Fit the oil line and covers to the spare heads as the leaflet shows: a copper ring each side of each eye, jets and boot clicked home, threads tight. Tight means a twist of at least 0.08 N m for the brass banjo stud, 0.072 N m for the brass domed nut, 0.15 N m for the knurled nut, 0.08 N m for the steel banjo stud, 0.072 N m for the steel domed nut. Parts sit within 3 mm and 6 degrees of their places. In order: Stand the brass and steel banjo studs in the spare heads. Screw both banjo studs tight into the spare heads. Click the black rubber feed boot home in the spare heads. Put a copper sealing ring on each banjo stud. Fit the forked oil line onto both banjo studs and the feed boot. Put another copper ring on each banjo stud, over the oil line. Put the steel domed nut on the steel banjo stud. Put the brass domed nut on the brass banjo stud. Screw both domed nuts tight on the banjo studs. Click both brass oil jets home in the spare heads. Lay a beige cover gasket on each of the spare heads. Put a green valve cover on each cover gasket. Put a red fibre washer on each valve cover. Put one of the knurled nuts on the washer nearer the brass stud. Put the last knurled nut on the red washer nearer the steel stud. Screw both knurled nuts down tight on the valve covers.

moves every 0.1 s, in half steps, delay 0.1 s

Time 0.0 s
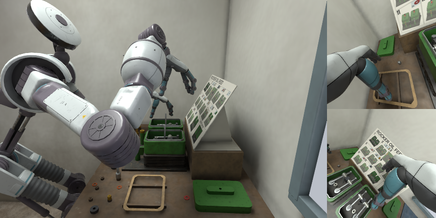C516 R513537456500600500593500536119t521487652i530630654m506630655e467547354 L494593547500600500407500464119t521513652i530370654m506370654e397624550

hold
R500496500 L500496500
R500486500e497478493 L500486500e501488494
R500472500e493458489 L502472501e500474488
R498458499501500498500e490444489 L500458500e500460488
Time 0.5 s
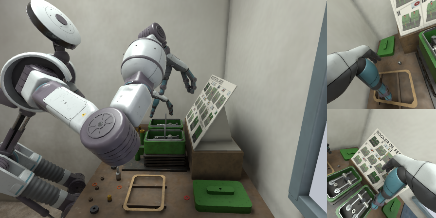C516 R514534456500600500593500537119t521487652i530630654m506630655e466543353 L495590547500600500407500464119t521513652i530370654m506370654e398622549

R497450498e493442493 L498450499501500498500e502454489
R498440499e498440496 L500440500e508450491
R500444500e498444499 L502444501e507450493
R502452501e495448497 L502452501e501452494
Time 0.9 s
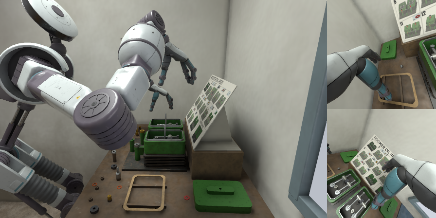C516 R513522455501600500593499537119t521487652i530630654m506630655e465531352 L495578547501600500407501464119t521513652i530370654m506370654e399612547

R500456500e493450496 L500456500e497454493
R498452499501500498500e493448496 L500452500e497452493
R497452501e492448495 L500452500e496450495
R500452500e490446496 L500452500e493450496
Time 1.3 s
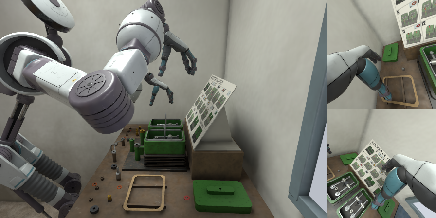C516 R513512456501600501593499537119t521487652i530630654m506630655e464520352 L495569547501600500407501464119t521513652i530370654m506370654e399602546

R500454500e490444496 L500452500501500498500e492450495
R500454500e489446495 L500454500e492450495
R498456499e489446495 L500456500e490450494
R500456500e486446496 L500456500e490448494
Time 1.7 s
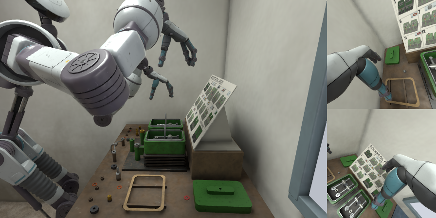C516 R513503455501600501593499537119t521487652i530630654m506630655e462509351 L495559547502600501407502464119t521513652i530370654m506370654e397591545

R500456500e486446496 L500454500e488446493
R500458500e484446495 L500458500e484446492
R500464500e482446496 L498464499e480448490
R502474501e478450493 L498476499499500502500e474452489
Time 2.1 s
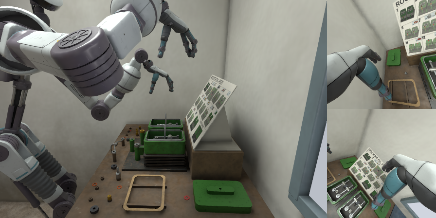C516 R513494456501600501593499537119t521487652i530630654m506630655e459498350 L495550547502600501407502464119t521513652i530370654m506370654e394580543

R502486501499500502500e480460495 L498488499e474462489
R502502501e488480497 L498504499499500502500e482484491
R503510499 L498512499e492500495
R503506499
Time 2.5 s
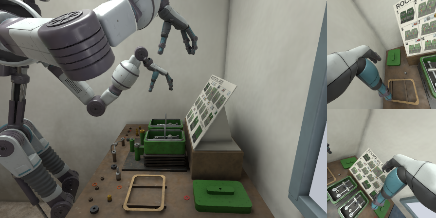C516 R513494456499600500593501537119t521487652i530630654m506630655e456493349 L494551547499600500407499464119t521513652i530370654m506370654e390576541

hold
L500494500500500500500
hold
B500498498
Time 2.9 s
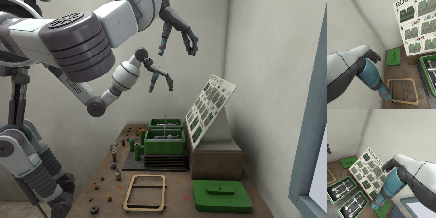C516 R513494456500600500593500537119t521487652i530630654m506630655e456493349 L494550547500600500407500464119t521513652i530370654m506370654e390576541

B500494494
B499488488
B499483483
B499478478
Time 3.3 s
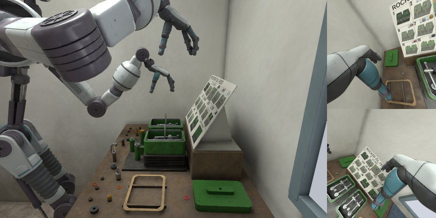C516 R514493447500600500594500534119t521487652i530630654m506630655e454493342 L498550539500600499406500466119t521513652i530370654m506370654e394576536

B499474473
B498470469
B498467466
B498464463
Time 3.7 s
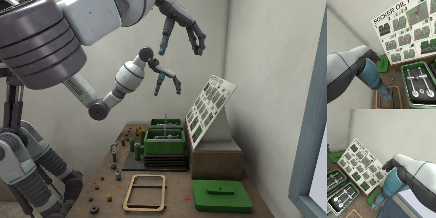C516 R515493421500600500597500526119t521487652i530630654m506630655e446493321 L507550513500600500403500475119t521513652i530370654m506370654e403576519

L499496497 B498462461
B497461461
B497461461
B497462461
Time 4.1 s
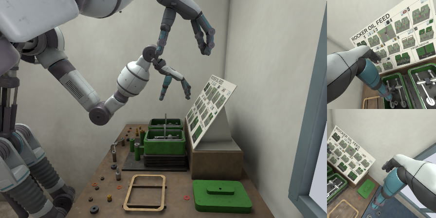C516 R513494385500600500599500515119t521487652i530630654m506630655e433493294 L515550478500600500401500486119t521513652i530370654m506370654e412575496

B498464462
B498466464
B498468467
B498471471
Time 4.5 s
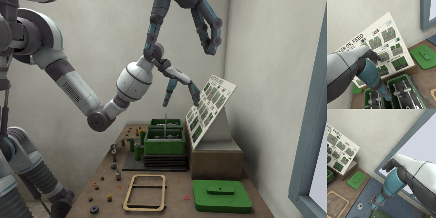C516 R507493353500600500600500504119t521487652i530630654m506630655e418493272 L519550446500600500400500496119t521513652i530370654m506370654e419575474

B498475475
B499480479
B499485484
B500491490
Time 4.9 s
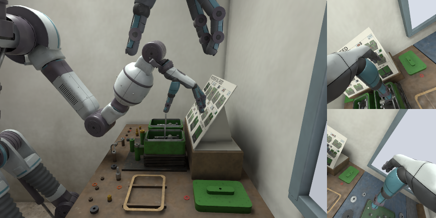C516 R502493334500600500600500498119t521487652i530630654m506630655e408493258 L519549425500600500400500502119t521513652i530370654m506370654e421575461

hold
hold
hold
hold
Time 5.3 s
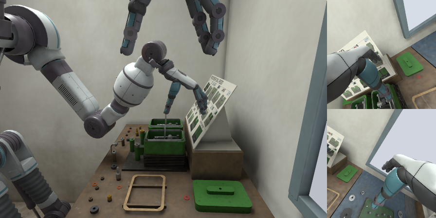C516 R502493333500600500600500497119t521487652i530630654m506630655e407493257 L520550424500600500400500503119t521513652i530370654m506370654e422575460

hold
hold
hold
hold
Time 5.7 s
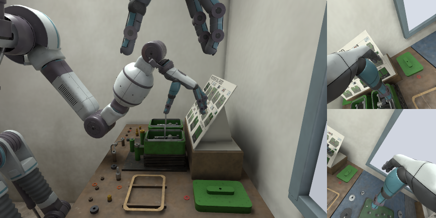C516 R501493332500600500600500497119t521487652i530630654m506630655e407493257 L520550424500600500400500503119t521513652i530370654m506370654e422575460

hold
Lm500501500
Li498500500m500515501
Li495500500m500553484
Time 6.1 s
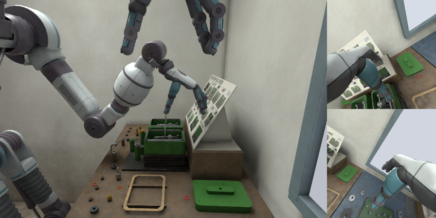C516 R501493333500600500600500497119t521487652i530630654m506630655e407493257 L520550424500600500400500503119t521514652i529370654m506374655e422575460

Li493500499m502569455
Li494500499m503551447
Lm502520462
hold
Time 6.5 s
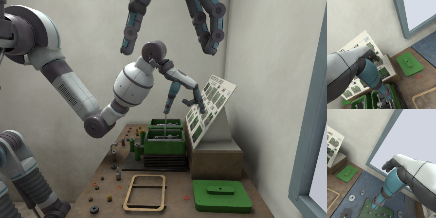C516 R501493333500600500600500497119t521487652i530630654m506630655e407493257 L520550424500600500400500503086t521514652i522371653m508445602e422575460

Lm500501492
Lm500500495
hold
hold
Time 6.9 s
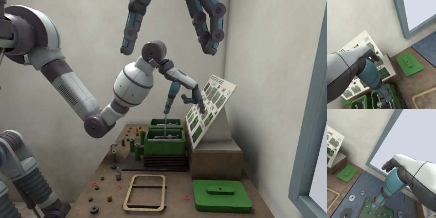C516 R501493333500600500600500497119t521487652i530630654m506630655e407493257 L520550424500600500400500503085t521514652i522371653m508445593e422575460

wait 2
Ri498500500m500484500
Ri495500500m500452488
Ri493500499m502432459
Ri494500499m503447443
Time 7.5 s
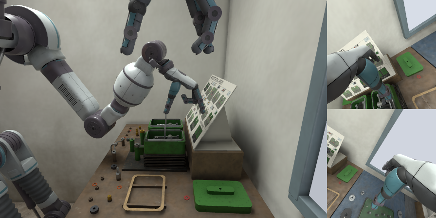C516 R501493333500600500600500497097t521486652i525629653m506578638e407493257 L520550424500600500400500503085t521514652i522371653m508445593e422575460

Rm503476455
hold
hold
hold
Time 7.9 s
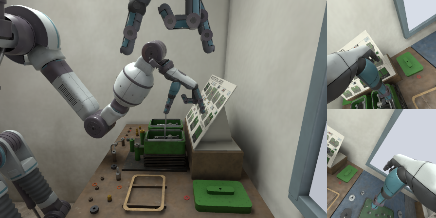C516 R501493333500600500600500497085t521486652i522629653m509554593e407493257 L520550424500600500400500503085t521514652i522371653m508445593e422575460

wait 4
R500502504502500501500
R499506509506500501500
R499510516511498502500
R500514523514498504500e495504497
R497516531520498505500e497502501
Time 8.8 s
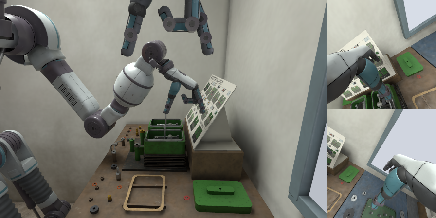C516 R501495335499600505600501498085t521486652i522629653m509554593e407494257 L520550424500600500400500503085t521514652i522371653m508445593e422576460

R496518537524498508500e494506499
R493518545530500509500e492508497
R492520551533500511500e492510497
R490520555539500513500e491512499
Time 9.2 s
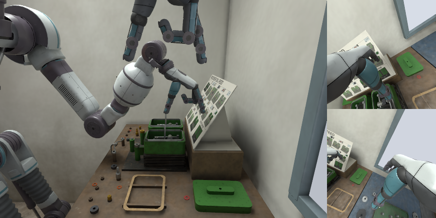C516 R500498345493597522600507499085t521486652i522629653m509554593e406495257 L520550424500600500400500503085t521514652i522371653m508445593e422575460

R489514559544502516500e489512495
R487512563548504521500e485514493
R486506564552506523500e488516497
R486498564557510526500e483516497
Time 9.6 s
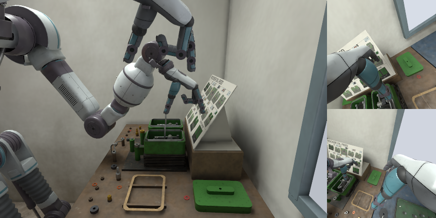C516 R497501358482584551598520502085t521486652i522629653m509554593e404498257 L520550424500600500400500503085t521514652i522371653m508445593e422576459

R487492563561512531500e482516496
R490484557563516535500e482518496
R496476552566518538500e482518496
R504470543570522543500e480520495
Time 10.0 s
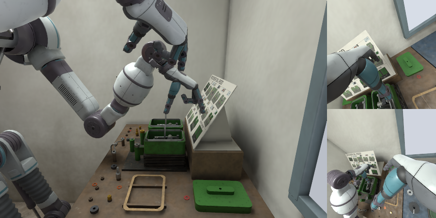C516 R494497372474551582592539505085t521486652i522629653m509554593e401501256 L520549424500600500400500503085t521514652i522371653m508445593e422575460

R514464530571524549500e480520495
R523462519573526553500e480522497
R534462509576528559500e482526498
R541466502579528566500e485534502
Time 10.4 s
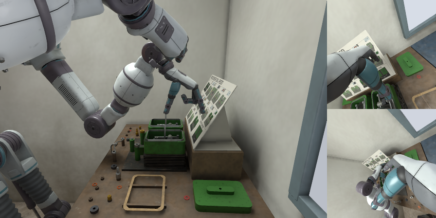C516 R498487379481496598575564517085t521486652i522629653m509554593e398506256 L520549424500600500400500503085t521514652i522371653m508445593e422575460

R550474496582526570500
R554480496584524573500
R554492496585520576500
R553500498588518578500
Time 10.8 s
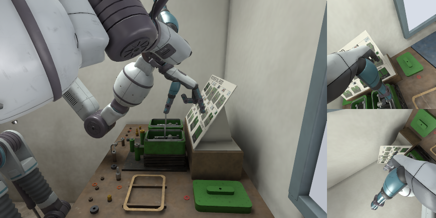C516 R509479378514442580544576548085t521486652i522629653m509554593e397517259 L520550424500600500400500503085t521514652i522371653m508445593e422576460

R555510494590516579500
R557524488590518579500
R554542482583518578500
R549562478575520577500
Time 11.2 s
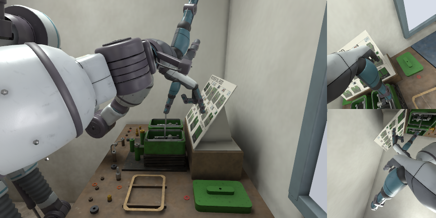C516 R523481374560427532515550585085t521486652i522629653m509554593e397534268 L520550424500600500400500503085t521514652i522371653m508445593e422575460

R542580481568518576500e494564541
R531596488561518576500e492564542
R517614496556516577500e491562541
R500624507553514578500
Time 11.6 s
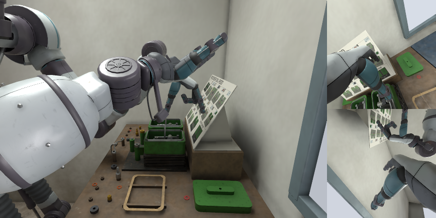C516 R532500369593462496510512599085t521486652i522629653m509554593e396546275 L520550424500600500400500503085t521514652i522371653m508445593e422576460

R486628515549512577500e487552539
R470628526544510577500e487548539
R454628533538510575500e487544536
R441626539535508573500e485542535
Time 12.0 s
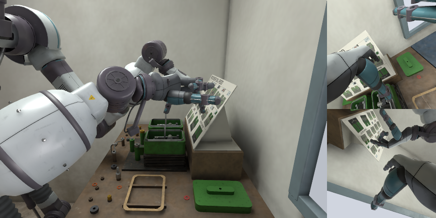C516 R529529372597519485518486597085t521486652i522629653m509554593e393557283 L520549424500600500400500503085t521514652i522371653m508445593e422575460

R430614541529504570500e485538531 L500500500
R421604543526502568500e486532529
R411596544520500567500e488530528
R409580540516500562500e490524524
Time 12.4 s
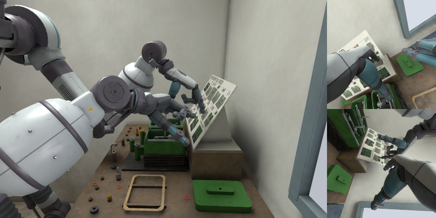C516 R513555381575565491530478593085t521486652i522629653m509554593e389564289 L520550424500600500400500503085t521514652i522371653m508445593e422575460

R407572536511498558500e492522521
R409562533508496555500e493518519
R411550529506494551500e494516517
R414540524505494545500e493512515
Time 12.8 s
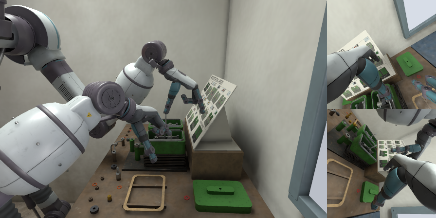C516 R492570389544590498536484592085t521486652i522629653m509554593e386568293 L520550424500600500400500503085t521514652i522371653m508445593e422575460

R420534519502494542500e495512511
R427528516501494536500e496510510
R434522511499492532500e498508511
R443516509498492527500e499506509
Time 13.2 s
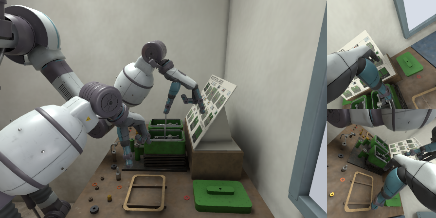C516 R474577393518598501535493593085t521486652i522629653m509554593e384571296 L520550424500600500400500503085t521514652i522371653m508445593e422576459

R454510506498494522500e500504507
R462508505498496518500e500504504
R470504503500496514500e500502504
R480504502500498512500e501502503
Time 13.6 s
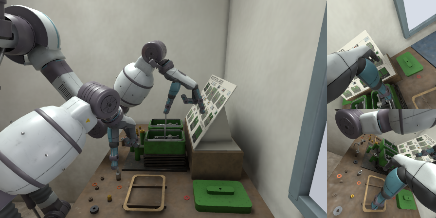C516 R464580394504600500532499595085t521486652i522629653m509554593e384572297 L520550424500600500400500503085t521514652i522371653m508445593e422575460

R490502501e502502504
hold
hold
hold
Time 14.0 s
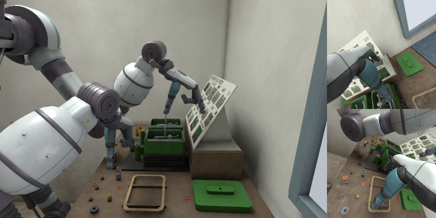C516 R461580394500600500532500595085t521486652i522629653m509554593e384572297 L520550424500600500400500503085t521514652i522371653m508445593e422576460

hold
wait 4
R495512511499502497500t500501500i500492502 L500478500501504498500t500499500i500508502e520488522
R491524522498506496500t500504501i500488502 L497456505504510498500t500496501i500512502e537476551
R488532528496508495500t500507501i500487501 L481452531504516498500t500493501i500513501e534474589
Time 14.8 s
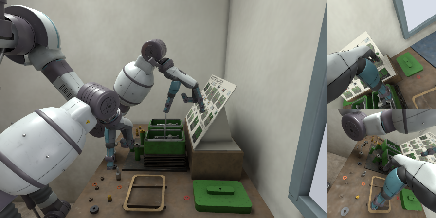C516 R461582396501600500533500594079t522488652i522622654m509554593e382573298 L520545424501600501400501506080t522512652i522378654m508445593e425573464

R488532528495510492500t500510501i500489500 L463472559504518498500t500490501i500511500e513484626
R485532528497510493500t500511500i500490500 L450502577504520498500t500489500i500510500e484494658
R484528530497508493500t500510500i500490500 L445528584506522499500t500490500i500510500e458502658
R486526529498508492500t500510500i500489500 L443544585506522499500t500490500i500511500e430514631
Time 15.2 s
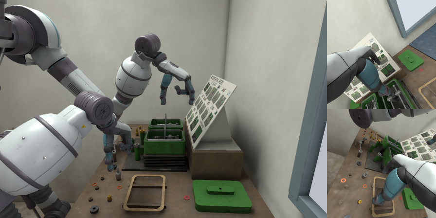C516 R458589402505600497539501592059t522501653i522607654m509554593e378577302 L511544438504600506402503520059t522499653i522393654m508445593e424571493

R486528527498508492500t500510500i500489500 L443552585506522499500t500490500i500511500
R484530525497508493500t500511500i500490500 L444552583504522498500t500489500i500510500
R485530528497510493500t500511500i501490500 L445550584505522496500t499489500i500510500
R486532529495510492500t500511500i501490500 L448550588507522497500t500489500i501510500
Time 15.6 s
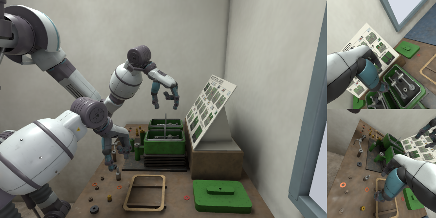C516 R456595407510599495545500589039t522514653i522593654m509554593e372581307 L500554455508599509407505535039t521486653i522406654m508446593e404576513

R486534529495508492500t499511500i500495500 L450548589507522497500t500489500i500506500
R488532528497508493500t500510500i500496500 L452544588507522497500t500490500i500504500
R489530526497508493500t500510500i500496500 L451546587507522497500t500490500i500504500
R490522520499506494500t501502499i501495499m500500499 L451548587507522497500t500498499i500505499m500500499e391482573
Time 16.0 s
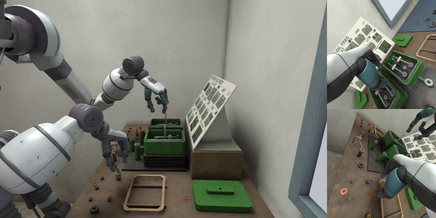C516 R453601413514599492551500586022t521527653i522586655m509554593e366585313 L490564473513598512414505550023t521473653i522413655m508446593e382574532

R493516515t500499500i500501500m500501500 L452552588507522497500t500501500i500500501m501500500e389480565
R497508508498502499500t500501500i500500501 L451550587507522497500t500499500i500501500e388472562
Rt500503501 L451546587507522497500t500497500m500500501e388462560
Rt500503500i500498500 L448550588507522497500t500498500i500504499m499500500e390458552
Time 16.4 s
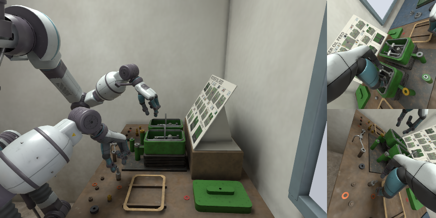C516 R453603415515598491552500585021t522529653i523585655m509555593e365586315 L480574491518597514423505564020t521471653i523415655m509446593e359568545

Rt501513498i502487497m500500497 L447554589507520497500t501490498i502511498m500500497e393458544
Rt500502500i500499500m499500500 L448556588507520497500t500498500i500499500m499500500e397458537
Rm500500501 L449550586507522497500t500496500i500502500m500500501e408456530
Rt499495501i499506501 L450550584507522497500t500503501i499494501e415458523
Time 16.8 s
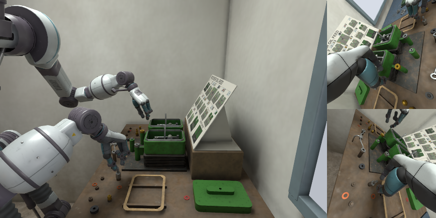C516 R452603415515598491552500585014t522534653i523582655m508555593e365586315 L469584510523596516434504575014t522466653i523419654m508446592e338560553

L448552583507522497500e421460517
L451554578507520497500e432466512
L454556570507518497500t500501500e443472505
L467556550506516499500e462484500
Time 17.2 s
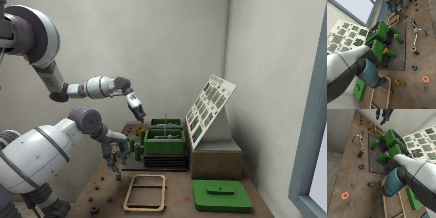C516 R452604415515598491552500585017t521532653i523584655m509555593e365586315 L459596526528595516446502584017t522468653i523416654m509446593e322553555

L481548531506514499500
L492542514504510500500
L496532502503506499500
L499518497
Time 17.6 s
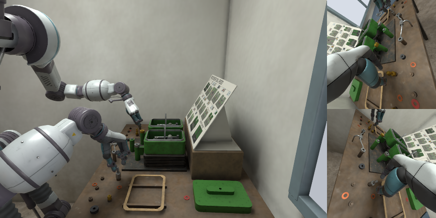C516 R452603415515598490552501585017t521532653i523584655m509555593e365586315 L457604530530594516453500588017t522468653i523416654m509446593e320552555

L499508497
hold
hold
hold
Le498514487
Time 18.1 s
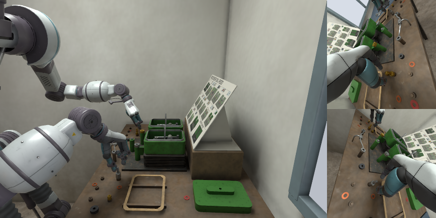C516 R452603415515598490552501585017t521532653i523584655m509555593e365586315 L456605530530594516453500588017t522468653i523416654m509446593e320552555

Le500540462
Le501562442
Le506568433
Le511566429
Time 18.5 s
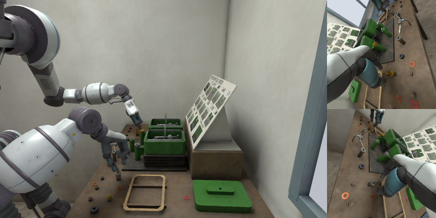C516 R452604415515598490552501585017t521532653i523584655m509555593e365586315 L456605530530594516453501588017t522468653i523416654m509446593e320563544

Le517562428
Le519560427
R498502499 Le522558427
L500500500e528554425
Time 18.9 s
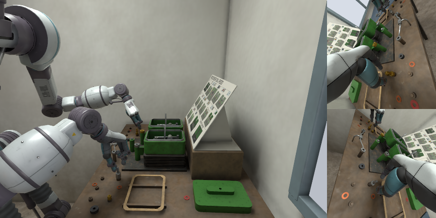C516 R452604415515598490552501585017t521532653i523584655m509555593e365586315 L456605530531594515453501588017t522468653i523416654m509446593e324575529

Le532550426
Le535546425
Le538544427
Le543540428
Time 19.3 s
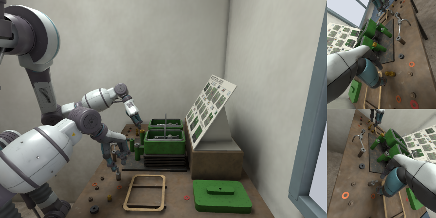C516 R452603415515598490552500585017t521532653i523584655m509555593e365586315 L456605530531594515453501588017t522468653i523416654m509446593e330585514

Le545536427
Le548532426
Le546526434
hold
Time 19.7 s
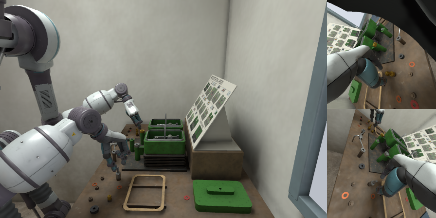C516 R452603415515598490552501585017t521532653i523584655m509555593e365586315 L456605530531594515453501588017t522468653i523416654m509446593e340592499

hold
hold
hold
hold
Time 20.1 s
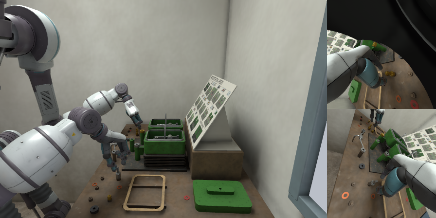C516 R452603415515598490552501585017t521532653i523584655m509555593e365586315 L456605530530594516453500588017t522468653i523416654m509446593e341592498

R493528503500506500500 L495526497e471494513
R487552506501510498500 L490550494e454490514
R486556508501510498500 L488556497
R492538505501508498500 L494538499
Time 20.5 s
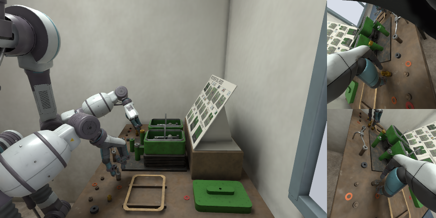C516 R450611416515598490557500582017t521532653i523584655m509555593e358587316 L455613529530594516453500588017t522468653i523416654m509446593e335591499

R497528501 L498528499e486498500
R498518499 L501518498e484494511
R499508497 L501508498e488494511
hold
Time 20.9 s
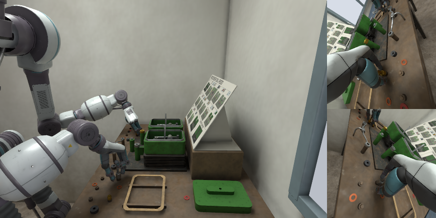C516 R450615416514598490558500581017t521532653i523584655m509555593e356587317 L455617529530594516453500588017t522468653i523416654m509446593e332590501

hold
R500502500
Rt500503500i500499500 Lt500499500
Rt500506500i500495500 Lt499496500i500504500
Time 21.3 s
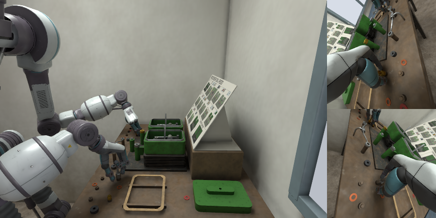C516 R450615416514598490558500581017t521532653i523584655m509555593e356587317 L455617529530594516453500588017t522468653i523416654m509446593e332590500

Rt500506500
Rt500505500i501495500 Lt500496500i500504500
Rt500505500i501495500 Lt500497500i500504500
Rt500505500i500501500 Lt500497500i500504500
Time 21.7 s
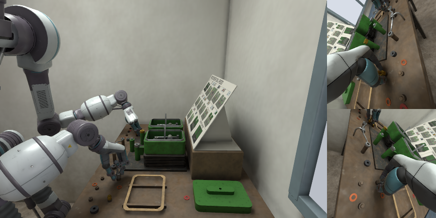C516 R450615416514598490558500581007t522539653i524579655m509555593e356587317 L455617529530594516453500588010t521463653i523421655m509446593e332590500

Rt500505500i500501500 Lt500497500i500504500
Rt500505500 Lt500501500i500504500
Rt500502499i500496499 Lt500502500i500504500
Rt500506498i501492498m500500498 Li501505500
Rt501510496i502488497m500499496 Lt500496499i500503499m500500499
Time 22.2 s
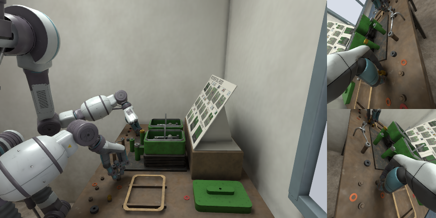C516 R450615416514598490558500581004t522543654i523579655m509555593e356587317 L455617529530594516453500588008t521464653i524426655m509446593e332590500

Ri502490498 Lt501490498i501506497m500500496
Rt501505499i501494499m500500496 Lt501487497i501509496
Rt500504499i500495499m500500496 Li502510497m500500496
Rm500500496 Lm500500496
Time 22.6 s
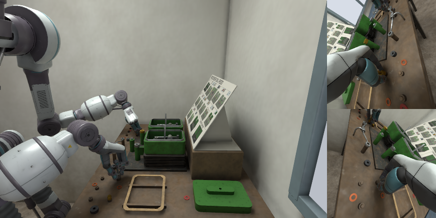C516 R450615416514598490558500581003t522543653i524578655m509554588e356587317 L455617529530594516453500588005t521461653i524427654m509446589e332590500

Rm500500496 L500500500t501490498m500500496
Rm500500496 Lm500500496
R500498500 L500496500
R500480500500496500500 L500480500502502501500m500500496
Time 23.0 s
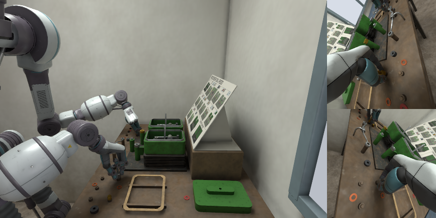C516 R450615416514598490558500581003t521543653i523578655m509554582e356587317 L455617529530594516453500588005t521461653i525427654m509445584e332590501

R502460504500492500500 L499460497502506501500
R512446526500484500500m500501500 L505438484500516500500t502490497m500500496
R520442555499474502500 L511428464500524500500e529494537
R533444572499468502500t501506498i501493498m500501499 L523430441499530502500e544496532
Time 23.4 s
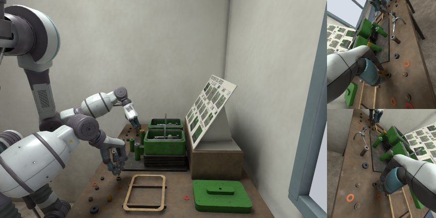C516 R451607419516598491551499586003t521543653i523578655m509555582e366587318 L455607526531594514459499591004t521461653i525427655m509445580e335588507

R541450577499466502500t501508498i501492498m500501498 L531440423499532502500e554498527
R543452579502464501500t501509497i501491497 L534448415499532502500e557498521
R539452578502464501500t501510497i501490497m500500498 L532458414499530502500e550490541
R536452572502468501500t501511497i502489497 L532464419498528499500e543482555
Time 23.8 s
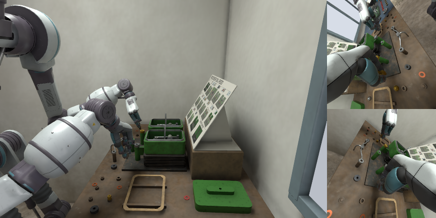C516 R459597435517598495529500596003t521543653i523578655m509556580e389585328 L461596511533594508480499598004t521461653i525427655m509445579e345587513

R531458564500474500500 L528474425497526501500e542486543
R526470554500478500500 L523482437497522501500e544494516
R520480540502482501500 L521486447498516499500e539500501
R512496522502490501500 L512498465498510499500e522502495
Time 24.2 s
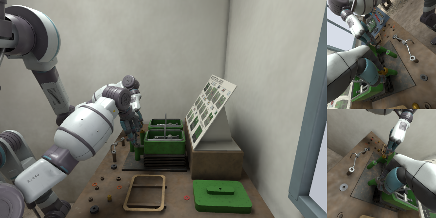C516 R465589448518598497511501599003t521544653i524578655m509556579e403582337 L467590496534594502497499600004t521461653i525427655m509445579e354585518

R507504511502496501500 L506506483497506501500
R501504506 L500506496
R499504502500498500500 L500506500
hold
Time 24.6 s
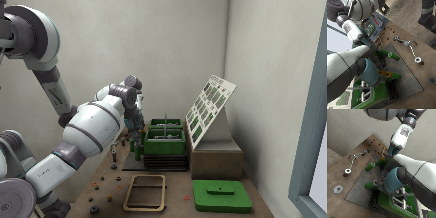C516 R466590450517598499508500600003t521544653i524578655m509556579e404582339 L468591493533594500500500600004t521461653i525427655m509445579e355586518

L500500500
hold
hold
L499502502
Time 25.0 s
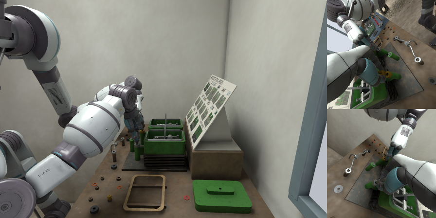C516 R467590450517598499507500600003t521544653i524578655m509556579e404582338 L468592493534594500500500600004t521461653i525427655m509445579e355586518

R497502501 L497504501
R500510500 L500512500
R500516500 L500516500501500498500
R500512500 L500514500
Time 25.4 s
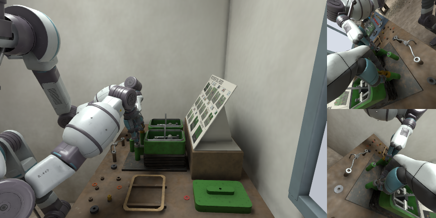C516 R466592450517598498507500600003t522544653i524578655m509556579e403582338 L468594493534594500500500600004t521461653i525427655m509445579e354586517

R500504500500502500500
L501500498
R501500498
Rt501507498i501491498 Lt501492498i500506498m500499500
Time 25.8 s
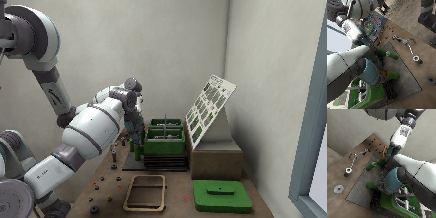C516 R466593450517598498508500600003t522544653i524578655m509556579e403582338 L468594493534594500500500600005t522462653i525427654m509445579e353586517

R498502499t500502499i500497499 L500502500t500497499i500502499
R498504499t500499500i500500499 L502504501t499500500i500499500m500501500
Ri500501500 Lt500501500m500501500
Rt500499500 Li500499500
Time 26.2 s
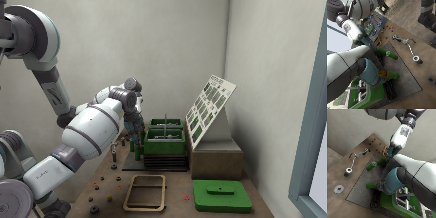C516 R466593450517598498508500600005t521543653i523580655m509556579e402582338 L468595493534594500500499600007t521463653i524426654m509446579e353586517

Rt500499500i501500500 Lt500501500i500499500
Rt500497500i500502500 Lt500503500i500497500
Rt500492500i499505499m500499504 Lt500505500i499492500m500500502
R499498502t500492500m500498508 L498498499m500500508
R500502504i499502500m500498509 Lt500501500
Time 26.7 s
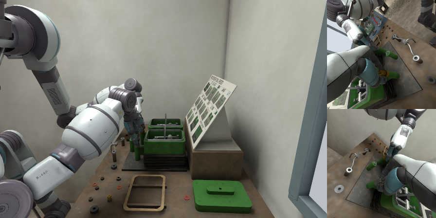C516 R466593450517598498508500600012t521537653i523584654m509555581e402582338 L468595493534594500500499600014t521467653i524420654m509446580e353586517

R496504502i500499500m499500508 L502500504m500500508
R476506485t500499500m500500503 L521502523m500500503
R460502470i500498500m500500503e464510471 L535500538i499500500m500500503e534494514
R478506479m500501504 L516500527m500500503
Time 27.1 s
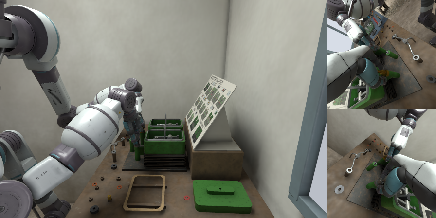C516 R464593449518598499508500600015t521534653i523585654m509554589e399583336 L471595496534594501500499600015t521467653i523417654m509446589e356585519

R510508495m499501504 L486502500
R534504502500500500500m499501505 L470500491m500499503
R540506499 L470500495
R541508488m500501505 L469502504
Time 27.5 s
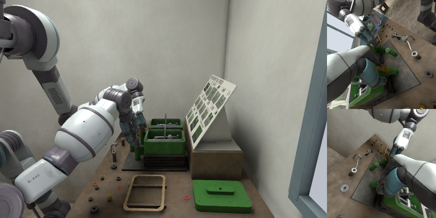C516 R464593448518598500507499600016t521534653i523586655m508554592e401583336 L468595497535594501500499600018t521467653i522413655m509446592e353585519

R536510487 L469504504i501506499
R530504523i500493499m500501501 L472506469i501508499m499500501e475508480
R520500562m500500498e543488545 L483506433i501508499e487516464
R498500556i500498500e539482520 L504502448i500503500
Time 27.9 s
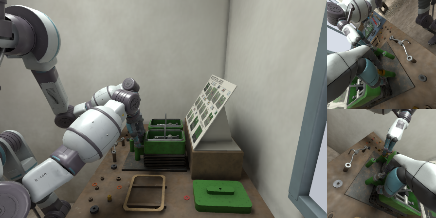C516 R471594450517599499507500600015t521533653i523583655m508555595e406581340 L463595493534594500500500600015t521467653i523418655m508445593e348587515

R478502517i500501500e513490487 L524500489i500499500
R466500498 L535500505
R463500498t504501500 L535502501i500498500
R464500508t506503500 L539502491t492495499
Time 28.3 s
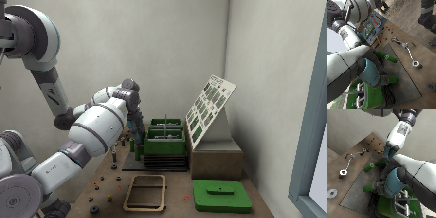C516 R467594455518598498508500600020t516529653i523583655m508555594e407580338 L466595490534594501499499600021t527473654i523418654m508445593e353587515

R466502509t508506500 L536500492t492491499
R470500472t507509499 L526496530498502499500t495488498e526494511
R481498432t504509499 L513496570t499492499e509488527
R503498446t499502500 L494496555t502499500
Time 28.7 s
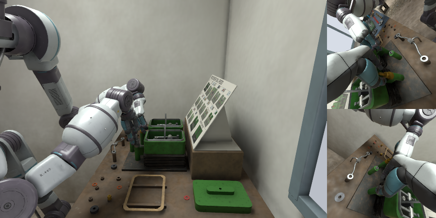C516 R461594451518598499508500600015t524533653i523583655m508555593e402581332 L473595493534594500501500600014t518465653i523417655m508445593e358586518

R523500486t497499500 L475498513t503503500
R537502504 L468502494
R542506500 L469504500t501502500i500502500
R542510489t499499500 L467504508
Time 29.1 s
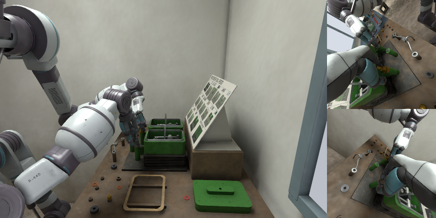C516 R464593448518598500507499600016t522534653i523586655m508554592e405580332 L468594497535594500500500600017t521467653i522412655m508445593e352585519

R541510488i499495499 L465502507i501507499e466500498
R532504525i500493499 L473504471i501509499e477508481
R516500564i500494499 L486504435i501508499e490514468
R494500555i500499500 L507504448i500502500e509510478
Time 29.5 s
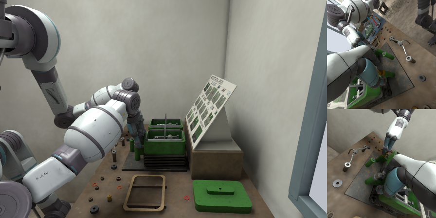C516 R471594450517599499508500600015t521533653i523583654m508554593e409579337 L462595493534594500501500600015t521467653i523418655m508445593e347587515

R477500518 L526500488i500498500e526502495
R469500497 L534498507
R465500499t503501500i500501500 L533500500t496499500
R463498510t505503500 L533500488t495496500
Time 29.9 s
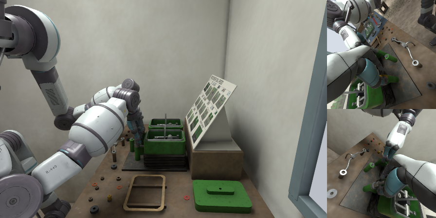C516 R467594455518598499508500600019t517529653i523583654m508554593e407580338 L467595490534594501500499600020t525472654i523418655m508445593e353587515

R462498512t507506500 L533500488t495493499
R468500475t507510499 L525498528t497490499e524496510
R481500436t504510499 L513500567t499491499e510488525
R504500444t500503499 L492498554t501498500
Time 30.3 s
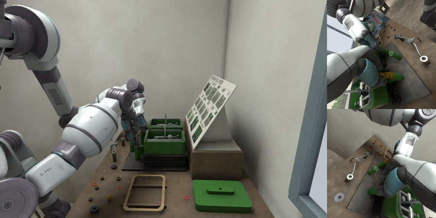C516 R461594452518598499508500600015t524533653i523583654m508554593e403581332 L472595493534594500501500600015t519466653i523417655m508445593e357586518

R524498480t498499500 L477498514t502502500
R535502501 L471502494
R540506497t498498500 L471502498
R541508488 L470502507
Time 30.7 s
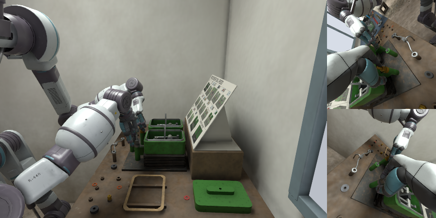C516 R464593448518598500507499600016t522534653i523587655m508554592e405579331 L468595496535594500500500600017t521467653i522413655m508445593e352585518

R539508487t499499500i499494499 L468500506i500506499
R531504526i500491499 L475500472i500507499e480508483
R520502567i501492499 L485500437i500507499e492516467
R497502557i500498500 L507502448i500502500e511512474
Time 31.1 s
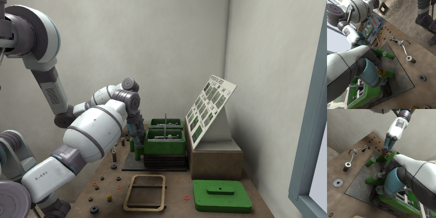C516 R471594450517599499507500600015t521533653i523583654m508554593e409579337 L463595493534594500501500600015t521467653i523417655m508445593e348587515

R481500519i500501500 L526500485i500499500
R469500497 L535500505
R466500498 L537502502t494499500
R464500508t505502500 L537502490
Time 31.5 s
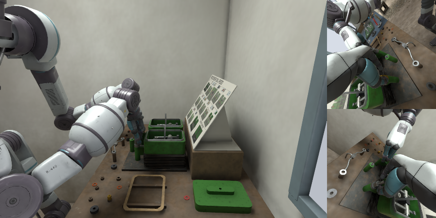C516 R467594454518598498508500600018t517530653i523582654m508554593e408580337 L467595490534594501500499600020t526472654i523417655m508445593e353587515

R461500509t506505500 L537502490t494492499
R464500475t506508500e471510475 L526500526t497490498e525496509
R473498438t504509499e466502446 L511500566t499493498e509490524
R498498447t500502500 L491500553t501500500
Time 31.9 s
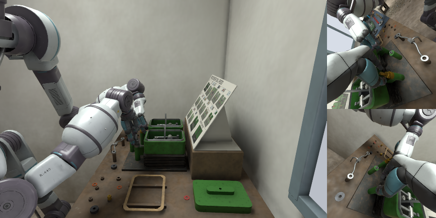C516 R461594451518598499508500600015t523533653i523583654m508555593e402581332 L473595493534594500501500600014t519465653i523417655m508445593e358586518

R522496483t498499500 L474500515t502502501
R535498505 L468500494
R538502503 L468500499t501501500
R540506492i499499500 L468502506
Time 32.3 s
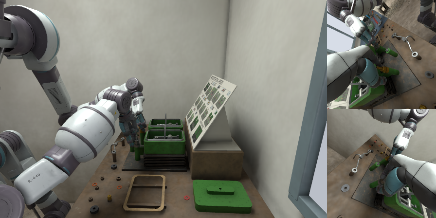C516 R463593448518598499507499600016t522533653i524585655m508554592e405580331 L468595496535594500500500600017t521467653i522413655m508445593e352585518

R541506488 L469502504i501505499e470500495
R535504524i500493500 L474500470i501507499e479508480
R524500564 L483498433e490514468
R500500557i500498500 L503500446i500502500
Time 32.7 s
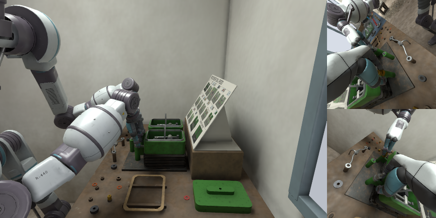C516 R471594450517599499507500600015t522533653i523583655m508554593e409579337 L462595493534594500501500600015t521467653i523418655m508445593e347587515

R479498518 L526498485i499499500
R468502494i500501500 L535500505
R467502496 L535500501t495500500
R466500509t505503500 L539502491t491499500i500499500
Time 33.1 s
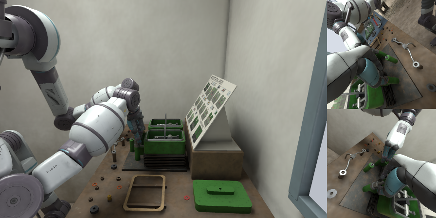C516 R467593454518598499508500600019t517530654i523583655m508554593e408580338 L466594489534594501500499600018t529470653i523418655m508445593e352587515

R467500519t507505499 L542506486t489495499
R479502518t507509499 L529504487t489488498
R492500509t504511498 Lt495487498
Rt501509498 L500498500t499493499
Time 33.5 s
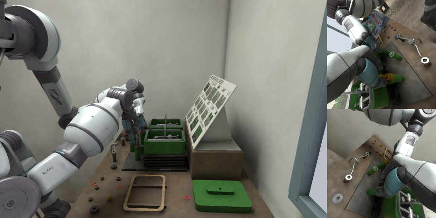C516 R463594457518598499508500600019t524529654i523583655m508554593e406581339 L472595487534594500500500600017t518468653i523417655m508445593e357587515

Rt499507499 Lt502496499
Rt498505499 Lt503498500
R500502493t497503500 L501502506t504499500e500502496
R492500455t496501500 L505502541t504500501e503496511
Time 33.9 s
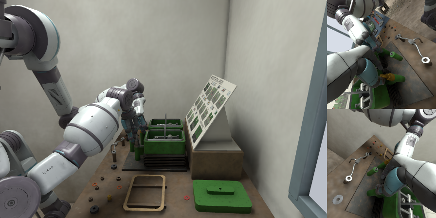C516 R462593457517598499508500600012t526537652i523583655m508554593e406581339 L472595487534594500501500600013t517464652i523417655m508445593e358587515

R488500424t495499500 L507504572t504501501e502488527
R504500441t497496501 L494500555t502502500
R523502482t499496501 L476500516t501503500
R533502504t500497501 L468502494t500502500
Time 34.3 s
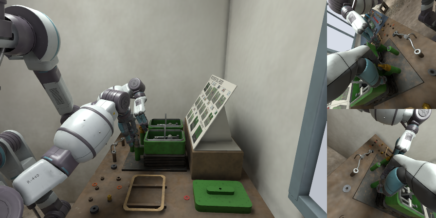C516 R462593447518598499507499600013t521536653i523583655m508554593e403580330 L471595497534594500501500600014t522465653i523417655m508445593e356586518

R538504500i499500499 L471504498
R542506489 L470502507
R541506488 L471500505i501506499
R532502525i500491499 L476500471i501508499e480506483
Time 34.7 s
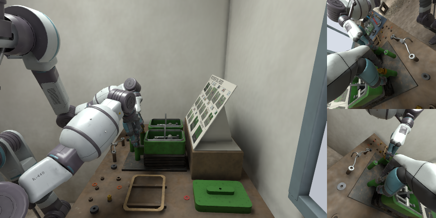C516 R468594446518598499507500600018t521533654i522589655m508554593e407578330 L465595497535594500500500600018t522467653i522411655m508445593e349585519

R516498564i500492499 L485500437i501508499e493514465
R494498555i500498500 L505500451i500502500
R478500517i500501500 L522500488i500499500
R469500497 L531498503i499498500
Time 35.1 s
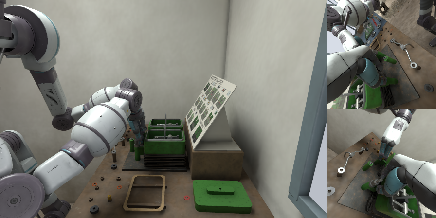C516 R470594455517598498508500600014t520533654i523581655m508554593e409579338 L464595489534594501500499600015t525468653i523419654m508445593e350587515

R467500500 L534500495t495499500
R466500509t505502499i500501500 L536502487t494496499
R468500510 L536504492t493492499
R474502474t506508498e474508477 L531502529t492487498e527496510
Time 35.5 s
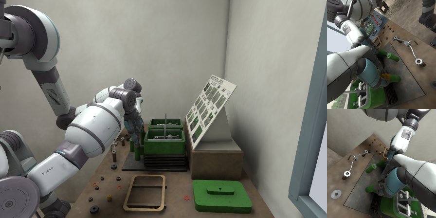C516 R464594455518598499508500600021t520527654i523583655m508554593e406580337 L470595489534594501500499600025t523477654i523417654m508445593e356587515

R486502435e469500443 L518502570t497490498e515488526
R505502442t500502500e485494453 L495498558t501498500
R522500480t498499501 L475496517t503502500
R532504501 L468502494t503503501
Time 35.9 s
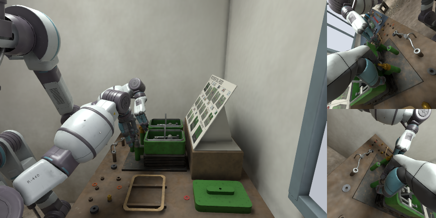C516 R462593447518598499507499600015t523534653i524584655m508555593e403580330 L471595498534594500501500600013t519465653i523417655m508445593e356585518

R540504497 L467502496
R543504487i498497500 L465502504i501506499
R542504486i499492499 L467498503i501508499
R536502525i500488499 L472500469i501511499e476506482
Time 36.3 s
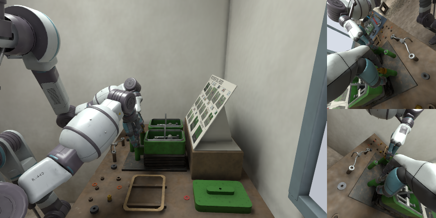C516 R468594446518598499507500600019t522533653i522590656m508554593e407578330 L465595497535594500500500600020t521467653i522409655m508445593e349585518

R519496568i500491499 L483500433i501510499e489514465
R497494562i500498500 L505504447i500502500
R479498522i500502500 L525502487i500498500
R469502497 L534502507
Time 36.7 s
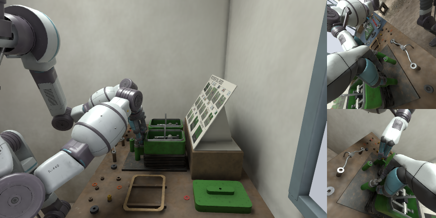C516 R471593455517598498508500600014t521533653i523581655m508554593e410579339 L463595489534594501500499600014t524467654i523420655m508445593e349587514

R467502496 L537502502
R464502508 L542504493t491501500i500498500
R470502514t506505500 L542508493t489502500
R495502497t507508499 L523510512t484500500e513502498
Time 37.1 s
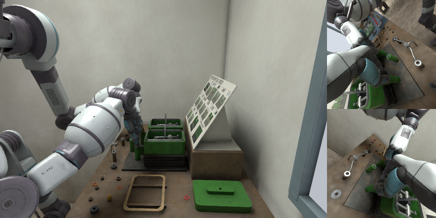C516 R463593455518598499507500600022t519526654i523583655m508555593e406580338 L467594489533594501499499600018t539469653i523417655m508445593e355587515

R524502473t504507499 L502510532497500498500t479498500e486498503
R528502470t501504499 L498508527497488498500t478499500e472502492
L496500510498474499500t487497499i499500500e471510475
Rt498500500 L494500499500464500500t499499500e470516458
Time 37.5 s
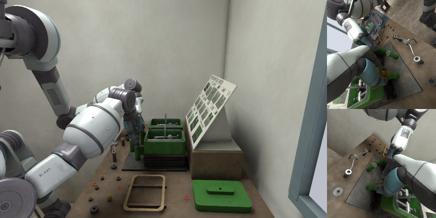C516 R467593451517598499508500600013t524535653i523583655m508555593e407579334 L469595493534594502493500600017t519468653i523417655m508445593e351588513

Rt497498500 L494498499501462498500t504499500
L498498499501460498500
Rt499498500 L501502498500460500500t503500500
L502500497500462500500e480516445
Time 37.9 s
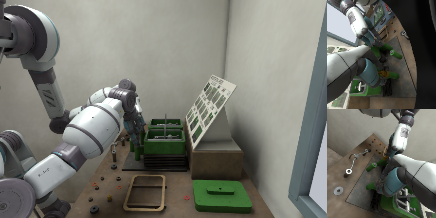C516 R466593451517598499508500600014t522534653i523583655m508555593e407579334 L467595493532594511466500594015t520467653i523417655m508445593e346591504

L502498497501464498500
L501500498501476498500
R500500500 L498500499
hold
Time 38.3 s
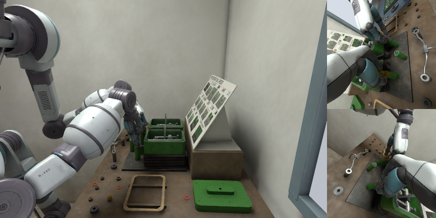C516 R466593451517598499508500600015t522533653i523583655m508555593e407579334 L468595493529594518447500585016t521467653i523417655m508445593e343593496

hold
hold
hold
Rt499503500i500496500 Lt500497500i500503500
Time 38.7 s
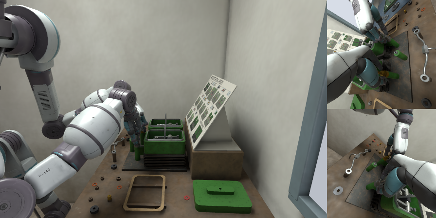C516 R466593451517598499508500600015t522533653i523583655m508555593e407579334 L468595493529594518447500585016t521467653i523417655m508445593e343592496

R501502498t499504500i500495500 Lt500496500i500504500
Rt500504500i501494500 Lt500496500i500504500
R500502500t500504500i501494500 Lt500496500i501504500
Rt500503500i500494500 L501500498t500501500i501504500
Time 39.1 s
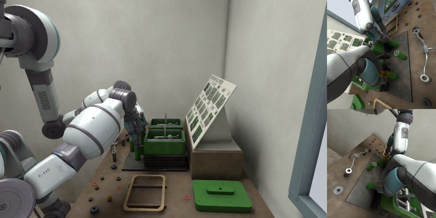C516 R466594451518598499508500600008t521537653i524577655m508554593e407579334 L468595493529594518447500585010t521464653i523421655m508445593e343592496

Rt500500501i500499499 Li500504500
Rt501506498i501493497m500500498 Li500504500
Rt502513496i503486495m500499496 Li500504500
Rt502516495i503483495 Lt500496499i500503499
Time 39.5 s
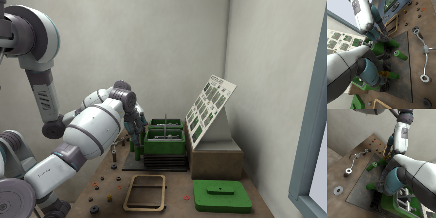C516 R466594451517598499508500600005t521539653i524575654m508554591e407579334 L468595493529594518447500585010t521465653i524425655m508445593e343593496

R498500499500502500500t502512496i502487496m500500496 L500500500500502500500t501488497i501509497m501500497
R498500499500516500500t501507498i501492498m500500496 L499500502500516500500t502481495i503516494m501501496
R498500499500530500500i501491497m500500496 L499498502500530500500t502480494i503518493m500501496e515490544
R500500500500538500500t502510498i501489497m500500496 L498498503500538500500m500500496
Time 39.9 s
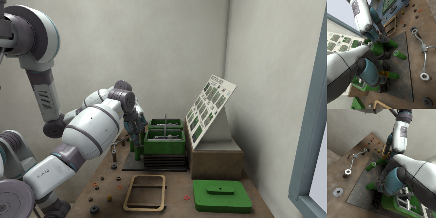C516 R466594451517599497518499598005t520539652i524574655m508554586e404581336 L468595493531594515457500590006t522462653i524427654m509446590e344591501

R501500498500540500500t504512497i502487496m501500496 L499498502500540500500m500500496
R501500498498540499500t505515496i502486495m501500496 L499498502500538500500t501482495m500500496e524484548
R501500498498538499500t505517495i502483494m500500496 L499500502499536502500m500500496
R499500497498524499500t505519495i502482494m500501497 L499500502499524502500
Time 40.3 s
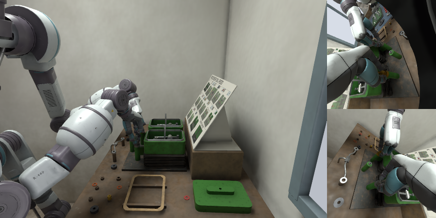C516 R466594451515599493543500590005t519539653i524574654m509554581e397585341 L468595493534594506482500598004t524461652i524427654m509446584e349588511

Rt506519495 Lt499483495m500500496
Rm500501499
R502500497500502500500 Lt498484495i503518493m500499497
hold
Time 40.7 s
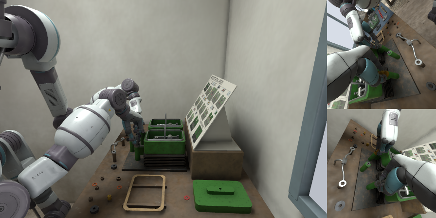C516 R466594451515599492547499588005t519540653i524574655m509555579e396586342 L468595493534594504486500599004t524460652i524427654m509445580e350588513

hold
L499500497
L500500496
Rt507518494
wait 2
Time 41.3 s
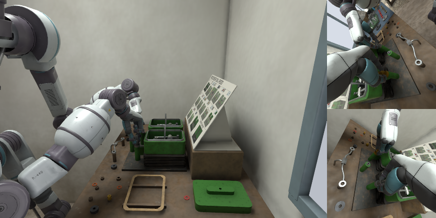C516 R466594451515599492547499588005t519540653i524574655m509556579e396586342 L467595493534594505486500599005t524461652i524427654m509445580e350588513

Rt504509498i502491497 L501500498500516500500
R499500497t499500500i500500501 L500500500500532500500
Rt500499500i499500500 L502502501500540500500t497483495i503517494m500500499
Ri499500500 L502502501500538500500e527476552
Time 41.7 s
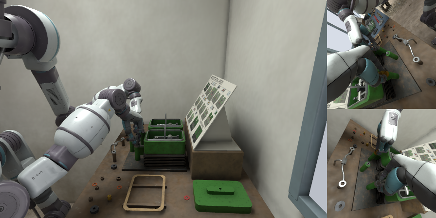C516 R466594451515599492547499588007t518538653i524576656m509555579e396586342 L467595493534594499504500600005t524461652i524428654m509445579e353585519

Rt501499500i500500499 L500502500500524500500
R502496497i500500499
R502478497t501495500i500504499m500500501
R502458497t501494500i499507499m500500502e532486498
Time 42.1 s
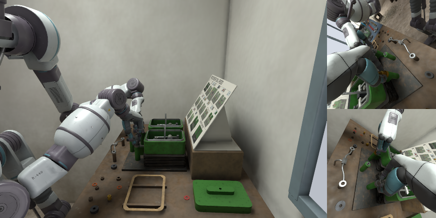C516 R466592451515598492547500588010t519536653i523579655m509555579e397586342 L467595493534594496514500599005t524461653i524427654m509445579e355583523

R499448490501502503500t502496500i499506499m500499509e535484493
R498450480i499503500m500498509 Lt495483495
R497462479502502504500m500499509
R497476486i500499501m499500506
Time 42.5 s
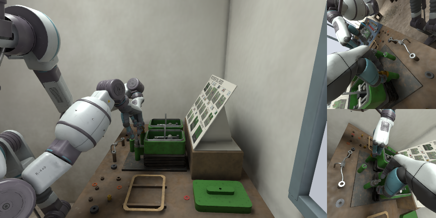C516 R465582448514599493548499588016t521533653i523584654m509553589e402583340 L467595493534594496514500599005t524461653i524428654m509445579e355583523

R500490493501500503500m500500503
Ri500499500m500501502
hold
hold
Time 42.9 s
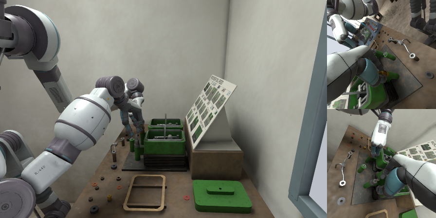C516 R465581447513599493548500588016t521532653i523583655m509554593e402583340 L467595493534594495514500599005t524461653i524428654m509445579e355583523

hold
Rt500496502i499507502
Rt500482503i499519502
Rt500466501i499534500
Rt501464498i500533497 Lt494483495i503518494
Rt501475497i500523497
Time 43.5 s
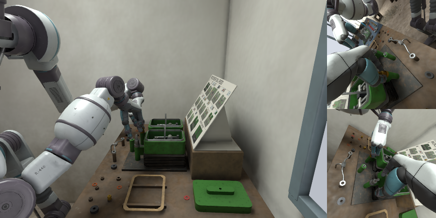C516 R465581447513599493548500588056t521507656i521612657m509555593e402583340 L467595493534594495514500599005t524461653i524428654m509445579e355583523

Rt500486497i500512497
Rt500494498 L503502499
Rt500497499
Ri500501500
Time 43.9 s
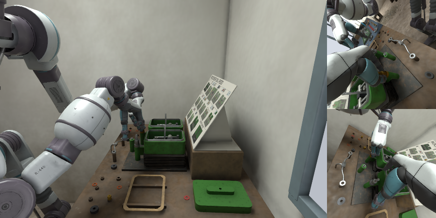C516 R465581447513599493548500588084t521487652i521629653m509555593e402583340 L467595493534594495514500599005t523462653i524428654m509445579e355583523

hold
hold
R498482492t500507502i500498501 L503500499t496487496i502513495
R497466479501502503500t500510502i500495502 L501498498t499495499i501505499
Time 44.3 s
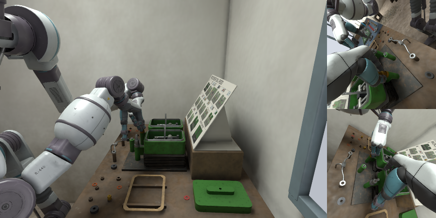C516 R465580447513599493548500588084t521488652i521629653m509555593e403583340 L467595493534594495514500599005t523462653i524428654m509445579e355583523

R493460451t500512501i500492502 L501498498500502500500t500501500i500499500
R485468425502502504500t500511500i500490501
R479474405502502504500t500510500i500492500 Li500499500
R473478396501502506500t500509500i500493499 L501496498t499500500
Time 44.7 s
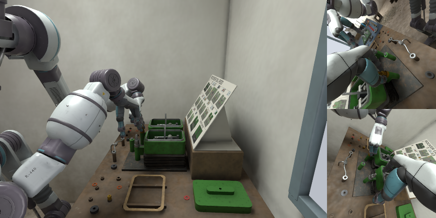C516 R462573433511599495550499587062t521503654i522616655m509555593e401581330 L468595493534594495514500599008t523464653i524426655m509445579e355583523

R474484394501502506500t500509499i500492499 L500478500502498501500t499502500i499497500e504484531
R475494400501502506500t501509495i500491500 L498462503502494501500t499506500i499491500m500501503e499472551
R477518408501502506500t501510488i500490495 L485470512500482500500t499508499i499490500m500500505e474480534
R478546418501502506500t502510484i501490490 L473492521498470499500t499504500i499492500m500503507e444500496
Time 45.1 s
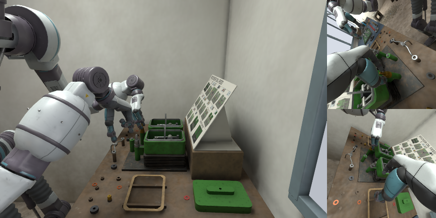C516 R457572413508600496551499586043t522516648i522604654m509555593e390578312 L467589494534594498509499600017t522470653i523418655m509445581e354579530

R484576438503502507500i502491485 L461518525498464499500t499500500m500501508e419512471
R491592461501502506500t501506492i502492486 L456534529500462500500t500498500m500499505e410514458
R497606486501502506500t500508496i502492491 L455548531500460500500t500499500m500498505e404514450
R500608500502502504500t500505497i502491496 L455552531500460500500m500500503e404514443
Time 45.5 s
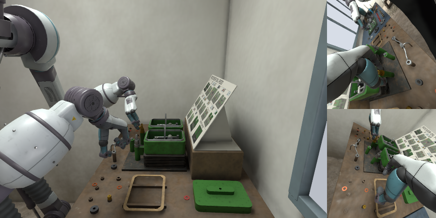C516 R454590404504600498552500586027t524526634i524591636m509555593e374578302 L458595500533594506482500598019t521470653i523414655m509446589e336582522

R501608503502502504500t500506499i500497499 L455552531501462498500m500500503e410510437
R500602500501502503500t500505500i500497500 L458550530501462498500e419508433
R498588499502502501500t500498500i500496500 L460548530503462499500e426506430
R497576501502502501500t501499499i501493499m500500498 L463550529502462501500m500500501
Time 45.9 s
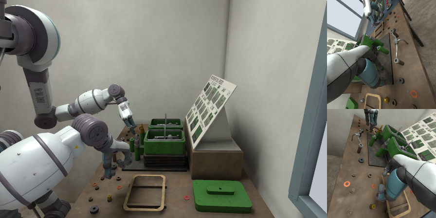C516 R454611404500600499553501585019t524531634i525585635m509555593e365580303 L449606507530594515456500590020t521470653i523414655m509446592e320584509

R502558501502502501500t500500499i500498500m499500500 L470544521501468498500
R502544501t500501500i500499500 L478540517501474498500
R503524499t500505499i500497499m500500498 L488530509502484501500e475498472
R501512498t500501500i500501500m501500500 L497518505502492501500e486494500
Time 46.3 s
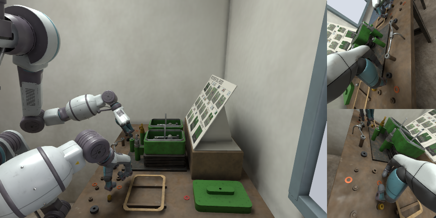C516 R454620404500600500554500584016t524531633i526581635m508555592e362581304 L444614510527594520440500580019t521470653i523414655m509446593e311584499

Rt500501501 Le491494511
Rt500500501m500500502 L500504500
hold
R500500500
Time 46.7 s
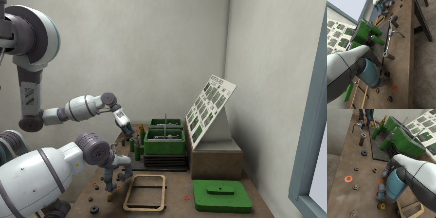C516 R455620404500600500554500584015t524533633i526583635m509554593e362581304 L444615511527594521439500579019t521470653i523414655m509446593e310583500

L500502500t500498500i500501500
L497516498t500495500i500504500
L494528499
L494522499t500496500i500504500
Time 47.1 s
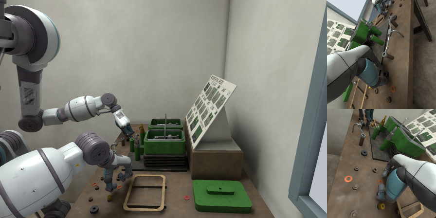C516 R455621404500600500554500584015t524533633i526583635m509554593e362581304 L444618510527594521439500579014t521466653i523417655m509446593e309583500

Lt500496500i501504500
Lt500496500i501504500
Lt500496500i501505500
Lt500496500i501505500
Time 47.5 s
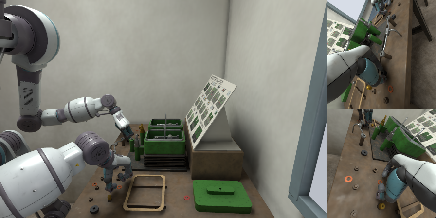C516 R454621404500600500554500584015t524533633i526583635m509554593e362581304 L444618510527594521439500579008t522461653i523420655m509446593e309583499

Lt500496500i501506500
Lt500499500i500503499
Lt500496499i501506498m500500499
Lt501493497i502510497m500501496
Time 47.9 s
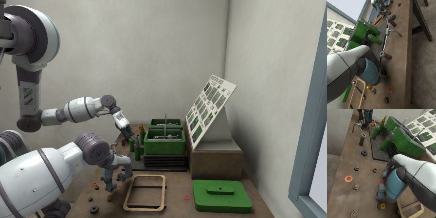C516 R454621404500600500554500584015t524533633i526583635m509554593e362581304 L443618510527594521439500579006t521460654i523422655m509446593e309583499

Lt501490497i502511497
Lm500500496
Lm500500496
L500500500m500500496
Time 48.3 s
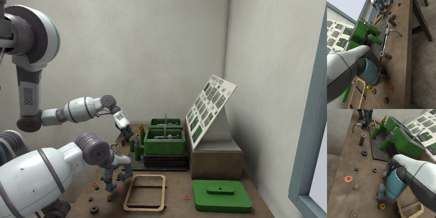C516 R454621404500600500554500584015t524533633i526583635m509554593e362581304 L443618510527594521439500579004t522459653i524422655m509446587e309583499

L500482500t501492498m500500496
L502460497e506500509
L508438479t501493498i501509498m500500496e516506505
L513430456t501496499i501505499e526512500
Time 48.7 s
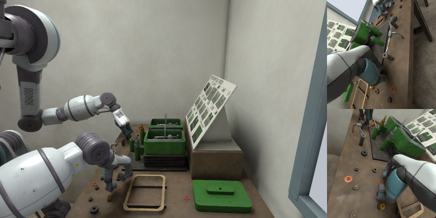C516 R455620404500600500554500584015t524533633i526583635m509554593e362581304 L444611509527594521439500579005t521459653i524423655m509446583e310583500

L524434430i500505499m500499498e539518491
L531444416i500504499e549524481
L533454405t500496499m500499501e546516498
L529462405m500500502e543510515
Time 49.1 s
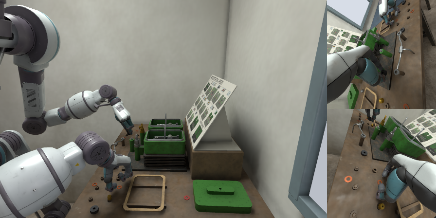C516 R454621404500600500554500584015t524533633i526583635m509554593e362581304 L450599492527594521439499579006t522460653i523422655m509445581e319587498

L526462413498502499500i501505499
L523472425t501495499i501506498
L519480439t501494498i501507498m500499499
L513492452t501496499i500504499
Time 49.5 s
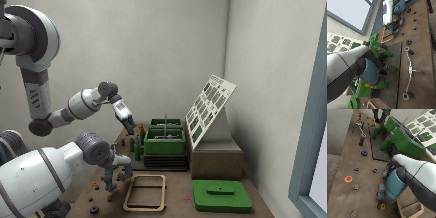C516 R455621404500600500554500584015t524533633i526583635m509554593e362581304 L454593477527594521439500579006t521460653i524423655m509445582e328590497

L509502470
L505508484m500501501
hold
L501504498e497496517
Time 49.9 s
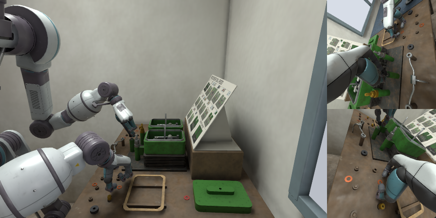C516 R454621404500600500554500584015t524533633i526583635m509554593e362581304 L456594472527594521439500580006t522460653i523422655m509445582e329591495

Le497494520
hold
hold
hold
L502504501
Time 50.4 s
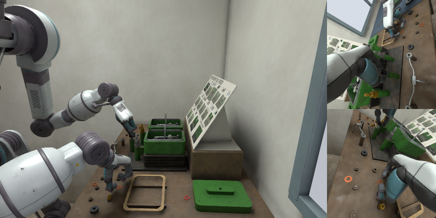C516 R455621404500600500554500584015t524533633i526583635m509554593e362581304 L456594472527594521439500580006t522460653i523422655m509446582e329590498

L503506502
L502506504
L502504501
L500510500
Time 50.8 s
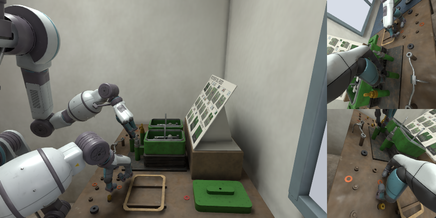C516 R455621404500600500554500584015t524533633i526583635m509554593e362581304 L456595473527594521440500580006t522460653i523422655m509446582e329590498

L500516500
L499514502
hold
L500500500
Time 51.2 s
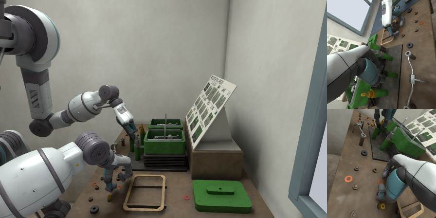C516 R454621404500600500554500584015t524533633i526583635m509554593e362581304 L456597473527594521439500580006t522460653i523423655m509446582e327590498

hold
hold
hold
hold
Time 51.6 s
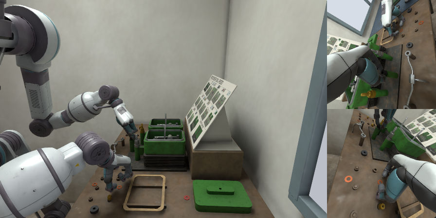C516 R455621404500600500554500584015t524533633i526583635m509554593e362581304 L456597473527594521439500580006t522460653i523423655m509446582e327590498

L500498500
hold
hold
hold
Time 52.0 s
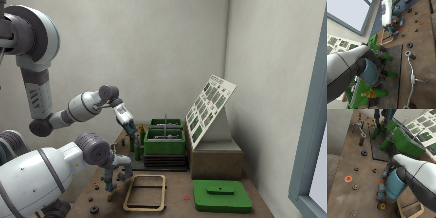C516 R455621404500600500554500584015t524533633i526583635m509554593e362581304 L456597473527594521440500580006t522460653i523423655m509446582e327590498

L501508503500498500500
L501514503
L499514502
L498510499
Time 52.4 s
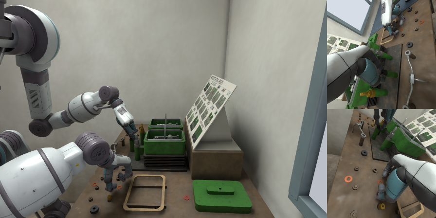C516 R454620404500600500554500584015t524533633i526583635m509554593e362581304 L456599473527594521439500579006t522460653i523423655m509446582e326589497

Lt501495499i501505499
Lt501494499i501506499m500499499
Lt502493498i501507498m500499498
Lt502492498i501508498m500499498
Lt502490497i501510497m500500498
L498498499m500500498
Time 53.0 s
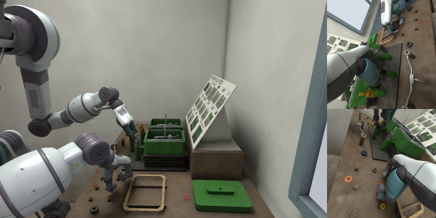C516 R454621404500600500554500584015t524533633i526583635m509554593e362581304 L456599473527594521439500579006t521460653i523423655m509444580e326589497

L497494501t502491498
hold
hold
hold
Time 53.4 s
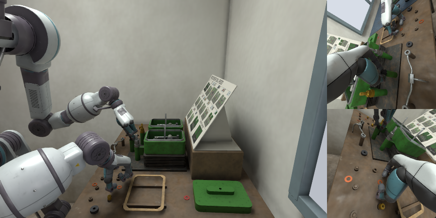C516 R455620404500600500554500584015t524533633i526583635m509554593e362581304 L456599473527594521439500579006t522460653i523422655m509445579e326589498

Lt501493498i501507498
L498500499t500498499i500503499
Lt500501500i500499500
hold
Lt500501500
Li500499500
L500498500t501503500i500497500
L500494500t500506500i499494499m500501504
L502480501496492502500t500506500m500501508
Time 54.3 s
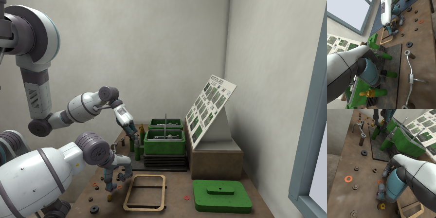C516 R454621404500600500554500584015t524533633i526583635m509554593e362581304 L456598473527594521439500579012t522464653i523418655m509445580e326589498

L502468504495484504500i500498500m500502509e519506500
L500472507493480503500m499500508e510498518
L497488512493482503500m499500506e498496515
L495498511496488502500m500500503e493498503
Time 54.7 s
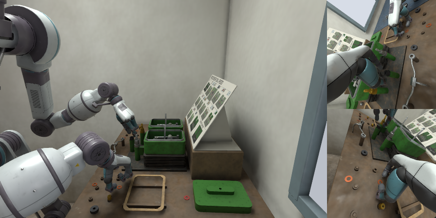C516 R455621404500600500554500584015t524533633i526583635m509554593e362581304 L456594474522595520430502571017t522468653i523415655m508446591e328589499

Lm500499502
L500500500m500499501
hold
hold
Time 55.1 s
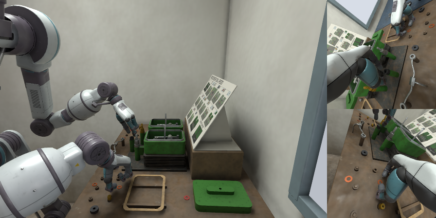C516 R455621404500600500554500584015t524533633i526583635m509554593e362581304 L455594475521596520428502570017t522468653i523416655m509446592e328589499

Lt500505501i499493501
Lt499519503i498482502
Lt499534501i498467500
Lt501536499i500467498
Lt501524497i500478497
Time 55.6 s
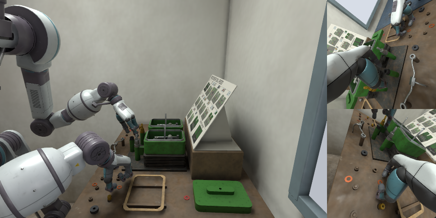C516 R454621404500600500554500584015t524533633i526583635m509554593e362581304 L455594475522596520428502570057t521494655i521388656m508446593e328589499

Lt501513497i501488497
hold
hold
L494496513496494502500t500498501i500502501
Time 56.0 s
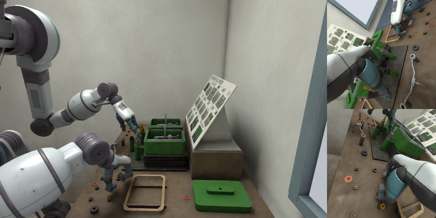C516 R454621404500600500554500584015t524533633i526583635m509554593e362581304 L455594475522596520428502570085t522513652i522371653m508446593e328589499

L486494529493486503500t499494501i499506502
L480502547492480505500t499490501i499509502
L476514558492476505500t500489501i500510501e460494485
L473524566492476505500t500490500i500510500e452486498
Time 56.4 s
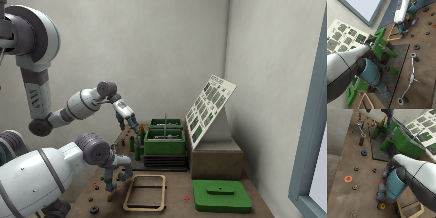C516 R455621404500600500554500584015t524533633i526583635m509554593e362581304 L452594482517597517421503562074t521506653i521379655m508446593e323589498

L475528567491476504500i500509499e447474528
L475530567492476505500i500509500e450476528
L474532564492476505500t500499498i500510498e458484502
L475528560492476505500t500495500i500510492
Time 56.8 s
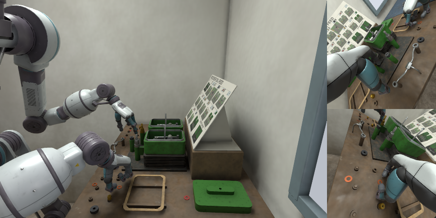C516 R454621404500600500554500584015t524533633i526583635m509554593e362581304 L447599495511598513412504547058t521497653i521392655m508446593e313584501

L475524560492476505500t500492500i502510487
L475526562492476505500t500491498i503509484e469488497
L474528564492476505500t501490491i503508489e462476523
L477532563492476505500t502489484i501509495e466480521
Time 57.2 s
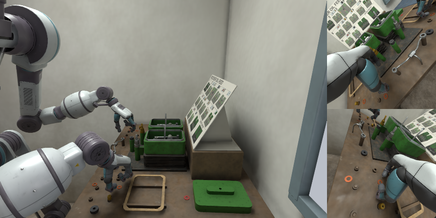C516 R455621404500600500554500584015t524533633i526583635m509554593e362581304 L441605508506599509405503531041t522488652i524407638m508446593e306581501

L476538561492476505500t502490483i501508499e474488500
L481542554492476505500t501491489i500503500
L484544544493476503500t500491495i500503499
L489546529493480503500t500497501i500501500e487498490
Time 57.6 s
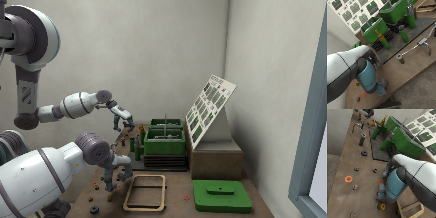C516 R455620404500600500554500584015t524533633i526583635m509554593e362581304 L437613520502600503401501514024t524474634i525415635m508446593e303580499

L493542515495484504500t500503503i500503499m500500499e484490511
L497528505t500500499i500501500m500500501e489490514
L497518501500496500500t500495498m500500501e493496500
Lt500496498i500501500m500500501
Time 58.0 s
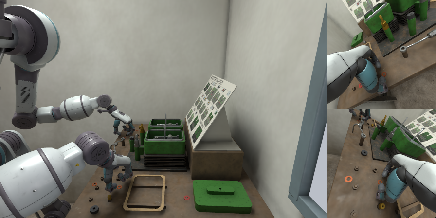C516 R455620404500600500554500584015t524533633i526583635m509554593e362581304 L435620522500600500400500504021t524472634i526417635m508446593e301579501

L499502497t501496498i501503499m500500497
Lt500498500i500499500m500500499
Lm500500501
R500502500t500502500i500499501 L500502500i500501501
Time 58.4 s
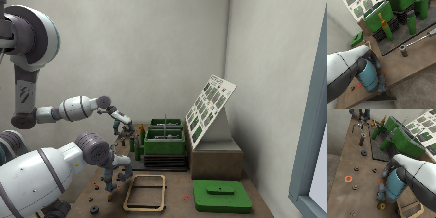C516 R455620404500600500554500584015t524533633i526583635m509554593e362581304 L435621522500600500400500504015t524467633i526418635m508446592e300579501

R501514503t500505500i500496501 L501514498t500497500i500504501m500500501
R501524503i501495500 L503524495t500495500i500505500
R499520502i501494500 L503520495i500505500
R499508502i501495500 L501506498i501505500
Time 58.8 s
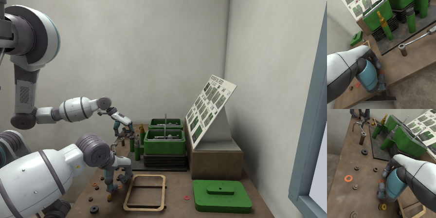C516 R455624404500600500554500584009t524537633i526579635m509554593e361581304 L436624522500600500400500504010t524464634i526422635m508446593e301579500

Rt500501500i500495500 Lt500498500i500504501
Rt500502500i500495500 Lt500498500i500505501
Rt500503500i501495501 Lt500497499i500505500
Rt500500499i500500501 Lt500496500i501505500
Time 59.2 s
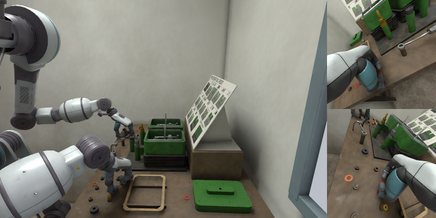C516 R455624405500600500554500584005t524539634i527573635m509554593e361581304 L436624521500600500400500504005t524461634i527427636m508446593e301579500

Rt500502498i500499499m500500498 Lt500499499i500501499m500500499
Rt500503498i500498498m500499496 Lt501497498i501503498m500501496
hold
Rt500504499i500496499m500500496 Lt501495498i501504499m500500496
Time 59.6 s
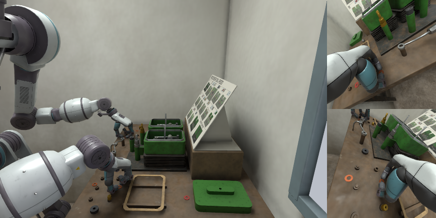C516 R455624405500600500554500584005t524539633i527573635m509554590e361581304 L436624521500600500400500504004t524461634i527427635m509446591e301579500

Rm500500496 Lt500495498m500500496
Rm500500496
R500498500m500500496 L497500501500504500500m500500496
R501478498500498500500e504498500 L497488501500512500500
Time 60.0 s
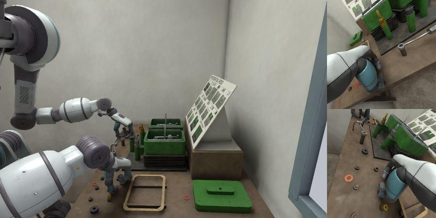C516 R454624405500600500554500584004t524539634i527573635m509554585e361581304 L436624521500600500400500504004t524461633i527427635m509446586e300579500

R502452501500494500500m500500497e517496496 L500474500500522500500m500500496
R504422505500490500500 L507468497500532500500t500497499m500499498
R506406509500488500500m500501498 L511474490500538500500i500503498m500499500
R510398525500486500500 L517476487500540500500
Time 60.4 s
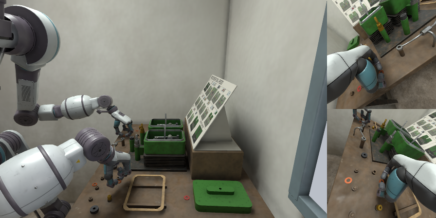C516 R455612405500600500549500587004t524539634i527572636m509554582e367580303 L436619521500600500402500522004t524461633i527427636m509445582e301574514

R514404546499484502500 L518476486499540502500i500504498e531476578
R518420570501484503500 L518478486499542502500t501496498e538476575
R521436588502484501500 L517480487497542501500m500500499e540476572
R522450601500484500500 L517480487497542501500e542476569
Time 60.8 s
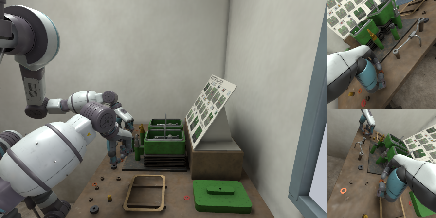C516 R458594415500600500540500592005t524539634i527572636m509555581e385580312 L440614518500600501413500549005t524461634i527427636m509445583e308569529

R522454608499484502500 L517480484497542501500m500500498
R525456607500484500500 L520478487498542499500
R525462600502486501500 L520480487499540502500
R522472586502488501500e558494581 L518480486499540502500
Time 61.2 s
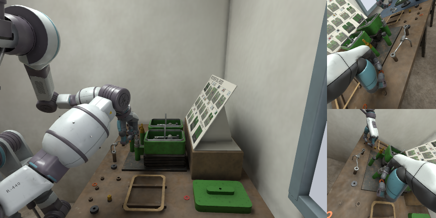C516 R463585437500600500529500596005t524539634i527572636m509555581e403580331 L443610515501600501431500572005t525461633i527427636m509445581e318564542

R518482573500490500500 L517476484497540501500
R512502550501492498500 L515478483497542501500
R508516529503494499500 L517480484500542500500e561484538
R505520510 L518480483500542500500
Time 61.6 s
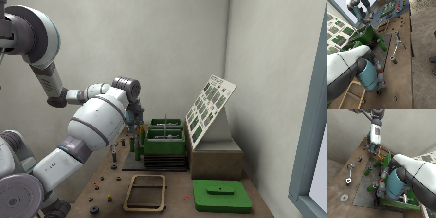C516 R466583451500600499522501597005t524539634i527572636m509555581e409579341 L447606512500600500455500589005t525461633i527427636m509445581e330560551

R502512504 L518480483499540502500
L522476480499538502500
R498504499 L528470475499532502500
L542450463499520502500
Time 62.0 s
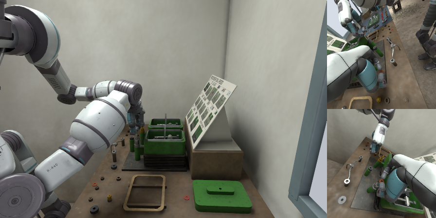C516 R466585452500600500522500598005t524539634i527572636m509555581e409580341 L451601508500600500481500598005t525461633i527427636m509445581e344556557

L555432449
L560428445t500496499e587508493
L557440450t500497499i501503498m500500501
L549466460498500499500m500500503
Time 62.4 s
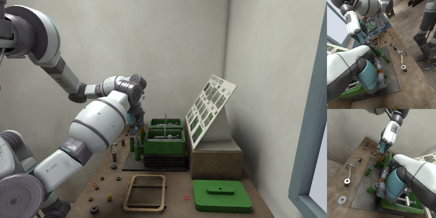C516 R466586451500600500522500598005t524539634i527572636m509555581e408580341 L462588498500600500487500599005t525461634i527427636m509445581e362557557

L538488469
L521506482i500503499m500500503
L507512493
L500512500
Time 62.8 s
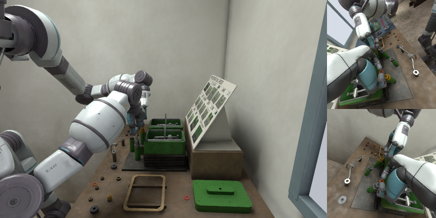C516 R466586451500600500522500598005t524539634i527572636m509555581e408580341 L468586493500600500487500599005t524461634i527427635m509445584e368559554

L500506500
hold
hold
hold
R502504501498500499500 L502504501
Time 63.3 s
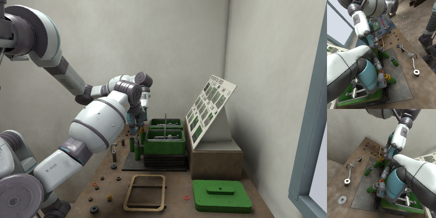C516 R466586451500600501522500598005t524539634i527572636m509555581e408580341 L468587492500600500487500599005t524461634i527427636m509445585e367559554

R504506500 L502508501
R504512500 L502514501
R502516501 L500518500
R500512500 L500514500
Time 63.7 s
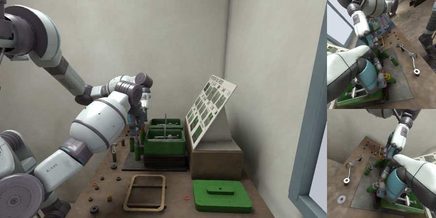C516 R467587451500600500522500598005t524539634i527572636m509555581e408580341 L469589493500600500487500599005t524461634i527427636m509445585e367560554

hold
Rt501503499i500497498
Ri500498499m500500502
R500502500m500500503 L501502498
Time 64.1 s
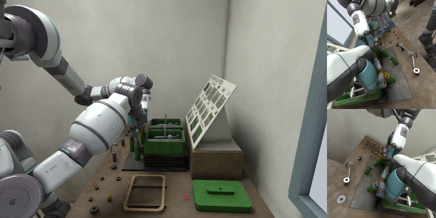C516 R467588451500600500522500598005t524539634i527572635m509555581e408580340 L469590493500600500487500599005t524461634i527428635m509445585e367560554

R498514499500498500500 L501514498
R498524499m500500502 L500526500
R499526497 L498530499t500496499i501503499m500500499
R501518498 L500518500t500497499
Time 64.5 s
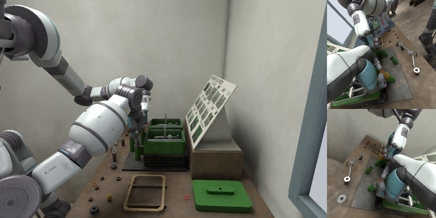C516 R467592451500600500521500598005t525539634i527573636m509555584e406581340 L469594493500600500487500599004t524461634i527428635m509445585e366561553

R500510500 L500508500i500502499
L500504500m500500501
hold
hold
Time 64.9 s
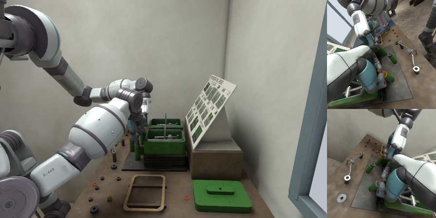C516 R467593451500600500521500598005t525539634i527573636m509555585e406581339 L469596493500600500487500599004t524461634i527428635m509445585e366561553

R499500497t500502500 L500498500t500498499
R499498497t500501500i500499500 Lt500499500i500501500
Rt500499500i500501500 L499498502t500501500i500499500
hold
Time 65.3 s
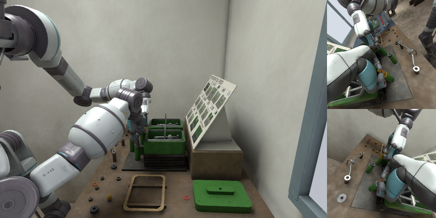C516 R467593451500600500521500598004t525539634i527573636m509555585e406581339 L469596493500600500487500599004t524461634i527428636m509445585e366561553

Rt500498500 Lt500502500i500499500
R500496500t500498500i500501500 L500496500t500502500i499496500m500500501
R500480500500502500500t500496500i499503500 L502478501502498501500t500505500i499492500m500501504
R494462501500506500500t500494500i499508500m500500502 L497458501502494501500i499492500m500501505
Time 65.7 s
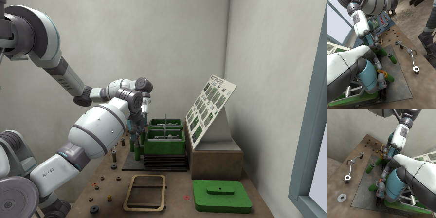C516 R467593451500600500521500598007t524537634i527575636m509555585e406581339 L469595493500600500487500599008t524463634i527425635m509445586e366560553

R473454502500518500500t500497500m500499505 L472454499500482500500t500502500m500500505e468494510
R446462504500528500500t500500499m500499506 L442464499500472500500t500499500m500500504e425498507
R421476503500536500500t500501500m500500505 L418478503500464500500e392500503
R412484502500536500500t500501500i500500499 L411486506498464499500m500500501e380498496
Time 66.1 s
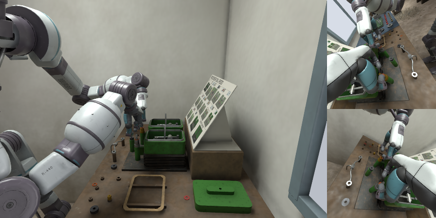C516 R460585451500600500535500594014t524534633i526582636m509554590e401584341 L462587493500600501473499596013t524466634i526418636m509446592e354559555

R419498501500532500500m500500502 L420500504500468500500e387502489
R438500501498526499500m500500501 L439500504500474500500e409502483
R458502500498518499500 L460502503500482500500
R474504500499512502500 L473506502502488501500
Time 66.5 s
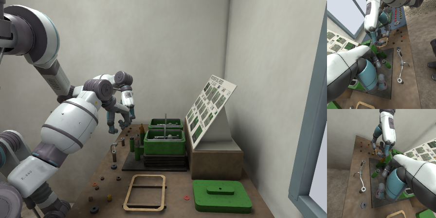C516 R445583451500600500554499584013t524534633i526582635m509554593e388589343 L446585494500600500453500588013t524465634i526418636m509446593e334560552

R487502502 L486504500
R494500501
hold
hold
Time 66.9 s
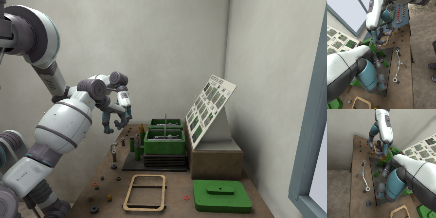C516 R442583451500600500557500582013t524534633i526582635m509554593e387590343 L444586494500600501449499586013t524465634i526418636m509446593e331559551

hold
hold
Lt500501501i499498502
Lt501509510i498489512
Lt501525519i496471519
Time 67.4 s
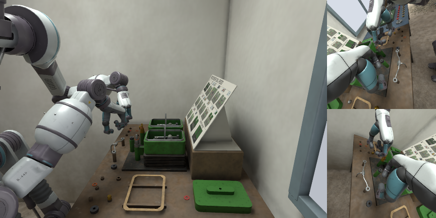C516 R442584451500600500557500582013t524534633i526582635m509554593e387590343 L444586494500600501449499586018t524468637i524414641m509446593e331559552

Lt501535517i497461513
Lt499534508i499469503
Lt497524500i500486499
Li500494499
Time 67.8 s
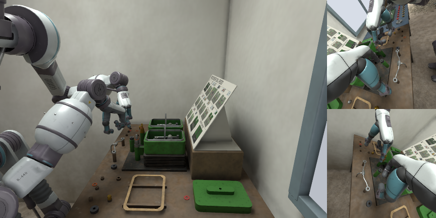C516 R442584451500600500557500582013t524534633i526582635m509554593e387590343 L444586494500600501449499586080t523509653i521373653m509446593e331559552

hold
Lt499501500
Rt500499501i500501503
Rt500492509i497511512
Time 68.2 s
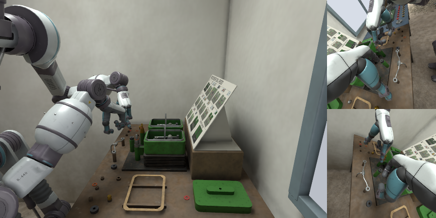C516 R442584451500600500557500582014t524534634i526582636m509554593e387590343 L444586494500600501449499586084t521514652i521372653m509446593e331559552

Rt501475519i496528519
Rt500463517i497539513
Rt498464508i499531504
Rt497477500i500514499
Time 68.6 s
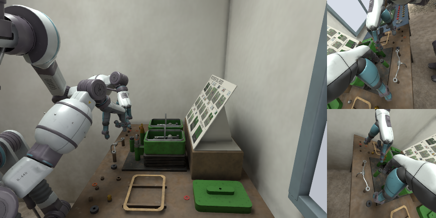C516 R442584451500600500557500582072t524497654i521624654m509554593e387590343 L444586494500600501449499586084t521514652i521373653m509446593e331559552

Ri500506499
hold
hold
hold
R497516501500502500500t500502501i500497501 L497516501498498499500t500495501i500504501
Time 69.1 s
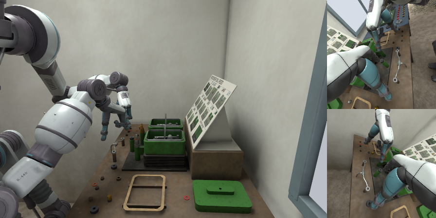C516 R442584451500600500557500582084t522487652i521628653m509554593e387590343 L444586494500600501449499586084t521514652i521373653m509446593e331559552

R493534500500504500500t500506501i500494501 L494532501497496501500t500492501i500507501
R488546500500504500500t500509501i500491501 L492542502499496502500t500489501i500509500
R487544502501504498500t500511501i500490500 L493540500500496500500t500488501i500507499
R490546501501506498500t500510501i500490500 L492544502501494498500i500506499
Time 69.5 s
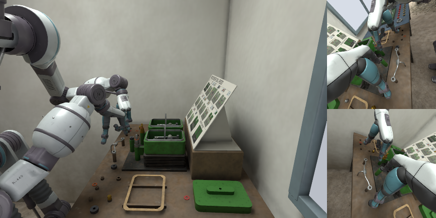C516 R441590451499600500559500581073t522493653i522619655m509554593e381591341 L443592494499600500448500585069t521505653i522384656m509446593e327561549

R490546501498506499500i500490500 L490544501500494500500i500506499e471514475
R490546501498506499500t499504498i500490500 L490544501500496500500t500499498i500508500
R492542502t499506499i500490500 L491542499500496500500t500495499i500510500
R493534500501504498500t500509500i500490500 L493534500t500492500i500510500
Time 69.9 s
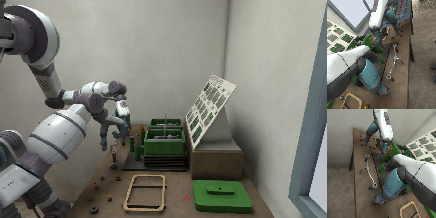C516 R439600452500600499563500578056t522504653i522605655m509554593e374592339 L441602495499600500445500583057t522497653i522393655m509446593e322563544

R496522500t500510500i500490500 L496520500t500490500i500511500
R497512501t500511500i500489500 L497510501t500489500i500511500
Rt500510500i501489500 Lt500489500i501511500
Rt500510500i501494500 Lt500490500i501506500
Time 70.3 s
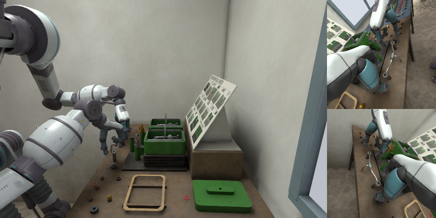C516 R438604452501600500564500577037t521516653i522592655m509554593e372592338 L440605495500600500444500583037t522484653i522407655m509446593e320563543

Rt500510500i501495500 Lt500490500i501505500
Rt500510500i500497500 Lt500490500i500504500
Rt500500499i500497500 Lt500501500i500502500
Rt500503499i500493499m500500497 Lt500497499i500507499m500500498
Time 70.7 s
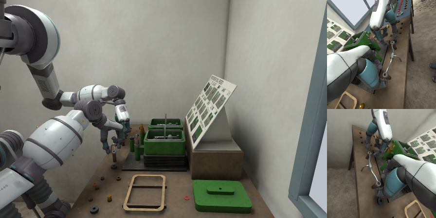C516 R438604452501600500564500577022t521528653i523585655m509554593e372592338 L440605495500600500444500583022t522472653i523414655m509446593e320563543

Rt500502500i500499500m500500501 Lt500498500i500501500m500499500
Rt500504500m500500501 Lt500495500m500500501
Rt500499500 Lt499500500i500499500
Rt500502499i500497499m500500499 Lt500497499i500504499m500500499
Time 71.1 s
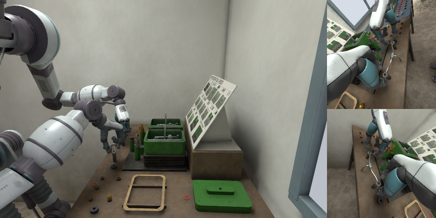C516 R438604452501600500564500577019t522529653i523584655m509554593e372592338 L440605495500600500444500583019t521471653i523416655m509446593e320563543

Rt500502500i500501500m499500500 Lt500499500i499500500m500499500
Rm500500501 Lt500498500i500501500
Rm500500501 Lt500495499i500504499m500500498
R500502500i500499500 L500504500500498500500t500499500i500501500m500500501
R500516500501500503500t499503500i500495500 L498518499t500497501i500502501
R498530499t499504500 L497532498t500498501
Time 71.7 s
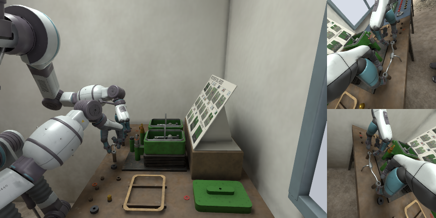C516 R438604452501600500564500577017t522532653i523583655m509554593e372592338 L440606495500600500443500582014t522467653i523419654m509446592e320564543

R498526499t500504500i501495500 L498528499t500496500i501504500
Rt500503500i500495500 Lt500495500i501506500
Rt500503500i500495500 Lt500495500i501506500
Rt500503500i500495500 Lt499501500i500505500
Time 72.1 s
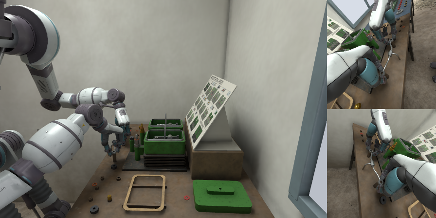C516 R438608452500600500564500577009t521536653i523577655m509554593e370592337 L440610494500600500443500582009t522463654i524424655m509445593e319564542

Rt500499500i500499500 Lt500497499i500503499
Rt501503499i501495498m500500499 Lt500492498i501507498m500500497
Rt501508498i502491497m500499496 Lt501487497i502510497m500501496
Rt501511497i502489496 Li502511496m500501496
Rm500500496 Lt501487497i502512496m500500496
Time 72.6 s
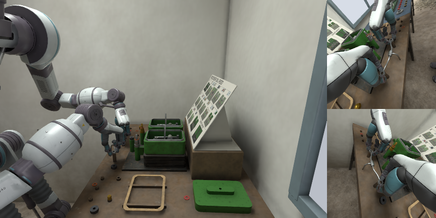C516 R438608452500600500564500577007t522537653i524575655m509554591e370592337 L440610494500600500443500582006t522462653i524425655m509446590e319564542

Ri501489497m500500496 Lm500500496
Rm500500496 Lm500500496
Rm500500496 Lm500500496
R500496500m500500496 L500496500
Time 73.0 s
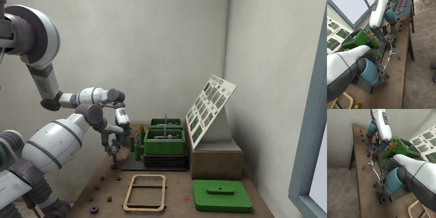C516 R438608452500600500564500577006t522538653i524574655m509554586e370592337 L440610494500600500443500582006t522462653i524425655m509446585e319564542

R502478501 L499478502m500500496e499500502
R505456503m500500496 L501456503
R522436502 L522438502m500499497
R542428500 L548434499
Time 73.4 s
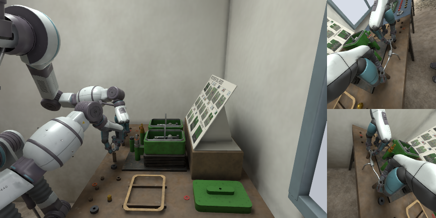C516 R438602452500600500564500577006t522537653i524574655m509554581e374592340 L440604495500600500443500582006t522462653i524425655m509446581e322564544

R565432498m500502498 L569436496500500500500
R578442496e604470499 L574444494e592506519
R580448496e609464492 L576446495e596506515
R579450495 L576448495e596502513
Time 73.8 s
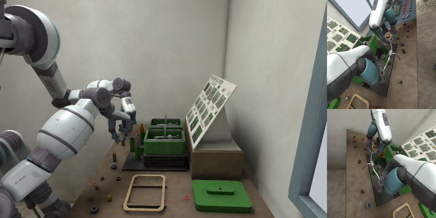C516 R452589452500600500564500577007t522537653i524574655m509556579e393587341 L453592494500600500443500582007t521462653i524425655m509445579e340564549

R565462498e568472505 L569458496e585500511
R554468501e573464484 L556468497e568500505
R538486500e553470479 L538488500
R524498499 L523498498
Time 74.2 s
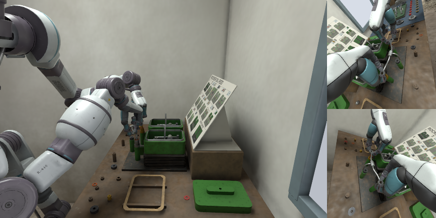C516 R465582451500600500564501577008t521537653i524574655m509556578e407581340 L467584494500600500443500582007t521462653i524425655m509445579e355564550

R510506499 L510502499
R503502499501500498500 L500500500
hold
R500500500
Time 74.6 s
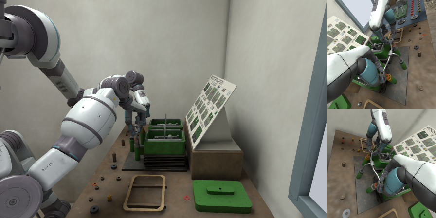C516 R467582451500600500564500577008t521537653i524574655m509556578e407580340 L469584493500600500443500582007t521462653i524425655m509445579e356564550

hold
hold
L500502500
R497502501 L498506499500502500500
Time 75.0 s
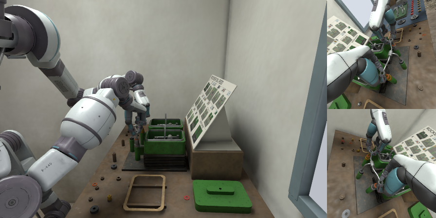C516 R467582451500600500564500577008t521537653i524574655m509556578e407580339 L469584493500600500443500582007t521462653i524425655m509445579e356564550

R497510501 L498512499
R499514502 L499516497
R502512501
hold
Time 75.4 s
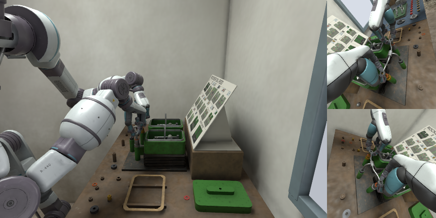C516 R467584451500600500564500577008t521537653i524574655m509556578e406581339 L468587493500600500443500582007t521462654i524426655m509445579e355565549

R499500502 Lt502487496m500500499
hold
R499500502 L498502499
R500512500 L498512499
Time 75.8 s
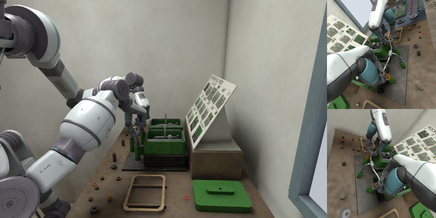C516 R467585451500600500564500577008t521537653i524573655m509556578e406581339 L468587493500600500443500583007t521462653i524426655m509445579e355565549

R498522499 L500520500
R498524499 L500520500
R498522499 L500520500
R500518500
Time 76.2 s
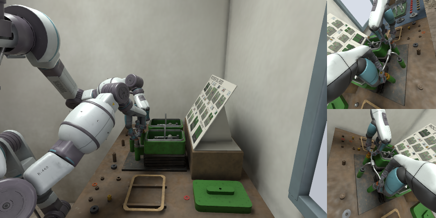C516 R466589451500600500564500577006t521538652i524573654m509556578e404582338 L468591493500600500444500583001t522459652i525430653m509445579e354566548

Rt502510498 Lt502490498i501506499
R500500500t501506499i500496499 L500500500
Rt501507499i500495499
Rt501505499i501495499 Lt501493498
R500500500t500501499i500498499 Lt500498499i500502499
Rt500499500i500500499 Lt500501500i500500499
R499500502t500499500 Li500499500
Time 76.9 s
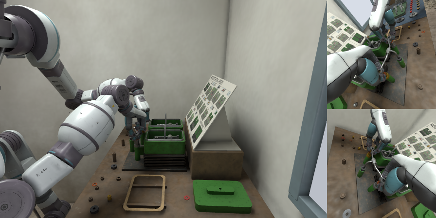C516 R467589451500600500564500577001t522541652i524570654m509556578e403582338 L468591493500600500444500583000t522458652i525431654m509445578e353566548

Rt500499500i500501500 Lt500501500i500499500
R500498500t500499500 Li500499500
Rt500497500i499503500 Lt501503500i500497500
Rt501493500i499509500m500498503 Lt500508500i498489500m500501503
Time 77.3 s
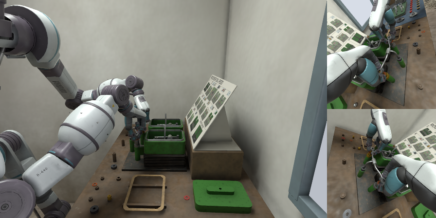C516 R466589451500600500564500577004t521539652i524572654m509556578e403582338 L468591493500600500444500583003t522460652i525429653m509445578e353566548

R502496501t500491501i498511501m500500505 L500498500t500510500i498488501m500500505
R502478501i499508501m500499510 L498478499500496500500t499508501m500500507
R500460500500502500500t500497501 L499456502500490500500t499502501m500500505
R494458491500506500500t500501500m500501505 L497446512500480500500t500499500e494498501
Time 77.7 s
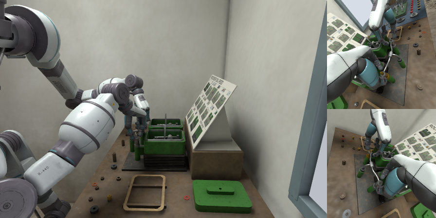C516 R467585451500600500564500577017t521531653i523583654m509554588e405581339 L468587493500600500441500581018t522470653i523417654m509445585e354565549

R489472484499510502500t500502500m500500503 L493450522500472500500t500497500m500500503
R490486486m500500503 L493470519500478500500
L497488508m500500503
R500500500m500500502 Lm500500503
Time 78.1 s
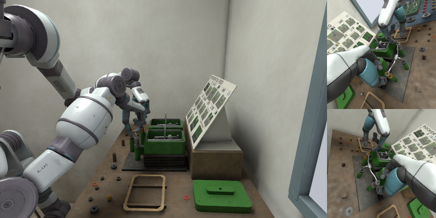C516 R465581449500600500567500574016t521532653i523583655m509554591e405581339 L467580497500600500430500572015t522467653i523417654m509445589e351565549

hold
Lm500500503
hold
Lt499502500i499497501
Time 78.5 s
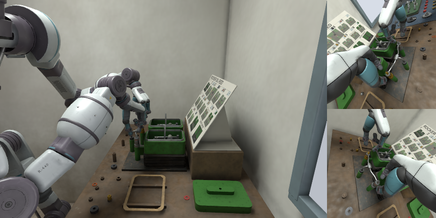C516 R465581449500600500567500574016t521533653i523583655m509554592e405581339 L468580497500600500430500572015t522467653i523417654m509446592e352565549

Lt499511502i498486503
Lt499527502i498475502
Lt500535500i499464498
Lt501533497i501473497
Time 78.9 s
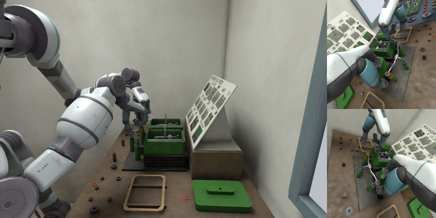C516 R465581449500600500567500574016t521533653i523583655m509554592e405581339 L468580497500600500431500572055t521492656i521389657m509446593e352565549

Lt501521496i501481496
hold
Lt500504499
hold
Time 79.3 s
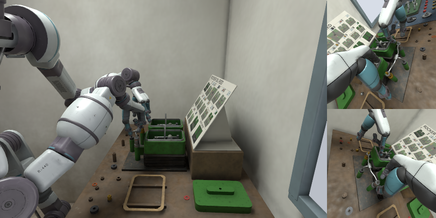C516 R465581449500600500567500574016t521533653i523583655m509554592e405581339 L467580497500600500431500572085t521513652i522371653m509446593e352565549

hold
hold
Rt500499501i500503501
Rt500489502i499514502
Rt499473502i498525502
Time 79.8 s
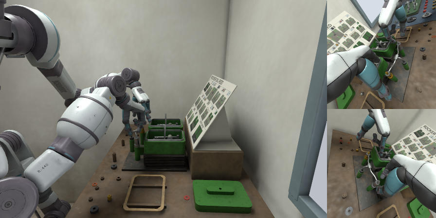C516 R465581449500600500567500574022t521529654i523588656m509554593e405581339 L467580497500600500431500572085t521514652i522371653m509446593e352565549

Rt500466500i499537498
Rt501467497i500528497
Rt501479496i501519496
Ri500508498
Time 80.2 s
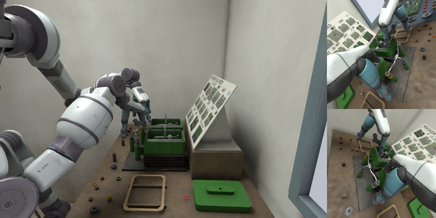C516 R465581449500600500567500574080t522490653i522626654m509554593e405581339 L467580497500600500431500572085t521514652i522371653m509446593e352565549

hold
hold
Rt500499500
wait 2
R490492486500506500500t500508502i500498501 L499482506t500499500i500502500
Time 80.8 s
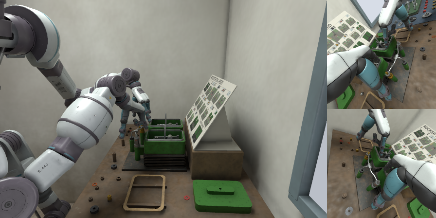C516 R465581449500600500567500574086t522486652i522630653m509554593e405581339 L467580497500600500431500572085t521514652i522371653m509446593e352565549

R480484468500510500500t500511502i500495502 L497468517500498500500t500496501i500505501
R464492447500514500500t500513501i500492502 L488482542500494500500t500493501i500507501
R454506434498516499500t500511500i500491501 L479514564500490500500t500490501i500506500e450494504
R448516425498518499500t500510500i500492500 L475542578500486500500t500489501i500505499e434504492
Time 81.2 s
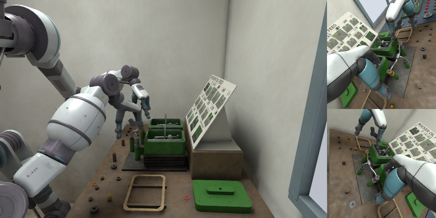C516 R459580439500600500574500568065t522501653i522617656m509554593e398583332 L465578504500600500428500569072t522506653i522382656m509446593e347563551

R449518426500518500500t500510500i500495499 L474552580500484500500t500490500i500506498e432506484
R452526430499518502500t500509498i500496498 L475558581502482501500t500490500i500507499e436506481
R451534434497520501500t500510492i499495499 L476556580502480501500t500489500i500508500
R448548439497520501500t502511484i500493499 L476560580502480501500t500491497i500509496
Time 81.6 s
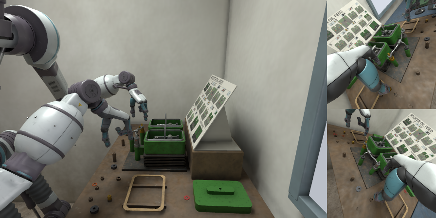C516 R448585425500600500582500557048t522514651i521611655m509554593e382584319 L460589521500600499420501560054t522492653i522392655m509446593e334564547

R447558446498518499500t502510483i500491496 L475558578503480499500t501490490i501510490
R450570452500518500500t501507488i501490490 L475560578503480499500t502490485i502510485
R455576458500518500500t501507495i502491485 L475562578502480501500t502492485i502509485
R458580465498518499500i502491485 L479564576502482501500t501494489i502508491e469510474
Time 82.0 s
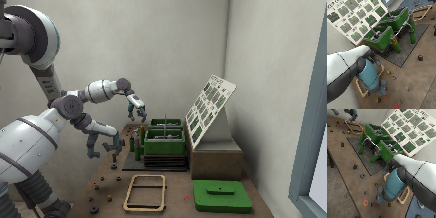C516 R438598414500600501589500546029t524526634i523596644m509554593e361583308 L455601537500600499412501548032t524479639i524407639m509446593e324565543

R459582475498518499500t500505500i502492491 L481564568502482501500t500493495i501509497
R462578481498518499500t500505500i502491497 L486564553503486499500t500491498i500503500
R467572482500516500500t499497500i500500499e436494489 L489562536503490499500t500492500i500504500
R477556484500512500500t500498499i500499499m500500498 L493552519t500504501i500502499
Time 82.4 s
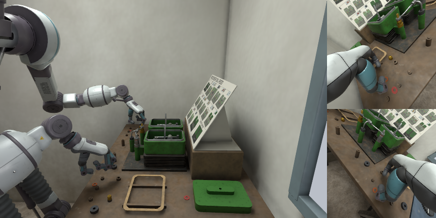C516 R430614410500600500594500534020t524530634i525587635m509554593e345582305 L452614549500600499408500539019t524469634i525414636m509446593e320568538

R485544486500508500500t500501500i500497500m500500501 L497540508t500502499i501506498m500500498
R493524493t500504500m500500501 L501526503t500500499i500501500m499500500
R497514498498502499500t500502500i500499500 L500516500t500496499
Rt500502499i500498499m500500499 L500506500t501500500i500499501m500500501
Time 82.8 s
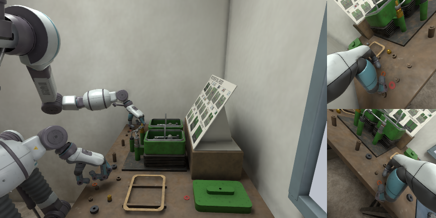C516 R428620408500600500595500531018t524531633i525585635m509554593e340581304 L452620550500600500408500538018t524470633i526417635m508446592e320569537

Rt500499500i500499500m499500500 Lt500498499i500503499m500500499
Ri500500501 Lt500499500i500500499m500500501
Rt500502500i500498500m500500499 Li500501500m500500501
R500502500t500501500i500498500m501500500 L500502500t500499501i500501501
R499514502t500504500i500495500 L501516498t500496500i500504501
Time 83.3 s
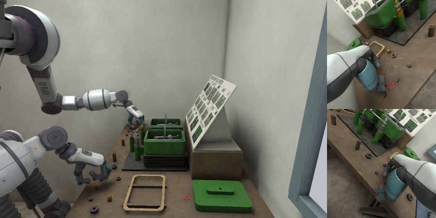C516 R428621408500600500595500531016t524532633i526583635m509554592e340581304 L452620550500600500408500538016t524468633i526418635m508446593e320569537

R498522503t500504500i501495500m500500501 L503528499t500495500i501505500
R499518502502500501500t500504500i501495500 L503524499t500495500i501505500
Ri501495500 Li501505500
Rt500502500i500495500 Lt500498500i500504501
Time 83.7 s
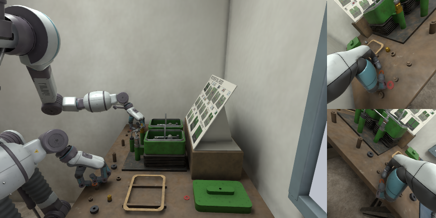C516 R428624408500600500595500530009t524537633i527577635m509554593e339581304 L452624550500600500408500538008t524463633i527424635m508446593e321570536

Rt500502500i500495500 Lt500498500i500504501
Rt500503500i500495500 Lt500497500i500504501
Rt500504500i501495500 Lt500496500i501504501
Rt500500499i500499500 Lt500499499i500501500
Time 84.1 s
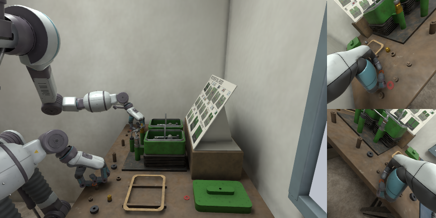C516 R428624408500600500595500530004t524538634i527572636m509554593e339581304 L452624550501600500407500538004t524461634i527428636m508446593e321569536

Rt500502498i500498498m500500498 Lt500497498i500502498m500500497
Rt500503498i500497498m500499496 Lm500501496
Rt501505499i501496499 Lt500496498i500504499m500500496
Ri501496499m500500496 Lm500500496
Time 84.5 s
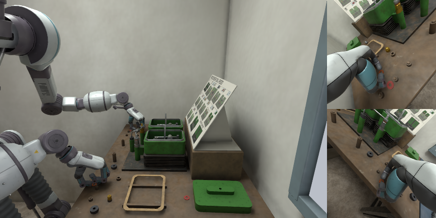C516 R428624408500600500595500531004t524538633i527572635m509553590e339581304 L452624550500600500407500538004t524461633i527427635m508446589e320570536

Rm500500496
R501498503m500500496 L500500500m500500496
R502480504500496500500m500500496 L500482500
R507454507500490500500 L500460496i501504499m500500496
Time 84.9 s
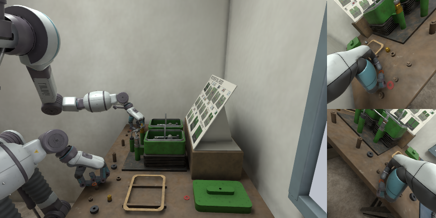C516 R428622409500600500595500531004t524538634i527572636m509554584e339581304 L452623550500600500407500538004t524461633i527427636m509446585e320569536

R525430516500482500500m500501497e564500495 L509438475e505496508
R542418526500474500500e595504503 L516430451t500497499i500503498m500499498e512500503
R555408532500470500500e616504511 L524434430m500500501e519506500
R559406537499470502500e624502520 L528442416499500502500m500500502e523510498
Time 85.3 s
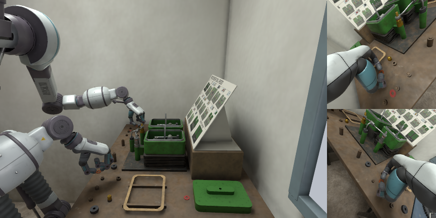C516 R436606413501600500589499546004t524539634i527572636m509555582e356582304 L455609541500600501408500538005t524461633i527428635m509445582e322569537

R562412548499470502500e630502534 L525448410e528514494
R566422557502468501500 L524450409497502501500e532514494
R565438569502468501500 L521456417498510499500e536508503
R567448577502470501500 L522456427498520499500t501496499i501504499m500500499e543498517
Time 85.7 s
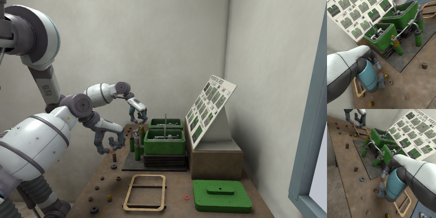C516 R449590424501600500576500565004t524539634i527572636m509555582e382582313 L460599523500600500409500540005t524461633i527428635m509445584e328571537

R565462585501470503500 L520460437500530500500m500500498e548490530
R562474590502470501500 L518464445499536502500i501504498
R557484587500474500500 L514470447497538501500m500499498
R549490577500478500500 L514470447497538501500t500496498
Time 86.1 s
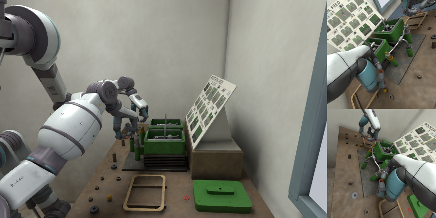C516 R461584442500600499561501579004t524539634i527572636m509555582e404579328 L464592510500600501420499560005t525461634i527428635m509445582e339569543

R537498558503482499500 L515470446498538499500
R525506539503488499500 L516472444497538501500
R512512519503494499500 L517478442497538501500e567492513
R503510507 L518486445497538501500e566496508
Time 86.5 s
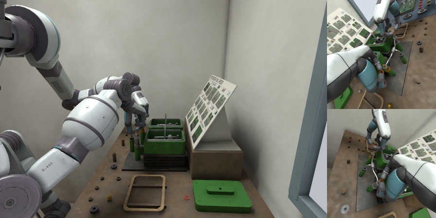C516 R467585451500600499554501584004t524539634i527572636m509555582e411577335 L467586499500600501439500579005t524462634i527428635m509444581e351566548

R500506500 L514502459497532501500e548498502
L509516478500522500500
L505516492500512500500
L500510500
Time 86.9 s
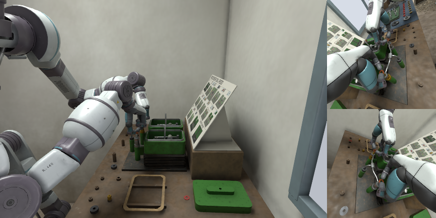C516 R467585451500600500553500585004t524539634i527572636m509555582e410577335 L469588493500600501454499589005t524462634i527428635m509444581e358565549

L501504503t500497499i500502499m500501502
Lm500501503
hold
Lm500500502
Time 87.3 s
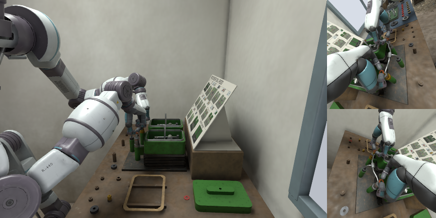C516 R467585451500600500554500584004t524539634i527572636m509555582e410577335 L469588493500600500454500589005t524461634i527428635m509445584e358565549

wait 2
R500504500 L497500501
R503506499 L497502501
R503512499 L497510501
R502514501 L498516499
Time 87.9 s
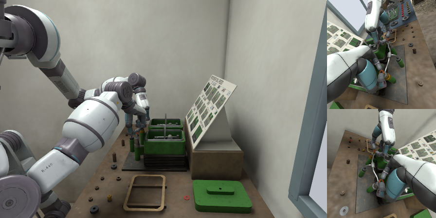C516 R467586451500600500553500585004t524539634i527572636m509555582e410578335 L469588493500600500454500589005t524461634i527428635m509445585e358565549

R499512502
hold
L500500500
hold
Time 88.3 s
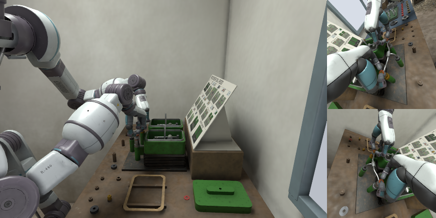C516 R467588451500600500553500584004t524538634i527572636m509555582e409578334 L469590493500600500454500589005t524461634i527428635m509445585e357566548

hold
hold
R500508500t500502499i500498499 L500508500498500499500t500499499i500501499
R501516498t501500500i500499500 L498514499t499500500i500501500
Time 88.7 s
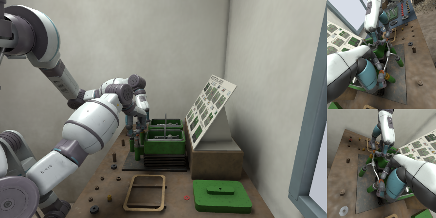C516 R467588451500600500553500584004t524538634i527572636m509555582e409578334 L469590493500600500454500589005t524461634i527428635m509445585e357566548

R501514498t500499500i500501500 L498512499t500501500i500499500
R500504500
Rt500498500i500502500 L502500501t501502500i500498500
R499494502t500496500i499507500m500499505 L502496501t500504500i499494500m500500504
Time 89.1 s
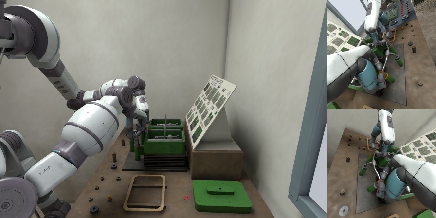C516 R467590451500600500554500584006t525538634i527573636m509555582e408578334 L468592493500600499454501589006t524462634i527427635m509445585e356566548

R499478502t500494499i499509499m500500507 L500474500500498500500t500505500i499492500m500500506
R498462496498500499500t500497499i499507499m500500508 L503454502501498498500t500503500m500500506
R498466466496500495500t499500500m500500506 L525446520502496497500t500500499m500500504
R497480432494500494500m500500504 L546454540503494495500t500499500e539486513
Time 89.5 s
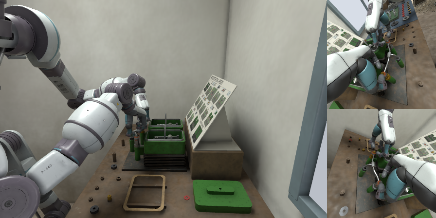C516 R467585451501600500553500585014t525533633i526581635m509554590e410577333 L469586493501600500453501588014t524467634i526419635m509445591e359564550

R499492407495500492500t500501500 L551472546503494495500t500499500e537490509
R499500400495500492500 L541490537502494497500m500500501e526494504
R495506398494500491500 L522500521e513496501
R494508400494500491500 Le504498500
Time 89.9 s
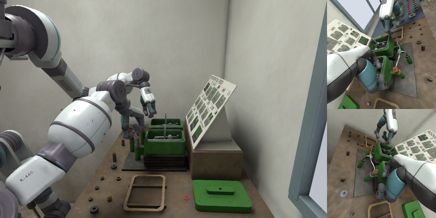C516 R467584432507600496554500584014t524534633i526582635m509554592e404574315 L479581502504600501449501586013t524466633i526419635m509446593e364563551

R494508407494500494500
R496510415494500494500 L500502500
R501506430494500494500 L502500501
R505506442496500495500
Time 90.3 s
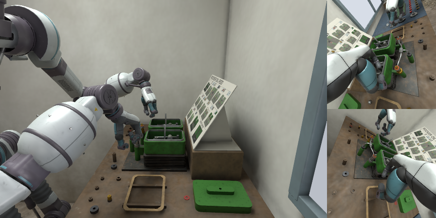C516 R466585413513599492554500584014t524534633i526582635m509554592e395569299 L479581502504600502449501586013t524466633i526419635m509446593e364563551

R506504459
R505504473498500499500
R502502485
R501502494
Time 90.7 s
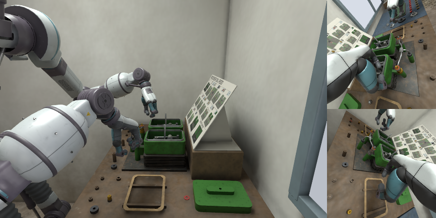C516 R467586405515599491553500585014t524534633i526582635m509554592e393566293 L479581502504600502449501586013t524466633i526419635m509446593e364563551

hold
hold
hold
Lt500503505i498495507
Lt500515515i496480517
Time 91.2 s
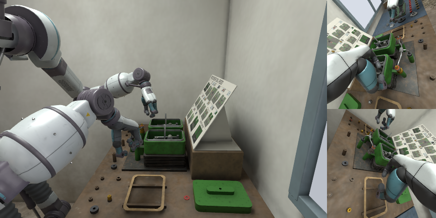C516 R467586405514599491553500585014t524534633i526582635m509554592e393566293 L479581502504600502449501586013t524466634i526418636m509446593e364562551

Lt502534519i496464517
Lt501538513i498465509
Lt497530503i500475500
Lt496515498
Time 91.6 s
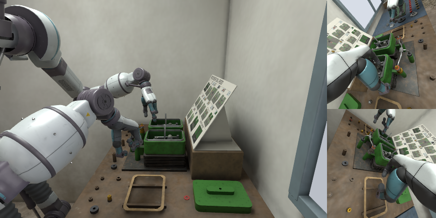C516 R467586405514599491553500585014t524534633i526582635m509554592e393566293 L479581502504600502449501586072t525504654i521377654m509446593e364562551

Lt497506498
hold
hold
Rt500497505i498505507
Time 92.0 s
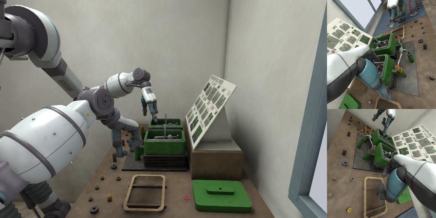C516 R467586405514599491553500585014t524534633i526582635m509554592e393566293 L479581502504600502449501586084t521513652i522372653m509446593e364562551

Rt500486516i496519517
Rt502466519i496536517
Rt499464513i498535509
Rt498472503i500525500
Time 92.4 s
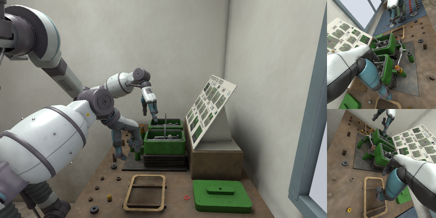C516 R467586405514599491553500585054t525509652i521613654m509554592e393566293 L479581502504600502449501586084t521514652i522372653m509446593e364562551

Rt497485499
hold
Rt499496499
hold
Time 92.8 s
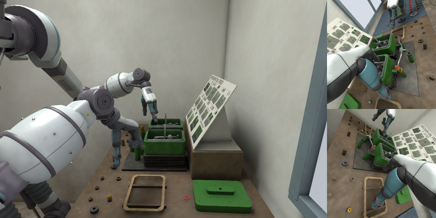C516 R467586405514599491553500585085t522487652i522629653m509554592e393566293 L479581502504600502449501586084t521514652i522372653m509446593e364562551

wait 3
L509490512501500498500t500492501i500504501
L520480529503498499500t500488501i500507501
L534482547504496498500t500487501i500509501
L543492560502496497500t500489500i500507499
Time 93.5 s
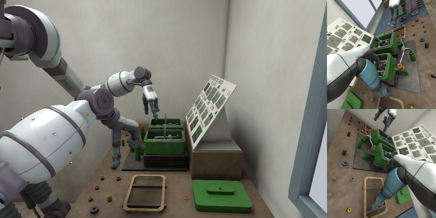C516 R467586405515599491553500585085t522487652i522629653m509554592e393566293 L483578508505600503448500585067t522502653i522384657m509446593e367560553

L550500567502496497500t500489500i500503498e526490504
L554504569502496497500t500489500i500502498
L553512566503494495500t500489500i500503499
L553524566503494495500t500489500i500507500
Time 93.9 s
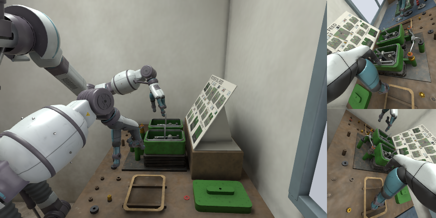C516 R467586405514599491553500585085t522487652i522629653m509554592e392566293 L493580521507600504445500584051t522488653i522389655m509446593e373558554

L554534557505496496500t500489500i500510500
L556544547505496496500t500491500i500511500
L555554529503496495500t500491500i500510500
L549564519503494495500t500492500i500510500
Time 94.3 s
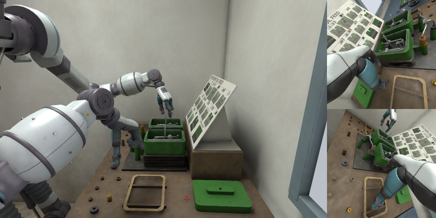C516 R467586405514599491553500585085t522487652i522629653m509554592e392566293 L505588532509599506443500582032t521476653i522402655m509446593e380558552

L546570512504494493500t500492500i500510500
L543572510506496494500t500499500
L538572507505496496500t500498500i501506500
L532568506503496495500t500501500i500503500e516524470
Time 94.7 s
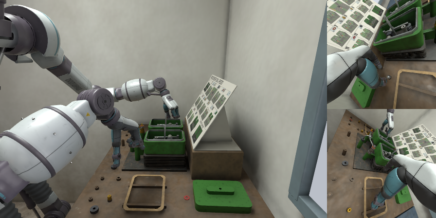C516 R467586405514599491553500585085t522487652i522629653m509554592e392566293 L514603534511599509440500580021t521471653i522412655m509446593e385561547

L526556504503496495500t501496499i501506499m500500497
L519542500t500499500i500502500m500500501
L512524500t500499500i500503500m500500501
L504516498t500496499i500505499m500500498
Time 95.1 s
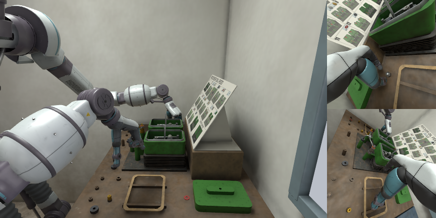C516 R467586405515599491553500585085t522487652i522629653m509554592e393566293 L518612535513599510439500579018t522469653i523416655m509446593e388564543

Lt500501500i500501500m499500500
Lt500501500i500498500m500500501
hold
hold
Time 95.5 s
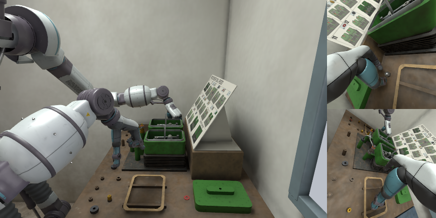C516 R467586405514599491553500585085t522487652i522629653m509554592e393566293 L518613535513599511439500579017t522469653i523416655m509446593e388564543

L495520497i500501500
L490536494t500496500i500504500
L492534495
L498514499501498498500i500504500
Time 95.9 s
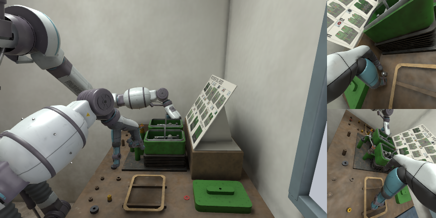C516 R467586405514599491553500585085t522487652i522629653m509554592e393566293 L517618534513599511439500579013t522466653i523419655m509446593e386566542

Lt500497500i501504500
L498502499500500500500i501504500
Lt499497500i500504500
Lt499497500i500504500
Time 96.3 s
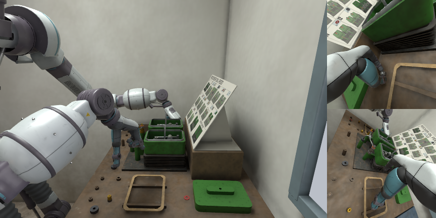C516 R467586405514599491553500585085t522487652i522629653m509554592e393566293 L517618534514598511439500579008t522463653i524424655m509446593e386566541

Lt500497500i500504500
Lt500501500i500501500
Lt501497499i501504498m500500499
Lt501492498i501508497m500501496
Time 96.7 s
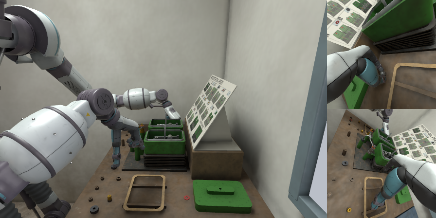C516 R467586405514599491553500585085t522487652i522629653m509554592e393566293 L517618534514598511439500579007t521462653i524426655m509446593e386566541

Lt501489497i501510497
Lm500500496
L500496500m500500496
L497480498m500500496
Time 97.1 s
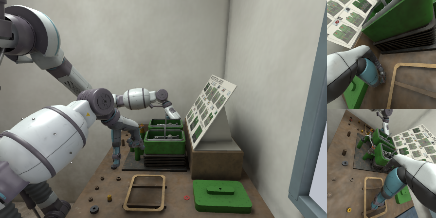C516 R467586405514599491553500585085t522487652i522629653m509554592e393566293 L517618534514598511439500579004t521461652i524426654m509446587e386566542

L488458493m500500496
L467440482i502510497m500500496
L445432471
L432424465m500500496
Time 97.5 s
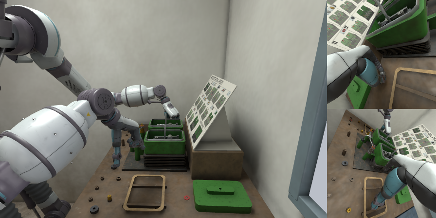C516 R467586405514599491553500585085t522487652i522629653m509554592e393566293 L511607530514598511438500579004t521461652i524426654m509446582e380565546

L429416463500502500500e443492523
L427418462
L428424460t502490498m500498499
L428424457498502503500
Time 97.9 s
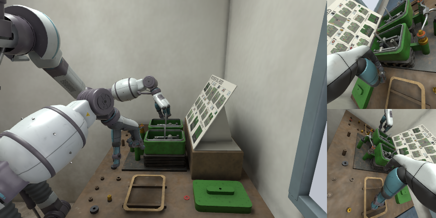C516 R467586405514599491553500585085t522487652i522629653m509554592e392566293 L496590522515598512439500579004t521461652i525426654m509445579e368563551

L427426450
L431436433e466498505
L438448414497502501500e478508493
L449464400e492516486
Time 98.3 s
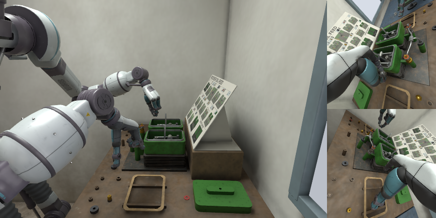C516 R467586405514599491553500585085t522487652i522629653m509554592e392566293 L482577509515598511440500580005t521461653i525426654m509444579e360562552

L459478392499502502500e504520482
L466488387e515524472
L470494385e520528463
L471502383499502502500e524534458
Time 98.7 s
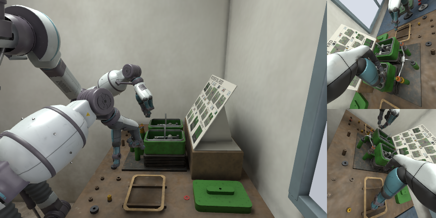C516 R467586405515599491553500585085t522487652i522629653m509554592e393566293 L474574486514598511440500580005t521461653i525426654m509444579e362567547

L473502380e530538452
L476500384e534538448
L480500389e535536444
L480508403e526532448
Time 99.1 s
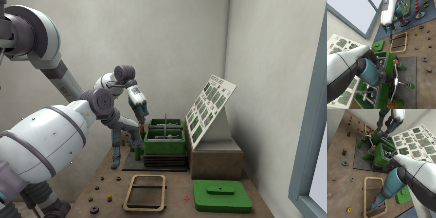C516 R467586405514599491553500585085t522487652i522629653m509554592e393566293 L469574462514598511441500581005t521461653i525426654m509444579e369574536

L481512420498502499500e513528452
L484524446
L492526467
L498522487
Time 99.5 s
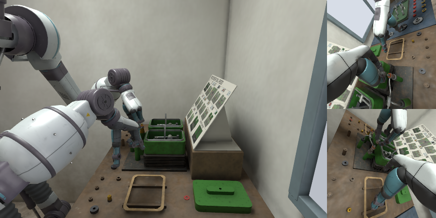C516 R467586405514599491553500585085t522487652i522629653m509554592e393566293 L466578450515598510441500581005t521461653i525426654m509444579e370579529

L500512500
L501506503
hold
hold
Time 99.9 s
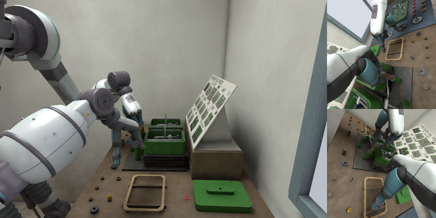C516 R467586405514599491553500585085t522487652i522629653m509554592e393566293 L467580450514598510442500581005t521461653i525426654m509444579e369579529

L499500502
hold
hold
hold
L502502504
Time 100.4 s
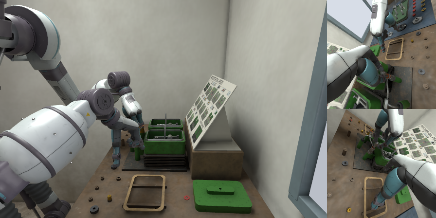C516 R467586405514599491553500585085t522487652i522629653m509554592e393566293 L466580450515598510442500581005t521461653i525426654m509444579e368579529

L501502506
L501502506
hold
L500510500
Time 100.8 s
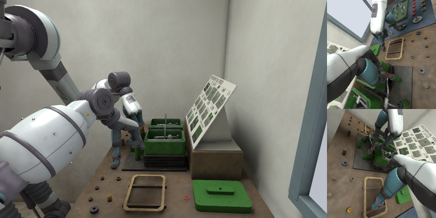C516 R467586405514599491553500585085t522487652i522629653m509554592e393566293 L467580451515598510442500581005t521461653i525426654m509444579e368579529

L498518499t503490497i501509497
L498516499
hold
hold
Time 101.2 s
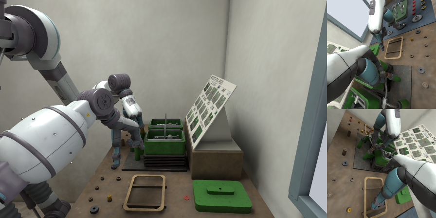C516 R467586405514599491553500585085t522487652i522629653m509554592e393566293 L467583451515598510442500581005t522460653i524426654m509444579e366579529

hold
L500504500t501495499i501505499
L500506500499502502500t499500500i500500501
L500506500t500501500i500499500
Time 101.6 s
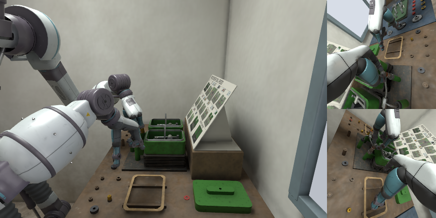C516 R467586405514599491553500585085t522487652i522629653m509554592e393566293 L466584451514598510442500581006t522461653i524426655m509444579e366579530

hold
Lt501500500i500499499
Lt501501500i500499500
Lt500505500i499495500m500500501
L500494500t500507500i499492500m500499504
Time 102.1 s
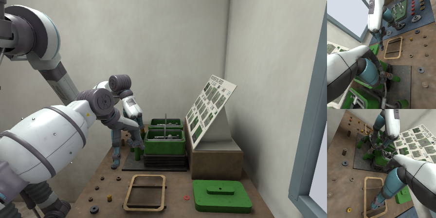C516 R467586405514599491553500585085t522487652i522629653m509554592e392566293 L467584451514599509442500582009t522463653i524424655m509444579e366579530

L499474502i499493500m500501508
L499456509t499501500i499496500m500504507
L490458539501504503500m500501507e504482528
L476472572499506506500m500500506e470468552
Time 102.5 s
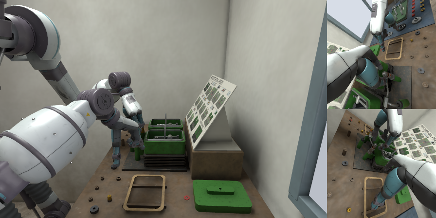C516 R467586405514599491553500585085t522487652i522629653m509554592e392566293 L466578452514599509442500582017t522469653i523416655m509447587e369577532

L465488598496506507500m500500503e440456571
L466496608497506505500m500500502e427450575
L470504613497508505500e424450568
L476508615499508506500m500499501e427450556
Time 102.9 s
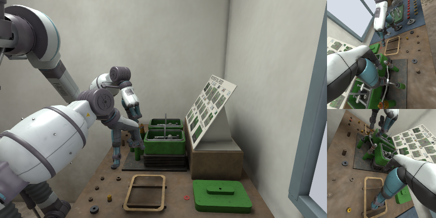C516 R467586405514599491553500585085t522487652i522629653m509554592e392566293 L460576472511599507447500585017t521468653i523416655m509446592e354567547

L484524613497506508500e435456544
L493534609499506506500e448464531
L507552603499508506500e466476521
L518558596499508506500e486482515
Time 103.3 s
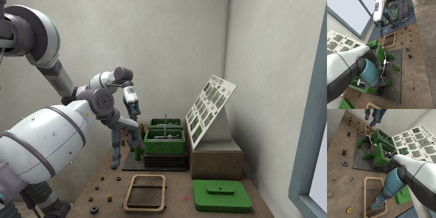C516 R467586405514599491553500585085t522486652i522629653m509554592e392566293 L457581495507600504451500587017t521468653i523416655m509445592e343560553

L526570591499506506500e501488510
L526578587499506506500e507494507
L526580582499506506500e514498504
L525574577500506504500e521498504
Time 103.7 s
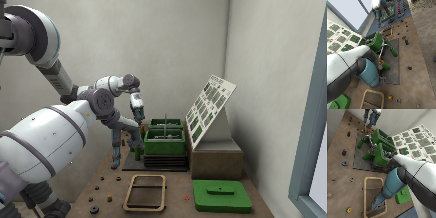C516 R467586405514599491553500585085t522486652i522629653m509554592e392566293 L461596513503600501456500590017t521468653i523416655m509445592e344559555

L522564568500506504500e521498504
L515556556500506504500e520500503
L509544539
L509534524502502501500
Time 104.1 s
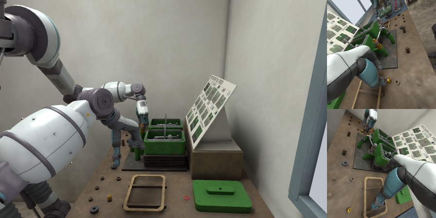C516 R467586405514599491553500585085t522486652i522629653m509554592e392566293 L465609526500600499460500592017t521468653i523416655m509445592e348559555

L504522509
L501512503
hold
hold
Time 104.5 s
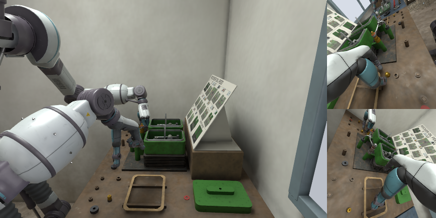C516 R467586405514599491553500585085t522486652i522629653m509554592e393566293 L466613528500600500460500592017t521468653i523416655m509445592e349559555

hold
L492520497t500497500i500503500
L485538493t500496500i500504500
L485536493t500496500i500504500
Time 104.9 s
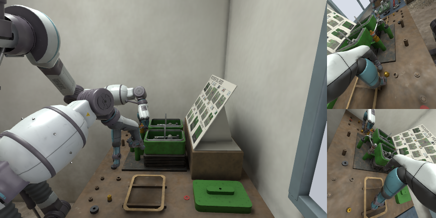C516 R467586405514599491553500585085t522486652i522629653m509554592e392566293 L464617528499600500460500592014t521466653i523418655m509445592e347560554

L495516497t500497500i500504500
Lt500497500i501504500
Lt500497500i501505500
Lt500497500i501505500
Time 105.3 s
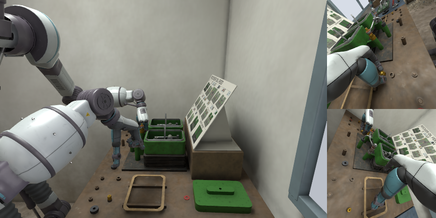C516 R467586405514599491553500585085t522486652i522629653m509554592e392566293 L464618527500600500460500592008t522462653i524422655m509445592e347561553

L499504502500500500500t500497500i501505500
Lt500496500i501506500
Lt500499500i500504499
Lt500495498i501508497m500500498
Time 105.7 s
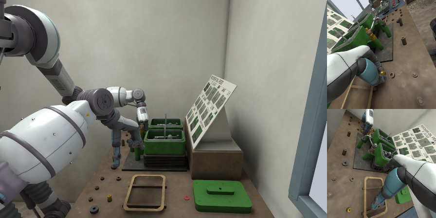C516 R467586405514599491553500585085t522486652i522629653m509554592e392566293 L464618527500600500460500592005t522460653i524424656m509445593e346561553

Lt501491497i502512496m500501496
Lt501489497i502512496
Lm500500496
R502496501t500501500i500498500 L499500502m500500496
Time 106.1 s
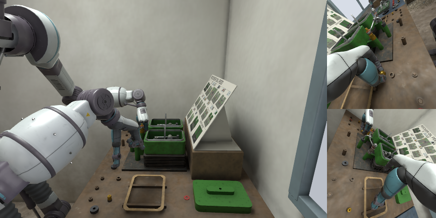C516 R467586405514599491553500585085t522486652i522629653m509554592e392566293 L464618527500600500460500592004t521460653i524425655m509446588e346561553

R502482504501494503500t500505501i500495501 L499480502m500500496
R504466509501490503500t500508501i500493501 L498452499500502500500m500500496
R504462524502486504500t500510501i500491501 L499420497500504500500
R501470536501484506500t500510500i500490501 L498404492500506500500m500500496
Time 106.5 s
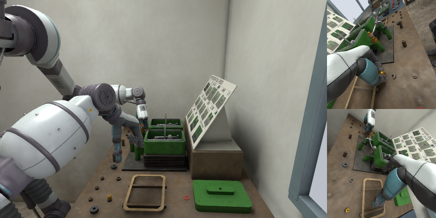C516 R468581407514599492548500588072t522495653i522621654m509554592e397564294 L463610527500600500461500592004t521460653i524426655m509446583e346558556

R501480548500484507500t500510500i500490500 L503400469500506500500e518478521
R502488553503484507500t499510500i499490500 L508408441499506502500e529488511
R501494555503484507500t499510500i499490500 L512422420499506502500t502489497m500499498e539496505
R501496555503484507500t500511500i500490500 L513434411500506500500e544500501
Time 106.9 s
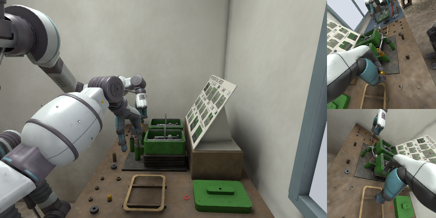C516 R468578417510599495538501593052t521508653i521607654m509554592e406564302 L465590517500600500465500594004t521460653i524426655m509445580e351554559

R499498558503486507500t500511500i500490500 L510454408499506502500e544510494
R501496559502486504500t500510500i500489500 L510462412497506501500
R499496558502484504500t500509500i501489500 L507474424
R501496555501484506500t500509500i501489500 L505482439498502499500
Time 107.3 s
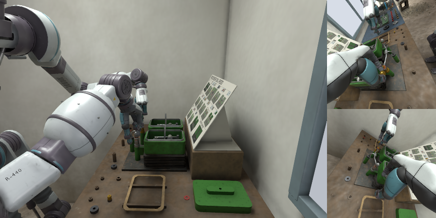C516 R468577430507600497527501596033t521521653i521593655m509554592e414566312 L467582499500600500469499595004t521460653i524426655m509445579e360556558

R501500555503484507500t500509500i501490500 L504494463498502499500
R499502554503484507500t500509500i501495500 L503504480
R498502556504486505500t500503500i500496500 L501506494
R497502557502486504500t500503500i500498500 L501504498
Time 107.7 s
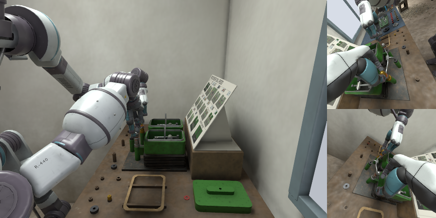C516 R467577441503600499516501599019t521530653i523585655m509554592e421566322 L467582493500600500470500595004t521460653i524426655m509445579e363557556

R498502553502486504500i500497500
R499502544502488504500t501506499i501494499m500500497
R499506528502492504500t500501500i500500501m500500501
R499508513i500502500m500500501
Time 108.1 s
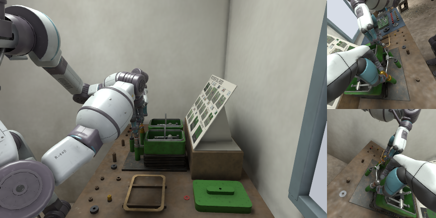C516 R467578450500600500508500600013t522534653i523580655m509554591e425566329 L467582494500600500470500595004t521460653i524426655m509445579e363557556

hold
hold
hold
hold
hold
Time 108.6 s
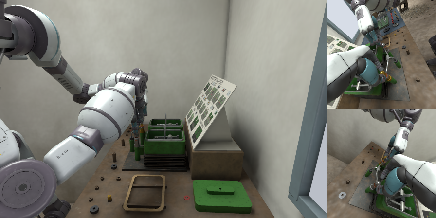C516 R467579451500600500507500600016t521533653i523583654m509554593e424566330 L467582494500600500470500595004t521460653i524426655m509445579e363557556

hold
L502502501
L503504499
hold
L503502499
L502510501
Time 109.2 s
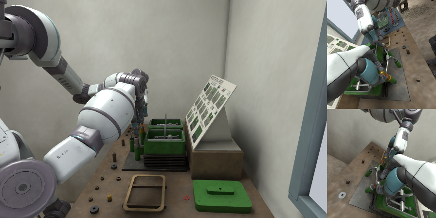C516 R467579451500600500507500600016t521533653i523583654m509554593e424566330 L468583493500600500470500595004t521460653i524426655m509445579e363558556

L500518500
L500514500
hold
R500500500 L500500500
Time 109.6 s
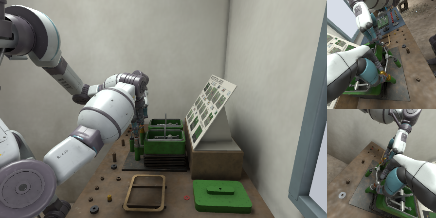C516 R467579451500600500508500600016t521533653i523583654m509554593e424566330 L468585493500600500470500595004t521460653i524426655m509445579e362558556

hold
R500502500 L500502500t502492498i501508498
R499508502 L500506500t500497499i500503499
R499514502 L500508500502500501500t500501500i500499500
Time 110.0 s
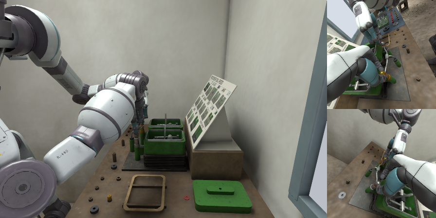C516 R467579451500600500508500600016t521533653i523583654m509554593e424566330 L468585493500600500470500595005t522460653i524425655m509445579e362558556

R499522502498500499500 L498506499
R499524502 Lt500501500
R499522502 Lt500501500i500499500
R499516502 L500500500t500503500i499497500
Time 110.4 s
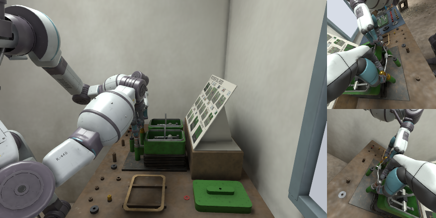C516 R467583451500600500508500600016t521533653i523583654m509554593e423568330 L468586493500600501470499595007t521462653i524424655m509445579e362558556

R499512502 Lt500506500i499493499m500500502
R495508497 L501500498498502499500i499494500m500500505
R477504481 L499502497500512493500m500502509
R461502469 L497504498503522488500m500502509
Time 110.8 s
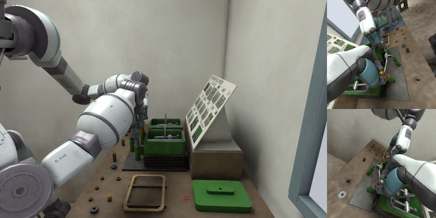C516 R466586451500600500507500600016t521533653i523583654m509554593e421568328 L468586493500600500471500596016t521467653i523417655m509445583e362558556

R480502476 L497504498502528485500m499500507
R512500496 L497504498502528485500m499499504e498500499
R535500505 L500506500502528485500
R539500501i499500500 L504508505502528485500m500500502
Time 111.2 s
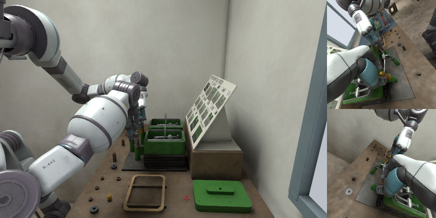C516 R463586447500600500507500600016t521533653i524585655m509554593e420568326 L467587493511599501490500600016t521467653i523416655m508446591e362558556

R540502489i499497500 L523504524501518491500
R538502488i499494500 L536500537
R532500525i500493499 L518496523
R522498563i500494499 L487498502i500501500
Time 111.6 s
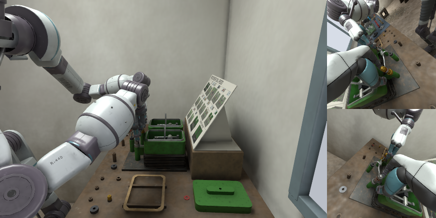C516 R471586446500600500508500600016t521532653i522584655m509554593e423566328 L473588498517599500501500600016t521468653i523416655m508446593e365556557

R496496556500500500500i500500499 L466498493
R474496519 L463498498501500498500
R464498494i500502500 L465498504
R465500495e480514495 L466498502i501507499
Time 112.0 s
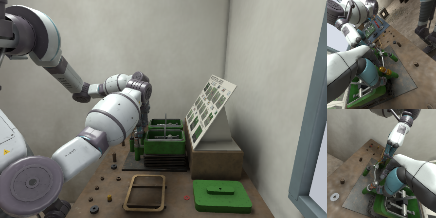C516 R470586455500600499507501600016t520532653i523582654m509554593e424567332 L467587497517598500501500600019t521468653i522411656m508446593e358555559

R467500508t503502500 L474500470i501508498
R467500512 L484502436i501507498e510522480
R473502476t504506499 L507500448i500501500
R484504436t503508498 L524498484i500498501
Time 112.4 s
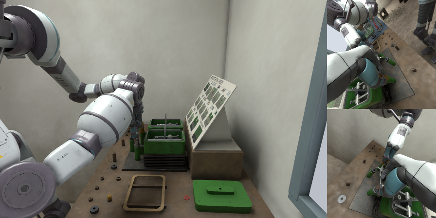C516 R463586455500600500507500600019t521529654i523583654m509554593e421570331 L462587489518598500501500600015t521468653i523419654m508446593e358558556

R505504442t501503499 L533498504
R522504480t499500500 L534502502t496498500
R535504505t498498501 L536504494t494495500i499496501
R540502504 L540504497t492491499
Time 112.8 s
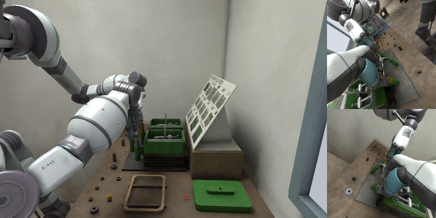C516 R463586447500600500507500600015t522534653i524584655m509554593e419569326 L467587489517599501500499600022t526475654i523418655m508446593e364558556

R541500490i499497500 L534502528t493488498i499499500
R536500484 L522500563t498490498
R526500523i499494499 L495500553t501499500i500501500e479486515
R512498568i500495499 L472500518t503502501
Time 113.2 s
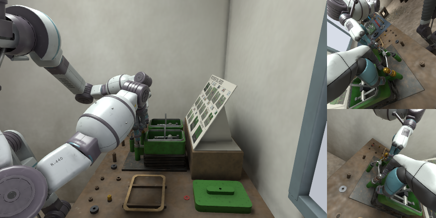C516 R471586446500600500508500600017t521532654i523584655m509554593e422567327 L474587497517599500501500600012t518464653i523416655m508446593e365556557

R491498563i500499500 L465502499t503503501
R476498523i500501500 L467500503
R469500497 L465500507i501505499
R466500498 L465498504i501509498
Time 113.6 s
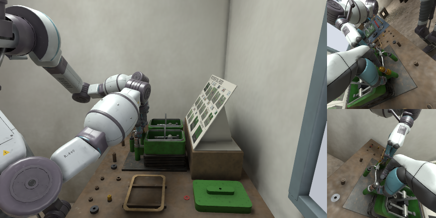C516 R469586455500600499508501600016t519532653i523583655m509554593e424568333 L467588497518598500501500600018t521466654i522410656m508446593e358555559

R463500510t504502500 L473498471i501510498
R465500514t506505499 L489500439i501508498
R473500476t505508499 L511500448i500501500
R488498432t502508498 L528500482i500498501
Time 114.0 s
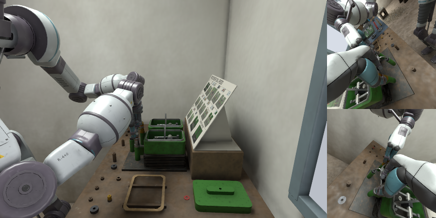C516 R462586456500600500507500600018t523530654i523583655m509554593e421569331 L462587490518598500501500600013t521467654i523420654m508446593e359557557

R509498440t500502500 L532500501i499497501e528508489
R524500480t499499500 L532502498t495498499
R533502504t498498500 L535504493t494495498i499496500
R539502501t498499500 L536502494t494491498
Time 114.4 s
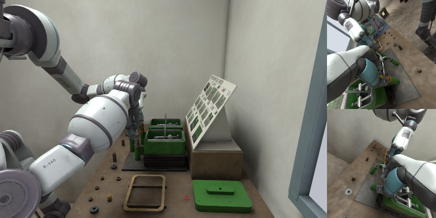C516 R463585448500600500507500600015t523534653i523584655m509554593e420568326 L468587490517598501500499600023t524475655i523418655m508446593e364558555

R541502488 L529502525t496489498i500499500
R537502485i500495499 L515500559t499492498
R529498525i500494499 L492500551t501499500
R516496569 L473500516t502502501
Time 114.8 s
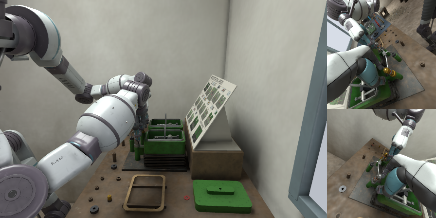C516 R472586446500600500508500600016t521533653i523584655m509554593e423566328 L473588496517599500501500600012t519464652i523416655m508446593e365556558

R495498561i500500501 L468502499t502503501
R478500520i500501500 L469502500i500501500e473500502
R465498495i500501500 L468502506e467498503
R463498496 L466500502i501507499
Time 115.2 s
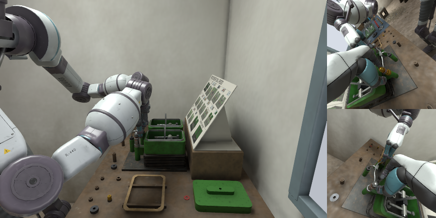C516 R470586455500600499507501600015t520533653i523583655m509554593e424567333 L467588497518598500501500600017t521466653i522411655m508446593e358555558

R464500508 L471500470i501508499
R467502512t504502500 L482500437t500501500i501506499
R472500478t505507500 L507498450i500501500
R482498437t504509499 L526496488i499498500
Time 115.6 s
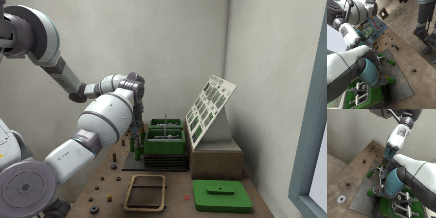C516 R463585455500600500507500600020t521528654i523583655m509554593e421569331 L462588489518598500501500600014t521467653i523419654m508446593e358557557

R503500446t501504499 L535498505
R521502482t499500500 L535502501i499497501
R531504503 L536504494t494496499i499496501
R537504502 L538504495t493491499
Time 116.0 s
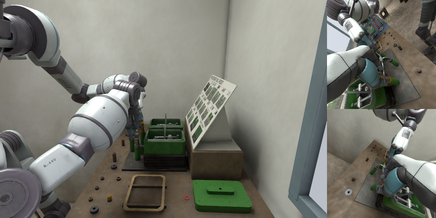C516 R463585448500600500507500600015t522534653i523584655m509554593e420568326 L468587489517598501500499600023t526475654i523417655m508446593e364558556

R538504488 L531500526t494489499e518500497
R537504485i500496500 L520498559t498491499
R530502521i500494499 L495498549t501498500
R518502563 L473500516t503502500i500501500
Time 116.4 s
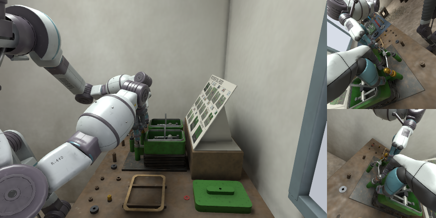C516 R471586446500600500508500600016t522533653i523584655m509554593e423566327 L473588496517599500501500600013t518464653i523416655m508446593e365556557

R496500556i500499500 L466500498
R478500520i500501500 L469500500
R467498496e483514494 L468500506
R465498495 L465500507i501505499
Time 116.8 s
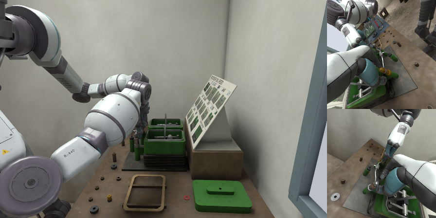C516 R470586455500600499507501600015t520533653i523583655m509554593e424567332 L467588497518598500501500600017t521467653i522412656m508446593e359555559

R464498508 L473498476i501506498
R465498514t504503499 L485496441i501505498
R470500477 L507500450i500501500
R482500435t502507499 L524502484i499499501e526514485
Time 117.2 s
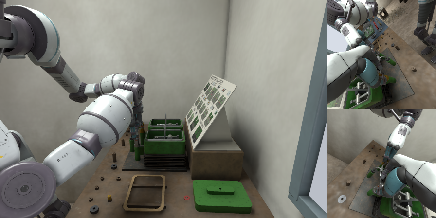C516 R462586455500600500507500600018t522530654i523583655m509554593e421569331 L462587490518598500501500600014t521467653i523419654m508446593e358557557

R503500443t500502500 L531502503
R522498480t499500500 L531502500
R532502506 L536504494t494496499i499497500
R539502505 L539504487t493493499
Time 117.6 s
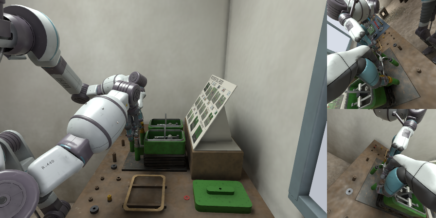C516 R463585447500600500507500600015t522534653i524584655m509554593e420568325 L467587490517598501500499600021t526473654i523418655m508446593e364558556

R541502490 L527500484t494490498i500499500
R537502478 Lt498492498
R521500482i500494499 Lt501497499
Ri500493499 Lt502501501
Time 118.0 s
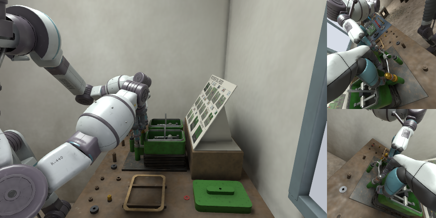C516 R471586445500600500507500600016t522533653i523586655m509554593e422566325 L472588487517599500501500600013t519464652i523417655m508446593e367559554

Ri500498500 Lt502503501
Lt502503501
L502502501t503503501
Ri500501500
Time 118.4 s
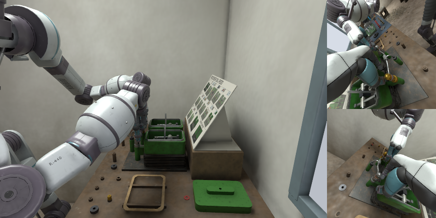C516 R471586445500600500508500600014t522533653i523582655m509554593e422566325 L472587488517598500501500600015t520466653i523417655m508446593e367559554

R501500506 L500500507
R510500541i500501500 L505500541t503501500
R514500572 L508500574
R499500558 L496502559t501500500
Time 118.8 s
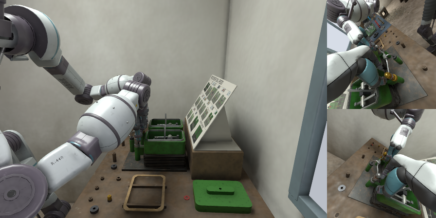C516 R472586450500600500507500600015t522533653i523583655m509554593e425566332 L473587492518598500501499600016t523468654i523417655m508446593e366556557

R478504520 L477504518t499499500
R465502495 L466502491
R464498494 L463496491e470500503
R461498506t505499501 L464498506i501504500
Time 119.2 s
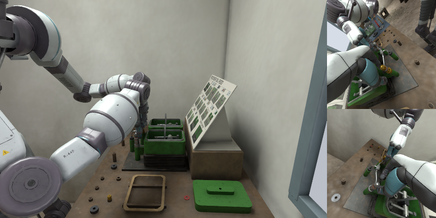C516 R469586455500600500507500600015t516533652i523583655m509554593e424568333 L469588497518598500501500600018t522468654i522413655m508446593e360555558

R459500512t509500501 L465500511t499500500i501505500
R464500478t510506500 L474500474i500506499
R475502438 L486502435i500506499
R502500440t500503500 L508498441i500502499
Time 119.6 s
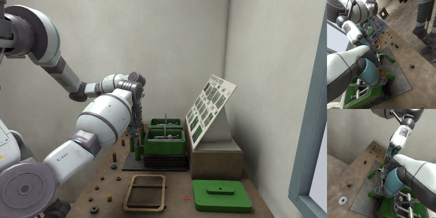C516 R461586453500600499507501600016t524532653i523583655m509554593e419569327 L462588494518598500501500600015t521468654i523418655m508446593e357556558

R525502475t498500500 L525498478i500499500
R535502501 L534500507
R535502505 L533504511t495497499i499496501
R538502493t499500500 L537506497t493495499
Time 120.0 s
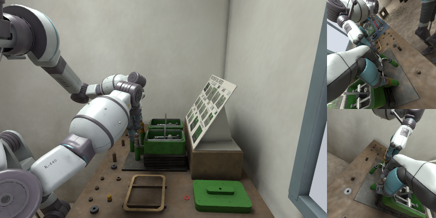C516 R464586448500600500507500600016t522533653i524585655m509554593e421567326 L466587490517598500500500600018t527471654i524420654m509446593e362557557

R541502488 L538504488t493494498
R535502519i499496500 L530500523t496493498e517500499
R522500559i500494499 L515496563500500500500t499494499e494486513
R495498558i500499500 L492498559t502500501
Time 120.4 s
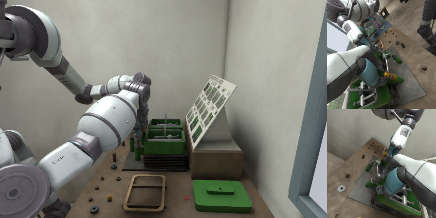C516 R472586449499600500507500600016t522533653i523583655m509554593e425566331 L473588492517599501501499600014t519466652i523417655m508446593e366557557

R474496526 L474500524
R465500499 L465502495t502502501
R468498494 L467500489t501501500
R465498507t505502500 L466500502i501506499
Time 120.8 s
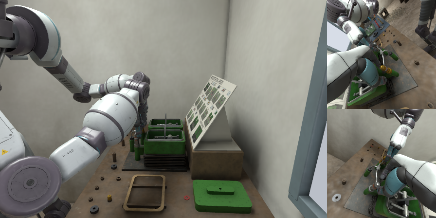C516 R468586454500600499507500600018t517530653i523583655m509554593e424567332 L469588497517598500500500600017t521467654i522412656m508446593e360555558

R466500517t507504500 L466502509i501507499
R488500500 L471502475
R515500472t504509499 L484502436i501507499
R525500468t500508498 L507498443i500501500
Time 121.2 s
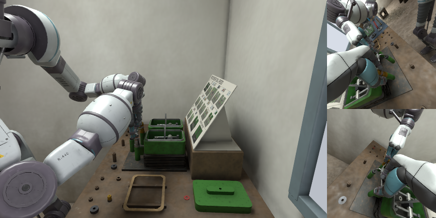C516 R464586455500600499507501600018t525530654i523583655m509554593e422568330 L462588494517598500501500600014t521467653i523418655m508446593e357556558

R516500482 L527498479i499498500
Rt498500500 L535500505i499497500e530510490
Rt498497501 L536504506
L540508497t491498499
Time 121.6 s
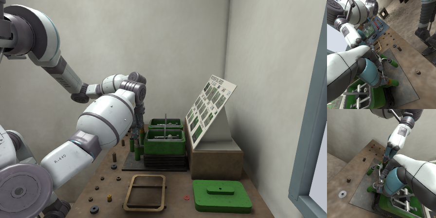C516 R466586451500600500507500600013t523535653i524583655m509554593e422568329 L466587489517599500500500600016t529470654i524420654m509446593e362558556

L541508490t489496499
L517504506
L486500527500498500500t492489498
L474496531500484500500t497493498
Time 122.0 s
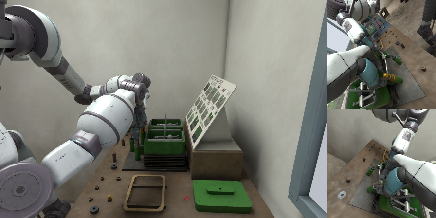C516 R467586451500600500508500600015t522533654i523583655m509554593e423567329 L471588490517599500500500600016t518468653i523417655m508446593e364557556

L482498517499470497500t501498499
L495500504499464497500t504502501
L502502497500462500500t504503501
L504500498502462501500e470520479
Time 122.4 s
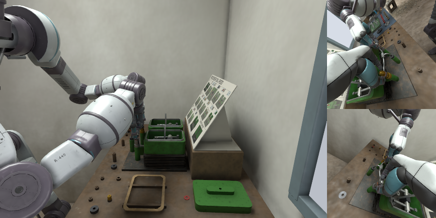C516 R466586451500600500507500600015t522533654i523583655m509554593e422568329 L468588493517598503480500598014t519466653i523417655m508446593e355559556

L501500498500462500500t502501500
L498498499501462498500
L498502499501464498500
L500500500501476498500
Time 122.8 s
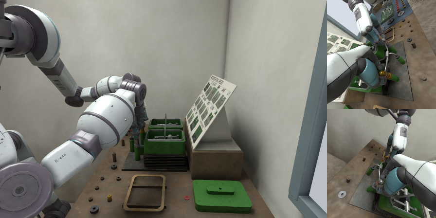C516 R466586451500600500508500600015t522533654i523583655m509554593e422567329 L468588493515599508454500589015t521467653i523417655m509446593e350563551

hold
hold
L500500500500500500500
hold
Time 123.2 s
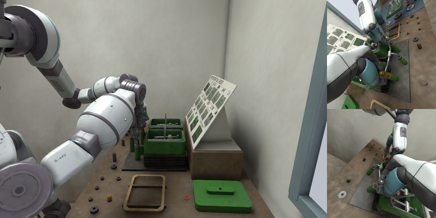C516 R467586451500600500507500600015t522533654i523583655m509554593e422567329 L468588493515598509447500585015t522467653i523417655m508446593e349564550

Rt499503500i500497500 Lt500499500i500501500
Rt500506500i501494500 L498500499t500496500i501504500
R498500499t500506500i501494500
Rt500505500i501494500 L498500499t500496500i501504500
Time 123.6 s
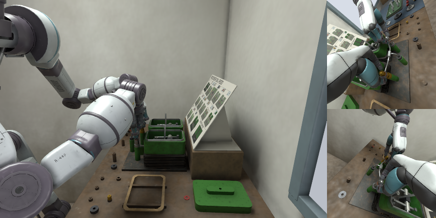C516 R466586451500600500507500600008t522538654i523578655m509554593e422567329 L468588493515598509447500585011t522464653i524420655m508446593e348564550

Rt500501500i501494500 Lt500497500i500504500
Rt500501499i500498499 Lt500497500i500504500
Rt500509497i501492497m500500499 Lt500501500i500504500
Rt501517495i502486495m500499496 Li500504500
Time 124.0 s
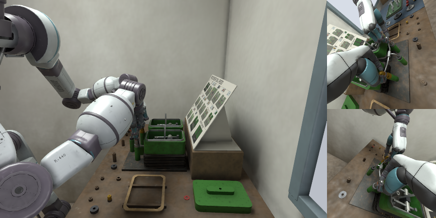C516 R466586451500600500508500600005t522539653i524575655m509554592e422567329 L467588493515598509447500585006t522462653i524424655m508446593e348564550

Rt502521493i503481493 Lt500497499i500502499
R500500500t502520494m500500496 Lt501489498i502509497m500500497
Rt502519494m500500496 Lt502482495i503516494m500501496
Rm500500496 Lt502481495i503518494m500500496
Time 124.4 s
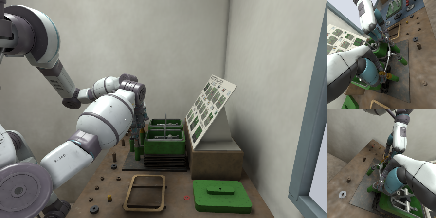C516 R466586451500600500508500600003t522541653i524575654m509554587e422567329 L467588493515598509447500585004t522460653i524426654m508446590e348564550

Rm500500496 Lm500500496
Lm500500496
Rm500500496 Lm500500496
Lm500500496
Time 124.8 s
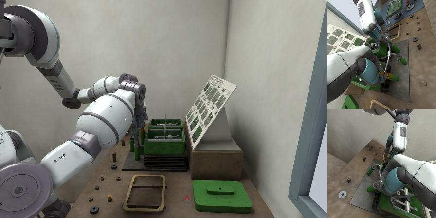C516 R466586451500600500508500600003t522541653i524575654m509554583e422567329 L467588493515598509447500585003t522460653i524426654m509446585e348564550

R500500500500502500500 L500500500500504500500
R500500500500516500500m500501498 L500500500500516500500m500500496
R500498500500530500500 L500500500500530500500
R500498500500536500500e470526507 L499500502500538500500
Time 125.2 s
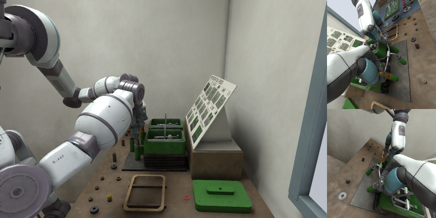C516 R466586451500600500518500598003t521541653i524574654m509555579e420569329 L467588493516598508457500590003t523460653i524426654m509446581e350561553

R501498498500538500500 L501500503499538502500t500482494m500499498
R503498499500540500500 L499502502499538502500e532482517
R503498499499538497500 L499500502499536502500
R503498499499524497500 L499500502500524500500
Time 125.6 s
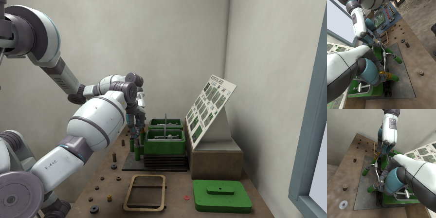C516 R466586451499600500544500590003t519541653i524574654m509555579e414574331 L467588493517598503482500598003t524459653i524425655m509445579e356557557

hold
Rt507519494i503483494m500501499
hold
R501498498500502500500 Lt498488496i503515495m500499500
R501498498500516500500 Lt499496499i501505499m500499500
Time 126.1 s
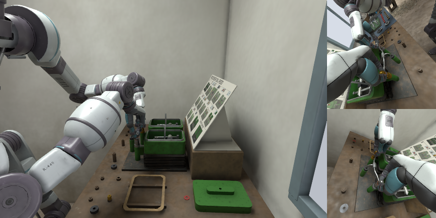C516 R466586451500600500548500588004t519541653i525574654m509556578e413575332 L467588493517598502486500599003t524459653i524425655m509445579e357557557

R501498498500530500500 Lt500501500i500499500m500501500
R498498499500538500500 Lm500501500
R498500499498536499500t507520494 L500500500500502500500t500501500
R501500498498524499500 Li500500499
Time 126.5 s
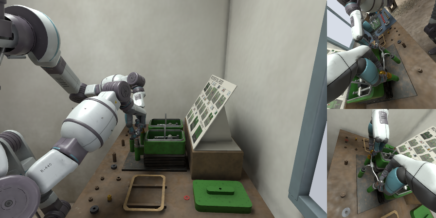C516 R466586451499600501565500576004t518541653i525574654m509556578e408579336 L467588493517598502486500599006t525461653i524423655m509445579e357557557

L500498500t500503500i500498500
Rt509520494 L500482500500494500500t499504500i499496500
L500464500501486498500t500503500
L498456503502476497500t499501500m500500502
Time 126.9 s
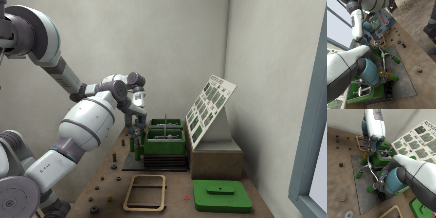C516 R466586451500600500570500571004t519541653i525574654m509556578e407580337 L467585494517598503484500599011t524464653i523420655m509445579e357556558

L496460510503468495500t498501500m500501505
Rt510520494 L495478523503464492500m500501510e456510491
L492498535503464492500t498501500e442516483
L491514544501464494500m500500504
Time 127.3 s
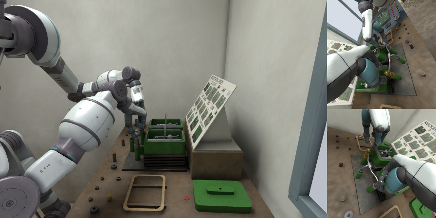C516 R467586451500600500570500571004t519541653i525574654m509556578e407580337 L467579497520598509462499593012t523465653i523419655m509447586e349557557

L493516545503462492500m500500503
R498500499 L491522544503462492500m500500503
L491520544504462493500
L492520542504462493500m500499502
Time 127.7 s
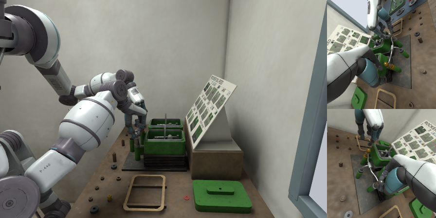C516 R467586451500600500570500572004t520541653i525574654m509556578e407579337 L465582507521597515439501579012t522465653i523419655m509447591e336561551

L492522540504462493500m500499502e452534452
L492524540505464492500e455538444
L494524541505464492500
Rt510520494i501483495 L494524543504462493500
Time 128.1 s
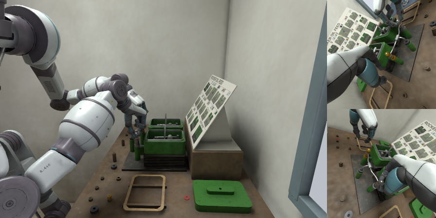C516 R467586451500600500570500572004t520541653i525574654m509556578e407580337 L464587516521595523420503560013t522465653i523419655m509446593e327568541

L492526547504464493500
L491534560503474495500
L487544574502484497500
L485548589
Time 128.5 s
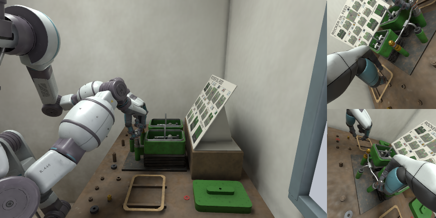C516 R466586451500600500570500572004t521541653i524575655m509556578e407580337 L462593527518594528409505542013t522465653i523419655m509446593e320571534

L482548593e466480509
L482544593
L486544588
L486540579
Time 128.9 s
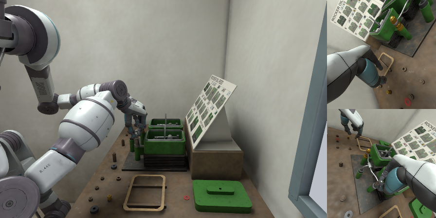C516 R466586451500600500570500572004t521541653i524575655m509556578e407580337 L458603546518594529409506540013t522465653i523419655m509446593e314566537

L485540566
L487534548
L494528529
R500500500t510519494 L500520512
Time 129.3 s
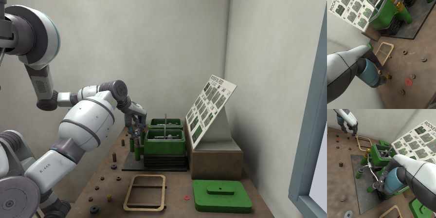C516 R466586451500600500570500572004t521541653i524575655m509556578e407580337 L456610558518594529409506540013t522465653i523419655m509446593e312563540

L502514504
hold
hold
hold
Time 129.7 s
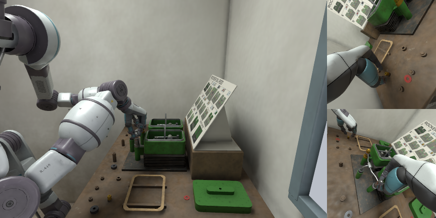C516 R467586451500600500570500572004t521541653i524574655m509556578e407580337 L456613559518594529409506540013t522465653i523419655m509446593e312563539

Rt505510497i501491497
R500498500t499500500i500499500
Rt500499500i500501500
hold
Rt501500500i500501500
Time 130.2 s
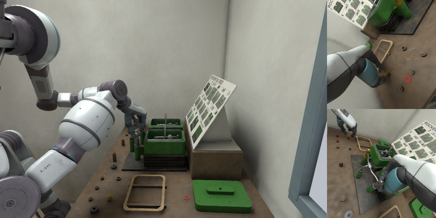C516 R466586451500600500570500572007t520539653i524576655m509556578e408580337 L456613559518594529409506540013t522465653i523419655m509446593e312563539

R500496500t501499500
R498478499499496497500t501495500i499505500m500500501
R496460495497490493500t501494499i499506499m500500502
R493456481496480488500t500497500i499504499m500499509
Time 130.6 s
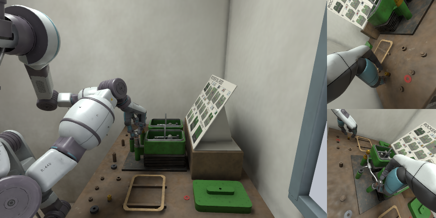C516 R466581450502600499568499574013t522535653i523581655m509556579e410578336 L456613559518594529409506540013t522465653i523419655m509446593e312563539

R487470464493472484500i500501500m500499506
R485496444493468481500m500499505
R483518433494466482500t500501500i500499500m500500503
R479534428494466482500
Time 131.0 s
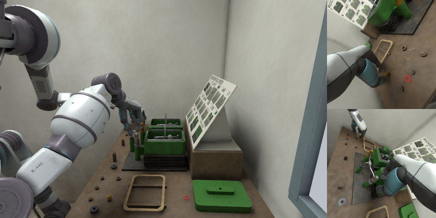C516 R464579440516599496550495587014t521534653i523582655m509554587e409573322 L456613559518594529409506540013t522465653i523419655m509446593e312563539

R477538427494466482500m500500503 L500500500
R476540429494468480500m499500503
R477540427494468482500
R476546421495474485500m500500503
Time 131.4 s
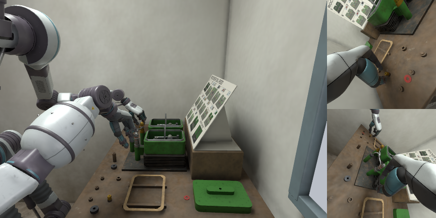C516 R460587425530595497527494596013t522535653i523582655m508554590e400567300 L456613559519594529409506540013t522465653i523419655m509446593e312563539

R477552415496484491500
R476558410499492497500m500500502
R476556405
R476556405
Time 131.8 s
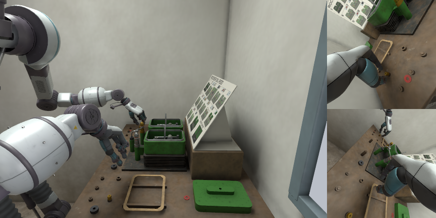C516 R455598407535594499519494598013t522535653i523582655m509554593e386557280 L456613559519594529409506540013t522465653i523419655m509446593e312563539

R478554414
R481548425
R484542436
R486536454
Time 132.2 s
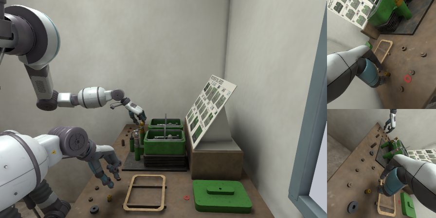C516 R451608391534594499520494598013t522535653i523582655m508554593e375546268 L456613559519594529409506540013t522465653i523419655m509446593e312563539

R488532469
R494522487
R499512494
hold
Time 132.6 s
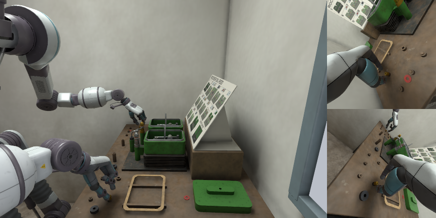C516 R449613387534594499520494598013t522535653i523582655m508554593e372544265 L456613559518594529409506540013t522465653i523419655m509446593e312563539

hold
hold
R497516498t500503500i501497500 L500520496t500497500i501504500
R495530497498500499500t500505500i501495500 L500536493500498500500t500496500i501506500
R497526498 L499532494i501506500
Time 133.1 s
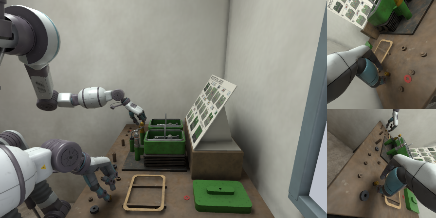C516 R449615387534594499520494598011t522536653i524580655m508554593e371545266 L456615559518594529409505540010t522464653i523421655m509446593e313565538

R500508500t500504500i500496500 Lt499496500i500506500e500510488
Rt500504500i500496500 Li500506500
Rt499504500i500496500 L501500498t500496500i501506500
Rt499504500i500495500 Lt500501500i500503500
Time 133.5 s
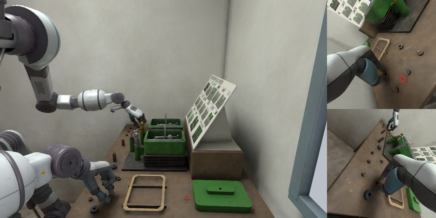C516 R449617387535594498520495598003t522541653i524575655m508554593e371546266 L456618559518594529408506539003t521460653i524428656m509446593e313566537

Rt500501500i500499500 Lt501494498i501507497m500500499
Rt501507498i501493498m500500498 Lt502486496i503513495m500501496
Rt502514495i502486495m500499496 Lt502480494i503517493
Rt502518493i503482493 Lt502482494m500500496
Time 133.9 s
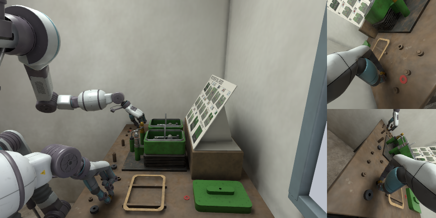C516 R449617387535594498520495598000t521543653i524573655m508554592e371546266 L456618558518594529408506539000t521459653i525430655m509446590e313566537

Rt502517494m500500496 Lt503482494i502517493m500500496
Rt502518494i503482493m500500496 Lm500500496
Rm500500496 Lm500500496
R500496500t503518494i503483494m500500496 L500496500t504489497i502511496m500500496
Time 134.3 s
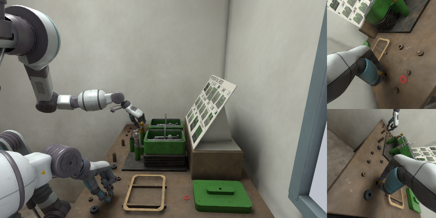C516 R449617387535594498520495598000t521544653i524572654m508554586e371546266 L456618558518594529408506539000t520458652i524430654m509446585e313566537

R499476497500502500500 L500476500500502500500t503493498i501507498m500500496
R500452500500506500500m500500496 L505452496500504500500m500500496
R513434520500514500500 L521432482500508500500m500499497
R527430547500520500500m500501497e528542539 L537422464500510500500
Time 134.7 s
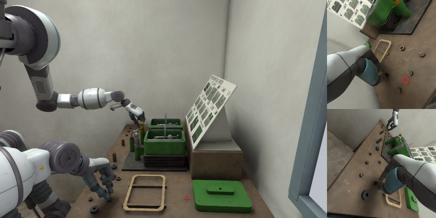C516 R449610387535594497522495597000t521544653i524572655m509554582e371546266 L457611558519594529409506541001t521459653i524429655m509446580e314563540

R543434571500524500500 L546414453500512500500t502491498i501509497m500498499
R554440583500524500500 L548410450500512500500t502492499i501508498e552490534
R557444590500524500500t504518494m500501499 L547412444500512500500t502490498i502510497
R561442592500526500500 L547416435500512500500t502488497i502512496
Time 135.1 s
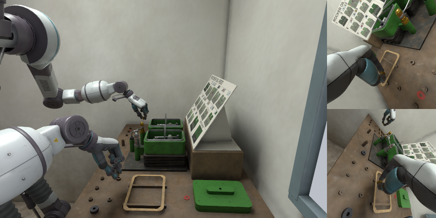C516 R458597401533594492538494592000t521544653i524572655m509555580e382561283 L466593548521594528413506549002t521459653i524429655m509444579e324561547

R559446591498526499500 L548430424500512500500t502492498i501508498
R557450590498524499500 L548446412497512501500t502490497i501510497
R557450594499524497500 L550462401497514501500t502492498i501508498e577510508
R556448599501524498500 L549474391498514499500t502490497i502510496
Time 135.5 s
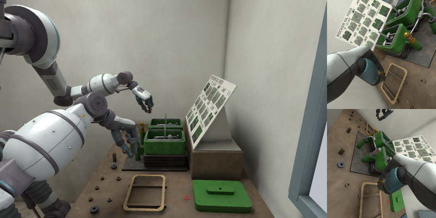C516 R470586419531594486554495584000t521544653i524572655m509556579e398573309 L476580531523594526417505556002t521458653i524429655m509444579e339560552

R555446600500524500500 L543488385498514499500t501493498i501508497
R555448598498524499500 L537494387498512499500t502491497i502510496
R555460593499524497500 L536500393498512499500t502488496i502511496e569528472
R555480586501522498500 L535506402498512499500t502486496i502513496e566530466
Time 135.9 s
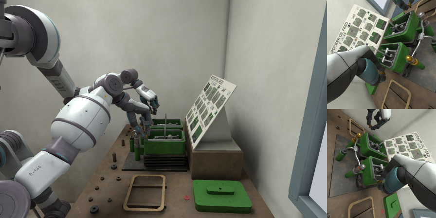C516 R482576439528594481568495573000t521544653i524572655m509556579e413576338 L485577508526594524422505563002t522459653i525430655m509444579e355565549

R543512560501518498500 L533514417498510499500t502485495i502515495e553528467
R528536534499514497500 L526520436498508499500t503483495i503517494e539522472
R510544511499510497500 L515524465498506499500t503482494i503518493e514514481
R502532501501506498500 L504522486498504499500e497508489
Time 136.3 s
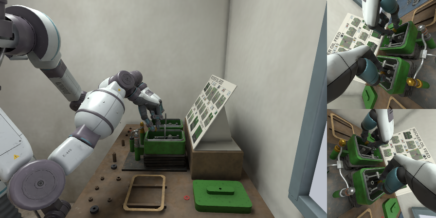C516 R489579450526594477577495564000t521544653i524572655m509556579e416577350 L491581492527594522427505568001t522458653i525430655m509444579e363570543

R498518499 L500516500t502485495i502516494
L499510502t502490498i502510497
R502502501 Lt501493499i501507498
L500502500
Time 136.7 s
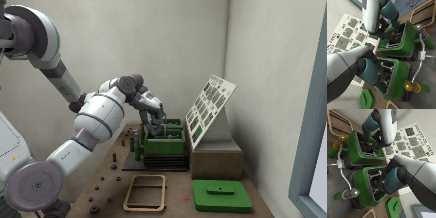C516 R489582450526594477578494563000t521544653i524572655m509556579e414578349 L491583492528594521427506569001t521458653i524430655m509444579e362570543

R500502500 Lt502492498
hold
L499498502
hold
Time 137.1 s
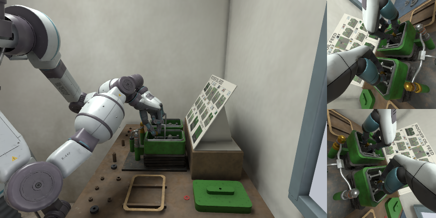C516 R489582450526594477578494563000t521544653i524572655m509556579e414578349 L491584492528594521427506569002t522459653i524429655m509444579e362570543

hold
hold
R499504502t505518494 L502500501
R500506504 L502500501500502500500
L502506501
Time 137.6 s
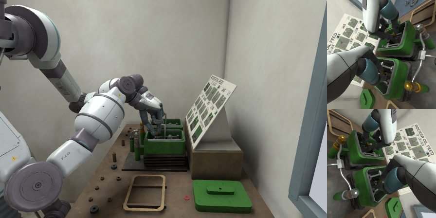C516 R489583450526594477578494563000t522544653i524572655m509556579e414578349 L491584492528594521427506569002t522459653i524429655m509444579e362570543

R501502503 L502512501
R500508500 L502512501
R498516499
hold
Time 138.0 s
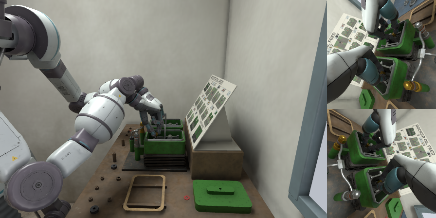C516 R489584450526594477578494563000t523544653i524572655m509556579e413579349 L492586492528594521428506569002t522458653i524429655m509444579e362570543

hold
hold
R500506500 L498506499
R499510502 L498510499
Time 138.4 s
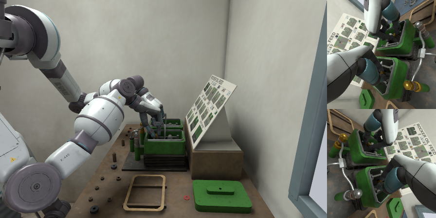C516 R489585450526594477578494563000t523544653i524572655m509556579e413579349 L492586492528594521428506569002t522458653i524429655m509444579e362570543

R499512502 L498512499
R499510502e504498498 L497508501
Lt501491497i502509497
Lt501490497i502511496
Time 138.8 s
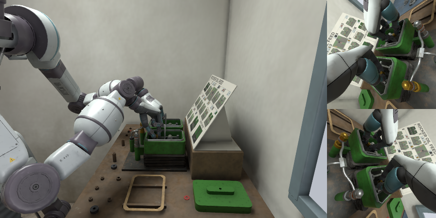C516 R489586450526594477578494563000t522544653i524572655m509556579e413579349 L491587492528594521428506569001t521458653i524429655m509444579e361570543

R499506502499500502500 Lt502488496i502513495
L500504500t502486496i502515495
Lt503485495i503517494
Lt503483494i503518493
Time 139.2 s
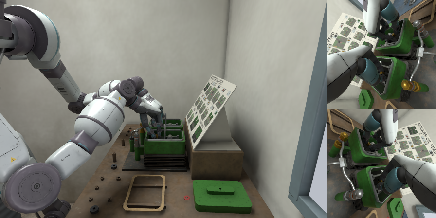C516 R489586450526594477578494563000t522544653i524572655m509556579e413579349 L491587492528594521428506569000t521457652i524429655m509444579e361570543

R500500500 L498500499
R499496502 L497496501
R499496502
R499496502
Rt502518494
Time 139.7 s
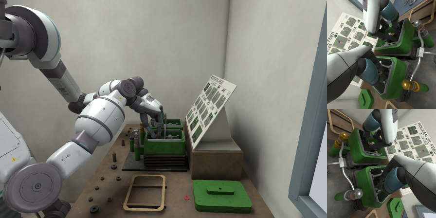C516 R490586450525594476578495563000t523544653i524572655m509556579e414579349 L491587492528594521428506569000t521457652i524429655m509444579e361570543

hold
Rt501514496i502487495 Lt502488496i502514495
Rt501505499i501495499 L498500499t501496499i501505499
R497500501t501500500i500501500 Lt500501500i500499500
hold
Rt501500500i500501500 L497502501i500499500
Rt500499500 Lt500501500
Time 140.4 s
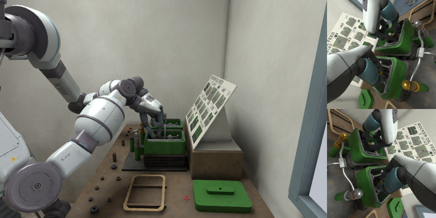C516 R489586450526594477578495563002t523542653i524574655m509556579e414578349 L491587492528594521428506569004t521459653i524427655m509444579e361570543

Rt500498499i500501499 Lt500502500i500499500
Rt500498499i500501499 L500500500i500499499
R501496503i499502500 L500496500t500501500
R502476501500504500500t500500501i499501500 L499476502t500499500
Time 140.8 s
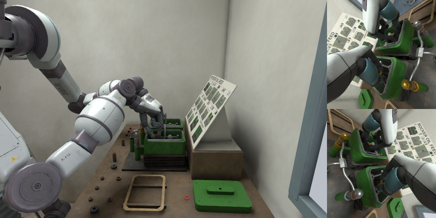C516 R489586450525594477578495563005t523540652i524576654m509556579e414578349 L491587492528594521428506569006t521461653i524426655m509444579e361570543

R500456496503508502500m500499503 L496454507500498500500t500498500
R493452474508518503500t499500500i500501500m500498505 L493442526497492501500e508486514
R482466446511528505500t499499500m500499509 L489446548495486504500i499498500m500502504e498486515
R476490429511530505500m500500508 L487464567491476506500t500501500m500501504
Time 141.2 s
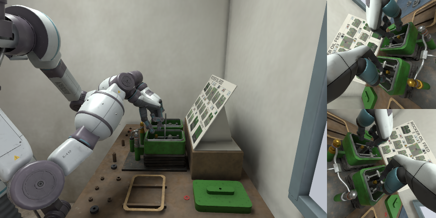C516 R488578446521595479585493553005t522540653i524577655m509554585e413579350 L490577498526594521424506565004t521459653i524425654m509444580e362568546

R477508424508528505500t499499500 L487480574488468509500m500501509
R480516441507520504500m500500503 L491498567489470507500m500500506
R487510461503514502500m500500503 L501502552492478505500m500500503
R493504484 L501506529496488502500t501501501m500500503
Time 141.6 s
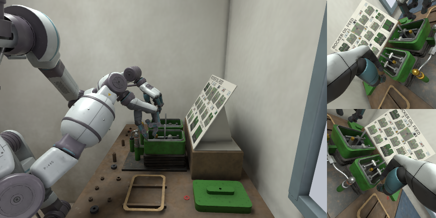C516 R483579433515597482592493539006t522539653i524577655m509554591e404583344 L488575511518597517413507549005t521460653i524424654m509445587e358567546

R498504496m500500502
L500502500i500499500
Lm499500503
hold
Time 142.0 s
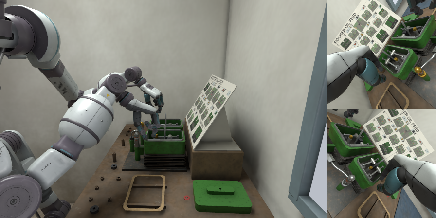C516 R483579433515597482592493538006t522539653i524577655m509554593e404583344 L488575512517597517412507547007t522461654i524423654m509446591e357567546

Lt499505501i499492502m500500502
Lt499521503i498476503
Lt500535502i498464501
Lt500543497i499463497
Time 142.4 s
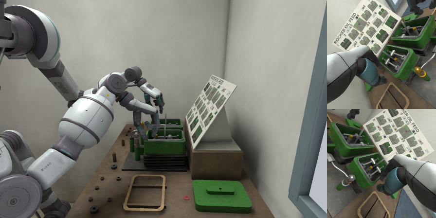C516 R483579433515597481592493538006t522539653i524577655m509554593e404583344 L488575512517597517412507547039t521482657i522398658m509446593e357567546

Lt501531495i500472495
Lt500518496
hold
hold
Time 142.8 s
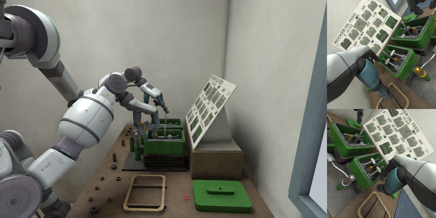C516 R483579433515597481592493538006t522539653i524577655m509554593e404583344 L488575512517597517412507547085t521514652i522371653m509446593e357567546

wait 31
Rt499497501i499505502
Rt499484503i498519503
Rt500468502i498536501
Rt501461500i499540498
Rt501465496i500528496
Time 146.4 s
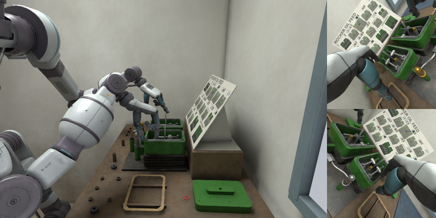C516 R483579433515597481592493538044t521516656i521606657m509554593e404583344 L488575512517597517412507547085t521514652i522371653m509446593e357567546

Rt500478496i500516496
Rt500489497
hold
hold
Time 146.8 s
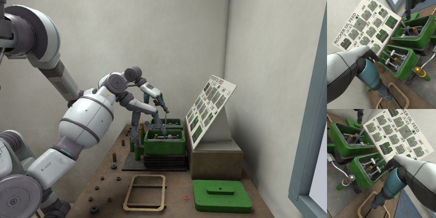C516 R483579433515597481592493538084t521487652i521629653m509554593e404583344 L488575512517597517412507547085t521514652i522371653m509446593e357567546

hold
hold
hold
R495502485505510503500t500507502i500492502 L507504511499494502500t501494502i500508502
R488504469510522504500t500511502i500488502 L516510524496488502500t501490502i500512502
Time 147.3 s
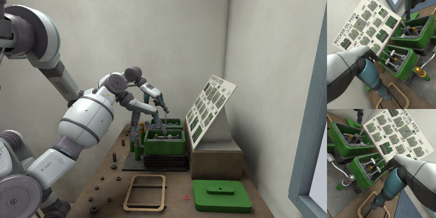C516 R483579432514597482593493536082t521488652i521627653m509554593e403583344 L488575513517597517412507546083t521513652i522373653m509446593e358567546

R484518457513528506500t500513501i500487501e458518488 L522526533493484503500t500488501i500513501
R483530452513532506500t500512500i500489500e450520483 L522540537492484505500t500489500i500511500
R481542448513534506500t500510500i500490500 L522548540492482505500t500491499i500510500
R481546448513534506500t500509500i500490499 L524546541493482503500t500491500i500510500
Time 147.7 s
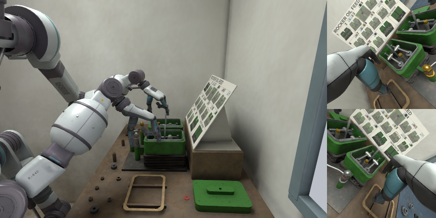C516 R479585423507599490599495514058t522504653i521610654m509554593e392587341 L492582520512598513407506535059t522497653i522390655m509446593e359570543

R481550448512534507500t500509499i500490493 L525550539493482503500t500491500i500510494e507520474
R481550448512532507500t500510492i501490487 L523552538495482504500t500491496i501510488
R479550447511528505500t502510486i503491484 L522550540495482504500t501490489i502509484
R477548446508524503500t502509483i503492488 L521548542494482501500t502490484i503508487
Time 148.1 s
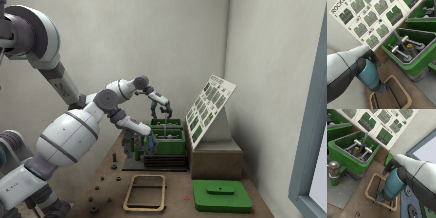C516 R474595412500600499600499491036t523518646i523595641m509554593e378591338 L497593528507599510403505523039t522484649i523405642m509446593e361573539

R477550446503514502500t502506487i502491494 L521548542494480501500i502509493
R479550447t500506493i501491498e448496447 L521550542495480504500t501494491i501509498
R479550442t500508498i501495500e452490437 L521550542495482504500t500492495i500506500
R478548444t500510500i501495500 L521550539493482503500t500490497i501505500
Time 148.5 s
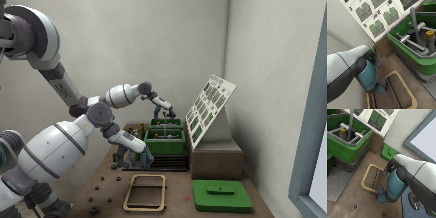C516 R470605401499600500599501485022t524527633i525584635m509554593e366591328 L502603537503600505400503509024t524475634i525415636m509446593e364575535

R478550449 L517550537493482503500t500492499
R481548455t500502500 L514548535494482501500t500494500
R484542464t500500499 L511546528496484502500t500499500i500501500
R490532475t500501500 L509542520496488502500t501499500
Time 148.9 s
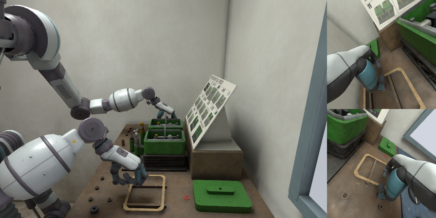C516 R466615391499600500599501485014t524533633i526581635m509554593e357589319 L504614543500600501400500497014t524466634i526418635m509446593e367577532

R496522488t500499500i500498500 L507526511t501502499i500501499
R498514496t500503499i500495499m500500497 L503516507500498500500t501498498i501504498m500500498
R498508499t500500499i499500500m500501500 Lt500499500i500501500m500500501
Rt500502500i500502500m500500501 Lt500497500i500502500m500500499
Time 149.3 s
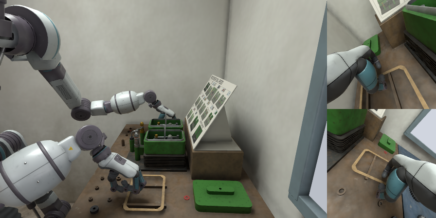C516 R465619390499600500599501485011t524535633i526579635m509554591e354588318 L505617545500600500400500494012t525465632i526421634m509446592e368578531

R500500500 L498500499t499499501i499498501m500500501
hold
hold
hold
R505508503t500503500i500497500 L501512498500498500500t500497500i500503500
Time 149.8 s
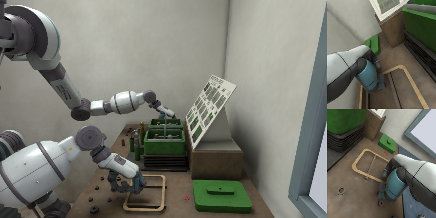C516 R465619390499600500599501485012t524536633i526581635m509554593e354588318 L505617545500600500400500494012t524464633i526419635m509446593e368578531

R507516504499500497500t500504500i500496500 L499522497t500495500i500505500
R505514503t500504500i500496500 L499520497
R502506501i501496500 Li500505500
Ri501496500 L500500500t500498500i500505500
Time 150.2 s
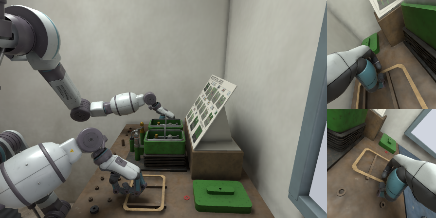C516 R466621390500600500599500485006t524539633i526577635m509554593e354588319 L505621545500600500400500493005t524460633i526424635m509446593e368579530

Rt500502500i500496500 Lt500498500i500505500
Rt500503500i500496500 Lt500497500i501505500
Rt500504500i500496500 Lt500496500i501505500
Rt500504500i501496500 Lt500496500i500505500
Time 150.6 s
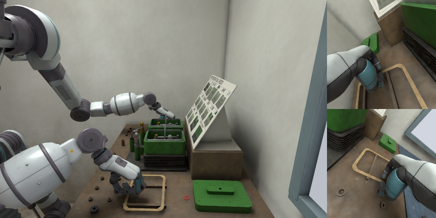C516 R466621390501600500599499485001t524542633i527572635m509554593e354588319 L505621545500600500400500493000t524457634i527430635m509446593e367579530

Rt500504500i501496500 Lt500496500i500504500
Rt500504500i500496501 Lt500499499i500501499
Rt500500499i499500500 Lt501497497i501503497m500500498
Rt500502498i500498498m500500498 Lt501495496i501505496m500501496
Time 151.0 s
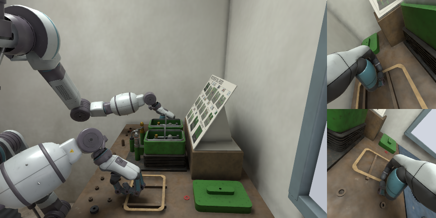C516 R466621390501600500599499485000t524545634i527569636m509554593e354588319 L505621545500600500400500493000t524456634i527432636m509446593e367579530

Rt501504497i501496496m500499496
Ri501495497 L500496500i501506497m500500496
Rt501505498i501494497m500500496 L502480501500502500500m500500496
Rm500500496 L502462501500508500500m500500496
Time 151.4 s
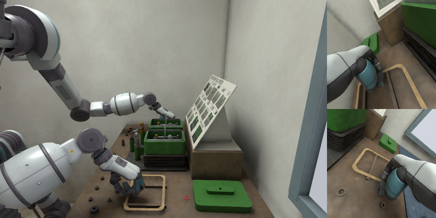C516 R466621390501600500599499485000t524545633i527569635m509553589e354588319 L505620545500600500400500493000t524456633i527432635m509446587e368578530

Rm500500496 L501452498501520498500m500500496
Rm500500496 L497456493500532500500e503474537
L491462488500538500500i501505498m500500496
Rm500500496 L488464481497540501500
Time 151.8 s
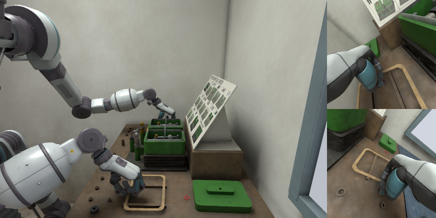C516 R466621390501600500599499485000t524545633i527569635m509554584e354588319 L505611544500600501400500509000t524457633i527432635m509446583e368573537

L487468475497540501500
L487466475497540501500t501493497m500499498
Rm500501498 L487466475497540501500
L489466476497540501500
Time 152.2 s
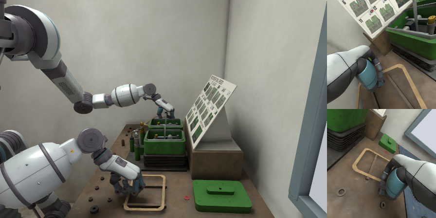C516 R466621390501600500599499485000t524545633i527569635m509554581e354588319 L502604539501600500407501537000t524456633i528432635m509446579e368568545

L488468474497540501500
Rm500501499 L488468474497540501500
L489468476497540501500
L489468476497540501500e524482515
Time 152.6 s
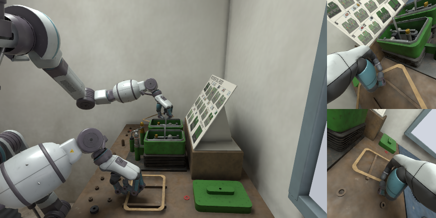C516 R466621390501600500599499485000t524545633i527569635m509555579e354588319 L500597534501600500421501561000t524456633i528432636m509445579e371563550

L489468476497540501500e526484511
L487468475497540501500
L487466475499540502500
L485468474499540502500
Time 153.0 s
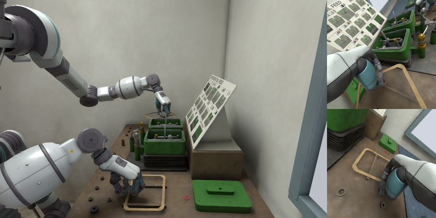C516 R466621390501600500599499485000t524545633i527569635m509555579e354588319 L497591529502600499441502581000t524456633i528432636m509445579e376559553

L489468476497540501500
L490470478497540501500
L491470476499540502500
L489470472499540502500
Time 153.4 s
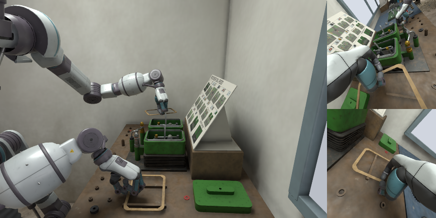C516 R466621390501600500599499485000t524545633i527569635m509555579e354588319 L495584524502600498467503594000t524456633i528432636m509445579e383555555

L488468469499540502500
L490464463499536502500
L490456440499522502500
L492448415
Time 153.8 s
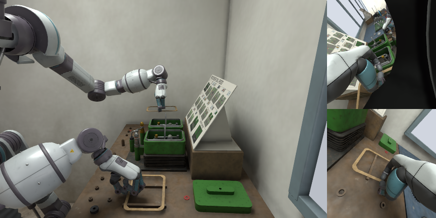C516 R466621390501600500599499485000t524545633i527569635m509555579e354588319 L493577517501600498492502600000t524456633i528432636m509445579e389552554

L499456396
L510470389e543522458
L520490385e549528448
L526504387e548528445
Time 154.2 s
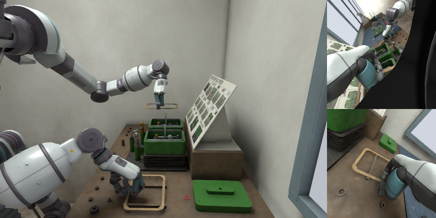C516 R466621390501600500599499485000t524545633i527569635m509555579e354588319 L493569495500600498493502600000t524456633i528432636m509445579e397556547

L525524403e539528449
L523538422
L512548454
L503550480
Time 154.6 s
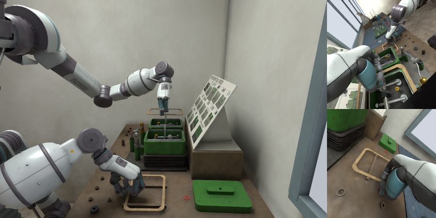C516 R466621390501600500599499485000t524545633i527569635m509555579e354588319 L498575476499600498493502600000t524456633i528432636m509445579e403561538

L498540499
L498524503
L501508503
L500504500
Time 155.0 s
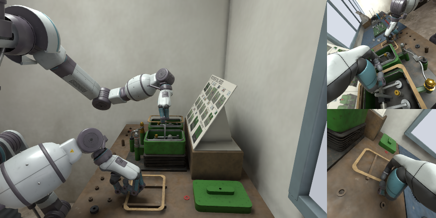C516 R466621390501600500599499485000t524545633i527569635m509555579e354588319 L498582475500600497493503600000t524456633i528432636m509445579e401563537

R500500500 L500502500
hold
hold
hold
hold
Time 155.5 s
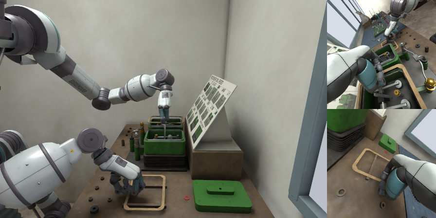C516 R466621390501600500599499485000t524545633i527569635m509555579e354588319 L498582475500600497493503600000t524456633i528432636m509445579e401563537

L500504500504500498500
L499508502505500496500
L499514502
L499518502
L502518501
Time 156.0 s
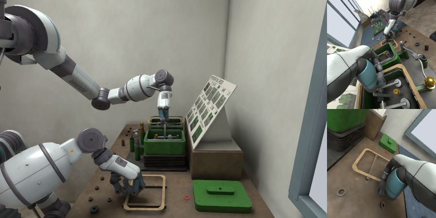C516 R466621390501600500599499485000t524545633i527569635m509555579e354588319 L498584476502600499493501600000t524456633i528432636m509445579e400563538

L503512499
L501506498
L499504497
hold
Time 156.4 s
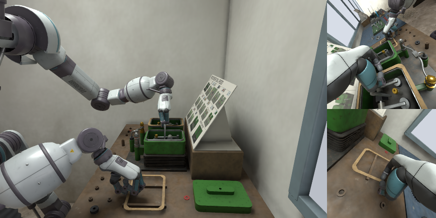C516 R466621390501600500599499485000t524545633i527569635m509555579e354588319 L498586476502600499493501600000t524456633i528432636m509445579e399564537

hold
hold
L500500500500498500500t500497499i500503499
Rt500504499i501493496 L497498501t499500500i500501500
Lt500501500i500499500
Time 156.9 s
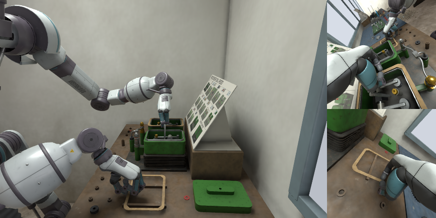C516 R466621390501600500599499485000t524545633i527569635m509555579e354588319 L498587476502600499492501600000t524457634i527433636m509445579e399564537

hold
Lt501502500i500498500
Lt500504500i499493500m500501506
L501498498t500504500i499492500m500502509
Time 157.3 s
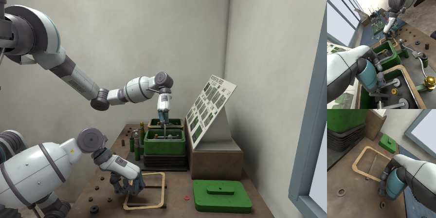C516 R466621390501600500599499485000t524544634i527568635m509555579e354588319 L498586476502600499492501600001t524459634i527429636m509446580e399564537

L501492498t500502500m500501509
L500474500500492500500t501500500m500499507
L500458500500484500500t500499500m500499505
L501458506500480500500
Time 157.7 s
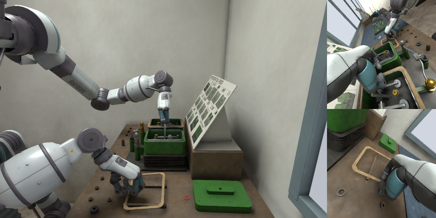C516 R466621390501600500599499485000t524544634i527568635m509555579e354588319 L498582476502600499487501599005t524460634i526423636m509446591e399563538

L503470507500482500500
L501486506500488500500
hold
hold
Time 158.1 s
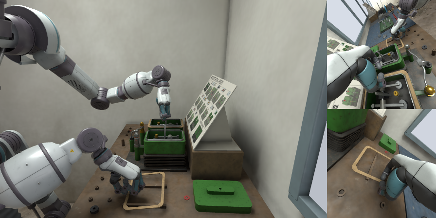C516 R466621390501600500599499485000t524544634i527568635m509555579e354588319 L498578477502600500478501598005t524460634i526423636m509446592e398563539

hold
Lt500501501i500499502m500500501
Rt501506498i501495497 Lt501509510i499488512m499498514
Lt501528519i500468519m498486539
Lt498544517i503456514m499452556
Lt499536508i507464504m501429543
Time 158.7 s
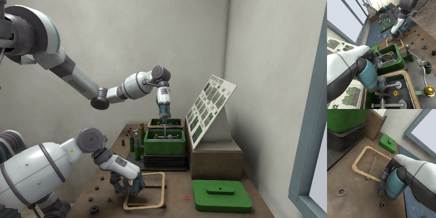C516 R466621390501600500599499485000t524544634i527568635m509555579e354588319 L498578476502600500478501598041t525480650i525398654m507439623e398563539

L500498500t497525498i507483498m502441518
Li505494498m502473501
Lm501491499
hold
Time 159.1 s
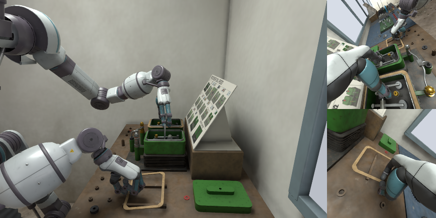C516 R466621390501600500599499485000t524544634i527568635m509555579e354588319 L498577476502600500478501598118t521512652i533375655m509373654e398563539

hold
hold
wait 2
R502478501500498500500e514496492 L505492515500488500500t500492501i500500499m500503500e492504502
R502452501500494500500 L509482531500474500500t500491501i500502499m500506500e483502508
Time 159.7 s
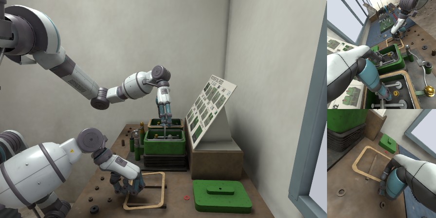C516 R466619390500600500599499486000t524544634i527568635m509555579e355588318 L498577477502600500475501597118t521511652i533376655m509371654e398563539

R503426499500482500500 L512482550501466498500t500493501i500501499e474498515
R503414499499470502500 L514488561501464498500m500506501
R501402498499464502500 L518496565501462498500t500499501i500498500m500501501
R501400498501462503500 L519502564503462499500i500502500m500503500
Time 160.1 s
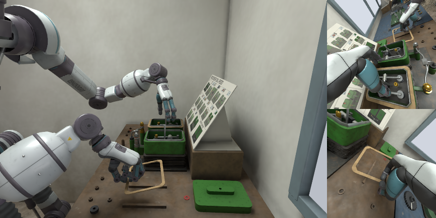C516 R466602390501600499600499503000t524544634i527568635m509555578e363584311 L501574489502600500452501587107t521505653i533376655m509378655e392562543

R502400501501460503500 L520502562503460499500
R505402503501460503500 L519500564501460498500
R509404508499460502500e582464466 L519500564501462498500
R517406518501460503500e593464480 L518500565501462498500
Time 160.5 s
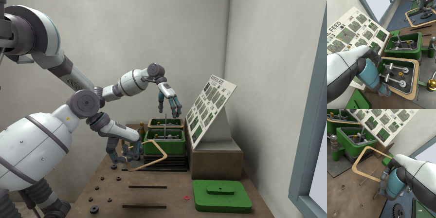C516 R467582391500600499595500531000t524544634i527568635m509555578e377578303 L505574502502600501429500571104t521504654i533379655m509379654e388562545

R529414532501460503500 L521498565503462499500
R543426548501462503500 L521496565503462499500e488504500
R552448561501462503500 L518500565503462499500
R557464568501462503500 L518504563501460498500
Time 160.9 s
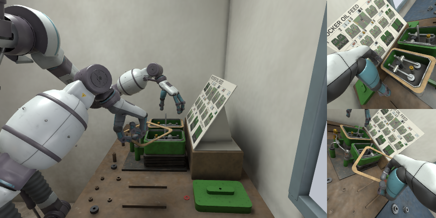C516 R475567400500600498583501556000t524544634i527568635m509555578e398572306 L509574516501600503413500549104t521504654i533379655m509379654e385563546

R560476570501460503500 L520504562501460498500
R562482571502460501500 L527506559501462498500
R563486572502462501500 L536512560503466499500
R566488576500462500500 L545518561503470499500
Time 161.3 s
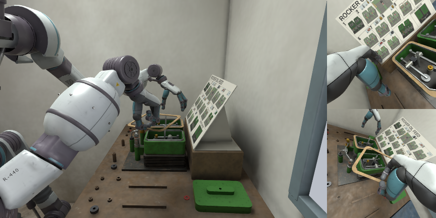C516 R487563414499600497564503577000t524544634i527568635m509555578e416566316 L515575528501600503403500523104t521504654i533379655m509379654e386563545

R567490577500462500500 L558530562503482499500
R565502573502462501500t501506496 L572542562
R557530564502460501500 L587552554
R548556551503462499500 L595558545
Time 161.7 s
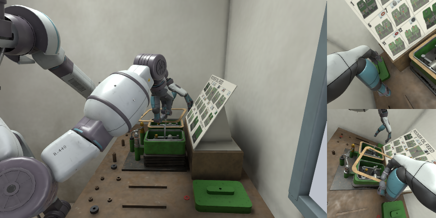C516 R500564429499600496541504591000t524544634i527568635m509555578e431560328 L529583541500600503401499515104t521504654i533379655m509380654e396561543

R529572532503466499500 L594562538
R517572515503470499500 L588562536502500497500
R507562504501474498500 L580558534
R502548501500480500500 L575554530
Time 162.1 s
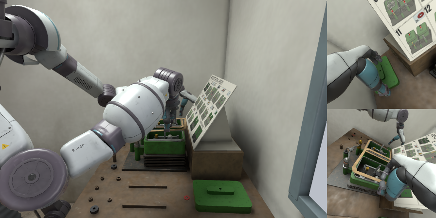C516 R504578434500600496519504598000t524544634i527568635m509555578e432560332 L547596549500600503401499515104t521504654i533379655m509380654e412557537

R502528501 L568548523
R502516501 L555546518
R500506500 L536538511
L518528504
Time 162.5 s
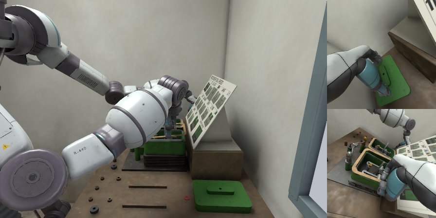C516 R505583434500600496515504599000t524544634i527568635m509555578e431561332 L558605553500600503401499515104t521504654i533379655m509380654e424551531

L506516501
R497502501 L502508501
hold
R500502500500498500500
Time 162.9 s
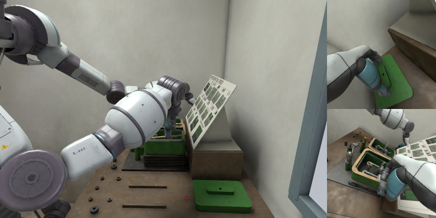C516 R504583434500600496515504599000t524544634i527568635m509555578e431561332 L559608554501600504401500515104t521504654i533379655m509380654e424551531

hold
hold
R502500501496502507500
R502500504491502511500
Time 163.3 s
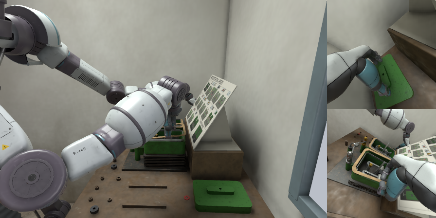C516 R504583434498600495514505599000t524544634i527568635m509555578e432561333 L559608554501600504401500515104t521504654i533379655m509380654e424551531

R504500505489502514500
R503504502489500514500
R503512499492500509500
R500516500
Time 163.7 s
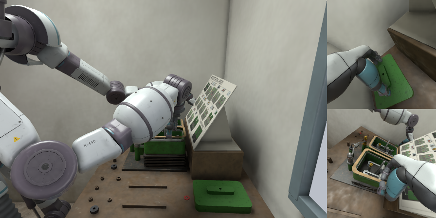C516 R505584434490599488514513598000t524544634i527568635m509555578e436558337 L559608554501600504401500515104t521504654i533379655m509380654e424551531

R497518501499500502500
R498510499
R500504500
R500504500
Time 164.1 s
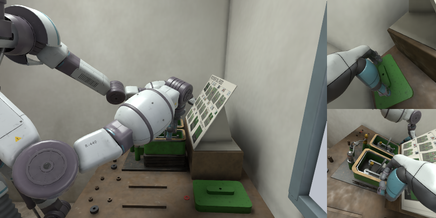C516 R504586434489599488514514598000t524544634i527568635m509555578e436558337 L559608554501600504401500515104t521504654i533379655m509380654e424551531

hold
hold
hold
R500498500t501505498i501497499
Rt500502499i500499499
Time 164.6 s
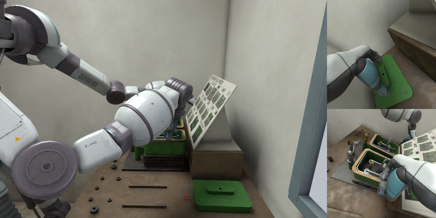C516 R504587434489599488514514598000t524544634i527568635m509555578e436558337 L559608554501600504401500515104t521504654i533379655m509380654e424551531

R500498500t500499500i500501500
hold
Rt500498500i500501500
Rt500496500i499505500m500499505
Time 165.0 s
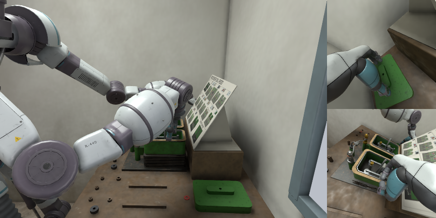C516 R504586434489599488514514598000t524543634i528569635m509555578e436558337 L559608554501600504401500515104t521504654i533379655m509380654e424551531

R500498500t500496500i499507500m500500507
R498492499t500498500m500500507
R499474497m500500508
R504460493501500498500m500500507
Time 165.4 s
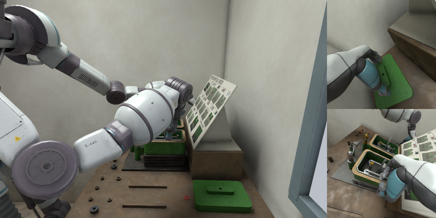C516 R504585434489599488514514598005t524540634i527576635m509555586e436558337 L559608554501600504401500515104t521504654i533379655m509380654e424551531

R515466479m500500505
R523484467503498499500
R520496472
hold
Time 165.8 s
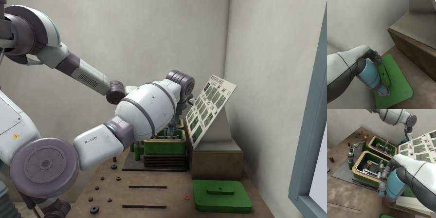C516 R507579429490599489513512598005t524540634i527576635m509555592e437555334 L559608554501600504401500515104t521504654i533379655m509380654e424551531

hold
hold
L500500500
hold
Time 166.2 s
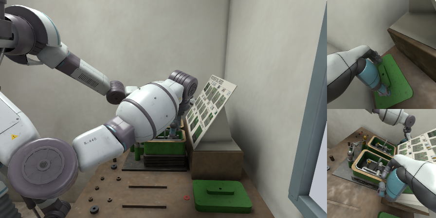C516 R508579429490599489513512598005t524540634i527576635m509555592e437555334 L559608554501600504401500515104t521504654i533379655m509380654e424551531

R501492494501500498500t500497500i499504500
R503474488t500493500i499507500
R509466466502500497500t500491501i499509500
R519470439504498498500
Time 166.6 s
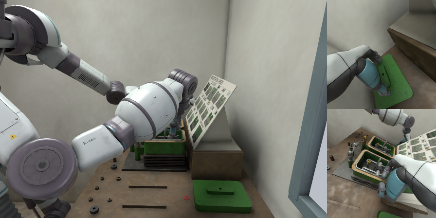C516 R508576427491599490513511598013t524535634i526582635m509555592e438554331 L559608554501600504401500515104t521504654i533379655m509380654e424551530

R528486414504498498500t501497499
R536500405504498498500t500499499
R544518407504498498500
R555540416504496498500
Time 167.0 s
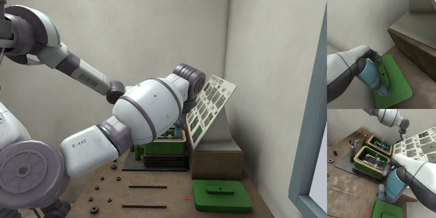C516 R515574410493600493512508599019t524531633i525586635m509555592e435552321 L559608553501600504401500515104t521504654i533379655m509380654e424551530

R565554430505496496500
R572566446
R573570458503498495500
R572574472503498495500
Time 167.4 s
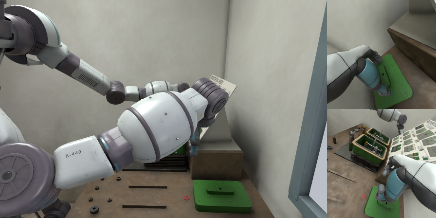C516 R528585396495600496510505599019t524531633i525586635m509555592e437551321 L559608554501600504401500515104t521504654i533379655m509380654e424551531

R569576479503498495500
R568574481501498494500
R561570481501498494500
R550562484501498494500
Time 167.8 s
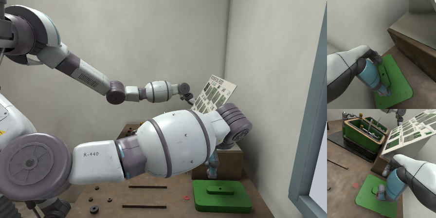C516 R542601391497600499508502600019t524531633i525586635m509555592e442548330 L559608554501600504401500515104t521504654i533379655m509380654e424551530

R537550490501498494500
R526538493
R515526495
R507514497499500497500
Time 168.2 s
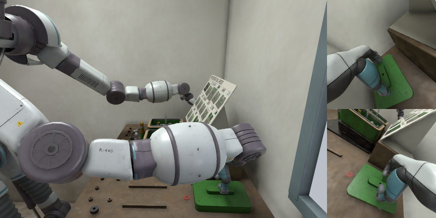C516 R549611389499600500507500600019t524531633i525586635m509555592e446546335 L559608554501600504401500515104t521504654i533379655m509380654e424551530

hold
R499502502
hold
hold
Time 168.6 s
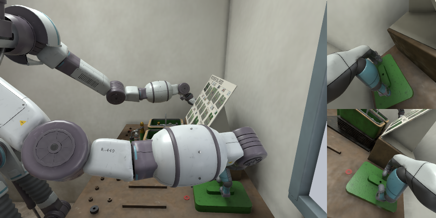C516 R550612389500600500507500600019t524531633i525586635m509555592e445546336 L559608554501600504401500515104t521504654i533379655m509380654e424551530

hold
R500500500 L503516502500502500500t500499499i500503500m500504500
L505528503t500497499i500505500m500505500
L503526502t500497500i500505500m500505500
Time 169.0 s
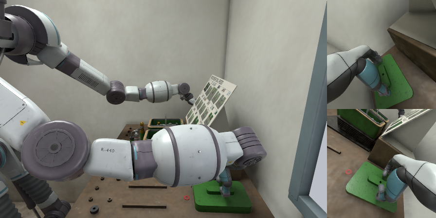C516 R550612389500600500507500600019t524531633i525586635m509555592e445546335 L560610554501600504401500516101t521503653i533382655m509382654e426551530

Lt500495500i500505500m500505500
Lt500494500i500505500m500505500
Lt500499500i500505500m500505500
Lt500501500i500505500m500505500
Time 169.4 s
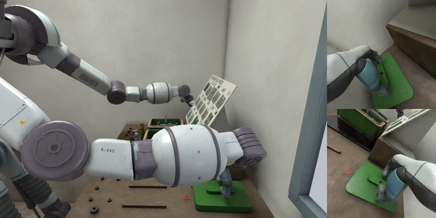C516 R550612389500600500507500600019t524531633i525586635m509555592e445546335 L560612554501600504401500516092t522499653i533387655m509388654e426551529

Lt500495500i500501500m500501500
Lt500487501i500503501m500503500
Lt501481501i500506501m500506500
Lt501480501i500508501m500508500
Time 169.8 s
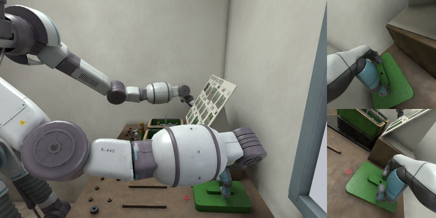C516 R550612389500600500507500600019t524531633i525586635m509555592e445546336 L560612554501600504401501516090t521498653i534388655m509389655e426551529

Li499509500m500509499
hold
Lm500508499
R500504500t500502500i500498500
R502518501t500505500i500495500
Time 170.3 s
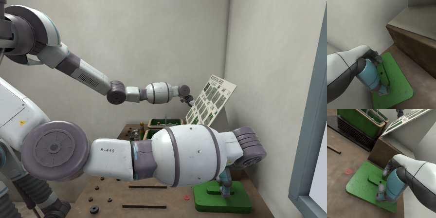C516 R550612389500600500507500600019t524531633i525586635m509555592e445546336 L560612554501600504401500516088t522498653i534389655m508389654e426551529

R501532503502500501500
R501526503i500495500
Rt500498500i500495500
Ri500495500
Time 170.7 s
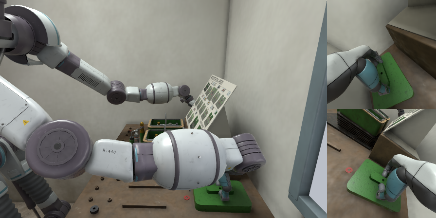C516 R550617389500600501507499600013t524533634i526580635m509555592e446547338 L560612554501600504401500516088t521498653i534389655m508389654e426551529

Rt500501499i500499499
Rt501508497i501495497m500500497
Rt502512496i502491496m500499496
Rt501512496i502490496m500500496
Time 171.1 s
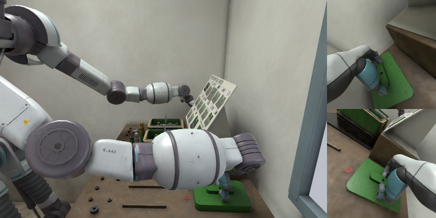C516 R550617389500600501507499600011t524535633i526578635m509555590e446547338 L560612554501600504401500516088t522498653i534389655m508389654e426551529

Rt501512496i502488495m500500496
Rt501513496m500500496
Rm500500496
Rm500500496
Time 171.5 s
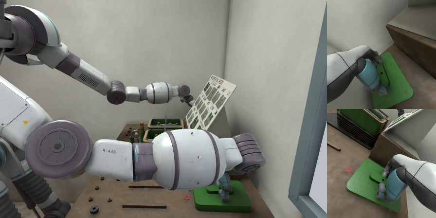C516 R550617389500600501507499600011t524535633i526578635m509554585e446547338 L560612554501600504401500516088t522498653i534389655m508389654e426551529

hold
Rm500500496
Le507508481
Le511516467
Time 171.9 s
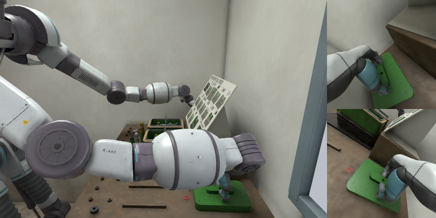C516 R550617389500600501507499600011t524535633i526578635m509555580e446547338 L560612554501600504401500516088t522498653i534389655m508389654e426552528

Rm500501499 Le513516461
Le514514462
Le514512462
hold
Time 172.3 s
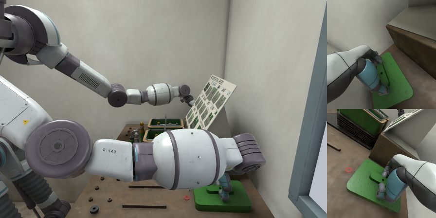C516 R550617389500600501507499600011t524535633i526578635m509556579e446547338 L560612554501600504401501516088t521498653i534389655m508389654e429555520

hold
hold
L490482501
L477460502e476520504
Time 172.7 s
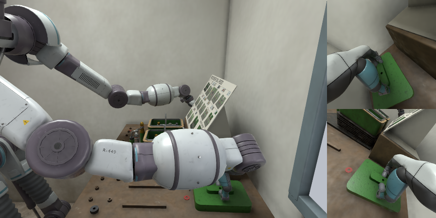C516 R550617389500600501507499600011t524535633i526578635m509556579e446547338 L559611554501600504401500516088t522497653i534389655m508389654e428556520

L456434506e458530511
L439416507500498500500
L426410506500496500500
L421410505
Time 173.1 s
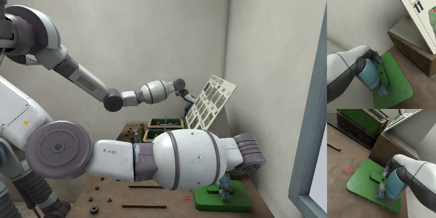C516 R550617389500600501507499600011t524535633i526578635m509556579e446547338 L548597555502600505401501515088t522497653i534389655m508389654e418563523

L418416503499498502500
L419414506499496502500
L419414506
L417416505
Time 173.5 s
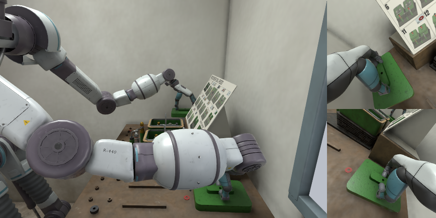C516 R550617389500600501507499600011t524535633i526578635m509556579e446547338 L531580556502600505401501513088t522497653i534389655m508389654e405567528

L421418503498498503500e462506519
L426420498499496502500
L426422480499496502500t500482500i498508500m502508499
L423428457
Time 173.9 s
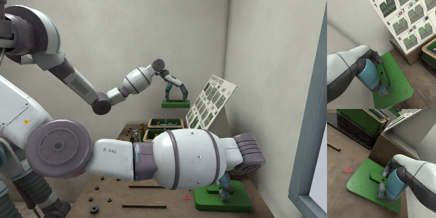C516 R550617389500600501507499600011t524535633i526578635m509556579e446547338 L515565555502600505401501511088t522497653i534389655m508389654e397569532

L441442428498498503500
L461460407498496503500
L480478396e504524460
L488490391499498502500e506526452
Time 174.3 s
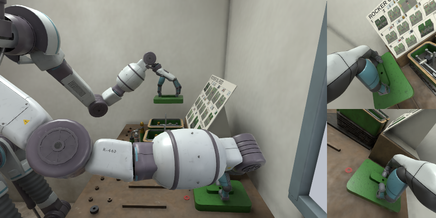C516 R550617389500600501507499600011t524535633i526578635m509556579e446547338 L506556537501600505400501509088t522497653i534389655m509389654e394573527

L489494389499498502500e506526452
L485496387499496502500
L485498387
L487500388500498500500
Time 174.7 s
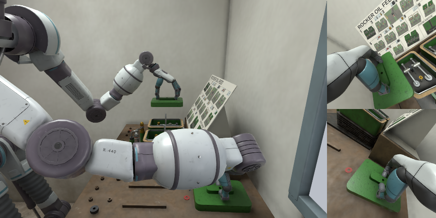C516 R550617389500600501507499600011t524535633i526578635m509556579e446547338 L503556515501600504400500506088t522497653i534389655m509389654e394578518

L489502392500498500500
L492508399
L496520427497498501500
L497532456e483520466
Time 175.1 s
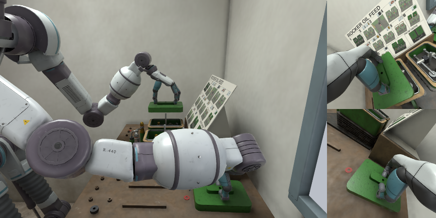C516 R550617389500600501507499600011t524535633i526578635m509556579e446546338 L501559495501600505400501505088t522497653i534389655m509389654e394582509

L497536482
L499532494500500500500
L500516500
hold
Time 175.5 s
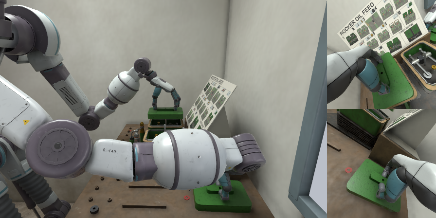C516 R550617389500600501507499600011t524535633i526578635m509556579e446547338 L501566492501600504400500504088t522497653i534389655m509389654e390584506

L501496498
hold
L500498500
hold
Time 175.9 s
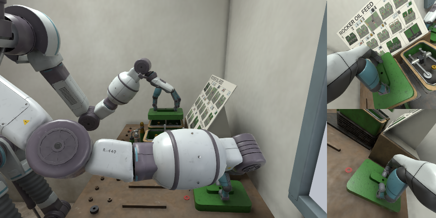C516 R550617389500600501507499600011t524535633i526578635m509556579e446547338 L501566492501600504400501504088t522497653i534389655m509389654e390584506

L500498500
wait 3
L502500501496500502500
L504504500492502505500t500483500i497509500
L506514501
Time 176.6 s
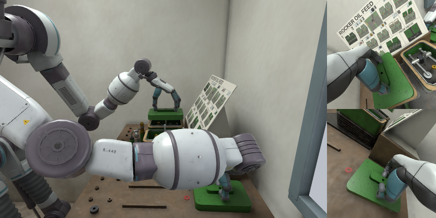C516 R550617389500600501507499600011t524535633i526578635m509556579e446547338 L501566492500600502400500504088t522497653i534389655m509389654e391584506

L504522500
L501518498
hold
hold
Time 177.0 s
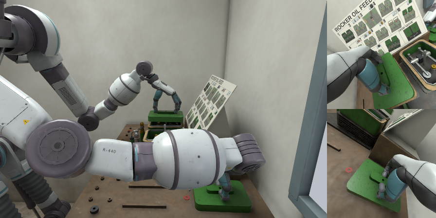C516 R550617389500600501507499600011t524535633i526578635m509556579e446546338 L502570492498600501400498505088t521498653i533390654m509390654e389585505

L500496500500500500500m502506500
L500498500
L497512501
L496526500
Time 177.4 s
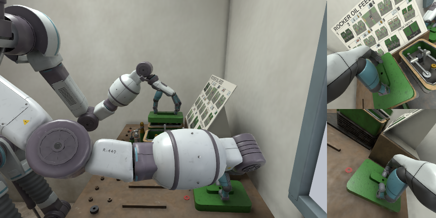C516 R550617389500600501507499600011t524535633i526578635m509556579e446546338 L502571492498600501400498505088t521498653i533390654m509390655e388585505

L497530501
L502520501
L502510501
hold
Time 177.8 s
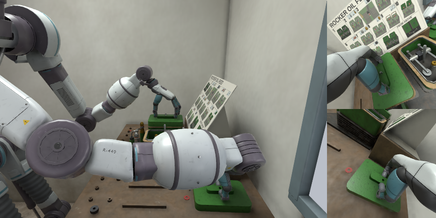C516 R550617389500600501507499600011t524535633i526578635m509556579e446546338 L502576492499600501400499505088t522498653i533389654m509390654e385586505

hold
R497480501 L499506497t500486501i498506501m501505500
R491456499 L498506496500500504500t500495500i499502500m500502500
R469432500 Lt500501500i500499500m500499500
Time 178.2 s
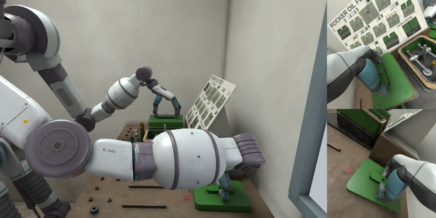C516 R549615389500600501507499600011t524536633i526578636m509556579e445547336 L502576492500600501400499505089t521498653i533389655m509389654e385587505

R444420498500498500500
R426420501 Li500499500m501499500
R423416502 Lt501500500i500499500m501498501
R422418504 Lt501503500i500497500m501497501
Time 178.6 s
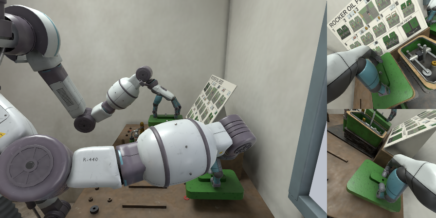C516 R538600389501600500507500600011t524536634i526578636m509556579e435552322 L501576492499600501400499505092t521500653i534387654m508388654e385587505

R422420504 L498502499t500505500i500492500m501492501
R421422503 L498484499i500493500m501491501
R418422503 L500466500t500501500i500497500m501491500
R417418505501498503500 L502468501i500501500m500497500
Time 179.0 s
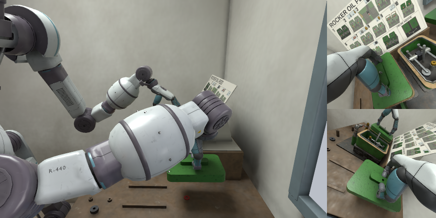C516 R521584390501600500507500600011t524536634i526578636m509556579e427555312 L501574492498600501400498505104t521504653i534380654m509380655e387586505

R419416513 Lm500502500
R421424533
R427434556
R449448582
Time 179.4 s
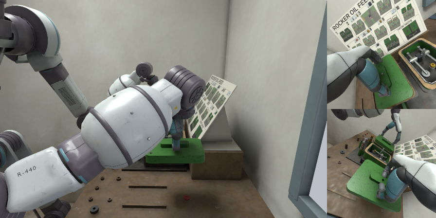C516 R505569394501600500506500600011t524536634i526578636m509556579e423555307 L501571492498600501400498505103t522504653i534381654m509380655e389585505

R473464601501498503500
R492484611
R500496613
R503500613
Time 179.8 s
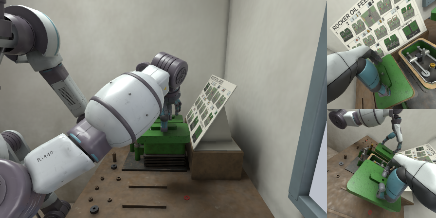C516 R500563414500600500505500600011t524536634i526578636m509556579e431556320 L501571492497600501400497505102t522504653i534381654m509380655e389585506

R503500613
R505502609503498499500
R507504603
R506512589
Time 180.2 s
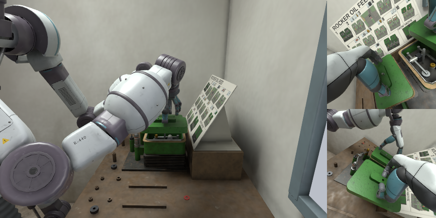C516 R501564437499600500504500600011t524536634i526578636m509556579e437556336 L501571492497600501400497505102t522504653i534381654m509380655e389585506

R504520569
R501524540
R499526516
R498518503
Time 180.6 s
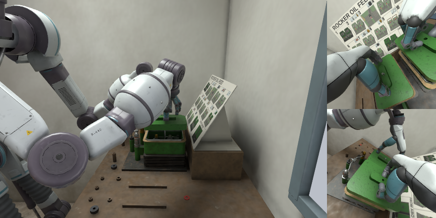C516 R501569450499600500504500600011t524536634i526578636m509556579e438557343 L501571492497600501400497505102t522504653i534381654m509380655e389585506

R498508499
hold
R500500500
hold
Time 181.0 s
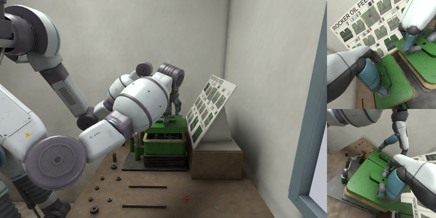C516 R501571450500600501504499600011t524536634i526578636m509556579e437558343 L501571492497600501400497505102t522504653i534381654m509380655e389585505

R500500500
hold
hold
hold
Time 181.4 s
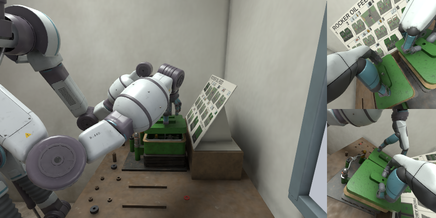C516 R501572450500600501504499600011t524536634i526578636m509556579e437558343 L501571492497600501400497505102t522504653i534381654m509380655e389585506

hold
Lt500501500i499498500m499508499
Lt500504500i495495500m498533490
Lt500508500i492494500m498557464
Lt500508499i492495500m500551446
Lt500506499i493495498m501527454
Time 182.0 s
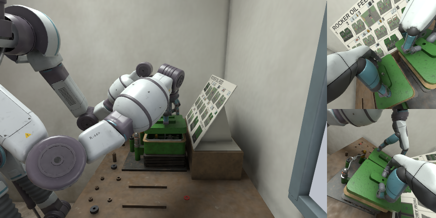C516 R501572450500600501504499600011t524536634i526578636m509556579e437558343 L501571492497600501400497505087t521510653i527374654m507431629e389585506

Lm501507476
hold
Lm500500497
L498498503t500498501i499502501
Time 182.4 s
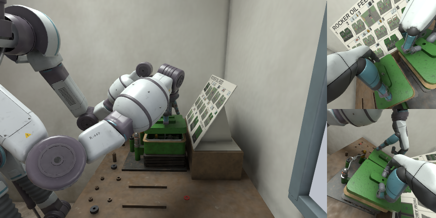C516 R501572450500600501504499600011t524536634i526578636m509556579e437558343 L501571492497600501400497505084t521514652i522374654m508446593e389585506

R496494502502500501500 L488490511t500495502i500505501
R493494503504502500500 L472482525t500492501i500508500
L450488547t500490501i500510500
R496498500 L433500567t500490500i500510500e436508526
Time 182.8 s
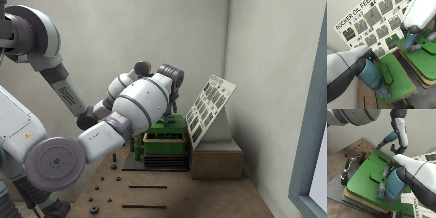C516 R501572450500600503505497600011t524536634i526578636m509556579e436559343 L496569497498600501400498505070t522505653i522384655m508446593e385585509

R497508501 L420508575t500490500i500510500
R497520501 L418510579498498499500t500490500i500510499
R498518499 L419514581t500490500i500510493
L419516584500500500500t500490496i501510487
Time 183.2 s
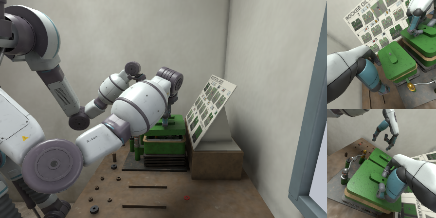C516 R500575450500600503505497600011t524536634i526578636m509556579e435560343 L480571513499600500400499504050t522492653i522398652m508446593e367586514

L421518585t501490490i503509484e415498520
R499496502 L422524583t502490484i503508488
L422538576t502493486i502508494
L426550569t501493490i501503498
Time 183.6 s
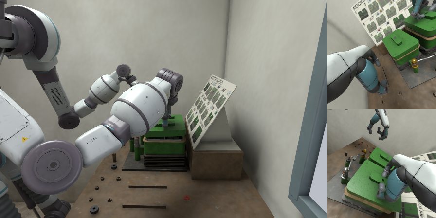C516 R500575450500600503505497600011t524536634i526578636m509556579e435560343 L464576530499600500400499505030t524479638i525410636m508446593e348586517

L431568558t500492495i500503500
Rt502511495i502487493 L438582551500498500500t500497500i500501500e414502463
L446592542t500501502i500503499m500500499e423504454
L452598536t500504499i500501500m501500500e430502457
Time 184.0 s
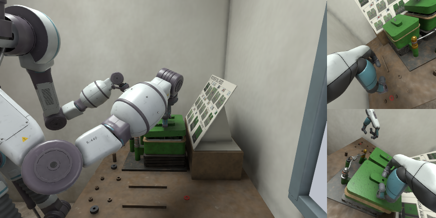C516 R500575450500600503505497600011t524535633i526578636m509556579e435560343 L451592541499600499400499504024t524474635i525413635m508446592e331586511

L454594533t500499498i500502500m500500501e438498464
L456588534501500498500t500494498m500500501e446498469
L462578531t500496499e458496474
L468570525t500496500e469498478
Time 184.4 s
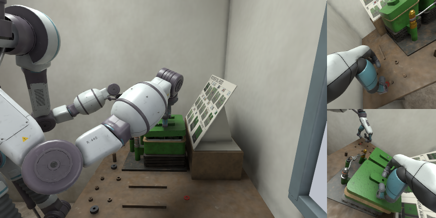C516 R500575450500600503505497600011t524535633i526578635m509556579e435561343 L442611548499600499400499504020t524471633i525415635m508446593e319585505

L479554518t500498499i500504499m500500499
L485544512t500501500i500501500m501500500
L492524505t500501500m501500500
L496512502t500499501i500498501m500500501
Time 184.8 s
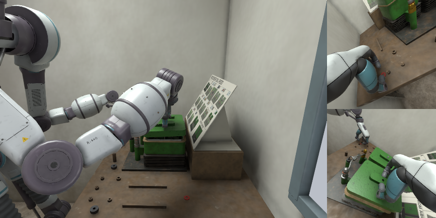C516 R500575450500600503505497600011t524535633i526578635m509556579e435561343 L439620551500600500400500504019t524470633i526417635m509446593e316585502

Lm499500500
hold
hold
R500510500
R500524500
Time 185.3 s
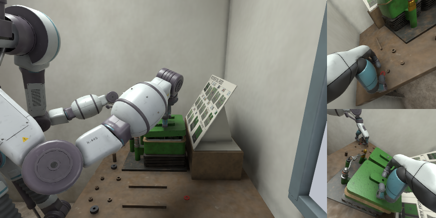C516 R500575450500600503505497600011t524535633i526578635m509556579e435561343 L439620551500600500400500504018t524468633i526415635m508446593e316585502

R500528500
R499520502
R499508502
hold
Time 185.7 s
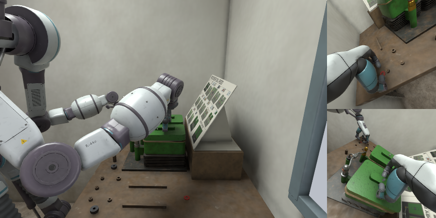C516 R501581450500600503505497600011t524535633i526578635m509556579e433562343 L439620551500600500400500504018t524468633i526415635m508446593e316585502

hold
R497500501t501509497i502490495
R497498501t500503499i500497499
Rt500499500i500501500
hold
Rt500499500
Rt500499500i500501500
Rt501497500i500503500
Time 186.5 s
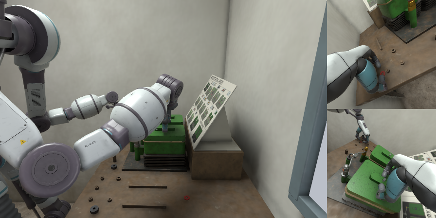C516 R500581450500600503505497600014t524533634i526580636m509556579e433562343 L439620551500600500400500504018t524468633i526415635m508446593e316585502

R500496500t501496499i500504499
R501476498t501496499
R501454494t500499500i499502500m500499505
R500442469t499502500m500498509
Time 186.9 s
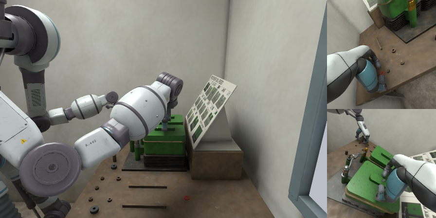C516 R500576450500600503505497600020t525529633i526584635m509555580e435561342 L439620551500600500400500504018t524468633i526415635m508446593e316585502

R497450437m500498509
R494468404t500502500m500500507
R490492388497498501500m500501505
R497520387
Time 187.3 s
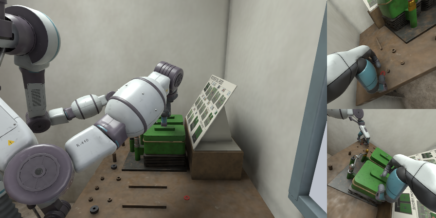C516 R499569433501600502505498600017t524531633i525584635m509554591e432559329 L439620551500600500400500504018t524468633i526415635m508446593e316585502

R506542400
R518562415
R528574425m500500501
R538582432
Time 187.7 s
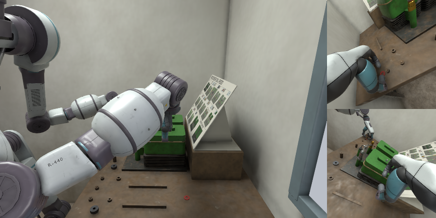C516 R502580414500600502504498600017t524532633i525584635m509554592e425560318 L439620551500600500400500504018t524468633i526415635m508446593e316585502

R544588438
R541592441498500499500
R540590443
R538588443
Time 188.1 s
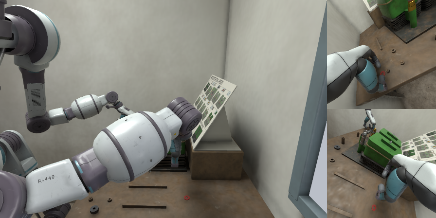C516 R511599402500600501504499600017t524532633i525584635m509554593e422562315 L439620551500600500400500504018t524468633i526415635m508446593e316585502

R538582446498500499500
R534574453
R529564461
R520554472497500498500
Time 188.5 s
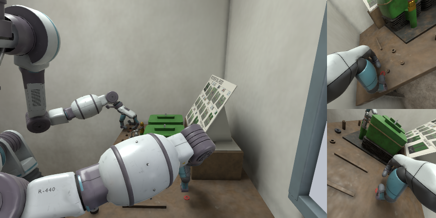C516 R518614392499600501504499600017t524532633i525584635m509554593e421562316 L439620551500600500400500504018t524468633i526415635m508446593e316585502

R513542482
R507524493
R501512498
R499504502
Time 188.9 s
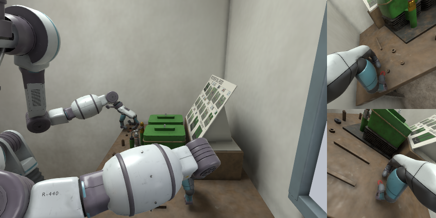C516 R520621389500600500504500600017t524532633i525584635m509554593e422563317 L439620551500600500400500504018t524468633i526415635m508446593e316585502

R499502502500500500500
hold
hold
R501510503t500504500i501496500 L501516498t500497500i500504500
R500520504t500505500i501495500 L503528499t500495500i501505500
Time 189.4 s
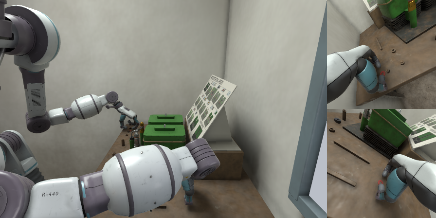C516 R519621390500600500504500600017t524532633i525584635m509554593e422563317 L439620551500600500400500504017t524468634i526416635m508446593e316585502

R498520503i501495500 L503524499i501505500
Ri501495500 Li501505500
Rt500502500i500495500 L498506499t500498500i500504501
Ri500495500 Li500504501
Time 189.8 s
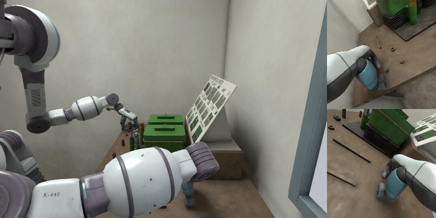C516 R519624390500600500504500600008t524537633i527577635m509554593e421564318 L439624551500600500400500504009t524463634i527422635m508446593e317586501

Rt500503500i500495500 Lt500498500i500504501
Rt500503500i501496501 Lt500497500i500504501
Rt500501499i500499500m500500499 Lt499496500i500504501
Rt500503498i500498498m500500496 Lt500499499i500501500
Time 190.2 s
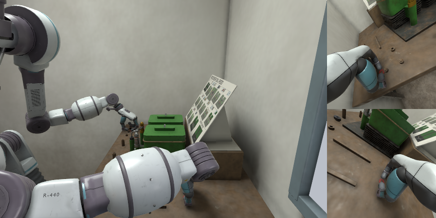C516 R519624390500600500504500600006t524538634i527573636m509554593e421564318 L439624551500600500400500504005t524462634i527426635m508446593e317586501

Lt500497498i500502499m500500497
Rt500505498i501496498m500500496 Li501503498m500501496
Ri501495499m500500496 Lt501496498i501504499m500500496
Rm500500496 Lm500500496
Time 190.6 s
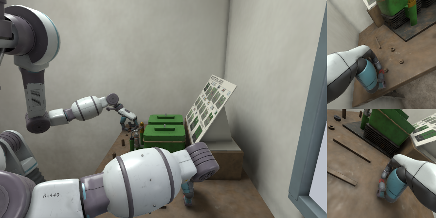C516 R519624390500600500504500600006t524538633i527574635m509554588e421564318 L439624551500600500400500504005t524462633i527426635m508446590e316586501

R502498501m500500496 L498500499m501500496
R500480504 L500482496
R496458510m500500497 L506458494500502500500m500500496e506498509
R484432525 L518428486e519500519
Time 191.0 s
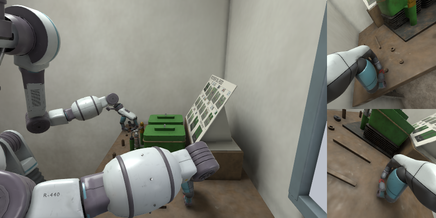C516 R519621391500600500504500600006t524538633i527573636m509554584e422563317 L439622550500600500400500504005t525462633i527426636m509446585e317585502

R467424541 L531412477500504500500t500497499i500503498m500499497e531500529
R456420552m500501499 L540406470500506500500m500499500e541500537
R459414555 L547402466500506500500m500500501e552500542
R462414554 L547404463499506502500e558498543
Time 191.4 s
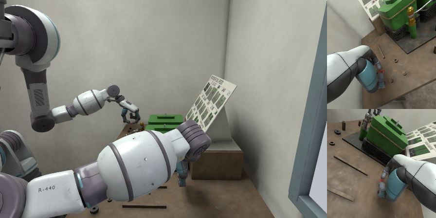C516 R513605399501600500504500600006t524538633i527573636m509555581e421562315 L446603545501600500400501507006t525462633i527426635m509445582e324585509

R465416553 L547404463499506502500t500496499i501504499e564498545
R466410554 L553408460i501504498m500500499e574496544
R462414557 L557420453499504502500e580498538
R464416562 L566432440500506500500e586500528
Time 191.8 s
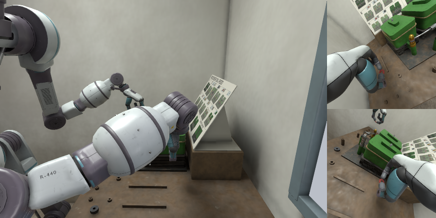C516 R505587411501600500504500600006t524538633i527573636m509555581e424561317 L456584537500600500401500510005t524462634i527427635m509445583e339585517

R467424572 L571448431500506500500
R475440586 L576468423498506499500t500497498i500503499
R485452596 L580480425498506499500t500496498
R497474604 L582490421e587504486
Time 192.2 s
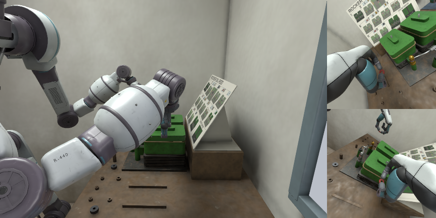C516 R499572426501600500504500600006t524538633i527573636m509555581e431559327 L471575522500600500401500515005t524462634i527427635m509445582e357585519

R505492602 L582492421498504499500e588504477
R509502588 L580490420498506499500i501504498e585502473
R507504568 L575484424498506499500e581498475
R504512543 L567488431501506498500m500499499e571496476
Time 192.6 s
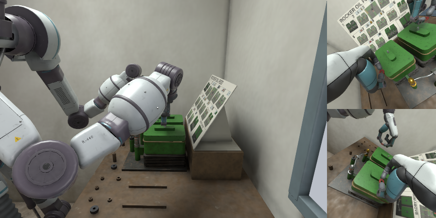C516 R500570446500600499504501600006t524538633i527573636m509555581e437558341 L488573507499600500402499518005t524462634i527427636m509445582e375585515

R501516524 L559492440
R501510510 L549498451499504497500
R502504504 L538502462
L521508478
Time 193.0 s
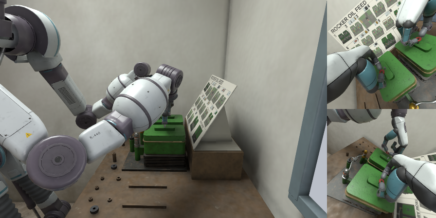C516 R500573451500600500504500600006t524538633i527573636m509555581e437558343 L499571495500600500402499521006t524462634i527427636m509444581e386584511

R500502500 L508510491t500497499i500503499m500501501
Rt501504499 L501508498m500501502
L500504500m500501503
R501500498
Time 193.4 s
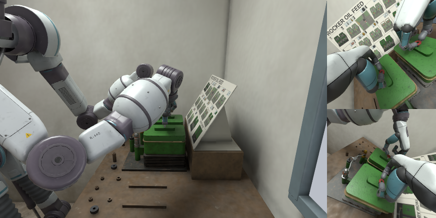C516 R500573451500600500504500600006t524538634i527573636m509555581e437558343 L501573493500600500402500521005t524462634i527427636m509445583e386584510

L503502499
hold
hold
Rt500503498i500497498m500500501
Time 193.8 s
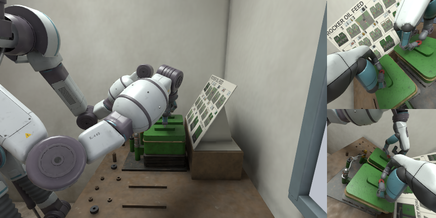C516 R500573450500600500504500600006t524538634i527573636m509555581e437558343 L502573493500600500402500521005t524462634i527427636m509446584e386584510

Rm500499502
Rm500499503
R500502500t501504499 L503502502
R500506500 L505504503
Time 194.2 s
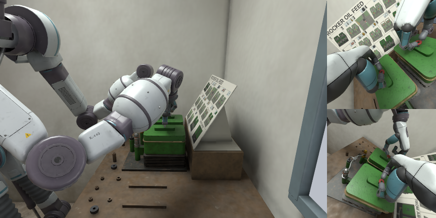C516 R500573450500600500504500600006t524537634i527573635m509554584e437558343 L502573493500600500402500521005t524462634i527427636m509446584e386584510

R497512501 L504504505499500502500
R497518501
L500508500
L501514498
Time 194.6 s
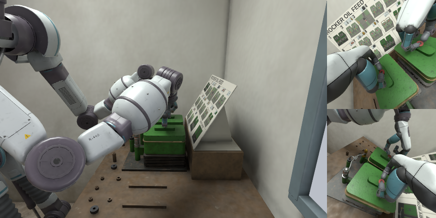C516 R500576450500600500504500600006t525538634i527573635m509554584e436559343 L502574493500600500402500521005t524462634i527427636m509446584e386584510

L501514498
Rm500500501
Rm500501500
Rt501505498m500500499
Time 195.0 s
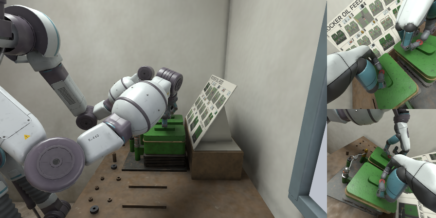C516 R500576450500600500504500600006t524538634i527573635m509554585e436559343 L502576493500600500402500521005t524462634i527427636m509446584e386585510

R500502500t500504499 L500500500t501498500m500500501
R500508500t500501500i500499500m500499500 L500506500t500499500i500501500m500500501
R498514499t500499500i500501500m500500501 L500510500t500501500i500499500m500500499
R500512500 L500510500m500500499
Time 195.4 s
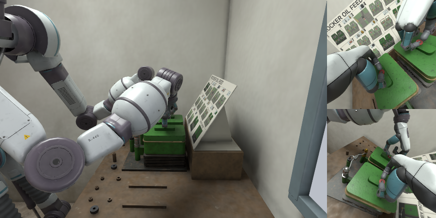C516 R500577450500600500504500600005t524538634i527573635m509554584e436560343 L502577493500600500402500521005t524462634i527427636m509446585e385585509

Rt500498500i500502500 Lt500502500i500498500
R500498500t500497500i499504500m500500502 L500498500t500503500i499495500m500500502
R498494499t500495500i499507500m500500505 L499496502t500505500i499492500m500500505
R497478498500502500500t500497499i499507500m500500506 L495480504501500498500m500500507
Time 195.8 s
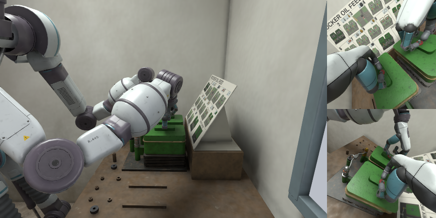C516 R500577450500600500504500600010t524535634i526576635m509554586e436560343 L502577493500600500402500521009t524464634i526423636m509446585e385585509

R489466495500504500500t500499499m500500505 L489470514504500498500t500501500
R459478491502508501500t500501500 L471482543506500499500m500500503
R423504483502512501500t500501500m500500502 L454506575507500500500m500500502e447498536
R401524478503514499500 L444524590508500498500e426500539
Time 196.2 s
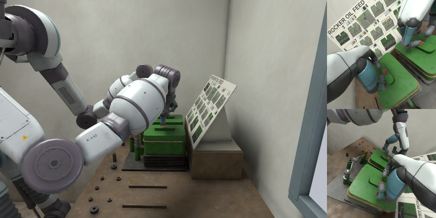C516 R495573449500600501508499600014t524534633i526582635m509554592e432562339 L499574499501600503402500521014t524466634i526418636m509446592e380584515

R395526479503516499500 L446528591511500497500e422498539
R393532478502516501500e417552460 L446530591510500499500e420496537
R395534479502514501500 L446530591510500499500e422494534
R399534480502514501500 L445532588510500499500e421492529
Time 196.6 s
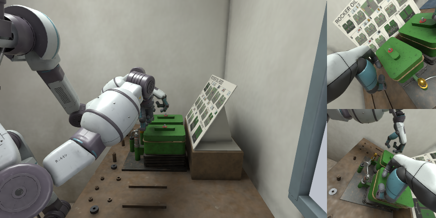C516 R473579445501600502519497598014t524534633i526582635m509554593e415573329 L487579518502600509402500521014t524466634i526418636m509446593e364583522

R404534480502514501500 L447534582510500499500e424492521
R414532479501514498500 L454526570508500498500
R426532482500512500500 L462522557507500500500
R448524484500508500500 L473514540
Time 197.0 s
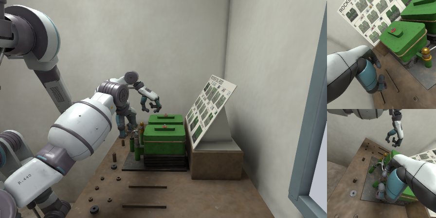C516 R454586440502600504529496595014t524534633i526582635m509554593e398580322 L477585535504599515402501522014t524466634i526418636m509446593e350582526

R469514490502504501500 L481508526
R487508494 L492506514
hold
R500500500 L500500500
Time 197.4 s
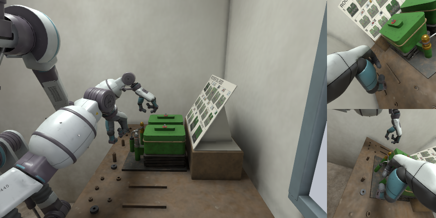C516 R448588439502600505532495595014t524534633i526582635m509554593e393581320 L474587540504599516402500522014t524466634i526418636m509446593e347581527

hold
Li500499500
L500500500501500498500t501503504i499494506m499500505
Lt501515515i500480517m499496525
Lt500532519i503465518m498470550
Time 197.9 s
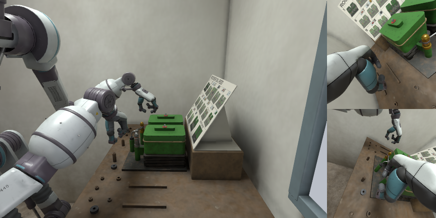C516 R448588439502600505532495595014t524534633i526582635m509554593e393581320 L474587540504599517402500522018t524469637i525413641m508446597e346581526

Lt501540512i505464509m500441551
Lt499530503i506480501m501432531
Lt497515498i506493499m503462511
Lt497505499i504495499m502479501
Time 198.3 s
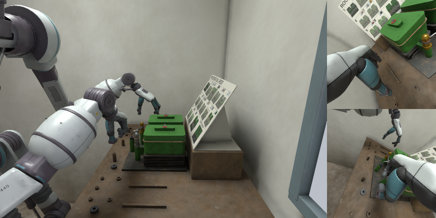C516 R448588439502600504532495595014t524534633i526582635m509554593e393581320 L474587540504599517402500522113t524511653i531375655m508382655e346581526

hold
Lm500494499
hold
Rt500497505i500505507m499500505
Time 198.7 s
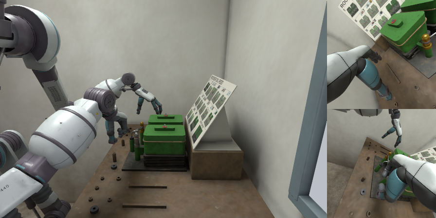C516 R448588439502600505532495595014t524534633i526582635m509554593e393581320 L474587540504599517402500522119t522514652i534370654m509370655e346581526

Rt500486515i500520517m498504525
Rt502467519i504536518m498531550
Rt501463513i505537509m501559551
Rt499472504i506523501m502567532
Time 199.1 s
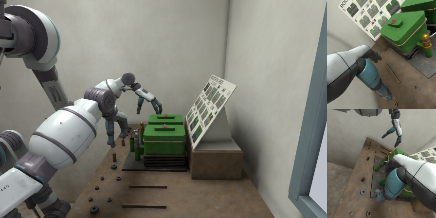C516 R448588439502600504532495595080t525502654i529620655m507584645e393581320 L474587540504599517402500522119t522514652i534370654m509370655e346581526

Rt496486499i505509499m502538511
Rt497493498i503503499m501521500
Rm500508499
hold
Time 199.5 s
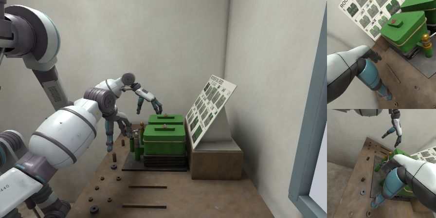C516 R448588439502600505532495595119t522487652i533630654m509629655e393581320 L474587540504599517402500522119t522514652i534370654m509370655e346581526

hold
hold
R498484499500502500500t499507501i500495501m500499500
R494474499t499510502i500492501m500495500
R486486496500502500500t500512501i501490501m500492500
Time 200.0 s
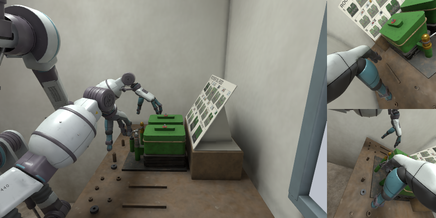C516 R448585439502600505533495594113t521493653i533624655m509628655e394580320 L474587540504599517402500522119t522514652i534370654m509370655e346581526

R476514492t500511500i501490500m500490500
R475532491500502500500t500511500i500490500m500490500
R481538493t500510500i500490500m500489500
R487542494500502500500t500510500i500490500m500489500
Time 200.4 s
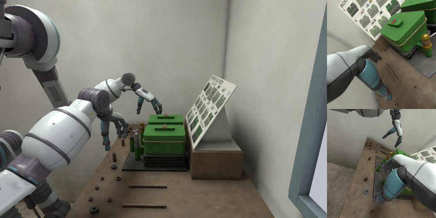C516 R443590437502600505534495594086t521507653i534611655m509615655e388581317 L474587539504599517402500522119t522514652i534370654m509370655e346581526

R492542495500502500500t500511500i500490500m500489500
R493544496500502500500t500511500i500489500m500490500
R497544498500502500500t500510500i500489500m500490500
R498544499500502500500t500508500i500489500m500489500
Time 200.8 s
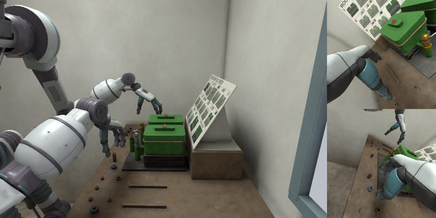C516 R442599436501600504535495593059t521520653i534597655m509601655e383582315 L474587540504599517402500522119t522514652i534370654m509370655e346581526

R499544497500502500500t500507500i500495500m500489500
R500542496500504500500t500501500i500495500m500495500
R500542496t500502500m500495500
R500540500501502498500m500498500
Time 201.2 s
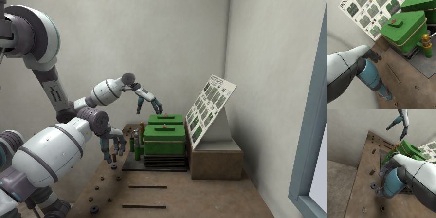C516 R442608436501600504537496593045t521525653i534589655m509591655e378583314 L474587540504599517402500522119t522514652i534370654m509370655e346581526

R501538503t500505499i500497499m500497499
R500530504t500502500i500500499m500499500
R500518504i500501500
R499508502t500499500
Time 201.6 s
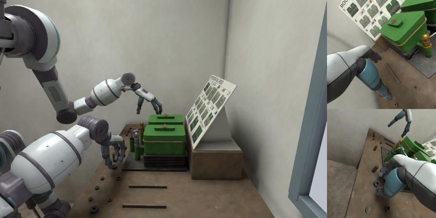C516 R442614436502600505538495593040t521528653i534588654m509589655e376584314 L474587540504599517402500522119t522514652i534370654m509370655e346581526

R500502500
hold
hold
R496514502500502500500t500503500i500497500m500496500
R492528505t500504500i500495500m500495500
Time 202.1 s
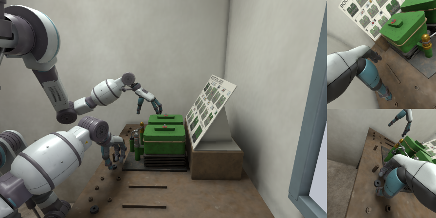C516 R442615436502600505538495592040t521528653i534588655m509588655e375584314 L474587540504599517402500522119t522514652i534370654m509370655e346581526

R492524505t500504500i500495500m500495500
Rt500504500i500495500m500495500
Ri500495500m500495500
R500502500t500503500i500495500m500495500
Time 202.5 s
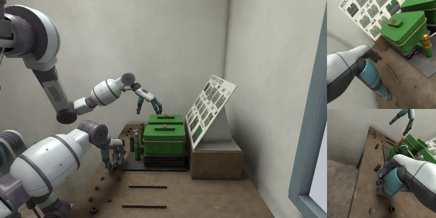C516 R441618437502600505538495592029t522532653i534582655m509581655e374584315 L474587540504599517402501522119t522514652i534370654m509370655e346581526

Rt500504500i500495500m500495500
Rt500504500i500495500m500495500
Rt500505500i500495500m500495500
Rt500499500i500499500m500495500
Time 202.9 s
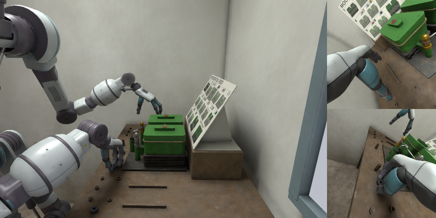C516 R441618437502600505538495592021t522534654i534577655m509575655e374584315 L474587540504599517402500522119t522514652i534370654m509370655e346581526

Rt500502499i500498499m500499499
Rt500507499i499497499m500498499
Rt501511498i499495499m500497498
Rt501513497i499495498m500496498
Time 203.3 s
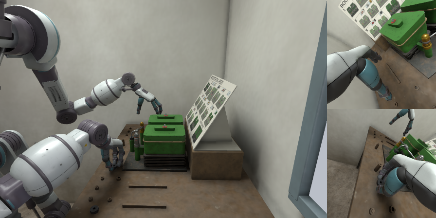C516 R441618437502600504538495592020t521535653i534576655m509574655e374584315 L474587540504599517402500522119t522514652i534370654m509370655e346581526

R500498500i499494498
R501480503t501512497i499493498m500495498
R504456505
R514430511
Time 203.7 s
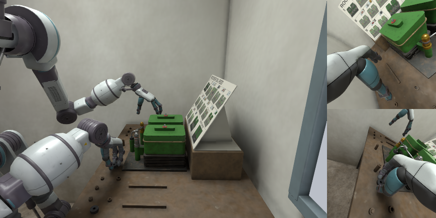C516 R441614437502600505538495592019t522536653i534576655m509574654e375584315 L474587540504599517402500522119t522514652i534370654m509370655e346581526

R524414518
R531404526e562500544
R535400531e571500553
R537400535
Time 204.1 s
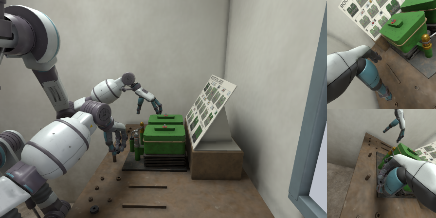C516 R447595442502600505538495592019t522536653i534576655m509574654e387584323 L474587539504598517402500522119t522514652i534370654m509370655e346581526

R543402536
R549406542
R555414548
R565432559
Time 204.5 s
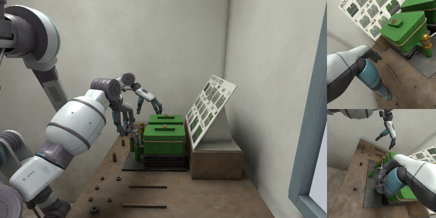C516 R456576451502600505538495592019t522536653i534576655m509574654e405581336 L474587539504598517402500522119t522514652i534370654m509370655e346581527

R573450569e601450553
R580468576e596446550
R586478574
R584488573
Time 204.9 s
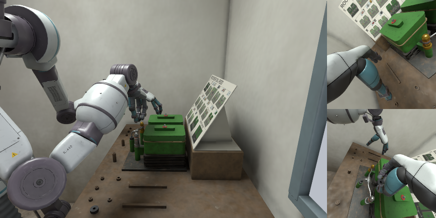C516 R472568465501600504538496592019t522536653i534576655m509574654e424571349 L474587540504598517402500522119t522514652i534370654m509369655e346581526

R586486574
R586488574 L500498500500500500500
R581492574
R575492568
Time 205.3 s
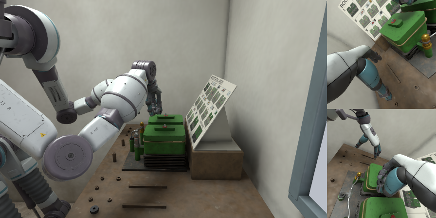C516 R490566481501600504538496592019t522536653i534576655m509574654e435563364 L474587540504598517402500521119t522514652i534370654m509369655e346581527

R567492558e544454544
R552498544e546450517
R540504530e540454499
R523510516e527468491
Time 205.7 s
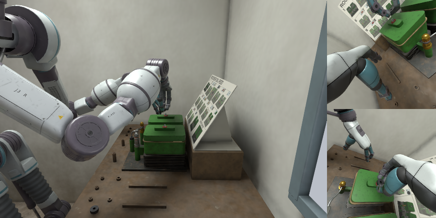C516 R501565491501600504538496592019t522536653i534576655m509574654e444553371 L474587540504598517402500521119t522514652i534370654m509369655e346581527

R510510506e516482486
Re506496487
R498504499
hold
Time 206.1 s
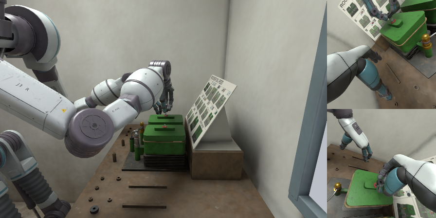C516 R502566492502600504538495592019t522536653i534576655m509574654e446550369 L474587539504598517402500522119t522514652i534370654m509369655e346581527

R498502499
hold
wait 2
R499502502
R497506501
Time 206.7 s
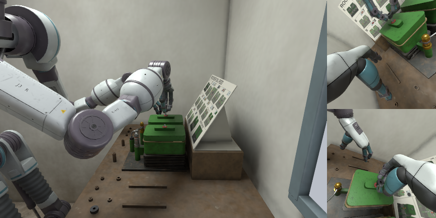C516 R502567492502600505538495592019t522536653i534576655m509574654e446551369 L474587539504598517402500522119t522514652i534370654m509369655e347581527

R497514501
R499520502
R500516500
R500506500
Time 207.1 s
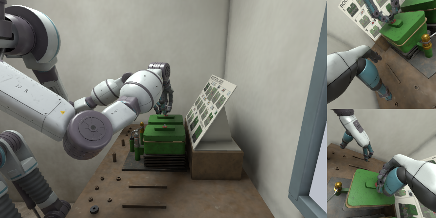C516 R502570492502600505538495592019t522536653i534576655m509574654e445552369 L474587539504598517402500522119t522514652i534370654m509369655e346581527

hold
hold
R500504500500498500500t500506499i499497499m500498499
R500506500t499500500i500499500m500499500
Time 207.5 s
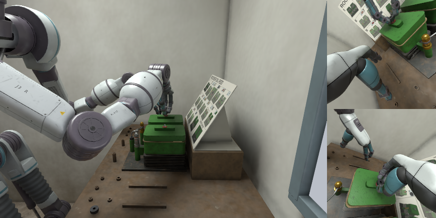C516 R502570492502600505538495592019t522536653i534576655m509574654e445552368 L474587539504598517402500522119t522514652i534370654m509369655e347581527

Rt500499500i500501500m500501500
hold
Rt500499500i500501500m500501500
Ri500501500m500501500
Rt500495500i500505500m500505500
R498496499t500493500i500510500m500513500
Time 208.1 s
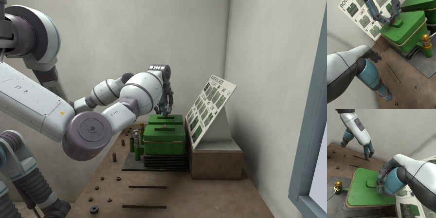C516 R502571492502600505538495593023t521533653i534578655m509576655e445552368 L474587539504598517402500522119t522514652i534370654m509369655e346581527

R498478496500502500500t500492500i500510500m500514500
R495462485t500496500m500508500
R477468453500504500500t500499500m500502500
R458488420500506500500t500501500i499500500m500499500
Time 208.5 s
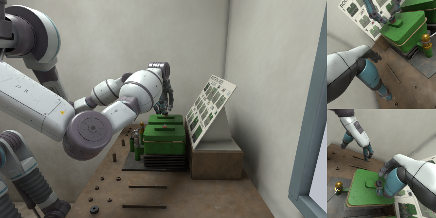C516 R501566490502600505539495592043t521526653i534589655m509590655e445552365 L474587540504598517402500522119t522514652i534370654m509369655e347581527

R448504402500508500500
R447508396499508502500
R446514401499508502500
R446516405499506502500
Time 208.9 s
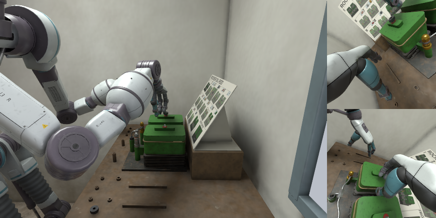C516 R490566470503600505544494590042t521527653i533589655m509589655e437559346 L474587539504598517402500522119t522514652i534370654m509369655e346581527

R445512402499506502500
R444508397499508502500
R443510394499508502500
R444514397498508503500
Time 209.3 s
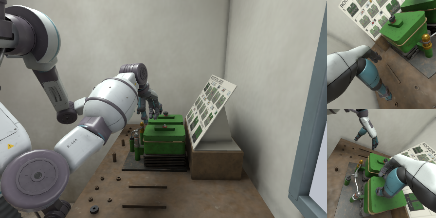C516 R479568450504600505548494587041t521527653i533589655m509589655e425564326 L474587540504599517402500522119t522514652i534370654m509369655e346581527

R449514400498508503500
R450514403499506502500
R447514403499506502500
R445512402499508502500
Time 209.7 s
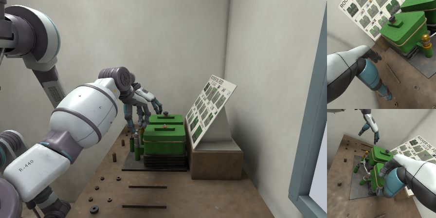C516 R468571430503600505553494585041t521527653i533589655m509589655e411564306 L474587540504599517402500522119t522514652i534370654m509369655e346581527

R445520402499508502500
R447532403499508502500
R450544403499508502500
R453550405499506502500
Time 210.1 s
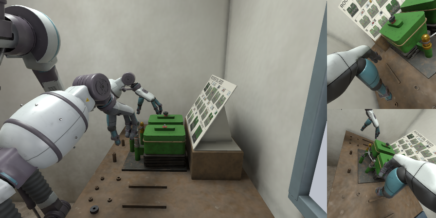C516 R457576410503600505558494582041t521527653i533589655m509589655e392560286 L474587539504599517402500522119t522514652i534370654m509369655e346581527

R460562409499506502500
R463572416500508500500
R465582424498508499500
R466586429498508499500
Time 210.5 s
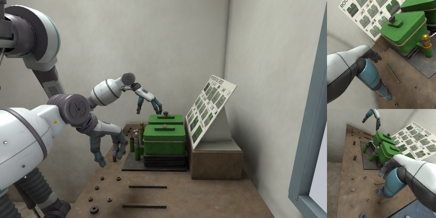C516 R449589391503600505562494578041t521527653i533589655m509589655e371551270 L474587539504599517402500522119t522514652i534370654m509369655e346581527

R472586435500508500500
R476580440500506500500
R482568449500504500500
R487556461500504500500
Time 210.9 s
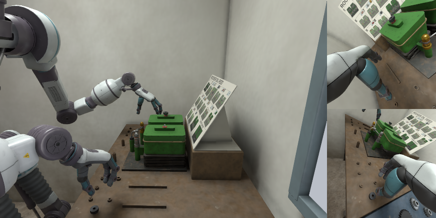C516 R443606378504600504565494576041t521527653i533589655m509589655e358543262 L474587539504599517402500522119t522514652i534370654m509369655e346581527

R490542475
R492530486499502502500
R496518495
R498510499
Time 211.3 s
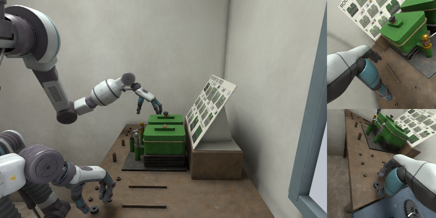C516 R441614373503600504567495574041t521527653i533589655m509589655e355542261 L474587539504598517402500521119t522514652i534370654m509369655e346581527

hold
hold
hold
R499516502499502497500t500504500i500495500m500496500
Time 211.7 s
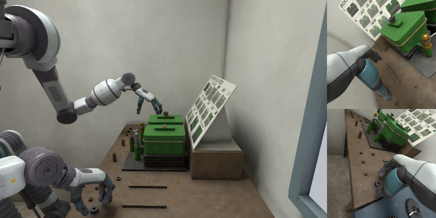C516 R441615373503600504567495574041t521527653i533589655m509589655e355542262 L474587539504598517402500522119t522514652i534370654m509369655e347581527

R497530505t500506500i500494500m500494500
R495526504i500494500
R499508502500500500500t500505500i500494500m500494500
Rt501505500i500494500m500494500
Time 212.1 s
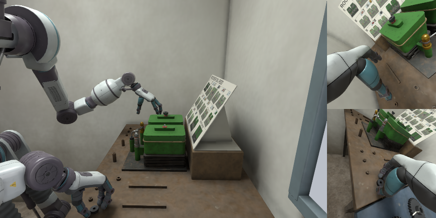C516 R440618374504600503567495574029t521532653i533581655m509582655e353544263 L473587540504598517402500522119t522514652i534370654m509369655e346581527

Rt501505500i500494500m500494500
Rt501506500i500493500m500494500
Rt501507500i500493500m500494500
Rt501503499i500499499m500494499
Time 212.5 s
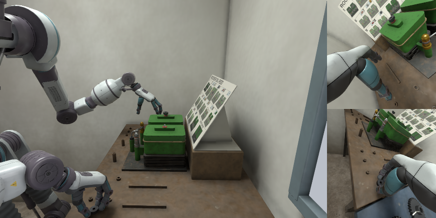C516 R440618374503600503567495574021t521533654i534575656m509574655e354544263 L474587539504598517402500522119t522514652i534370654m509369655e346581527

Rm500497500
Rt501509498i499494498m500498499
Rt501514498i499492499m500497499
Rt502517497i499491499m500496498
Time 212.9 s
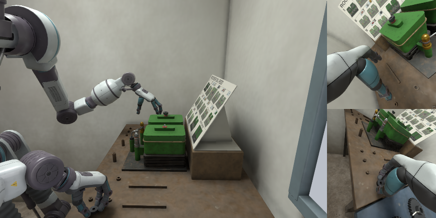C516 R440618374503600503567495574020t521532654i534573655m509572655e354544263 L474587539504598517402500522119t522514652i534370654m509369655e346581527

hold
R500504500i499493497 L501498498t500494502i500502501m500502500
R500484500 L506486490499502502500t500490501i500505501m500505500
R502460501501502498500 L514472478496504502500t500488501i500508501m500509500
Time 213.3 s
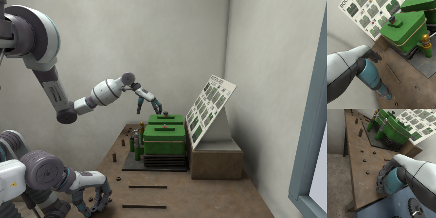C516 R440617374503600503567495574019t521534654i534573655m509573655e354544263 L474586539504599517402500522115t522508653i533374655m509372655e347581527

R517438518 L525460459494504501500t500489500i500508500m500510500
R534432540500504500500i498491498m499495498e541526521 L533460443493506503500t499490500i500505498m500510500e557500500
R551434562 L542458432493508503500t499490500m500510500e569500496
R558438576500504500500 L549460429492508502500t500489500i500504499m500511500e574500494
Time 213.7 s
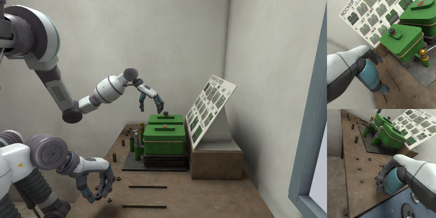C516 R446604381504600503569495572019t521534654i534574656m509573655e361548266 L480577528503599513403499526089t521494653i533385655m509385655e358580528

R560444582502506501500 L546464430492506502500t500489500i501507500m500511500e571500492
R557446583502506501500 L541466431492506502500t500490500i501509500m500511500e567498490
R560446577500504500500 L541464431492508502500t500491500i500510500m500510500e568496486
R561448573498504499500 L543470430492508502500t500492500i500510500m500511500e570496482
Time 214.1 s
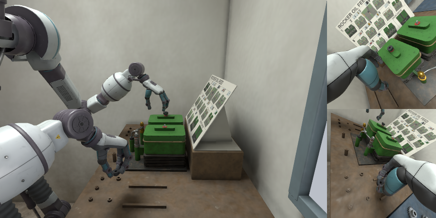C516 R458593398504600504572495569018t521534654i534574656m509573655e378562283 L489570513502600508405499531064t521481653i534395655m509399655e373580526

R560452575500504500500 L546472430492508502500t500492500i500511500m500511500e570496478
R559454579500506500500 L545474431492508502500t500493500i500511500m500505500e570496475
R563450581 L541472434493506500500t500498500i500511500m500505500
R563448581501504498500 L534482441494506501500t500498500i500505500
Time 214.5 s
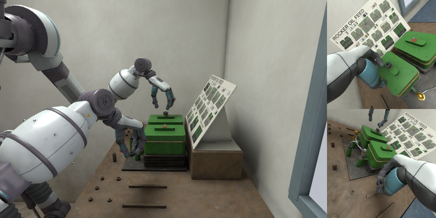C516 R471583413503600503574495567018t521534654i534574656m509573655e397569301 L498564499500600503407499536044t521473654i534409655m509409655e388579521

R560446577501504498500 L525496456494504501500t500500499i500501500m500501500
R558446574501506498500 L515512472496504500500t500495499i500501499m500503499
R558446574500506500500 L506518487t500499500i500501500m500501500
R560446575500504500500 L500514496t500497500i500503500m500502500
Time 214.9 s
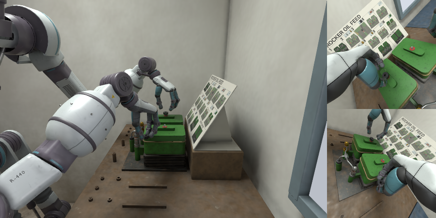C516 R484572429504600503576495564018t521534654i534574656m509573655e414570319 L502565492500600501408500538038t521470653i534411654m509412654e392579518

R558448576501504498500 Lt500502500i500501500m500499500
R557452575501504498500
R554468569499504497500
R550486559499504497500 L500500500
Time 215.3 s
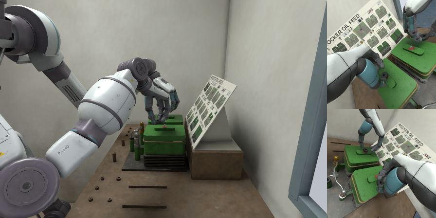C516 R496563444504600503578495562018t521534654i534574656m509573655e428565337 L502566492500600500408500538040t521472653i534412654m509412654e391579518

R532512539
R517526518501502498500
R503526502
R499514497
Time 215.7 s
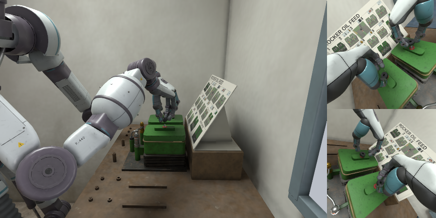C516 R500566450504600503579495561018t521534654i534574656m509573655e430565342 L502566492500600500408500538040t521472653i534412654m509411654e391579518

R499504497
hold
R500502500
R500502500
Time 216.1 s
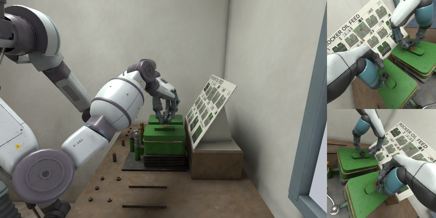C516 R500567450505600503579495561018t521534654i534574656m509573655e429565341 L502566492500600500408500538040t521472653i534412654m509411654e391579518

hold
hold
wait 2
R499500502
R498510503
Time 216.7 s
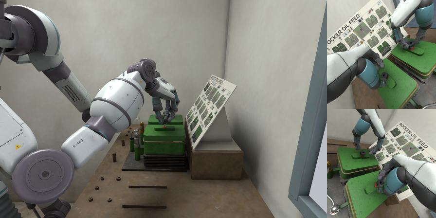C516 R500567450505600503579494561018t521534654i534574656m509573655e429566341 L502566492500600500408500538040t521472653i534412654m509411654e391579518

R498518503
R497516501
hold
R500500500
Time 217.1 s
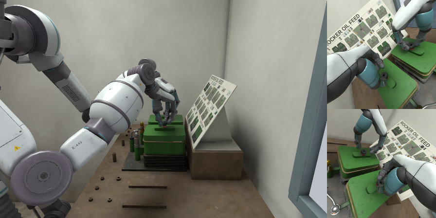C516 R500570450505600503579494561018t521535654i534574656m509573655e428566341 L502566492500600500408500538040t521472653i534412654m509411654e391579518

hold
Rt501511497i498493497m500496498 L499502502
R500502500502500501500t500504499i499498499m500499499 L498506503
R500506500t500499500i500501500m500501500 L497512505
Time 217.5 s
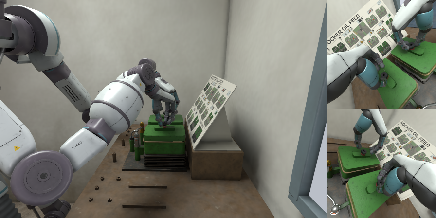C516 R500570450504600503579494561019t520534654i534574655m509573655e428567341 L502567492500600500408500538040t521472653i534412654m509411654e390579518

L498518503
Ri500501500m500501500 L499522502
Rt501499500i500501500m500501500 L498520499499500502500
Rt501497500i500503500m500503500 L497514501
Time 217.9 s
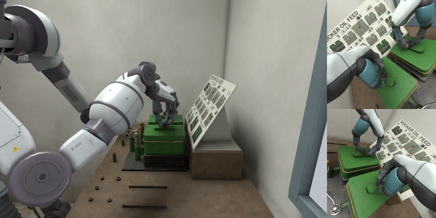C516 R500570450504600504579494561023t520533654i534576656m509575655e427567341 L501571492500600500408500538040t521472653i534412654m509411654e388580518

R500498500t501494500i500507500m500509500 L500508500
R500498500499500502500t501494499i500511499m500512499 L499506506
R502504501495500504500t500494499i500510499m500510499 L497502531e490500508
R497510505493500507500t500498500m500505500 L494500555
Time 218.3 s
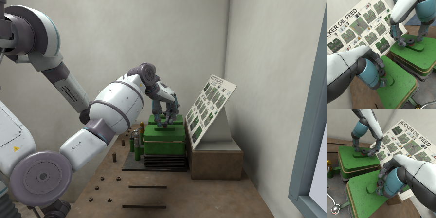C516 R500570450503600503579496561040t521526653i534586655m509587654e428566342 L501572495500600500408500538040t521472653i534412654m509411654e387581518

R471510517495500508500t500501500 L485500531
R446504526498500503500 L477502488
R462502505t500502500e492506495 L474500455
R499498471i500499500 L474500444i500507499
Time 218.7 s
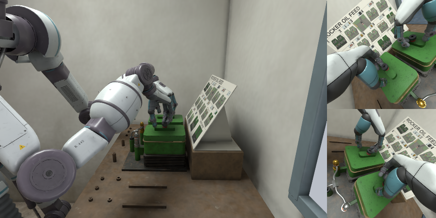C516 R493572453500600500579500561041t521527653i534589655m509588655e427568344 L498572496500600499407500538045t521472653i534403655m509411654e384581519

R527496453t500501500 L478502444i500510499
R535500451m499495499 L486504447i499509499m501506499
R534500453m499492498 L516504463i500502500
R536498461m500494498 L546500484500500500500i500499501m501507499e544496483
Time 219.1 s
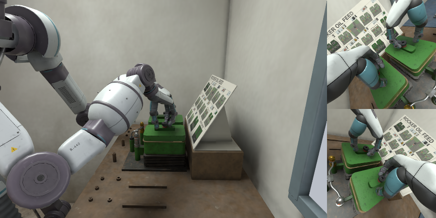C516 R499572445500600500579500561044t521527653i536595656m509588655e428566338 L497572486500600500407500538039t521472653i533415654m509411654e384583515

R543500496i497492499m500499500 L554498508i500497501m500501500
R542502538i498492499 L540500527i500498500
R521500558i499498500m500502501 L527500547
R494498555i500501500 L514500561m500499500
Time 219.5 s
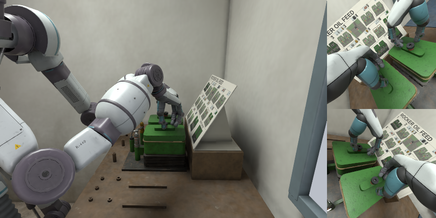C516 R506572449499600500579500561039t521527653i533586655m509587655e432564343 L505572490499600500407499538046t527479654i534412654m509413654e391580516

R474498545 L489500564t493492499
R462498542t506505500 L463498552t496492499
R441498522t510511500 L454500516t499498500
R429496496t507512499 L461498483t501500500e473512490
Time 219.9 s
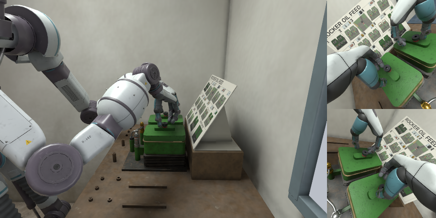C516 R498571456500600500579500561042t521526654i533588655m509588655e431566347 L500572500500600500407500538039t520471653i533411655m509412654e385580521

R458496469t501503500 L470498458e485514479
R499498452t499499500 L472500443i501507499e489514476
R524502449t498498500 L476502440i501511499
R532504452 L484504446i500511499
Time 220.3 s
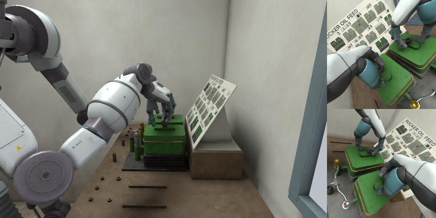C516 R495571449500600500579499561043t522528653i533588655m510595656e428567341 L496572491501600500407500537045t521471653i534410654m508403656e382583517

R531504454m499492498 L519504462i500504500
R534500460m500493498 L553502483i500501500m500509498
R544500494i499492499m500498499 L561500507i500498500m500503499
R543500536i499491499m500501500 L545502526m500500501
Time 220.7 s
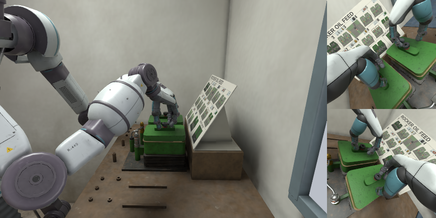C516 R502571443500600500579500561040t522528653i533589655m509586654e429565338 L503572487499600500407499538038t521472653i534413654m509413654e389581515

R522500556i500497499 L527498543m500499500
R495500553i500501500 L513498558m500499500e502492515
R478504547 L487500563t493490499
R465504544t505505500 L458504552t495490499
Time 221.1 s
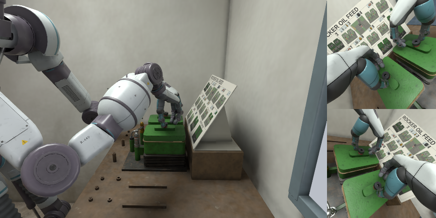C516 R503571453500600500579500561049t515518653i533588654m509588654e432564346 L505572497500600500407500538041t522473653i534412654m509412654e390580518

R441504520t508511500e483516501 L451502519t499498500
R426498490t505512499 L459500482t500501500
R457498464t501503500 L469498455
R497502451t499499500 L471498440i501508499
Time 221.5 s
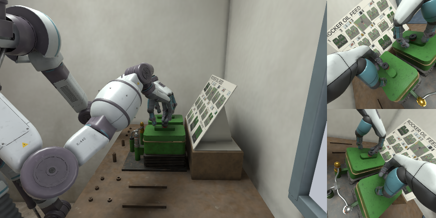C516 R492572454501600500579500561038t523530653i533588655m509588654e427568344 L498572497501600500407501537045t521472653i534401655m509412654e383581519

R524500449 L475498442i500514499
R533502447 L483500447i499511499
R533502450m499489498 L517500461i499503500m501510498e528502477
R537502459i499496499m499491498 L552496481i500499500m500511498e554492482
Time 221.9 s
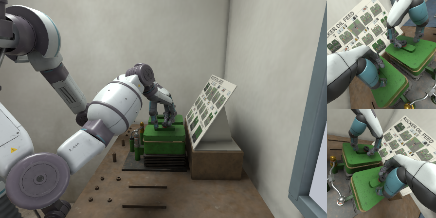C516 R498572445500600501579499562045t522528653i535597656m509589655e427566337 L496572487500600500407500538039t521472653i534415654m509410655e384583515

R544504497i498489499m500497500 L561496505i500497500m500505499
R545506537i498489499m500501501 L547500527m500501500
R525502558i500497500 L526502545m500498500
R498498556i500501500m500502500 L513500558m500498501
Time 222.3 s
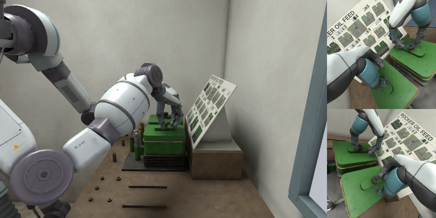C516 R505572448499600500579500561038t522528653i533586654m509587655e431564343 L505571490499600500407499538046t529479654i534412654m509413654e392580516

R477498549 L484502560t493492499
R464498543 L457502551t495491499
R442498521t508512500 L449502518t499498500
R433496494t505512499 L460498485e471514489
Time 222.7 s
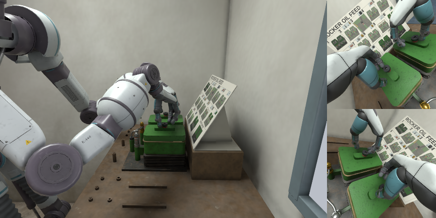C516 R498572456500600500579500561042t521526654i533588654m509588655e430566347 L500572500500600500407500537040t520471653i534408655m509412655e384580521

R460498466t501503500 L470502458i500504500
R498498450t499499500 L473504445t501501500
R524496447 L477502446i501512499
R532498449m499495499 L486502447i499514498
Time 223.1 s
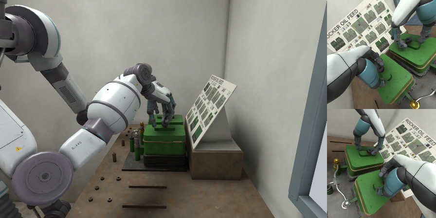C516 R496571449500600500579499561043t522529653i533588654m510595656e427567341 L496572491501600500407501537046t521472653i534410655m508401657e382583517

R532500456m499491498 L520500461i500506499
R536500461m500494499 L555498480i500501500m500511497
R543500499i498491499m500499500e521482504 L562500506i500497500m500504498
R542500538i499491499 L545504526i500497501m500500499
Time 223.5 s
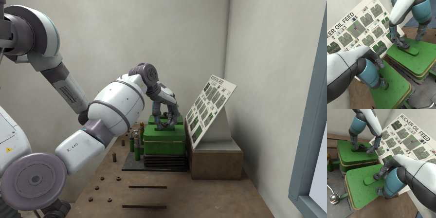C516 R502571443500600500579500561039t522528653i533589655m509586654e429565337 L503572487499600500407499538038t521472653i534414654m509414654e390581515

R523498557i500498500m500502500 L526502545m500498500
R497500554i500501500 L515500556t494496500m500498501e504492517
R478504547 L487500563t493491500e479498522
R465504542t506504500 L458500552t495490499e455502524
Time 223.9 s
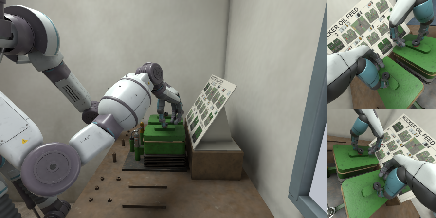C516 R504571452500600500579501561048t514519653i533588654m509588654e432563345 L505572496499600500407500538041t522473654i534412655m509412654e390579518

R442504521t510510500 L451500519t499498499
R430500494t508513499 L461498480
R455504467t502504499 L472500454t501502500i500502499
R498500454t499500500 L475500442
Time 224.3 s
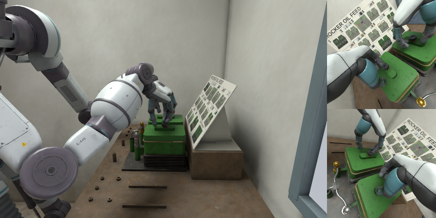C516 R493572453500600500579500561038t524530653i533588654m509588654e427567343 L498572496500600499407501537044t521471653i534401656m509412654e383581519

R525498452t497498500 L478500444
R533500455m499494499 L485502448i499510498m501506499
R531500458t499499500m499491498 L518502464i500503500m501510498
R535498463m500493499 L554500484i500500501m500509498e553492483
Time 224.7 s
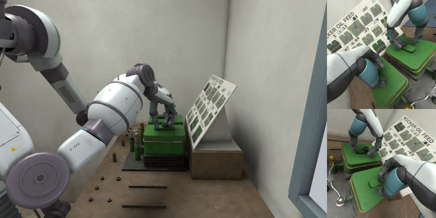C516 R498572445500600501579500562043t521528653i535595655m509588654e428566338 L497572487500600500407500538039t521472653i534414654m509411655e384583515

R543500496i499492499m500499500 L563502509m500502499
R543500536i499491499m500501500 L545506526i500499500m500499500
R522498556i500498500m500502500 L526502545
R497498554 L517500556
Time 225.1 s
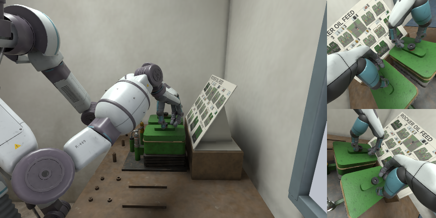C516 R505571449499600500579500561039t521528653i533586654m509587654e432563343 L506572490499600500407499538048t529481654i534413655m509413654e392580516

R477502545i500501500 L512502541t493490499i500499500
R469504542t506505500i500501500 Lt494489499
R478504528t509511500 Lt498496500
Rt505512499
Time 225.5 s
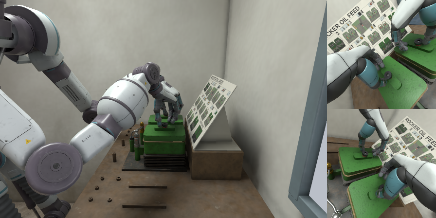C516 R500572457500600500579500561042t522526653i533588654m509588654e431565348 L507572495500600500407500538038t520470653i534412655m509412654e392579518

Rt501504500 Lt501501500
Rt499500500
Rt498498500 Lt501502500
Lt501501500
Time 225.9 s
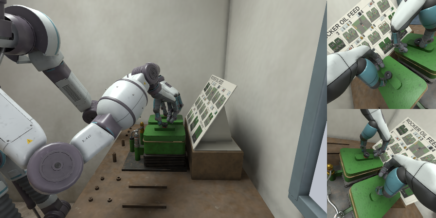C516 R500572457500600500579500561038t522529653i533588654m509588654e431565348 L507572495500600500407500538039t520471653i534412655m509412654e392579518

R483500494 L485500512
R451498484t499499500 L461500532
R449496473 L447500528
R479498461 L453500497e464512497
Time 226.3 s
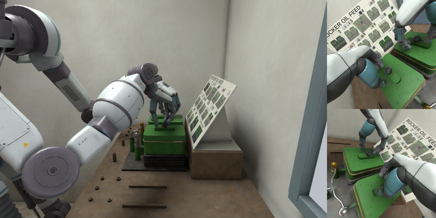C516 R494571454500600500579500561039t521528653i533588654m509588654e428567345 L501572500500600500407500538039t521472653i534412655m509412654e385580521

R514502455 L467500466e480514483
R534506448 L478502449i501507499e489514479
R537504448m499493499 L478502444i501511499e494512482
R533496455m499493499e509484470 L480498445i500512498e498510480
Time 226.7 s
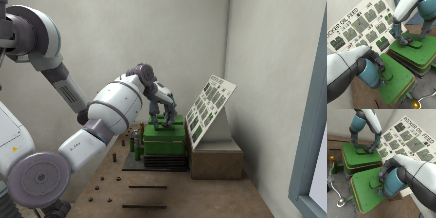C516 R498572446500600501579500562043t521528653i535593655m509589654e427566338 L497572493500600500407500537044t521472653i534409655m508406655e383582517

R535494482m500498500 L497500451i499508499
R540494523i499495499m500501500 L536500468i500501500m501508499
R533500553i500498500 L559506496i500498501
R513502558i501500500 L555504522m500501500
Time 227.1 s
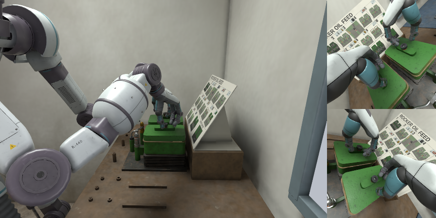C516 R505571447500600500579500561040t521528653i533587654m509588654e432563341 L501572486500600500407500538038t521472653i534414654m510413654e388582514

R488502549i500501500 L537502539i500498500m499499500
R466502543 L524500548
R463506522t507505500 L506498539
R478514482t506504500 L479498515t493491499
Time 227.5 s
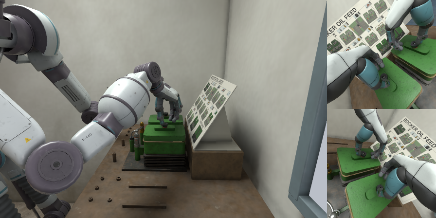C516 R501570455500600500579500561041t519527653i533588654m509588654e432564347 L506572494499600500407499538045t523478654i534412654m509412654e391579517

R494512461500492500500t505502501 L468500492500492500500t496491499e470516488
R498502468502478501500 L476496485500478500500t499498500e478520475
R498496487503466499500t500500501 L492494490501474498500t501501500
R498502499500462500500t499499500
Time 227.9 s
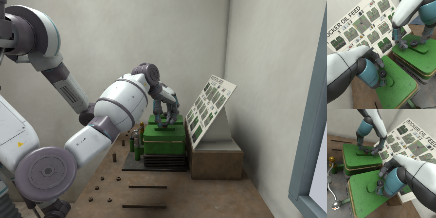C516 R500571450500600500570500571039t523529654i533588654m509588654e431563340 L501571492500600500404500527039t520471653i534412654m509412654e387583514

R502502504500460500500 Lt501501500
R502502504502460501500t499499499
R503500499502462501500
R499498497502462501500t499500500
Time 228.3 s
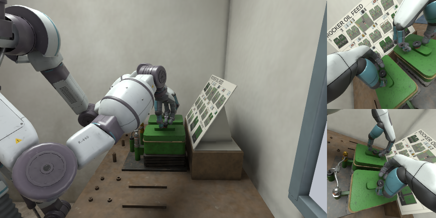C516 R500572450500600500547500588040t522528653i533588654m509588654e434559337 L502572493500600500403500525040t521472653i534412654m509412654e386583514

R499498497500470500500
hold
R502502501501496503500
hold
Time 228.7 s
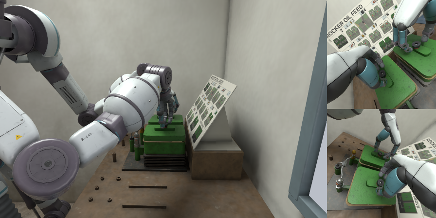C516 R500571450500600500535500594040t521528653i533588654m509588654e436557336 L502572492500600500403500525040t521472653i534412654m509412654e386583514

R500500500
hold
hold
R500502500498500499500t500502500i500499500m500498500 L498502499t500498500i500501500m500501500
R499502502t500505500i500496500m500495500 Lt500495500i500505500m500505500
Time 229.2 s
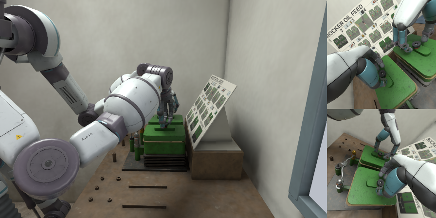C516 R500572450500600500535500594039t522529653i533588654m509588654e436557336 L502572492500600500403500525039t521472653i534412654m509412654e386583514

Rt500505500
Rt500505500i500496500m500495500 Lt500495500i500505500m500505500
Rt500504500i500496500m500495500 Lt500496500i500505500m500505500
Rt500499500i500496500m500495500 Lt500496500i500505500m500505500
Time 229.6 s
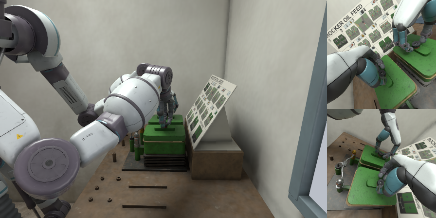C516 R500572450500600500535500594028t522533654i533583654m509581654e436557336 L501572492500600500403500525027t521466653i534419655m509419654e386583514

R500500500i500496500m500495500 Lt500501500i500505500m500505500
Ri500496500m500495500 Li500505500m500505500
Ri500496500m500495500 L500500500i500505500m500505500
R500500500500502500500i500496500m500495500 L500500500499502502500t501495499i499502499m500502499
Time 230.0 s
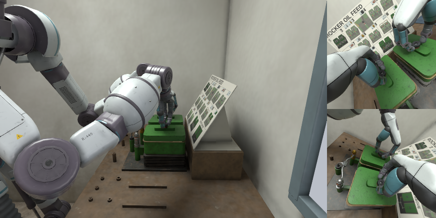C516 R500572450500600500535500594024t522532653i533578654m509575655e436557336 L502572492500600500403500525022t521467653i534424655m509424655e386583514

R498500499500516500500i500496500m501500500 L497500501499514502500t501485496i499505498m500505497
R498500499500530500500i500496500m500501499 L497500501500530500500t502476493i498509496m500509495
R498502499500538500500t500506499i500499499m500496498 L498500499500538500500t502475492i498511496m499511495
R500502500500538500500t501516497i499495498m499491497 L500500500500538500500i498512496
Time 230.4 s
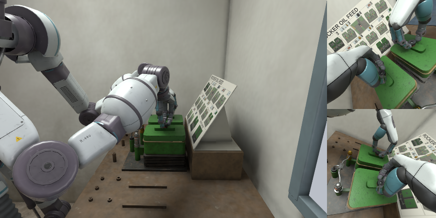C516 R500572450500600500550500586022t521533653i534575655m509576655e434560337 L501572492500600500409500541018t523463652i534424654m509425654e387580518

R501502498500540500500t502524493i498491496m499486495 L501498498500538500500i498513496
R498500499500540500500t503526492i498489496m499486494 L499498497500540500500t499477493m500510496
R498500499498540499500m499486494 L499498497497540501500e519482519
R498500499498538499500 L499500497497540501500
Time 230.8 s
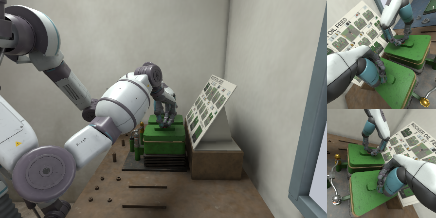C516 R500572450499600500572500569018t521536653i533574654m509574655e431564340 L501572492500600500424500565017t524462653i534424654m508426654e390577524

R498500499498538499500 L499498497499540502500
R498500499500540500500 L498498496500540500500
R500500500498540499500 L499498494500540500500t496477492m501508496
R500500500498540499500 L499498494500540500500
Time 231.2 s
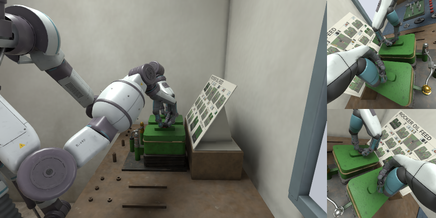C516 R500572450499600500588500547018t520536653i533574654m509574655e428567346 L502572492500600500444500583017t525462653i534424654m508427653e394572528

R500500500498540499500e498508529 L498498496499540502500
R499498497500540500500e510496518 L496498495499540502500t494477492e525472525
R501498498498540499500e519486512 L496498495499540502500e521462542
R500500500498538499500 L494498494500538500500e520456548
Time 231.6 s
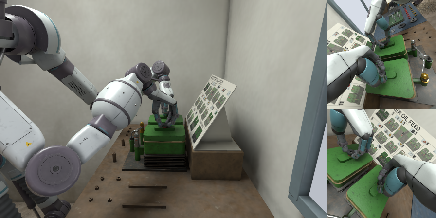C516 R500572450500600500598500520018t519535653i533573653m509574655e430567350 L502572492500600500469500595017t525463653i534424654m508427653e399566534

R498500499498524499500t506525492 L493498496500526500500e512470531
Le507488511
R499500497500502500500 Lt493477492i499511496
hold
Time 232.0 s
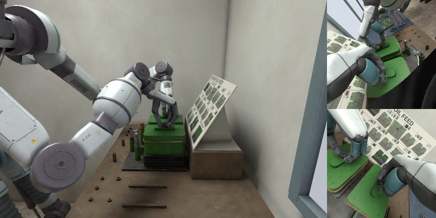C516 R500572450500600500599500510018t518536653i533573653m509575655e430567352 L501572492500600500479500598017t525463653i534425654m509425654e401563538

Rt506519495i499493498m499488495 Lt495482495i499508498m500507498
R499498497t502506499i500498500m500496499 L499498497t498494498i499502499m500503499
R499496497t500499500i499500500m500501500 Lt500501500i499499500m500500499
Ri499500500 L499498497i499499500m500500499
R500498500i499500499 Li500498500m500499500
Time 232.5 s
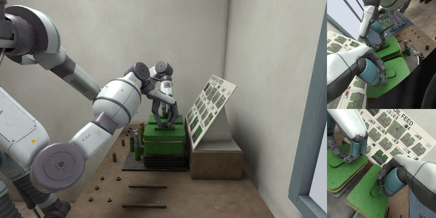C516 R500572450500600500600500510022t518534653i533575654m509577655e430567352 L501572492500600500480500598021t525465653i534425654m508424654e401563538

Rt500500499i500500499m500500499 Lt499500500i500498500m500499500
Rt500497499i500502499m500503499 L500496500t500502499i500496500m500497500
Rt501494500i500508500m500509499 L501478498500494500500t498506499i500492500m500491500
R500500500500498500500t502491501i500514501m500512500 L498460503501488498500t497509500i500490501m500489501
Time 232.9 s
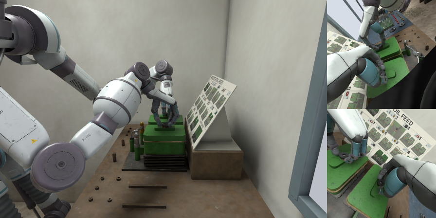C516 R500571450500600500600500510028t519531652i533578653m509580654e430567352 L501570492500600500478500598028t525468653i534420654m508420654e401562538

R498500499500484500500t502495501i500511501m500508500e505492480 L482464529503478495500t497506501
R497502501500470500500t502500500i500505500 L464482558504470493500t498501500
R497500501500462500500t501502500 L453508579504466493500
R500500500500460500500i500499500 L450528589504464493500t499498500m501500500e395516529
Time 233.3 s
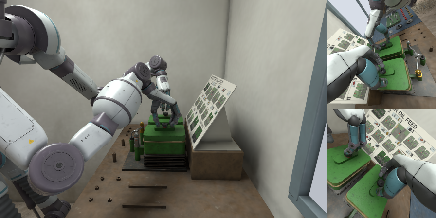C516 R500572450500600500596500527041t521527653i533588654m509588654e431565347 L496566501504600503460499592040t522473653i534413655m508412655e390562544

R501500498502462501500 L448542588504462493500e388522517
R501502498502462501500 L449546582506462494500e389522509
R501500498502460501500 L449544579506462494500e393520502
R501498498502464501500 L450540580506464494500e398520493
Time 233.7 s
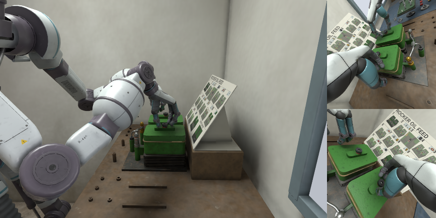C516 R500572450500600500585500553040t521528653i533588654m509588654e433562340 L485574519507600507437499577040t521472653i534413655m509412655e368567546

R500500500502476501500 L452542576506466494500e406520484
R499500502500488500500 L457542572506468494500
R500500500500484500500 L466536562506472494500
R500502500500472500500 L474532550505478496500
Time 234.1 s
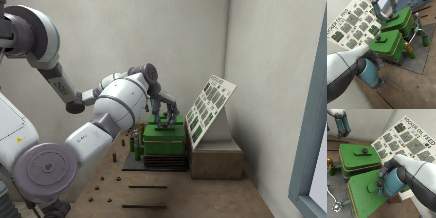C516 R500572450500600500577500564040t521528653i533588654m509588654e434560338 L476583534509599512421500561040t521472653i534413655m509412655e350571542

R503500499502462501500 L483524532504486498500
R502500501502460501500 L489522517503492499500
R500500500502462501500 L496512507503496499500
R500500500500462500500
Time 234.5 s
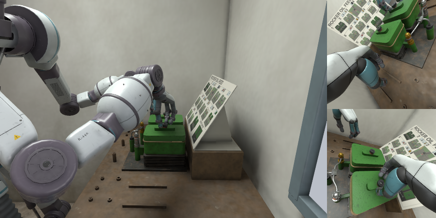C516 R500572450500600500556500583040t521528653i533588654m509588654e436556334 L474587539509599514416500555040t521472653i534413655m509412655e345572540

R500500500500462500500
R500500500502464501500
R500502500501476503500
hold
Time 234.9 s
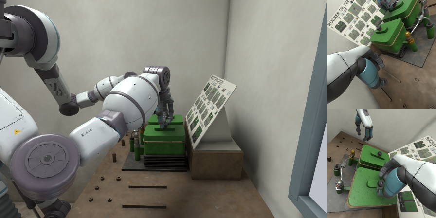C516 R500572450500600500535500594040t521528653i533588654m509588654e439553333 L474587539509598515416500555040t521472653i534413655m509412655e345572540

L500500500
hold
Rt500501500m500499500
R501502498t500505500i500496500m500495500
hold
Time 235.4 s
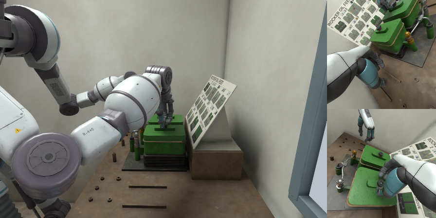C516 R500572450500600500535500594037t521529653i533587654m509587654e439553333 L474587539509598515416500555040t521472653i534413655m509412655e345572540

Rt500504500m500495500
R500500500t500504500i500496500m500495500
Rt500504500m500495500
Rt501500500i500496500m500495500
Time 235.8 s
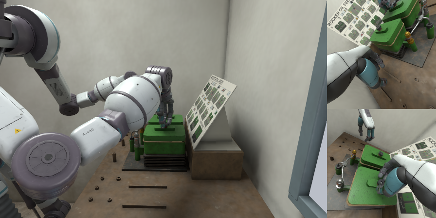C516 R500572450500600500535500594026t521534653i533581654m509580654e439553333 L474587539509598515416500555040t521472653i534413655m509412655e345572540

Rt500498500i500496500m500495500
Ri500496500m500495500
Rt500499500i500496500m500499500
R500500500500502500500i500496500m500501500
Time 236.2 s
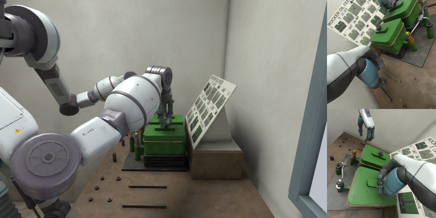C516 R500572450500600500535500594024t521532653i533576654m509576655e439553333 L474587539509598515416500555040t521472653i534413655m509412655e345572540

R499500497500516500500i500496500
R501500498500530500500i500496500
R500500500500538500500t501510498i499497499m500495498
R498500499500538500500t502518495i499493497m499491496
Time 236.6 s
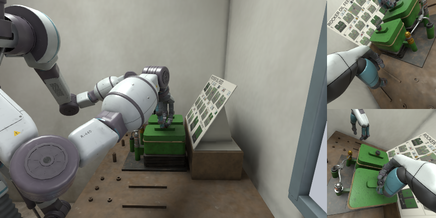C516 R500572450499600500551500586021t521533653i534574655m509576654e437555333 L473587539509598515416500555040t521472653i534413655m509412655e345572540

R499502497500538500500t503526493i498489496m499488495
R499500497499540497500t503521494i498490496
R501500498499540497500t503521494
R501498498498540499500t505522493i498489496m499487494
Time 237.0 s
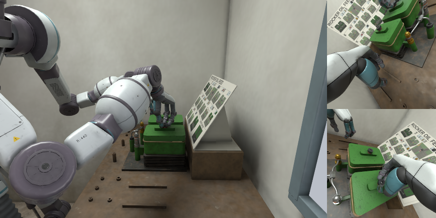C516 R499572450500600501572499569017t518537652i534573654m509576654e434560336 L473587539509598515416500555040t521472653i534413655m509412655e345572540

R502498497498540499500i498490496e496512521
R502500497498540499500
R502498497500538500500
R502498497500540500500
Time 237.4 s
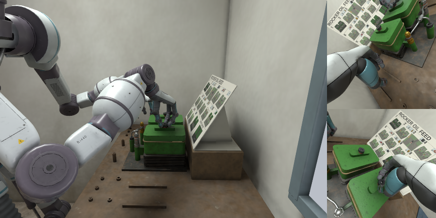C516 R500572450500600501588500547017t517537652i534573654m508576654e432563341 L474587539509598515416500555040t521472653i534413655m509412655e345572540

R501500498498540499500t508522494
R501500498497540501500
R501500498497540501500t510522493i497489496m500488495
R501500498498538499500
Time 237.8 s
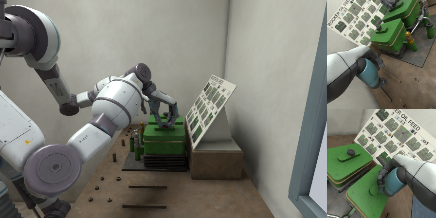C516 R500572449500600501598500520016t516537652i534574654m508574653e431566348 L474587539509598515416500555040t521472653i534413655m509412655e345572540

R500500500498524499500
Rt512523493i497488496m500490496
hold
hold
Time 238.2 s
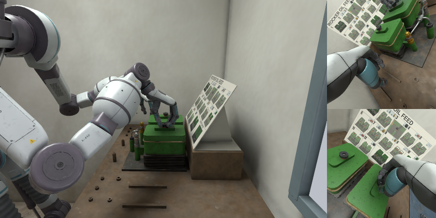C516 R500572449500600500599500511017t516537652i534574654m509574654e430567351 L474587539509598515416500555040t521472653i534413655m509412655e345572540

Rt507512497i498493498m499495498
R499498502t499500500i500499500m499500500
Rt500499500i500500499
Ri500500499m500501500
Rt501500500i500501500
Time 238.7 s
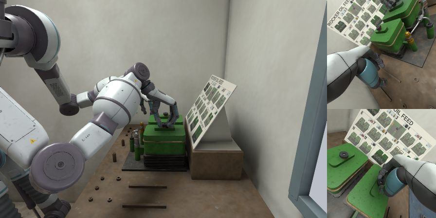C516 R500572450500600500599500510020t515535652i535576654m508575654e430566351 L474587539509598515416500555040t521472653i534413655m509412655e345572540

R500496500t501499500m501501500
R497482501t501495500i499505500m501505500e513488498
R493468500t504491500i500511500m501512500e528472489
R473456495t504490501i499514500m500516500e538458469
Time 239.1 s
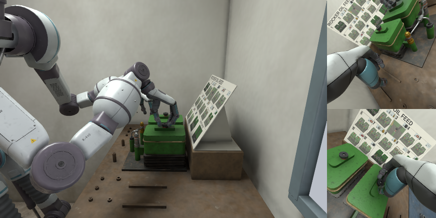C516 R499570450500600500599500510027t516532652i534580654m509579654e433564351 L474587539509598515416500555040t521472653i534413655m509412655e345572540

R450456485t504493501m500511500e541450453
R437454480t502497500m500504500e542446448
R437458480e530458460
R447464483t501500500e514478481
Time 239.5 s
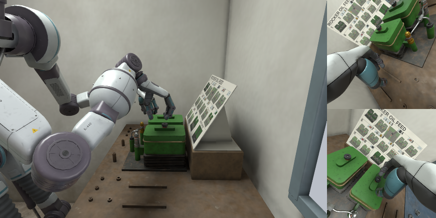C516 R490560447501600500600499510048t521524653i534592654m509592654e440554341 L474587539509598515416500555040t521472653i534413655m509412655e345572540

R455472489
R466480493
R477486495
R488494497
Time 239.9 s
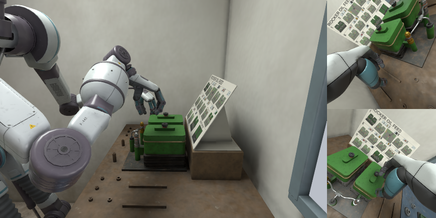C516 R481555445501600500599499510048t521524653i534592654m509592654e441554340 L474587539509599515416500555040t521472653i534413655m509412655e345572540

hold
hold
hold
hold
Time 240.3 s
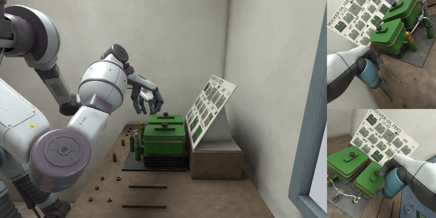C516 R480555444500600500599500510048t521524653i534592654m509592654e440554340 L474587539509598515416500555040t521472653i534413655m509412655e345572540

hold
hold
hold
hold
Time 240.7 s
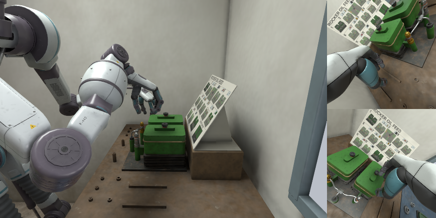C516 R480555444500600500599500510048t521524653i534592654m509592654e440554340 L474587539509598515416500555040t521472653i534413655m509412655e345572540

hold
hold
hold
hold
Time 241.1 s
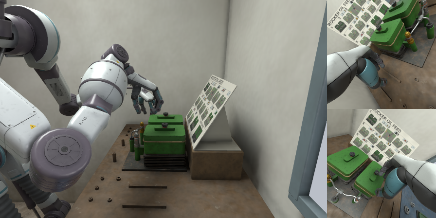C516 R480555444500600500599500510048t521524653i534592654m509592654e440554340 L474587539509598515416500555040t521472653i534413655m509412655e345572540

done
